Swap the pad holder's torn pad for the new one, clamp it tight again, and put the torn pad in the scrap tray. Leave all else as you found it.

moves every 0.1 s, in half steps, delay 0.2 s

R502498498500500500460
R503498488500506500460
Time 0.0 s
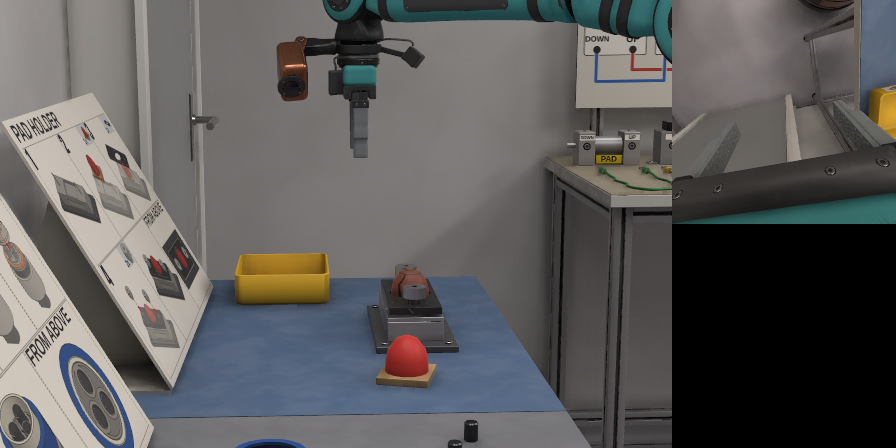C511 R508550671500600500503500400110

R507500471500512500460
R510504439500528500460
R514506406500542500476
R517510376500556500500
R519512355500566502500
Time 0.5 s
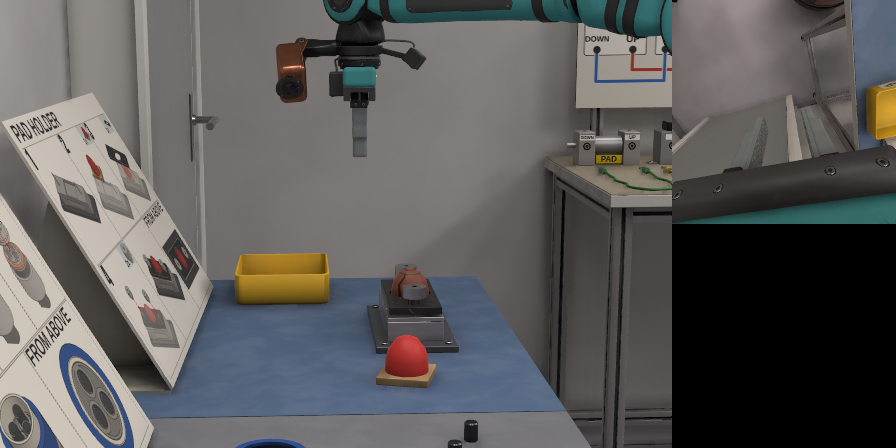C511 R509551663500600500489500401037

R522516343500572502500
R523520337500574502500
R525522335500576500500
R525522335500576500500
R525522335500576500500
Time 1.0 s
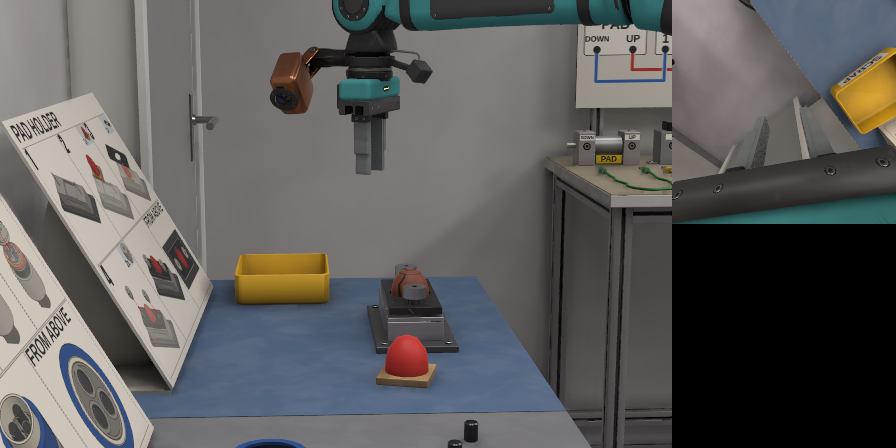C511 R512555636500600500449500414037

R525520335498576502500
R525520335498576502500
R525518337498576502500
R525518337498576500500
R523518339498576500500
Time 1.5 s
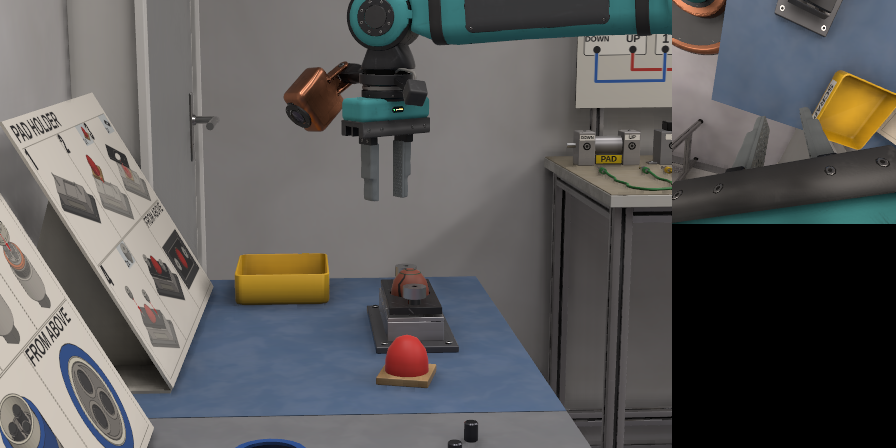C511 R517559602500600501411500454037

R521520351498570500500
R519524371498560500500
R514532406498544500500
R510540441498528500500
R505536469
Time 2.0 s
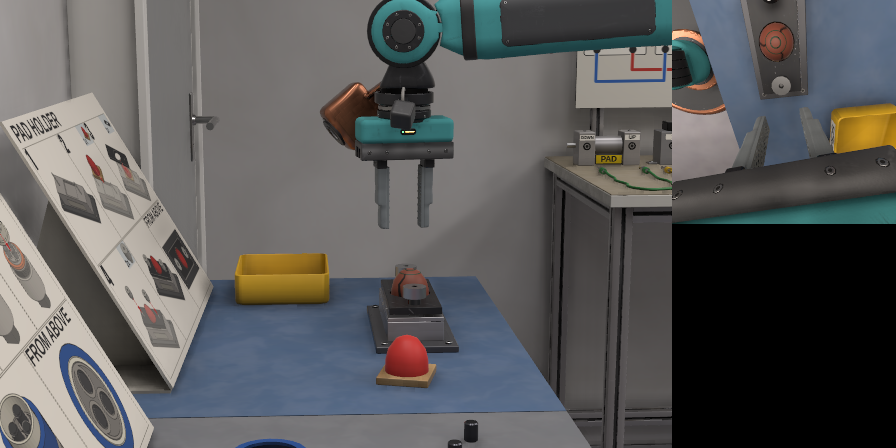C511 R520564577500600501400500493037

hold
hold
hold
hold
hold
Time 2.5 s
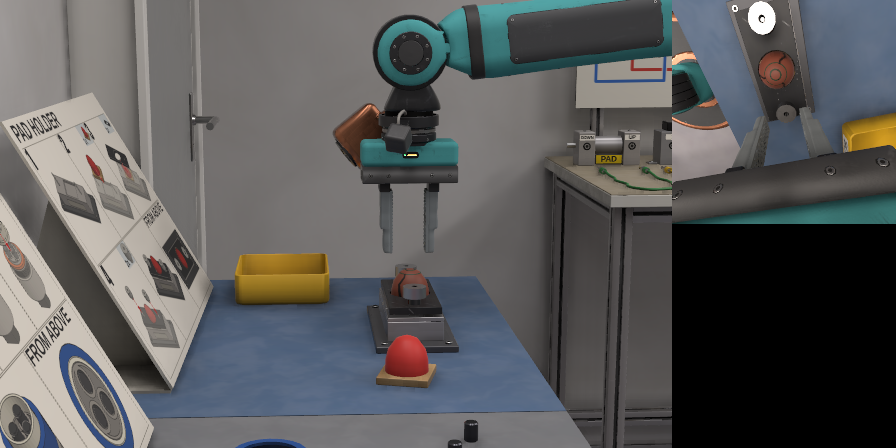C511 R521568575500600500400500497037

hold
hold
R504496500
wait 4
R498510504
R497524508500500500503
R497538508
R500542504500500500495
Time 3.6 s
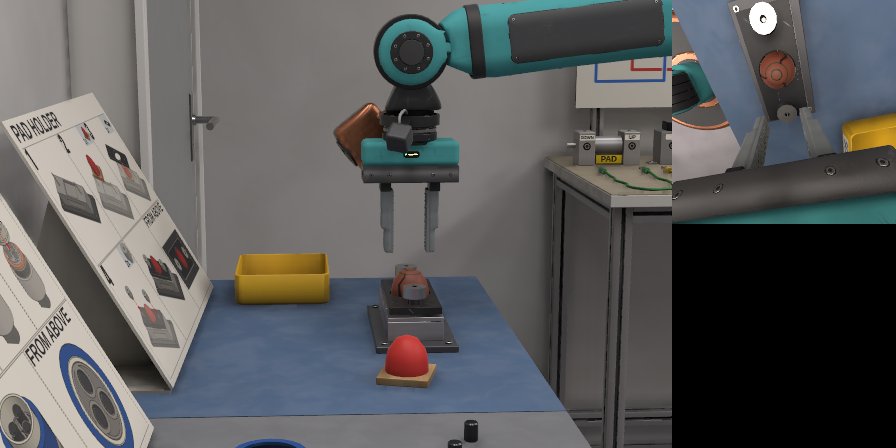C511 R520569575500600500400500497040

R502536500
R502524498
R502514500
hold
hold
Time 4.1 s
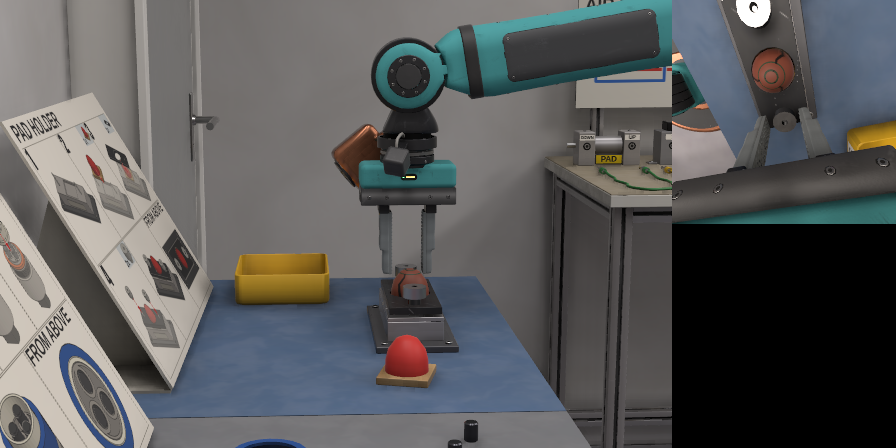C511 R520576575500600500400500497035

R502498500500500500474
hold
hold
hold
hold
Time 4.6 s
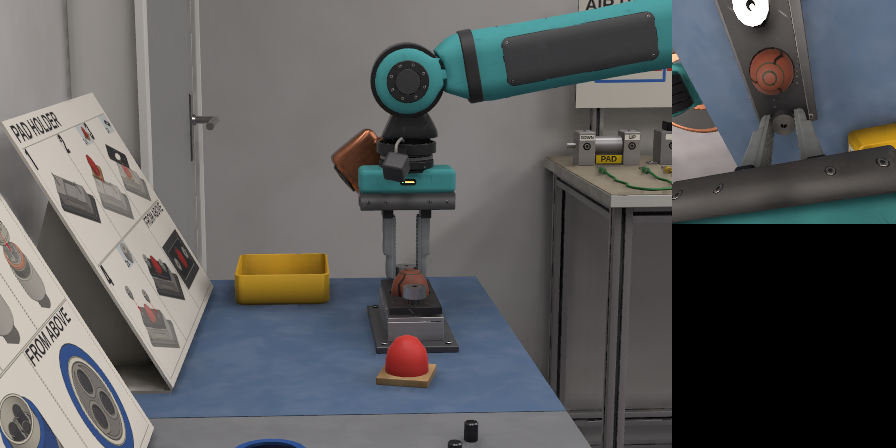C511 R520576576500600500400500497025

hold
R504498500500468500500
R504498500500432500500
R504498500500392500500
R504498500500366500500
R504498500500352500500
R504498500500346500500
R504498500500344500500
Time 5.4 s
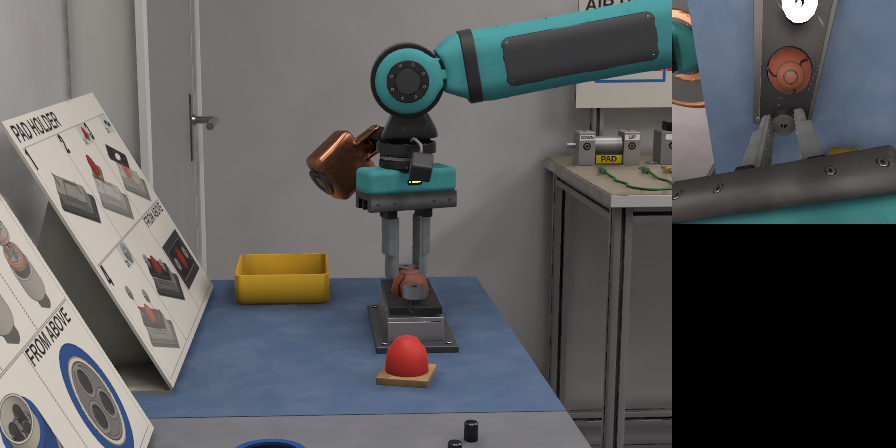C511 R520576576500600500415500447025

R504498500500342500500
R504498500500342500500
R504498500500342500500
R504498500500342500500
R504498500500342500500
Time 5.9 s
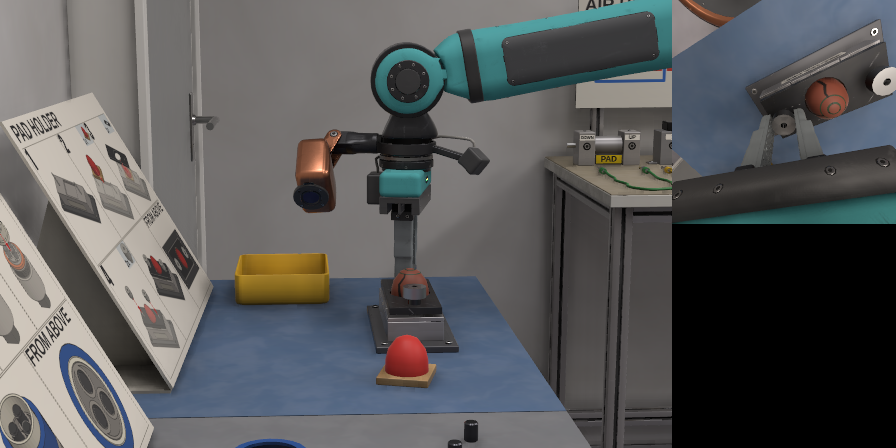C511 R520576575500600500511500401025

R504498500500342500500
R504498500500342500500
R504498500502344500500
R504498502502344500500
R502498502502344500500
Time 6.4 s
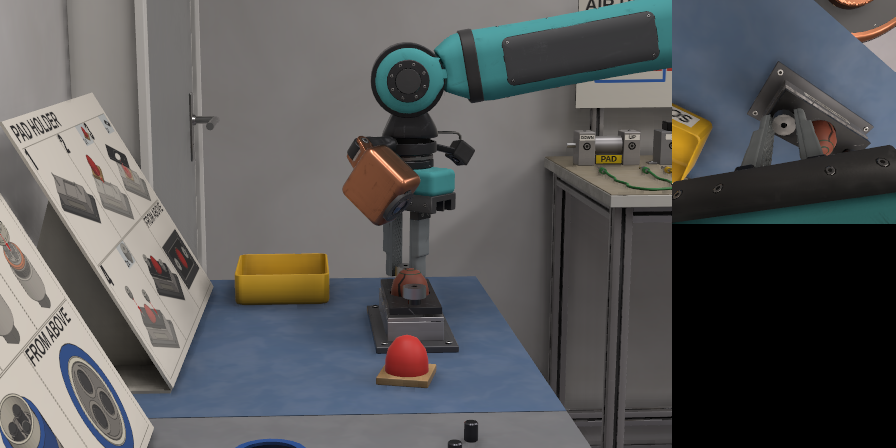C511 R520576575500600499591500459025

R502498502502342500500
R502498502502342500500
R502498502500342500500
R502498502500348500500
R502498500500364500500
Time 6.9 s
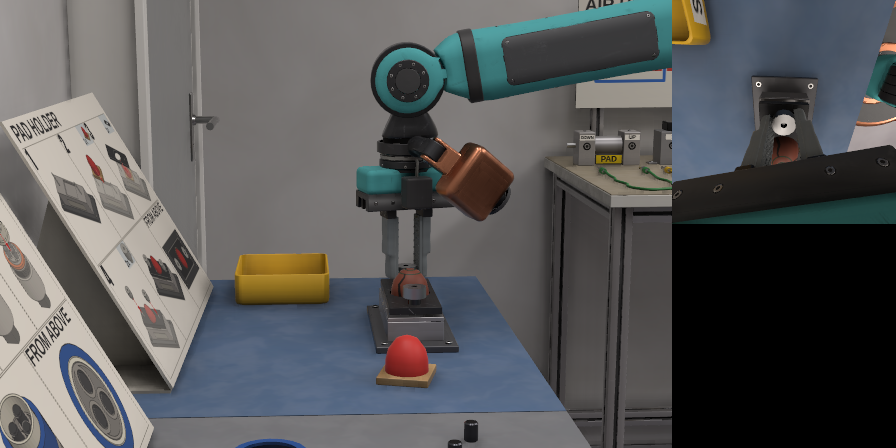C511 R520576575500600500582500557025

R502498500500388500500
R502498500500426500500
hold
hold
hold
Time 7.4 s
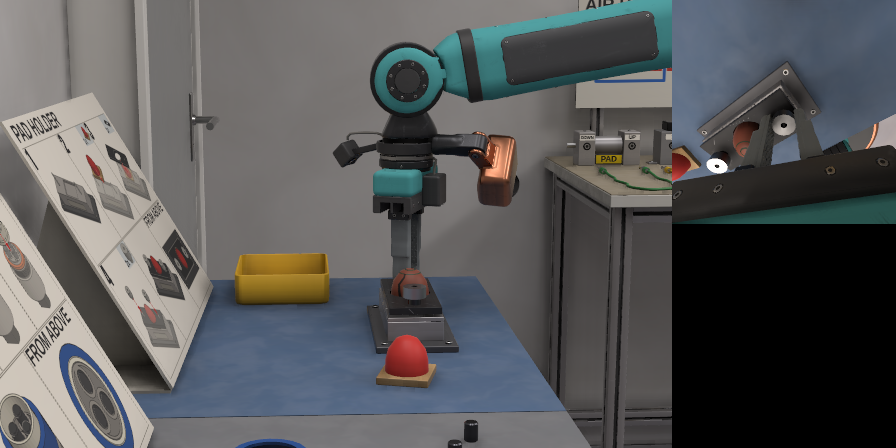C511 R520576575500600500528500596025

R502498500500498500500
hold
hold
R502498500500500500515
R502498500500500500508
hold
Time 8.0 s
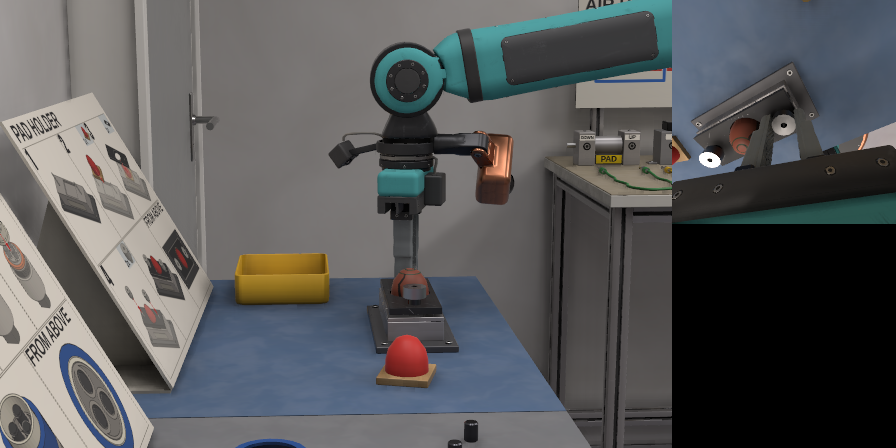C511 R520576575500600500525500597026

hold
R502498500500508500500
R502498500500536502500
R502498500500572502500
R502498500500608500500
R502498500500632500500
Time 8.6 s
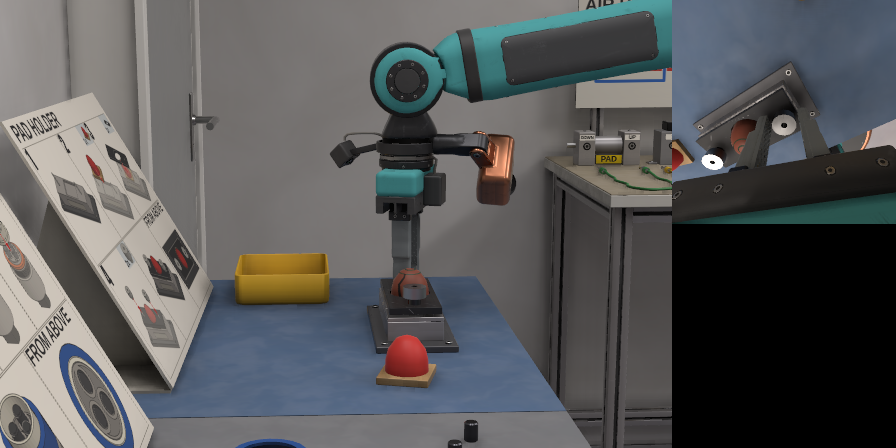C511 R520576575500600500544500590033

R500498500500646500500
R502498500500652500500
R502498502500654500500
R502498502500654500500
R502498502500654500500
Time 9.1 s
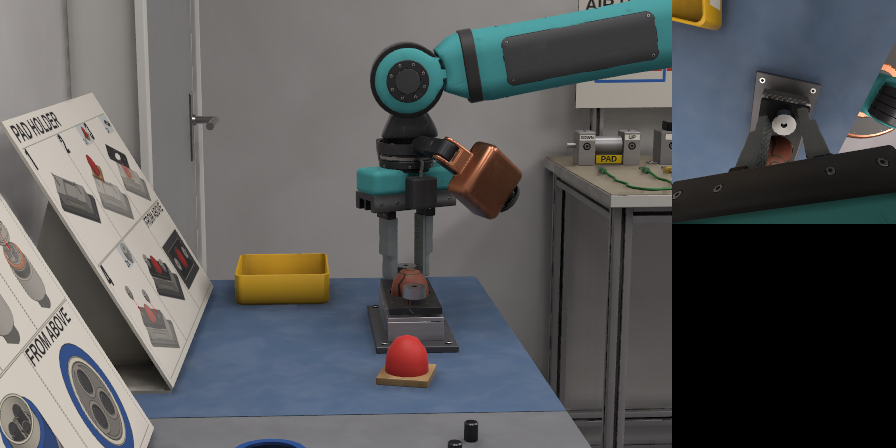C511 R520576575500600500597499526033

R502498500500656502500
R502498500500656502500
R502498500500656502500
R502498500500654502500
R502498500500654502500
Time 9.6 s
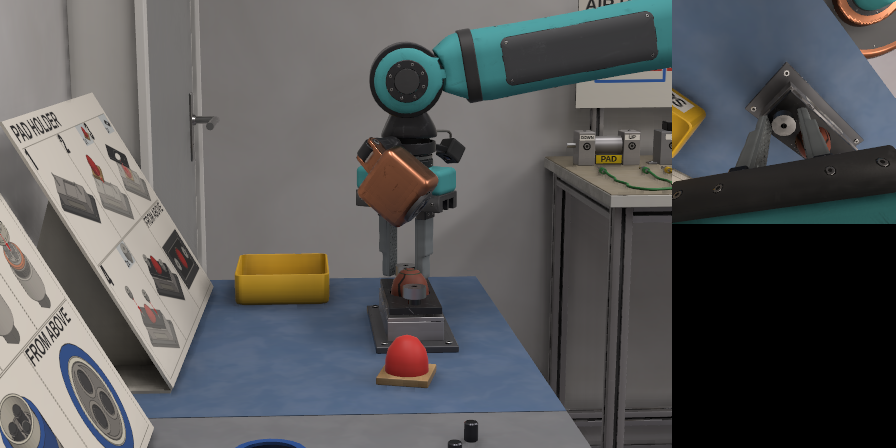C511 R520576575501600500572500431033

R502498500500654502500
R502498500500654502500
R502498500500654500500
R502498500500654500500
R502498500500656500500
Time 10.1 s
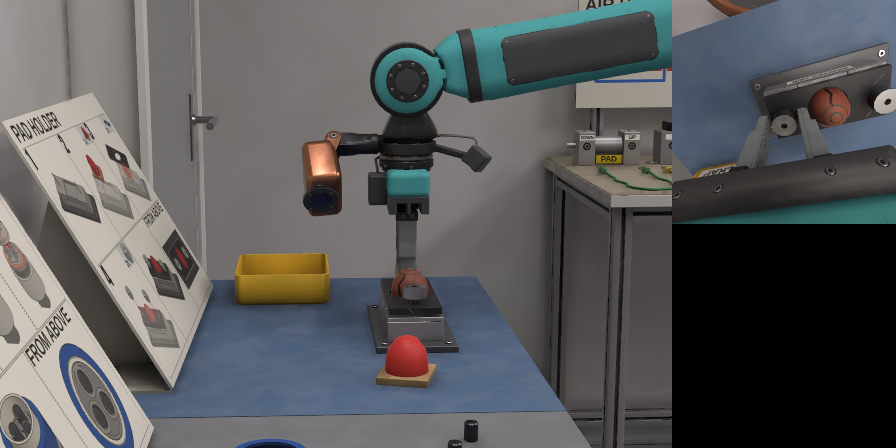C511 R520576575500600500470500405033

R502498500500656500500
R502498500502656500500
R502498500502654500500
R502498500502654500500
R502498500500654500500
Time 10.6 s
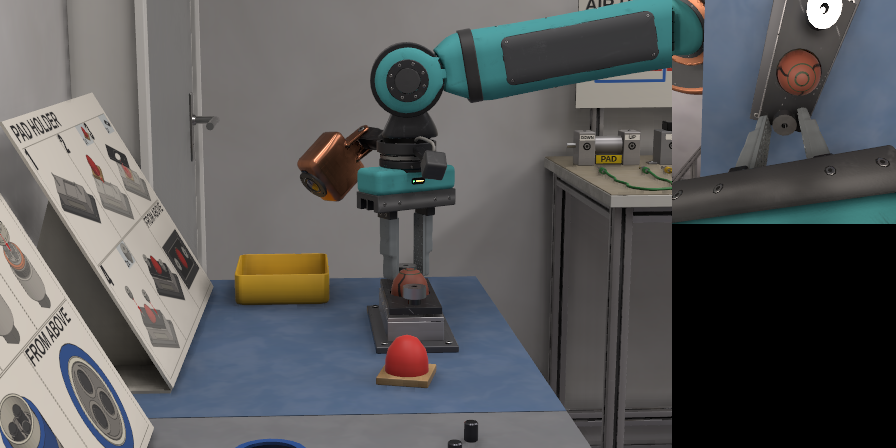C511 R520576576500600500406500467033

R502498500500654500500
R502498500500654500500
R502498500500654500500
R502498500500652500500
R502498500500636500500
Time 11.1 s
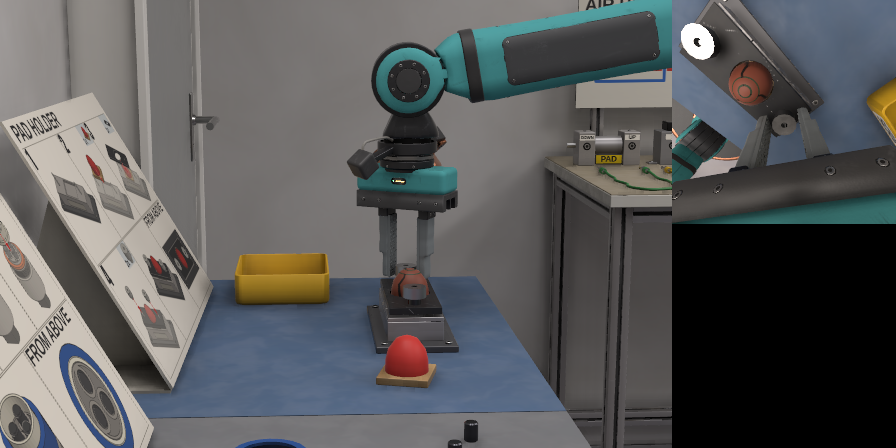C511 R520576575500600500422500563033

R502498500500612498477
R502498500500574498500
hold
hold
R500498500500498500500
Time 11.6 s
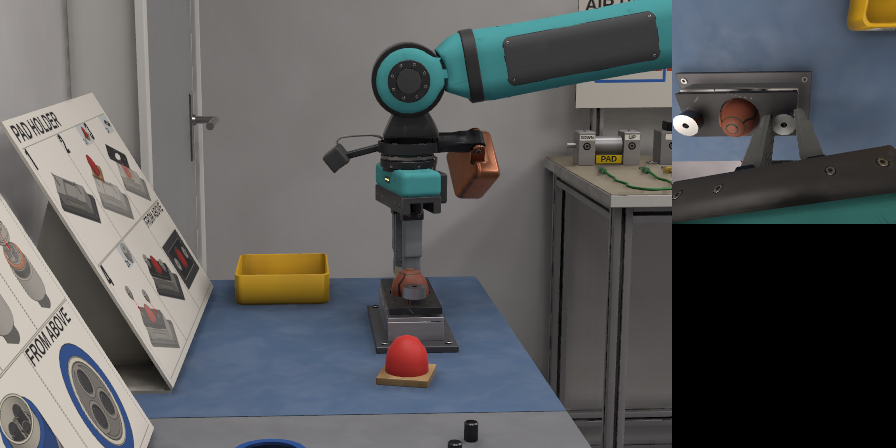C511 R520576575500600500481500598024

R500498500500464500500
R502498500500428500500
R502498500500392500500
R502498500500366500500
R502498500500354500500
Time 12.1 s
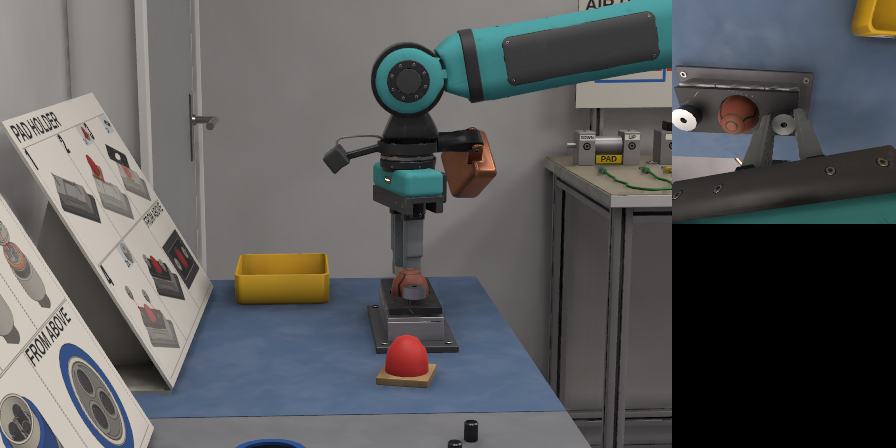C511 R520576575500600500456500590024

R502498500500348500500
R502498500500346500500
R502498498500346500500
R502498498500344500500
R502498498500346500500
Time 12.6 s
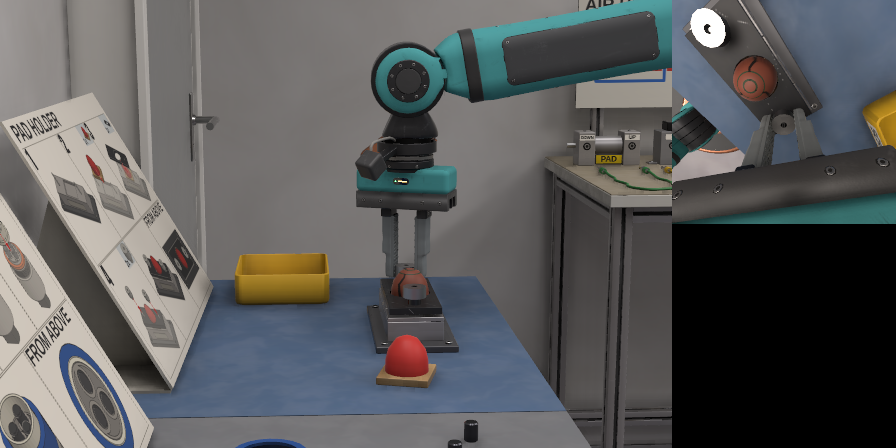C511 R520576576500600500401500513024

R504498498500344500500
R504498498500346500500
R504498498500344500500
R504498500500346498500
R504498500500344498500
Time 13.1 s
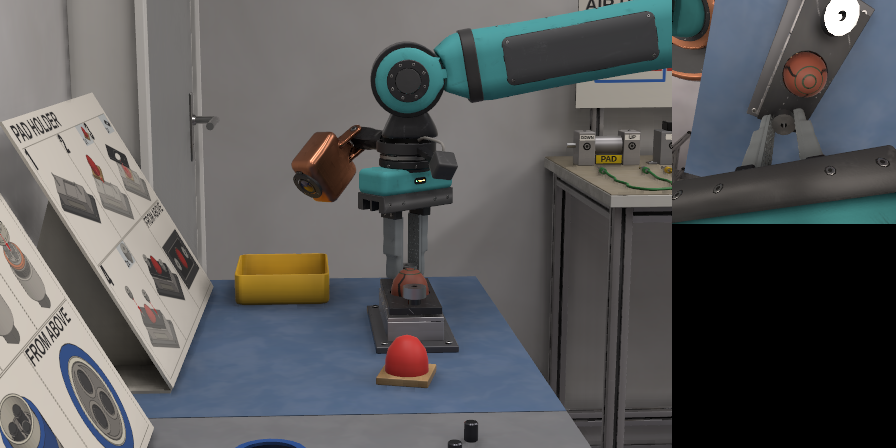C511 R520576576499600500446500416024

R504498500500346498500
R504498500500344498500
R504496500500346500500
R504496500500344500500
R504496500500346500500
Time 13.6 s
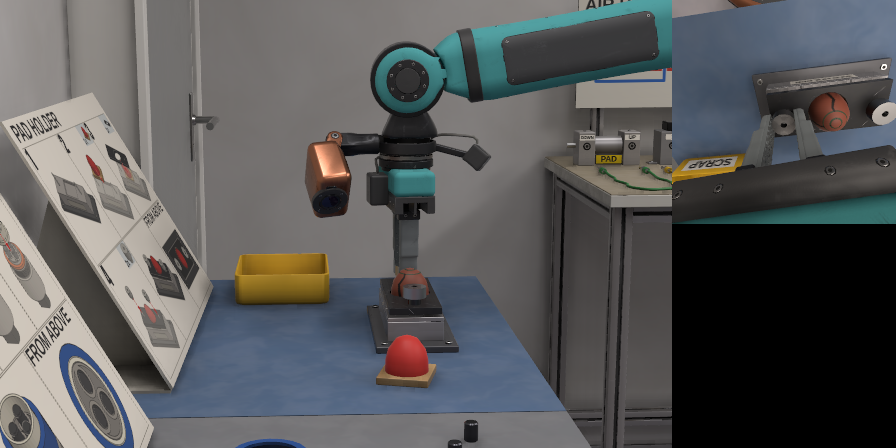C511 R520576575500600500534500406024

R504496502500346498500
R504496502500346500500
R504496502500344500500
R504496502502344500500
R504496502502344500500
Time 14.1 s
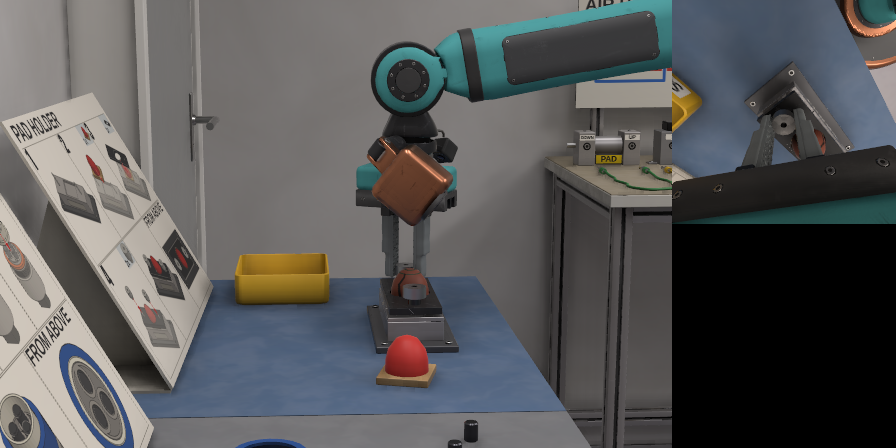C511 R520576575500600499599500490024

R502496502502346500500
R502496502502346500500
R502496502502350500500
R502496502502364500500
R502496502502388500500
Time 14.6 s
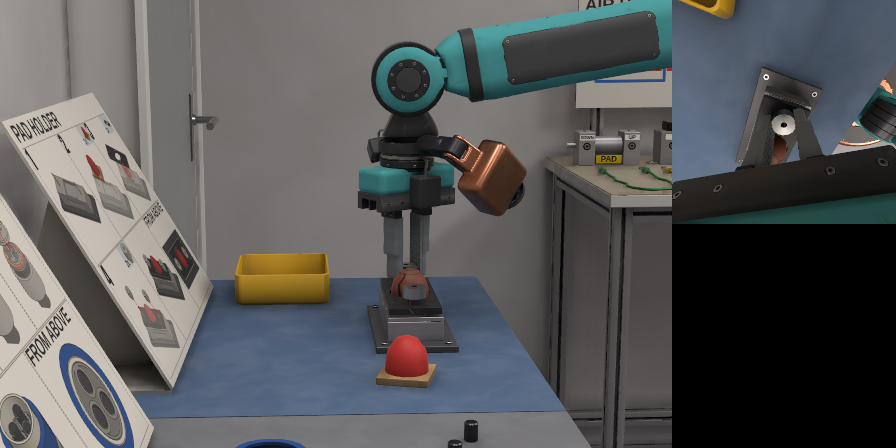C511 R520576575500600500562500579024

R502496502500426500500
hold
R502498502500484500500
hold
hold
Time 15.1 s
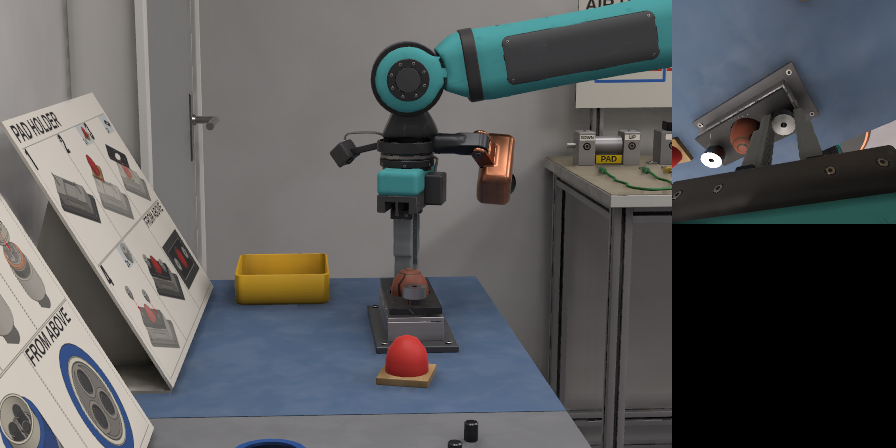C511 R520576575500600500525500597024

hold
R502498500502500500514
R502498500502500500509
hold
hold
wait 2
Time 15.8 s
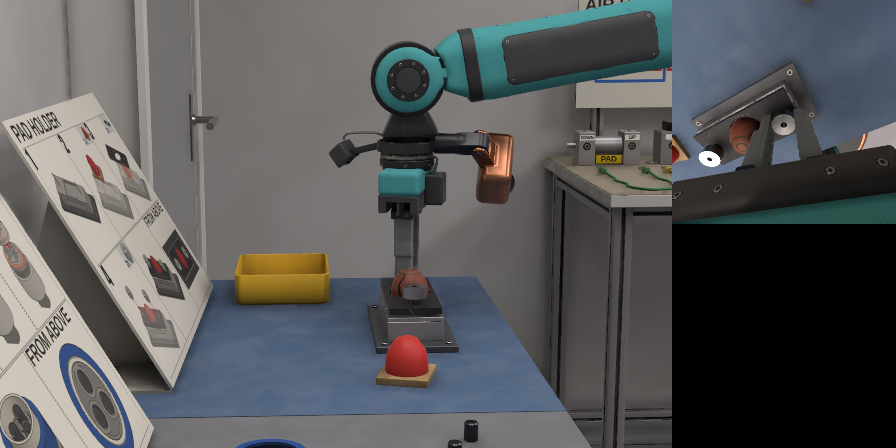C511 R520576575500600500524500597024

hold
hold
R502498502500508500500
R502498502500538500500
R500498500500572500500
R500498500500608502500
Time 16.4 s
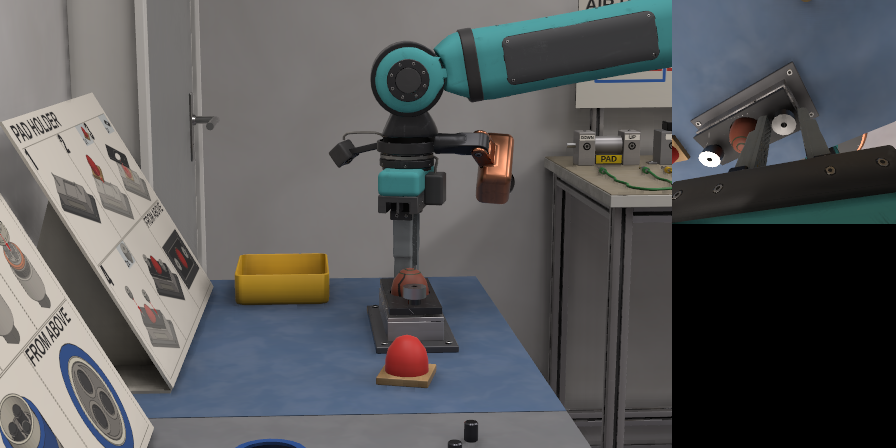C511 R520576575500600500526499597033

R500498500500632502500
R502498500500646502500
R502496500498652500500
R502498500498654500500
R502498500498656500500
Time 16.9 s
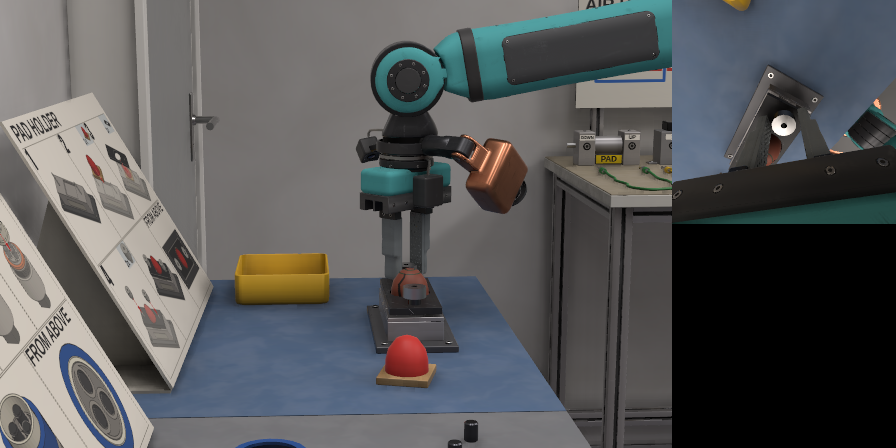C511 R520576575500600501589500545033

R502498500500656500500
R504498500500656502500
R502498500500654502500
R504498500500654502500
R502498500500654502500
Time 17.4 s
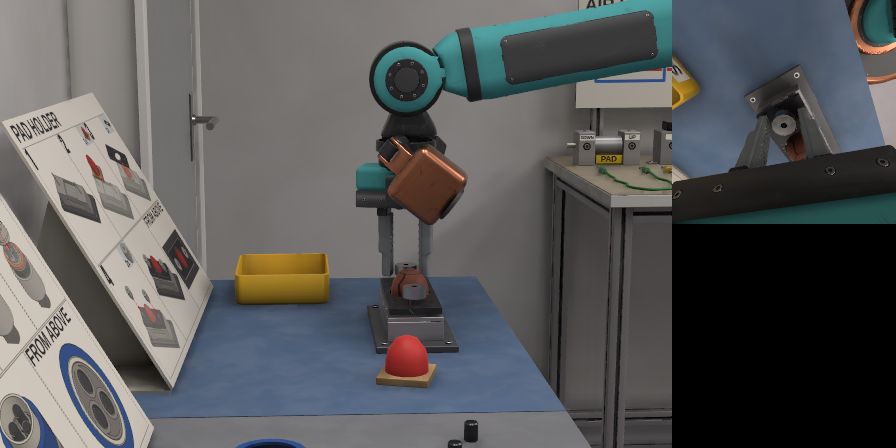C511 R520576575500600500585500447033

R502498500500654500500
R502498500500654500500
R502498500500654500500
R502498500500656502500
R502498500500656502500
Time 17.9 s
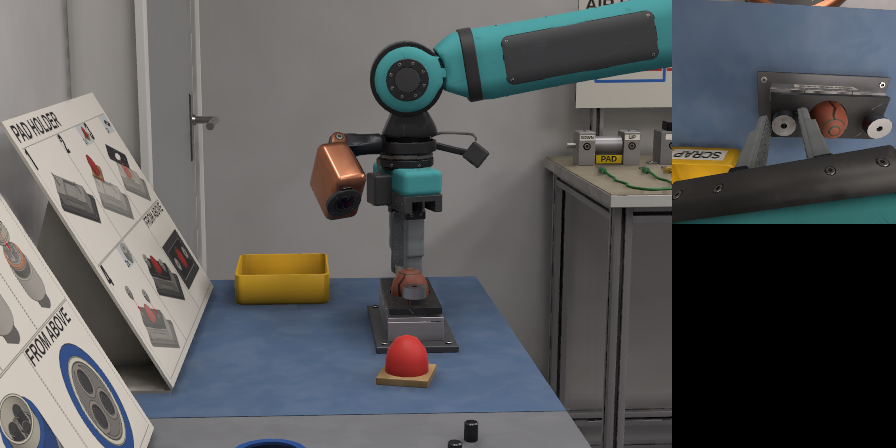C511 R520576575501600500500500400033

R502498500502656502500
R502498500500654500500
R502498500500654500500
R502498500500654500500
R502498500502654500500
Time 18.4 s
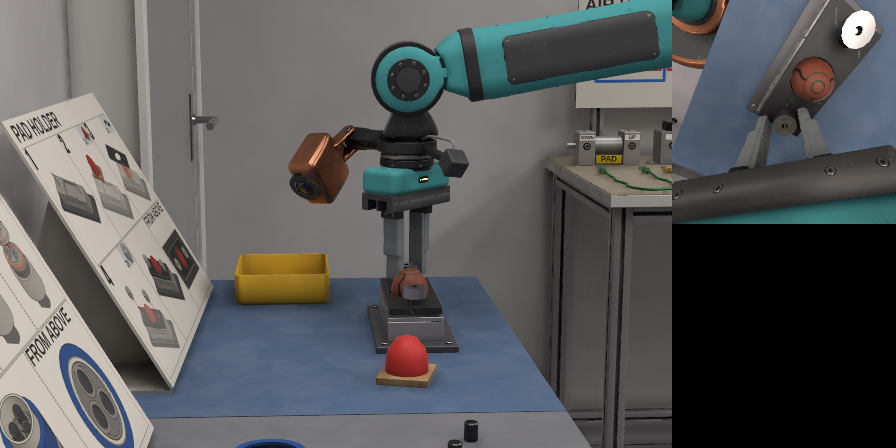C511 R520576575500600499415500448033

R502498500502654500500
R500498500500654500500
R502498500500656500500
R502498500500656500500
R502498500500652498500
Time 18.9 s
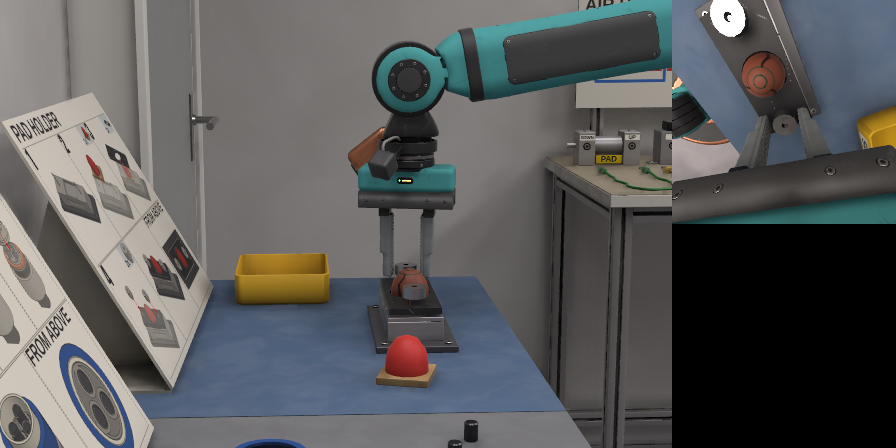C511 R520576575499600500407499536033

R502498500500636498500
R500498500500612500477
R500498500500574500500
hold
R502498500
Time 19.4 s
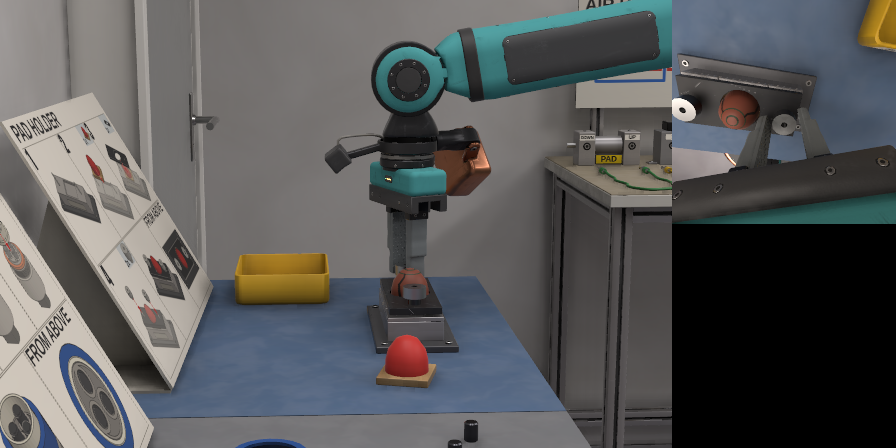C511 R520576575500600501476499597023

R502498500500496500500
R502498500500464500500
R502498500500428500500
R502498500500392500500
R502498500500368500500
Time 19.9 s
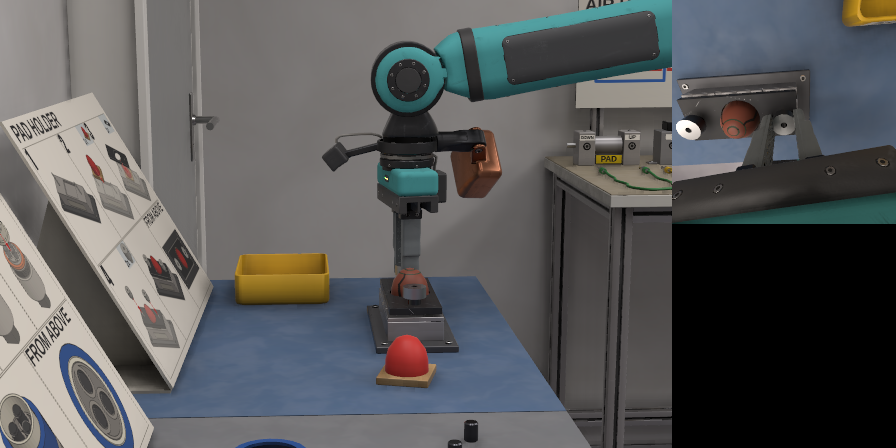C511 R520576575500600500469500595023

R502498500500354500500
R502498500500348500500
R502496500500346500500
R502496498500344500500
R502496498500344500500
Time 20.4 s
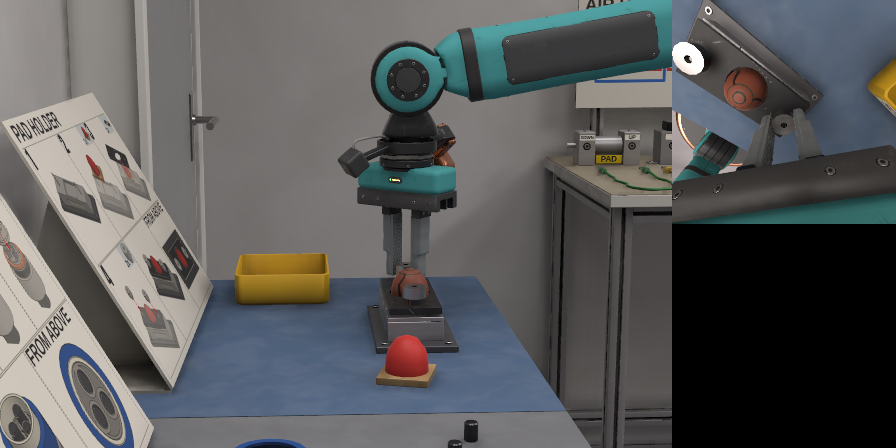C511 R520576576500600500406500533023

R502496498500344500500
R502496500500346500500
R502496500500346500500
R502496500500346500500
R504496500500346500500
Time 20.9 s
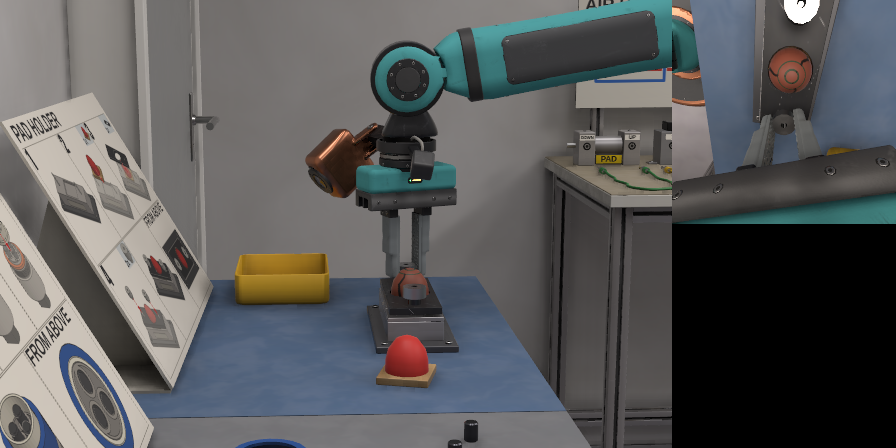C511 R520576576500600500417500445023

R504496500500344500500
R504496500500344500500
R504496500500344500500
R504496500500346500500
R504496500500346500500
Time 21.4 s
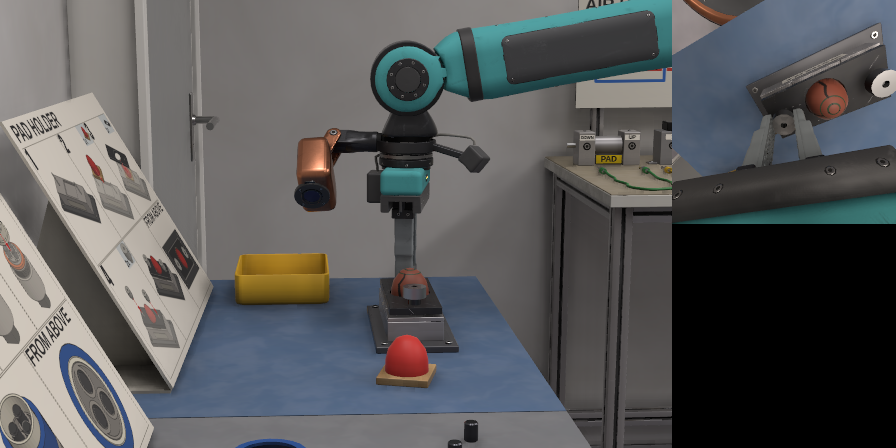C511 R520576575500600500504500400023

R504496500500346500500
R504496502500346500500
R504496502500346500500
R504496502500344500500
R502496502502344500500
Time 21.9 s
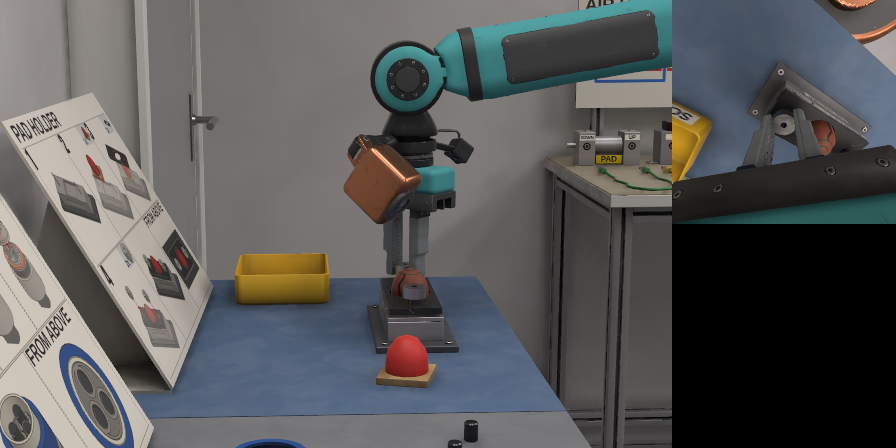C511 R520576575500600500587500451023

R504496502502344500500
R502496502500346500500
R502496502500346500500
R502496502500350500500
R502496502500364500500
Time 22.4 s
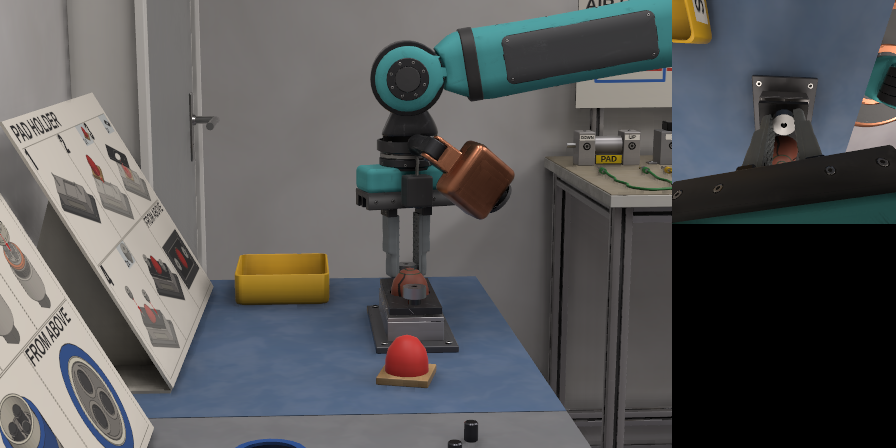C511 R520576575500600500582500557023

R502496500500388500500
R502496500500426500500
hold
R502496500500484502500
hold
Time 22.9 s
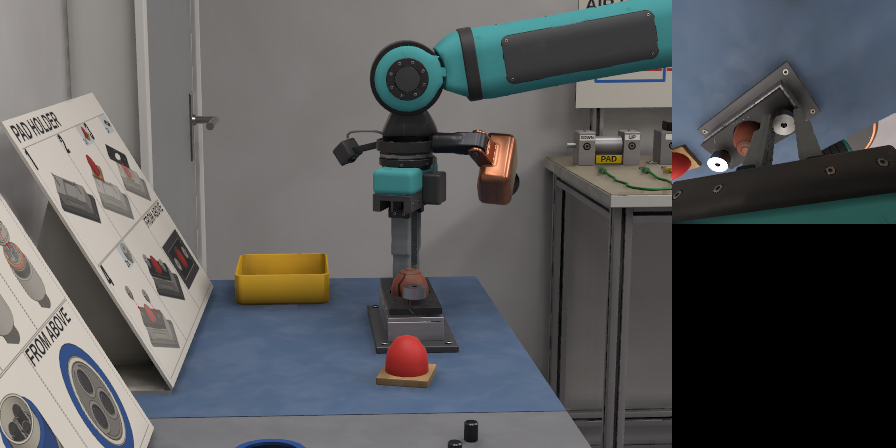C511 R520576575500600500528500596023

hold
hold
R502496500500500500514
R502496500500500500510
hold
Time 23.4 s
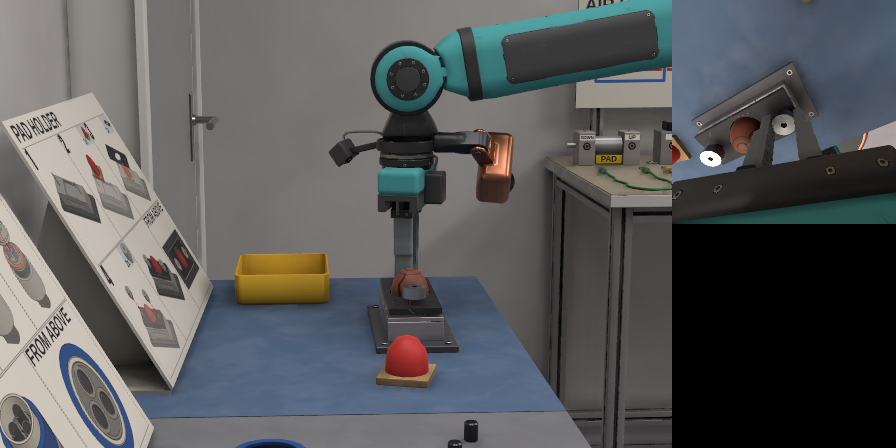C511 R520575575500600500525500597025

hold
R502500500500508500500
R502498502500536500500
R502498502500572500500
R502498500500608502500
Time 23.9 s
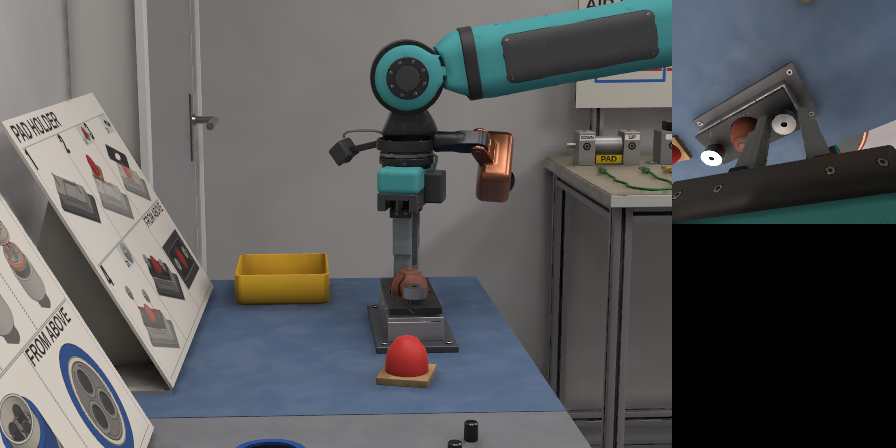C511 R520575575500600500528500596033

R502498500500632502500
R502498500500646500500
R502498500500652500500
R500498500500654500500
R502498500500654500500
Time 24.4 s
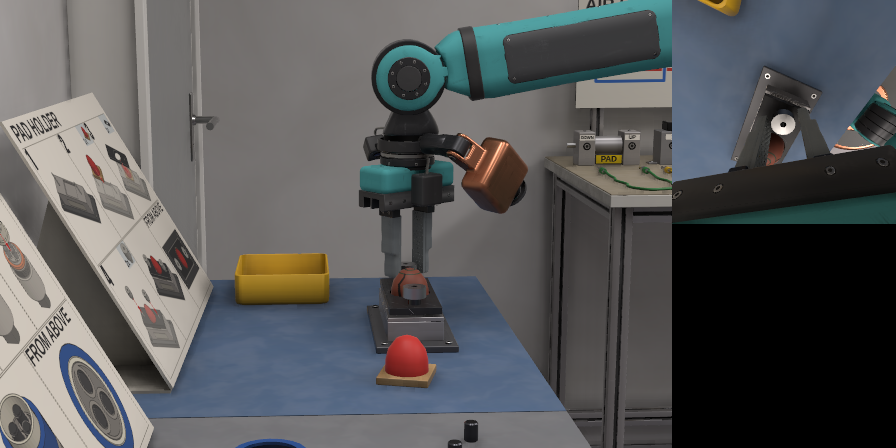C511 R520575575500600500593499536033

R502498500500654502500
R502498500500656502500
R502498500500656502500
R502498500498656502500
R502498500498654502500
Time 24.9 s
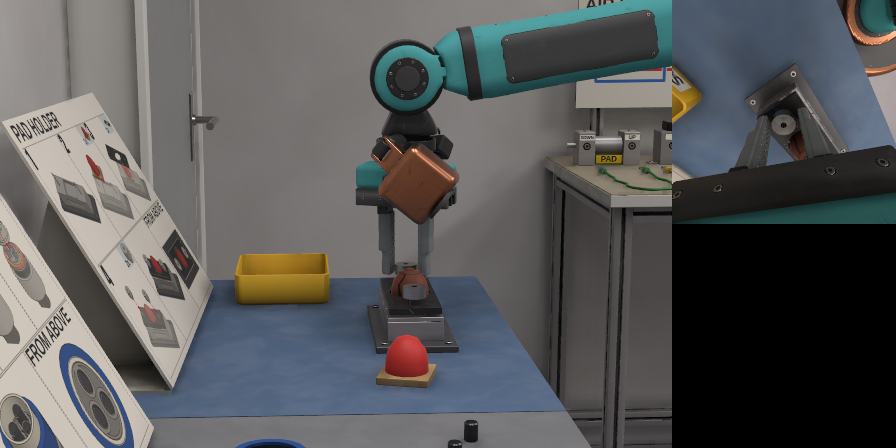C511 R520575575501600500579500439033

R502498500500654502500
R502498500500654500500
R502498500500654500500
R502498500500654500500
R502498500500654502500
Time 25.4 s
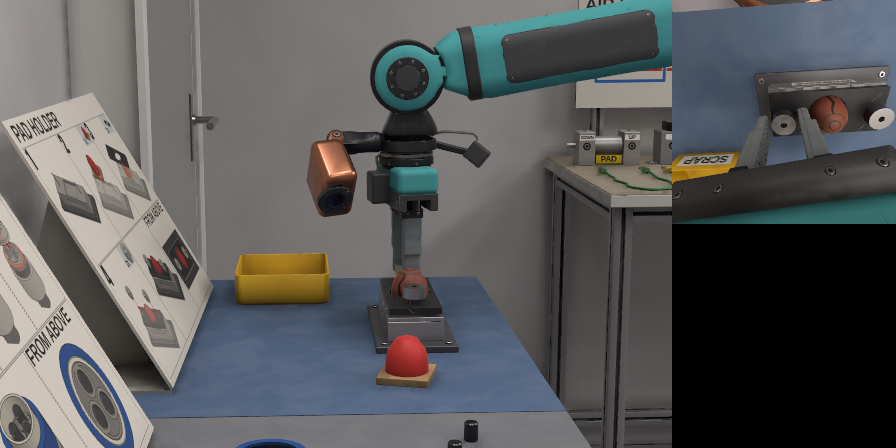C511 R520575575500600500500500400033

R502498500502654500500
R502498500502656500500
R502498500502656500500
R502498500500656500500
R502498500500654500500
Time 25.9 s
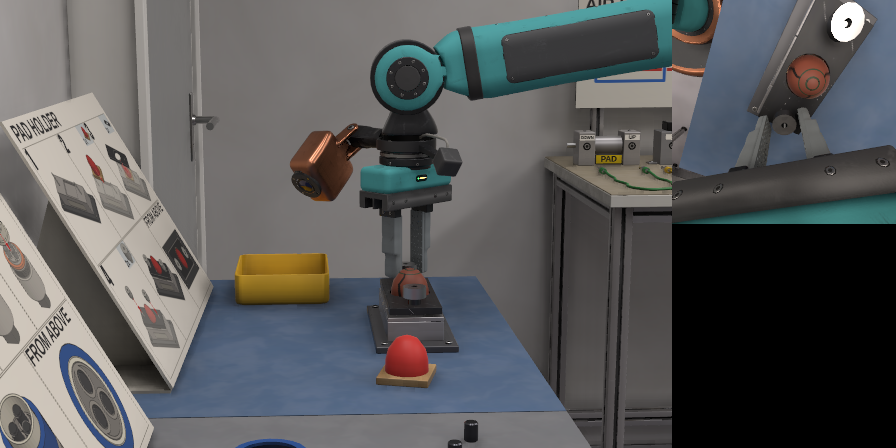C511 R520575575500600500410500457033

R502498500500654500500
R502498500500654500500
R502498500502654500500
R502498500500654500500
R502498500500650500500
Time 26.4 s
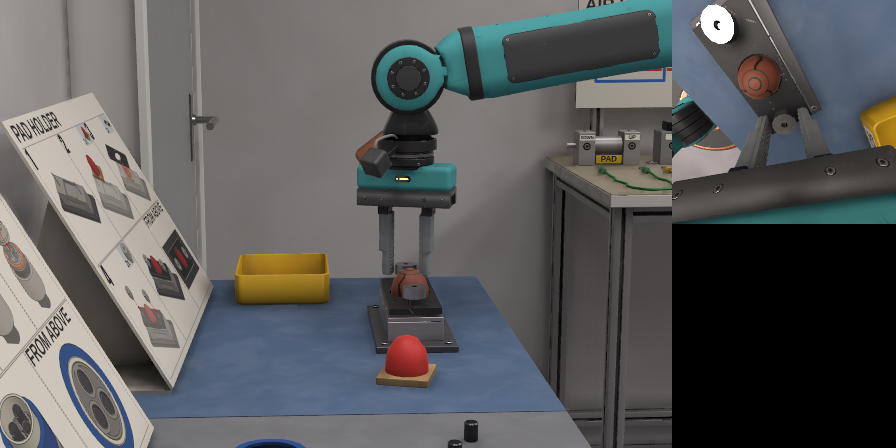C511 R520575575500600500416500554033

R502498500500636500500
R502498500500612498477
R500498500500574498500
hold
R500498500500516500500
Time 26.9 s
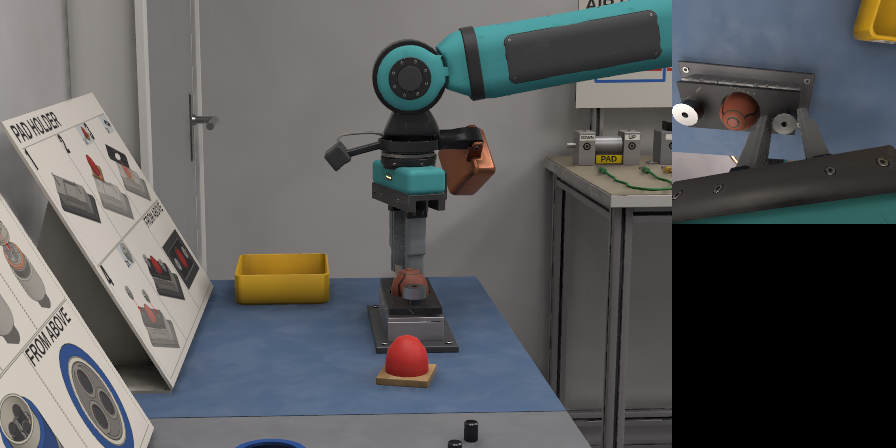C511 R520575575500600500478500598024

R500498500500498500500
R500498500500464500500
R500498500500428500500
R500498500500390500500
R502498500500366500500
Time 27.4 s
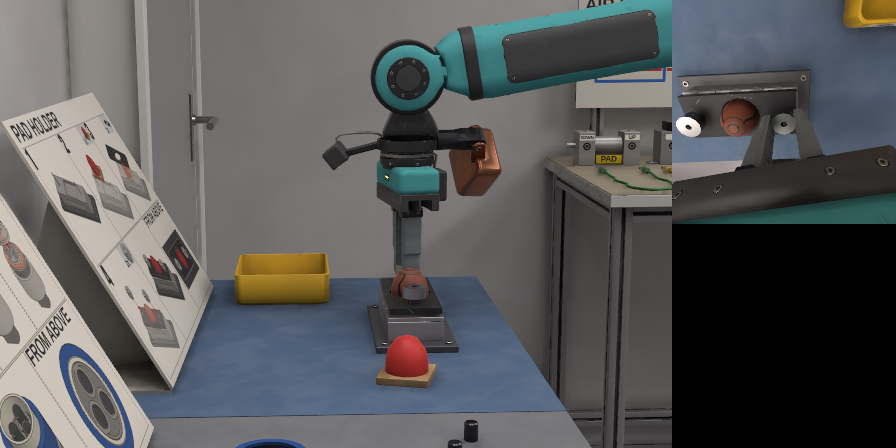C511 R520575575500600500463500593024

R502498498500352500500
R502498498498346500500
R502498498498344500500
R502498498498342500500
R502498498498342500500
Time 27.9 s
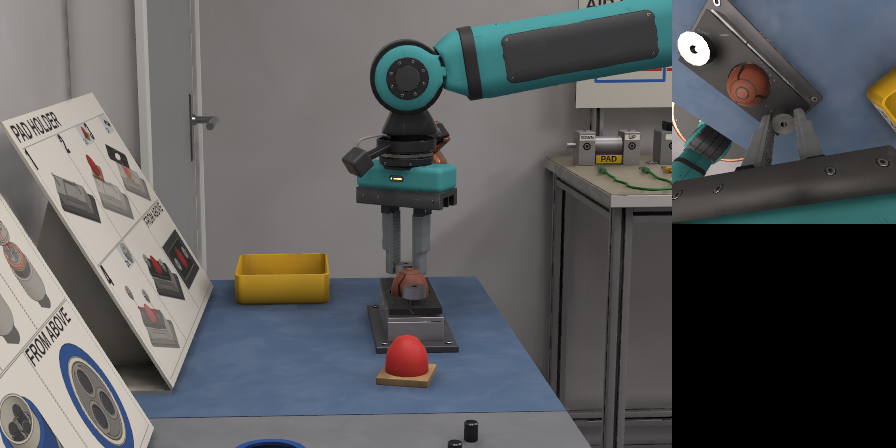C511 R520575576500600501406500534024

R502498498498342500500
R504498498498342500500
R504498498498342500500
R504498498500342500500
R504498498500342500500
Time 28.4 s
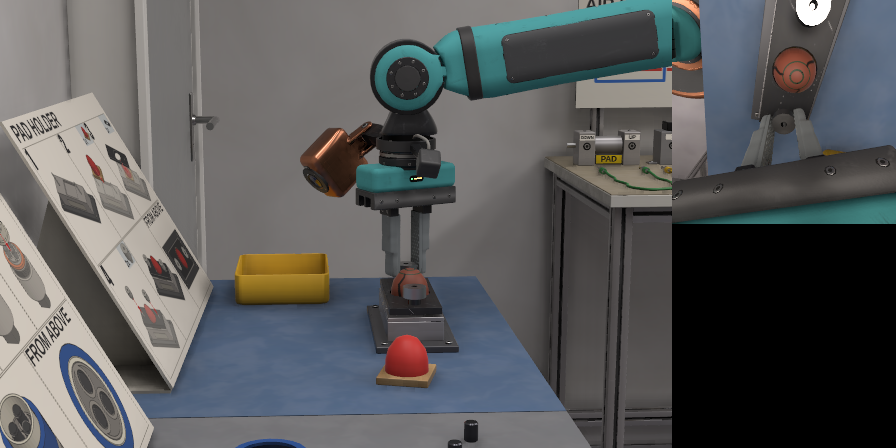C511 R520575576500600500429500430024

R504498498500344498500
R504498500500344498500
R504498500500344498500
R504498500500342498500
R504498500500342498500
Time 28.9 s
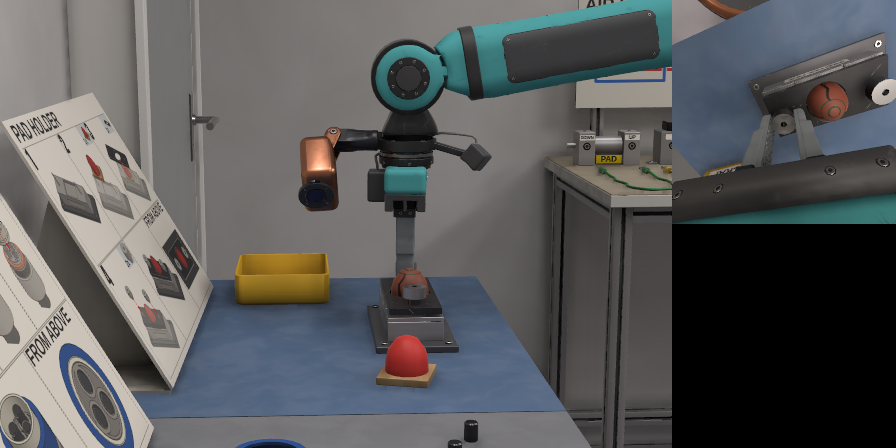C511 R520575575499600500512500401024

R504498500500342498500
R504498500500342498500
R504498502502342498500
R504498502502342498500
R504498502502344500500
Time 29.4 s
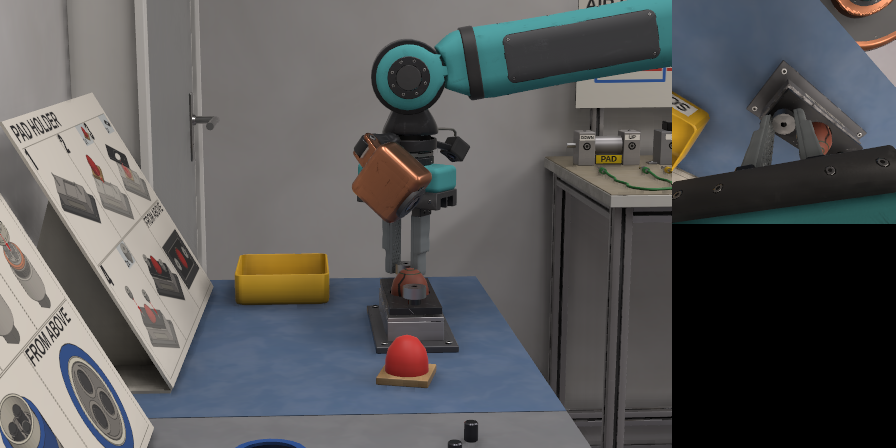C511 R520575575499600500592500460024

R504498502502344500500
R502498502502344500500
R502498502502344500500
R502498502502348500500
R502498502502366500500
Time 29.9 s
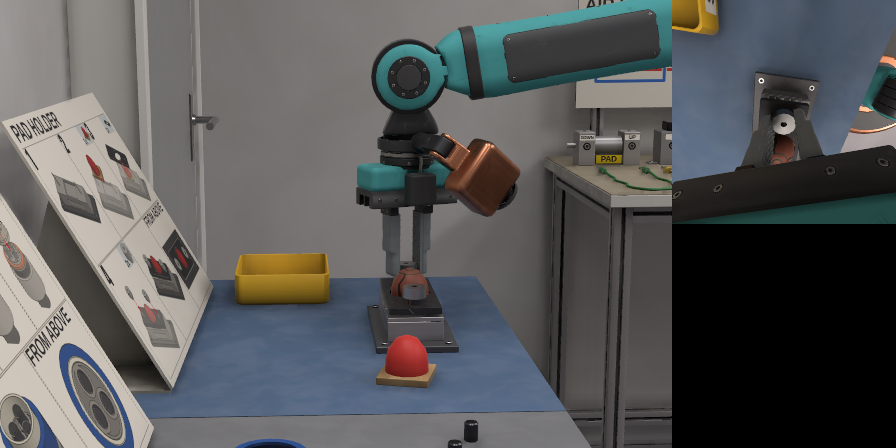C511 R520575575500600500575500566024

R502498502502388500500
R500498500502426500500
hold
hold
hold
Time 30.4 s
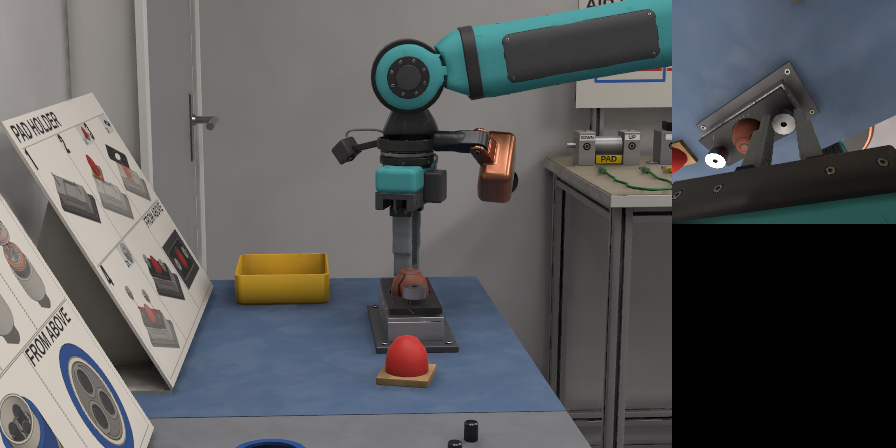C511 R520575575500600500525500597024

hold
hold
R502498500500500500500
hold
hold
hold
R502498500500500500500
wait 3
R502498500500500500515
R502498500500500500509
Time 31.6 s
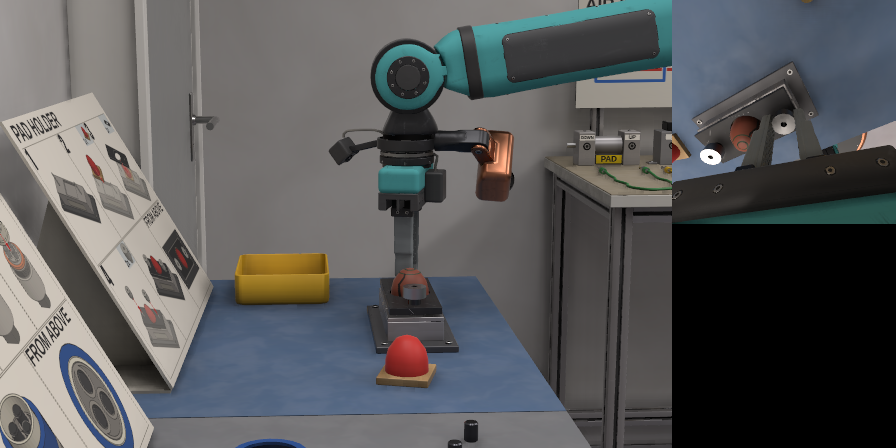C511 R520575575500600500524500597024

R502498500500502500500
R502498500500526500500
R502498500500558500500
R500498502500598500500
R500498502500626500500
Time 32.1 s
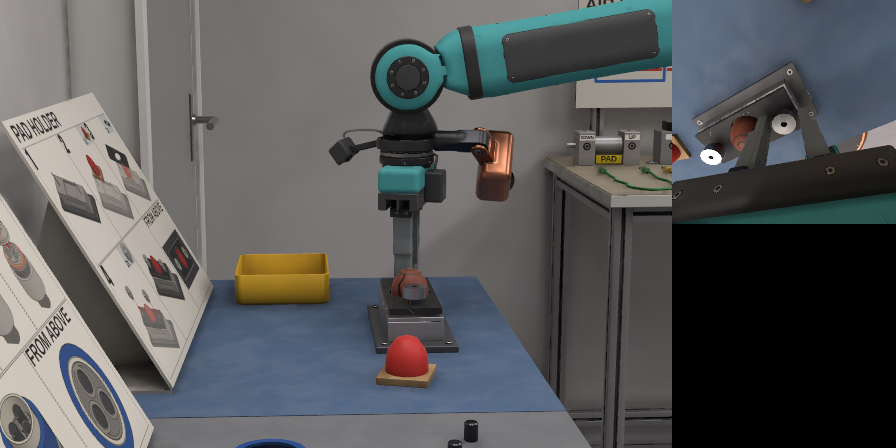C511 R520575575500600500529500596033

R502498502500646500500
R502498500500654502500
R502498500500658502500
R502498500500658502500
R502498500500658500500
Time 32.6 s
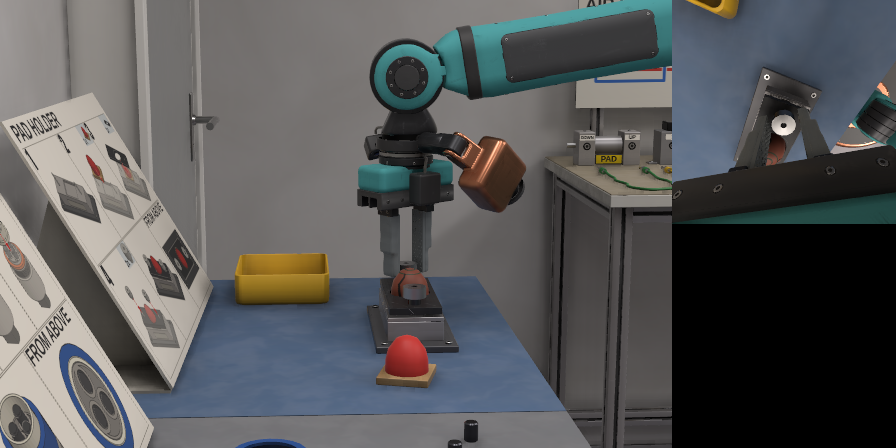C511 R520575575500600500591500542033

R502498500498658500500
R502498500498658500500
R502498500500658502500
R502498500500660502500
R502498500500660502500
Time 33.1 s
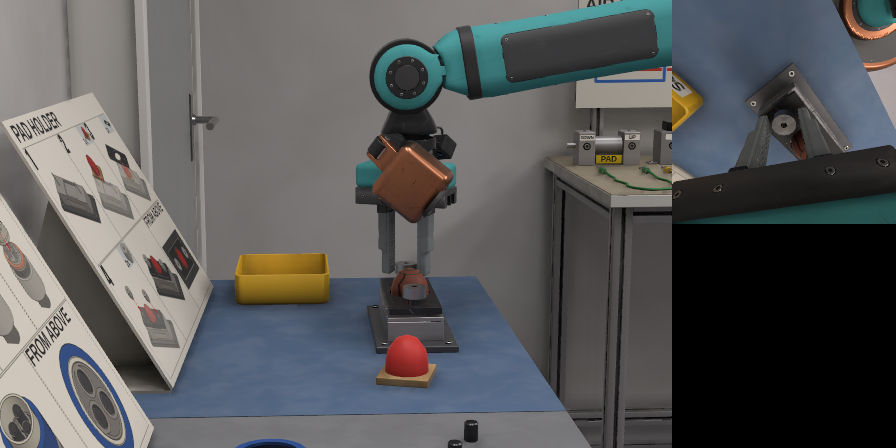C511 R520575575501600500575499434033

R502498500500660502500
R502498500500658500500
R502498500500658500500
R502498500500658500500
R502498500500658500500
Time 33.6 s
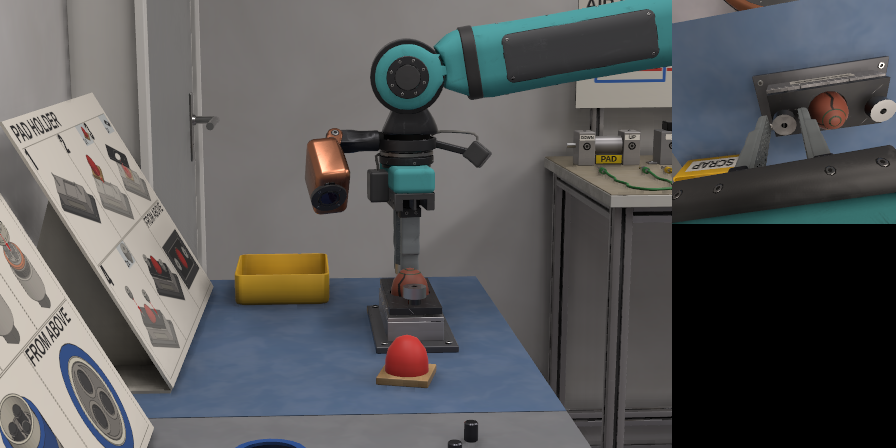C511 R520575575500600500491500400033

R502498500502658500500
R502498500502658500500
R502498500502658500500
R502498500500658500500
R502498500500646500500
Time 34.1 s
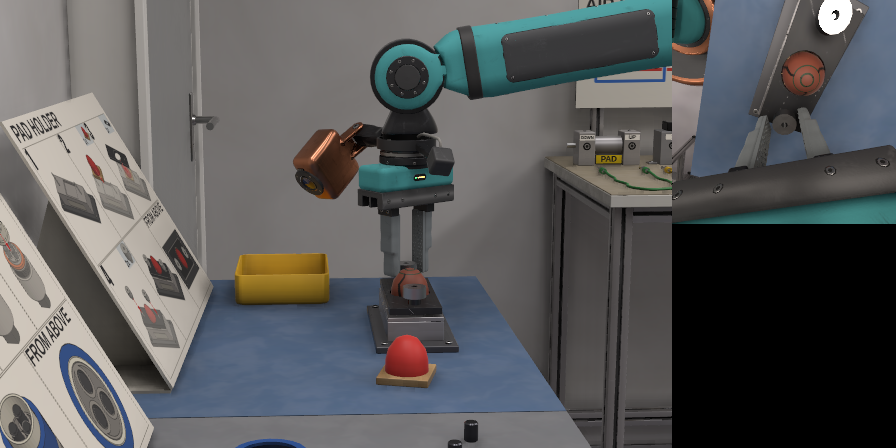C511 R520575576500600500409500458033

R502498500500626500477
R502498500502590500500
R502498500502554500500
hold
R502498500500508500500
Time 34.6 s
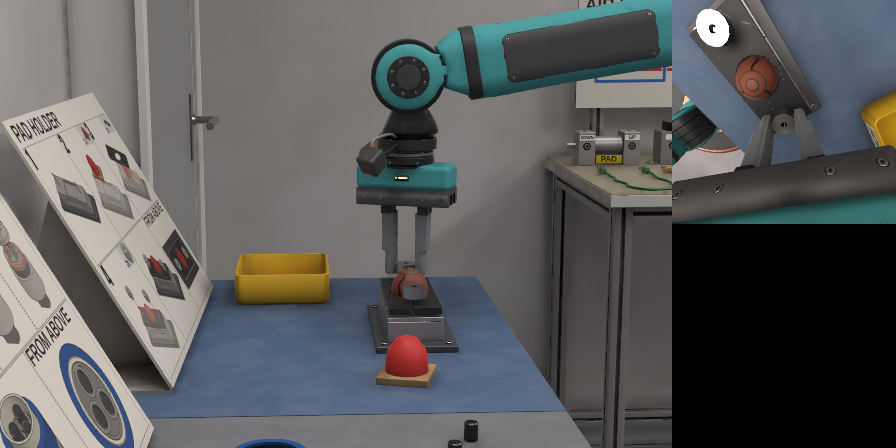C511 R520575576500600500410500543024

R502498500500478500500
R502496500500442500500
R502496500500402500500
R502496500500372500500
R502496500500356500500
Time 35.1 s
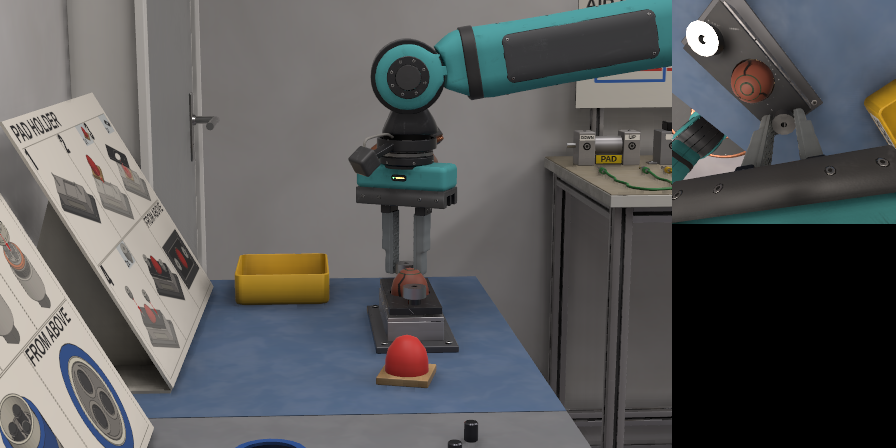C511 R520575576500600500405500533024

R502496500500346500500
R502496500500344500500
R502496498500342500500
R504494500500342500500
R504494500500342500500
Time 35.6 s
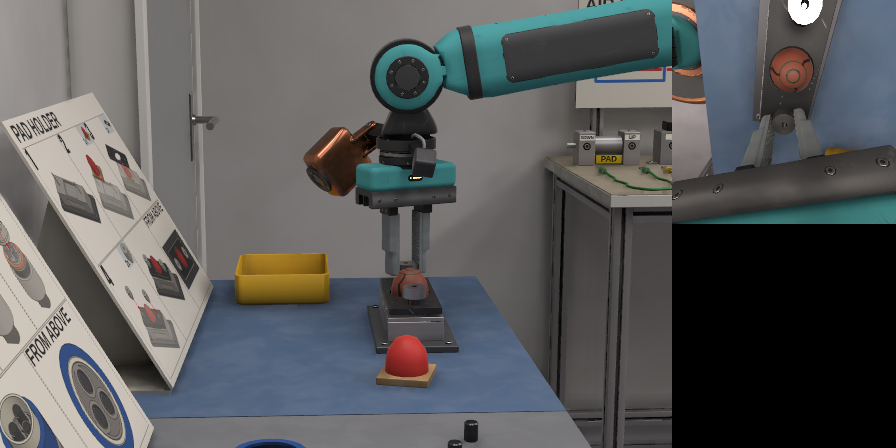C511 R520575576500600500425500434024

R504494500500342500500
R504494500500340500500
R504494500500340500500
R504494500500340500500
R504492500500342498500
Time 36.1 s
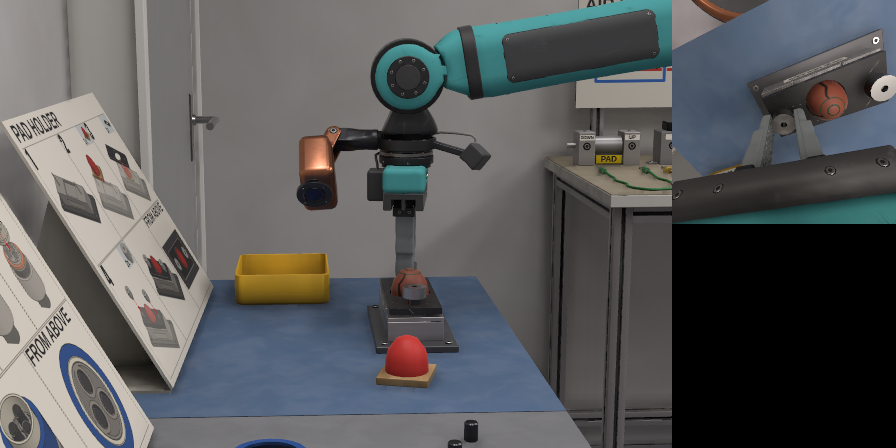C511 R520575575499600500520500402024

R504492500500342498500
R504492500500342498500
R504492500500342500500
R504492500502342500500
R502492500502340500500
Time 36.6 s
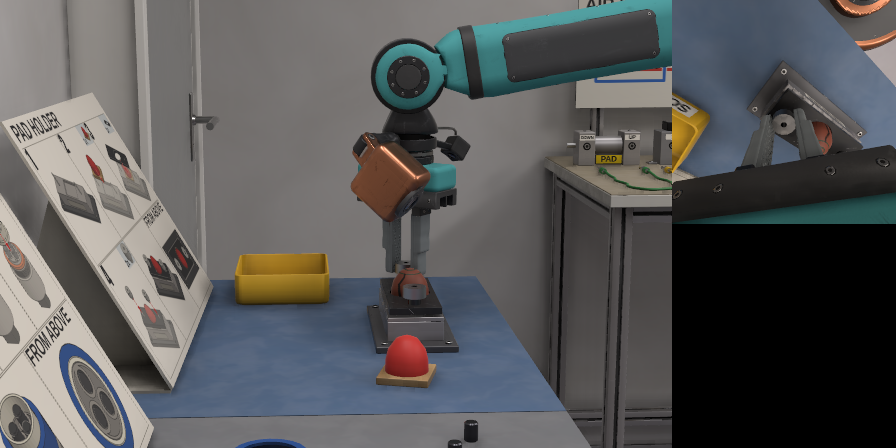C511 R520575575500600500591500458024

R502490500502340500500
R502490502502340500500
R502490502500342500500
R502496502500356500500
R502498500500374498500
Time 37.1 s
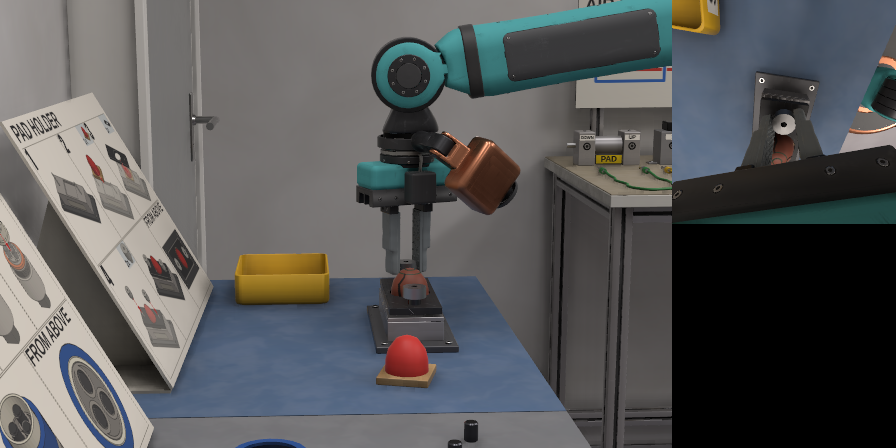C511 R520574575500600500575500566024

R502498500502410500500
R502498500502446500500
hold
hold
hold
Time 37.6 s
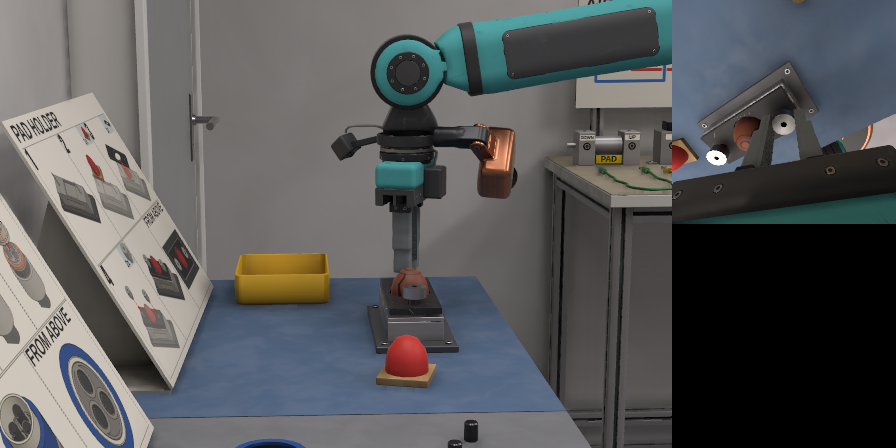C511 R520574575500600500526500597024

hold
R502480500
R502466502500504500500
R503458506500514500500
R501464514500530500500
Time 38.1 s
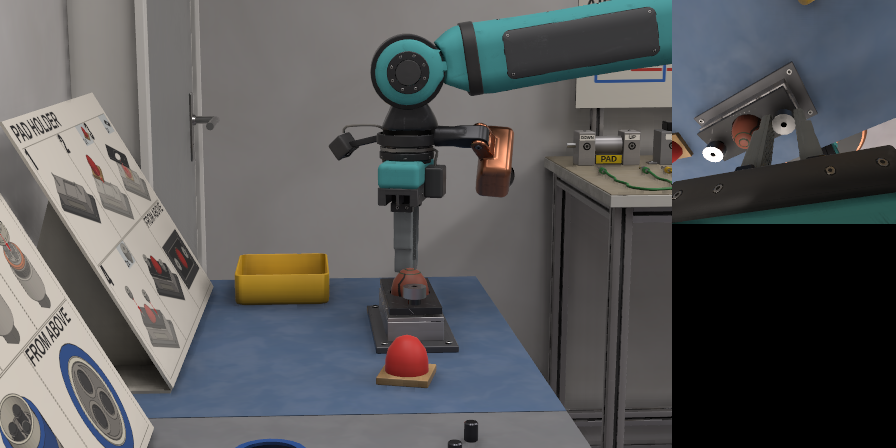C511 R520571575500600500525500597024

R501476526500558500500
R500488538500586500500
R499494552500614500500
R498496561500630500500
R500496562500634500500
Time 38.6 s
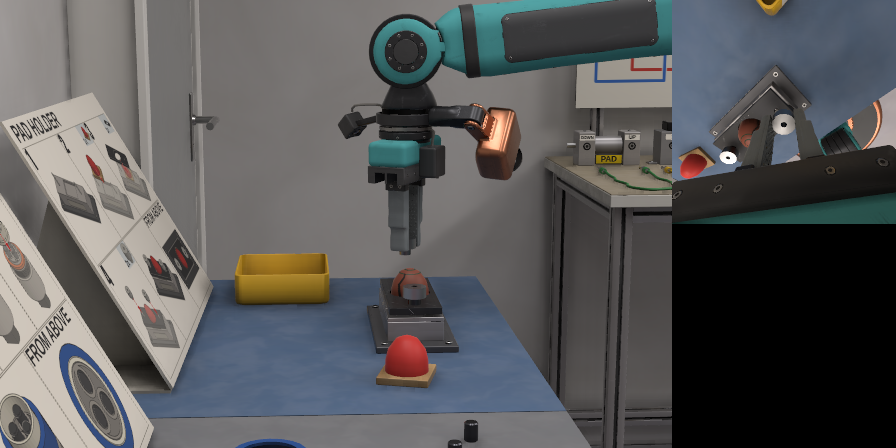C511 R520568580500600500559500580024

R500500560500628502500
R501512550500606502500
R502530538500580502500
R502560522500550500500
R501584512
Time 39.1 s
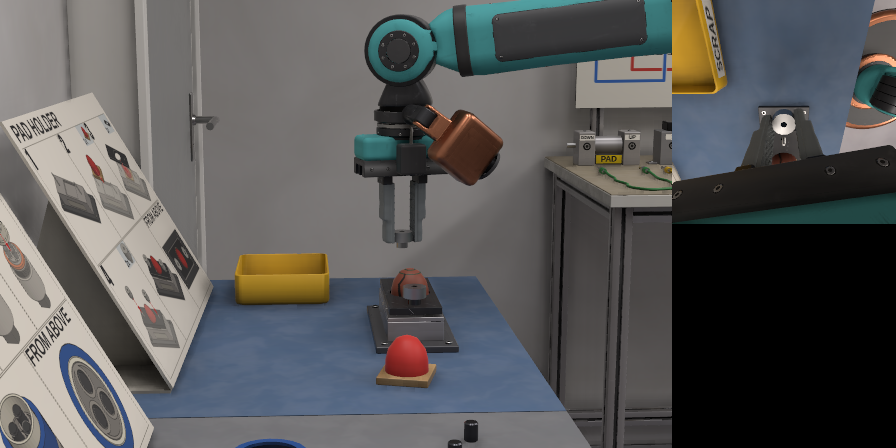C511 R520569591500600500599500515024

R502594504
R502586502
R504562500
R504538500
R502520500
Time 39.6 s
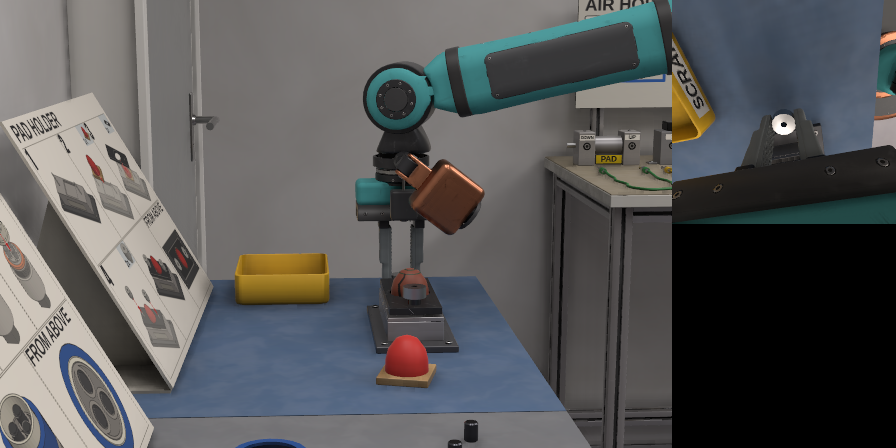C511 R520586592500600500600500504024

R502510500500502500520
hold
hold
hold
hold
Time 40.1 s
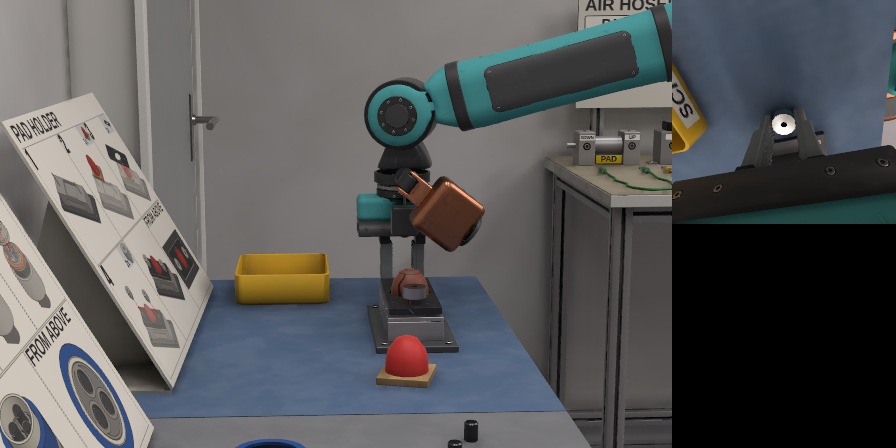C511 R520587592500600500600500503024

hold
hold
hold
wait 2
R502478500
R502456500
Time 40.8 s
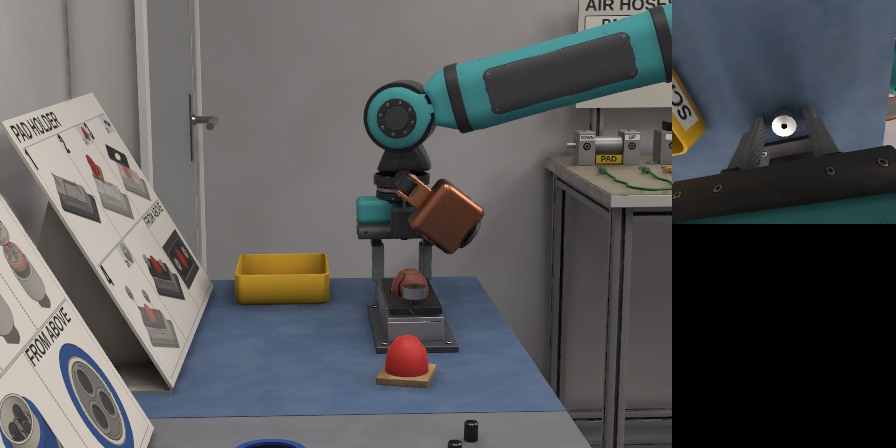C511 R520588592500600500600500503044

R502422500
R502398498500502500500
R501392492500514500500
R502404484500532500493
R503434472500562500500
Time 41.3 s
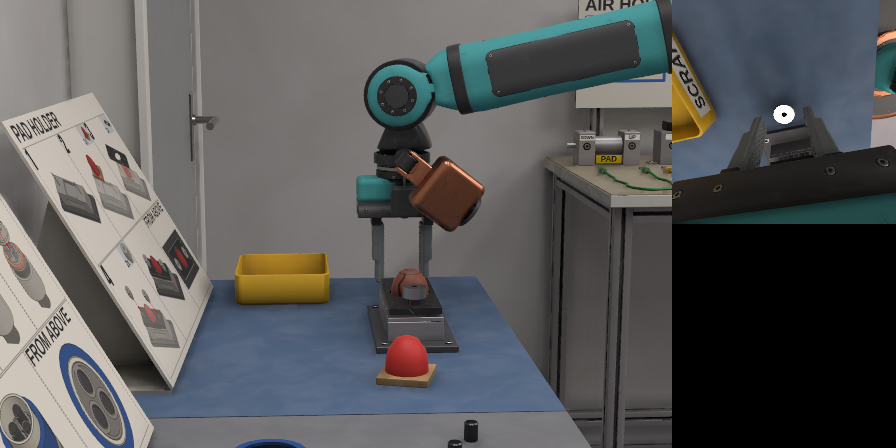C511 R520577592500600500600500502044

R502460458500590500500
R503482447500612500500
R504492439500626500500
R505496437500632500500
R505496435500636502500
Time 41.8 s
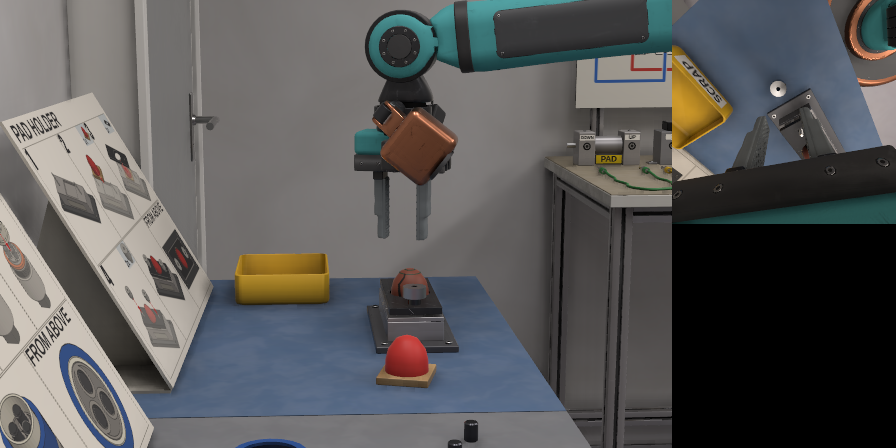C511 R520566585500600500586500448037

R505498435500636502500
R503498435500636502500
R503498435498636502500
R503498435498636502500
R505498435498636500500
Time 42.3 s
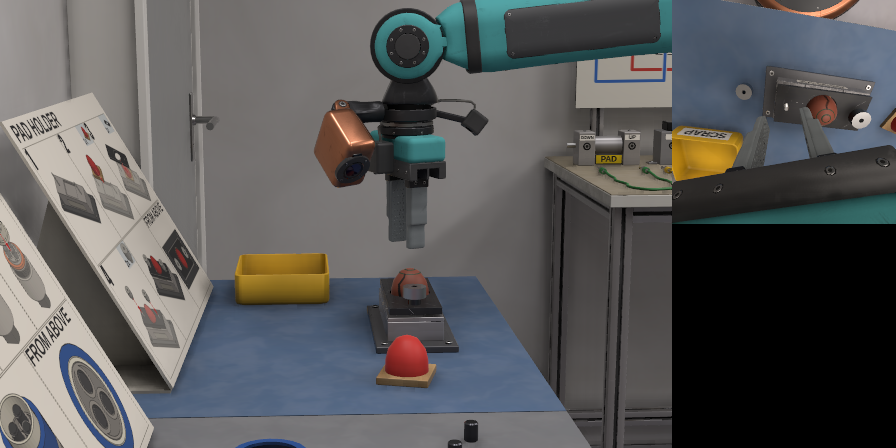C511 R520566574500600501522500403037

R505498435500636500500
R505498435500638500500
R505498433500636500500
R505498435500636500500
R504498439500626500500
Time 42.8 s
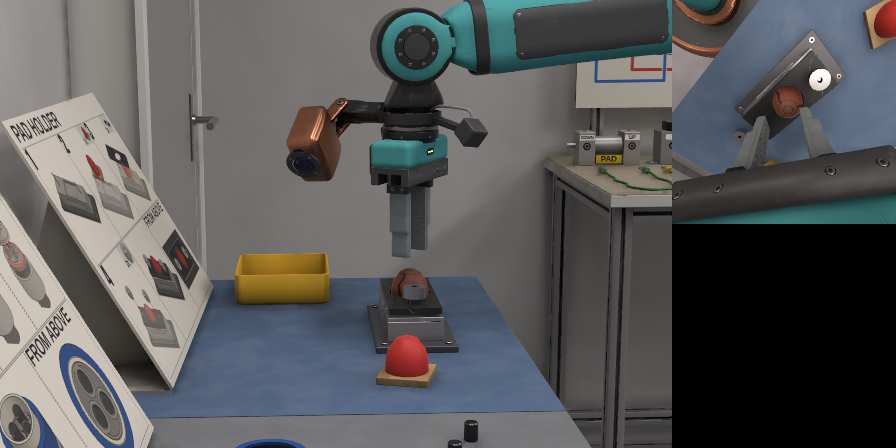C511 R520566561500600500437500422037

R504500445500614500500
R504504457500588500500
R503510472500560500500
R502510484500534500500
hold
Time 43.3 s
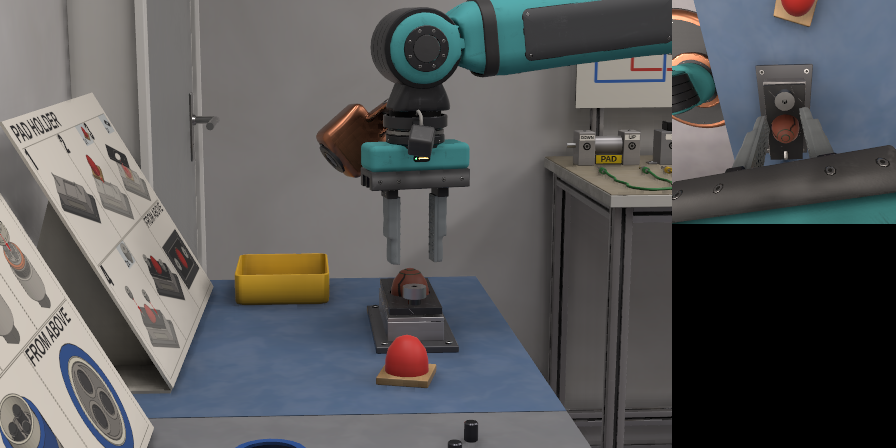C511 R521567551500600501401500487037

hold
hold
hold
R500512502498500500503
R500524502
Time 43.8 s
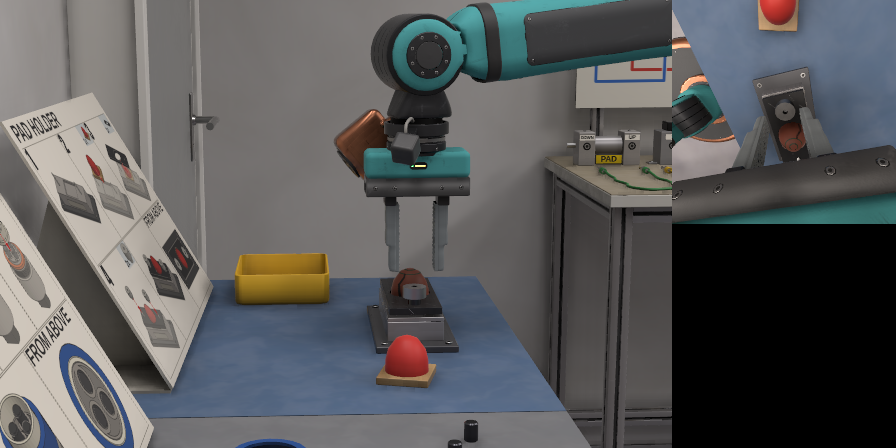C511 R521568549500600501400500497037

R500538502
R502542500500500500495
R502536500
R502526500
hold
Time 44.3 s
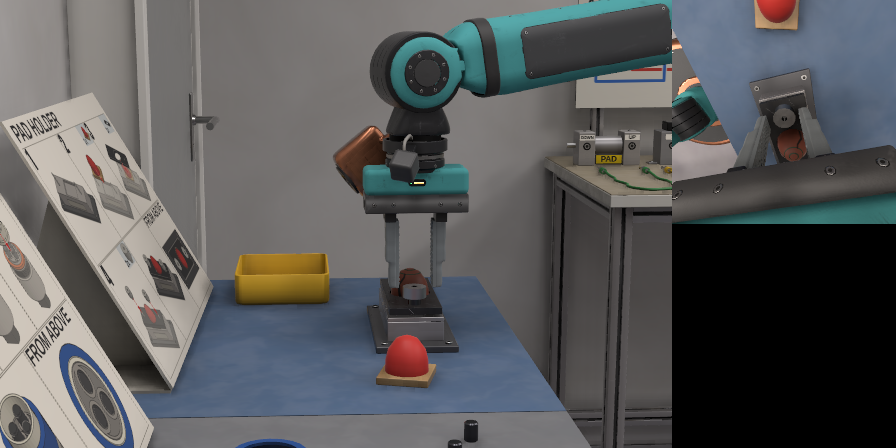C511 R521575550500600500400500497035

hold
hold
R502500500500500502474
hold
R502498500
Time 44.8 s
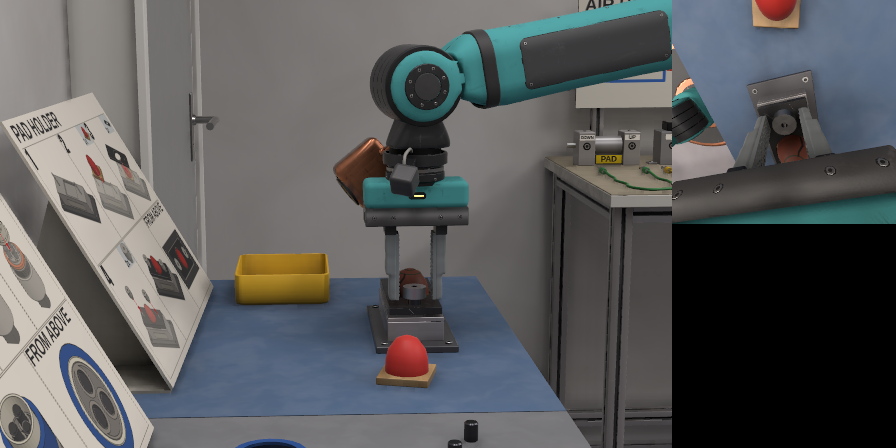C511 R521576550500600500400500497034

R502498500500500500500
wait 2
R502498500500466500500
R502498500500432500500
R502498500500392500500
R504498500500368500500
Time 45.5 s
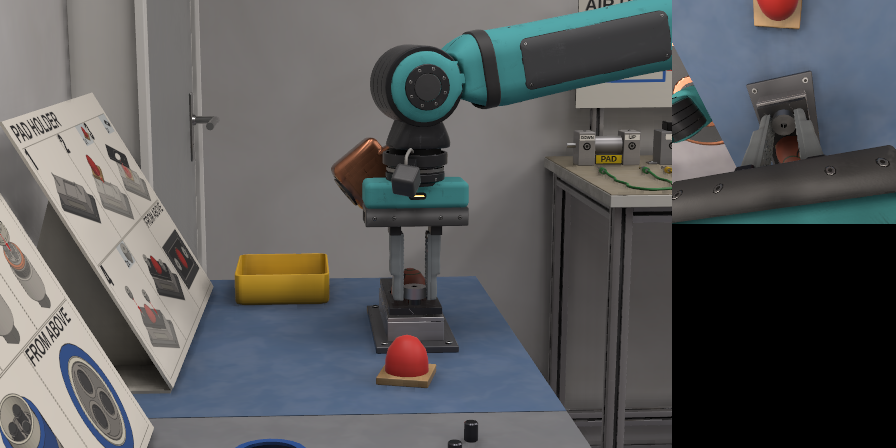C511 R521576550500600500401500485025

R504498500500352500500
R504498500500346500500
R504498502500344500500
R504498502500344500500
R504496502500342500500
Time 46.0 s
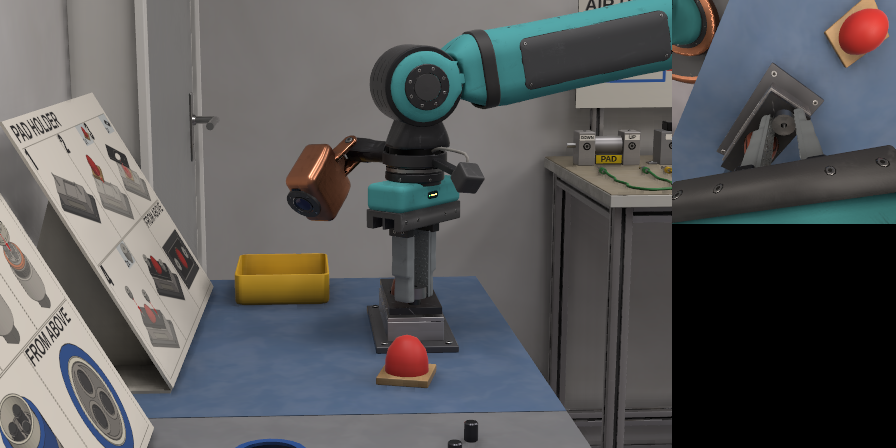C511 R521576549500600500453500412025

R504496502500342500500
R504496502500342500500
R504496502500344500500
R504496502500344500500
R504496502500344500500
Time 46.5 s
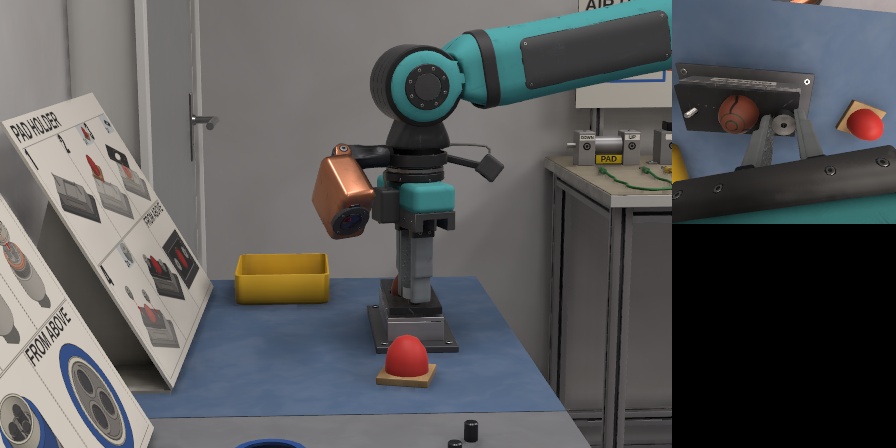C511 R520576549500600500552500415025

R504496502500342500500
R504496502500342500500
R504496502500342500500
R504496502500344500500
R502496502500344500500
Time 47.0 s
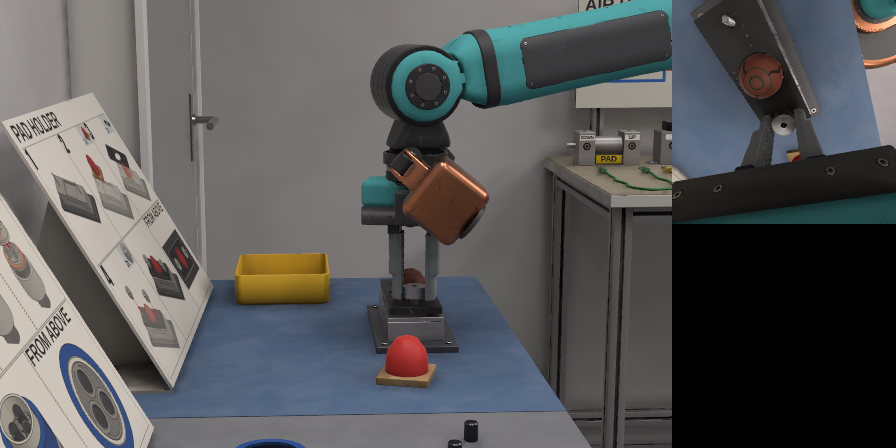C511 R521576549500600500599500511025

R502496502500344500500
R502496502500342500500
R502496502500346500500
R502496502500360502500
R502496502500384502500
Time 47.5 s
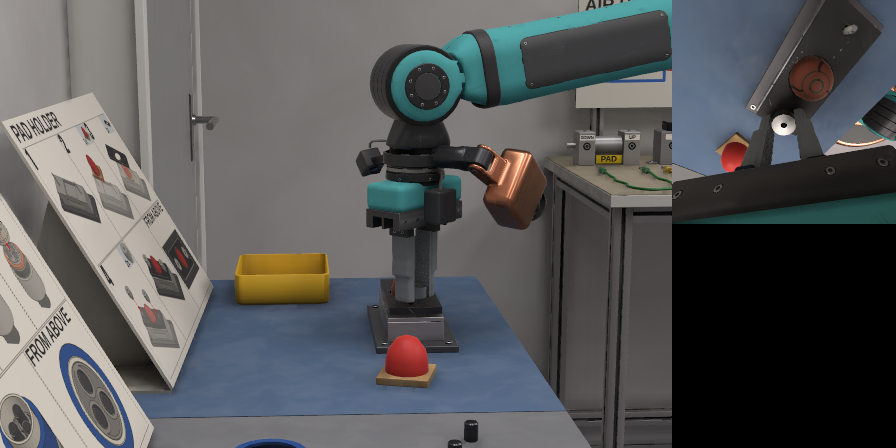C511 R521576549500600500542500591025

R502496502500422502500
hold
R502496502500482500500
hold
hold
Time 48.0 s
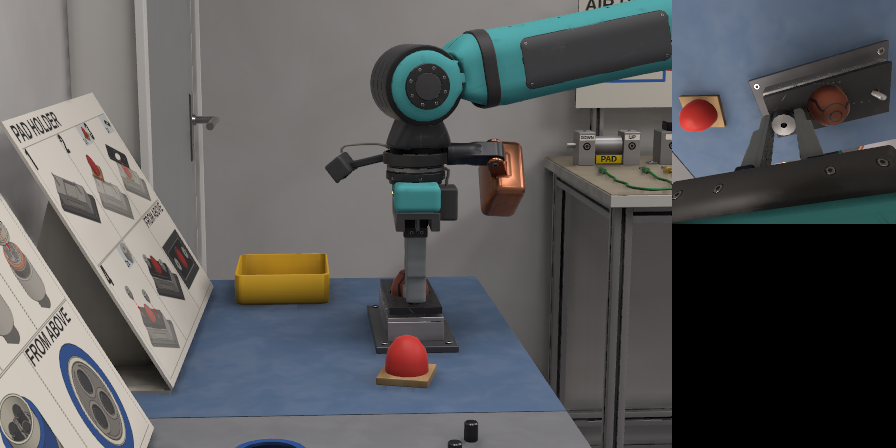C511 R521576549500600500499500600025

hold
R502496502500500500515
R502496502500500500508
hold
hold
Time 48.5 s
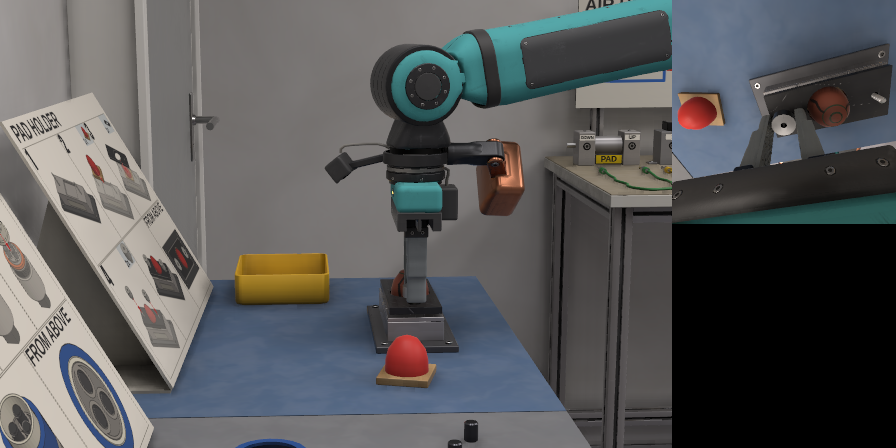C511 R521576550500600500499500600033

R502500500500506500500
R502500500500534500500
R502498500500568500500
R502498500500606500500
R500498500500632500500
R500498500500646500500
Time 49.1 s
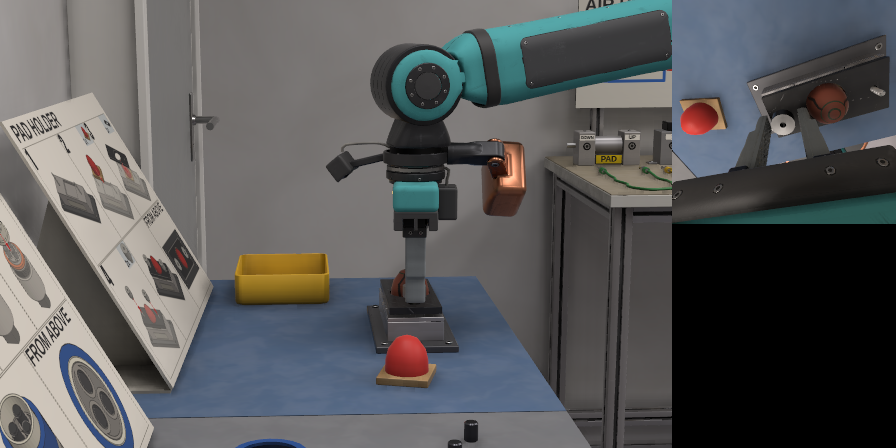C511 R521576549500600500525500597033

R500498500500652500500
R502498500500654500500
R502498502500654502500
R502498502500654502500
R502498502500654502500
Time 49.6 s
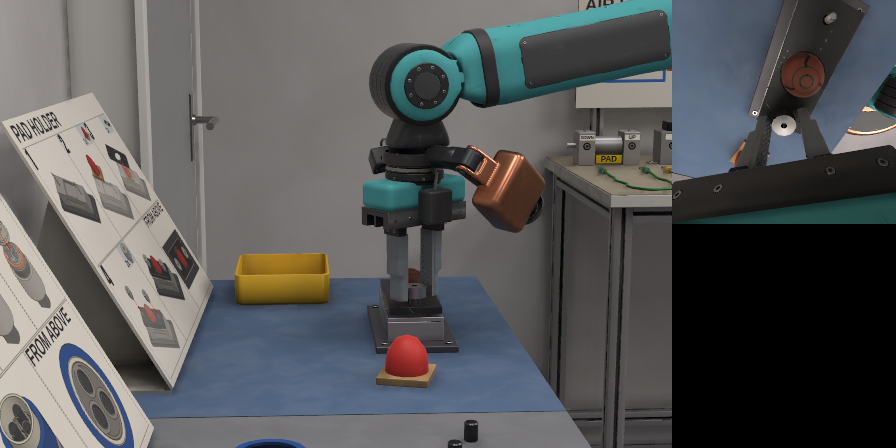C511 R521576549501600500591499542033

R502498500498656502500
R502498500498656500500
R502498500498656500500
R502498500500654500500
R502498500500654502500
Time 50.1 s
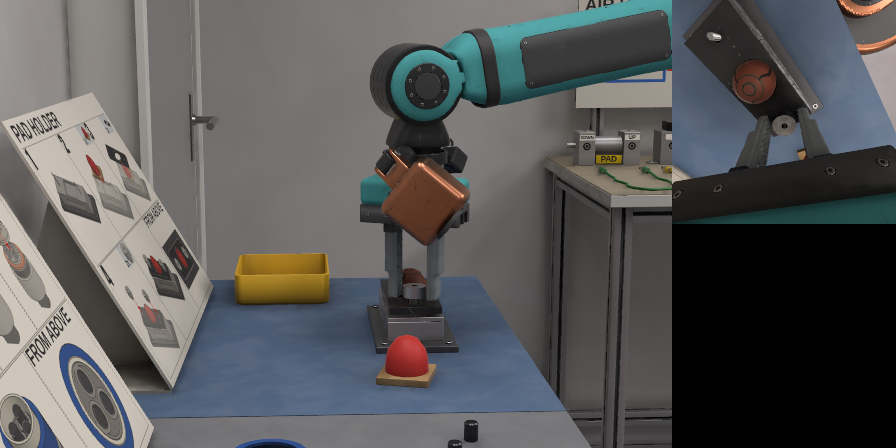C511 R521576549500600500583500445033

R502498500500654502500
R504498500500654502500
R502498500500654500500
R502498500500654500500
R502498500500656500500
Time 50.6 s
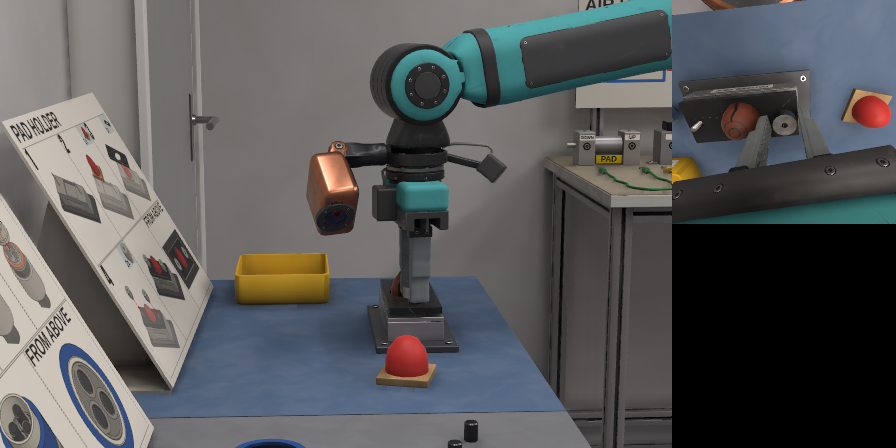C511 R521576550500600500497500400033

R502498500502656500500
R502498500502656500500
R502498500502654500500
R502498500500654500500
R502498500500654500500
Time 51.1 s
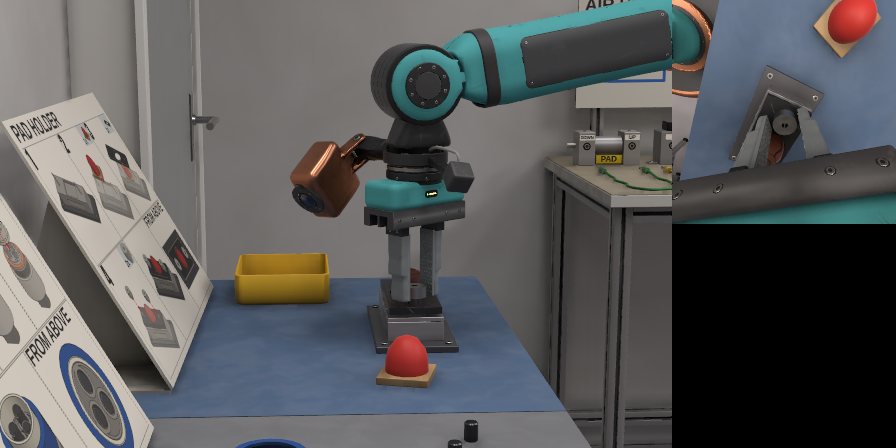C511 R521576550500600500413500451033

R502498500500654500500
R502498500500654500500
R502498502500652500500
R502498502500638500500
R502498502500616500477
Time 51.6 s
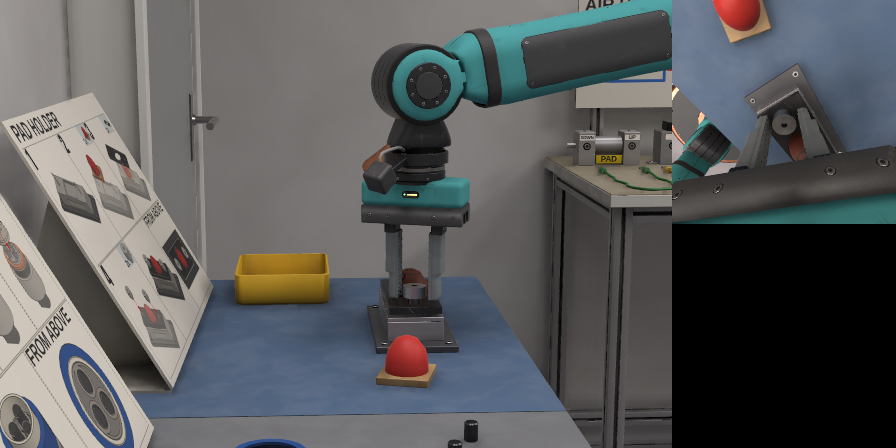C511 R521576549499600500418499557033

R500498500500578498500
hold
R500498500
R500498500500500500500
R500498500500468500500
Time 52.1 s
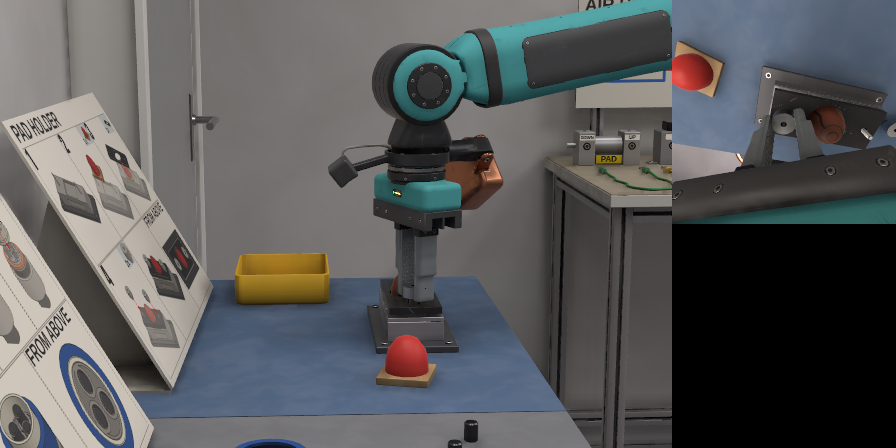C511 R521576549500600500458500591024

R500498500500432500500
R500498500500394500500
R500498500500368500500
R500498500500352500500
R500498500500346500500
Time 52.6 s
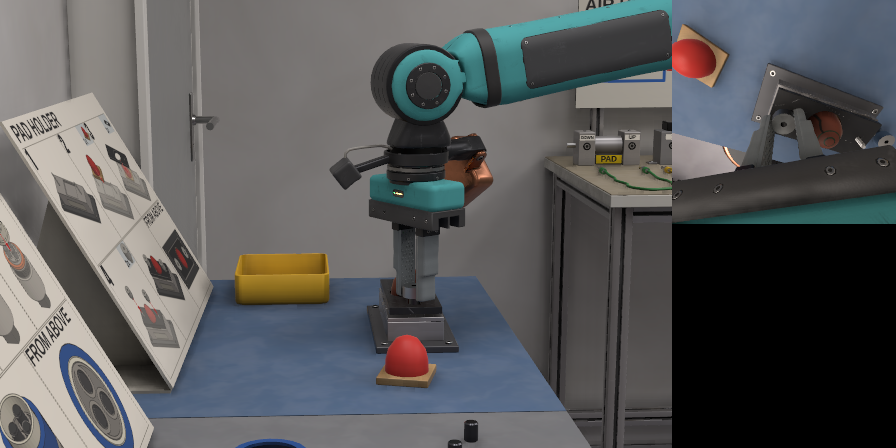C511 R521576550500600501430500572024

R502498500500344500500
R502498500500344500500
R502498500498344500500
R502498500500344500500
R504498500500344500500
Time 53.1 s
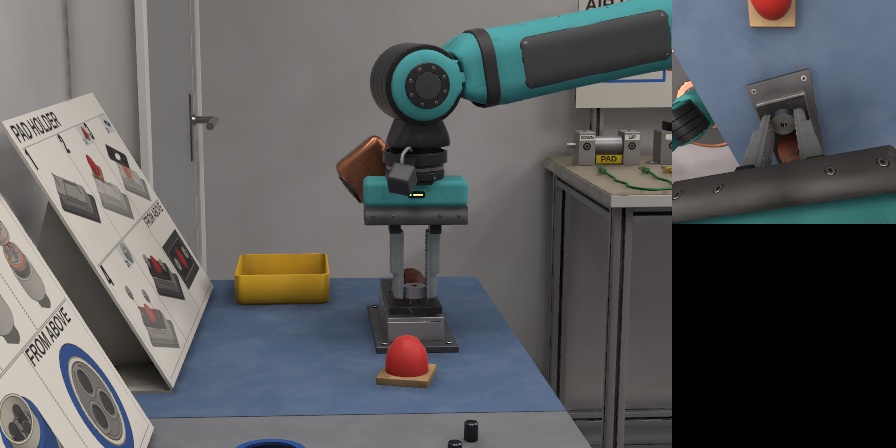C511 R521576550500600501402500480024

R504498500500344500500
R504498500500344500500
R504498500500344498500
R504498502500344498500
R506498501500344498500
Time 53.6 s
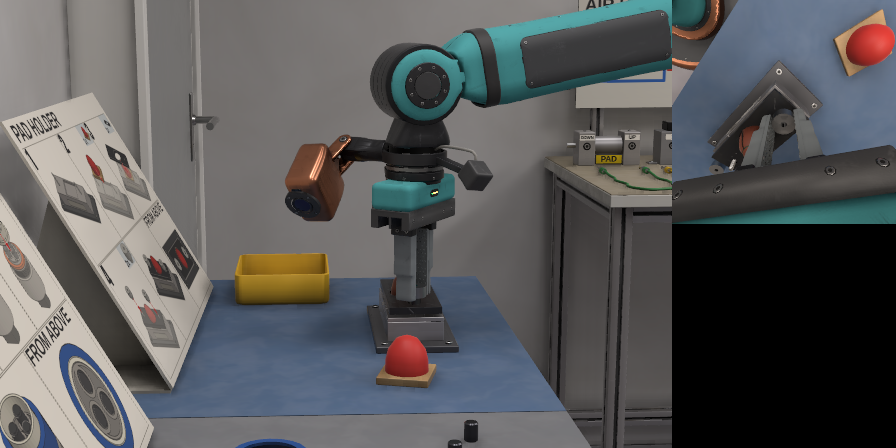C511 R520576549499600500476500403024

R506498501500344500500
R506498501500344500500
R506498501502346500500
R504498504502346498500
R504498504502346498500
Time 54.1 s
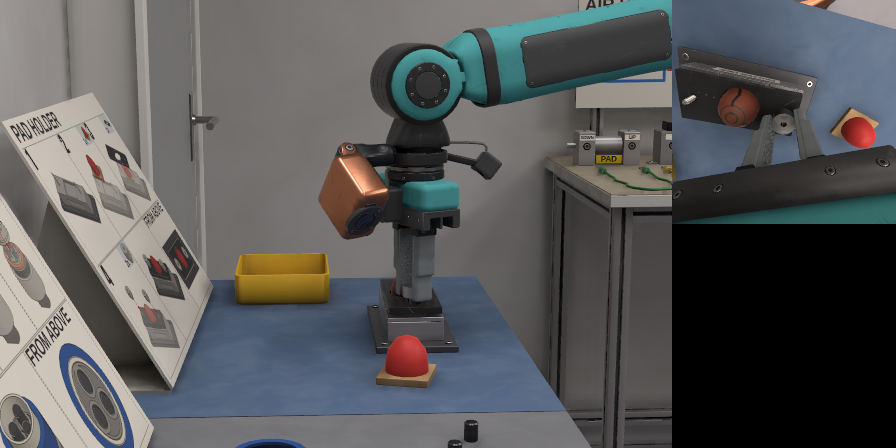C511 R520576549499600499563500422024

R504498504502344498500
R504498504502344500500
R504498504502344500500
R502498504502344500500
R502498504502344500500
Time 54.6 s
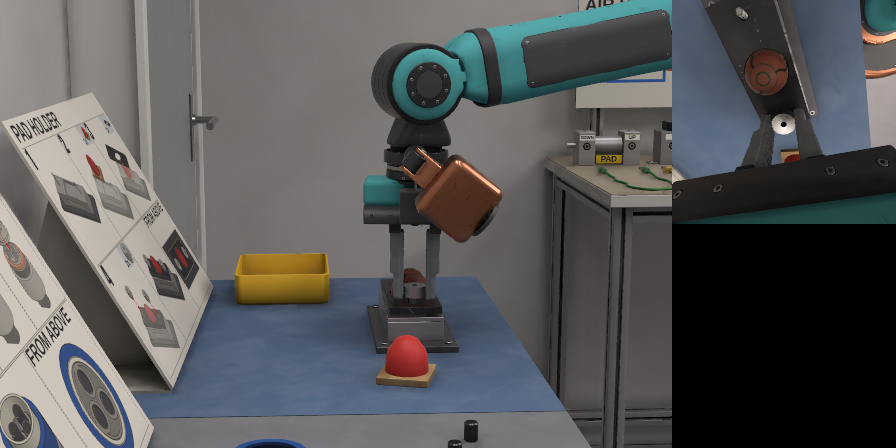C511 R521576549500600499599501513024

R502498504502344500500
R500498504502348500500
R500498504502362500500
R500498504502384500500
R500498502502422502500
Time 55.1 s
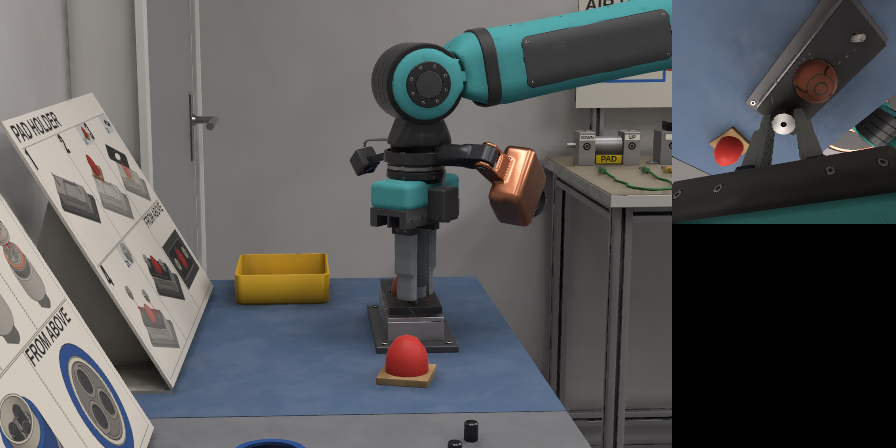C511 R521576549500600499533500594024

hold
hold
hold
hold
hold
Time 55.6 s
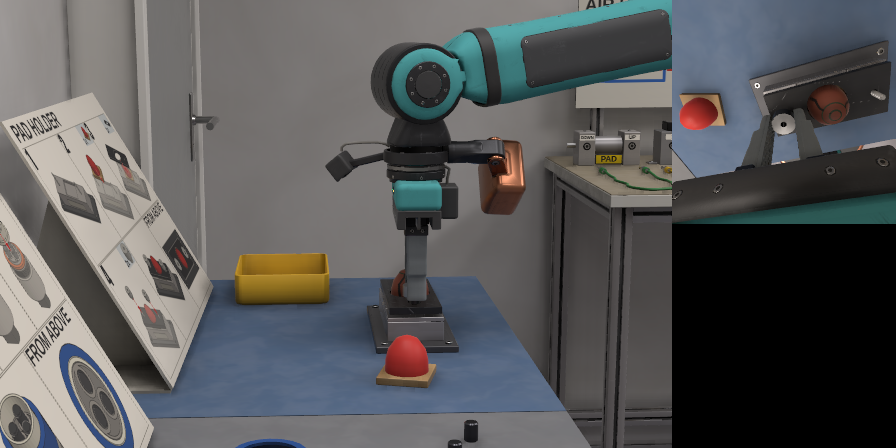C511 R521576549500600500500500600024

R502498500500500500500
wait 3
R502498500500500500515
R502498500500500500509
R502498500500502500500
R500498502500526500500
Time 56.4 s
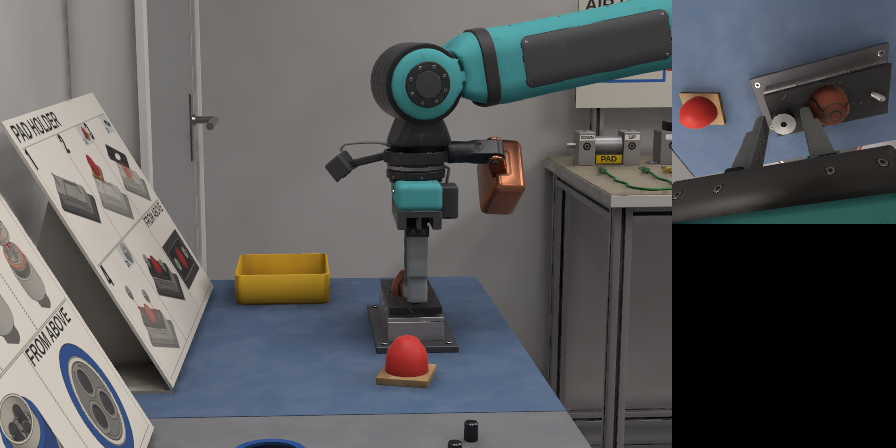C511 R521576549500600500499500600034

R500498502500560500500
R500498502502598500500
R500498502500626500500
R502498502500644500500
R502498502500652502500
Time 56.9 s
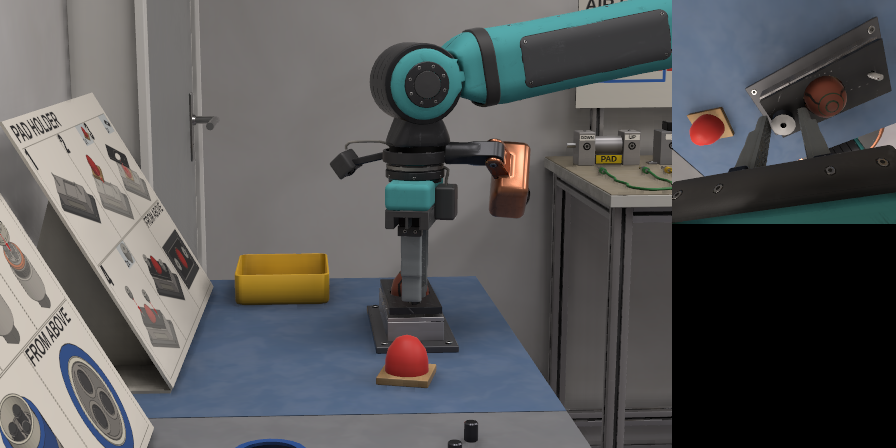C511 R521576549500600500538500592033

R502498500500654500500
R502498500500654500500
R502498500500654500500
R502498500500656502500
R502498500500656502500
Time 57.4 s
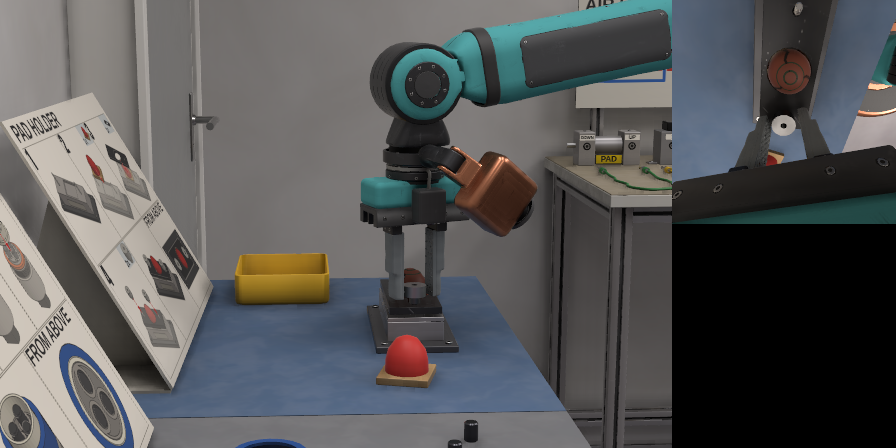C511 R521576549501600500598499517033

R502498500500656502500
R502498500498654502500
R502498500498654502500
R502498500500654502500
R502498500500654500500
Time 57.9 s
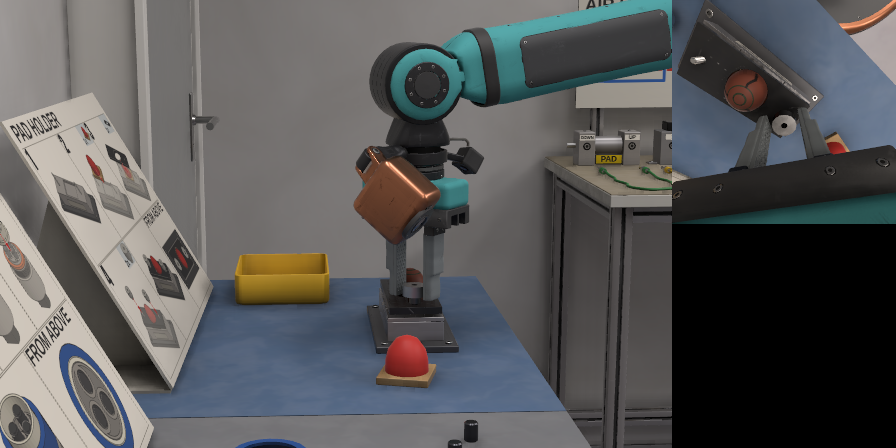C511 R521576549500600500558500419033

R502498500500654500500
R502498500500654500500
R502498502500656502500
R502498502500656502500
R502498500500656502500
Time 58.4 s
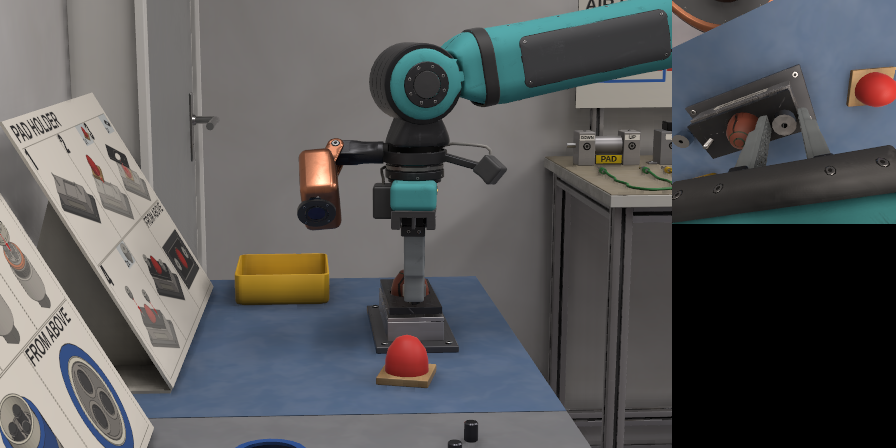C511 R521576549500600500471500404033

R502498500500654500500
R502498500500654500500
R502498500500654500500
R502498500500654500500
R502498500500654498500
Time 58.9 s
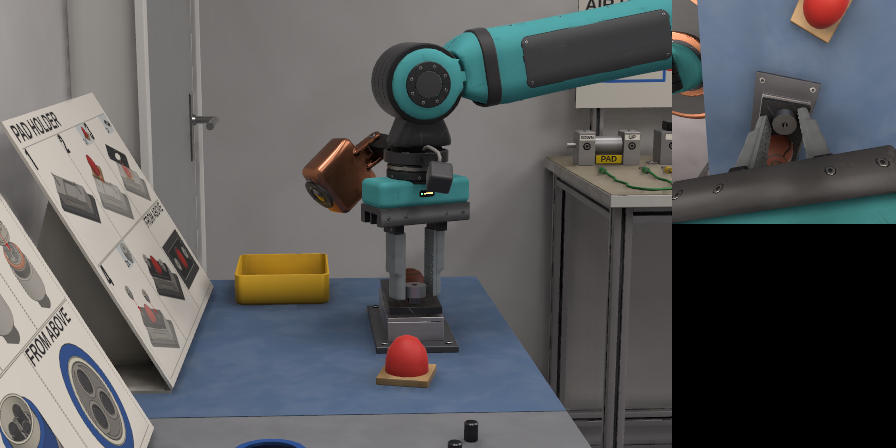C511 R521576550499600500403499475033

R502498500500654498500
R502498500500654498500
R502496500500642500500
R502496500500622500477
R500498502500586500500
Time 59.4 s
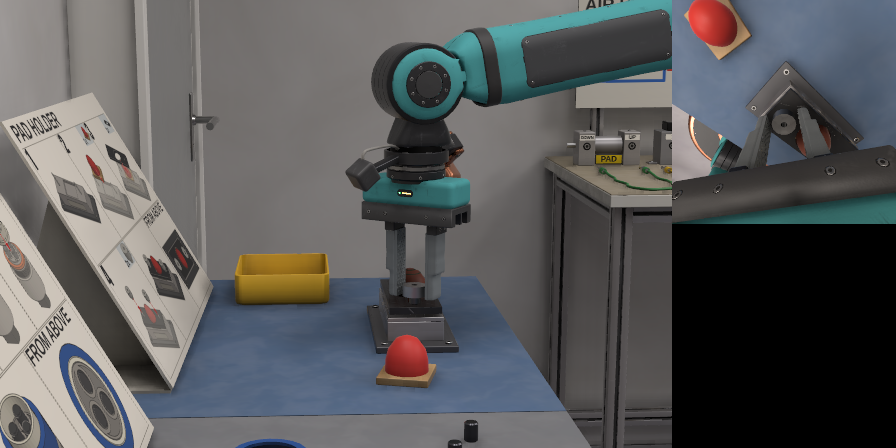C511 R521576549500600500427500569033

hold
hold
R500498502500504500500
R502498500500474500500
R502498500500440500500
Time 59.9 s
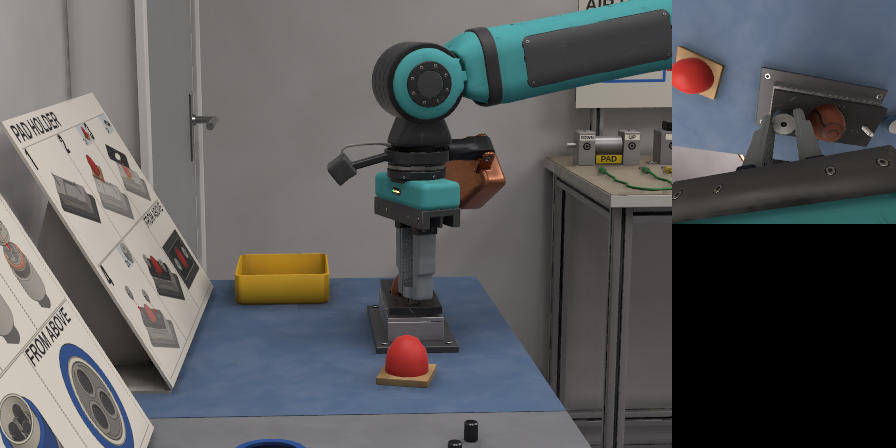C511 R521575549499600500458500591023

R502498500500400500500
R502498502500372500500
R502498502500356500500
R502498502502350500500
R502498500502348500500
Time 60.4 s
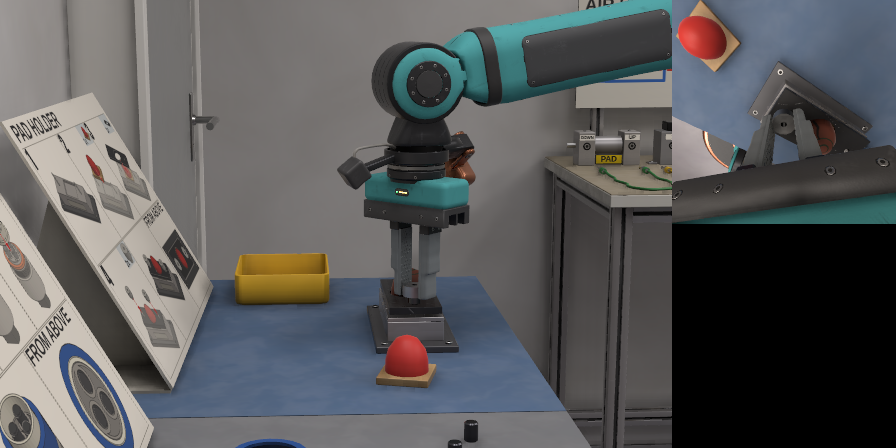C511 R521575550499600500414500551023

R502498500502346500500
R502498500502344500500
R502498500500344500500
R504498500500344500500
R504498500500346500500
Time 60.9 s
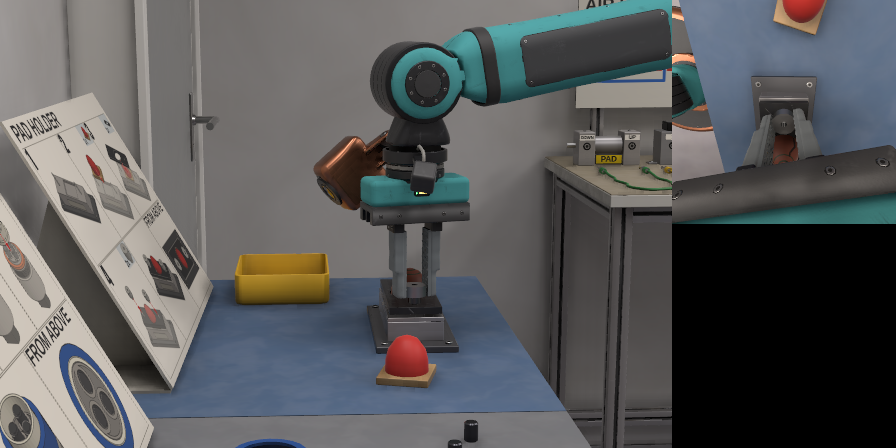C511 R521575550500600500416500445023

R504498502500346500500
R504498502500346500500
R504498502500344500500
R504498502500344500500
R504498502500344500500
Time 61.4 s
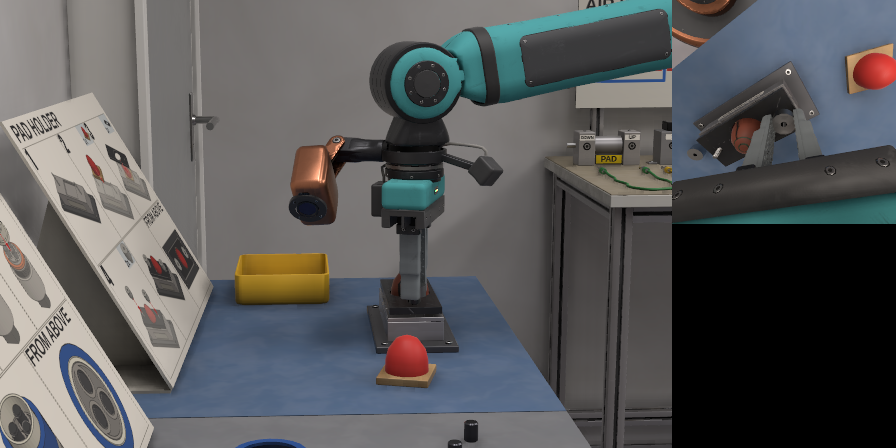C511 R520575549500600500492500400023

R504498502500346500500
R504498502500346500500
R504498502500346500500
R504498502500346500500
R504498502500344500500
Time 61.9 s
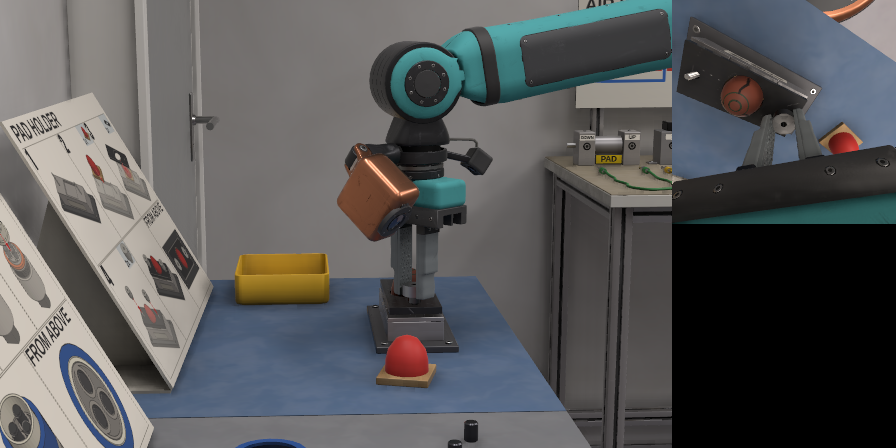C511 R521575549500600500587500450023

R504498504500344500500
R502498504500344500500
R502498504500346500500
R502498504500346500500
R502498504500346500500
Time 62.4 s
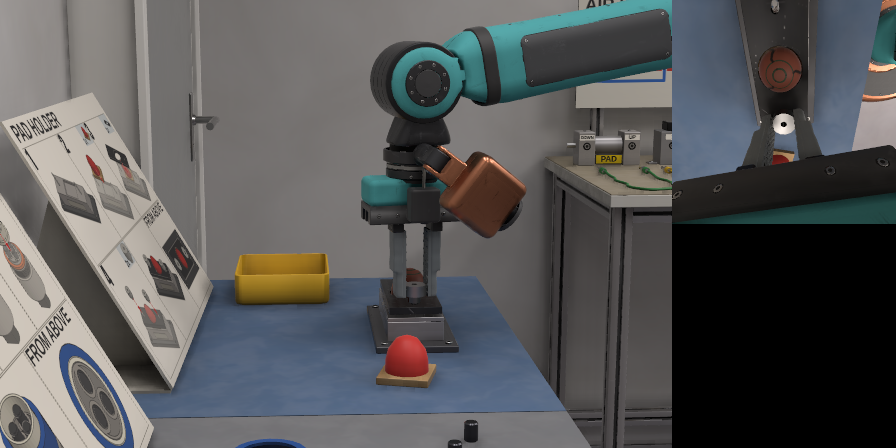C511 R521575549500600500592500539023

R502498502500346500500
R502498502500360500500
R502498502500378500500
R502498502500414500500
hold
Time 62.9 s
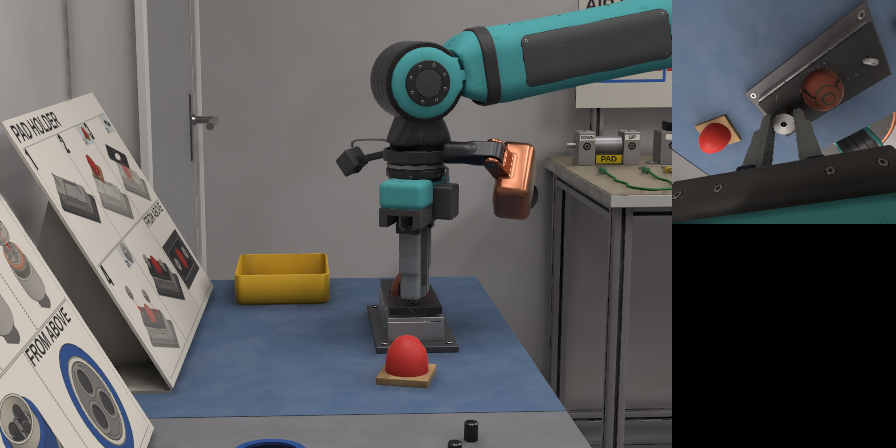C511 R521575549500600500514500599023

hold
hold
hold
hold
R502498502500500500515
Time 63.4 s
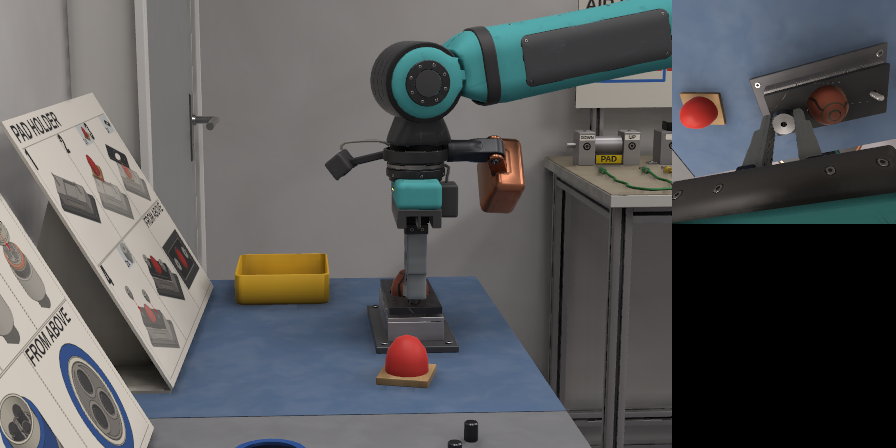C511 R521575549500600500499500600023

R502498502500500500510
R502498502500502500500
R502498500500526500500
R502498500500560500500
R502498500500598500500
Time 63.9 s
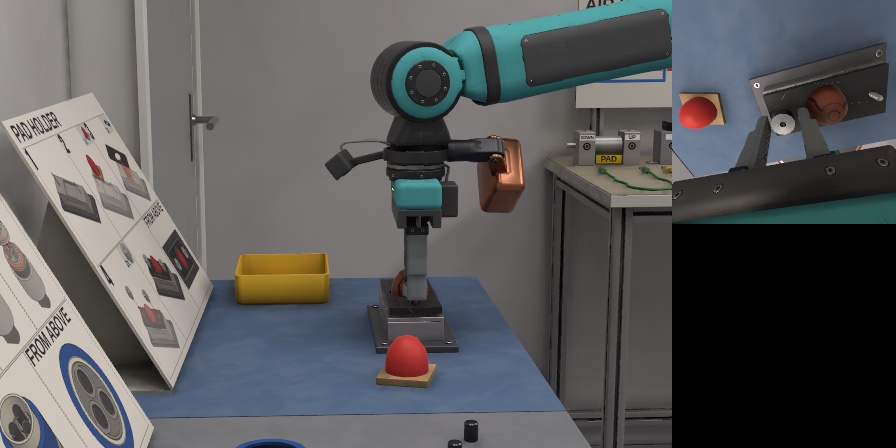C511 R521575550500600500505500600033

R500498500500626500500
R500498500500644500500
R502498500500652500500
R502498500500654502500
R502498502500654502500
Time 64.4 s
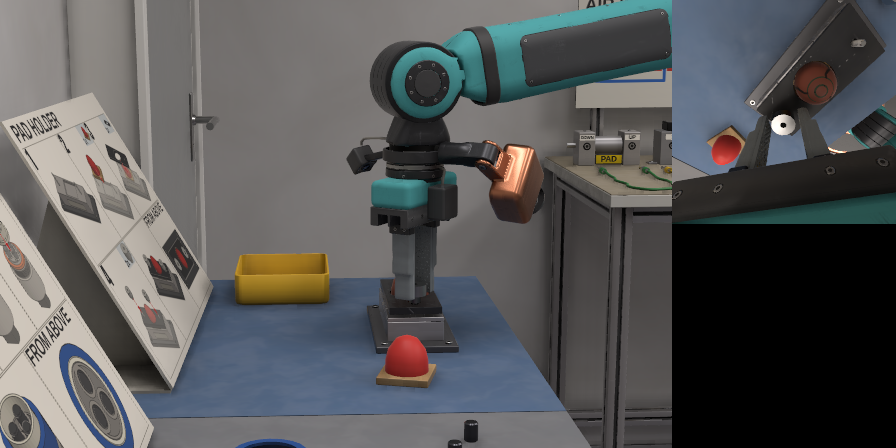C511 R521575549501600500578499563033

R502498502500654502500
R502498500498654500500
R502498500498654500500
R502498500498656500500
R502498500500656502500
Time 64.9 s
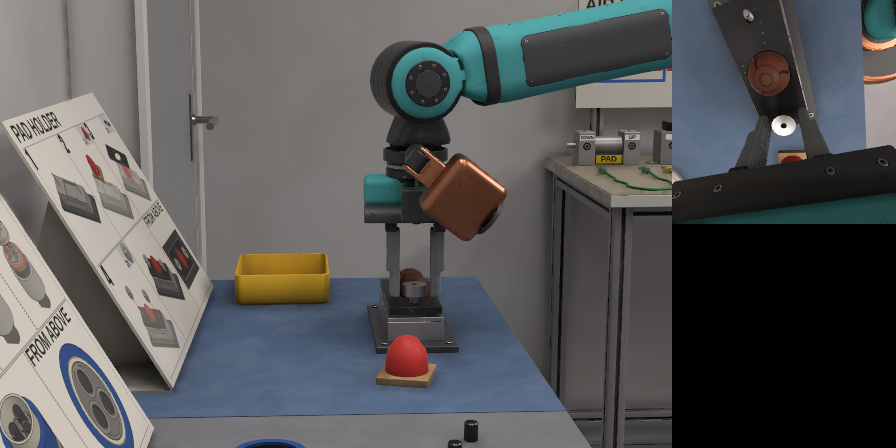C511 R521575549501600500594499467033

R502498500500656502500
R502498500500654502500
R502498500500654502500
R502498502500654500500
R502498502500654500500
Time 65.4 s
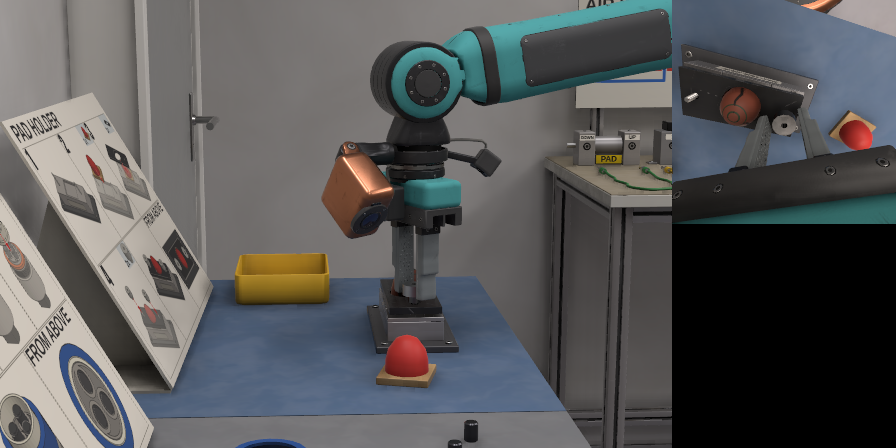C511 R521575549500600500521500402033

R502498500500654500500
R502498500500654500500
R502498500500656500500
R502498500502656500500
R502498500502656500500
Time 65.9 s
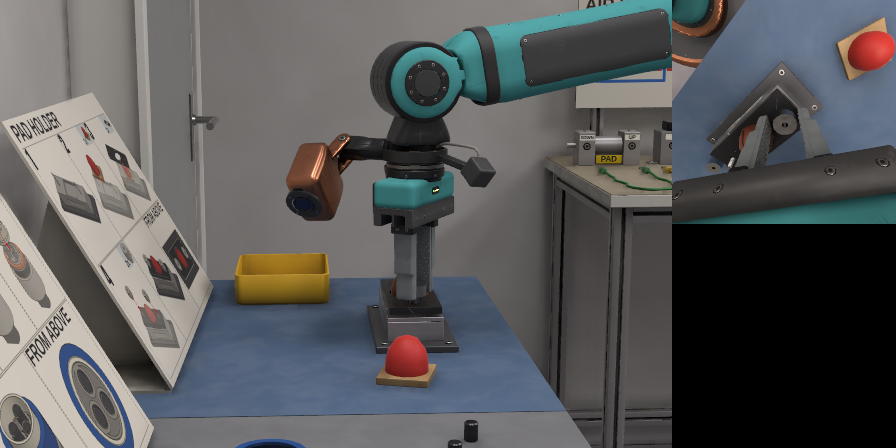C511 R521575550500600499428499431033

R502498500502654500500
R502498500500654500500
R502498500500654500500
R502498500500654500500
R500498500500654500500
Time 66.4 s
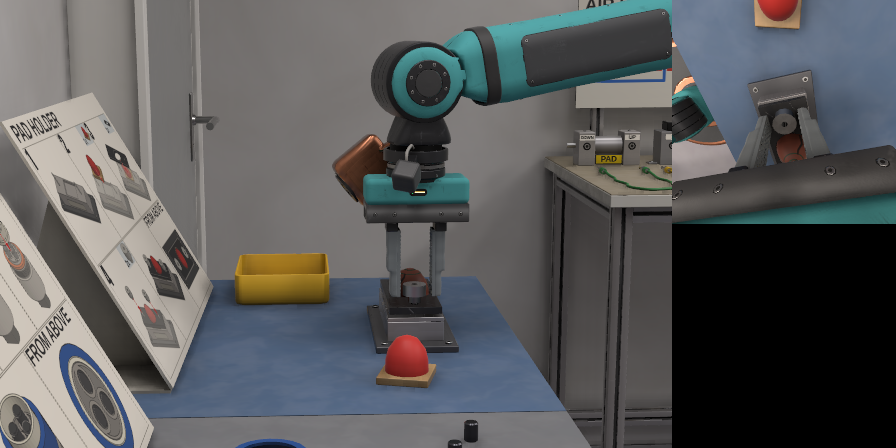C511 R521575550500600500403500526033

R500498500500640500500
R502498500500622500477
R502498500500586498500
hold
hold
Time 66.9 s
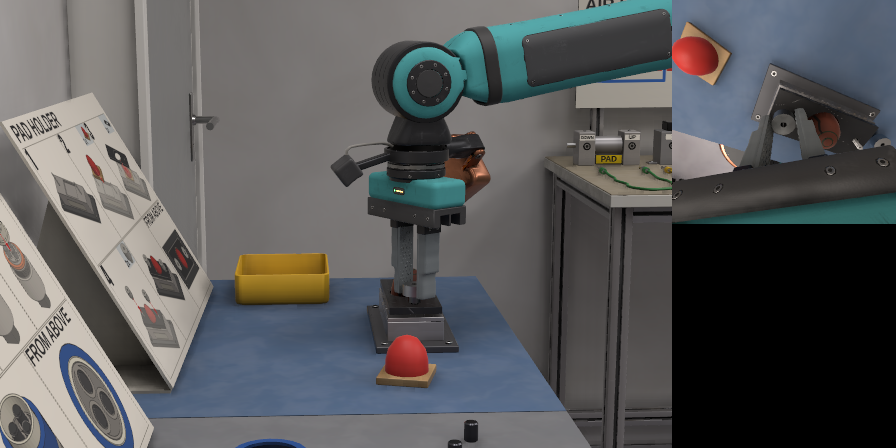C511 R521575549499600500450499587024

R502498502500504500500
R502498502500474500500
R502498502500440500500
R502498502500402500500
R502498502500374500500
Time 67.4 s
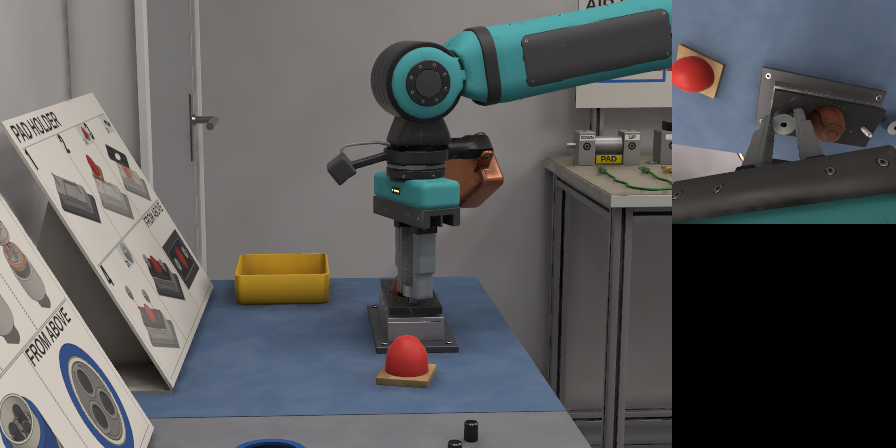C511 R521575549500600500444500583024

R502498502500356500500
R502498502500348500500
R502498502500346500500
R502498502500346500500
R502498500500344502500
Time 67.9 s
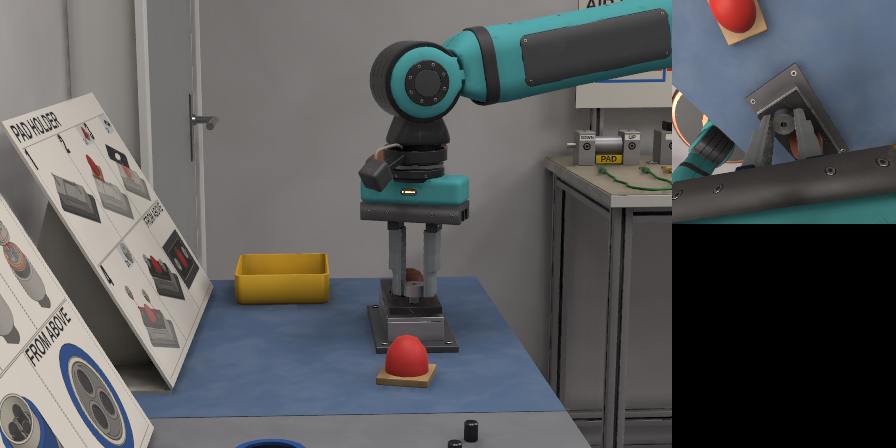C511 R521575550500600500401500514024

R502498500500344502500
R502496500500344500500
R504496500500346500500
R504496500500346500500
R504498502498346500500
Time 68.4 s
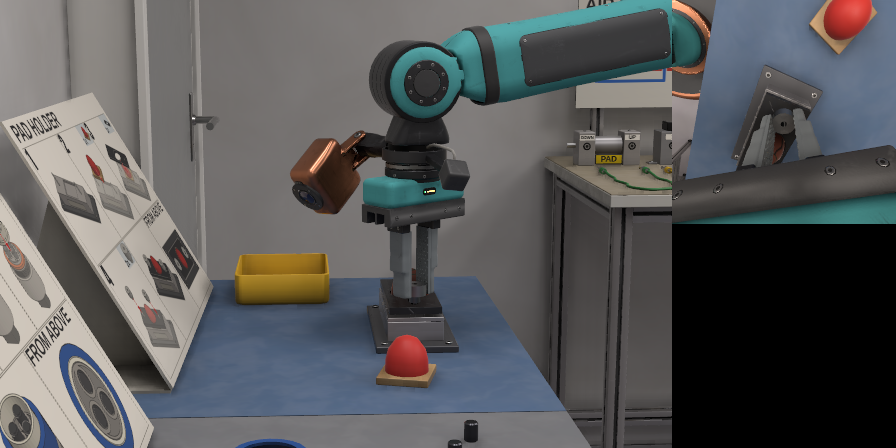C511 R520575550500600500436500423023

R504498502500344500500
R504496502500344500500
R504496502500344500500
R504496502500346498500
R504496502500346498500
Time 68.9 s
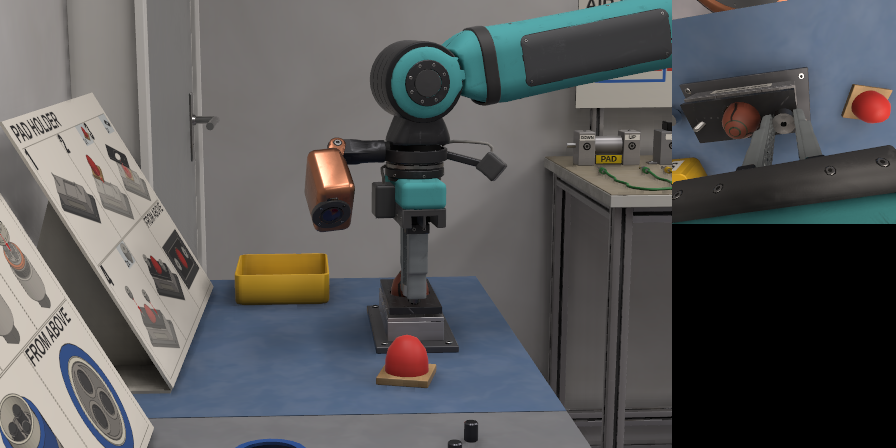C511 R520575549499600500542500409023

R504496504500346498500
R504496504500344498500
R504496504500344500500
R504496504502344500500
R504496504502346500500
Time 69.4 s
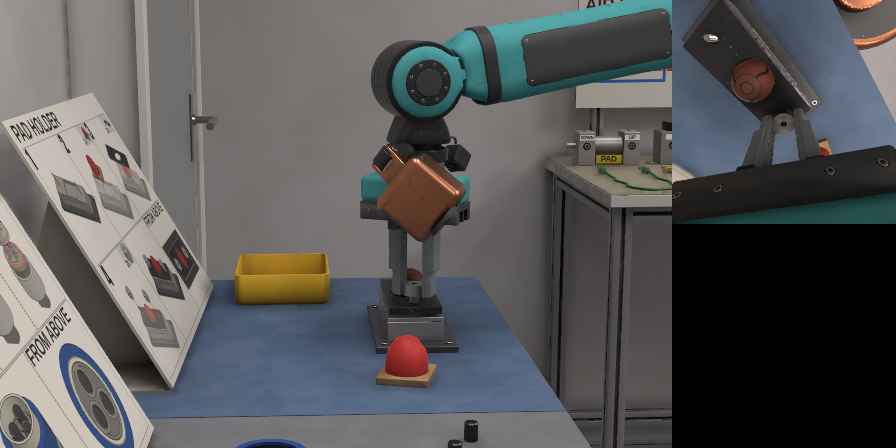C511 R521575549500600500598500479023

R502496504502346500500
R502496504502346500500
R502496504502344500500
R500496504502346500500
R500496504502358500500
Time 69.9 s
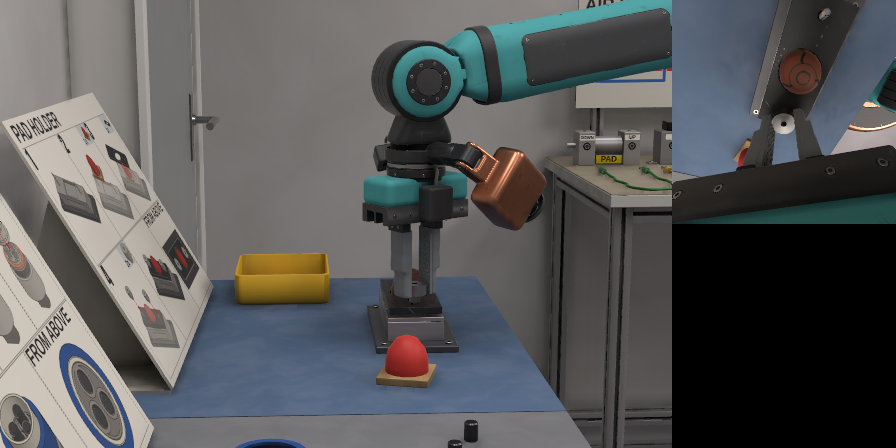C511 R521575549500600499570500572023

R500496504502378502500
R500496502502414502500
hold
hold
hold
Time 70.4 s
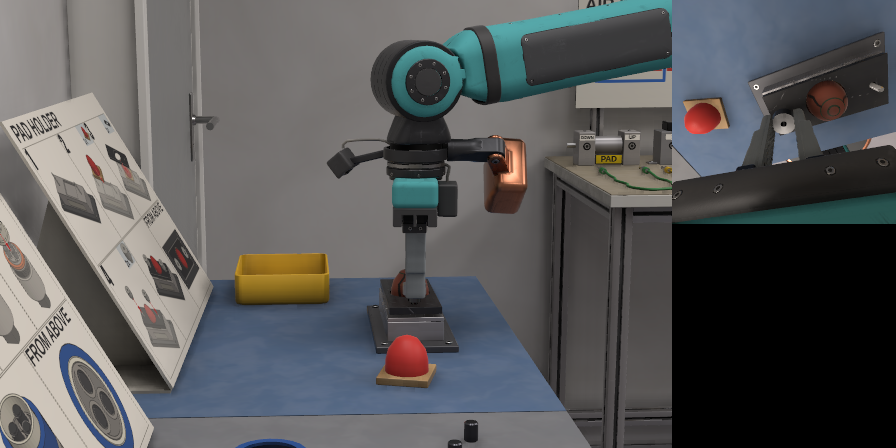C511 R521575549500600500502500600023

hold
hold
R500496502500500502515
R500496502500500502510
hold
hold
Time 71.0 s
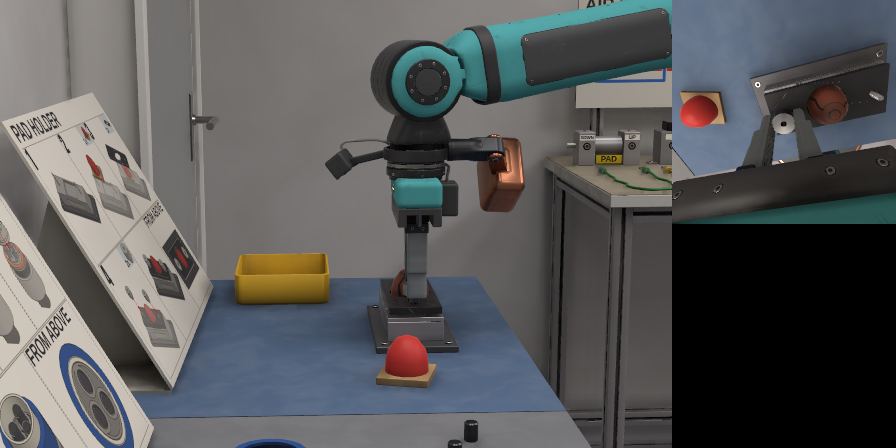C511 R521575549500600500499500600033

R502498500502502500500
R502498500500528500500
R502498500500562500500
R502498500500600500500
R502498500500628500500
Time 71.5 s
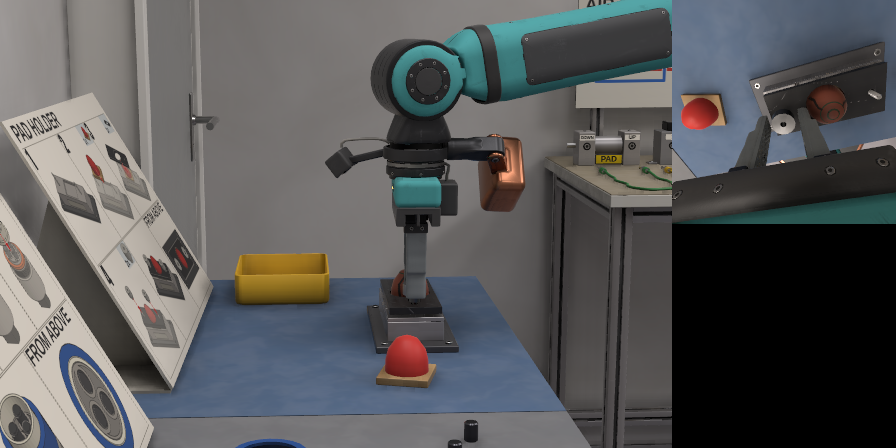C511 R521575549500600500515500599033

R502498500500644500500
R502498500500652500500
R502498502498656500500
R502498502498658500500
R502498502498658500500
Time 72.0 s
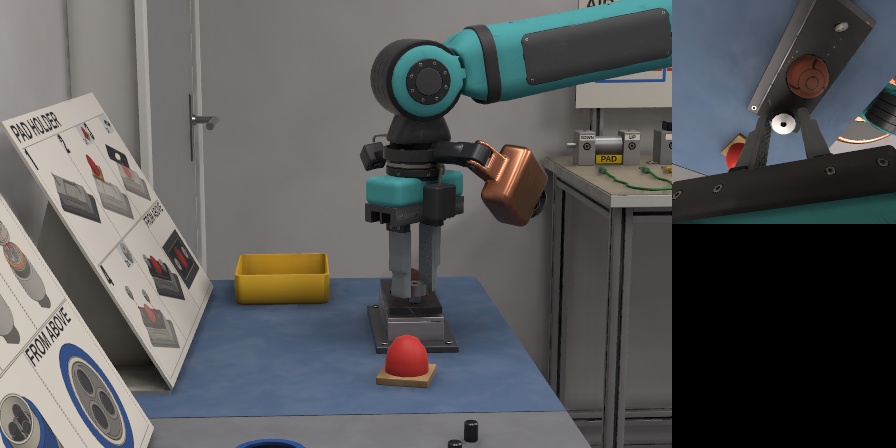C511 R521575549500600501584499554033

R502498500500658500500
R502498500500656500500
R502498500500656502500
R502498500500656502500
R502498500500658502500
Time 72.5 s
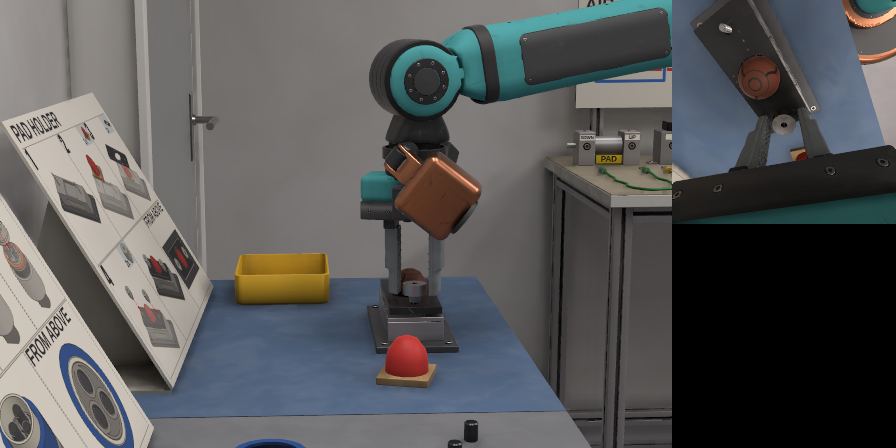C511 R521575549501600500589499455033

R502498500500658502500
R502498500500658502500
R502498500500656502500
R502498500500656500500
R502498500500656500500
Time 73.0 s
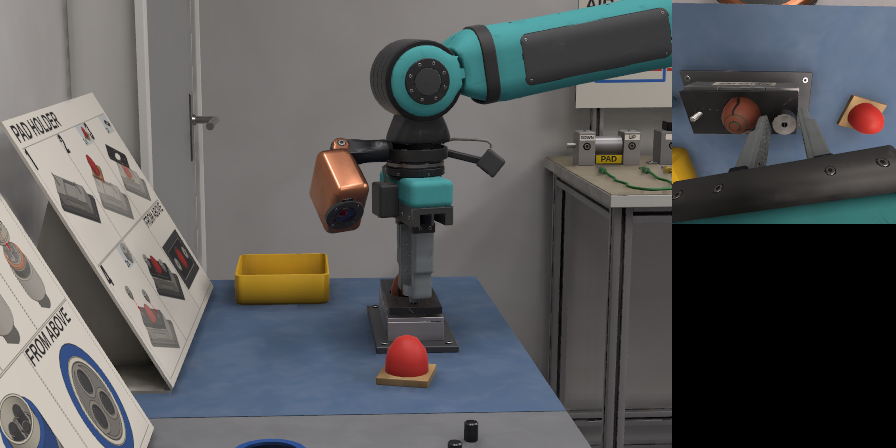C511 R521575549500600500507500400033

R502498500500658500500
R502498500500658500500
R502498500500656500500
R502498502500642500500
R502498502502622500477
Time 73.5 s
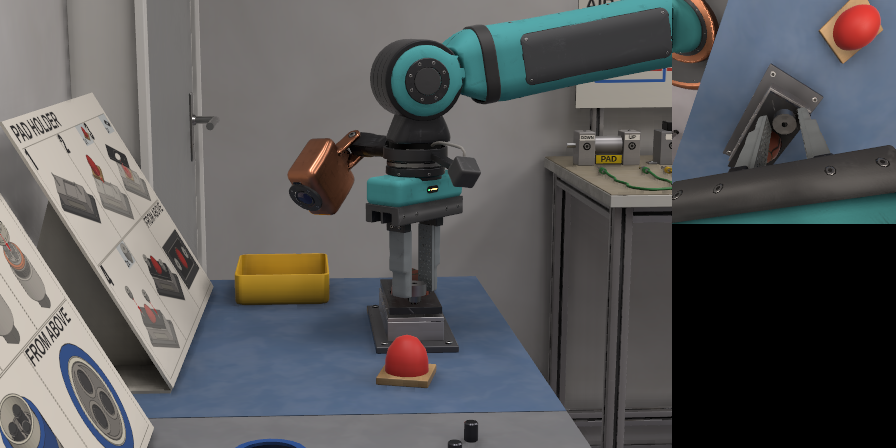C511 R521575550500600499412500452033

R502498502502586500500
hold
hold
R502498500500504500500
R502498500500474500500
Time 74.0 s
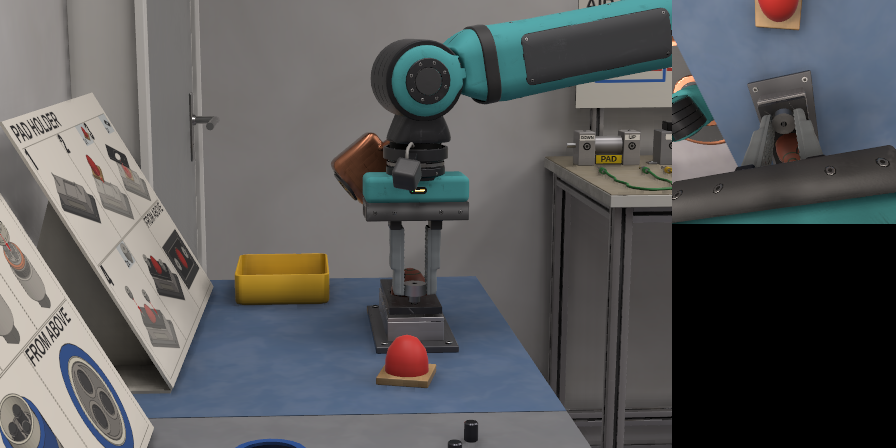C511 R521575550500600500400500497024

R502498500500440500500
R502498500500400500500
R502498500500372500500
R502496502500354500500
R502496502500348500500
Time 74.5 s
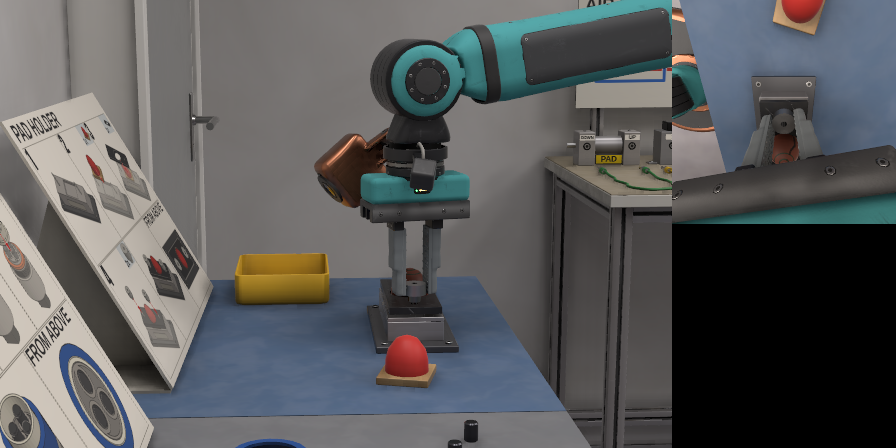C511 R521575550500600500409500458024

R502496502500344500500
R504496502500344500500
R504496502500342500500
R504496502500342500500
R504496502500342500500
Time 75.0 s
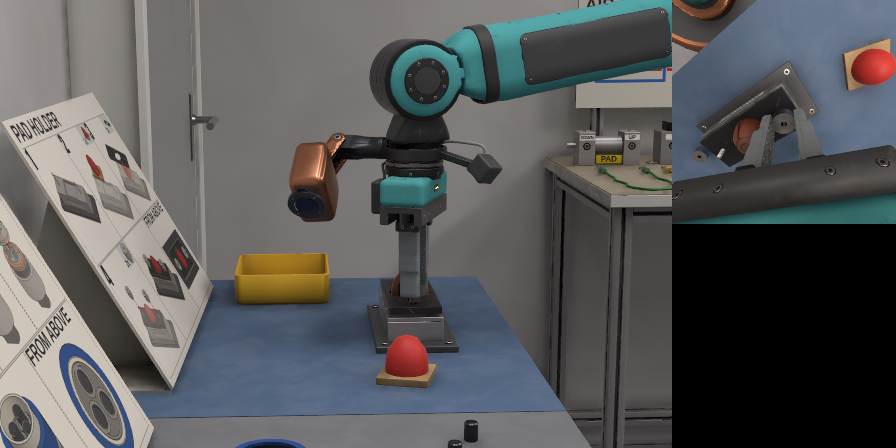C511 R520575549500600500488500401024

R504494502500344500500
R504494502500344500500
R504494502500344500500
R504494502500342500500
R502494502500342500500
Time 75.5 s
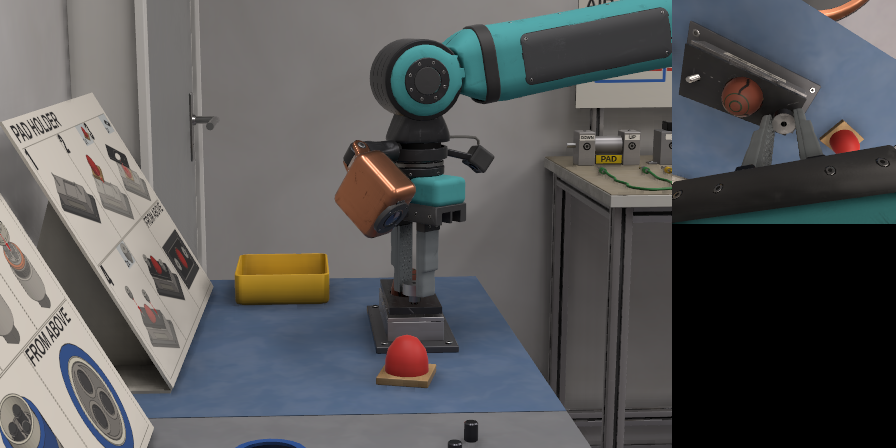C511 R521575549500600500585500448024

R502492502500342500500
R502492504500344500500
R502492504500344500500
R502492502500344500500
R502492502502342502500
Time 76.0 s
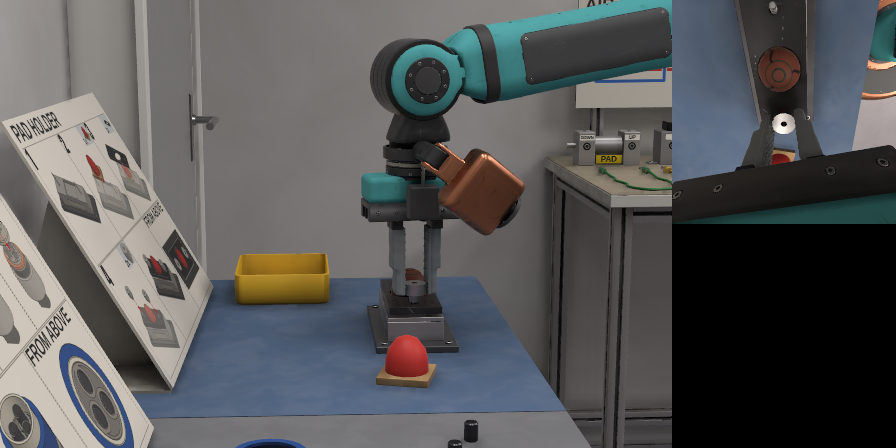C511 R521575549500600499593500537024

R502492502502344502500
R502492502502358502500
R500496502502378500500
R500496502502414500500
R502498502500450500500
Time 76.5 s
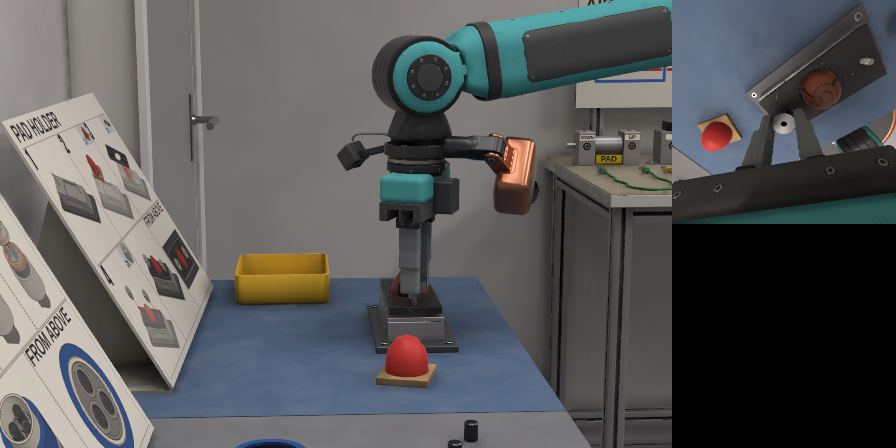C511 R521574549500600500521500598024

R502498502500478500500
hold
hold
hold
R502482500
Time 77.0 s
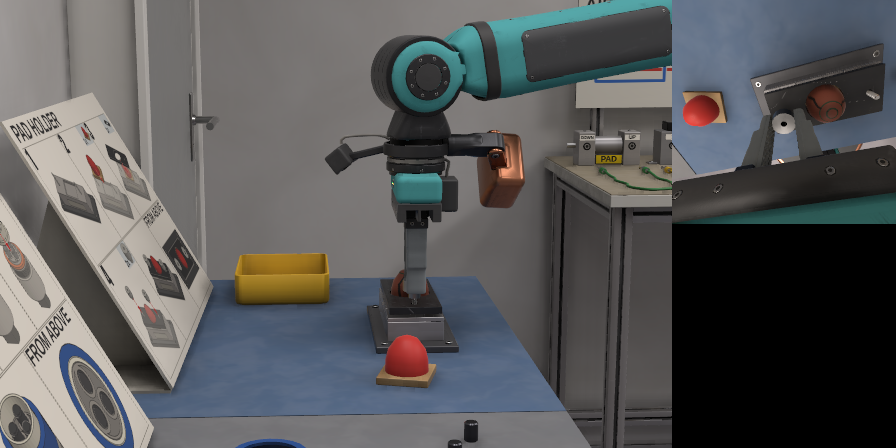C511 R521574549500600500499500600024

R502468500500502500500
R496460498500512500500
R489464495500526500500
R475476491500552500500
R460484486500578500500
R446492484500604500500
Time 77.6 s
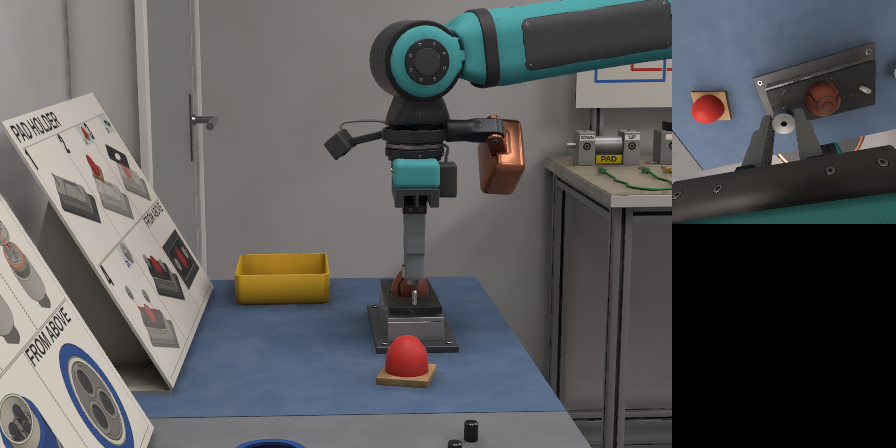C511 R520569549500600500506500600024

R436496481500624500500
R429496477500634500500
R429498477500638502500
R433498477500632502500
R440502480498622502500
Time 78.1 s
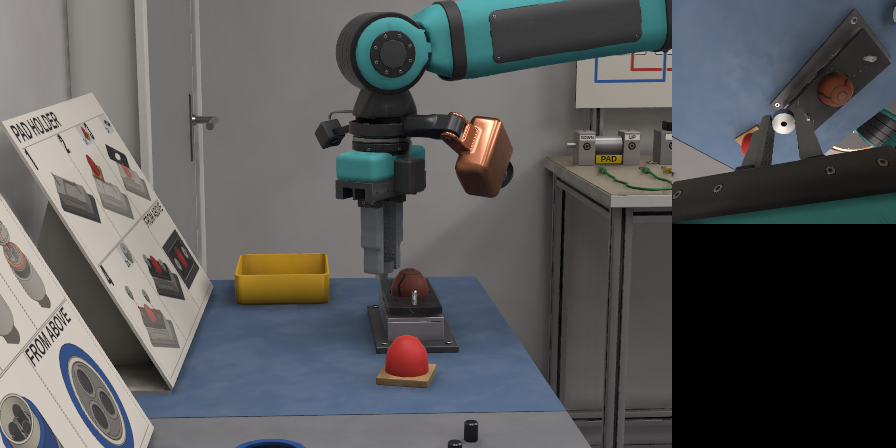C511 R509567546501600501570499571024

R452514485498598502500
R465534490498572502500
R479562494500542502500
R492586497
R498590498500508500500
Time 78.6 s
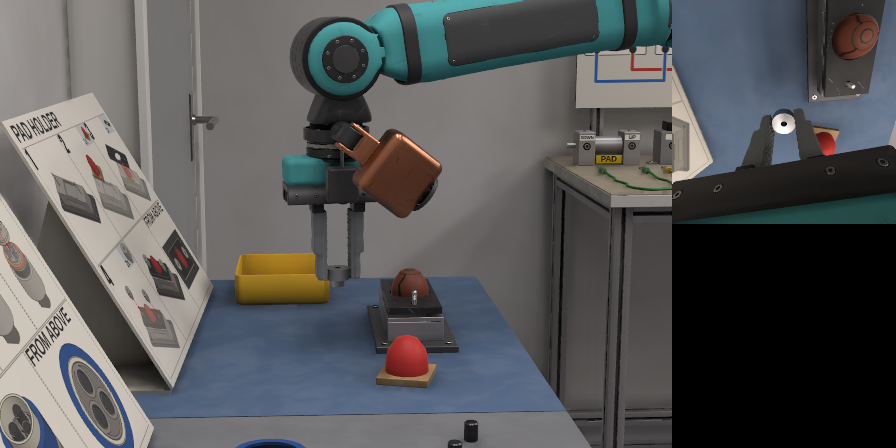C511 R498570542500600500600500509024

R502582500
R502556500
R502536502
R502518502
R502510502500500500520
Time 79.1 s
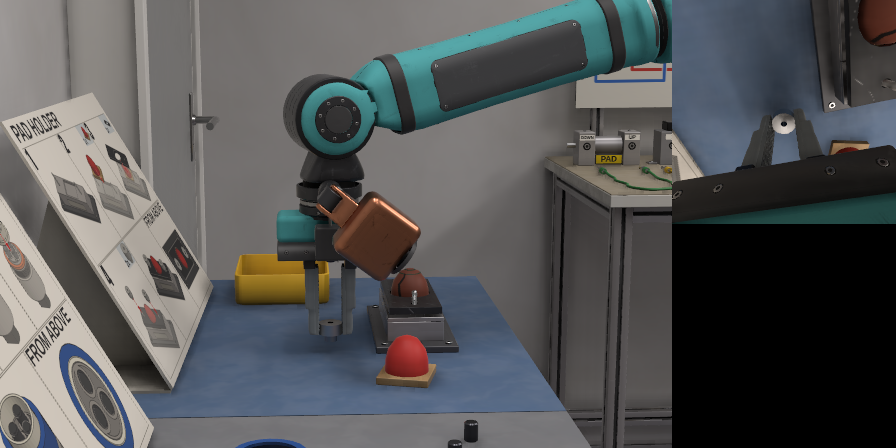C511 R498586542500600500600500503024

R502504500
hold
hold
hold
hold
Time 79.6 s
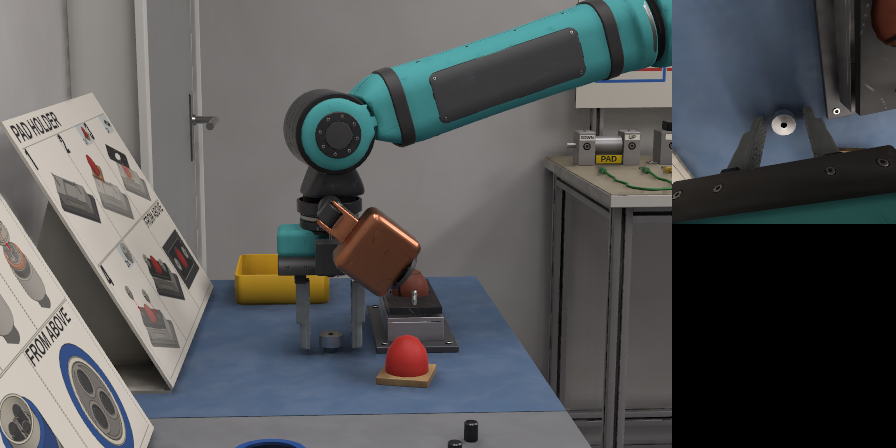C511 R498588542500600500600500503044

R502478502
R502456502
R502420502
R506392503498500502532
R520388518
R540400536
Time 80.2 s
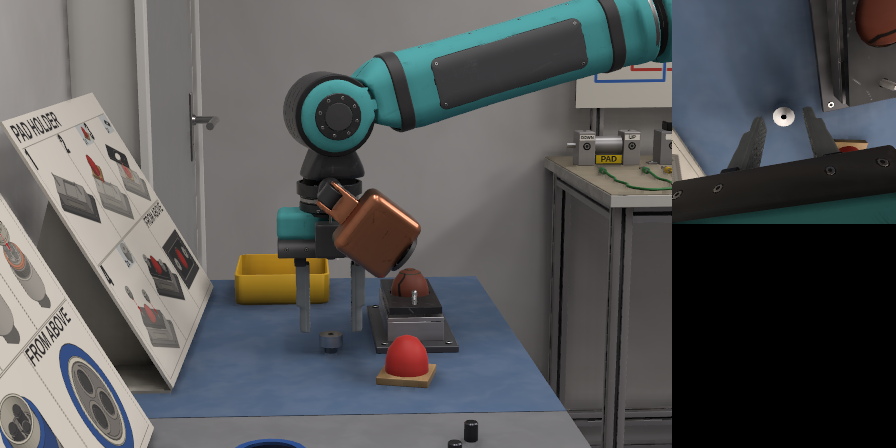C511 R498579542500600500600500503046

R569434563500500500500
R593462585
R606482591
R602492590
R580504568
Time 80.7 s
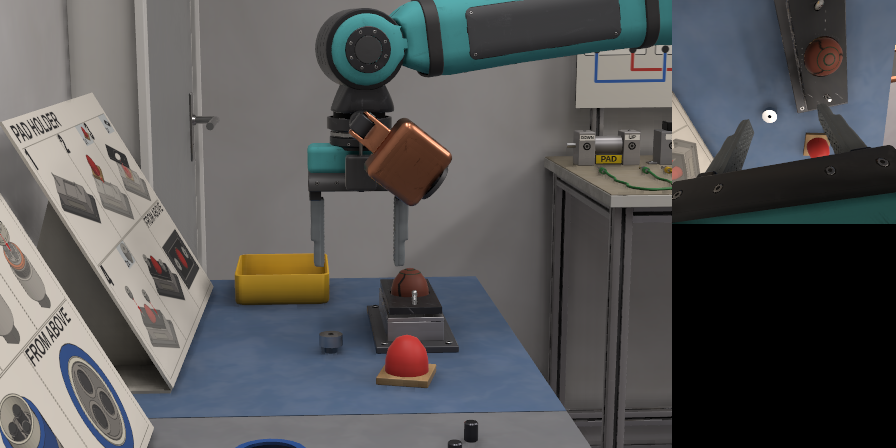C511 R510566553500600499600500503076

R555512547
R531514525
hold
hold
hold
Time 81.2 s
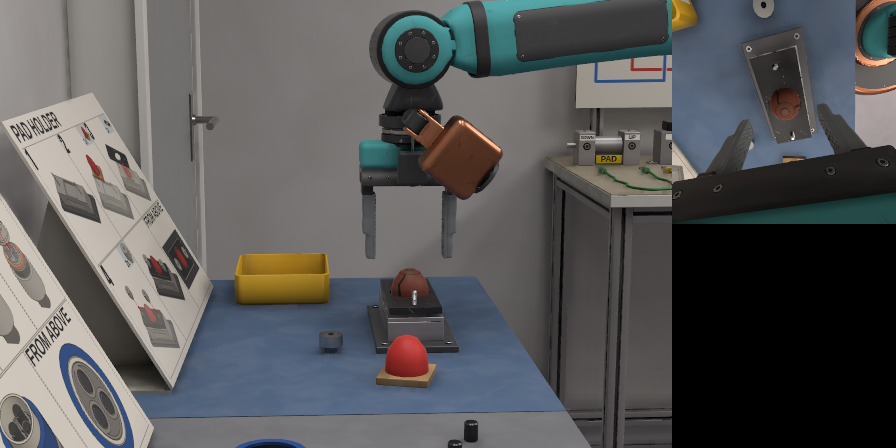C511 R520568562500600500600500503076

hold
R502516500
R502536500
R500554500
R500560500
R500550500
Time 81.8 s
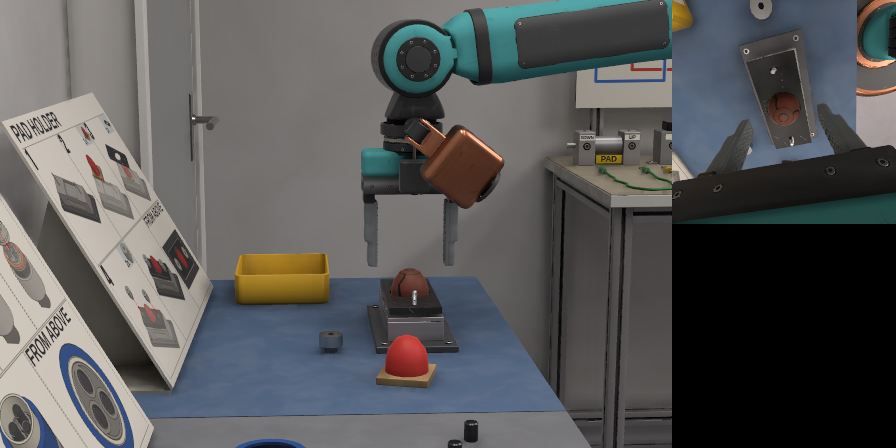C511 R520573562500600500600500503076

R502534500
hold
hold
hold
R502500500500500500468
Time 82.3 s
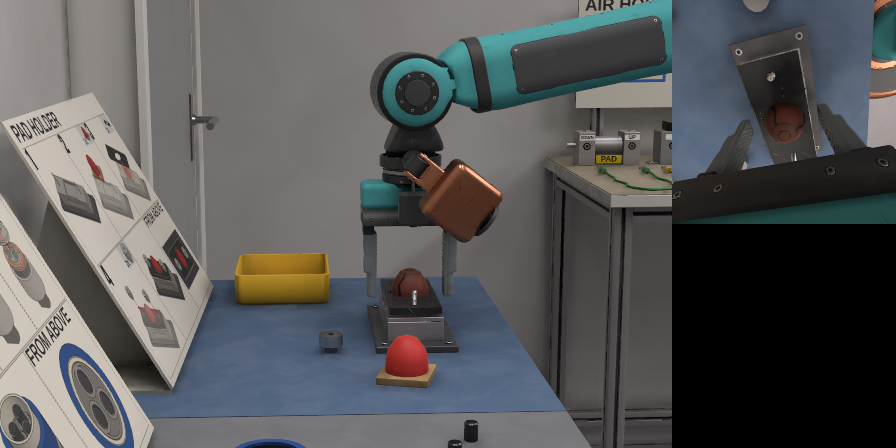C511 R520579562500600500600500503076

hold
hold
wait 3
R502480500
R500460500
R496434500
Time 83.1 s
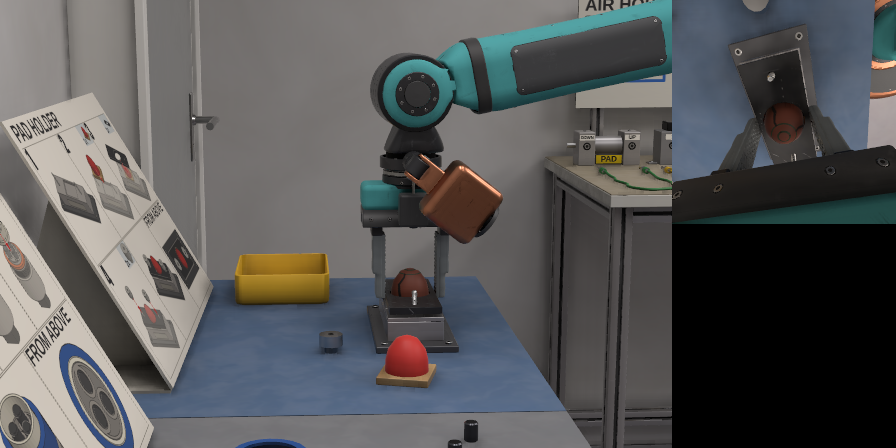C511 R520578562500600500600500503057

R488422503
R460432506
R427454512
R393478517
R372496521
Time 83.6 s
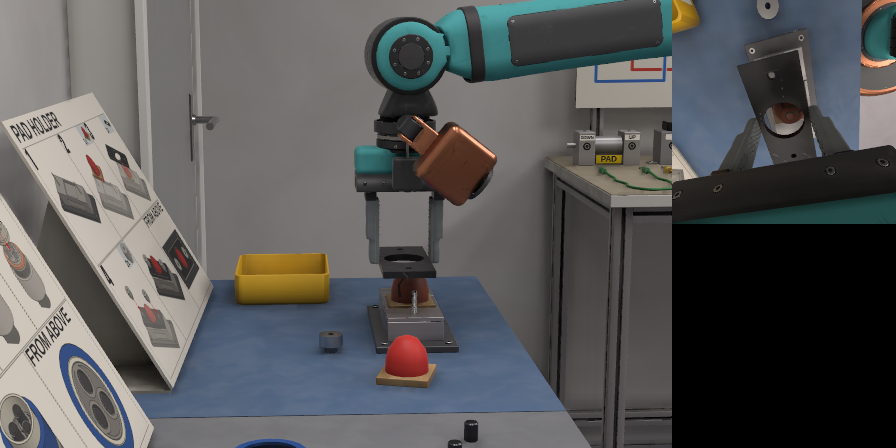C511 R516567563500600500600500503057

R380514523
R401536518
R439570512
R468598505
R488604503
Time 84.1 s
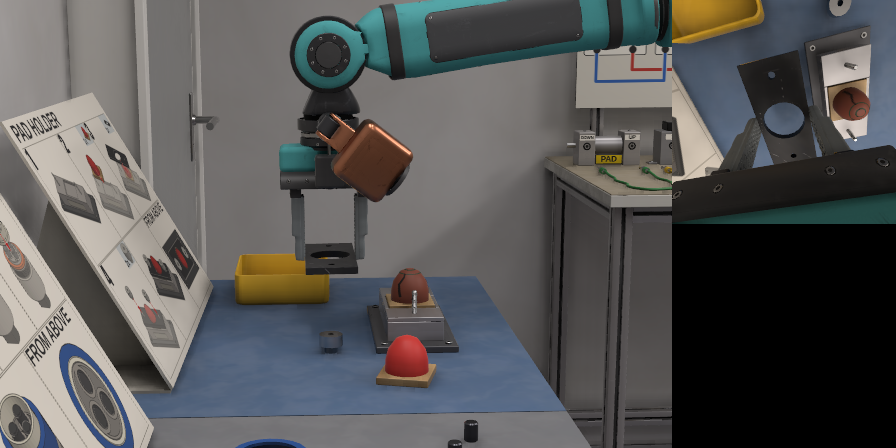C511 R495571566501600500600499503057

R498594500
R500564500
R500538500
R500520502
R502510502500500500519
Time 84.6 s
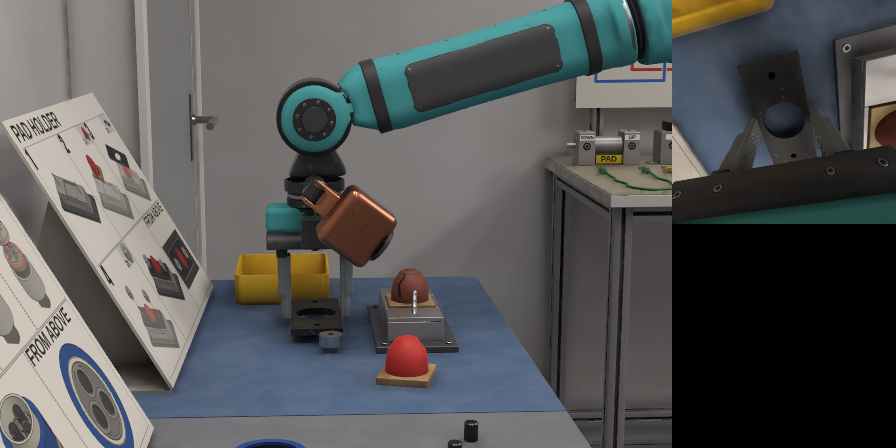C511 R493587567500600500600500503057

hold
hold
hold
hold
hold
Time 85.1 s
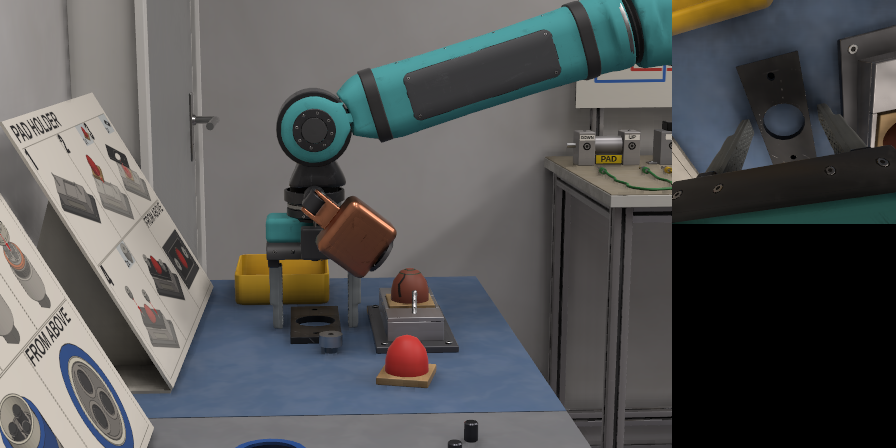C511 R493589567500600500600500503076

R502480500
R500458502
R500420502
R504392504
R520386500
R544396493500500500486
R581426486
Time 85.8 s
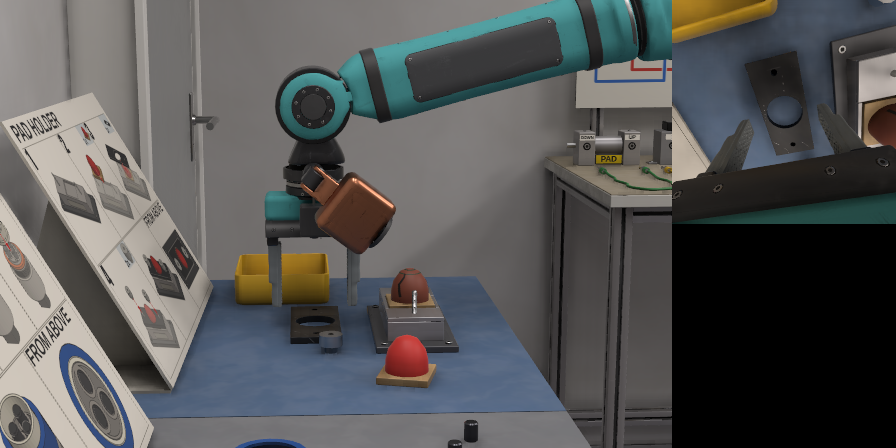C511 R493576567500600500600500503076

R615456480
R630478478
R628492479
R599504482
R567514487
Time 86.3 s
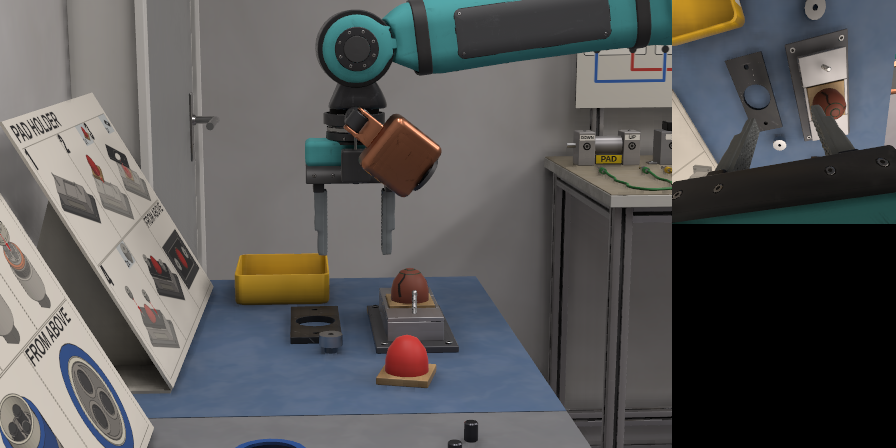C511 R512566564500600500600500503062

R535514492
hold
R508502499
hold
hold
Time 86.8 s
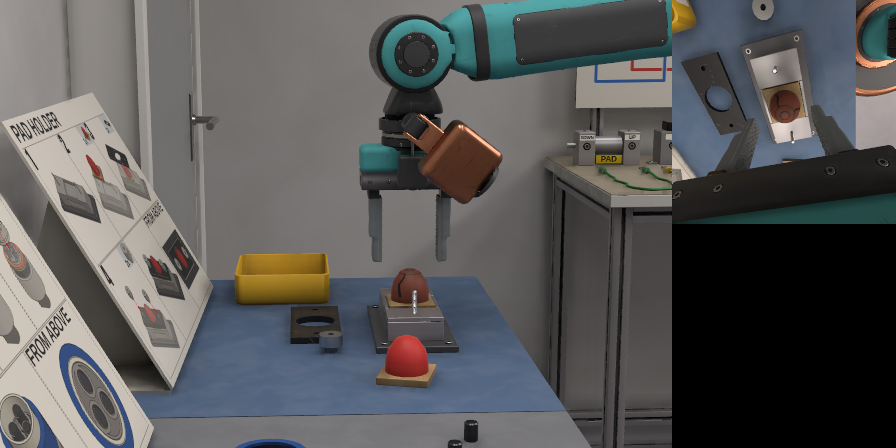C511 R520568562500600500600500503062

hold
R502514500
R502530500
R502548500
R502554500
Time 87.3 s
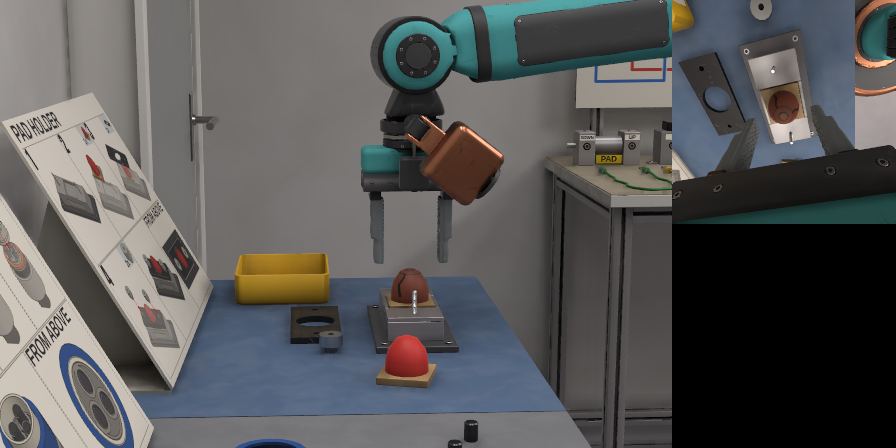C511 R520570562500600500600500503062

R502546500
R502532500
R502516500
R502506500
hold
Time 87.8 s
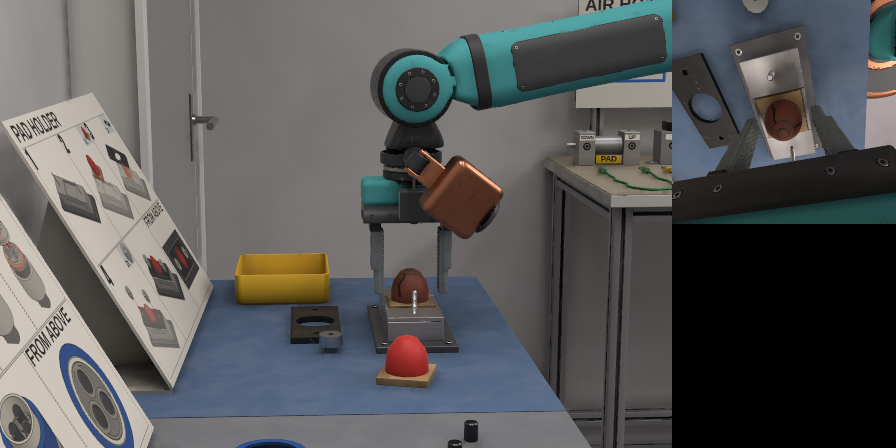C511 R520578562500600500600500503062

R502500500500500500466
hold
hold
hold
hold
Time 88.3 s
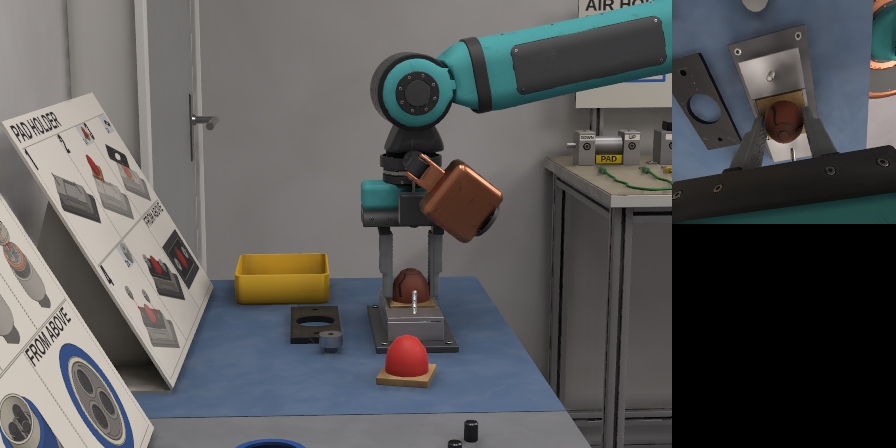C511 R520579562500600500600500503041

hold
R502480500
R502458502
R498434504
R491422513
R470434537
R446454564
R423478590
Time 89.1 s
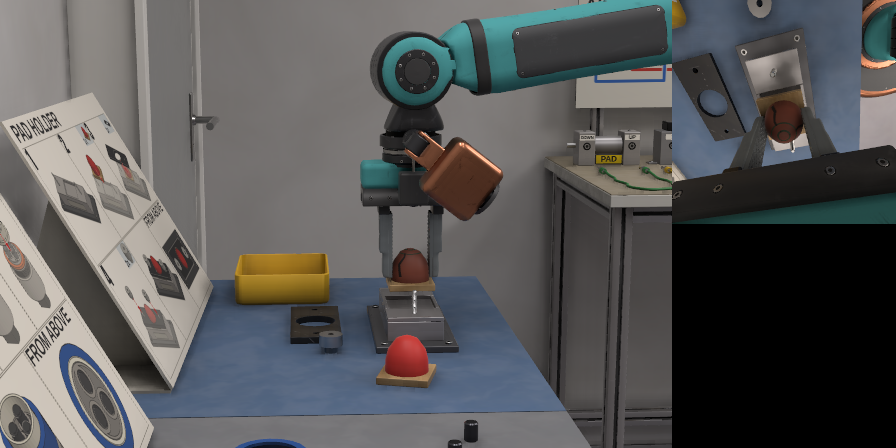C511 R519568564500600500600500503041

R405492610
R394496622502502502500
R389498630502502502500
R385500633
R387500632
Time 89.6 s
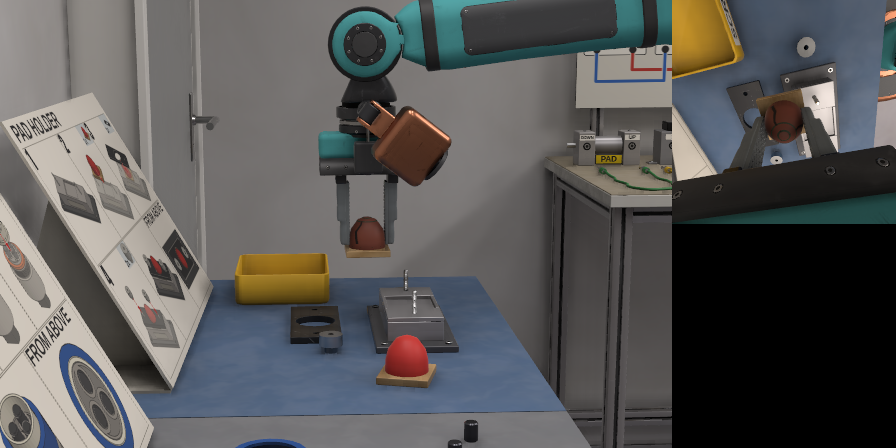C511 R504566581501600499600500503041

R398502621
R413506606
R440518577
R463528548
hold
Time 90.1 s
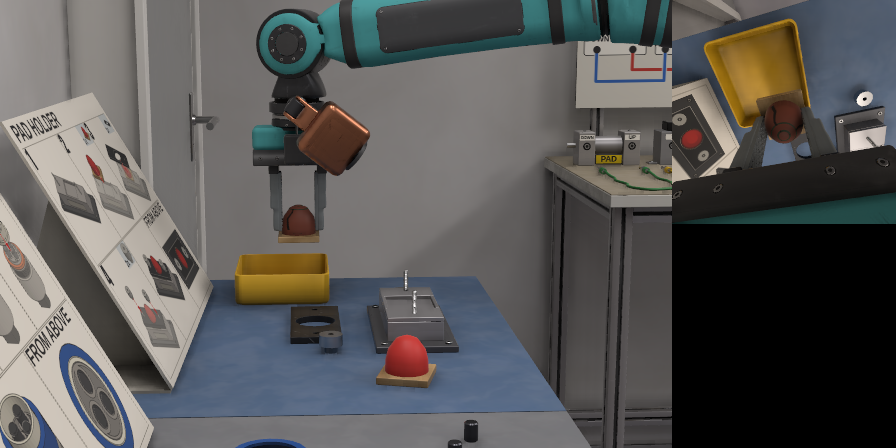C511 R484566604500600499600500502041

R495514509
hold
hold
hold
hold
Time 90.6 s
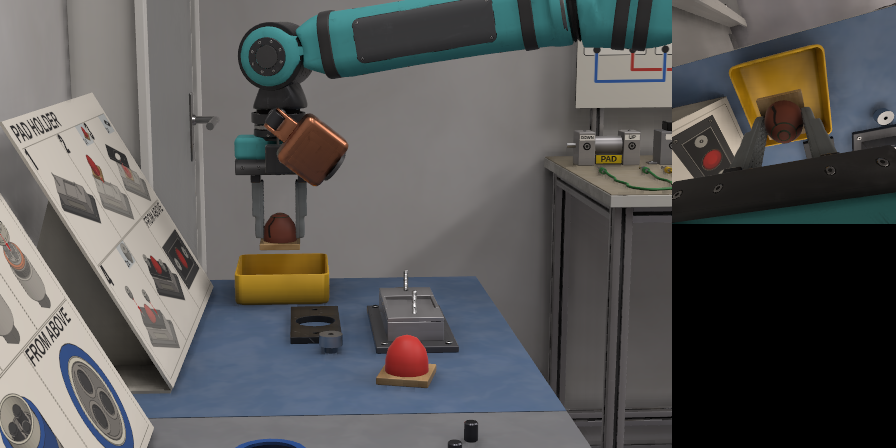C511 R481570608500600500600500502041

R502510498
R502526500
R502548500
R502562500500502500500
R502564500
R502556498
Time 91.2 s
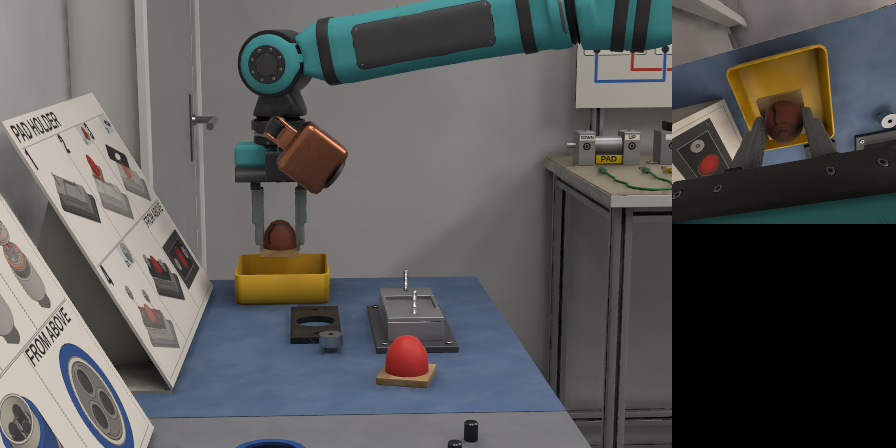C511 R481576608500600500600500502041

R502542498
R502526498
R504516498
R502508500500500500517
hold
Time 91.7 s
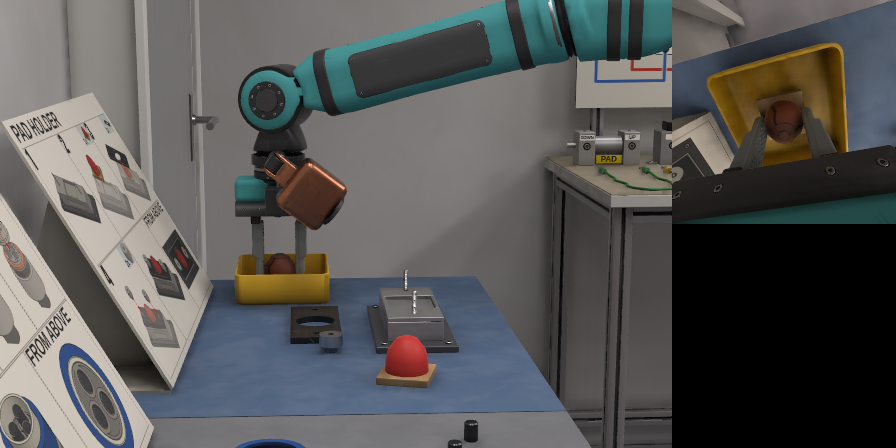C511 R481584608500600500600500501041

R502500500
hold
hold
hold
hold
R502478498
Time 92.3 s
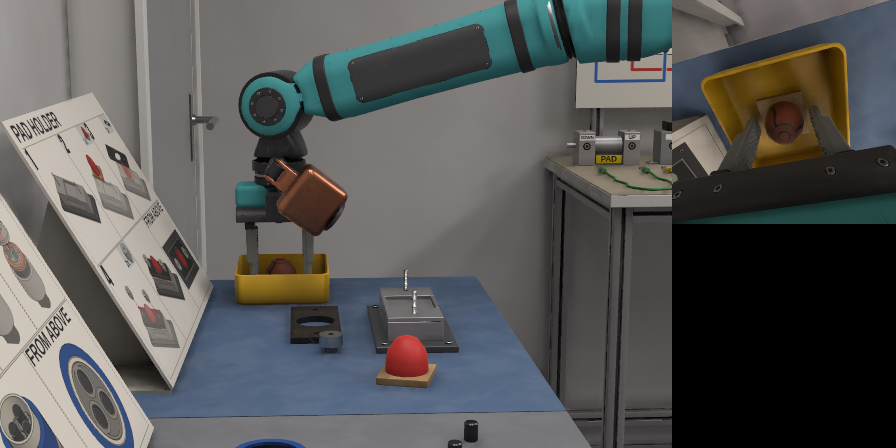C511 R481585608500600500600500501058

R502454498
R502414500
R504384498
R508374485
R516382464500502500504
R531414426500506500500
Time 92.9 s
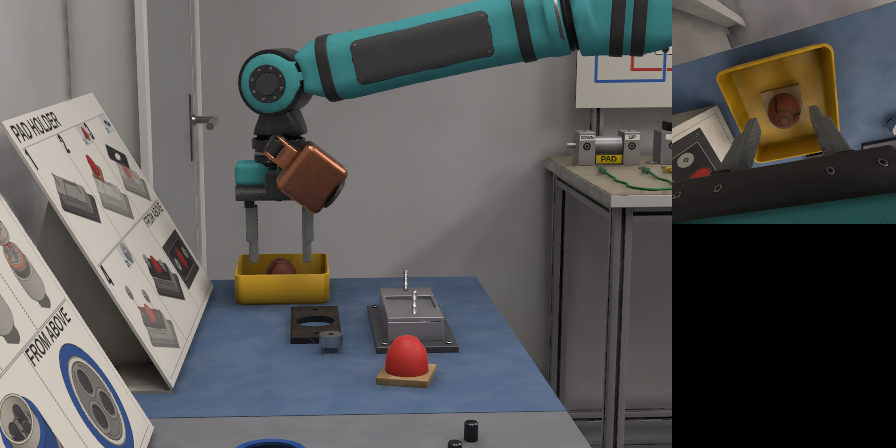C511 R481571608500600500600500501058

R545446391500508500500
R558474361500510500500
R566488346500512500500
R570496340500512500500
R569498336498514500500
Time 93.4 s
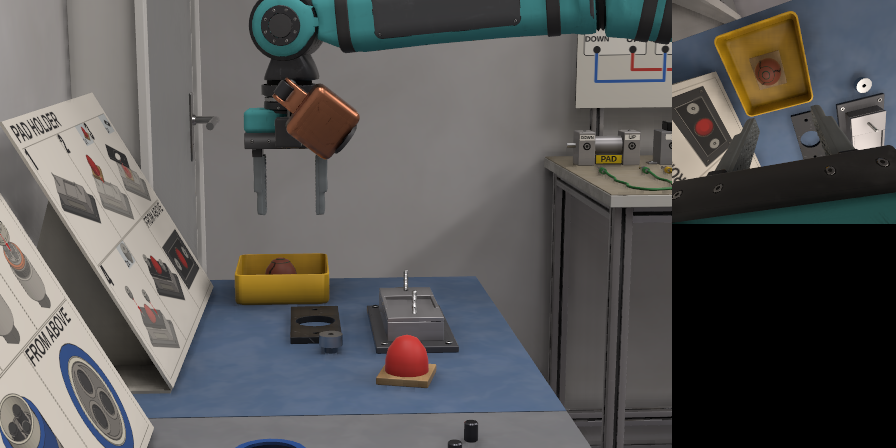C511 R487560592500600500600500497062

R569500336498514500500
R569500334498514500500
R569500334498512500500
R569498334498512500500
R567498334498512500500
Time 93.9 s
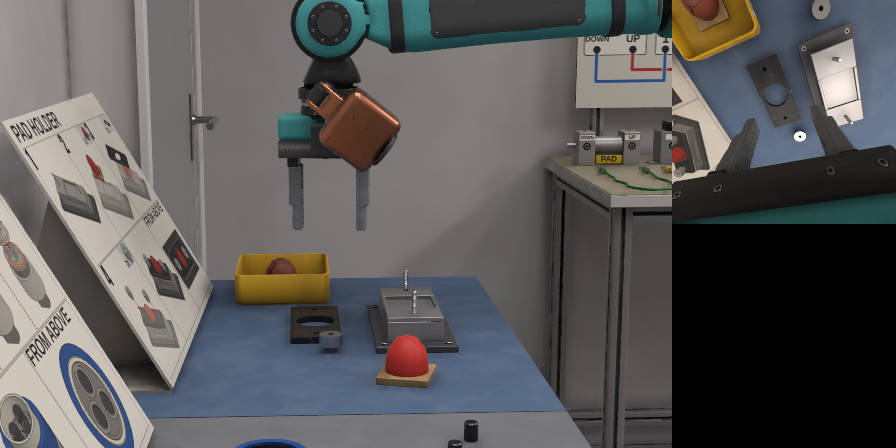C511 R500560561500600501599500488062

R568498338498514500500
R564508344498512500500
R557522357498512498500
R545552389
R532580424496506498500
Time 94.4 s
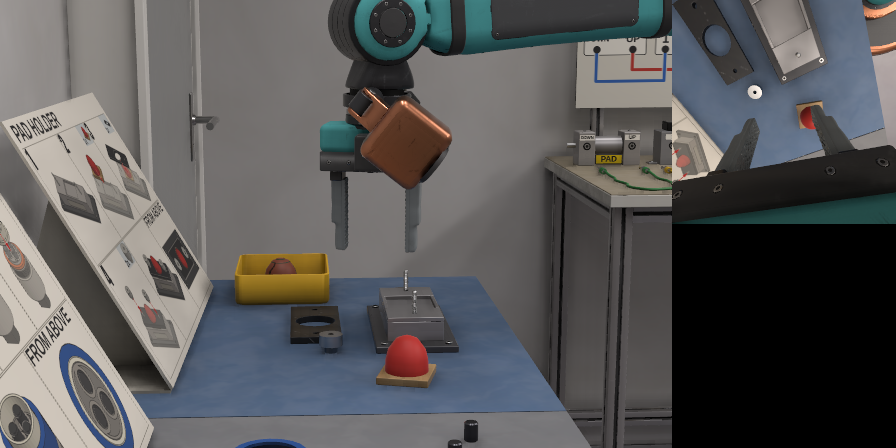C511 R513560528500600501598501479062

R520588458
R510578481
R505552493
hold
hold
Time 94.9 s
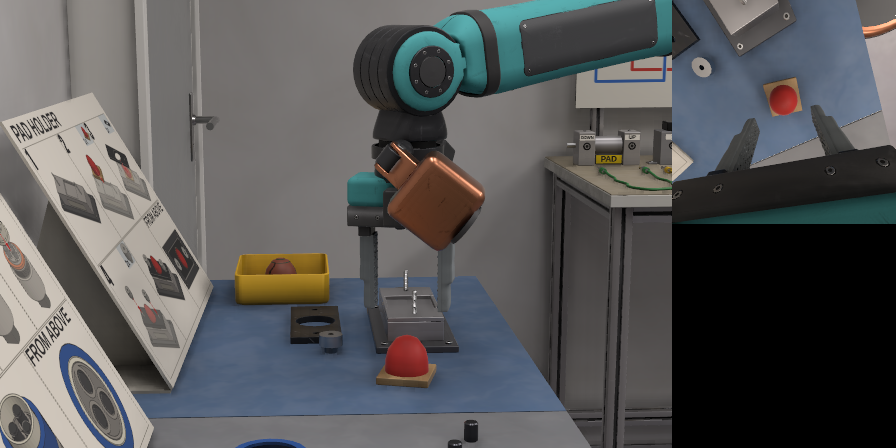C511 R517573518500600500597500477062

hold
hold
R502514502
R500530504
R501548508
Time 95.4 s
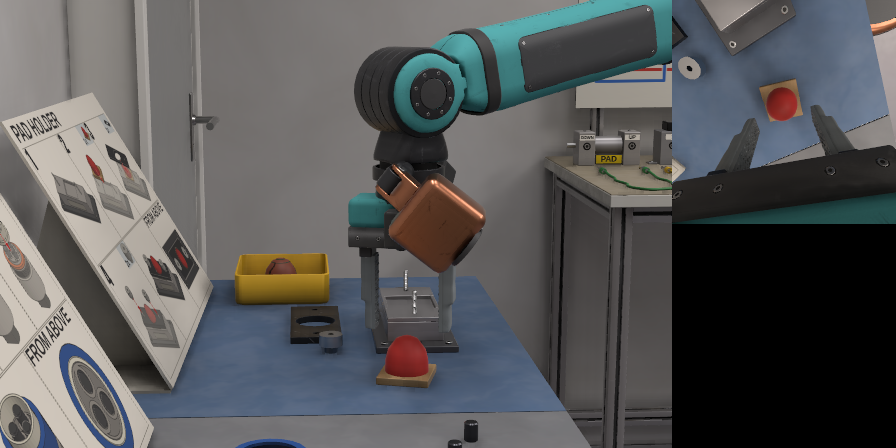C511 R517576518500600500597500477062

R501554508
R501546506
R502530504500500502500
hold
R502504502
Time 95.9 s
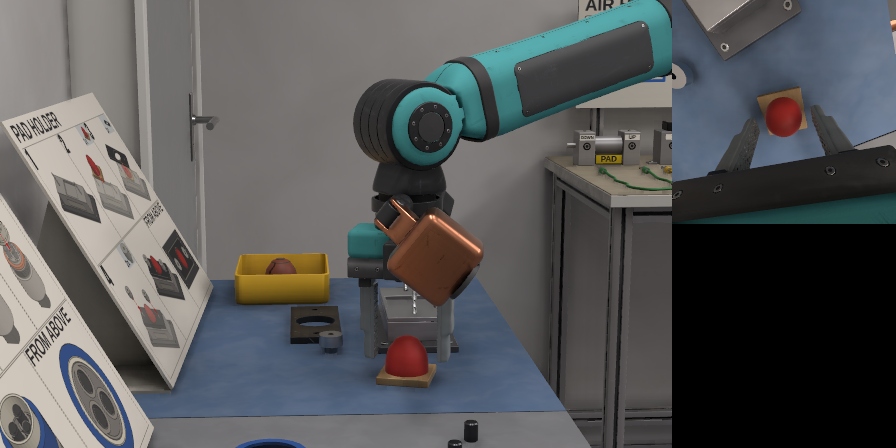C511 R517586519500600500597500477062

hold
R500498500500500500466
hold
R502498500
hold
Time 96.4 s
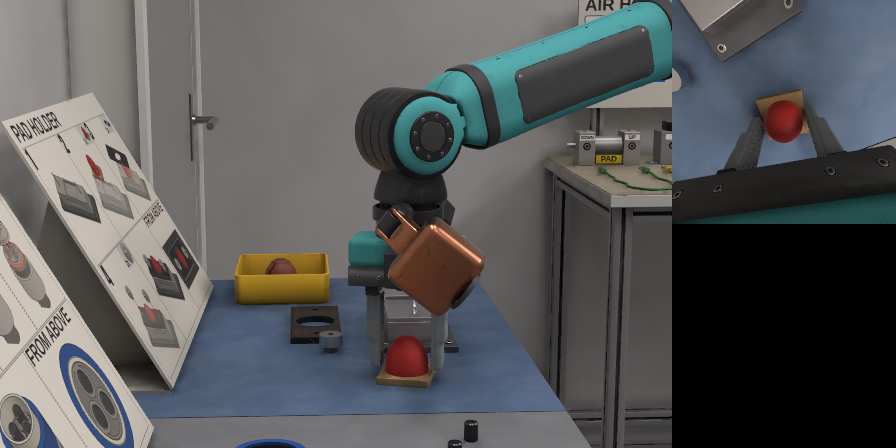C511 R517586519500600500597500477041

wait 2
R502480502
R502458502
R502422500
R502396502
R504386516500498500500
R506394538500494500500
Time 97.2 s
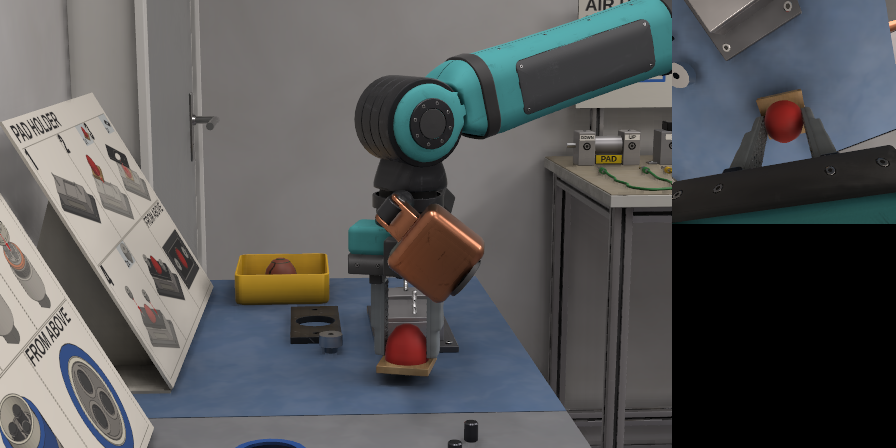C511 R517580519500600500597500477041

R508422576500486500500
R510450612500480500500
R513476641502476500500
R512488658502474500500
R515496659502472500500
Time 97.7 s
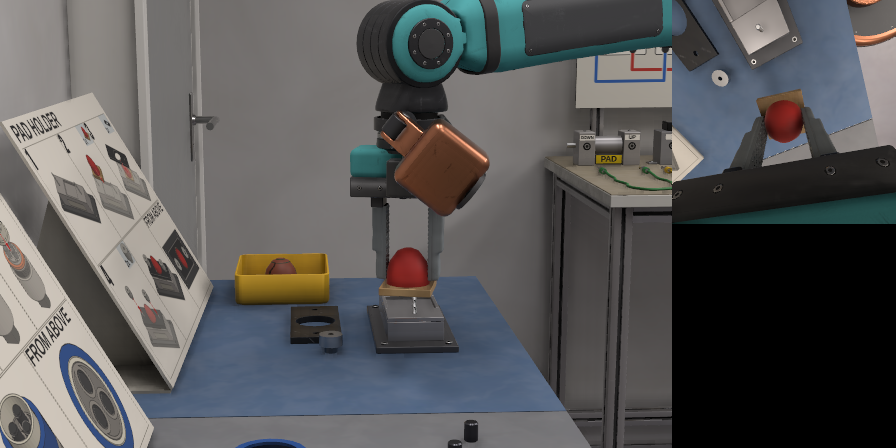C511 R518563530500600499599500484041

R514502651502474500500
R513520623502478500500
R512540591504484500500
R508554553
R505556528
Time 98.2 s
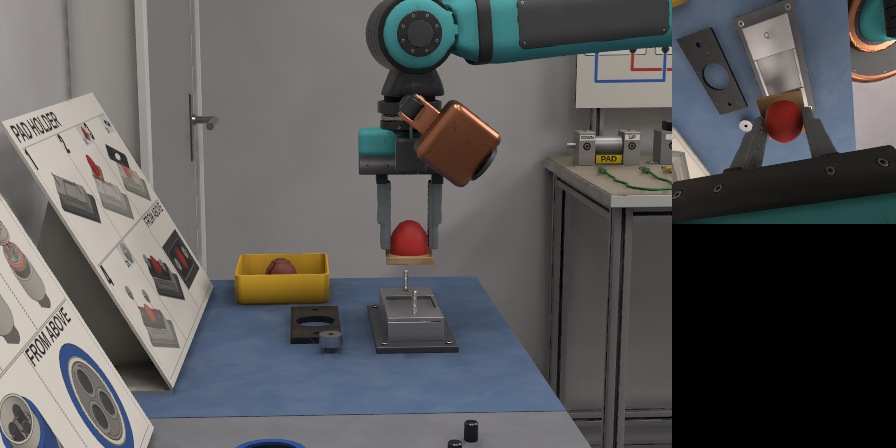C511 R520564557500600499600500500041

R503540512
R502522504
hold
hold
hold
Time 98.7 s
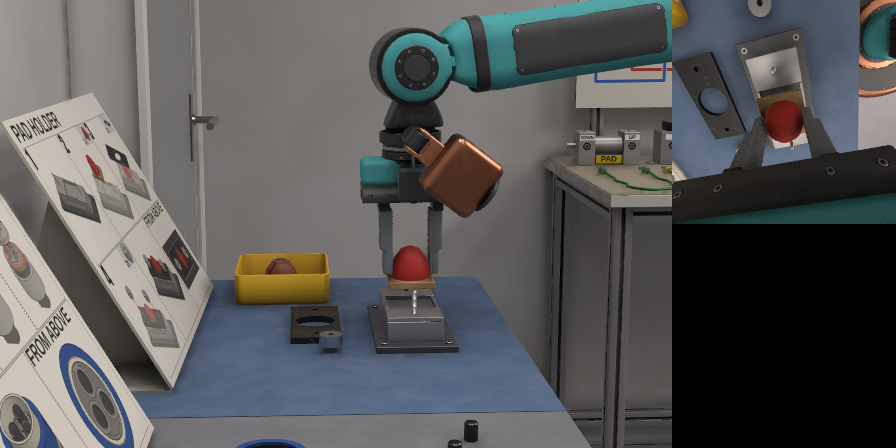C511 R520572562501600500600499503041

R502508504511500491500
R505516506520502482500
R505520506520502482500
R502520504
R504512502
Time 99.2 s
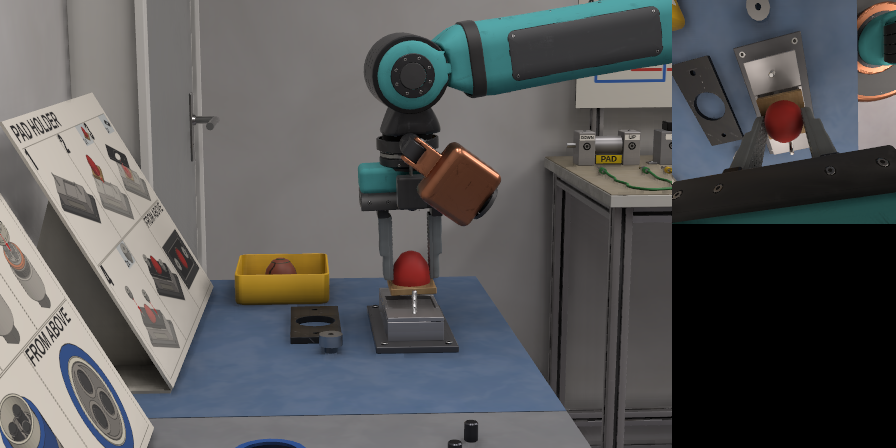C511 R521574563507599507600493502041

R502508502502500498500
R502504496
R501502492
R499500490
R499498490
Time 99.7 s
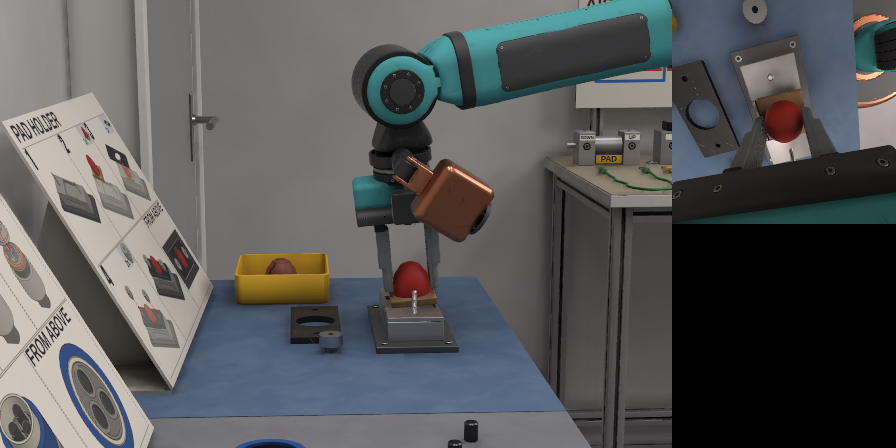C511 R521577563509599510600490502041

R495498492
R491498495
R491500495496500504500
R493502495493500507500
R498504496487500511500
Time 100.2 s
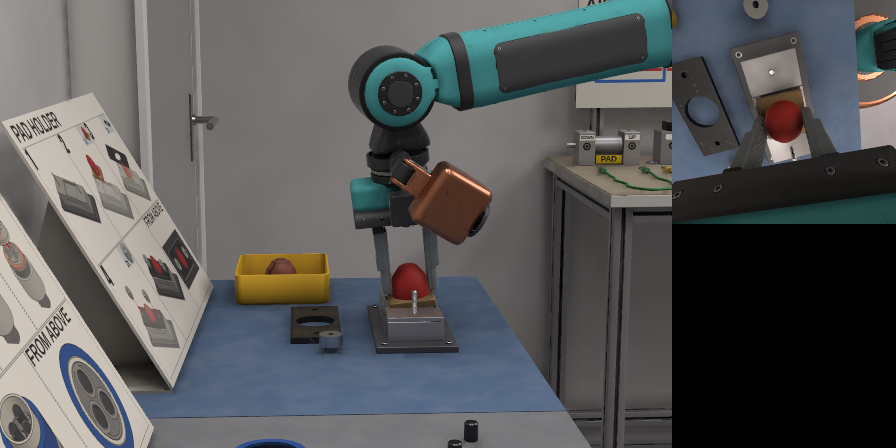C511 R520577562510599511599490502041

R500506496485500514500
R500506498486500516500
R502508498487502513500
R502508498489502511500
R502508500
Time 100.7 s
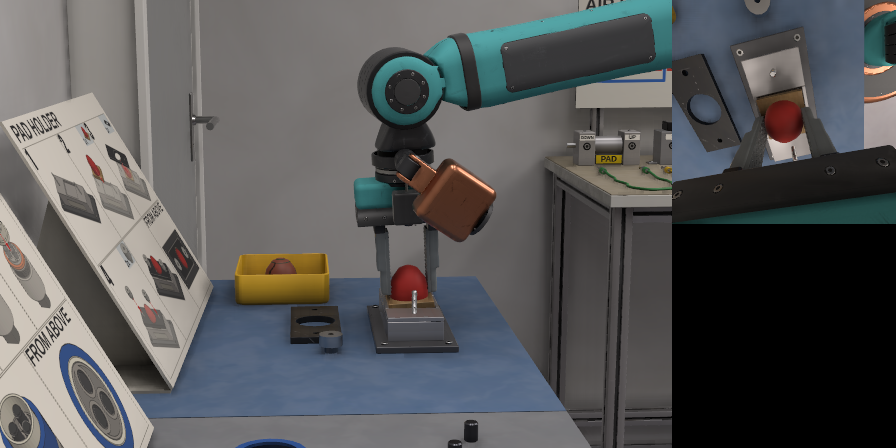C511 R520578562503600503600497503041

R504506502494500505500
R504506502
hold
R504502502
hold
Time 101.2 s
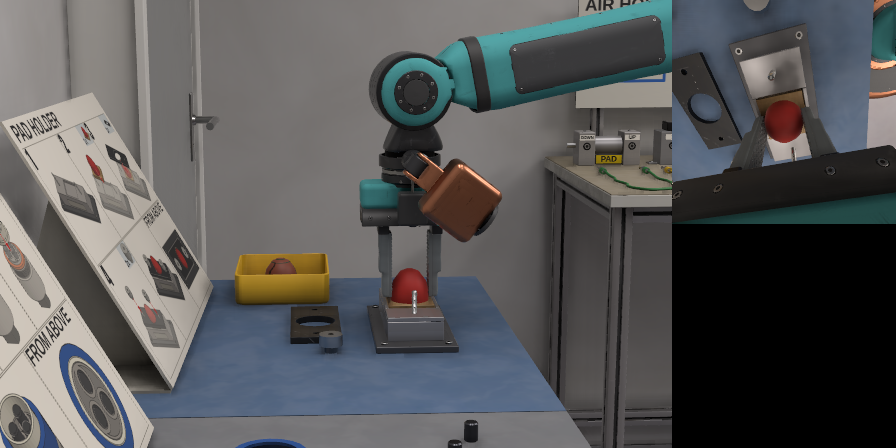C511 R520578562500600500600500503041

hold
hold
R504502502500500500521
hold
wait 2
R502496500
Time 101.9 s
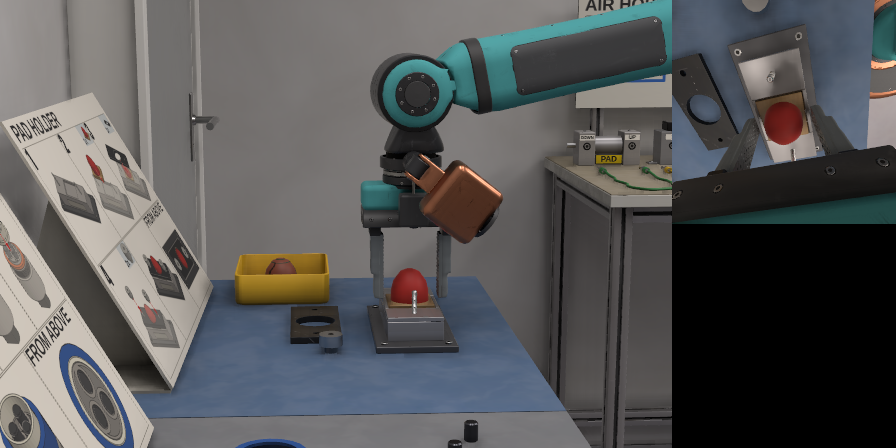C511 R520579562500600500600500503062

R502486500
R502474500
R502458500
R502448500
R500446500
R502456500
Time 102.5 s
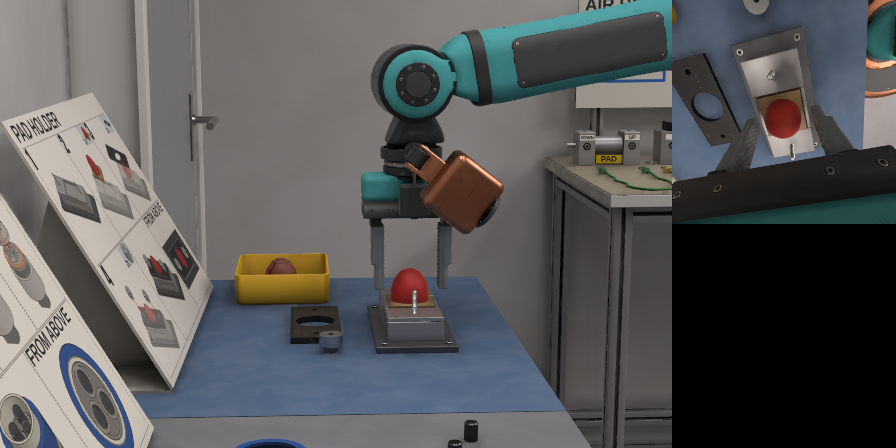C511 R520574562500600500600500503062

R502470500
R502484500
hold
hold
hold
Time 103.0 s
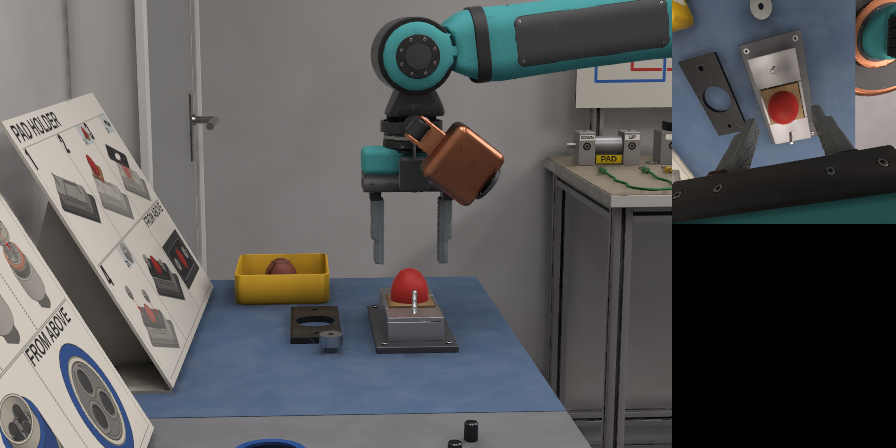C511 R520569562500600500600500503062

R482496504500500500514
R461496508
R423496514
R393496519
R378498521
R378504521
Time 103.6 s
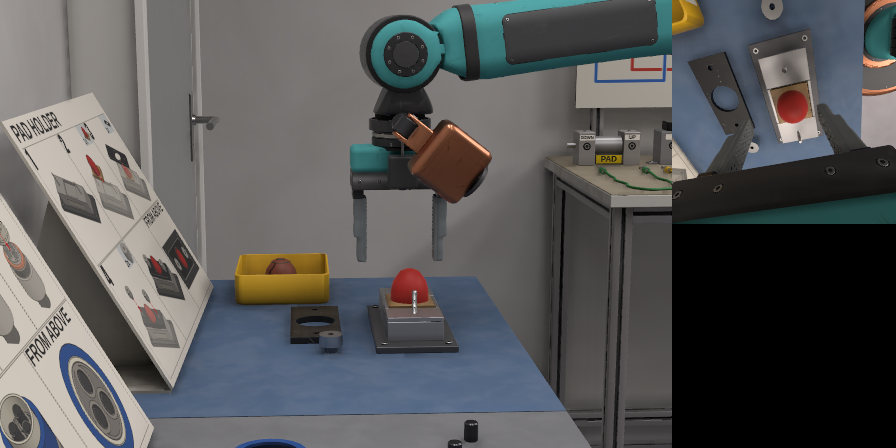C511 R514568563500600500600500503076

R403528516
R435554513
R467568508
R486564505
R496544502
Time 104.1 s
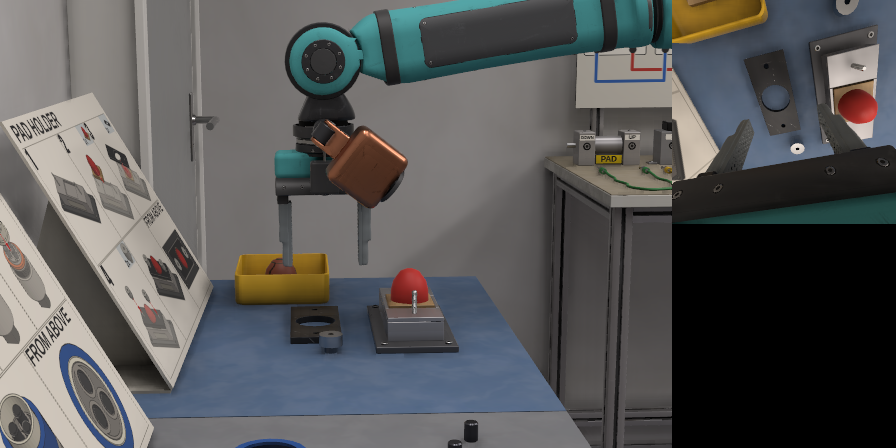C511 R494574567501600500600499503076

hold
hold
hold
hold
R502512500
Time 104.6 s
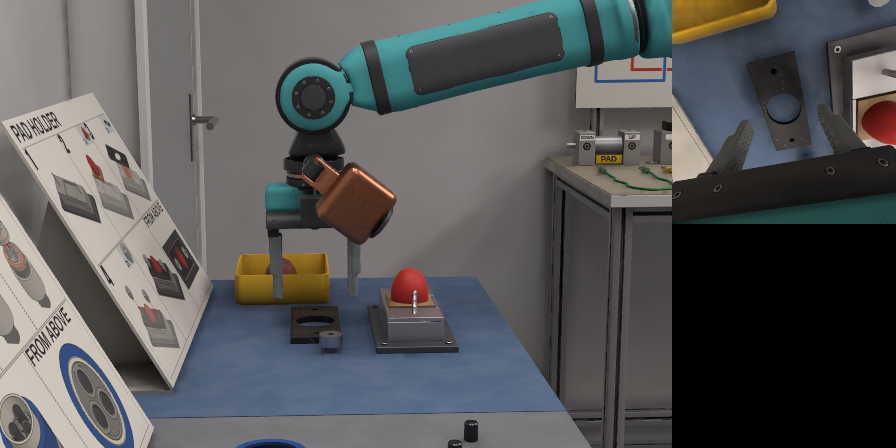C511 R493580567500600500600500503076

R502526500
R502540500500498500500
R502544500
R502536500
R502526500
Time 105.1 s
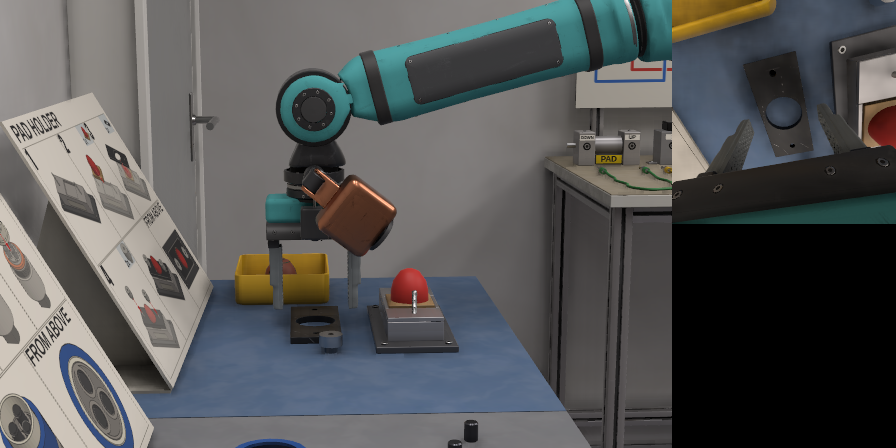C511 R493585567500600500600500504076

hold
R502506500
hold
R502500500500500500468
hold
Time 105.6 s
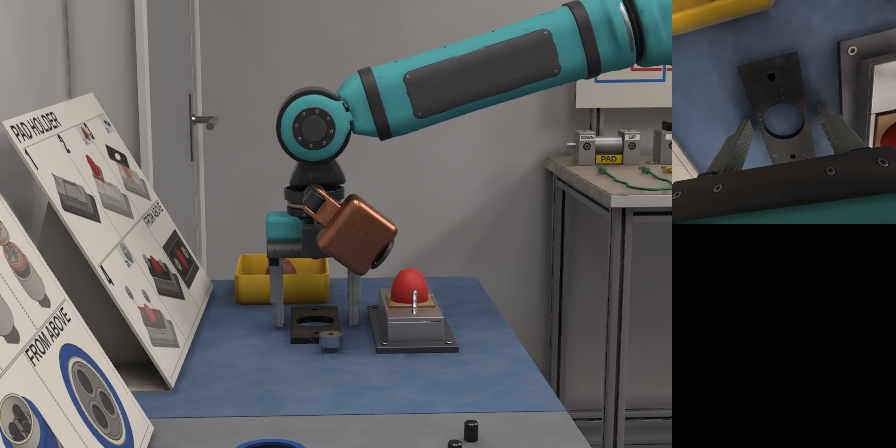C511 R493589567500600500600500504076

hold
hold
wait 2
R502478500
R502454500
R502416500
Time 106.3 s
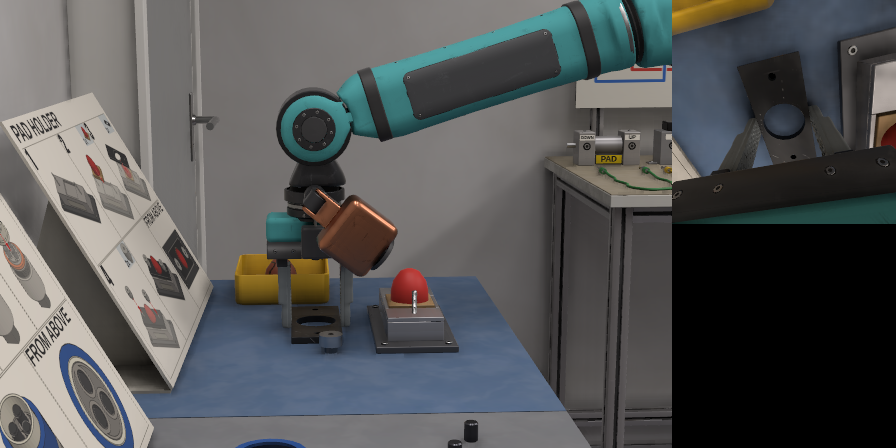C511 R493588567500600500600500504057

R506388501
R526382497
R552394493
R593428482
R624460477
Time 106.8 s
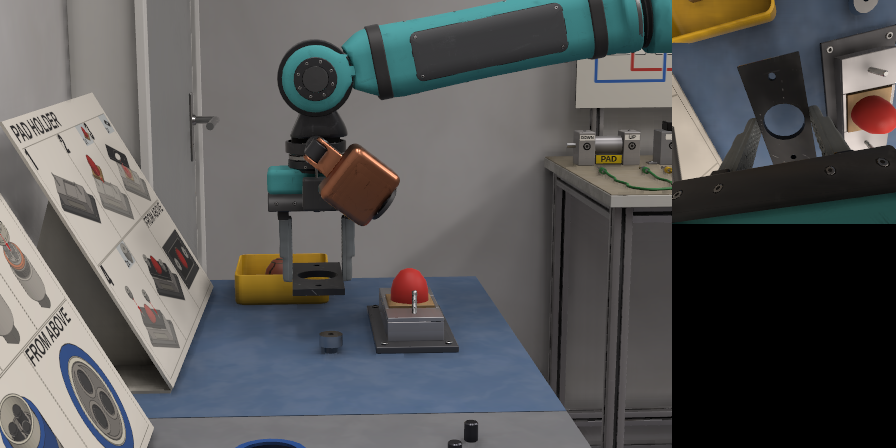C511 R497569566500600500600500504057

R634488474500502500500
R626508477500502500500
R591526482
R555536490
R528532495
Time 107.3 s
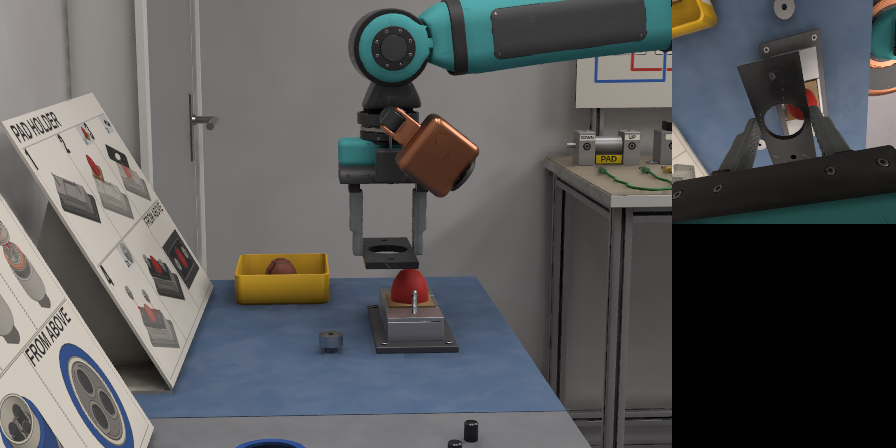C511 R518568563500600500600500503057

hold
hold
hold
hold
hold
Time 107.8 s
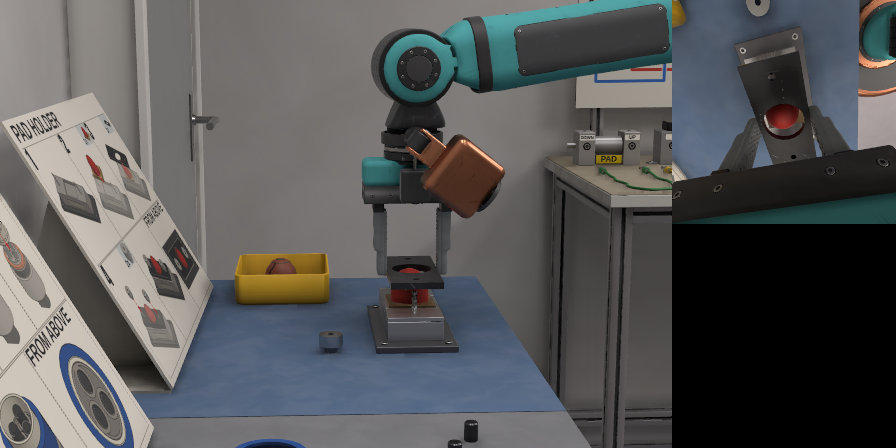C511 R521572562500600500600500503057

R500500502
R500504504
R498508504
R500510504
R500512502
R502512500
R502514500
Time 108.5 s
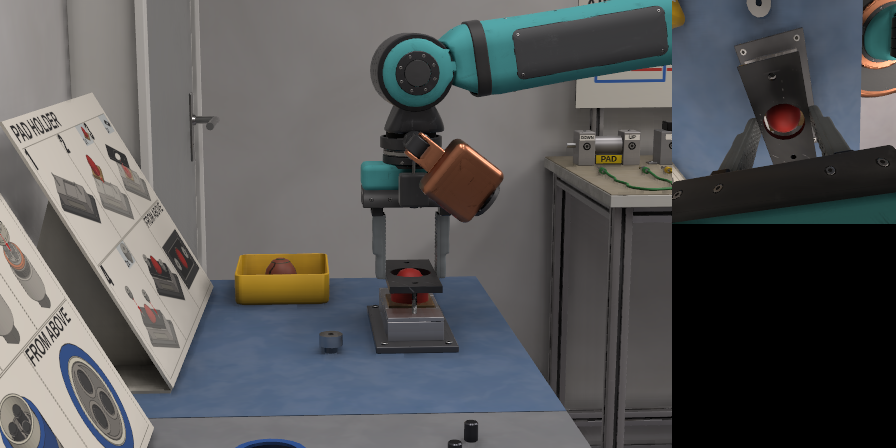C511 R520574563500600500600500503057

R502514500
R502514500
R502514500
R502514500
R502514502
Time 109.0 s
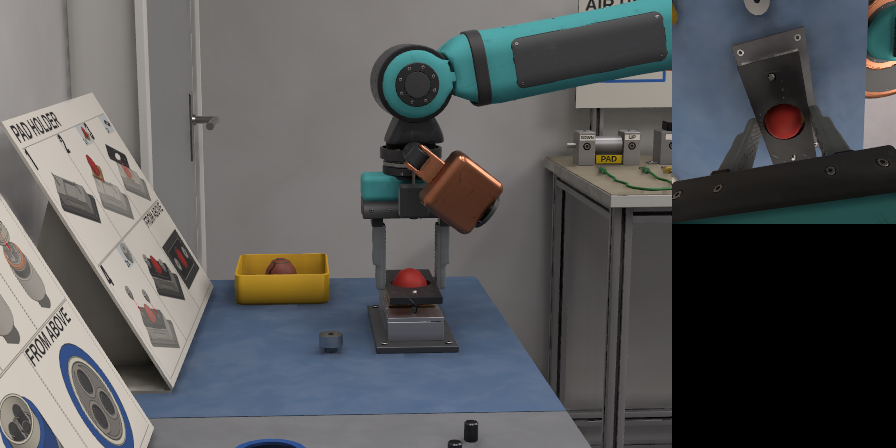C511 R520577562500600500600500503057

R502512502
hold
hold
R502500500
hold
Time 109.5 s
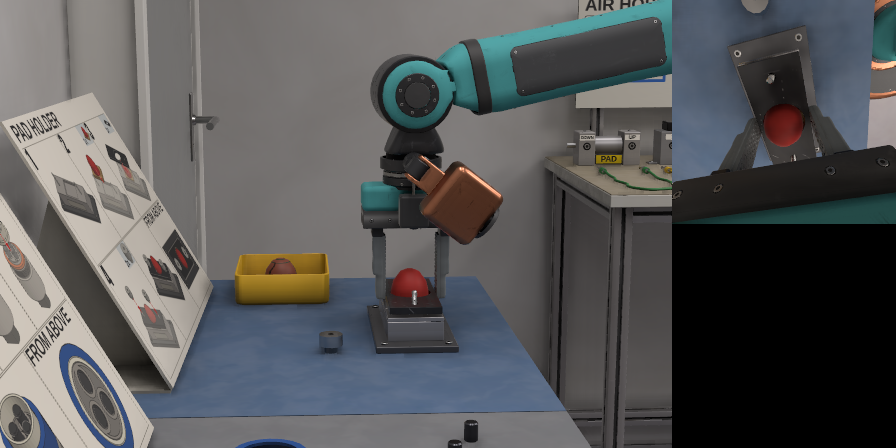C511 R520579563500600500600500503057

hold
R502500500500500500515
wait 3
R502494500
R502480500
R500462500
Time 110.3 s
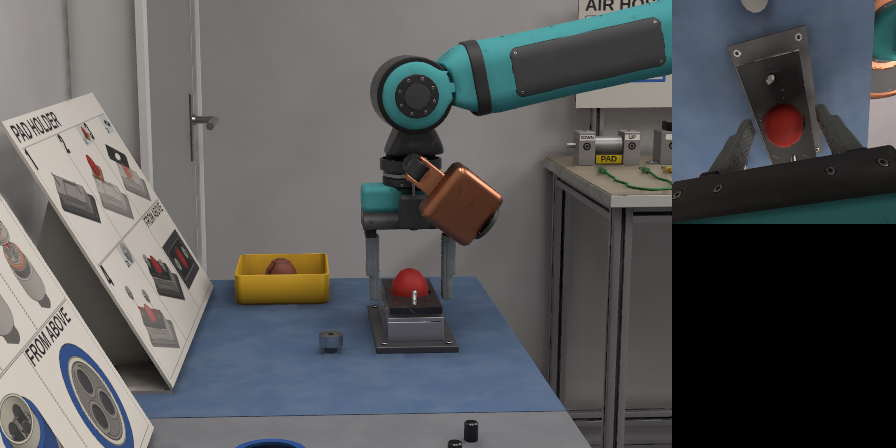C511 R520579563500600500600500503072

R500440504
R501428514500500500472
R502438538
R501458566
R501480602
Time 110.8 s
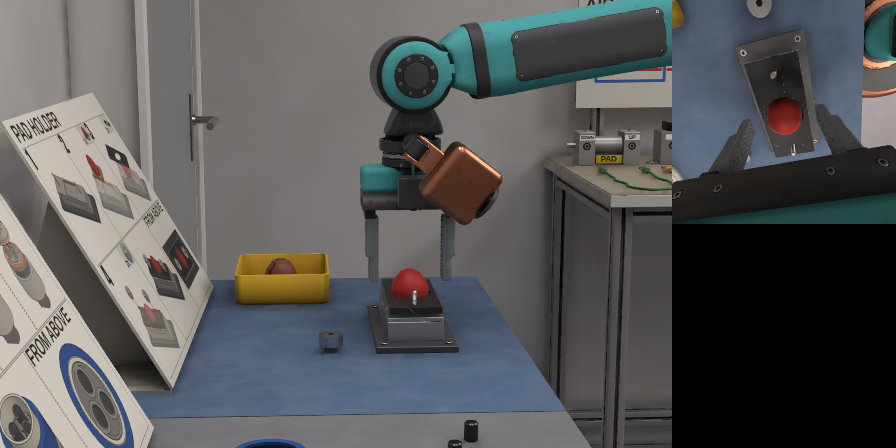C511 R520571563500600500600500503060

R499492625
R500500631
R501512621
R499536591
R500556560
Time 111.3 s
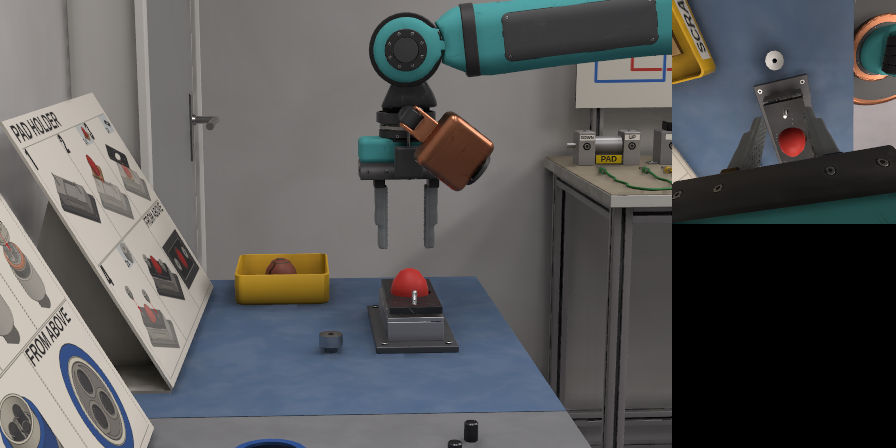C511 R520568585500600499600500503044

R501564530
R501558514
R502538504
hold
hold
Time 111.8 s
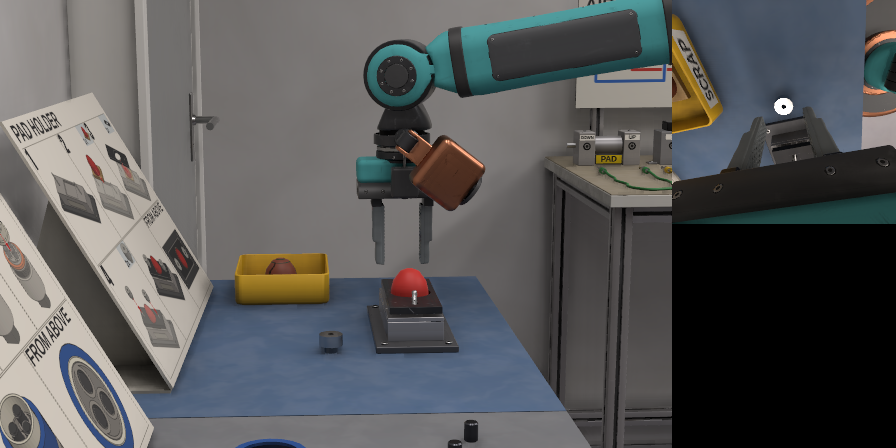C511 R520577593500600499600500503044

hold
hold
R502512500
R502526500
R502540500
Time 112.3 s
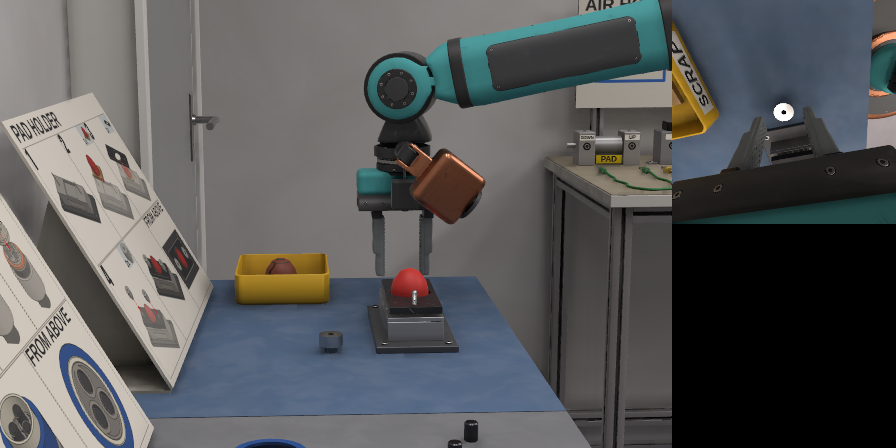C511 R520579593500600500600500503044

R502544500
R502536500
R502526498
hold
hold
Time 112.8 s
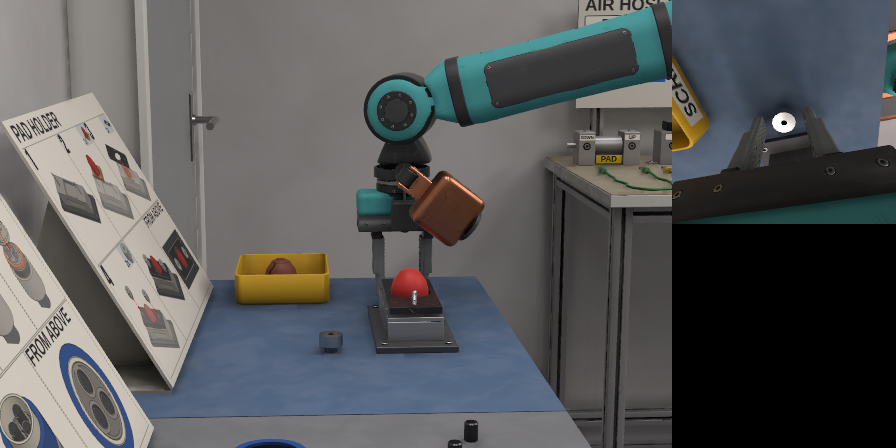C511 R520587593500600500600500503044

R502500500
R502498500500500502466
hold
hold
hold
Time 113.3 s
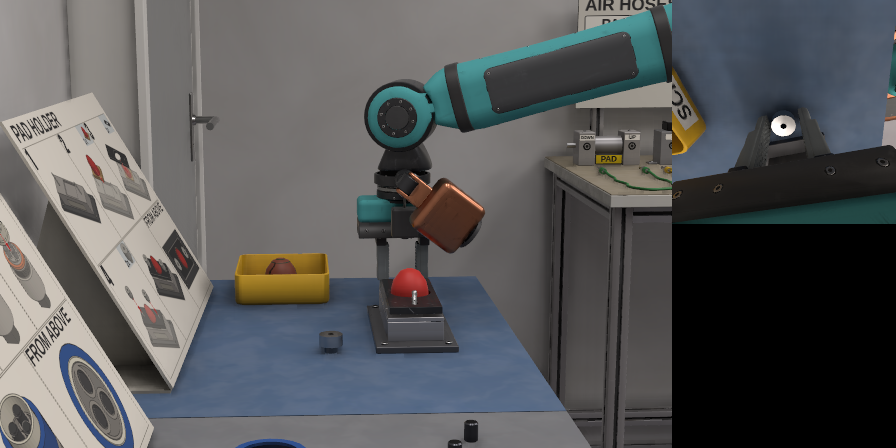C511 R520588592500600500600500503024

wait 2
R502478500
R502454500
R502414498
R501388492
R501384470
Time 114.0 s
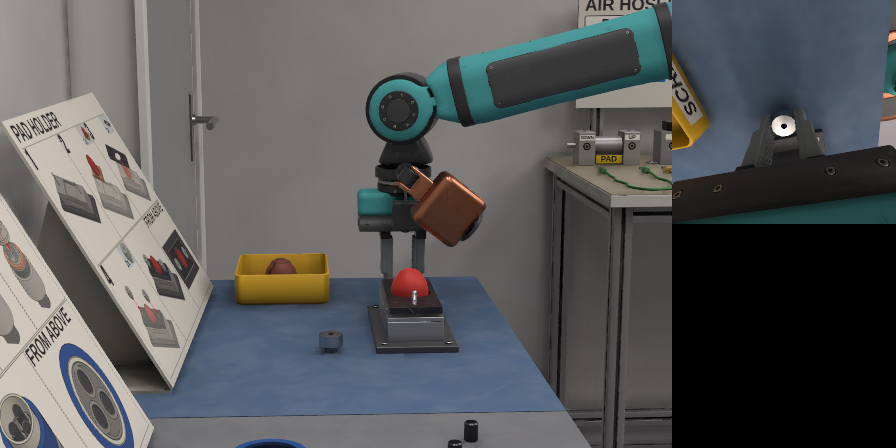C511 R520583592500600500600500503024

R502402443
R503442417
R504478405
R504512419
R502530445
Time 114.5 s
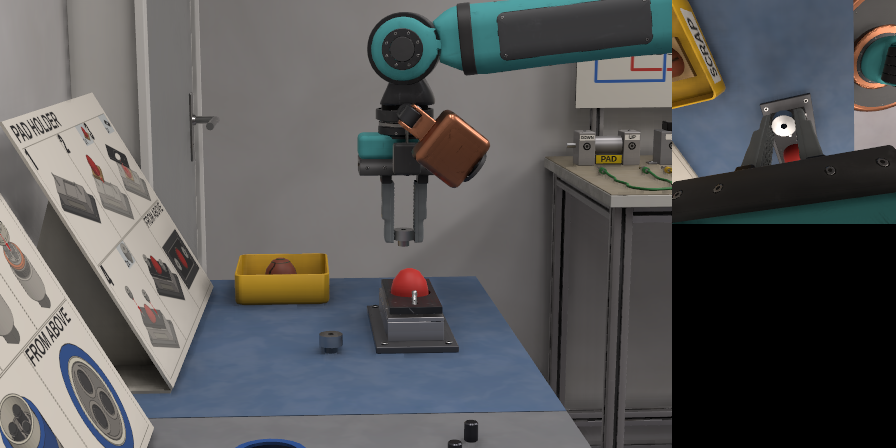C511 R520567582500600501600500503024

R503530472
hold
hold
hold
hold
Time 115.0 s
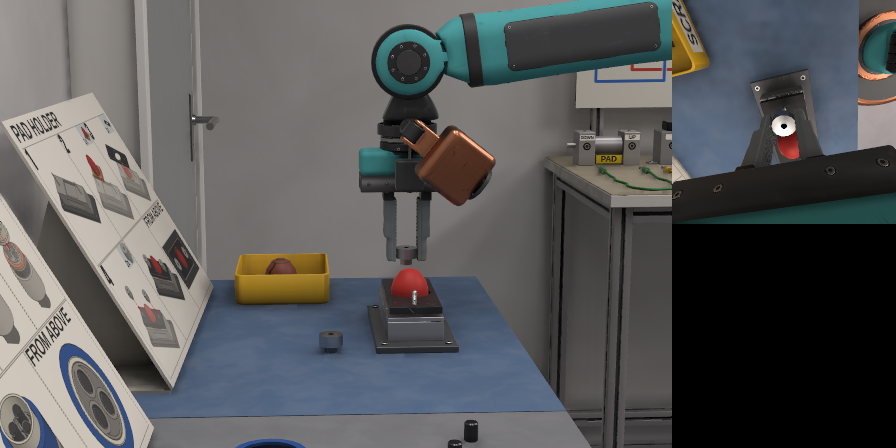C511 R520571575500600500600500503024

hold
R500502500
R500506500
R500510500
R502512500
R502514500
R504514500
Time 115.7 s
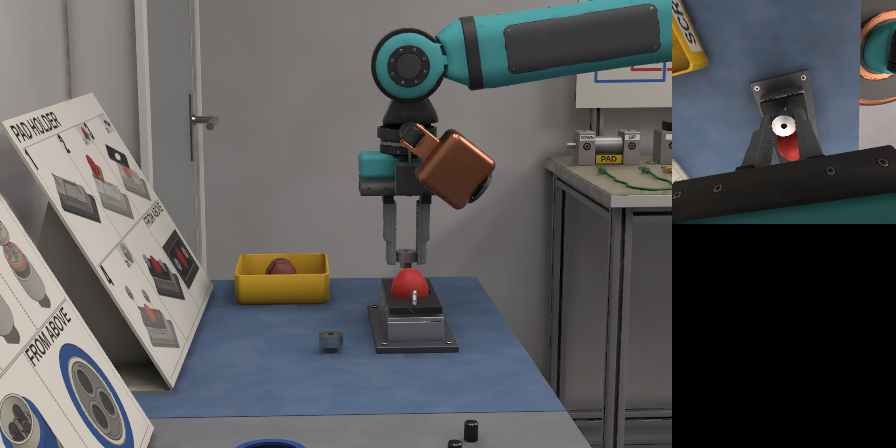C511 R520572575500600500600500503024

R504514500
R504512500
hold
hold
R502498500
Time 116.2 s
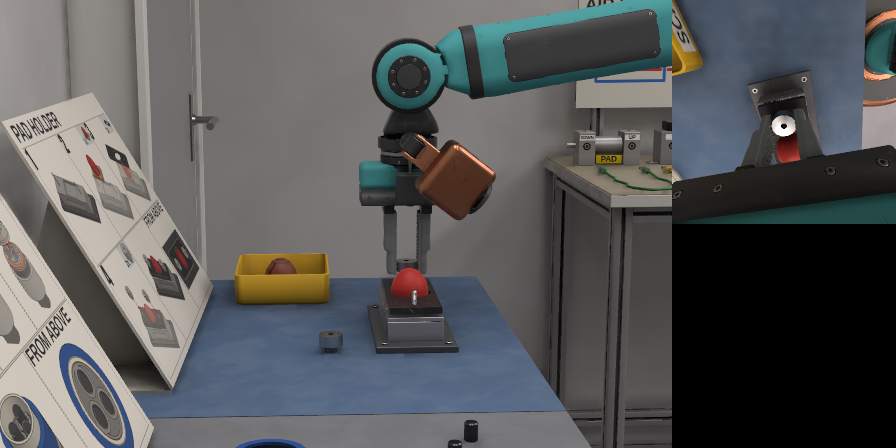C511 R520575575499600500600501503024

hold
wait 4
R504498500500534500500
R504498502500568500500
R504498502500608500500
R504498502500630500500
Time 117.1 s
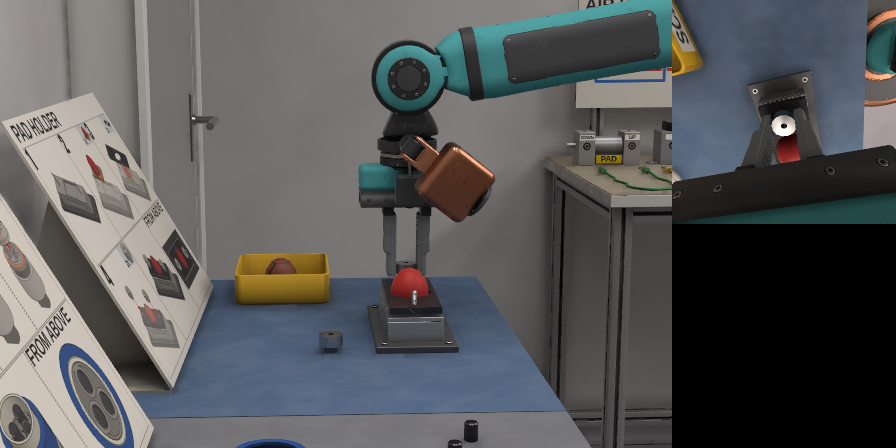C511 R520575575499600500600501491024

R504498502500644500500
R504498500500650500500
R504498500500652500500
R504498500498652500500
R504498500498654500500
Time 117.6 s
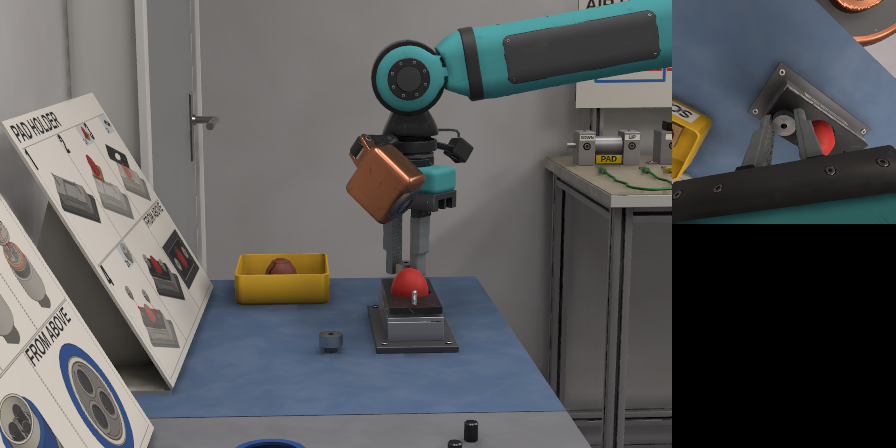C511 R520575575500600500563500422024

R504498500498654500500
R504498500500654500500
R504498502500654500500
R504498502500654500500
R504498502500654500500
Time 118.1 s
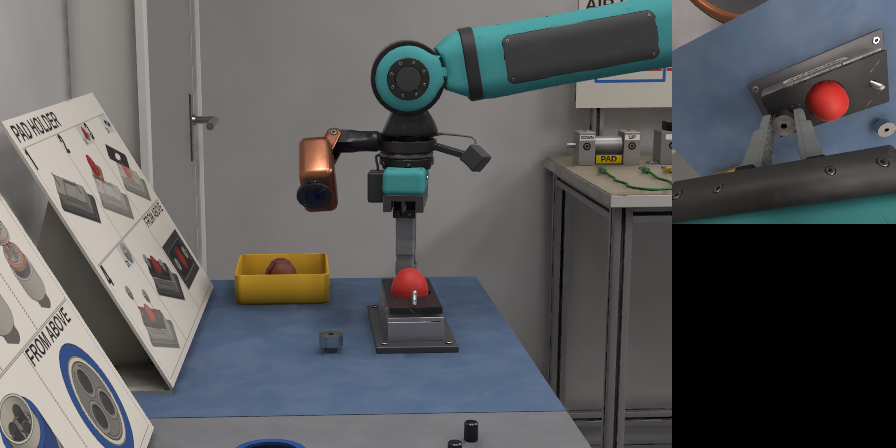C511 R520575575500600500468500405024

R504498500500652500500
R504498500500652500500
R504498500500652500500
R504498500500654500500
R504498500500654500500
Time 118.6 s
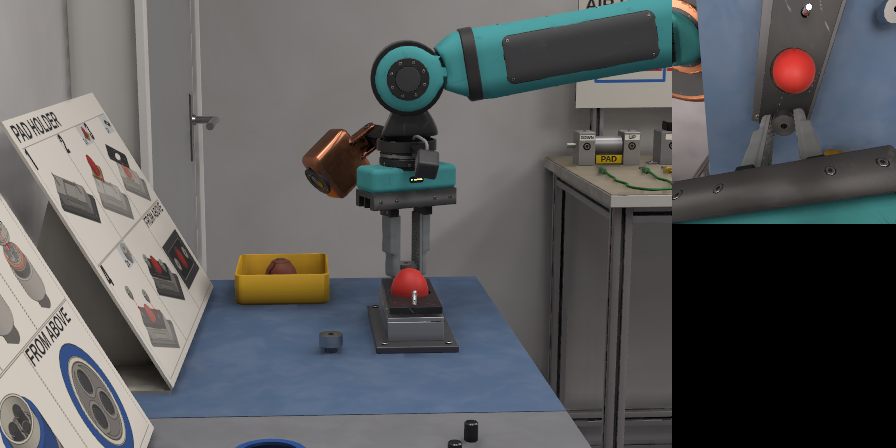C511 R520575575500600500401500485024

R504498500500654500500
R504498500500654500500
R504498500500650500500
R504498500500636500500
R504498500500616500500
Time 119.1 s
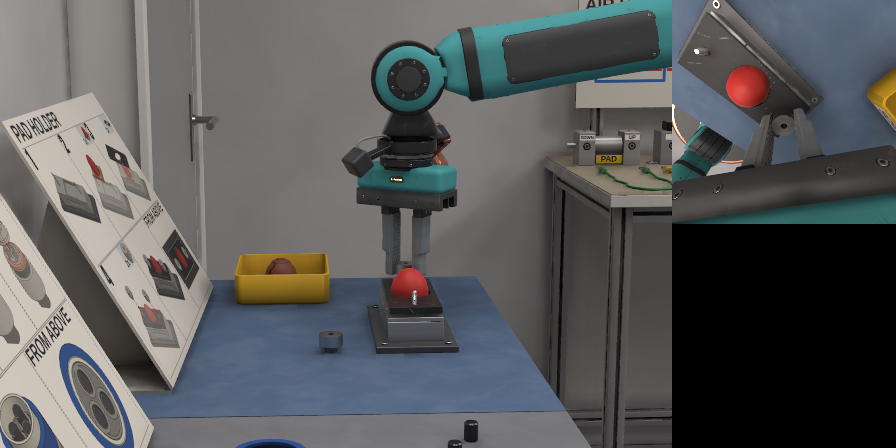C511 R520576575500600500435500576024

R504498500500578500500
R504498500500544500500
hold
hold
hold
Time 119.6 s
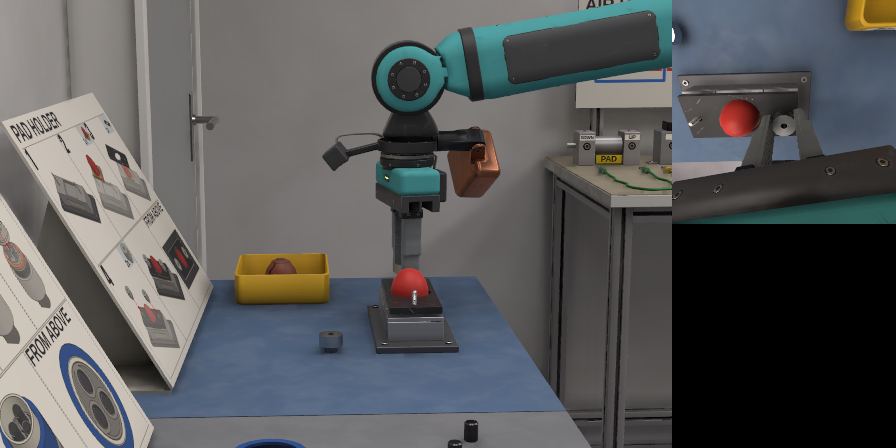C511 R520576575500600500480500598024

hold
R502498500
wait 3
R502498500500500500515
R502498500500500500509
hold
hold
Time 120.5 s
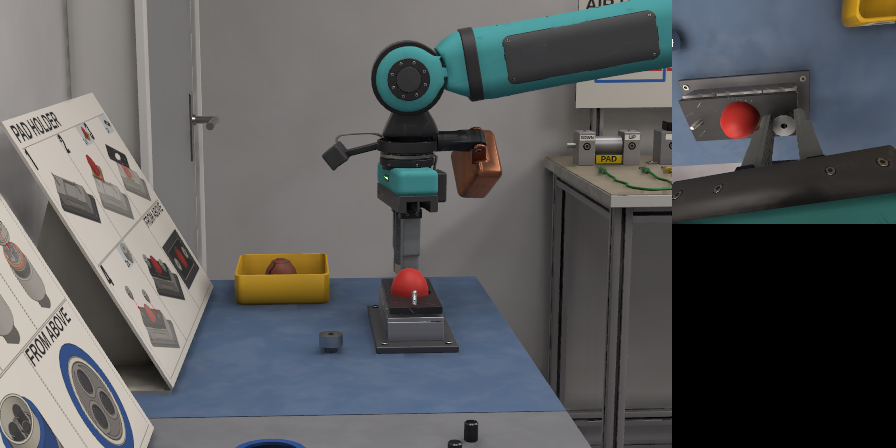C511 R520576575500600500482500598038

R502498500500498500500
R502498500500474500500
R504498500500440500500
R504498502500402500500
R504498502500374500500
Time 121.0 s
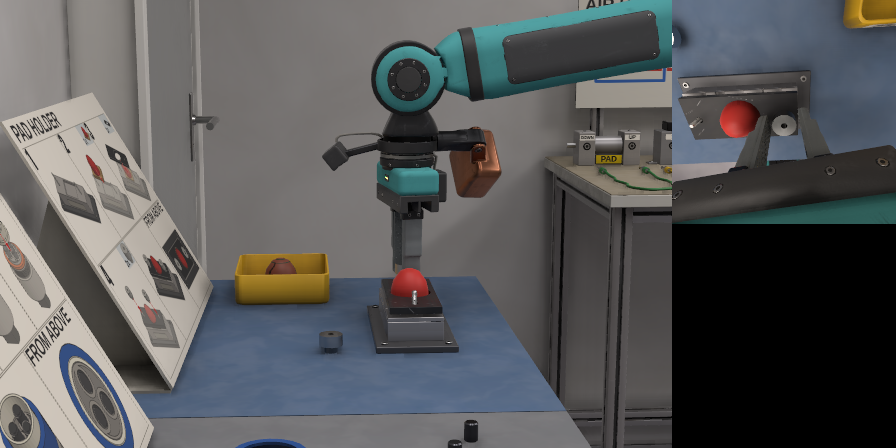C511 R520576575500600500466500594033

R502498502500358500500
R502496500500350500500
R502496500500346500500
R502496500500344500500
R502498500500344502500
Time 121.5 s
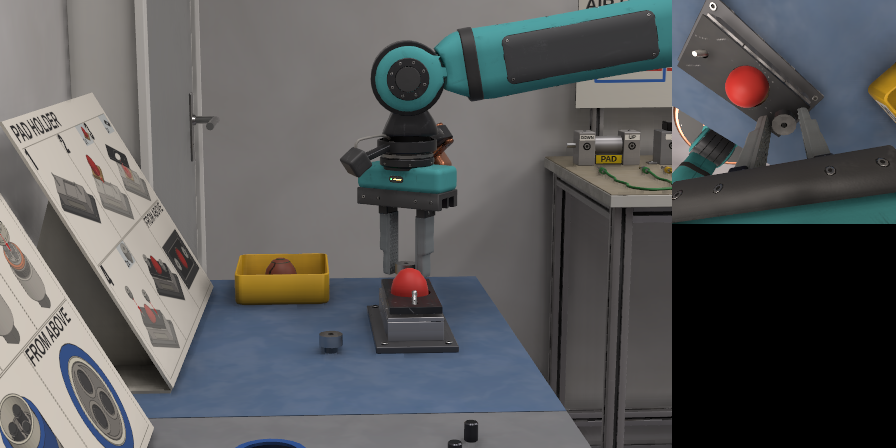C511 R520575576500600500404500529033

R502498500500344502500
R502498500500346502500
R502498500500346502500
R502498500500346500500
R502498500500346500500
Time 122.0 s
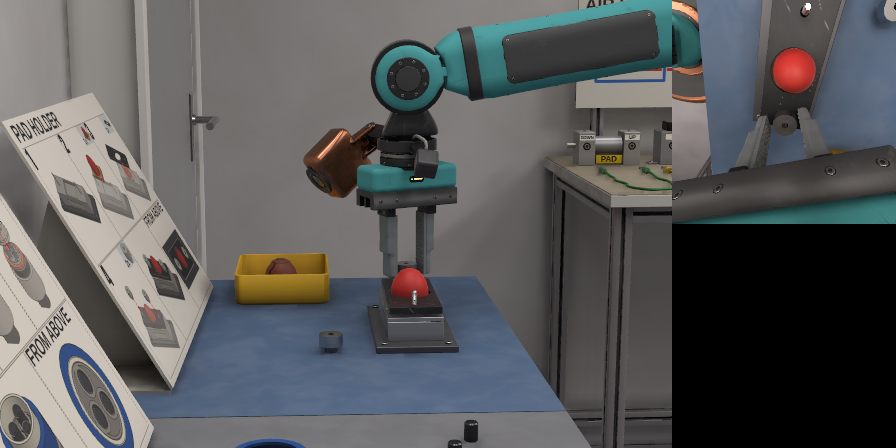C511 R520575575500600500419500441033

R502496500500346500500
R502496500500346500500
R502496500500344500500
R502498500498344500500
R502498500498344500500
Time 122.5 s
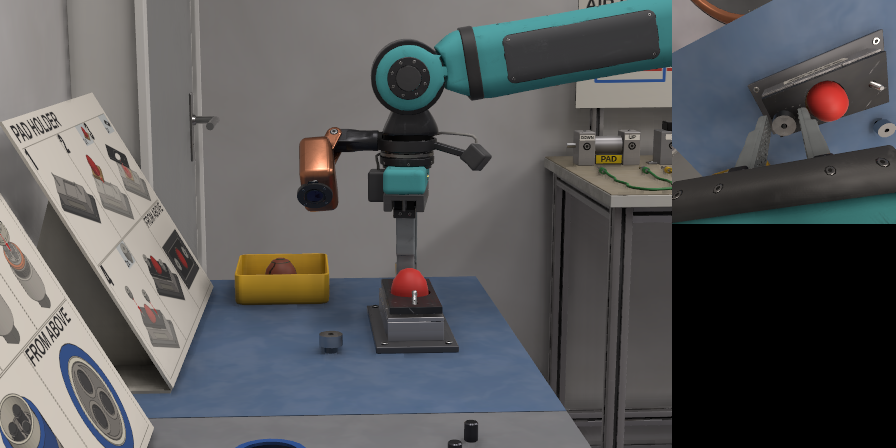C511 R520575575500600501518501402033

R502498500498346500500
R502498500500346500500
R502498500500346500500
R500498500500346500500
R500498500500346500500
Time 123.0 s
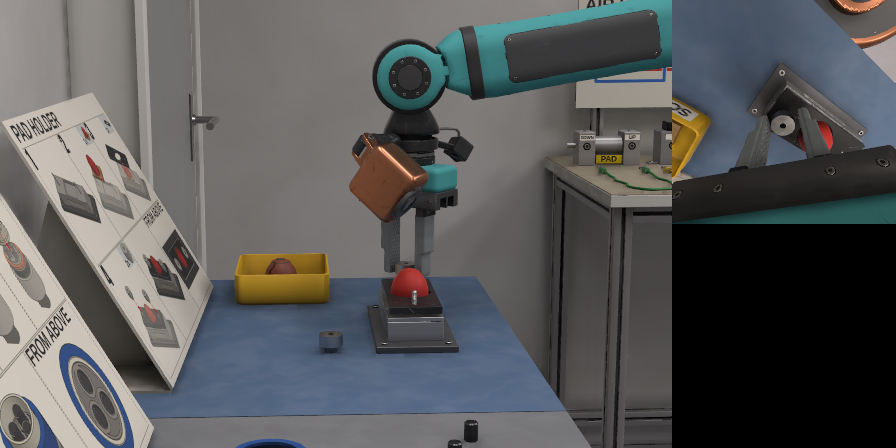C511 R520575575500600500589500455033

R500496500500346500500
R502496500502344500500
R502496502502344500500
R502498502502346500500
R502498502502360498500
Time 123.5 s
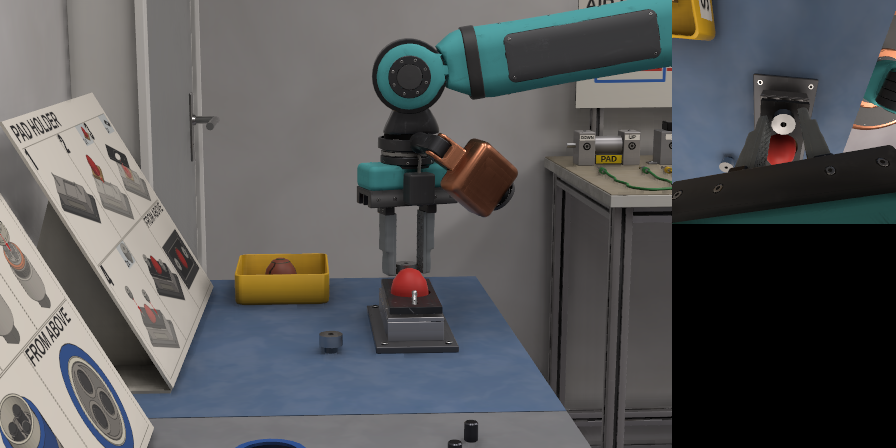C511 R520575575499600500585501553033

R502498500502378498477
R502498500502414500500
R502498500500450500500
hold
R502498500500496500500
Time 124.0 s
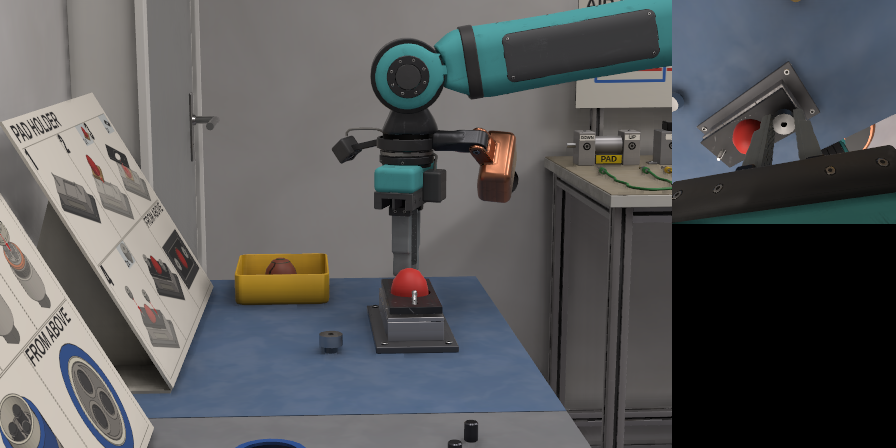C511 R520575575500600500525500597023

R502498500500526500500
R502498500500562500500
R504498500500600500500
R504498500500628500500
R504498502500644500500
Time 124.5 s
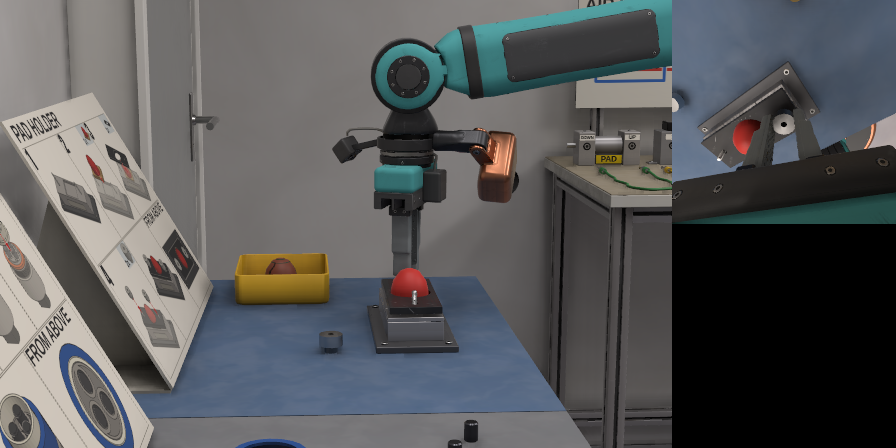C511 R520575575500600500553500585023

R504498502500650500500
R504498502500654500500
R504498502500654500500
R504498502500656500500
R504500502500654500500
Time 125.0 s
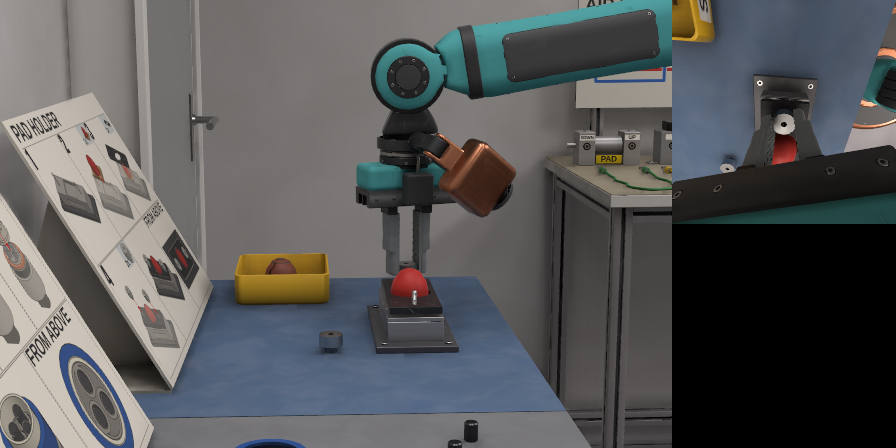C511 R520575575500600500599500513023

R504500502500656500500
R504500502500656500500
R504500502500656500500
R504500502500654500500
R504500500500654500500
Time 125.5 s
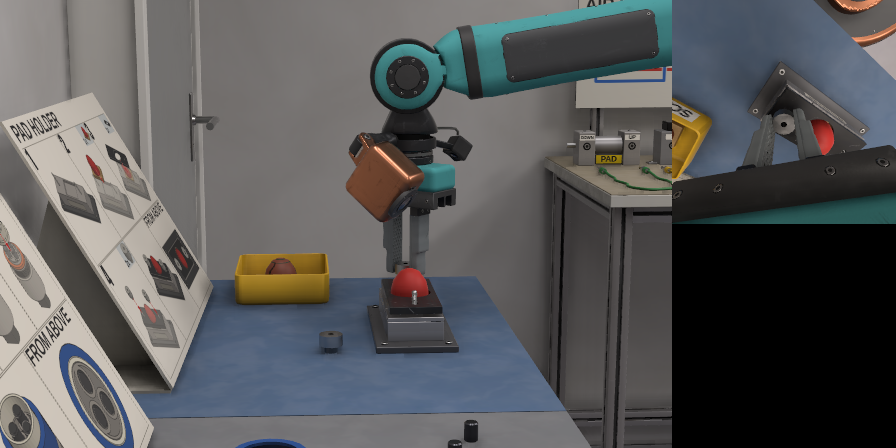C511 R520575575500600500562500422023

R504500500500654500500
R504500500500656500500
R504500500500656500500
R504500500500656500500
R504500500500656500500
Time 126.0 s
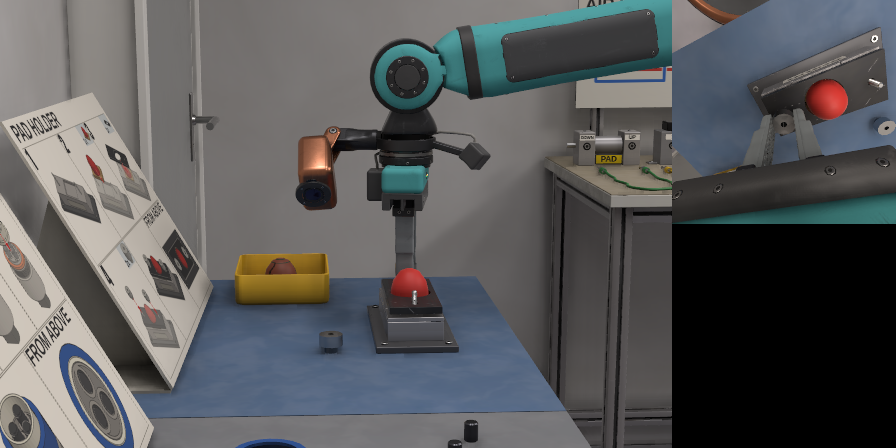C511 R520575575500600500466500406023

R504500500500656500500
R504500500500656500500
R504500500500654500500
R504500500500654500500
R504500500500654500500
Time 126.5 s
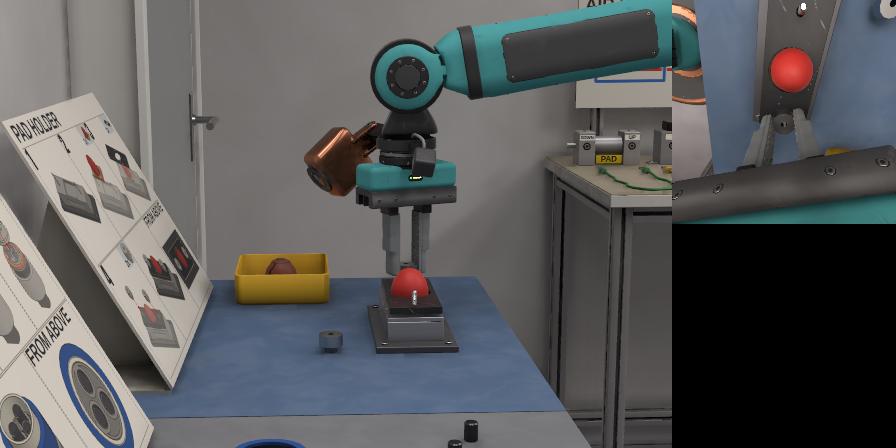C511 R520575575500600500401500490023

R504500500500656500500
R504500500500656500500
R504500500500654500500
R504500500500642500500
R504500500500622500500
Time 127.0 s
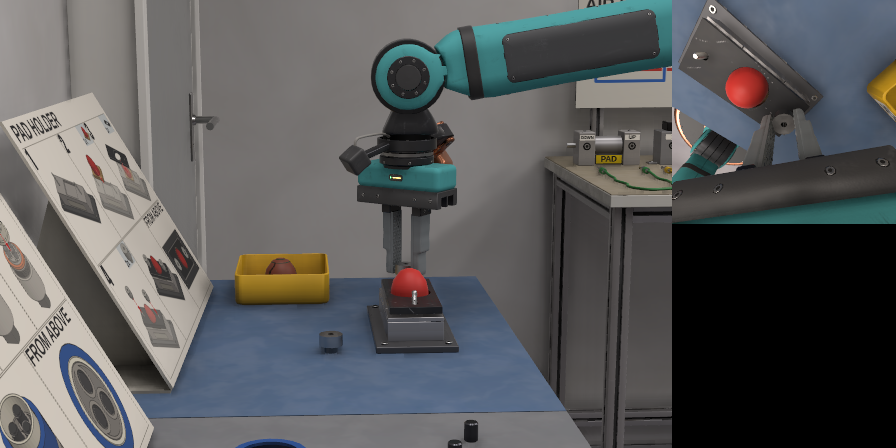C511 R520575575500600500439500579023

R504500500500586500500
R504500500500550500500
hold
hold
hold
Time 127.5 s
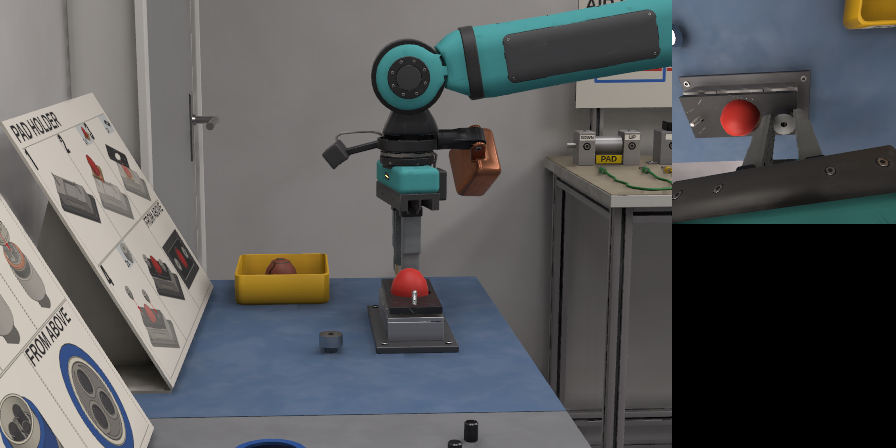C511 R520575575500600500481500598023

hold
R502498500
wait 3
R502498500500500500514
R502498500500500500510
hold
R502498500500478500500
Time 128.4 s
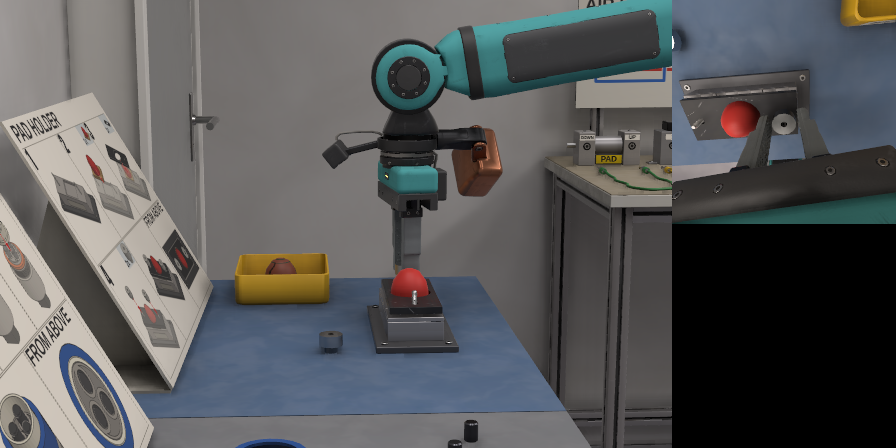C511 R520575575500600500482500598033

R502498500500446500500
R504498502500408500500
R502500502500378500500
R502500502500360500500
R502498500500350500500
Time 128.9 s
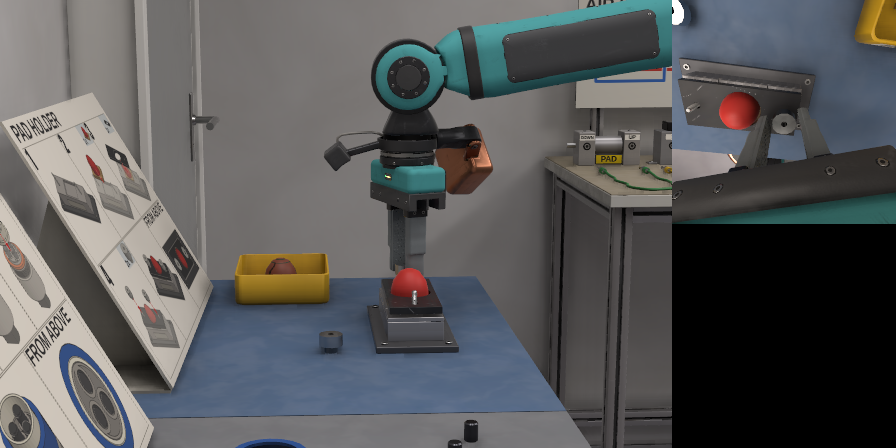C511 R520575576500600500440500580033

R502498500500346500500
R502498500500344502500
R502498500500344502500
R502498500500346502500
R502498500500346502500
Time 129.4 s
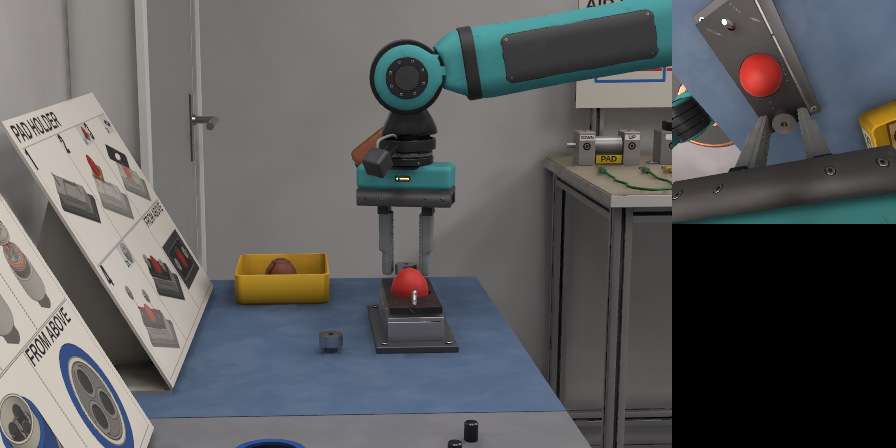C511 R520575576500600500400500492033

R502498500500346502500
R502498500500346500500
R502498500500346500500
R502498500500346500500
R502498500500344500500
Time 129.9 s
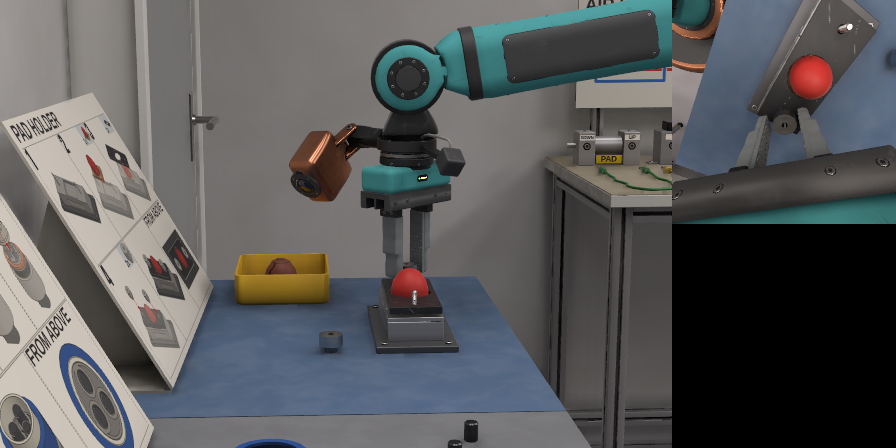C511 R520575575500600500455500411033

R502498500500344500500
R502498500500344500500
R502498500498346500500
R502498500498346500500
R502498502498346500500
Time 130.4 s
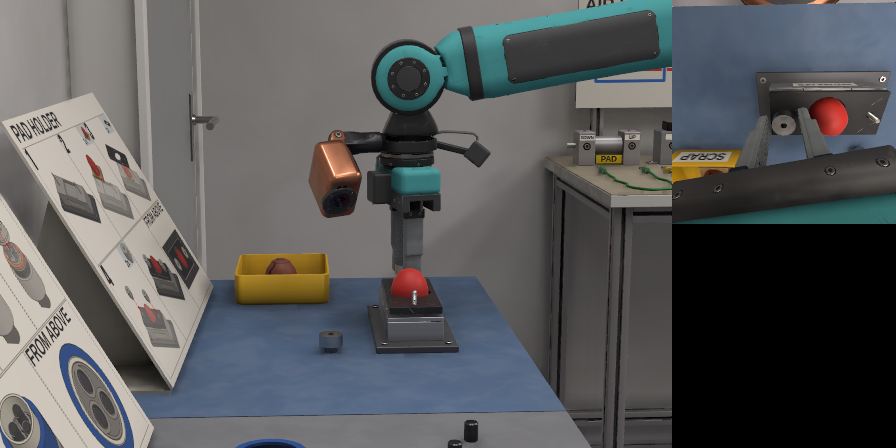C511 R520575575500600501544501410033

R502498500500346500500
R502498500500346500500
R502498500500344500500
R502498500500344498500
R502498500502344500500
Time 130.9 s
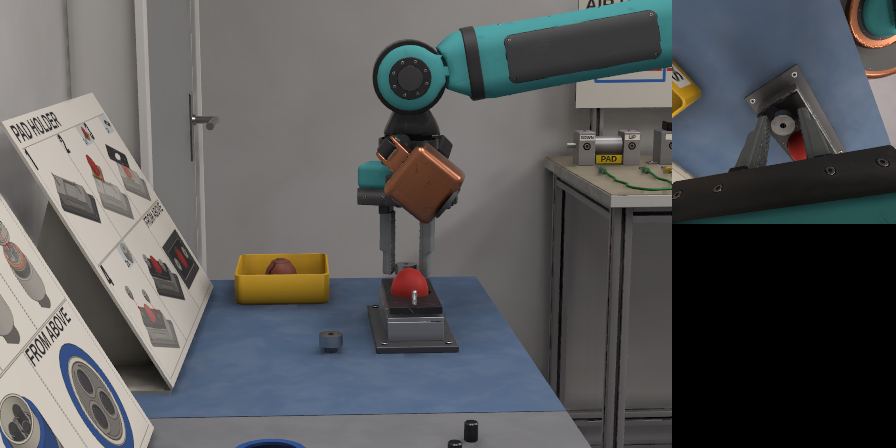C511 R520575575499600500599501490033

R500498500502346500500
R502498500502346500500
R502498500500356500500
R502498500500374498477
R502498500500408500500
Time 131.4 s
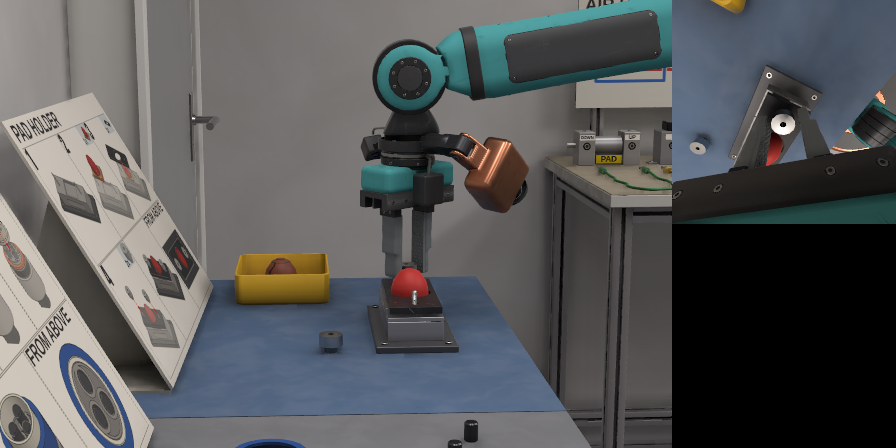C511 R520575575500600500561500579033

R502498500502444500500
hold
hold
R502498502500518500500
R502498502500554500500
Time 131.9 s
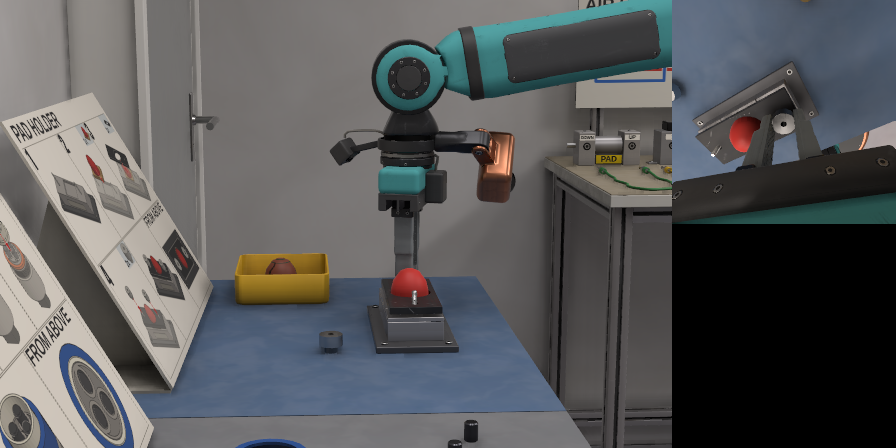C511 R520575575500600500524500597023

R502498502500592500500
R502498502500622500500
R502498502500642500500
R502498502500652500500
R502498502500656500500
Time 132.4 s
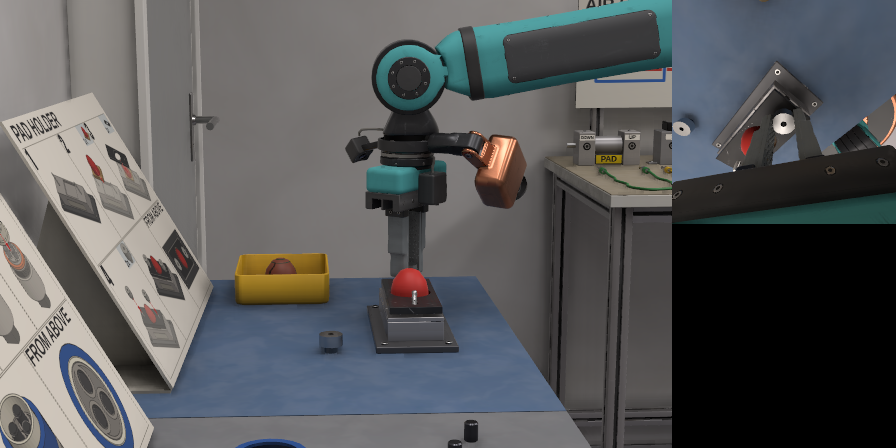C511 R520575575500600500578500563023

R502498502500656500500
R502498502500656500500
R504498502500656500500
R504498502500656500500
R504498502500656500500
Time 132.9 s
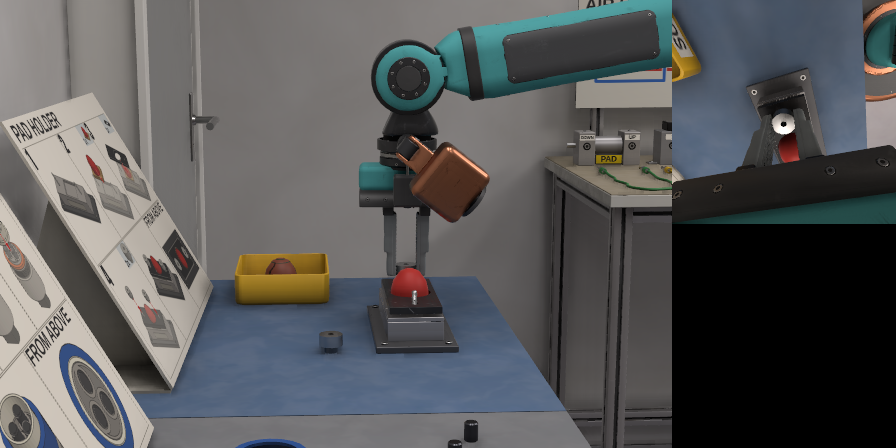C511 R520575575500600500597500477023

R504498504500656500500
R506498501500656500500
R506500501500656500500
R506500501500656500500
R506500501500658500500
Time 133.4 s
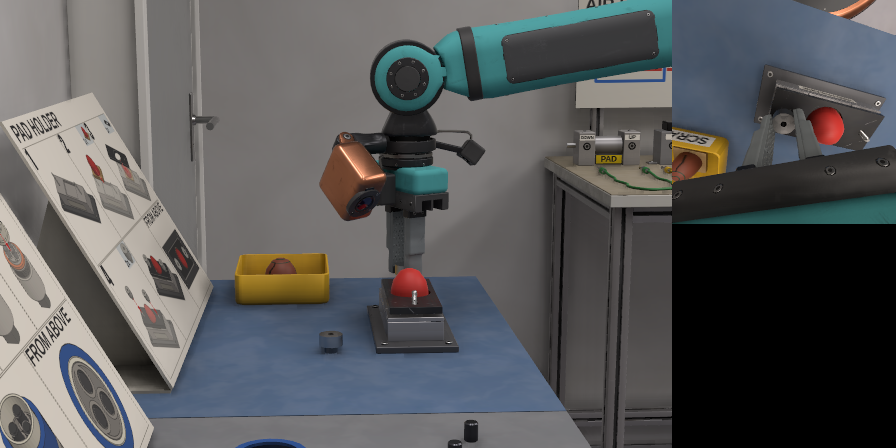C511 R520575575500600500531500405023

R506500501500658500500
R506500501500658500500
R506500501500656500500
R506500499500656500500
R506500499500656500500
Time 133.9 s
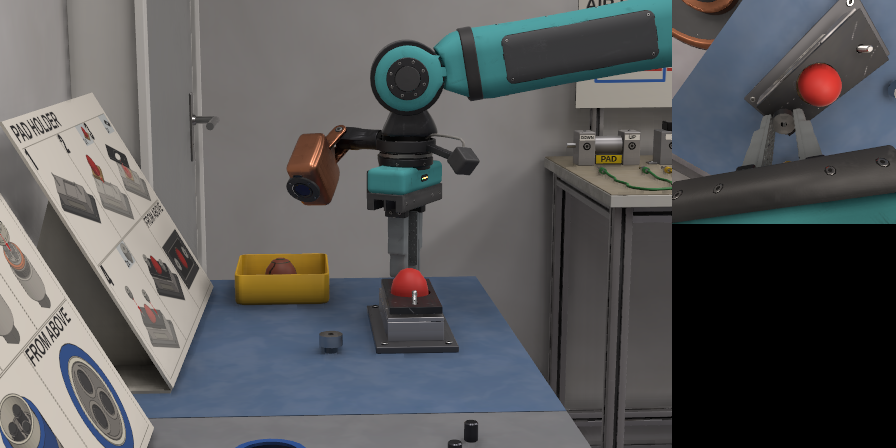C511 R520575576499600500428500431023

R506500499500656500500
R506500499500656500500
R504500500500656500500
R504498500498656500500
R504498498498656500500
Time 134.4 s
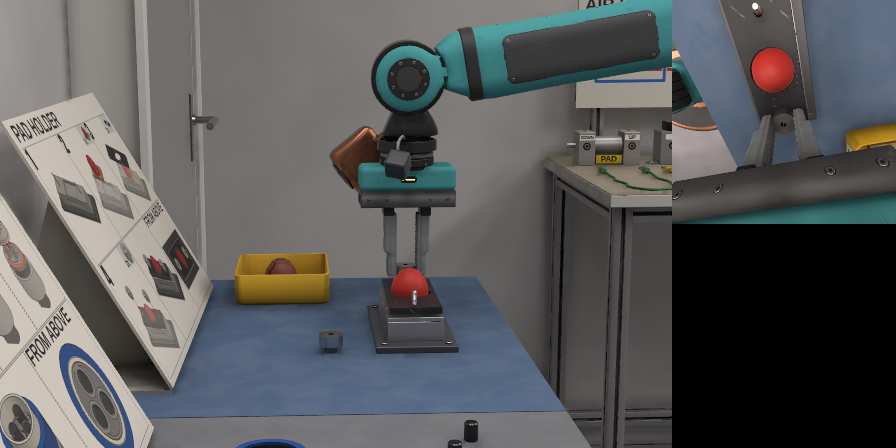C511 R520575576500600501403499525023

R504498498498656500500
R504498498500646500500
R502498500500628500500
R502498500500596500500
hold
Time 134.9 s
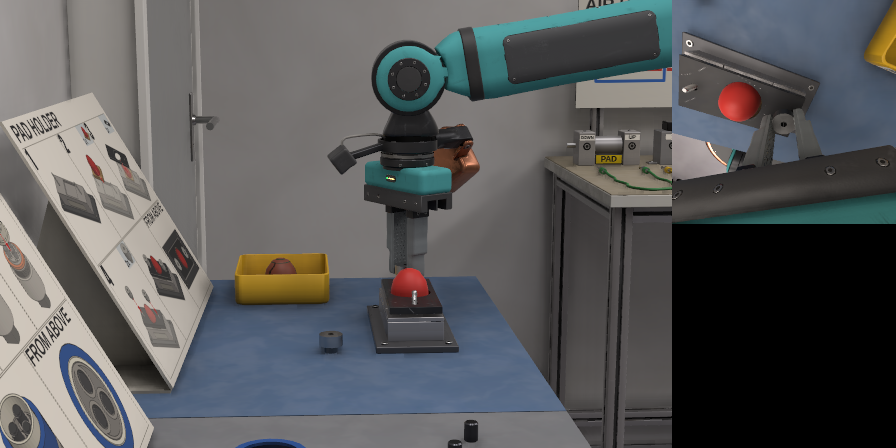C511 R520575575500600501458499591023

R502498500500528500500
hold
hold
hold
R502498500500500500514
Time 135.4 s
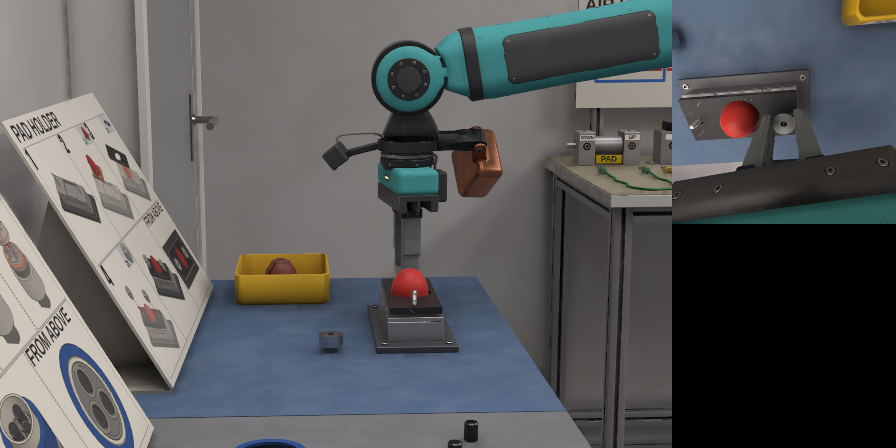C511 R520575575500600500482500598023

R502498500500500500510
hold
R502498500500478500500
R502498500500446500500
R502498500500408500500
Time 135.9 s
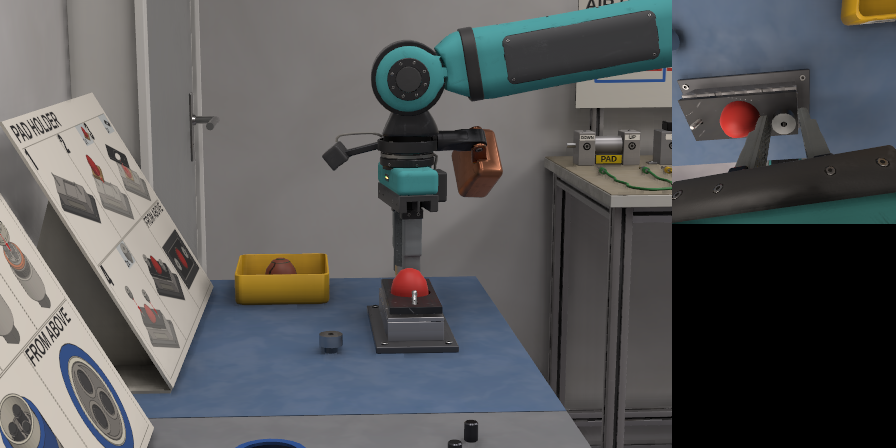C511 R520575575500600500478500598033

R502500500500378500500
R502500500500360500500
R502498500500350500500
R502498500500346500500
R502498500500346502500
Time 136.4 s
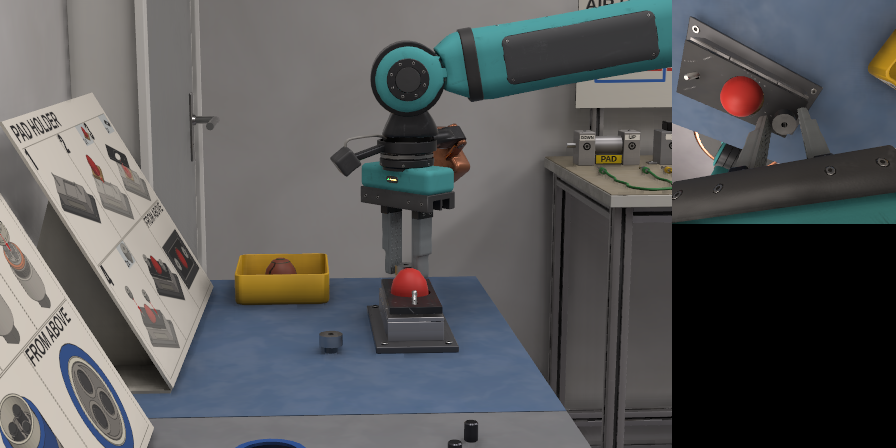C511 R520576575500600500419500559033

R502498502500346502500
R502498502500346502500
R502498500500346500500
R502498500500344500500
R502498500500344500500
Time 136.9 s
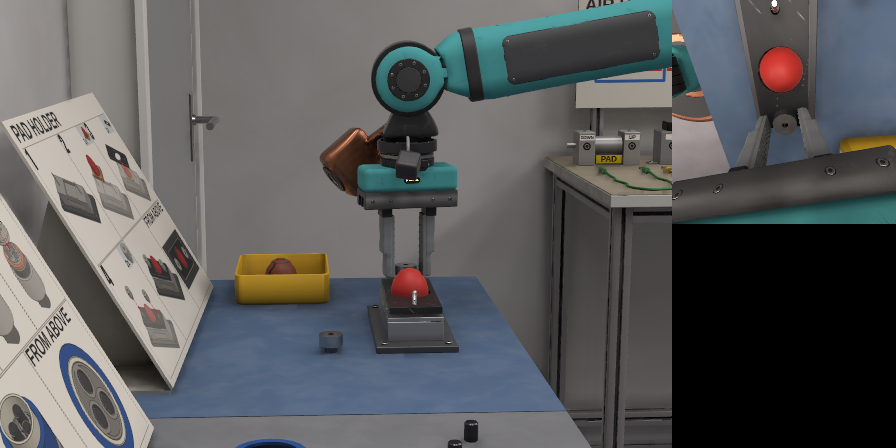C511 R520576576500600500412500453033

R502498500500344500500
R502498500498346500500
R502498500498346500500
R502496500498346500500
R502496500500346500500
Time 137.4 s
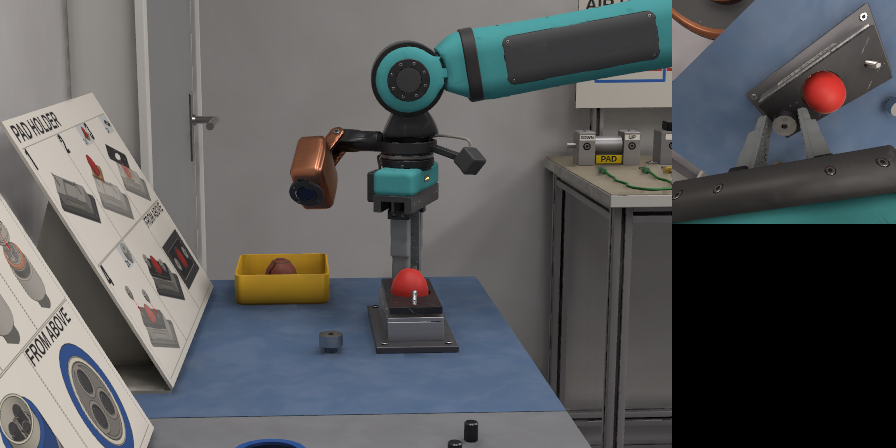C511 R520576575500600500494500400033

R502498500500346500500
R502498500500346500500
R502498500500344500500
R502498502500344500500
R502498502500344500500
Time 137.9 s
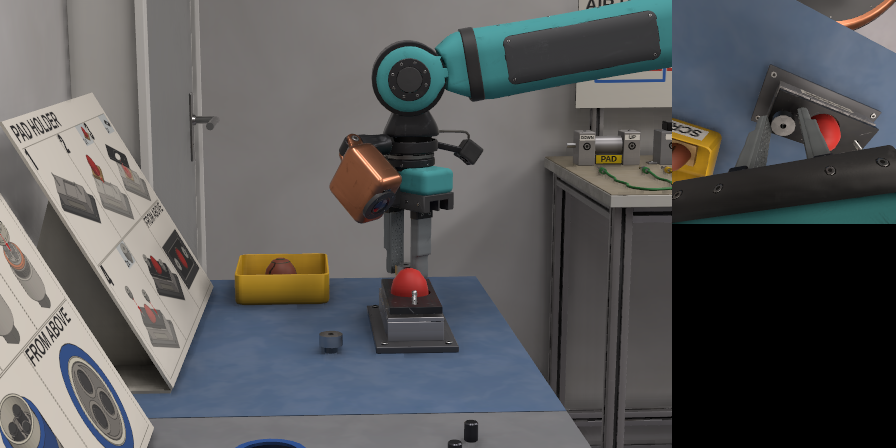C511 R520576575500600500576500434033

R500498500500346498500
R500498500500346498500
R500498500500346498500
R502498500500346500500
R502498500500346500500
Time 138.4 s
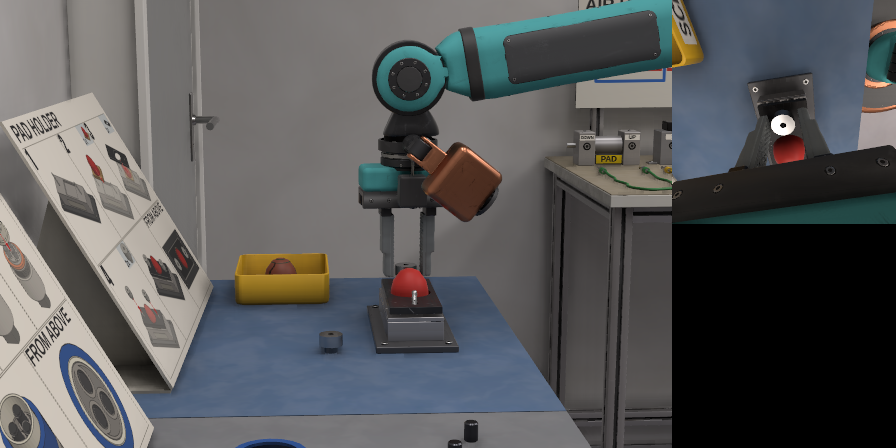C511 R520576575500600500595500530033

R504498500500356500500
R502500500502374500477
R502498500502406500500
R502498500502444500500
hold
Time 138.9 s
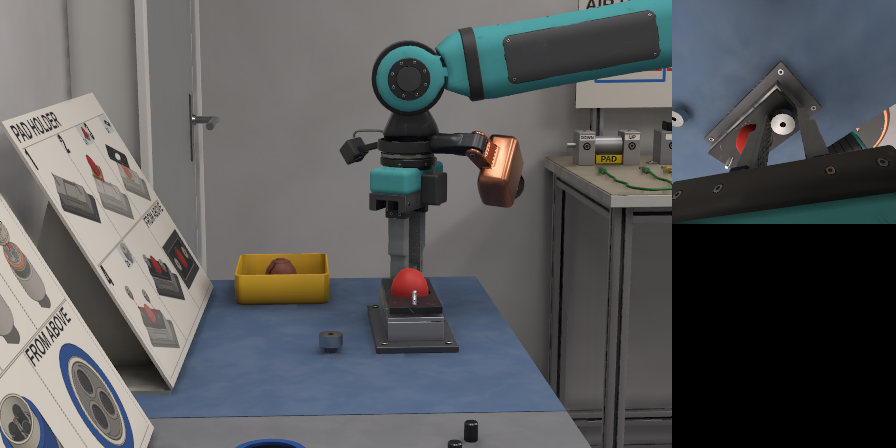C511 R520576575500600500531500595024

hold
R502498502500518500500
R502498502500552500500
R502498502500592500500
R502498502500622500500
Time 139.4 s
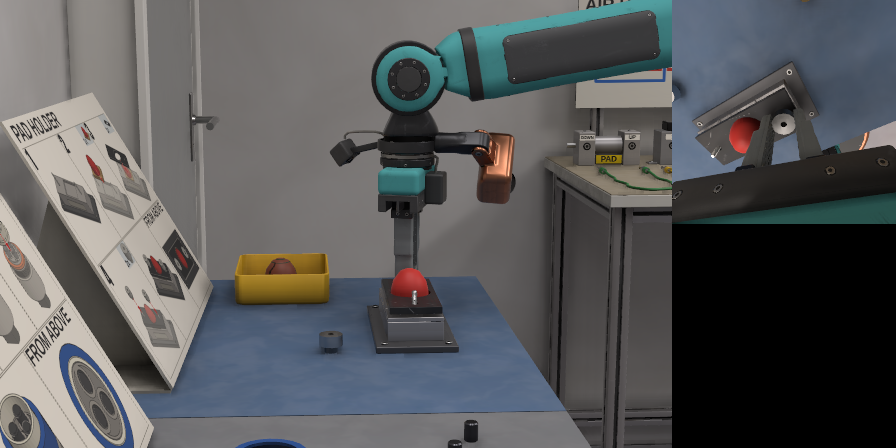C511 R520576575500600500531500595024

R502498502500642500500
R502498502500652500500
R502498502500656500500
R502498502500656500500
R502498502500656500500
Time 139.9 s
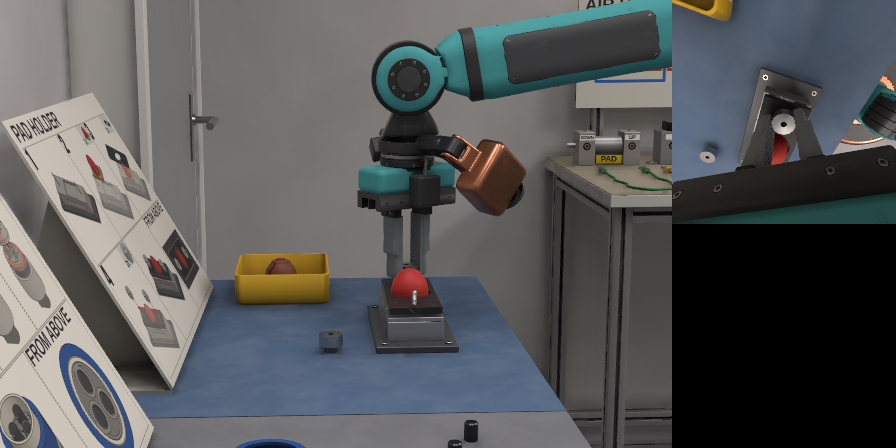C511 R520576575500600500596500527024

R504498502500656500500
R504498502500656500500
R504498502500656500500
R504498502500656500500
R504500502500656500500
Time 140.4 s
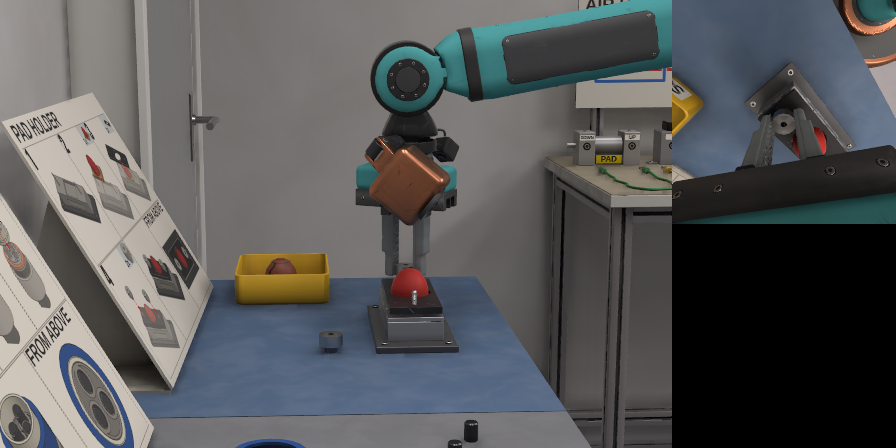C511 R520576575500600500574500432024

R504500502500658500500
R504500502500658500500
R504500502500658500500
R504500502500656500500
R504500502500656500500
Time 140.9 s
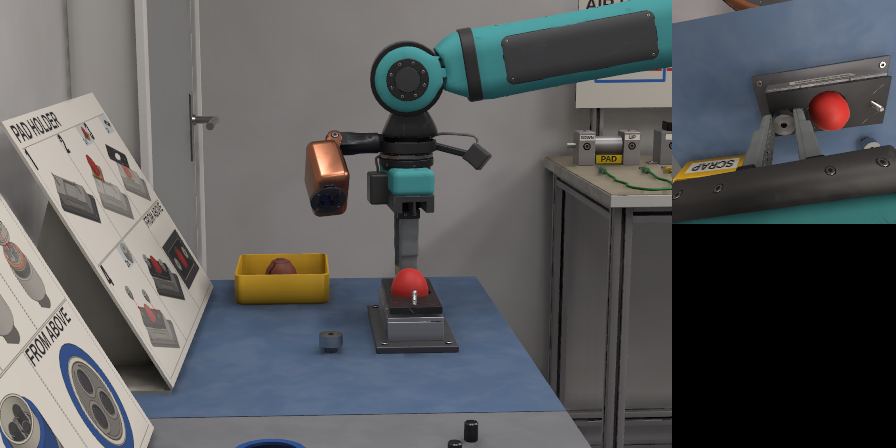C511 R520576575500600500480500402023

R504500500500656500500
R504500500500656500500
R504500500500656500500
R504500500500656500500
R504500502500656500500
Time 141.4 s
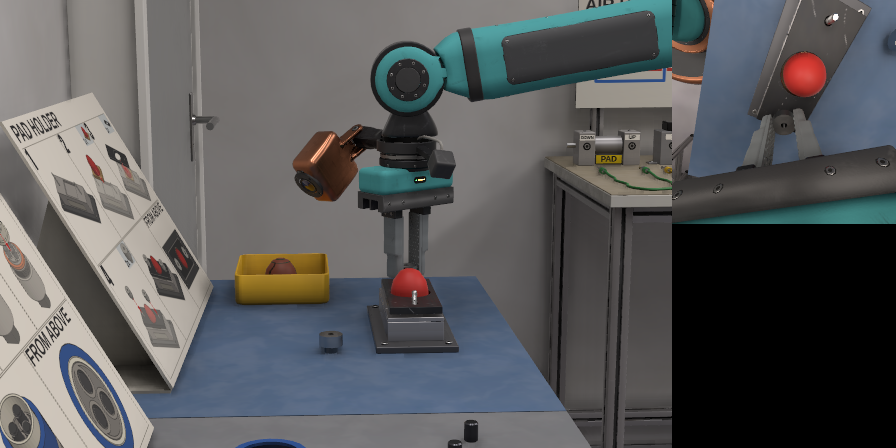C511 R520576575500600500410500456023

R504500502500656500500
R504500502500658500500
R504500502500658500500
R504500502500656500500
R504500502500646500500
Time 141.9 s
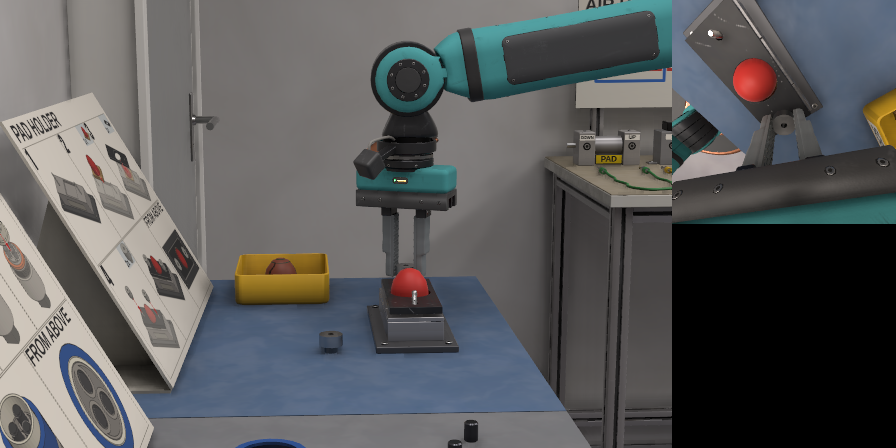C511 R520576575500600500422500562023

R504500502500628500500
R504500502500596500500
hold
R504500502500528500500
hold
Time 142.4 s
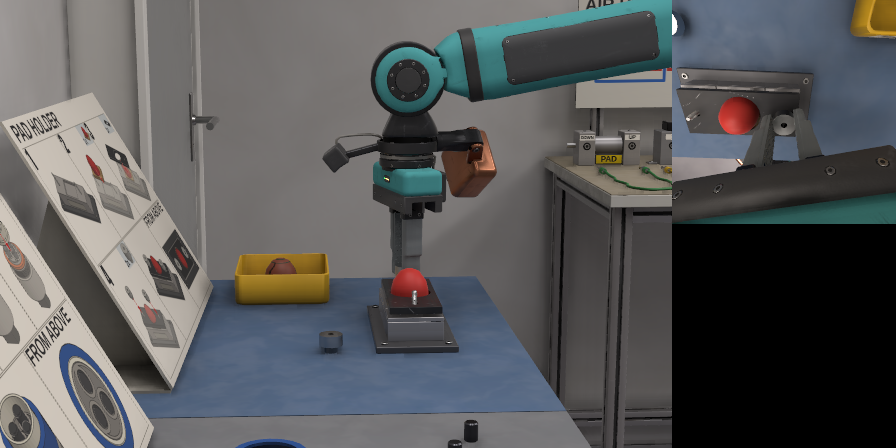C511 R520576575500600500479500598023

hold
hold
R502498500500500500500
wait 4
R502498500500500500514
R502498500500500500510
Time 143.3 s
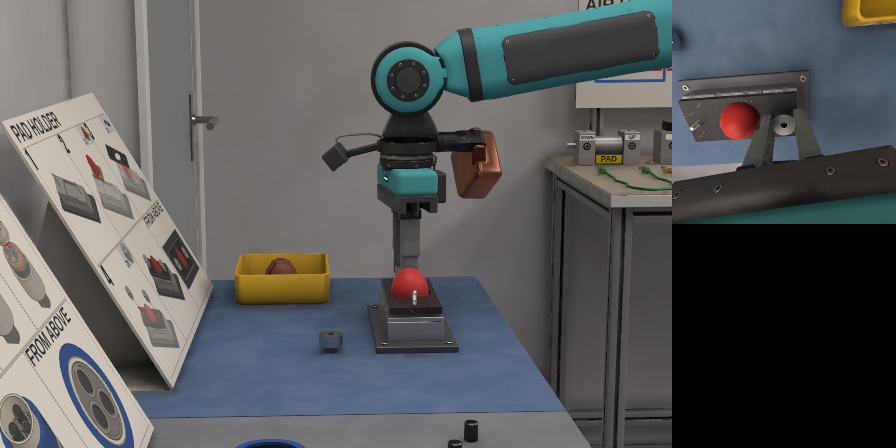C511 R520576575500600500482500598023

hold
hold
R502498502500486500500
R504498502500454500500
R504498502500416500500
R504500500500382500500
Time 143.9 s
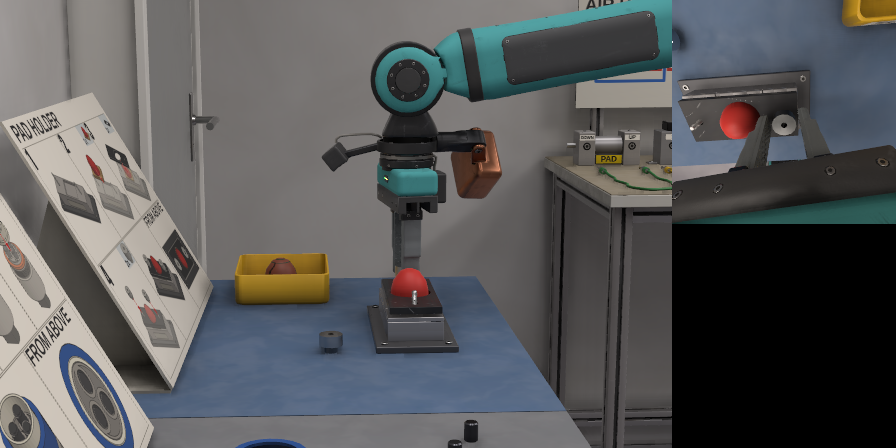C511 R520576575500600500479500598033

R502498500500360500500
R502498500500348500500
R502498500500344502500
R502498500500342502500
R502498500500342502500
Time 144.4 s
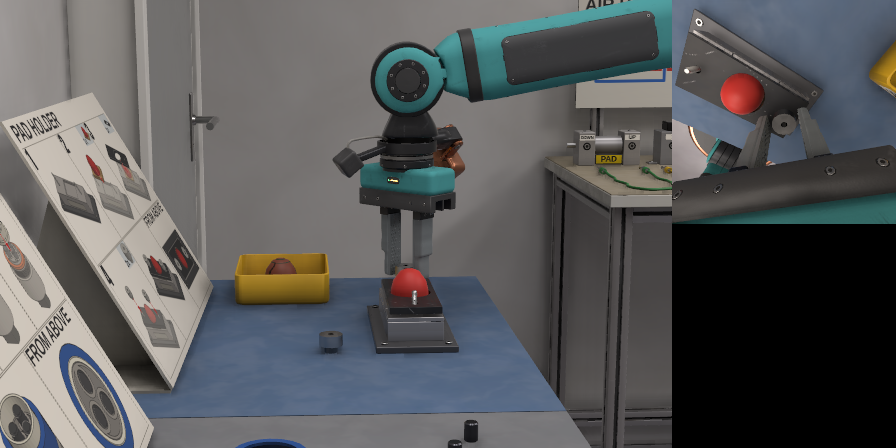C511 R520576576500600500410500544033

R502498500500340502500
R502498500500340500500
R502498500500342500500
R502498500500350500500
R502498500500368502500
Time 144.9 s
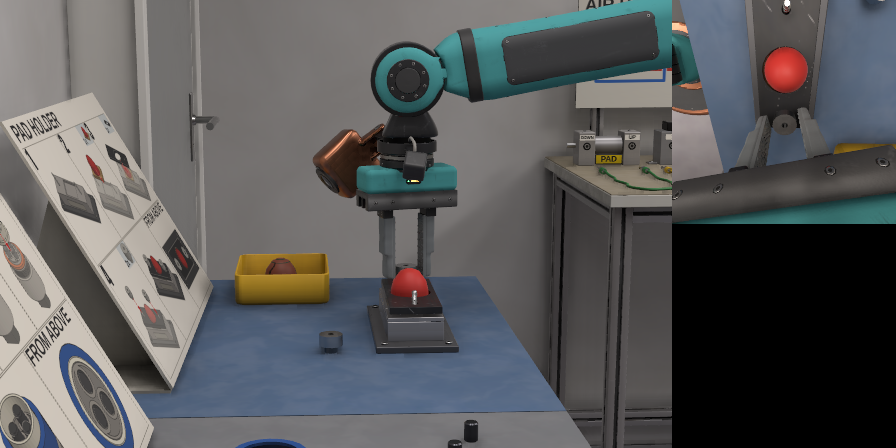C511 R520576575500600500417500444033

R502498500500398502477
R502498500500436502500
hold
hold
R502498502500512500500
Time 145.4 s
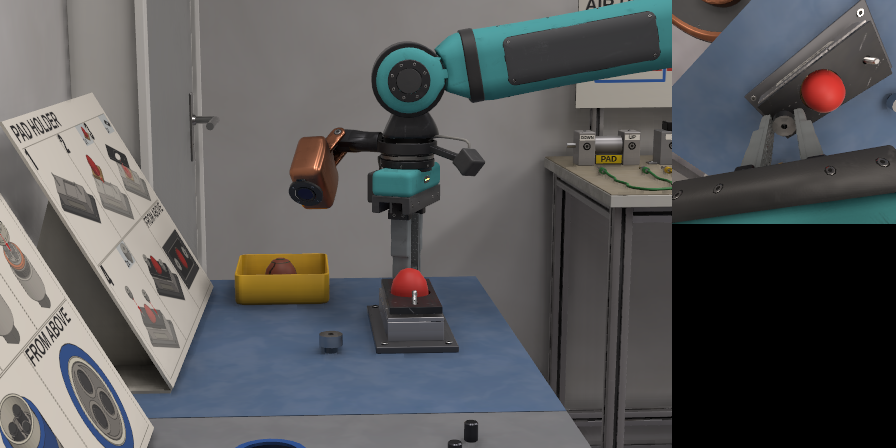C511 R520576575500600500466500406024

R502498502500546500500
R502498502498584500500
R502498502498620500500
R502498502500642500500
R502498502500654500500
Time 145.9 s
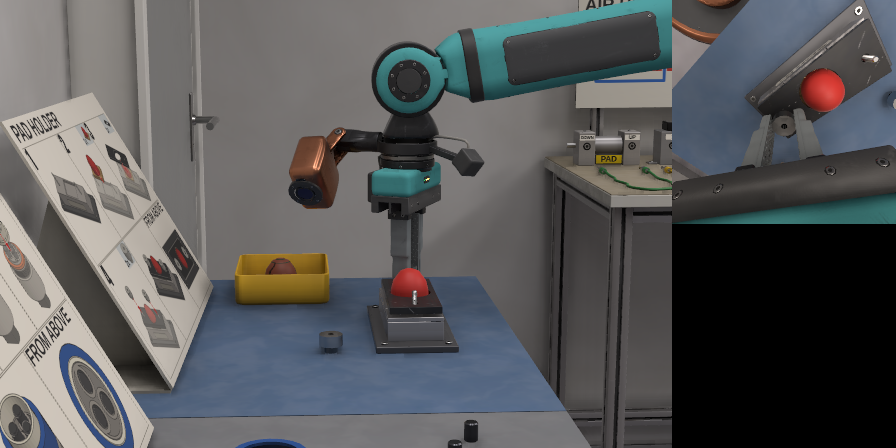C511 R520576575500600500447500415024

R502498502500658500500
R502498502500660500500
R502498502500660500500
R504498502500660500500
R504498502500660500500
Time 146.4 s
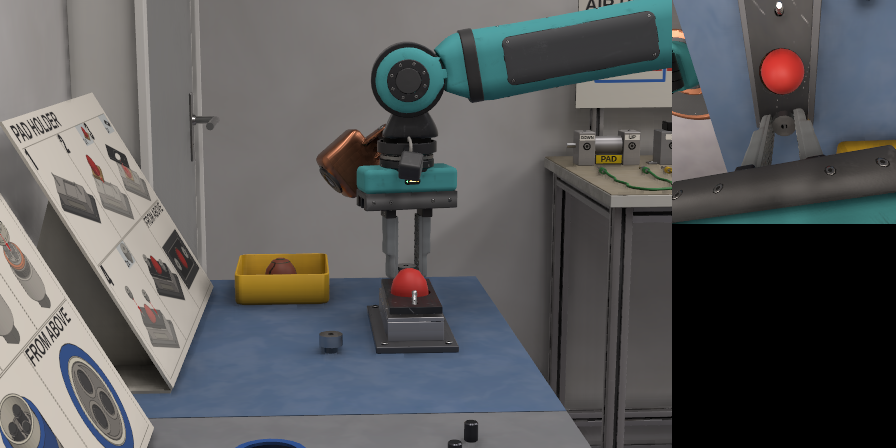C511 R520576575499600500400500509024

R504498502500660500500
R504498502500652498500
R506498501500634498500
R506498501500604498500
R504498502500566498500
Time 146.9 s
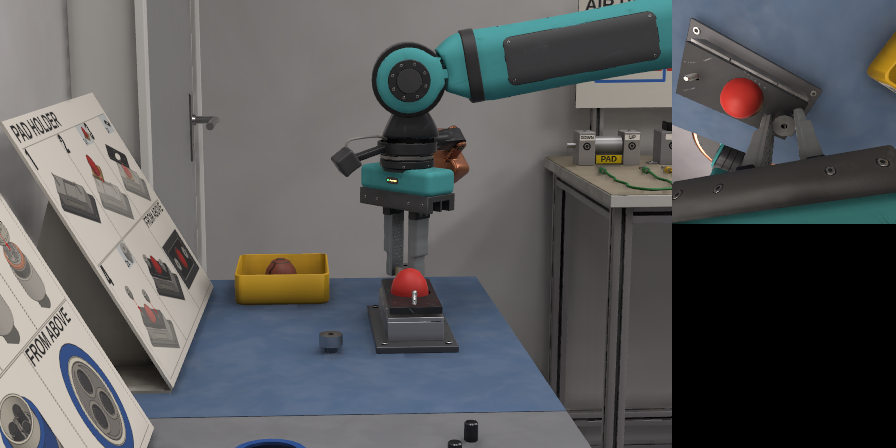C511 R520576575499600500447499585024

hold
hold
hold
hold
hold
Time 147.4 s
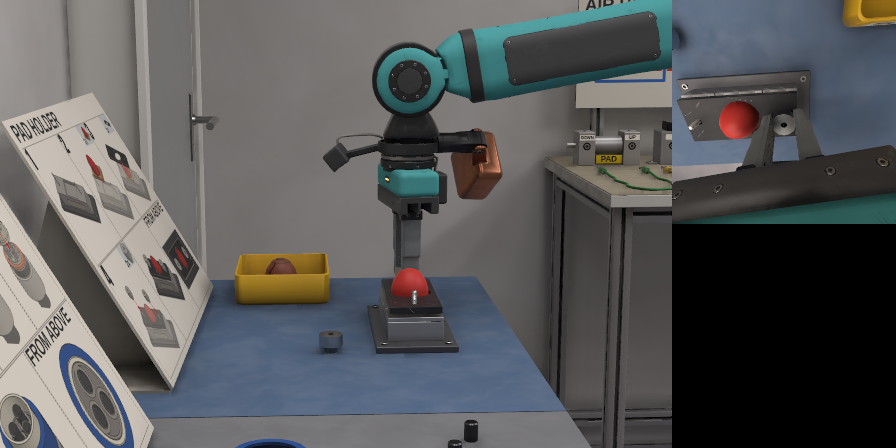C511 R520576575499600500482500598023

R504498500500500498515
hold
hold
hold
R502490500
R502470500
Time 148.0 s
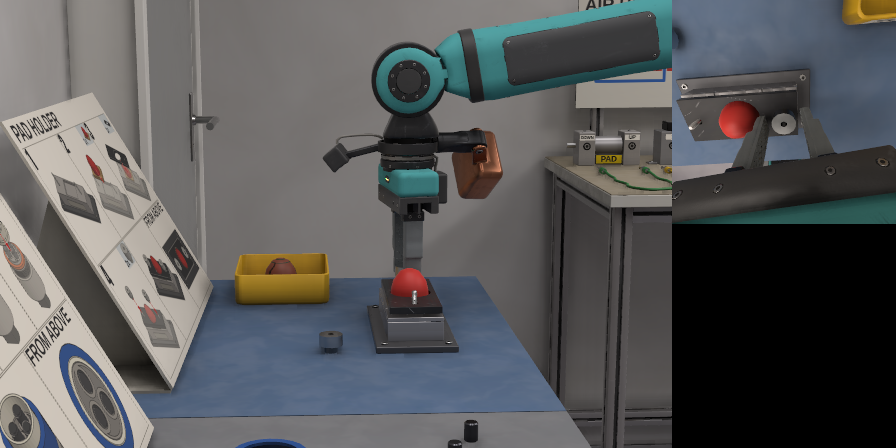C511 R520576575500600500482500598038

R500454498500496502506
R500446496500484500500
R495454490500462500500
R490470483500430500500
R483486474500398500500
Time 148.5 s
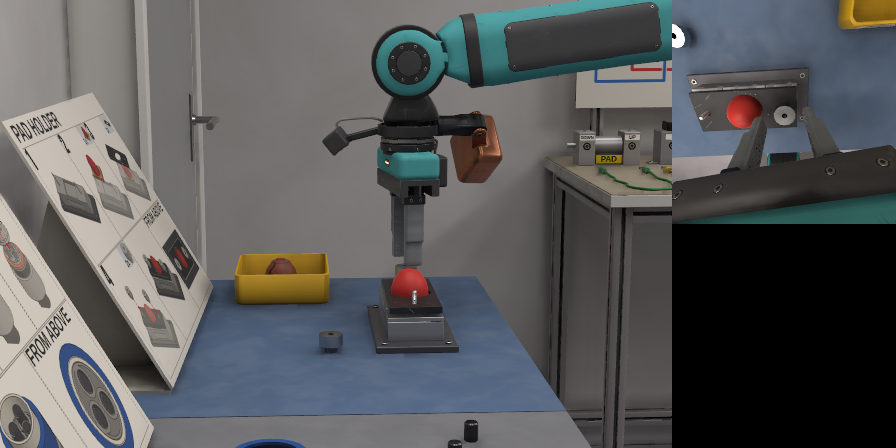C511 R520568575500600500472500596044

R479494468500372500500
R476496462500356500500
R476498460500346500500
R476498460500342500500
R476498460498342502500
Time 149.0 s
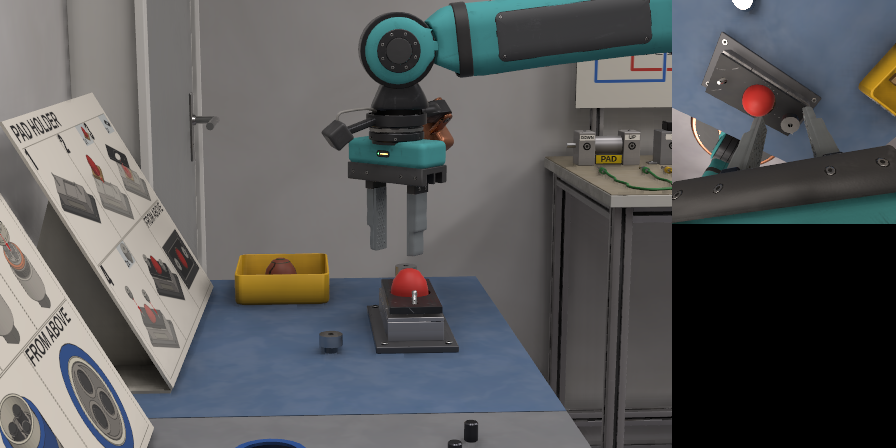C511 R515568568500600501409500541044

R476498460498342502500
R476498458498342500500
R476500458500342500500
R476498458500342500500
R476498460498342502500
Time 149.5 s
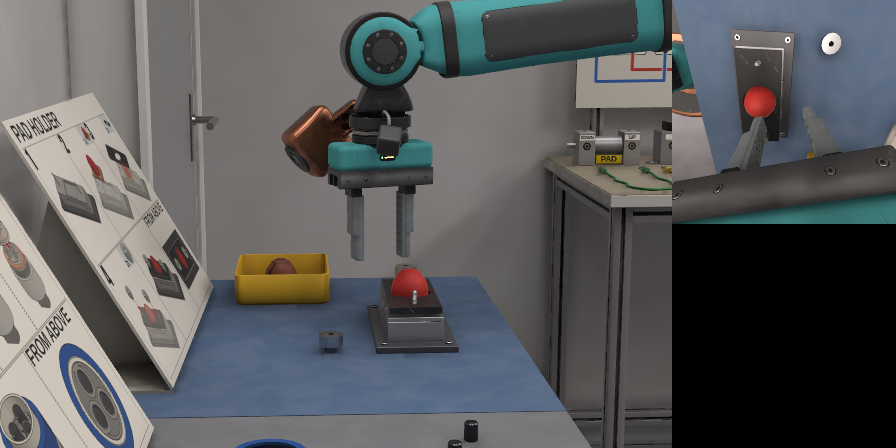C511 R511568561500600500413501451044

R476498460498342500500
R476498460498340500500
R476498460498340500500
R476498460498342500500
R474498459498342500500
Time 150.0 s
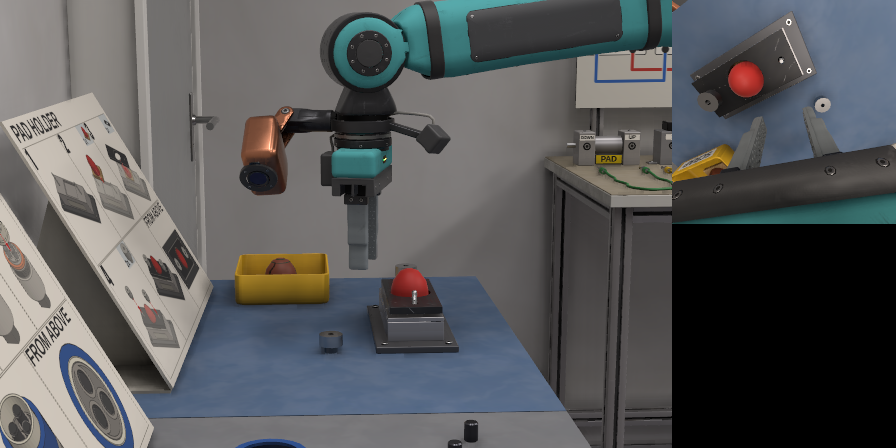C511 R506568554500600500500500400044

R474498459500342500500
R474498459500342500500
R476500462500348500500
R478502466498362500500
R483514472498386500500
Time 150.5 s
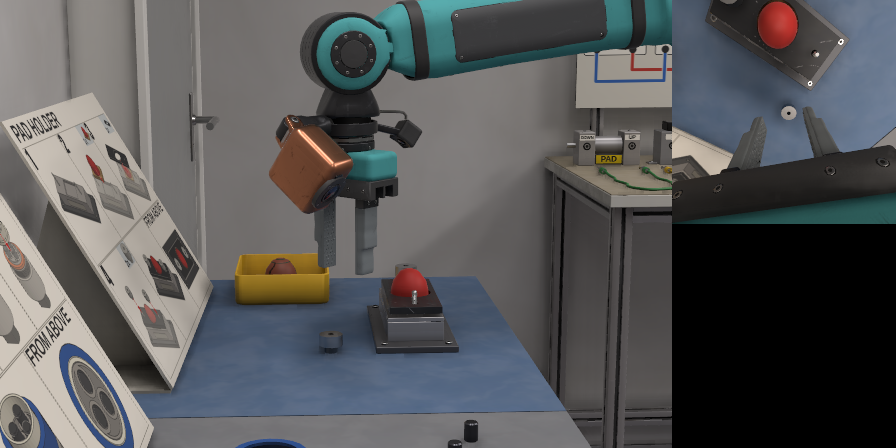C511 R501568546500600501586500449044

R488536479500418500500
R493554487500450500500
R497564494
R500556498
R502536500
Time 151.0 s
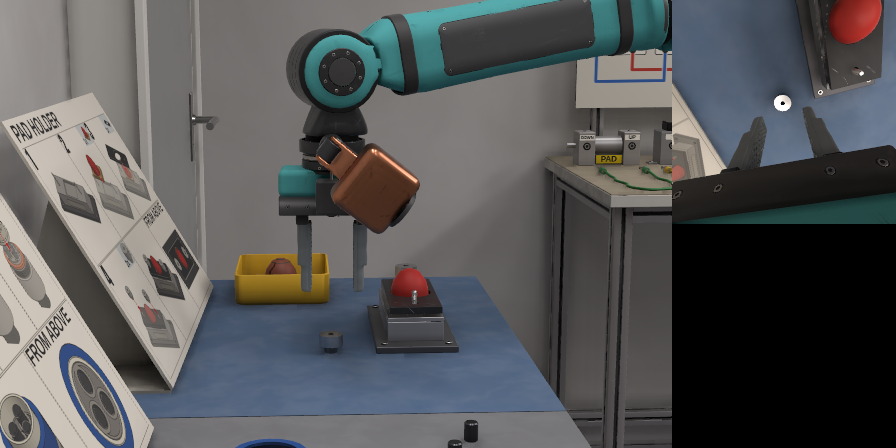C511 R498576542500600500600500502044

hold
hold
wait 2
R502512502
R502526502
R502540504
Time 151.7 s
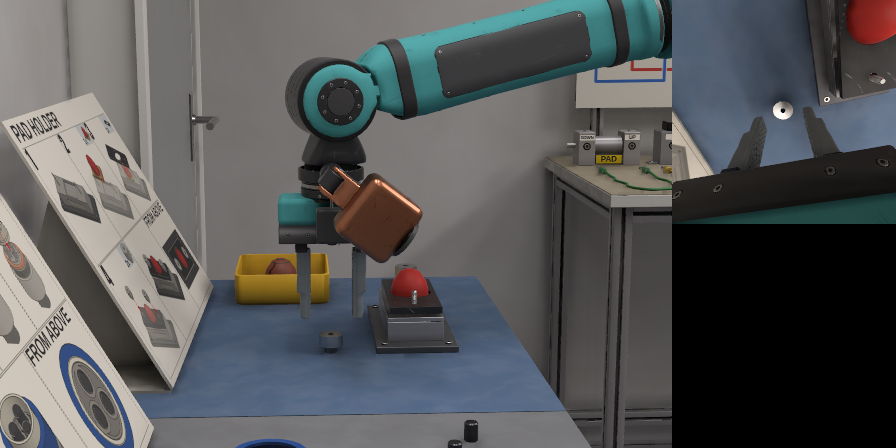C511 R498579542500600500600500503044

R500544504
R500538504
R500526502
R502514500500498500500
hold
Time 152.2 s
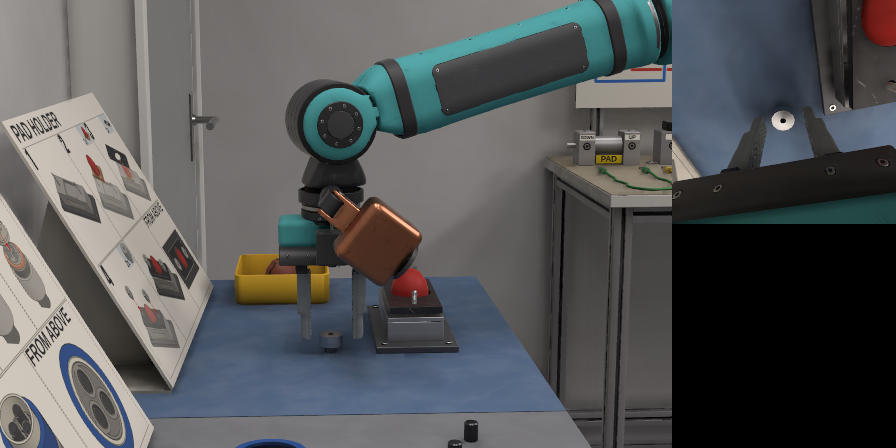C511 R498587542500600500600500503044

hold
R502498502500500500466
hold
hold
hold
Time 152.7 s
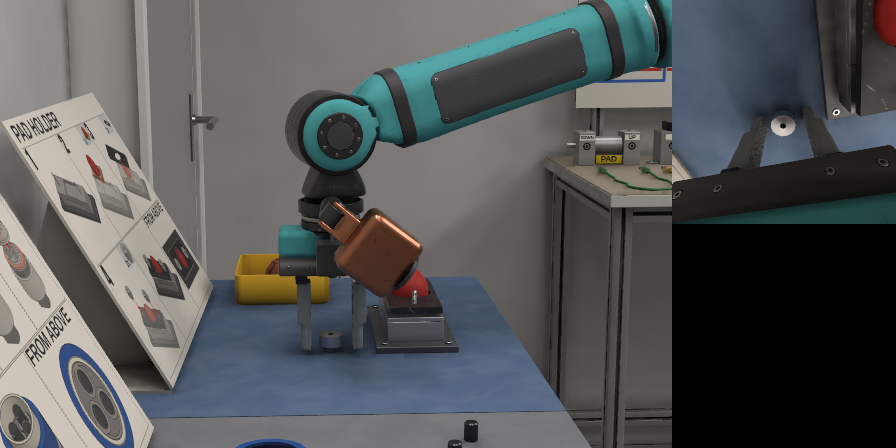C511 R498588542500600500600500503024

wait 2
R502480500
R502458500
R502424500
R506396501
R519388506
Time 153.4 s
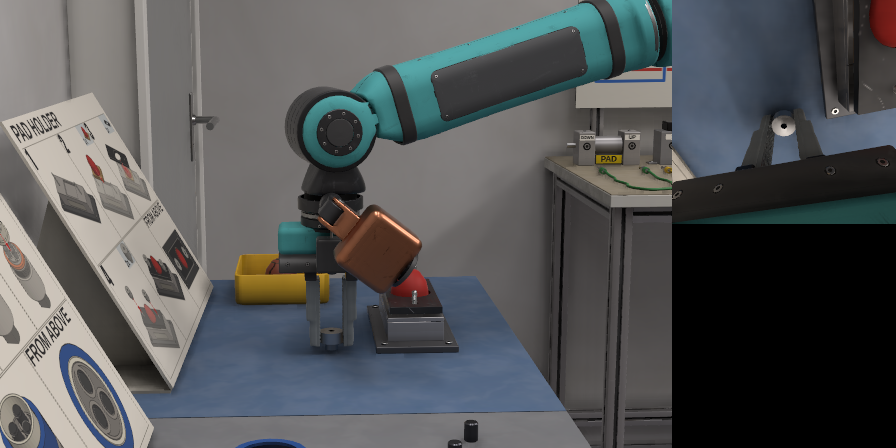C511 R498583542500600500600500503024

R539396512
R575428524
R604458533
R617486538
R608504535
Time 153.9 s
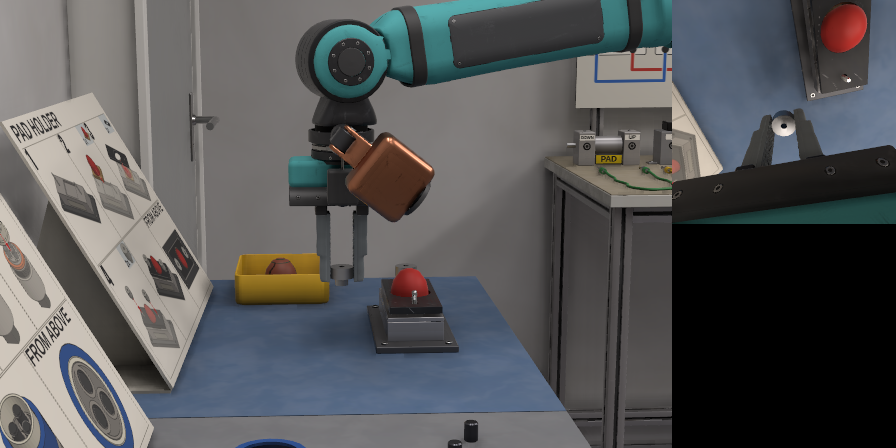C511 R504567544500600500600500503024

R579522526
R548532515
R523528508
R510518503
hold
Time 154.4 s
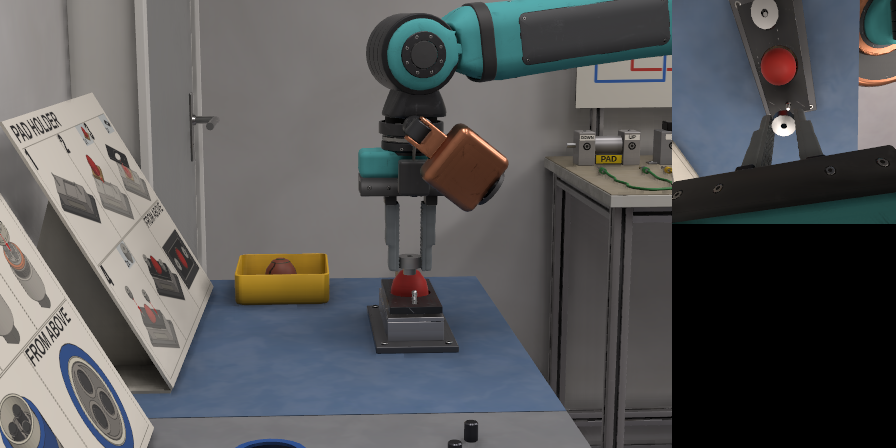C511 R521570549500600500600500503024

hold
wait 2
R502500500
R500504498
R500508498
R500512498
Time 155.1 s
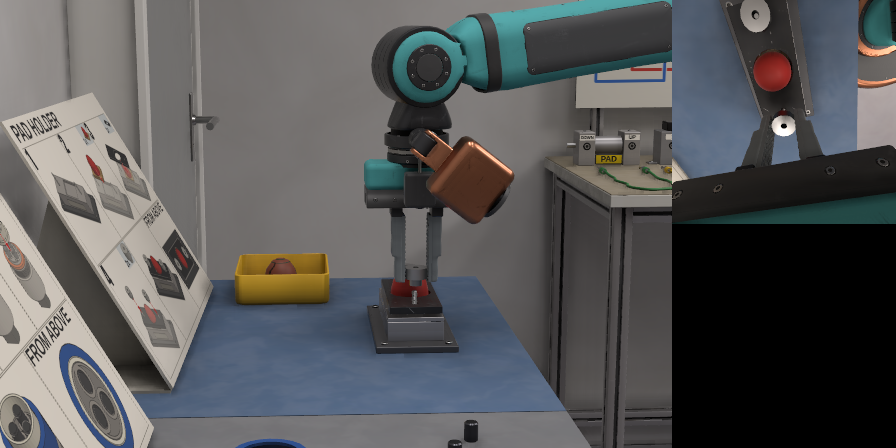C511 R521571550500600500600500503024

R502512500
R502514500
R502514500
R502514500
hold
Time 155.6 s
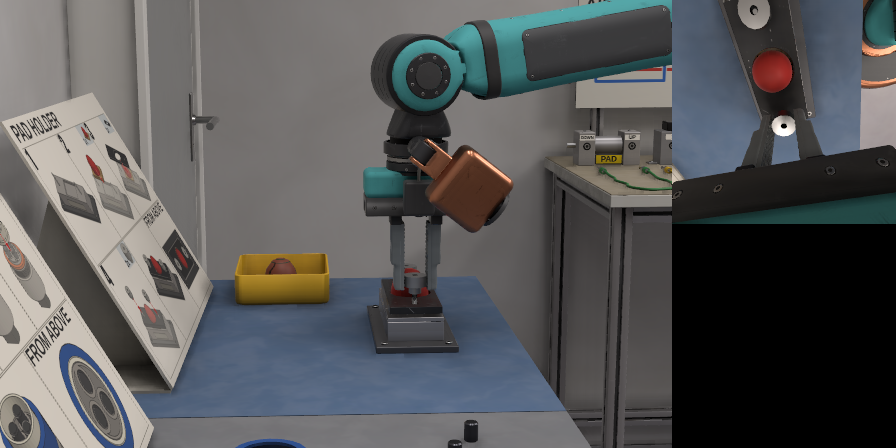C511 R521574549500600500600500503024

hold
hold
R504500502500534500500
R502500502500568500500
R502500502500610500500
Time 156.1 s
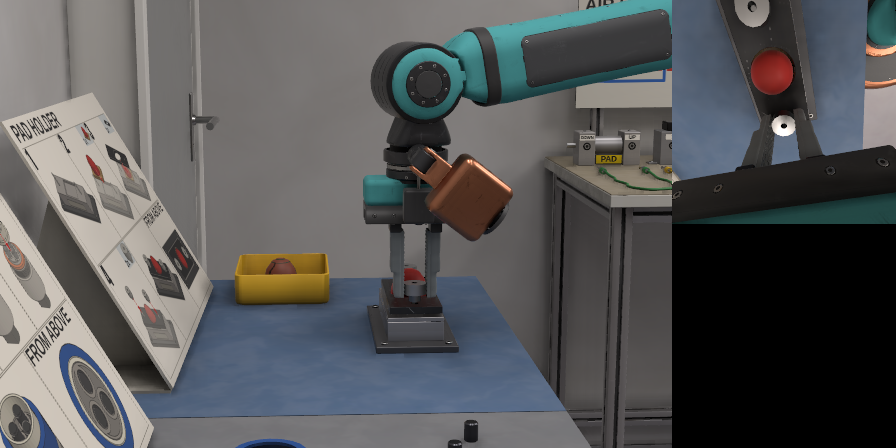C511 R521575549500600500600500503024

R502500502500634500500
R504500500500650500500
R504500500500656500500
R504500500500658500500
R504500500500660500500
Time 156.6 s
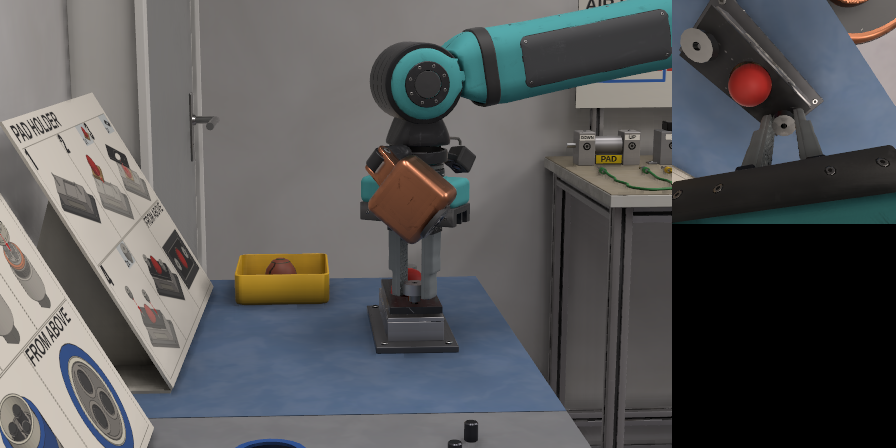C511 R521575549500600500576500435024

R504500502500660500500
R504500502500660500500
R504500500500660500500
R502500500500660500500
R502500500502658500500
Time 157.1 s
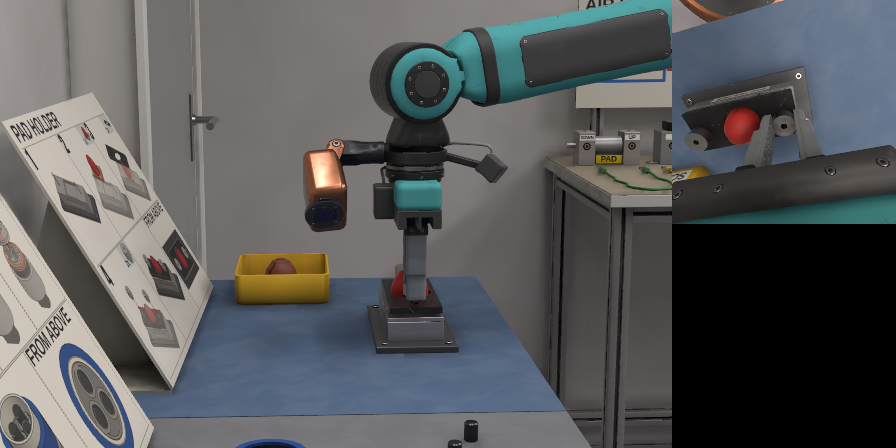C511 R521576549500600499472499404023

R502500502502658500500
R502500502502658500500
R502500502500658500500
R502500502500658500500
R502500502500658500500
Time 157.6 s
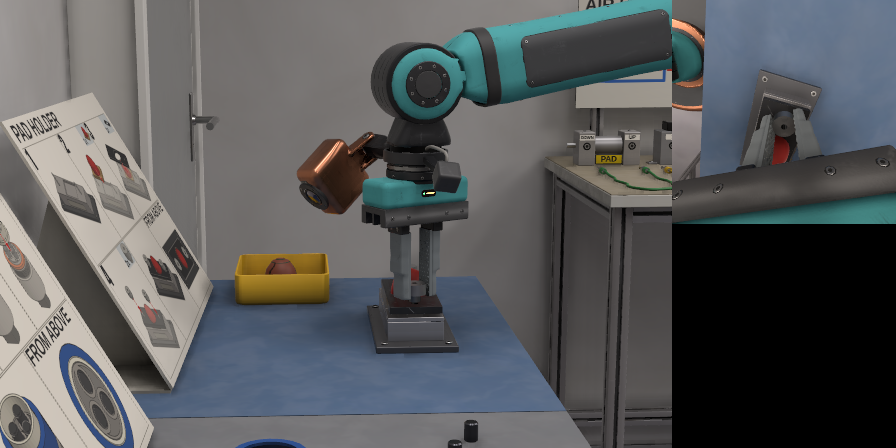C511 R521576549499600500403499476023

R502500502500658498500
R502500502500656498500
R502500502500640498500
R504500502500618498500
R504500502500578498500
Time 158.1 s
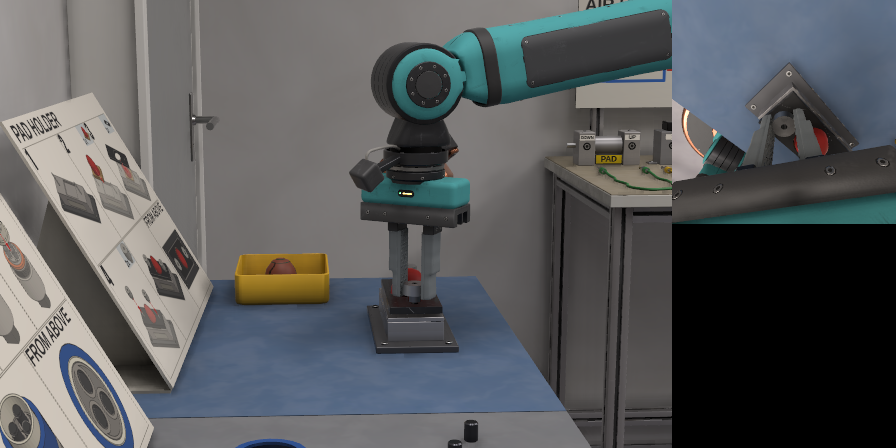C511 R521576549499600500423500564023

R504500502500544500500
hold
hold
hold
hold
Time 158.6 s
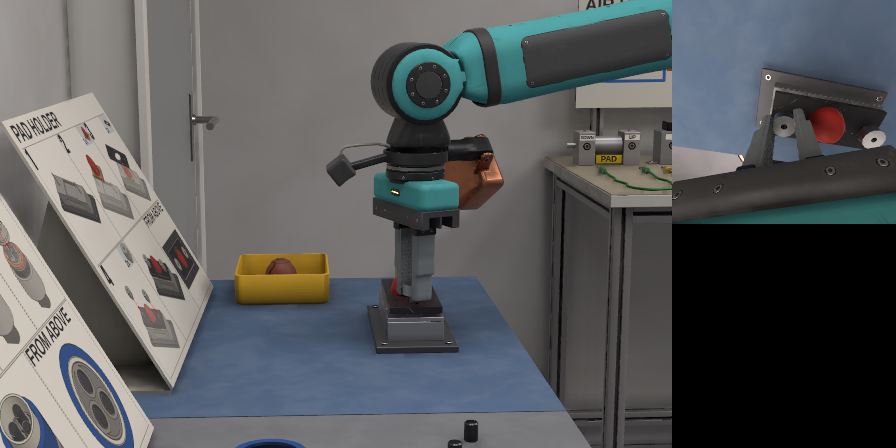C511 R521576549499600500458500591023

R502498500500500500500
hold
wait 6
R502498500500500500515
R502498500500500500510
hold
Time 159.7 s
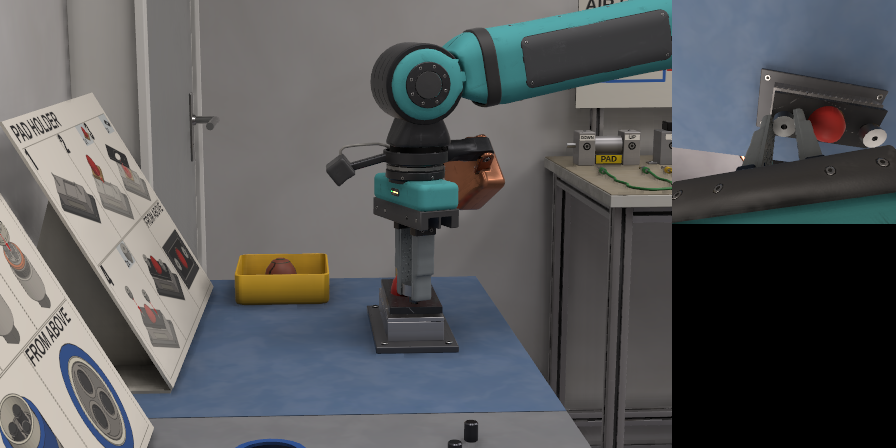C511 R521576549499600500458500591034

R502498500500478500500
R504500502500446500500
R504500502500408500500
R504500502500378500500
R502498500500358500500
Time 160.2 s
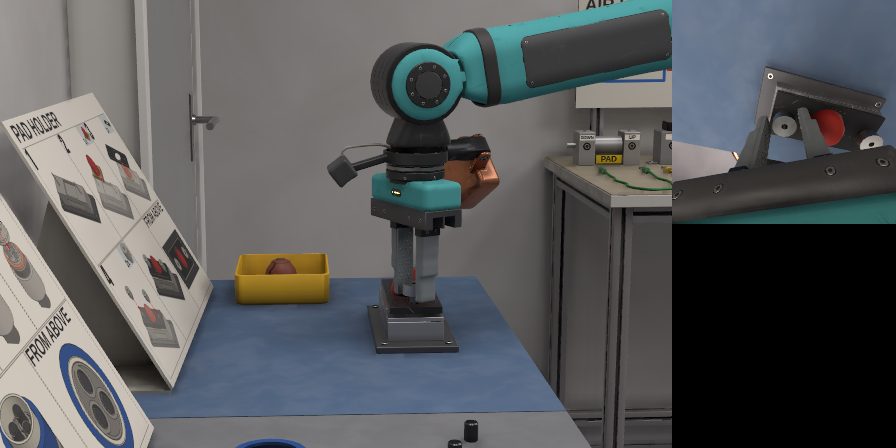C511 R521576549500600500441500580033

R502498500500350500500
R502496500500346500500
R502496500500346500500
R502496500500344502500
R502498500500344502500
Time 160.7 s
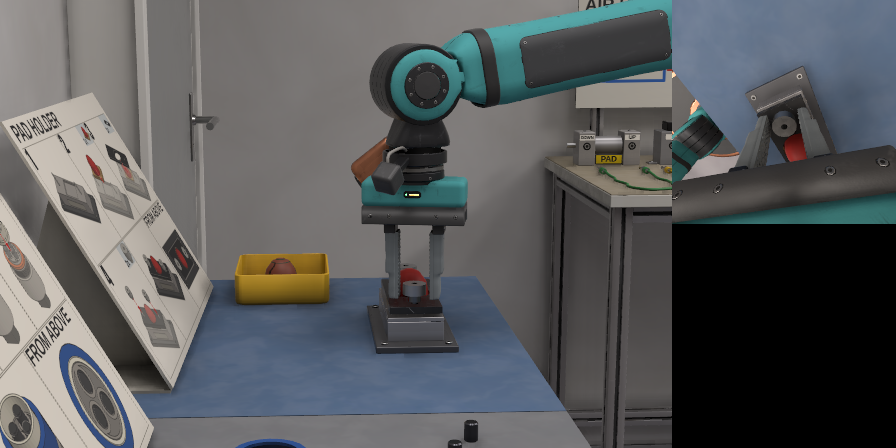C511 R521576549500600500401500487033

R502498500500344502500
R502498502500346500500
R502498502500346500500
R502498502500346500500
R502496500498346500500
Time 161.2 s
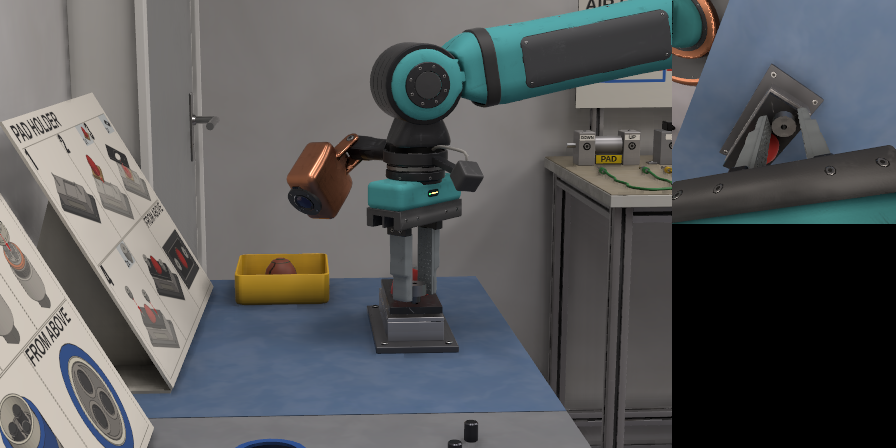C511 R521576549500600500450500413033

R502496500498346500500
R500496500498346500500
R500498502500346500500
R502498502500344500500
R502498500500344500500
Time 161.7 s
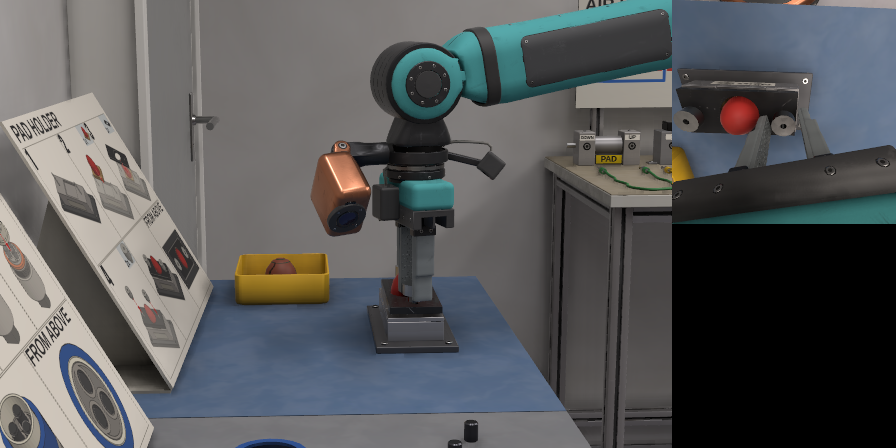C511 R521575549500600500556500417033

R502498500500344500500
R502498500500346500500
R502498500500346498500
R502496500500346498500
R502496500500346498500
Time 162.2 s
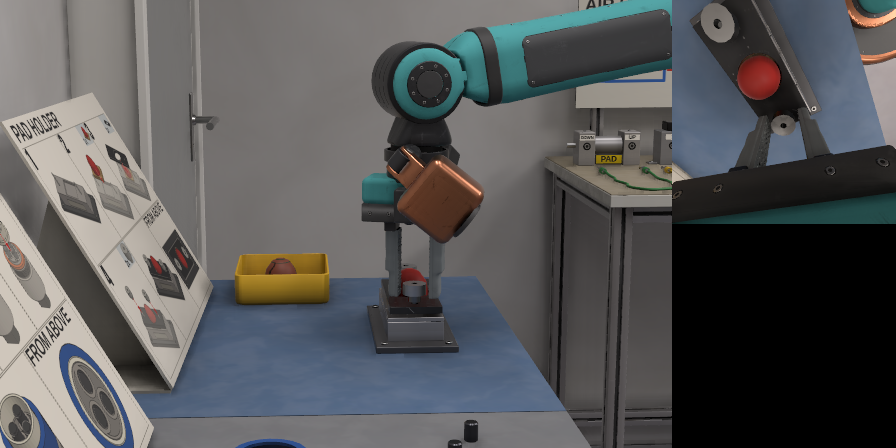C511 R521575549499600500600501495033

R502496500500346500500
R502498500500346500500
R502498500500344500500
R502498500502356500500
R502498500502372500477
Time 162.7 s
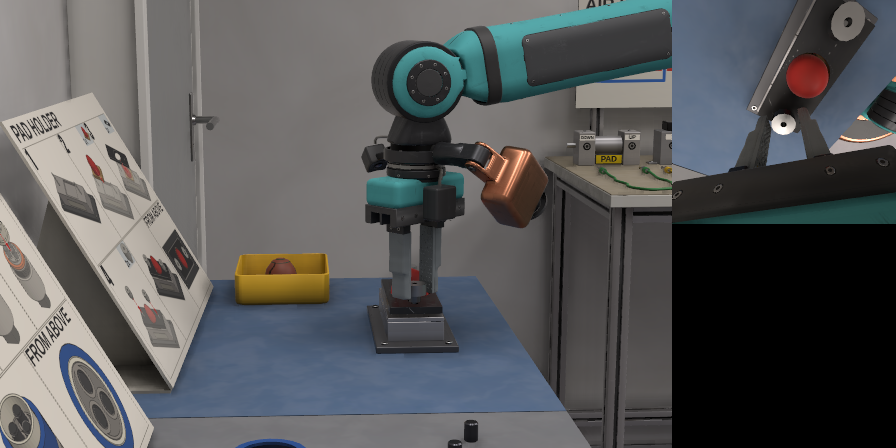C511 R521575549500600500548500588033

R502498500502408500500
R502498500500444500500
hold
hold
R502498500500518500500
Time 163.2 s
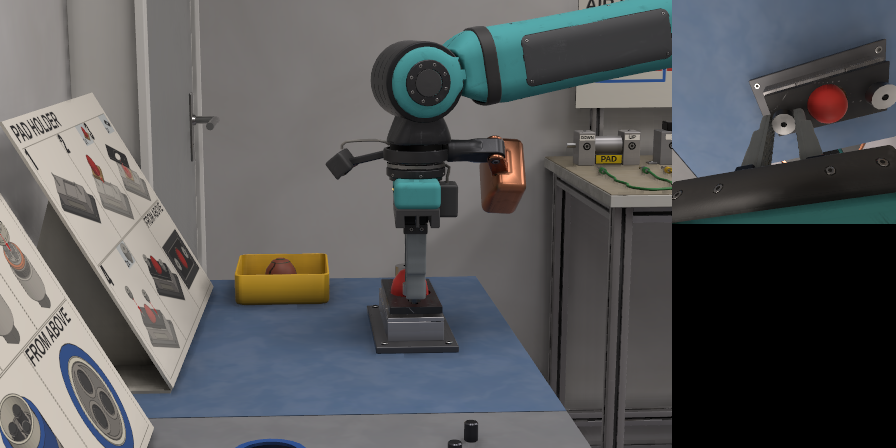C511 R521575549500600500499500600024

R502498500500554500500
R502498500500592500500
R502498500500624500500
R500498500500640500500
R500498500500650500500
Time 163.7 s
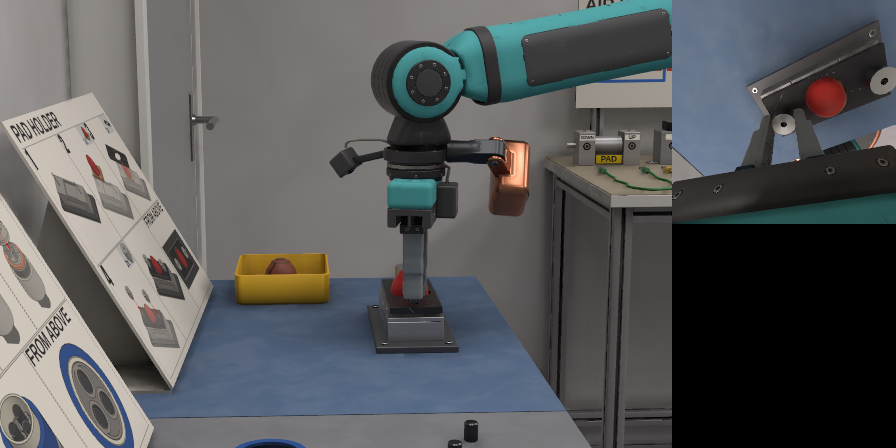C511 R521575549500600500535500594024

R502498500500652500500
R502498500500654500500
R502498500500654500500
R502498502500656500500
R502498502500656500500
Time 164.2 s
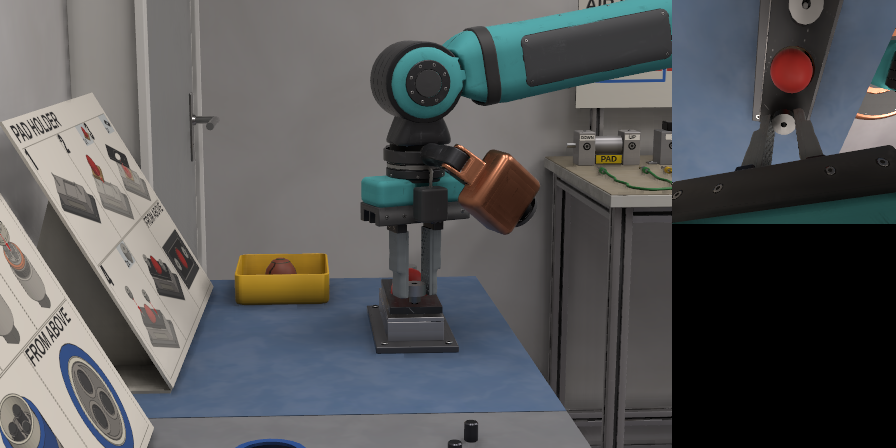C511 R521575549500600500598500522024

R502498502500656500500
R502498500500654500500
R502498500500654500500
R504498500500654500500
R504498500500656500500
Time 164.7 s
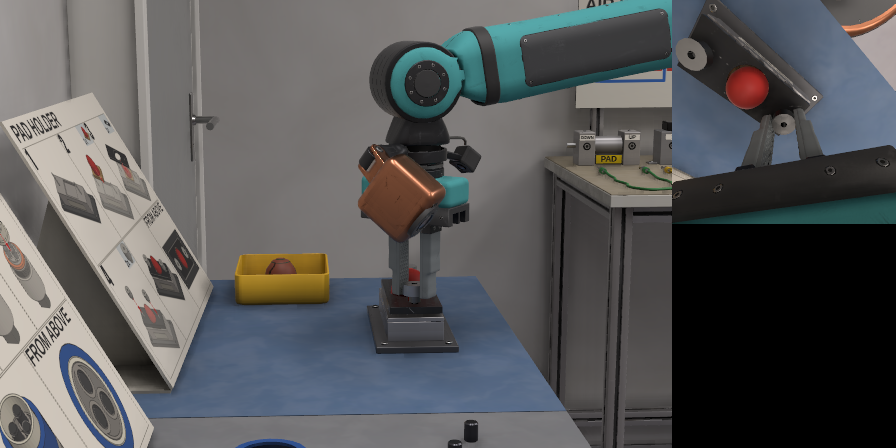C511 R520575549500600500569500428024

R504498500500656500500
R504498500500656500500
R504498500500654500500
R504498500500654500500
R504498500500654500500
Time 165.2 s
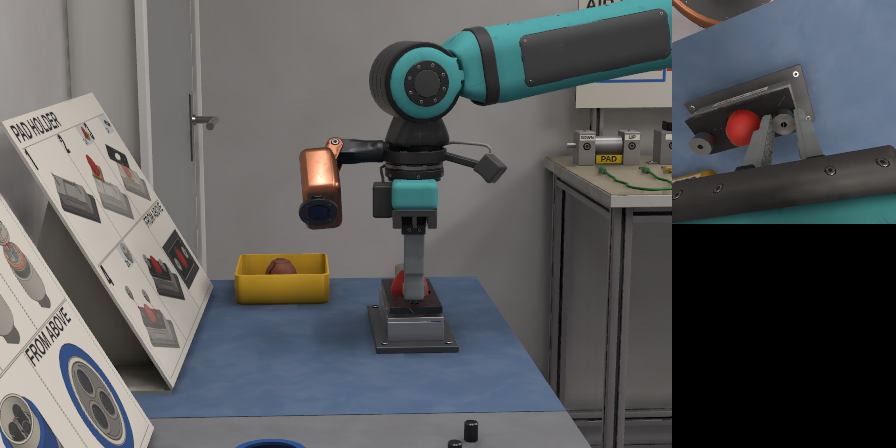C511 R520575549500600500474500403024

R504500500500654500500
R504500500500656500500
R504500498500656500500
R504500498500656500500
R502500498500654500500
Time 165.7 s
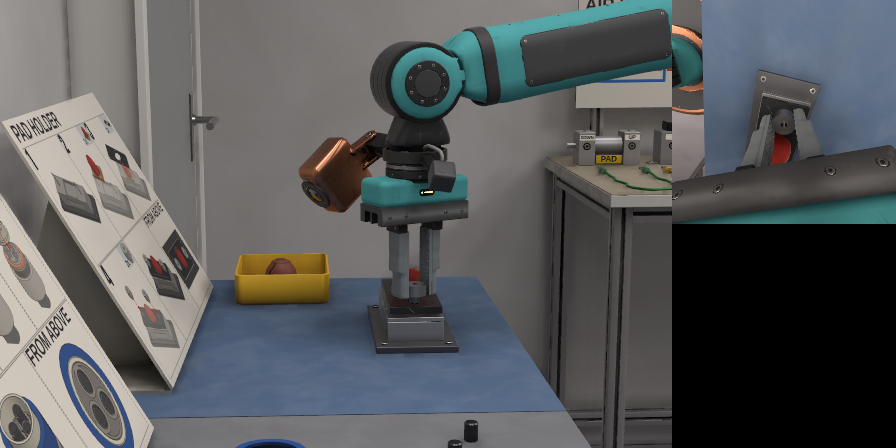C511 R521575550500600500402500481024

R502500498500654500500
R502500498500654500500
R502500498500644500500
R502500498500626500500
R502500500500594500500
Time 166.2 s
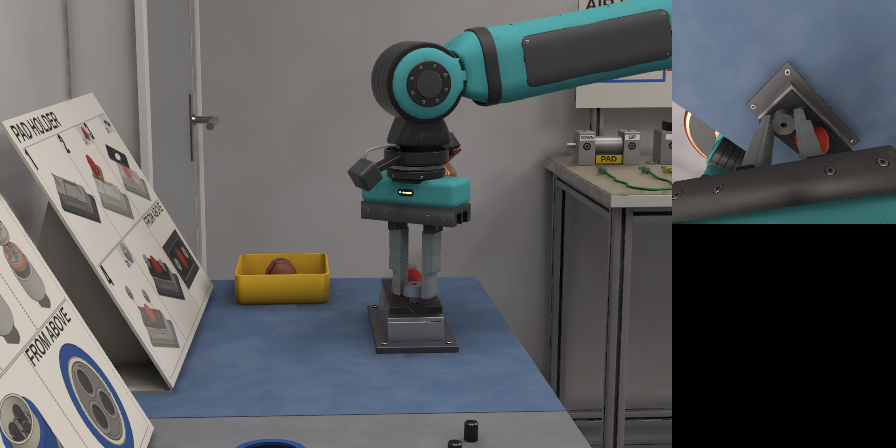C511 R521575549499600500425499566024

hold
R502500500498526500500
hold
hold
hold
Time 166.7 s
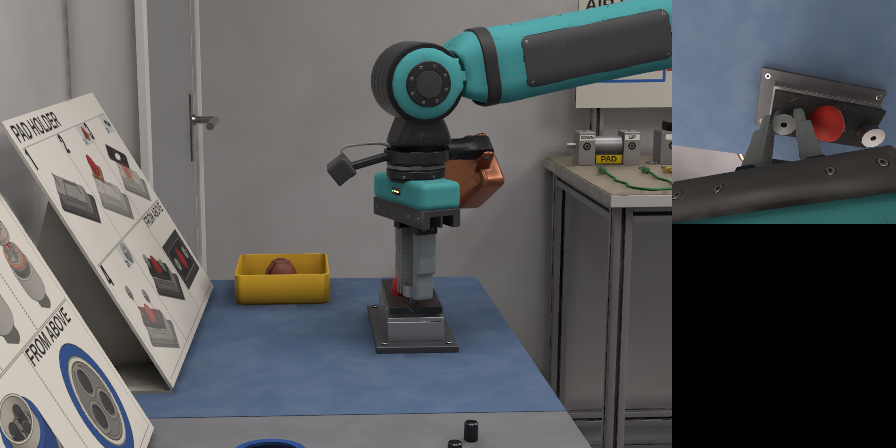C511 R521575549500600500458499591024

R502500500500500500514
R502500500500500500509
hold
R502498500
hold
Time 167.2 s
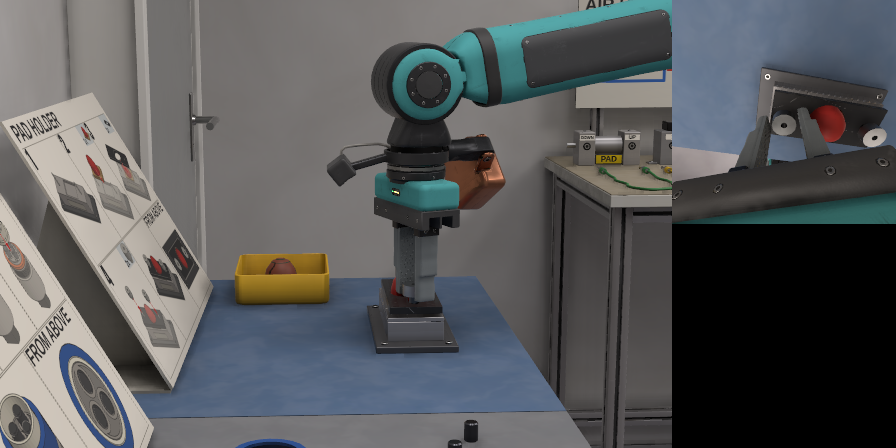C511 R521576549500600500458500591033

R502498500500478500500
R502498500500446500500
R502498500500408500500
R502498500500378500500
R502498500500360500500
R502498500500350500500
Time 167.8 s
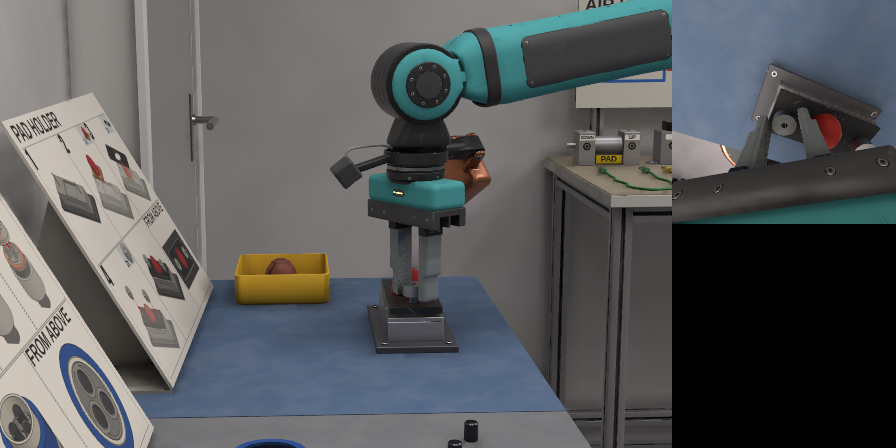C511 R521576549500600500428500569033

R502498500500346500500
R502496500500346500500
R502496500500346502500
R502498500500346502500
R502498500500346502500
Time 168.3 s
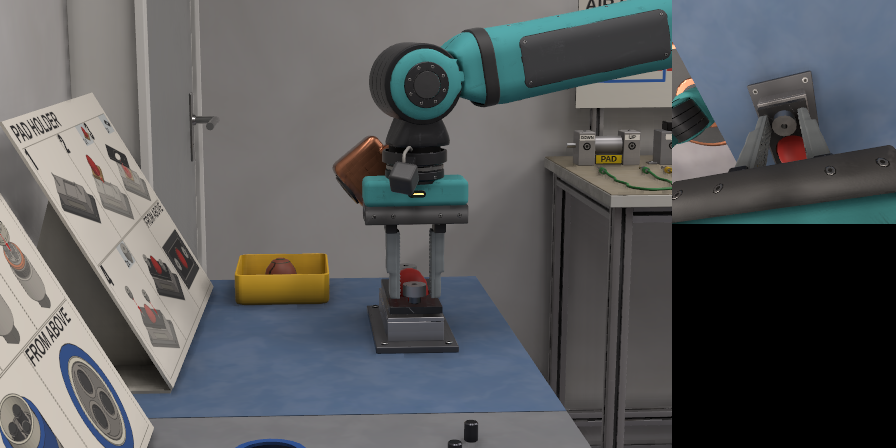C511 R521575549500600500403500477033

R502498502500344500500
R502498502500344500500
R502498502498344500500
R502498500498346500500
R502498500498346500500
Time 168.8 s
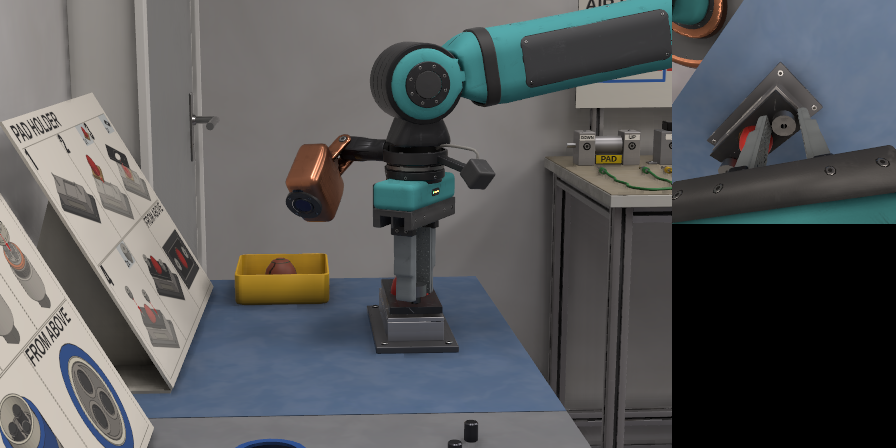C511 R521576549500600500469500405033

R502498500500346500500
R500498500500346500500
R500498502500346500500
R502498502500346500500
R502498502500344500500
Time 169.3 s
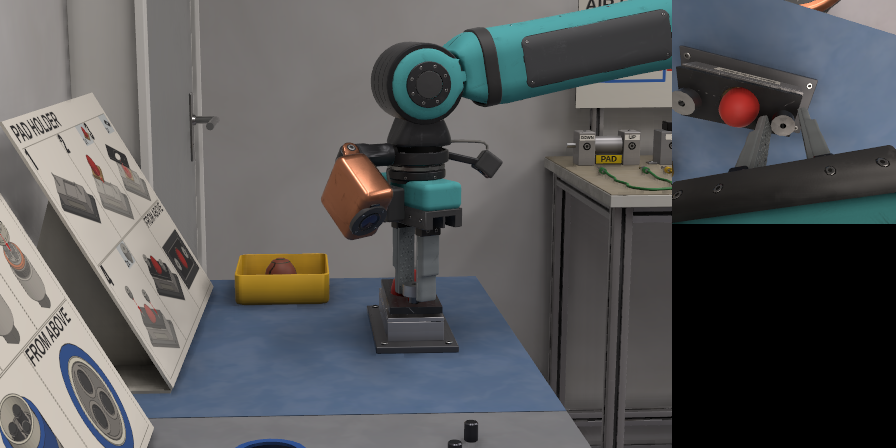C511 R521575549500600500565500424033

R502498500500344500500
R502498500500344498500
R502498500500346498500
R502498500500346498500
R502498500500346500500
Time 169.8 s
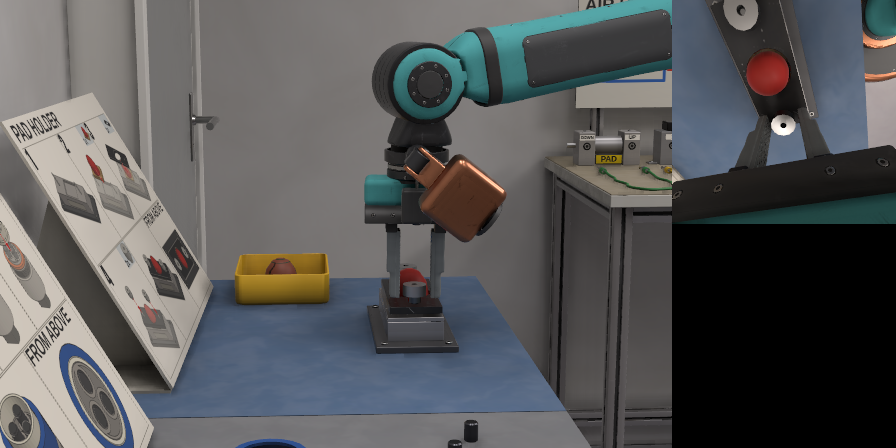C511 R521575549500600500599500516033

R502498500500346500500
R502498500500346500500
R500498500502356500500
R500498500502374500477
R500498500502406500500
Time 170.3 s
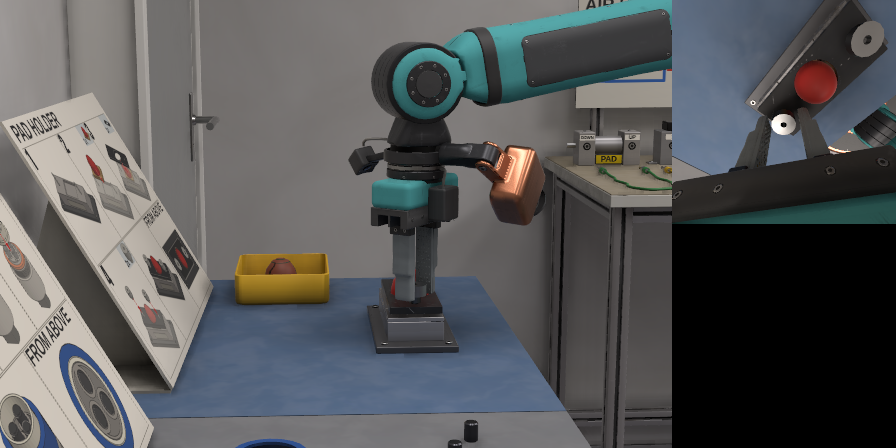C511 R521575549500600500531500595033

R502498500500444500500
hold
hold
R502498500500518500500
R502498500500552500500
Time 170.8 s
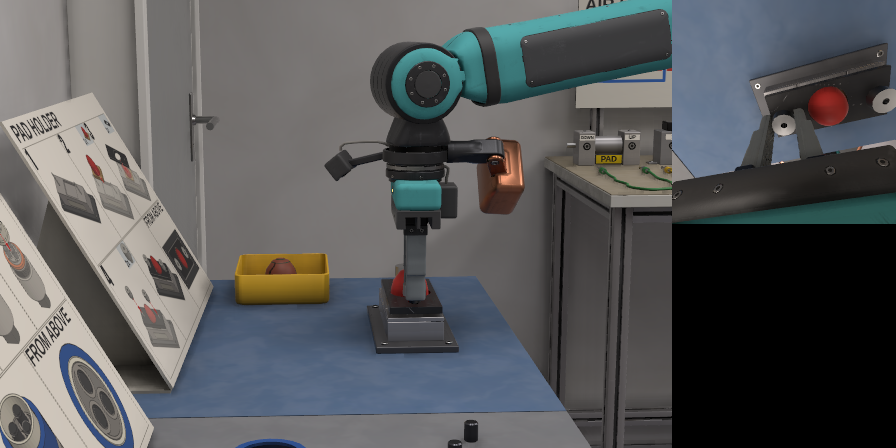C511 R521575549500600500499500600025

R502498500500592500500
R502498500500622500500
R502498500500642500500
R502498500500650500500
R502498500500654500500
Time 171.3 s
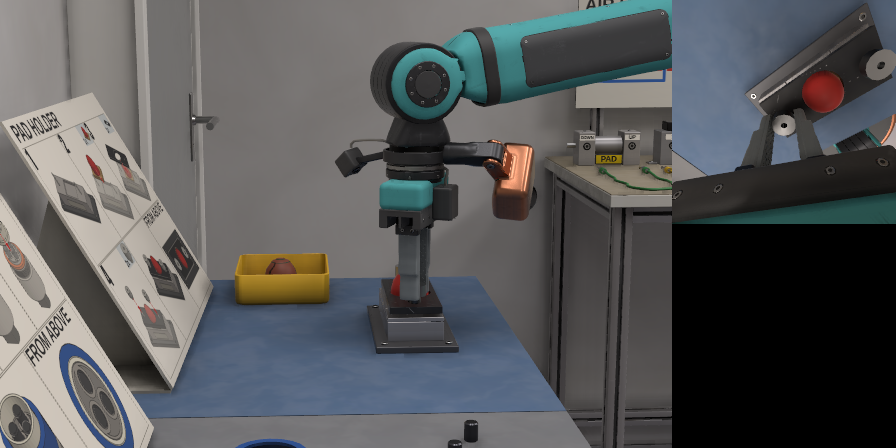C511 R521575549500600500552500586025

R502498500500654500500
R502498500500654500500
R502498500500654500500
R502500500500654500500
R502500500500654500500
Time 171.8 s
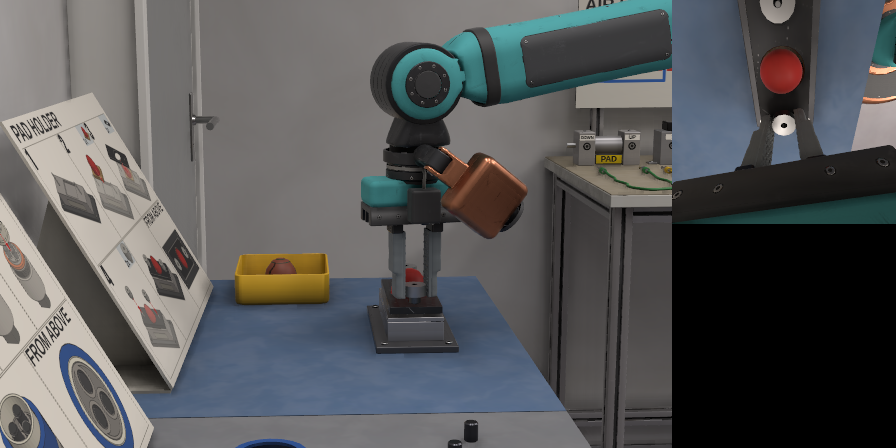C511 R521576549500600500600500501025

R502500500500656500500
R502500500500656500500
R502500500500656500500
R502500500500654500500
R502500500500654500500
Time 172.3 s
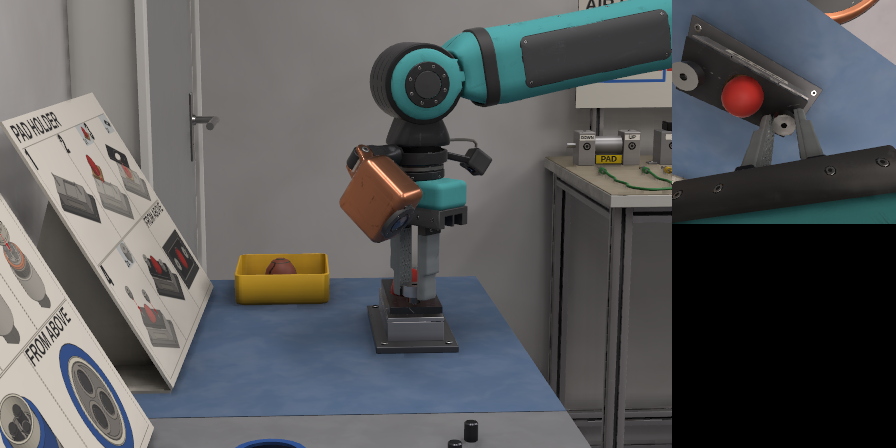C511 R521576549500600500544500410025

R502500500500654500500
R502500500500656500500
R502500500500656500500
R502500500500656500500
R502500500500654500500
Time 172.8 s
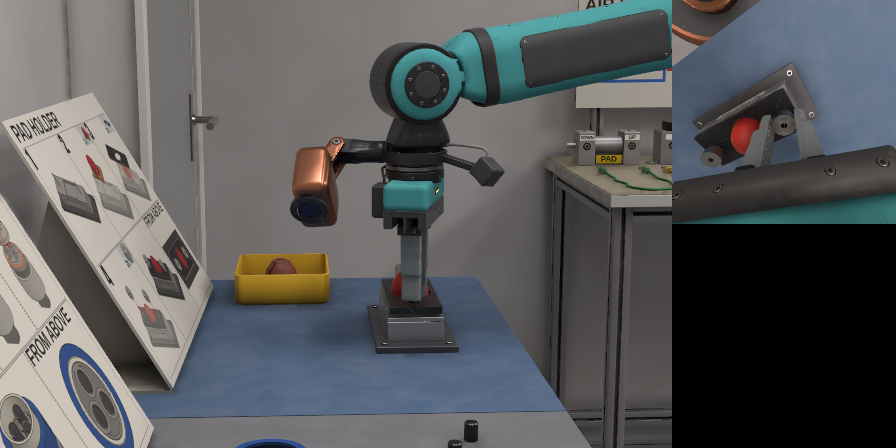C511 R521576549500600500455500410025

R502500500500654500500
R502500500500654500500
R502500500500654500500
R502500500500654500500
R502500500500656500500
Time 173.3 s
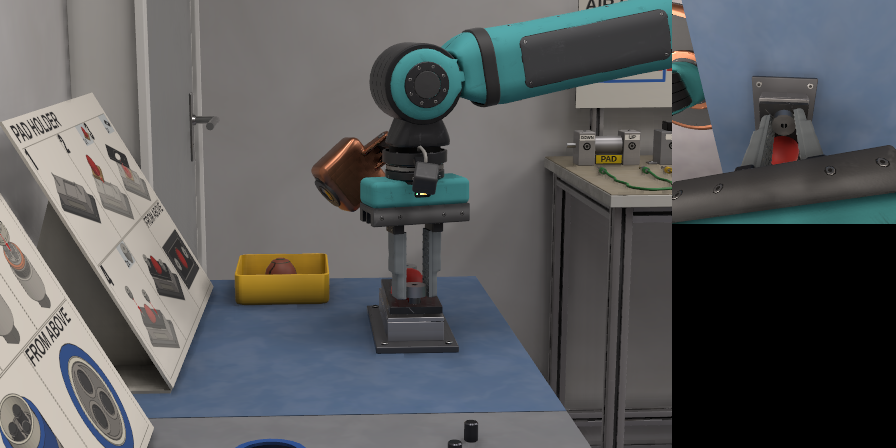C511 R521576549500600500400500501025

R502500500500656500500
R502500500500644500500
R502500500500626500500
R502500500500592500500
R502500500500556500500
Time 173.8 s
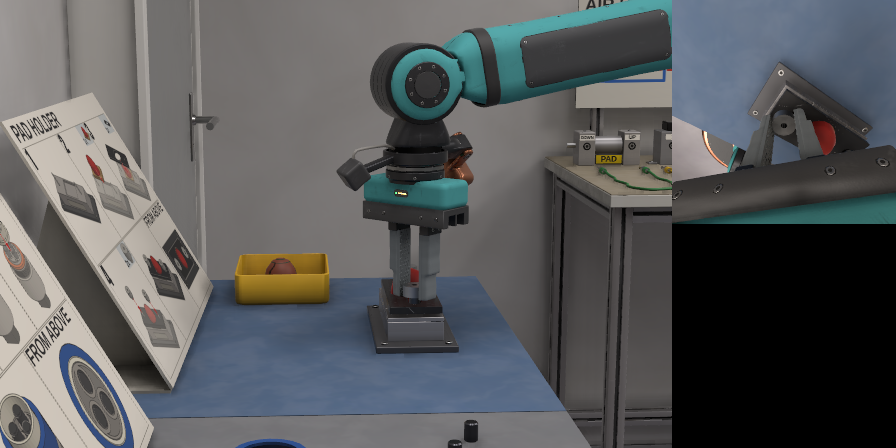C511 R521576549500600500443500582025

hold
hold
hold
hold
R502500500500500500514
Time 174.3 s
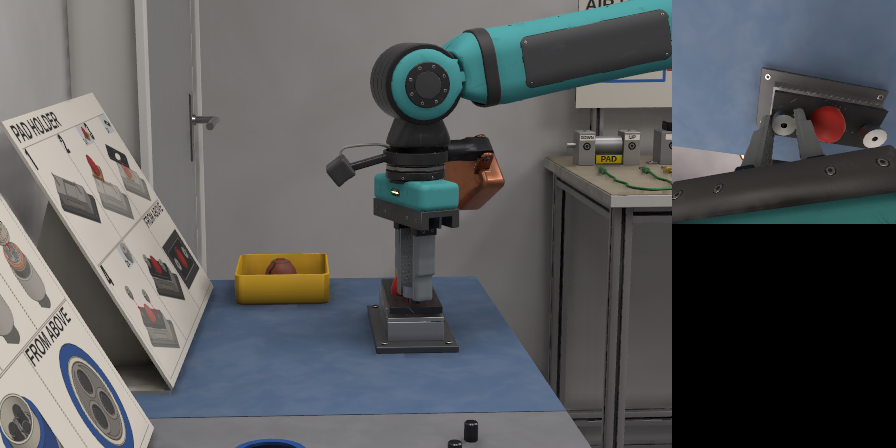C511 R521576549500600500458500591025

R502500500500500500508
hold
hold
hold
R502496500500478500500
R502498500500446500500
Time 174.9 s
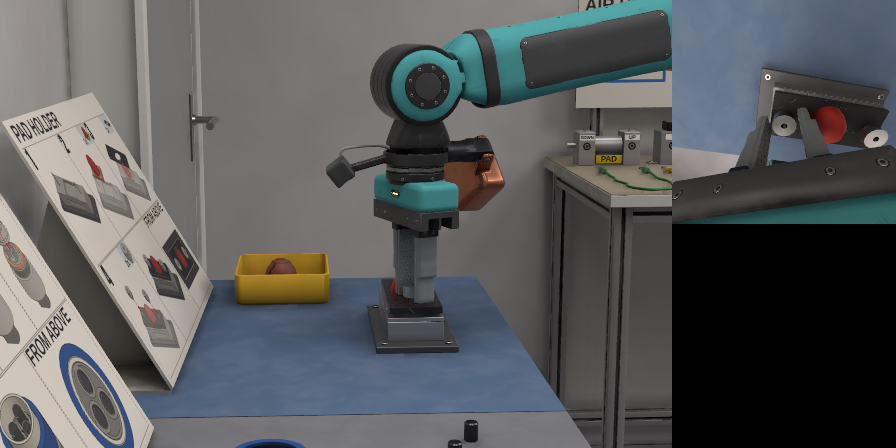C511 R521576549500600500458500591033

R502498500500408500500
R502498500500378500500
R502498502500358500500
R502498502500350502500
R502498502500346502500
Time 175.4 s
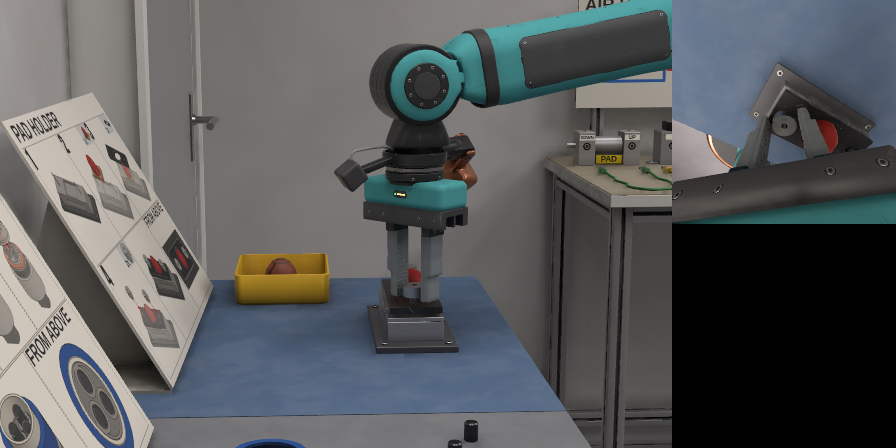C511 R521576549501600500411501546033

R502498500500346502500
R502496500500346502500
R502498500500346500500
R502498500500346500500
R502498500500344500500
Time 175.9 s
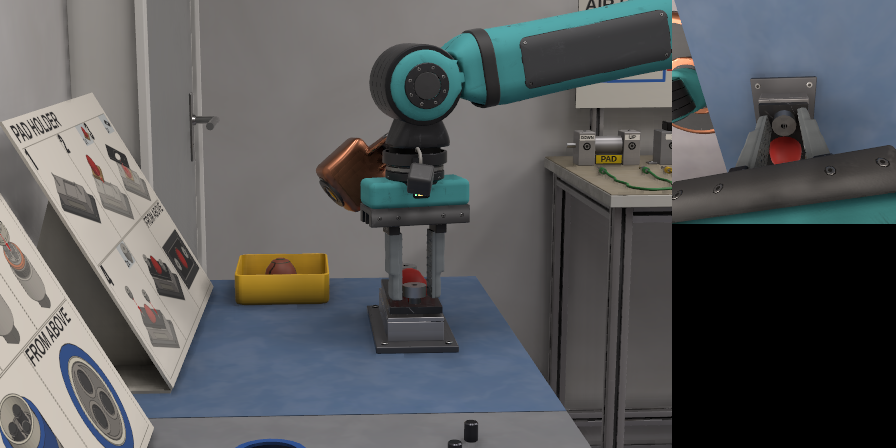C511 R521576549500600500409500458033

R502498500498344500500
R502496502498344500500
R502498502498346500500
R502498502498346502500
R502498500500346502500
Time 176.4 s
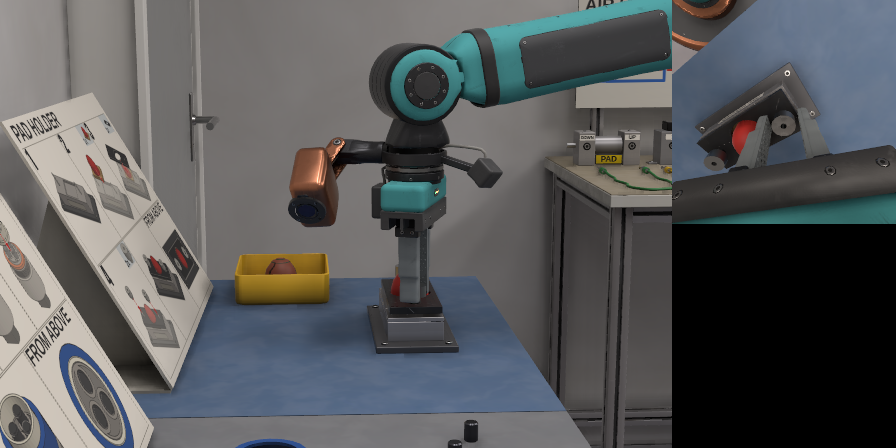C511 R521576549500600500489500401033

R502498500500346500500
R502498500500346500500
R500498500500346498500
R500498500500344500500
R502496500500344500500
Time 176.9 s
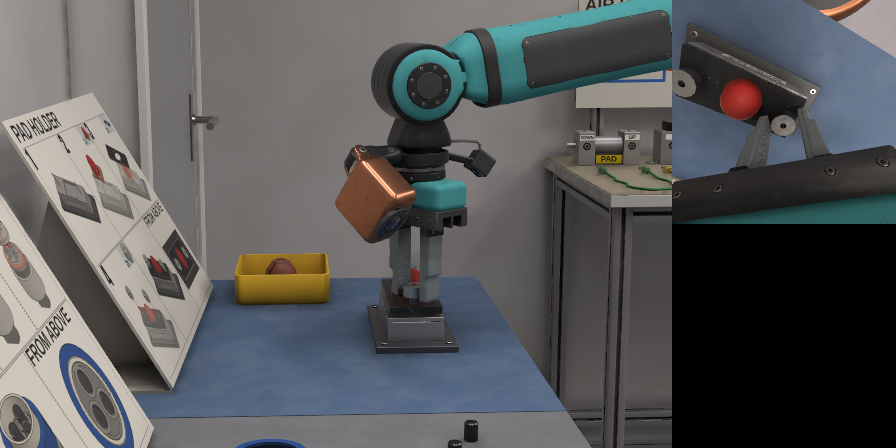C511 R521576549500600500585500447033

R502498500500344500500
R502498500500346498500
R502498502500346498500
R502498502500346498500
R502498502500346500500
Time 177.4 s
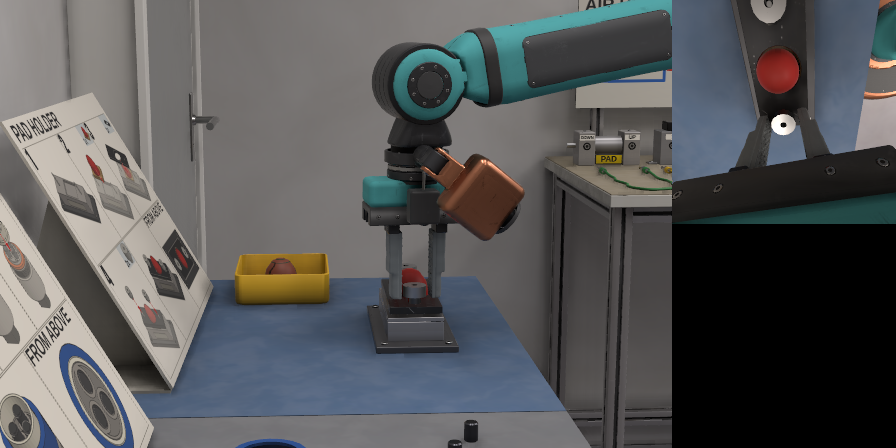C511 R521576549500600500590500544033

R502498500500346500500
R502498500500356500500
R502498500502374500477
R502498500502406500500
hold
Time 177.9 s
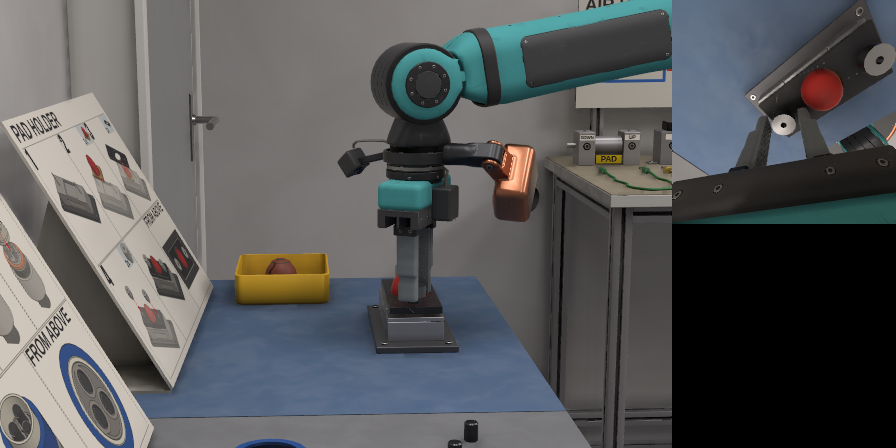C511 R521576549500600500516500599025

R502498500500474500500
hold
R502498500500518500500
R502498500500552500500
R502498500500592500500
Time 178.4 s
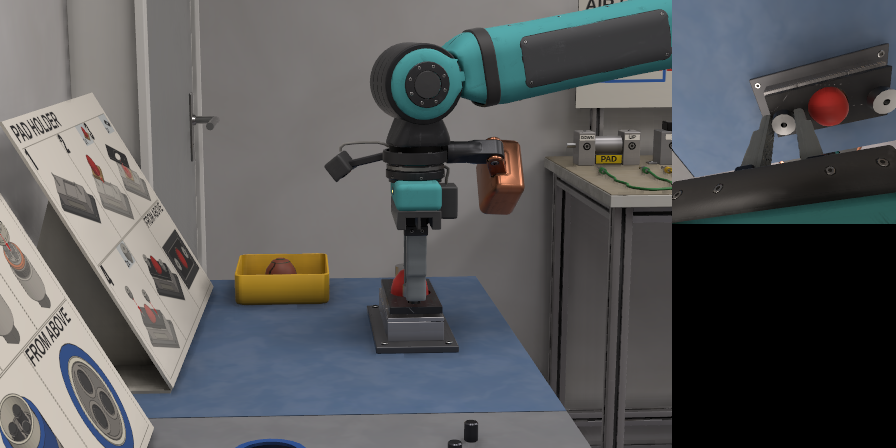C511 R521576549500600500503500600025

R502498500500622500500
R502498500500640500500
R502498500500650500500
R502498500500654500500
R502498500500654500500
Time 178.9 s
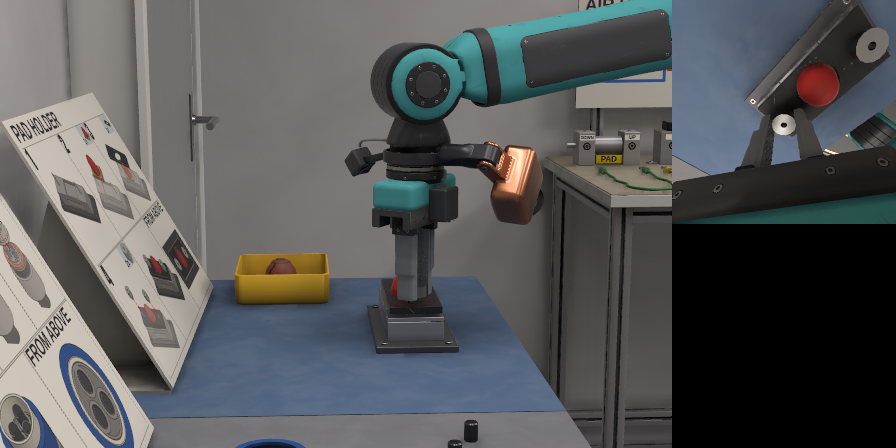C511 R521576549500600500568500574025

R502498500500654500500
R502498500500654500500
R502498500500656500500
R502498500500656500500
R502498500500656500500
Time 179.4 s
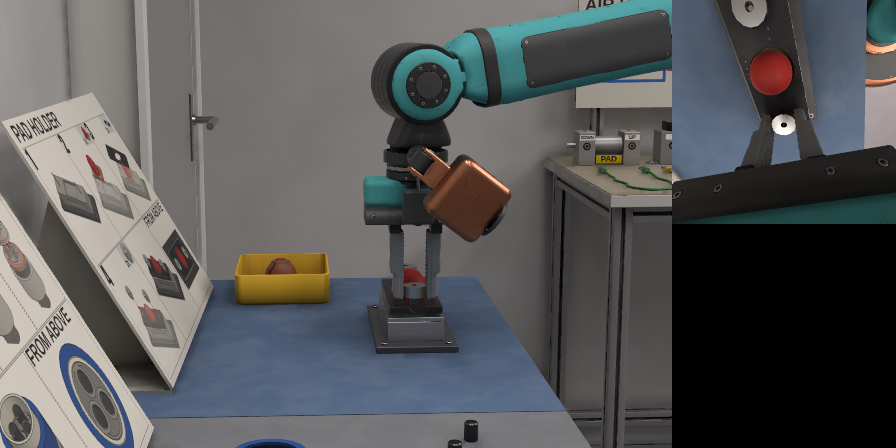C511 R521576549500600500598500481025

R504498500500654500500
R504498500500654500500
R504498500498654500500
R504498500498654500500
R504498500498656500500
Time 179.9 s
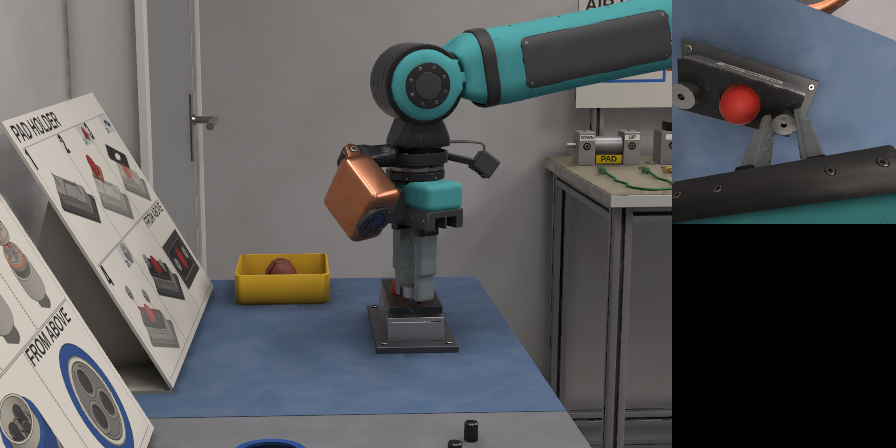C511 R521576549500600500525500403025

R504498500500656500500
R502498500500656500500
R502498500500654500500
R504498500500654500500
R504498500500654500500
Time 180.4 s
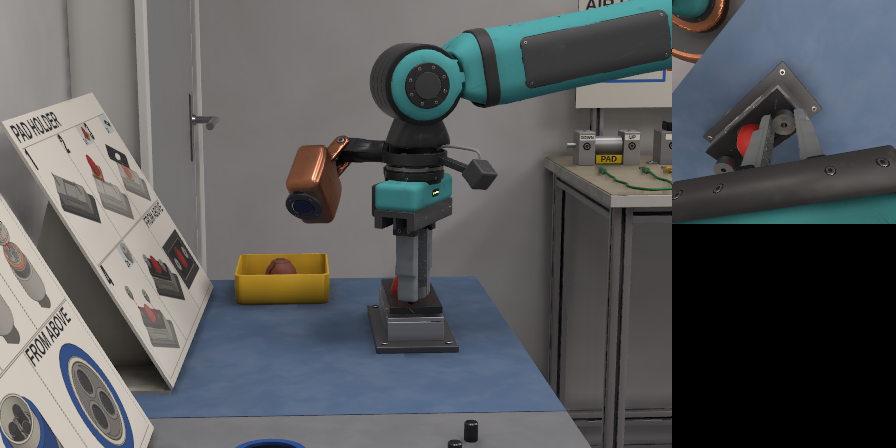C511 R521576549500600500438500421025

R504498500500654500500
R504498500500656500500
R504498500500656500500
R502498500500656500500
R502498498500654500500
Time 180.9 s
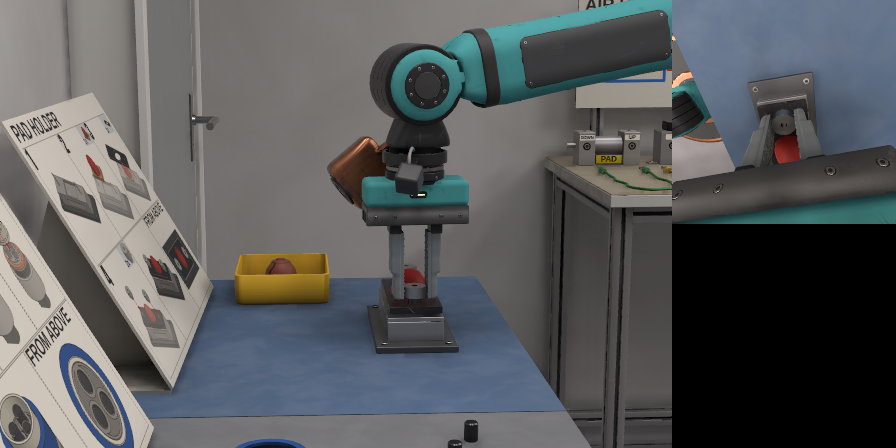C511 R521576550500600500402500522025

R502498498500644500500
R502498498500626500500
R502498498500592500500
R502498498500556500500
hold
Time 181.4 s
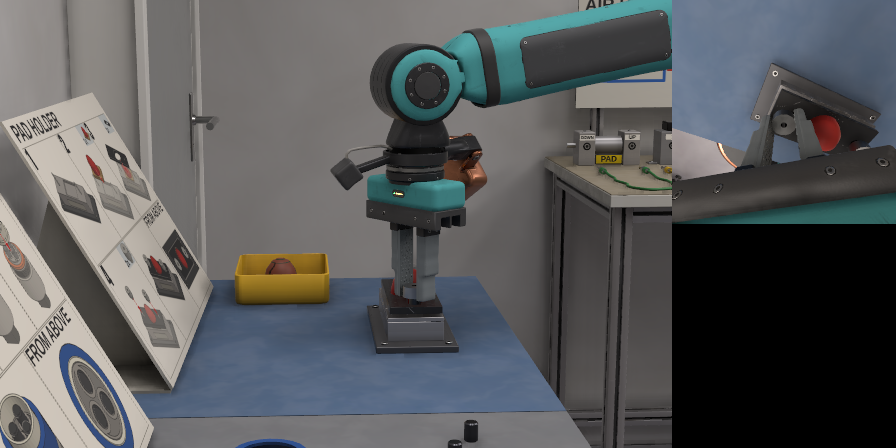C511 R521576549500600500448500585025

hold
hold
hold
R502498500500500500500
hold
hold
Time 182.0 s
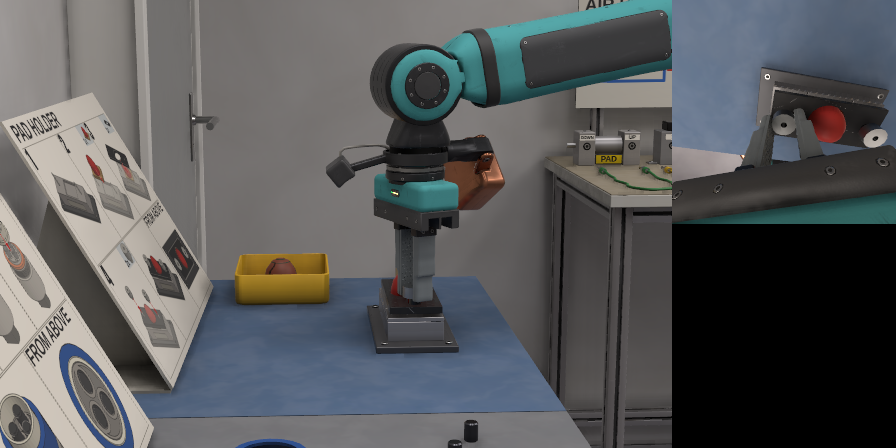C511 R521576549500600500458500591025

hold
hold
R502498500500500500515
R502498500500500500508
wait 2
R502498500500484500500
R502498500500452500500
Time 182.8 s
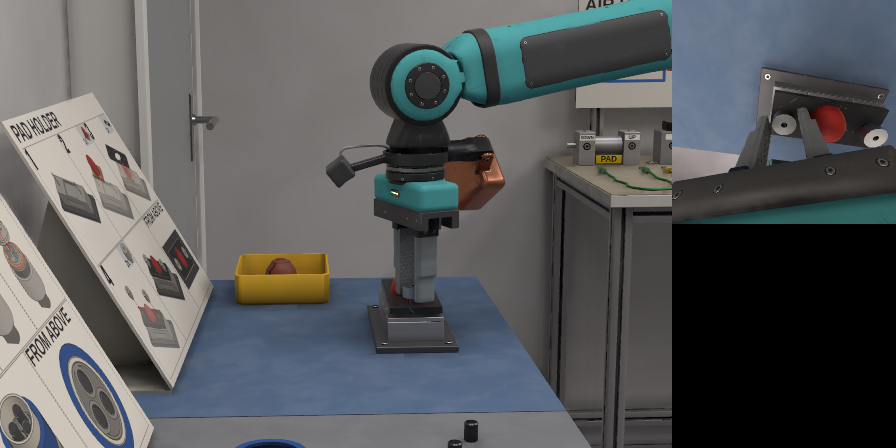C511 R521576549500600500458500591033

R502498500500414500500
R502498500500382502500
R502498500500362502500
R502498500500352502500
R502498502500348500500
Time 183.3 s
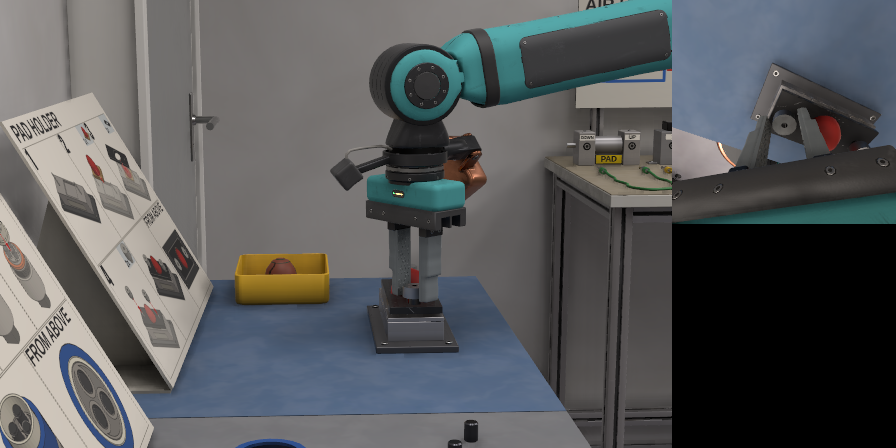C511 R521576549500600500424500565033

R502498502500346500500
R502498502500346500500
R502498500500344502500
R502498500500344502500
R502498500500344500500
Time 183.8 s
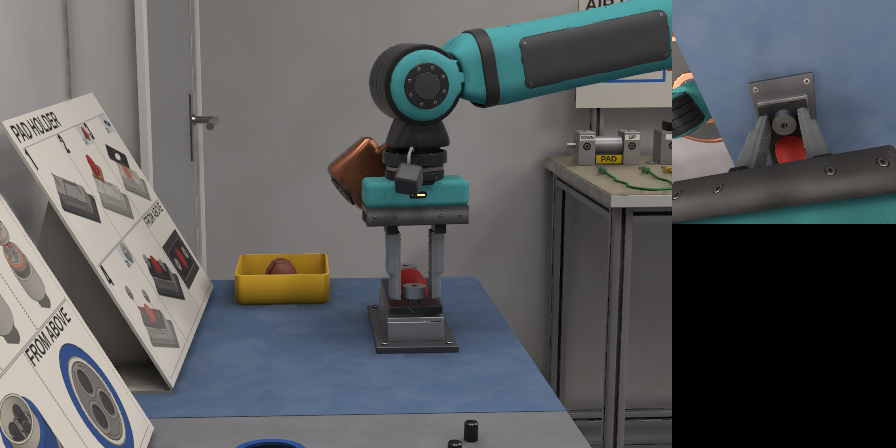C511 R521576549500600500408500462033

R502498500500346500500
R502498500498346500500
R502498500498346500500
R502498502498346500500
R500498502500346500500
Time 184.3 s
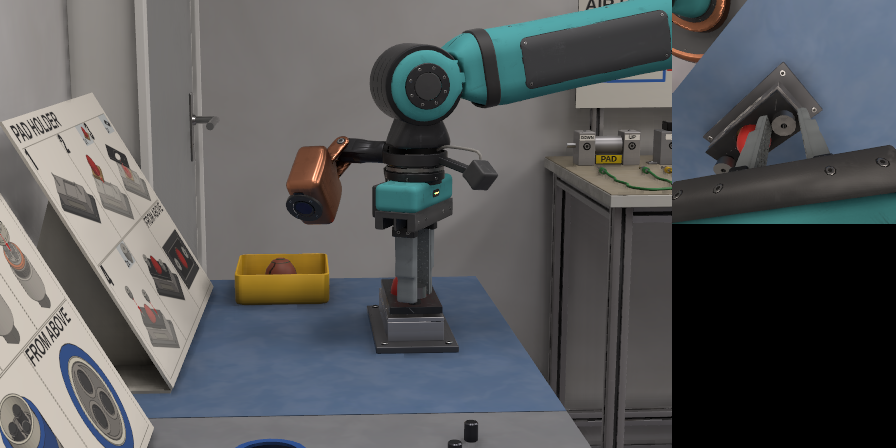C511 R521576549500600500475500403033

R500498500500346500500
R502498500500346500500
R502498500500344500500
R502498500500344500500
R502498500500344498500
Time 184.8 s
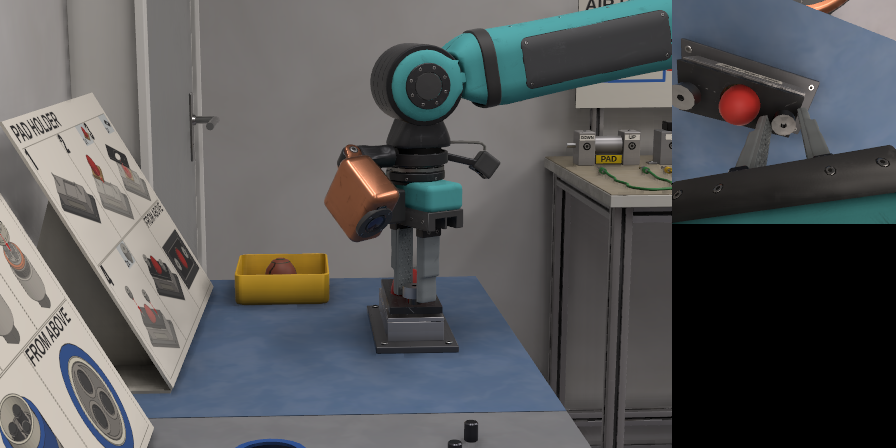C511 R521576549500600500569500428033

R502498500500346498500
R502498500500346498500
R502498502500346500500
R502498502500346500500
R502498500500346500500
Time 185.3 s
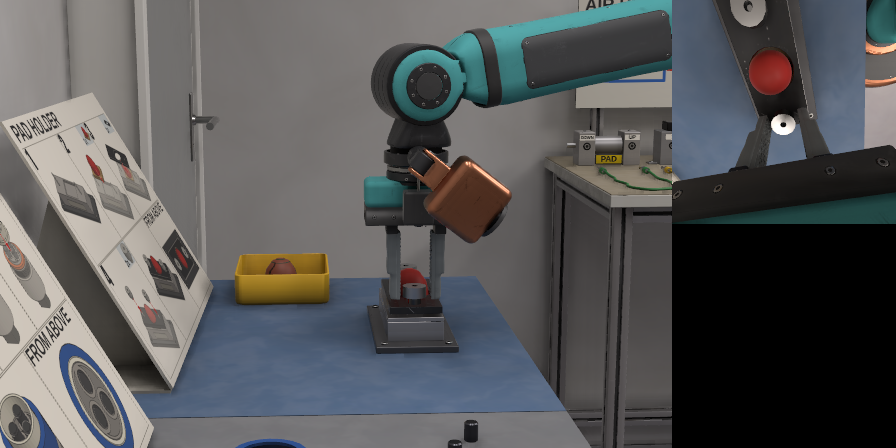C511 R521576549500600500598500521033

R502498500500346500500
R500498500500352500500
R502498500502368500500
R502498500502398500477
R502498500502436500500
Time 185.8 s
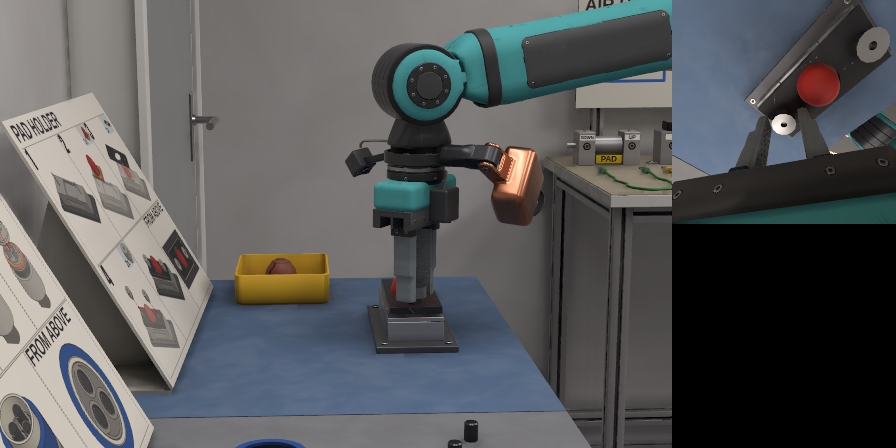C511 R521576549500600499534501594033

hold
hold
R502498500500516500500
R502498500500554500500
R502498500500590500500
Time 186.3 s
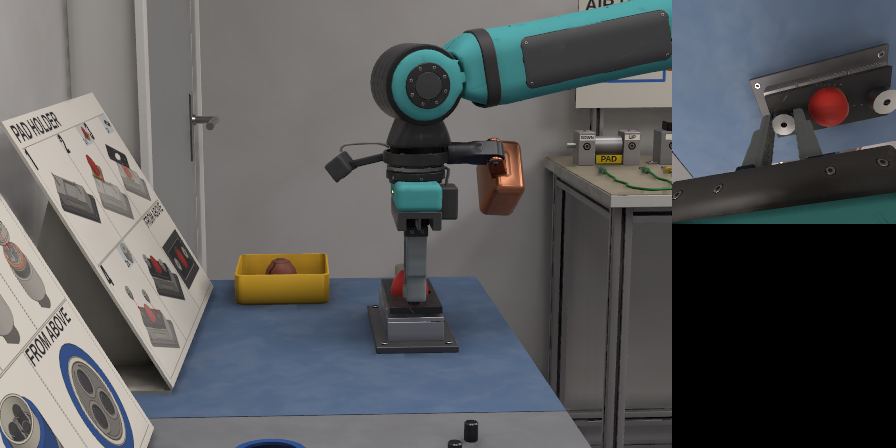C511 R521576549500600500498500600023

R502498500500614500500
R502498500500626500500
R502498500500630500500
R502498500500630500500
R502498500500630500500
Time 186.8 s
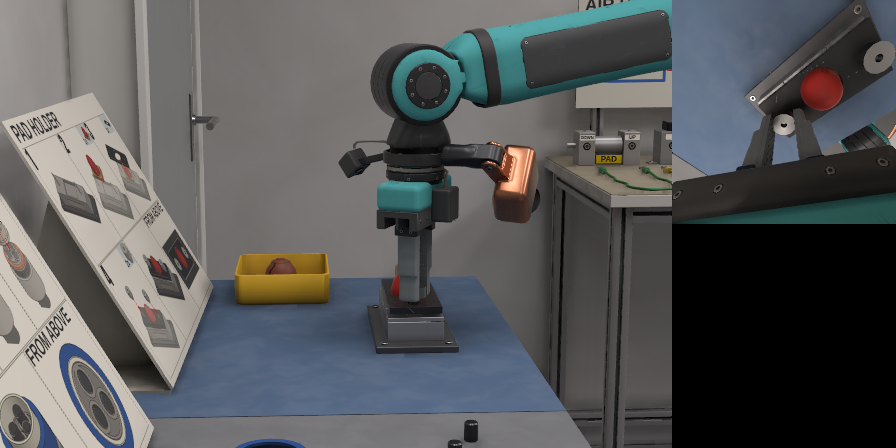C511 R521576549500600500556500583023

R502498500500630500500
R502498500500630500500
R502498500500630500500
R502498500500630500500
R502498500500632500500
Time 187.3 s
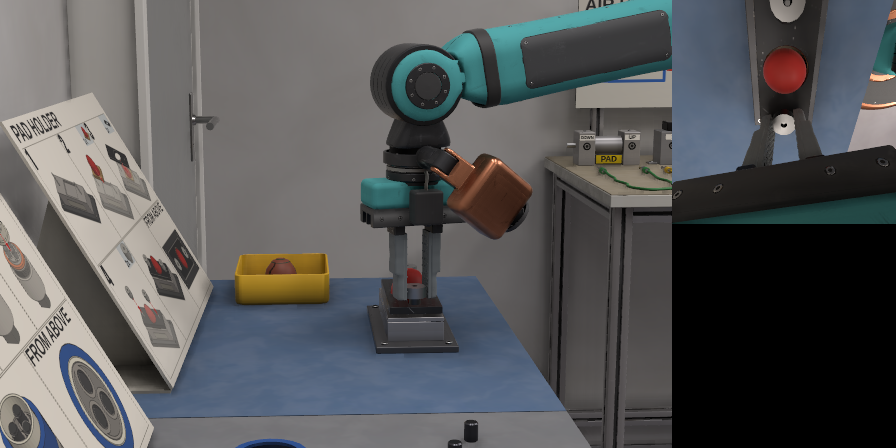C511 R521576549500600500599500511023

R502498500500632500500
R502498500500632500500
R502498500500630500500
R502498500500630500500
R504498500500630500500
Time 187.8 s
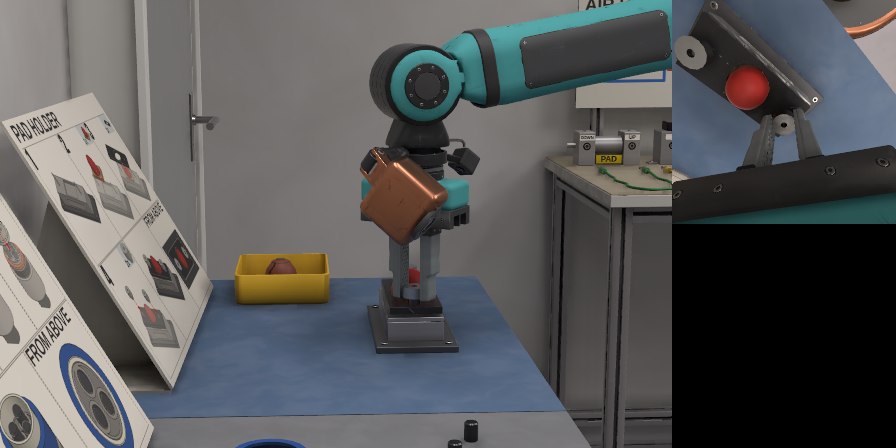C511 R521576549500600500573500432023

R504498500500630500500
R504498500500630500500
R504498500500630500500
R502498500500630500500
R502498500500630500500
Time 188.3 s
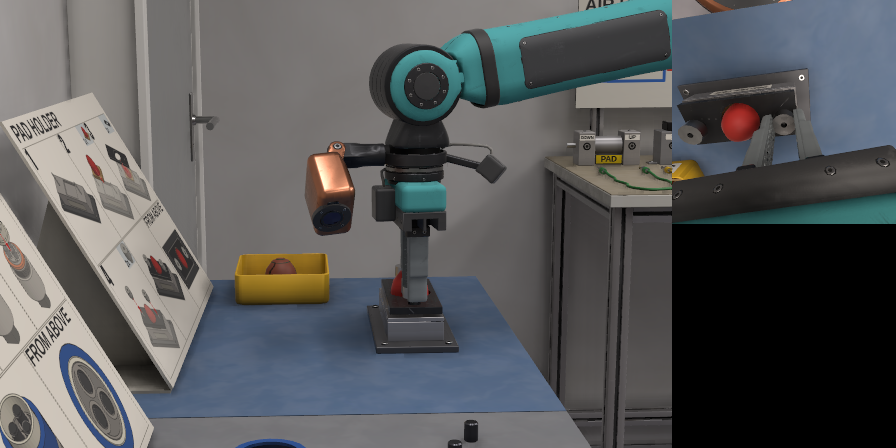C511 R521576549500600500488500401023

R502498500500632500500
R502498500500632500500
R502498500500632500500
R502498500500630500500
R502498500500630500500
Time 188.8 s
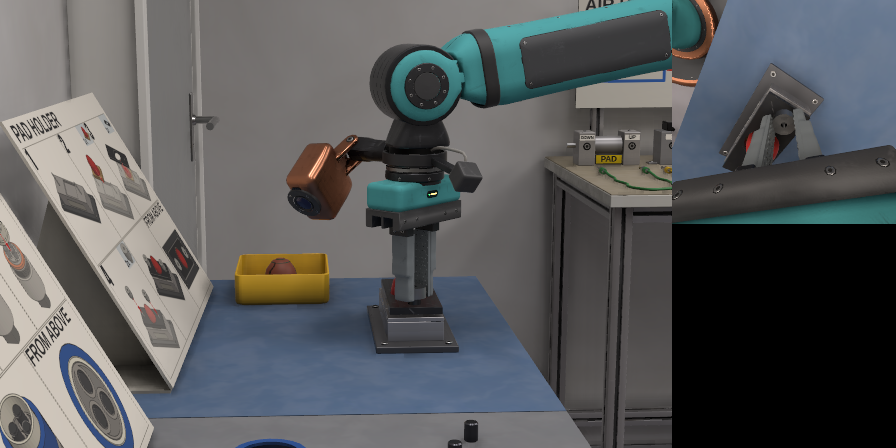C511 R521576550500600500421500438023

R502498500500630500500
R502498500500630500500
R502498500500632500500
R502498500500632500500
R502498500500632500500
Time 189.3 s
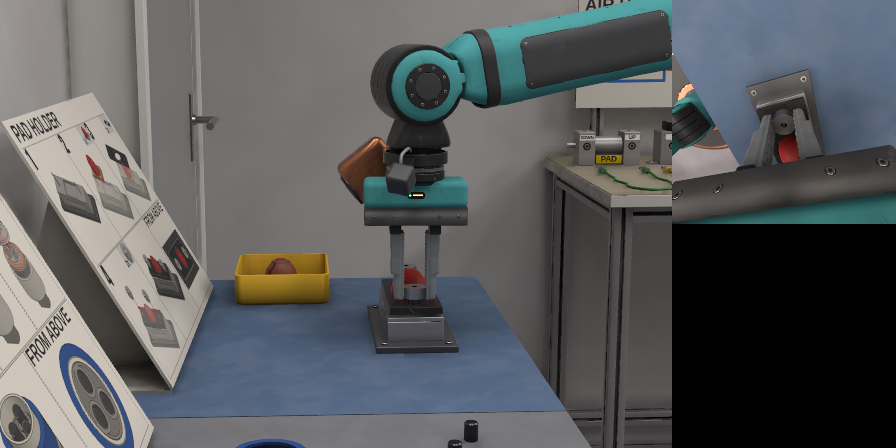C511 R521576550500600500402500519023

R502498500500632500500
R502498500500614500500
R502498500500578500500
R502498500500496500500
hold
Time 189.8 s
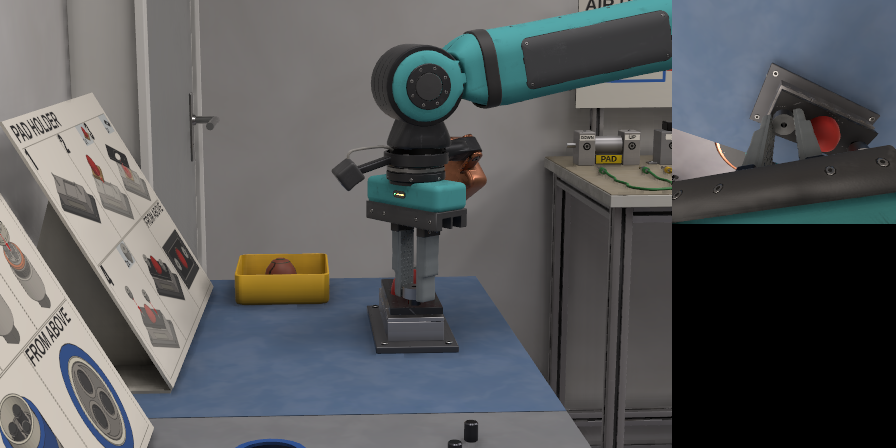C511 R521576549500600500451499587023

R502498500500468500500
hold
hold
R502498500500496500514
R502498500500498500513
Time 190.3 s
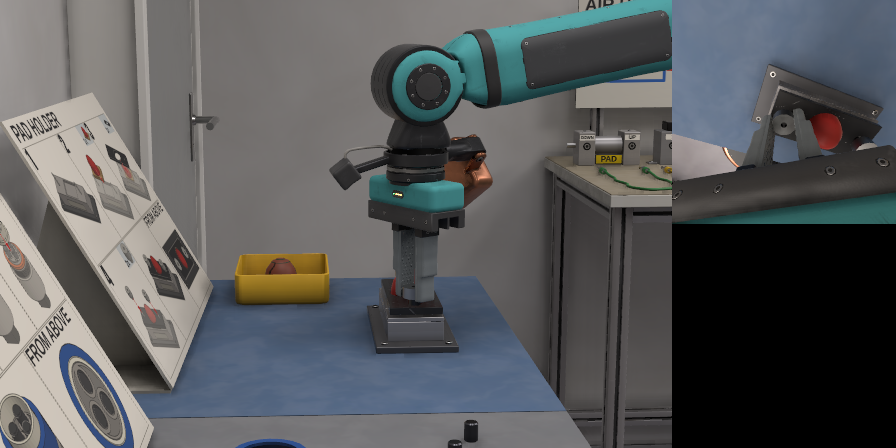C511 R521576549500600500442500581023

hold
R502484500
R502466500
R502452504500490500500
R501450508500478500500
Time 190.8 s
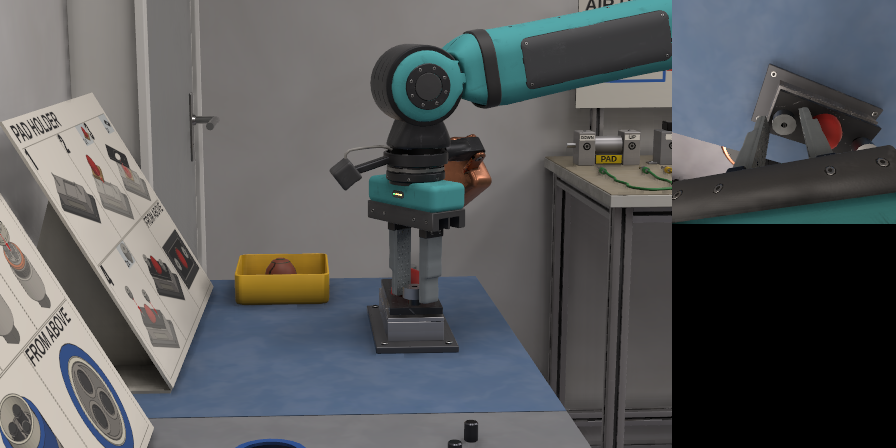C511 R521575549500600500441500581036

R500462518500452500500
R501478528500424500500
R500490538500396500500
R501496544500376502500
R499498548500366502500
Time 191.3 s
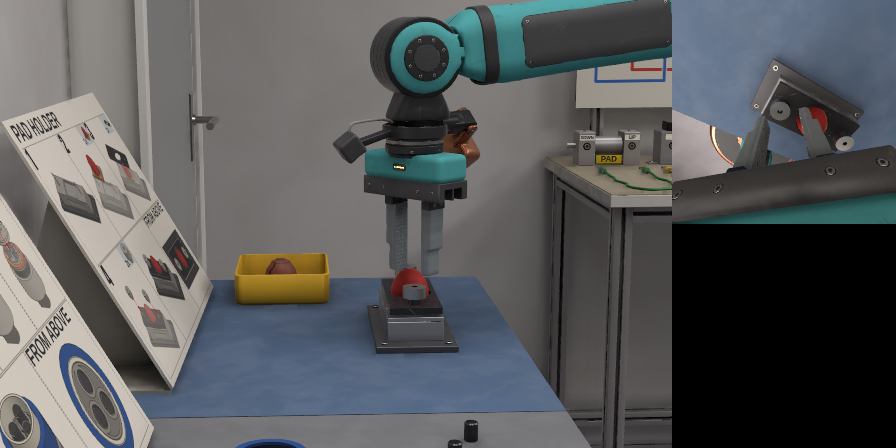C511 R521568553500600500418500557036

R501498548500360502500
R501498550502358502500
R501496550502358502500
R501496550502358502500
R501496550500358500500
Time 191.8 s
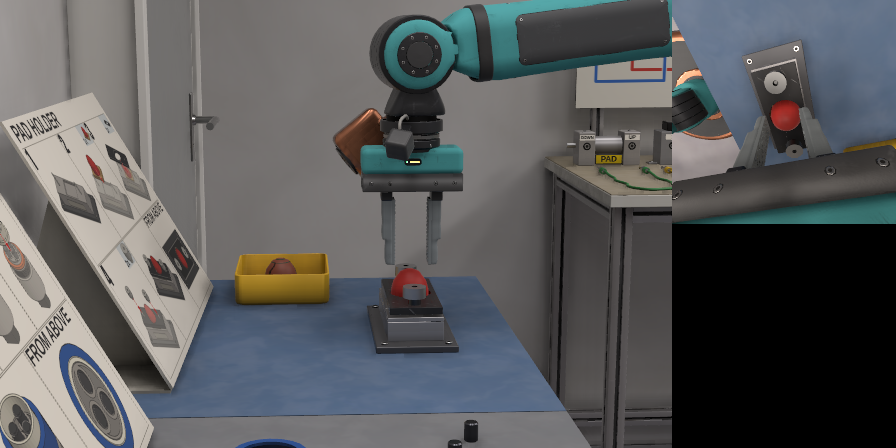C511 R520568561500600500402500480036

R499498550500358500500
R499498550500360500500
R499500548500366502500
R500506540500386502500
R501514530500412502500
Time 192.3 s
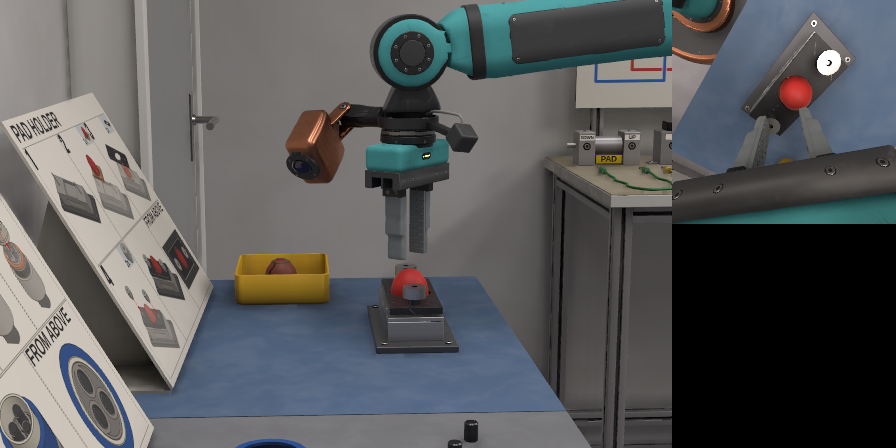C511 R520568570500600500458500409036

R502530518500444500500
R503544510
R502544504
R502534502500498500474
R502518500
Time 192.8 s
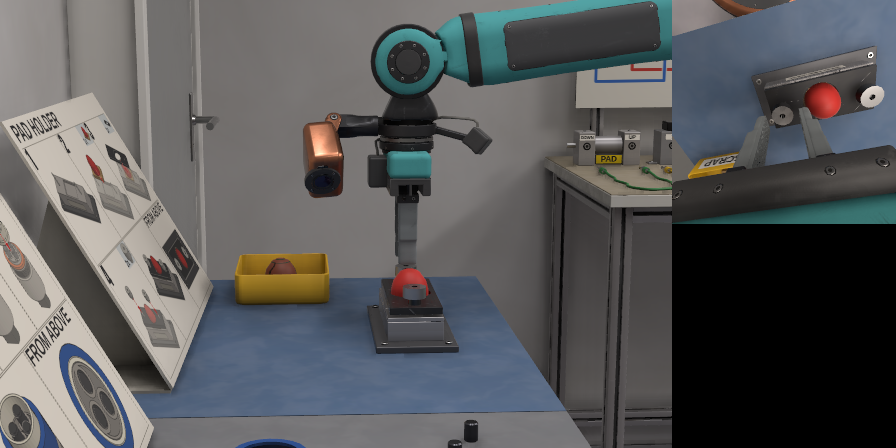C511 R520573575500600499505499400036

hold
hold
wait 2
R502508500500536500500
R502508500500574500500
R502508500500608500500
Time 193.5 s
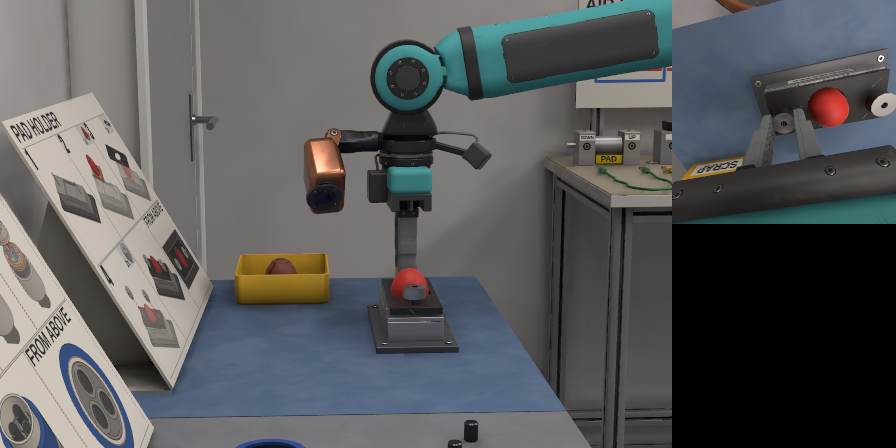C511 R520575575500600499504500400024

R502508500500622500500
R502508500500626500500
R502508500500628500500
R502508500500628500500
R502506500500630500500
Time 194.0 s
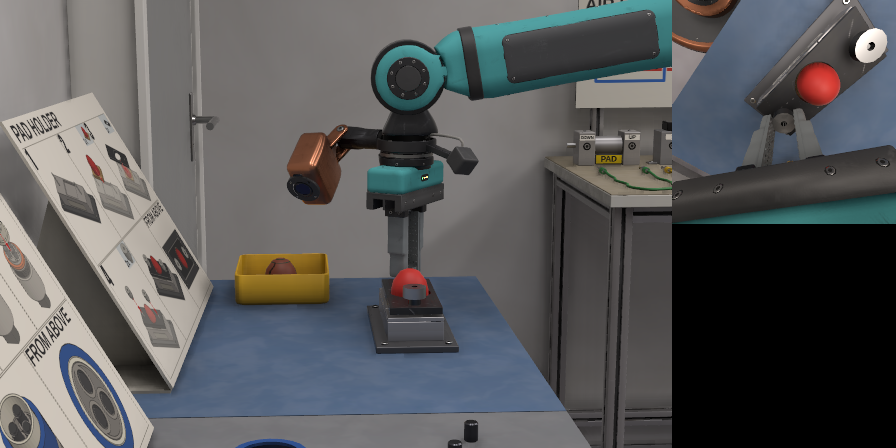C511 R520575575499600500435499424024

R502506500500630500500
R500506500500630500500
R500506500500628500500
R500506500498624500500
R500506498498604500500
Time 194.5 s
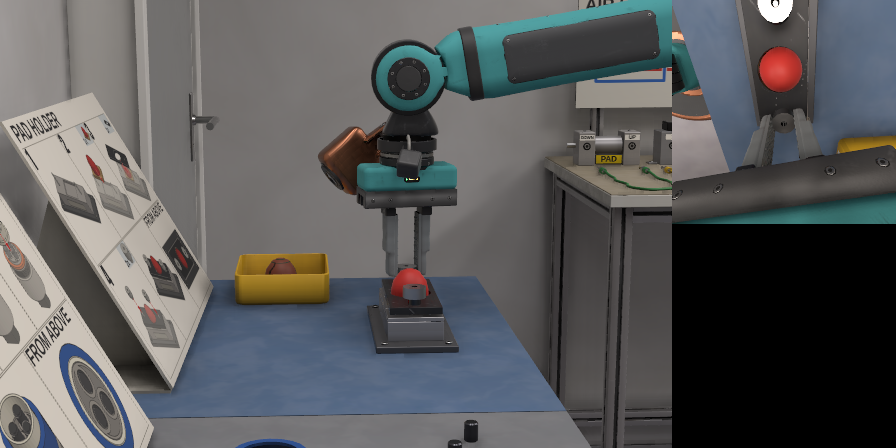C511 R520575576499600500400499505024

R500506498498582500500
R500506498500562500500
R500506498500552500500
R500506500500548500500
R502498500500490500500
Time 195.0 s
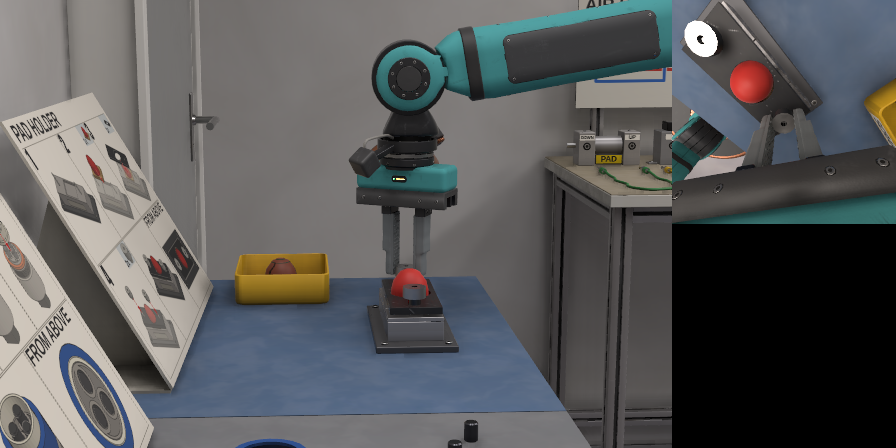C511 R520575576499600500414499551024

hold
hold
hold
hold
R502498500500496500515
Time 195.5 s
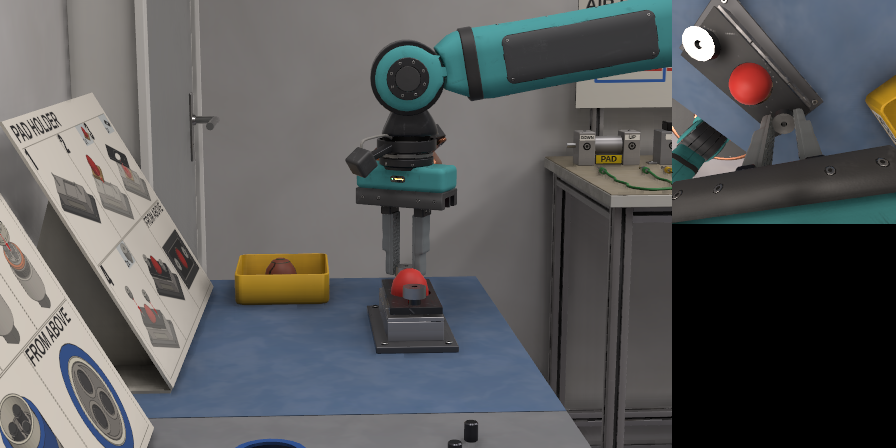C511 R520575575500600500411500546023

hold
hold
hold
R502490500
R502472500
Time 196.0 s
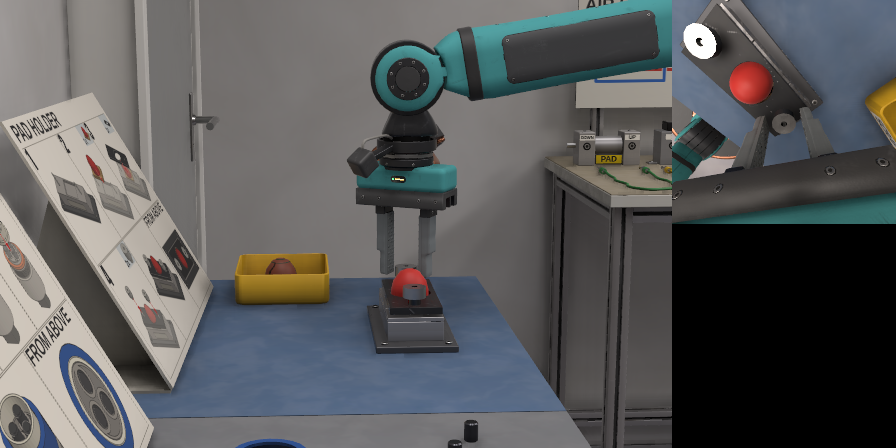C511 R520575575500600500410500544038

R505442493500500500540
R512408481500500500540
R522380461500500500533
R534370444
R540376438
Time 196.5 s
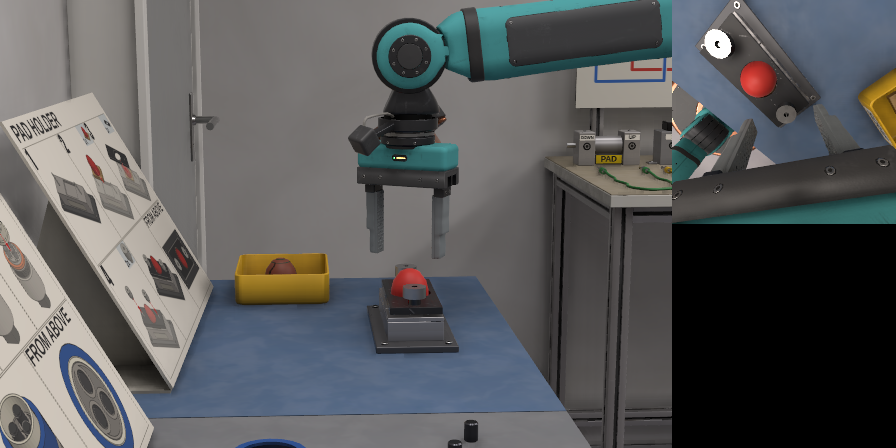C511 R521564573500600500410500544079

R536400444
R528428457
R517458474
hold
hold
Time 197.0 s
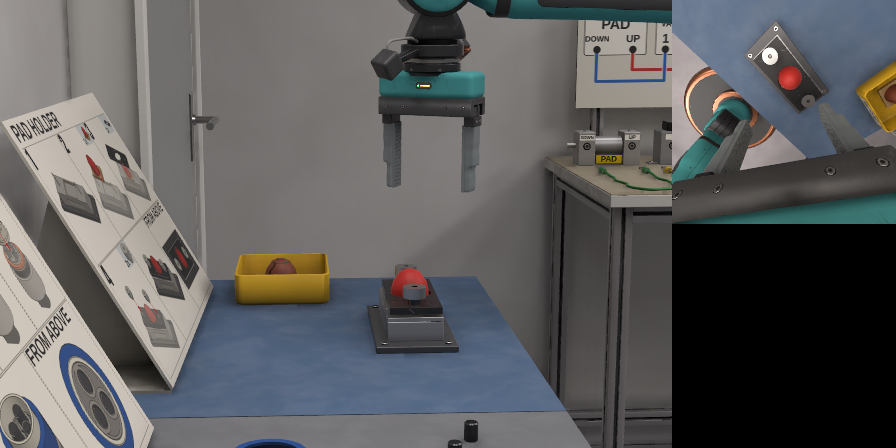C511 R527546563500600501410499544079

hold
hold
hold
hold
hold
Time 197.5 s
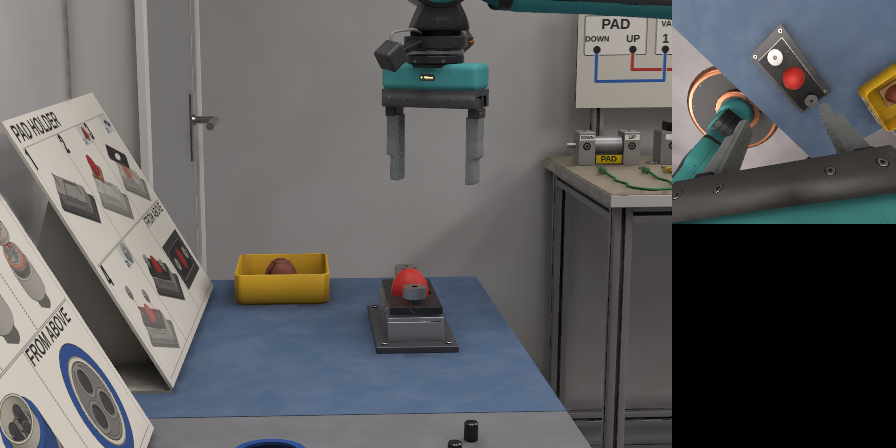C511 R527546563500600500410500544079

hold
hold
hold
hold
hold
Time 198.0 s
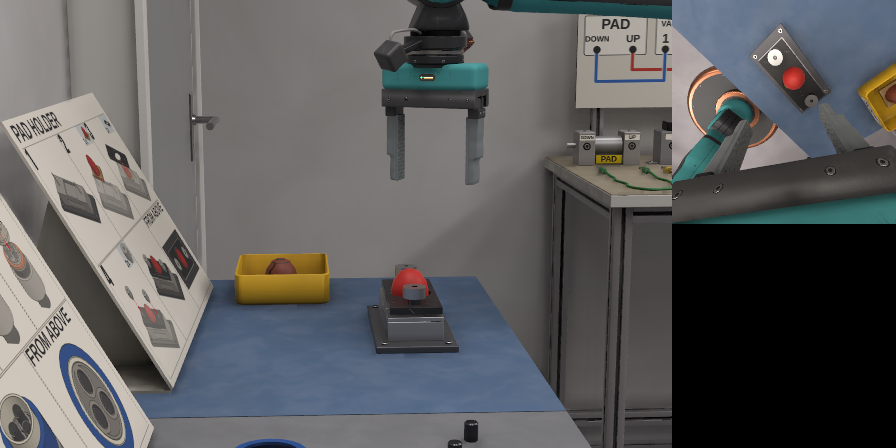C511 R527546563500600500410500544079

done
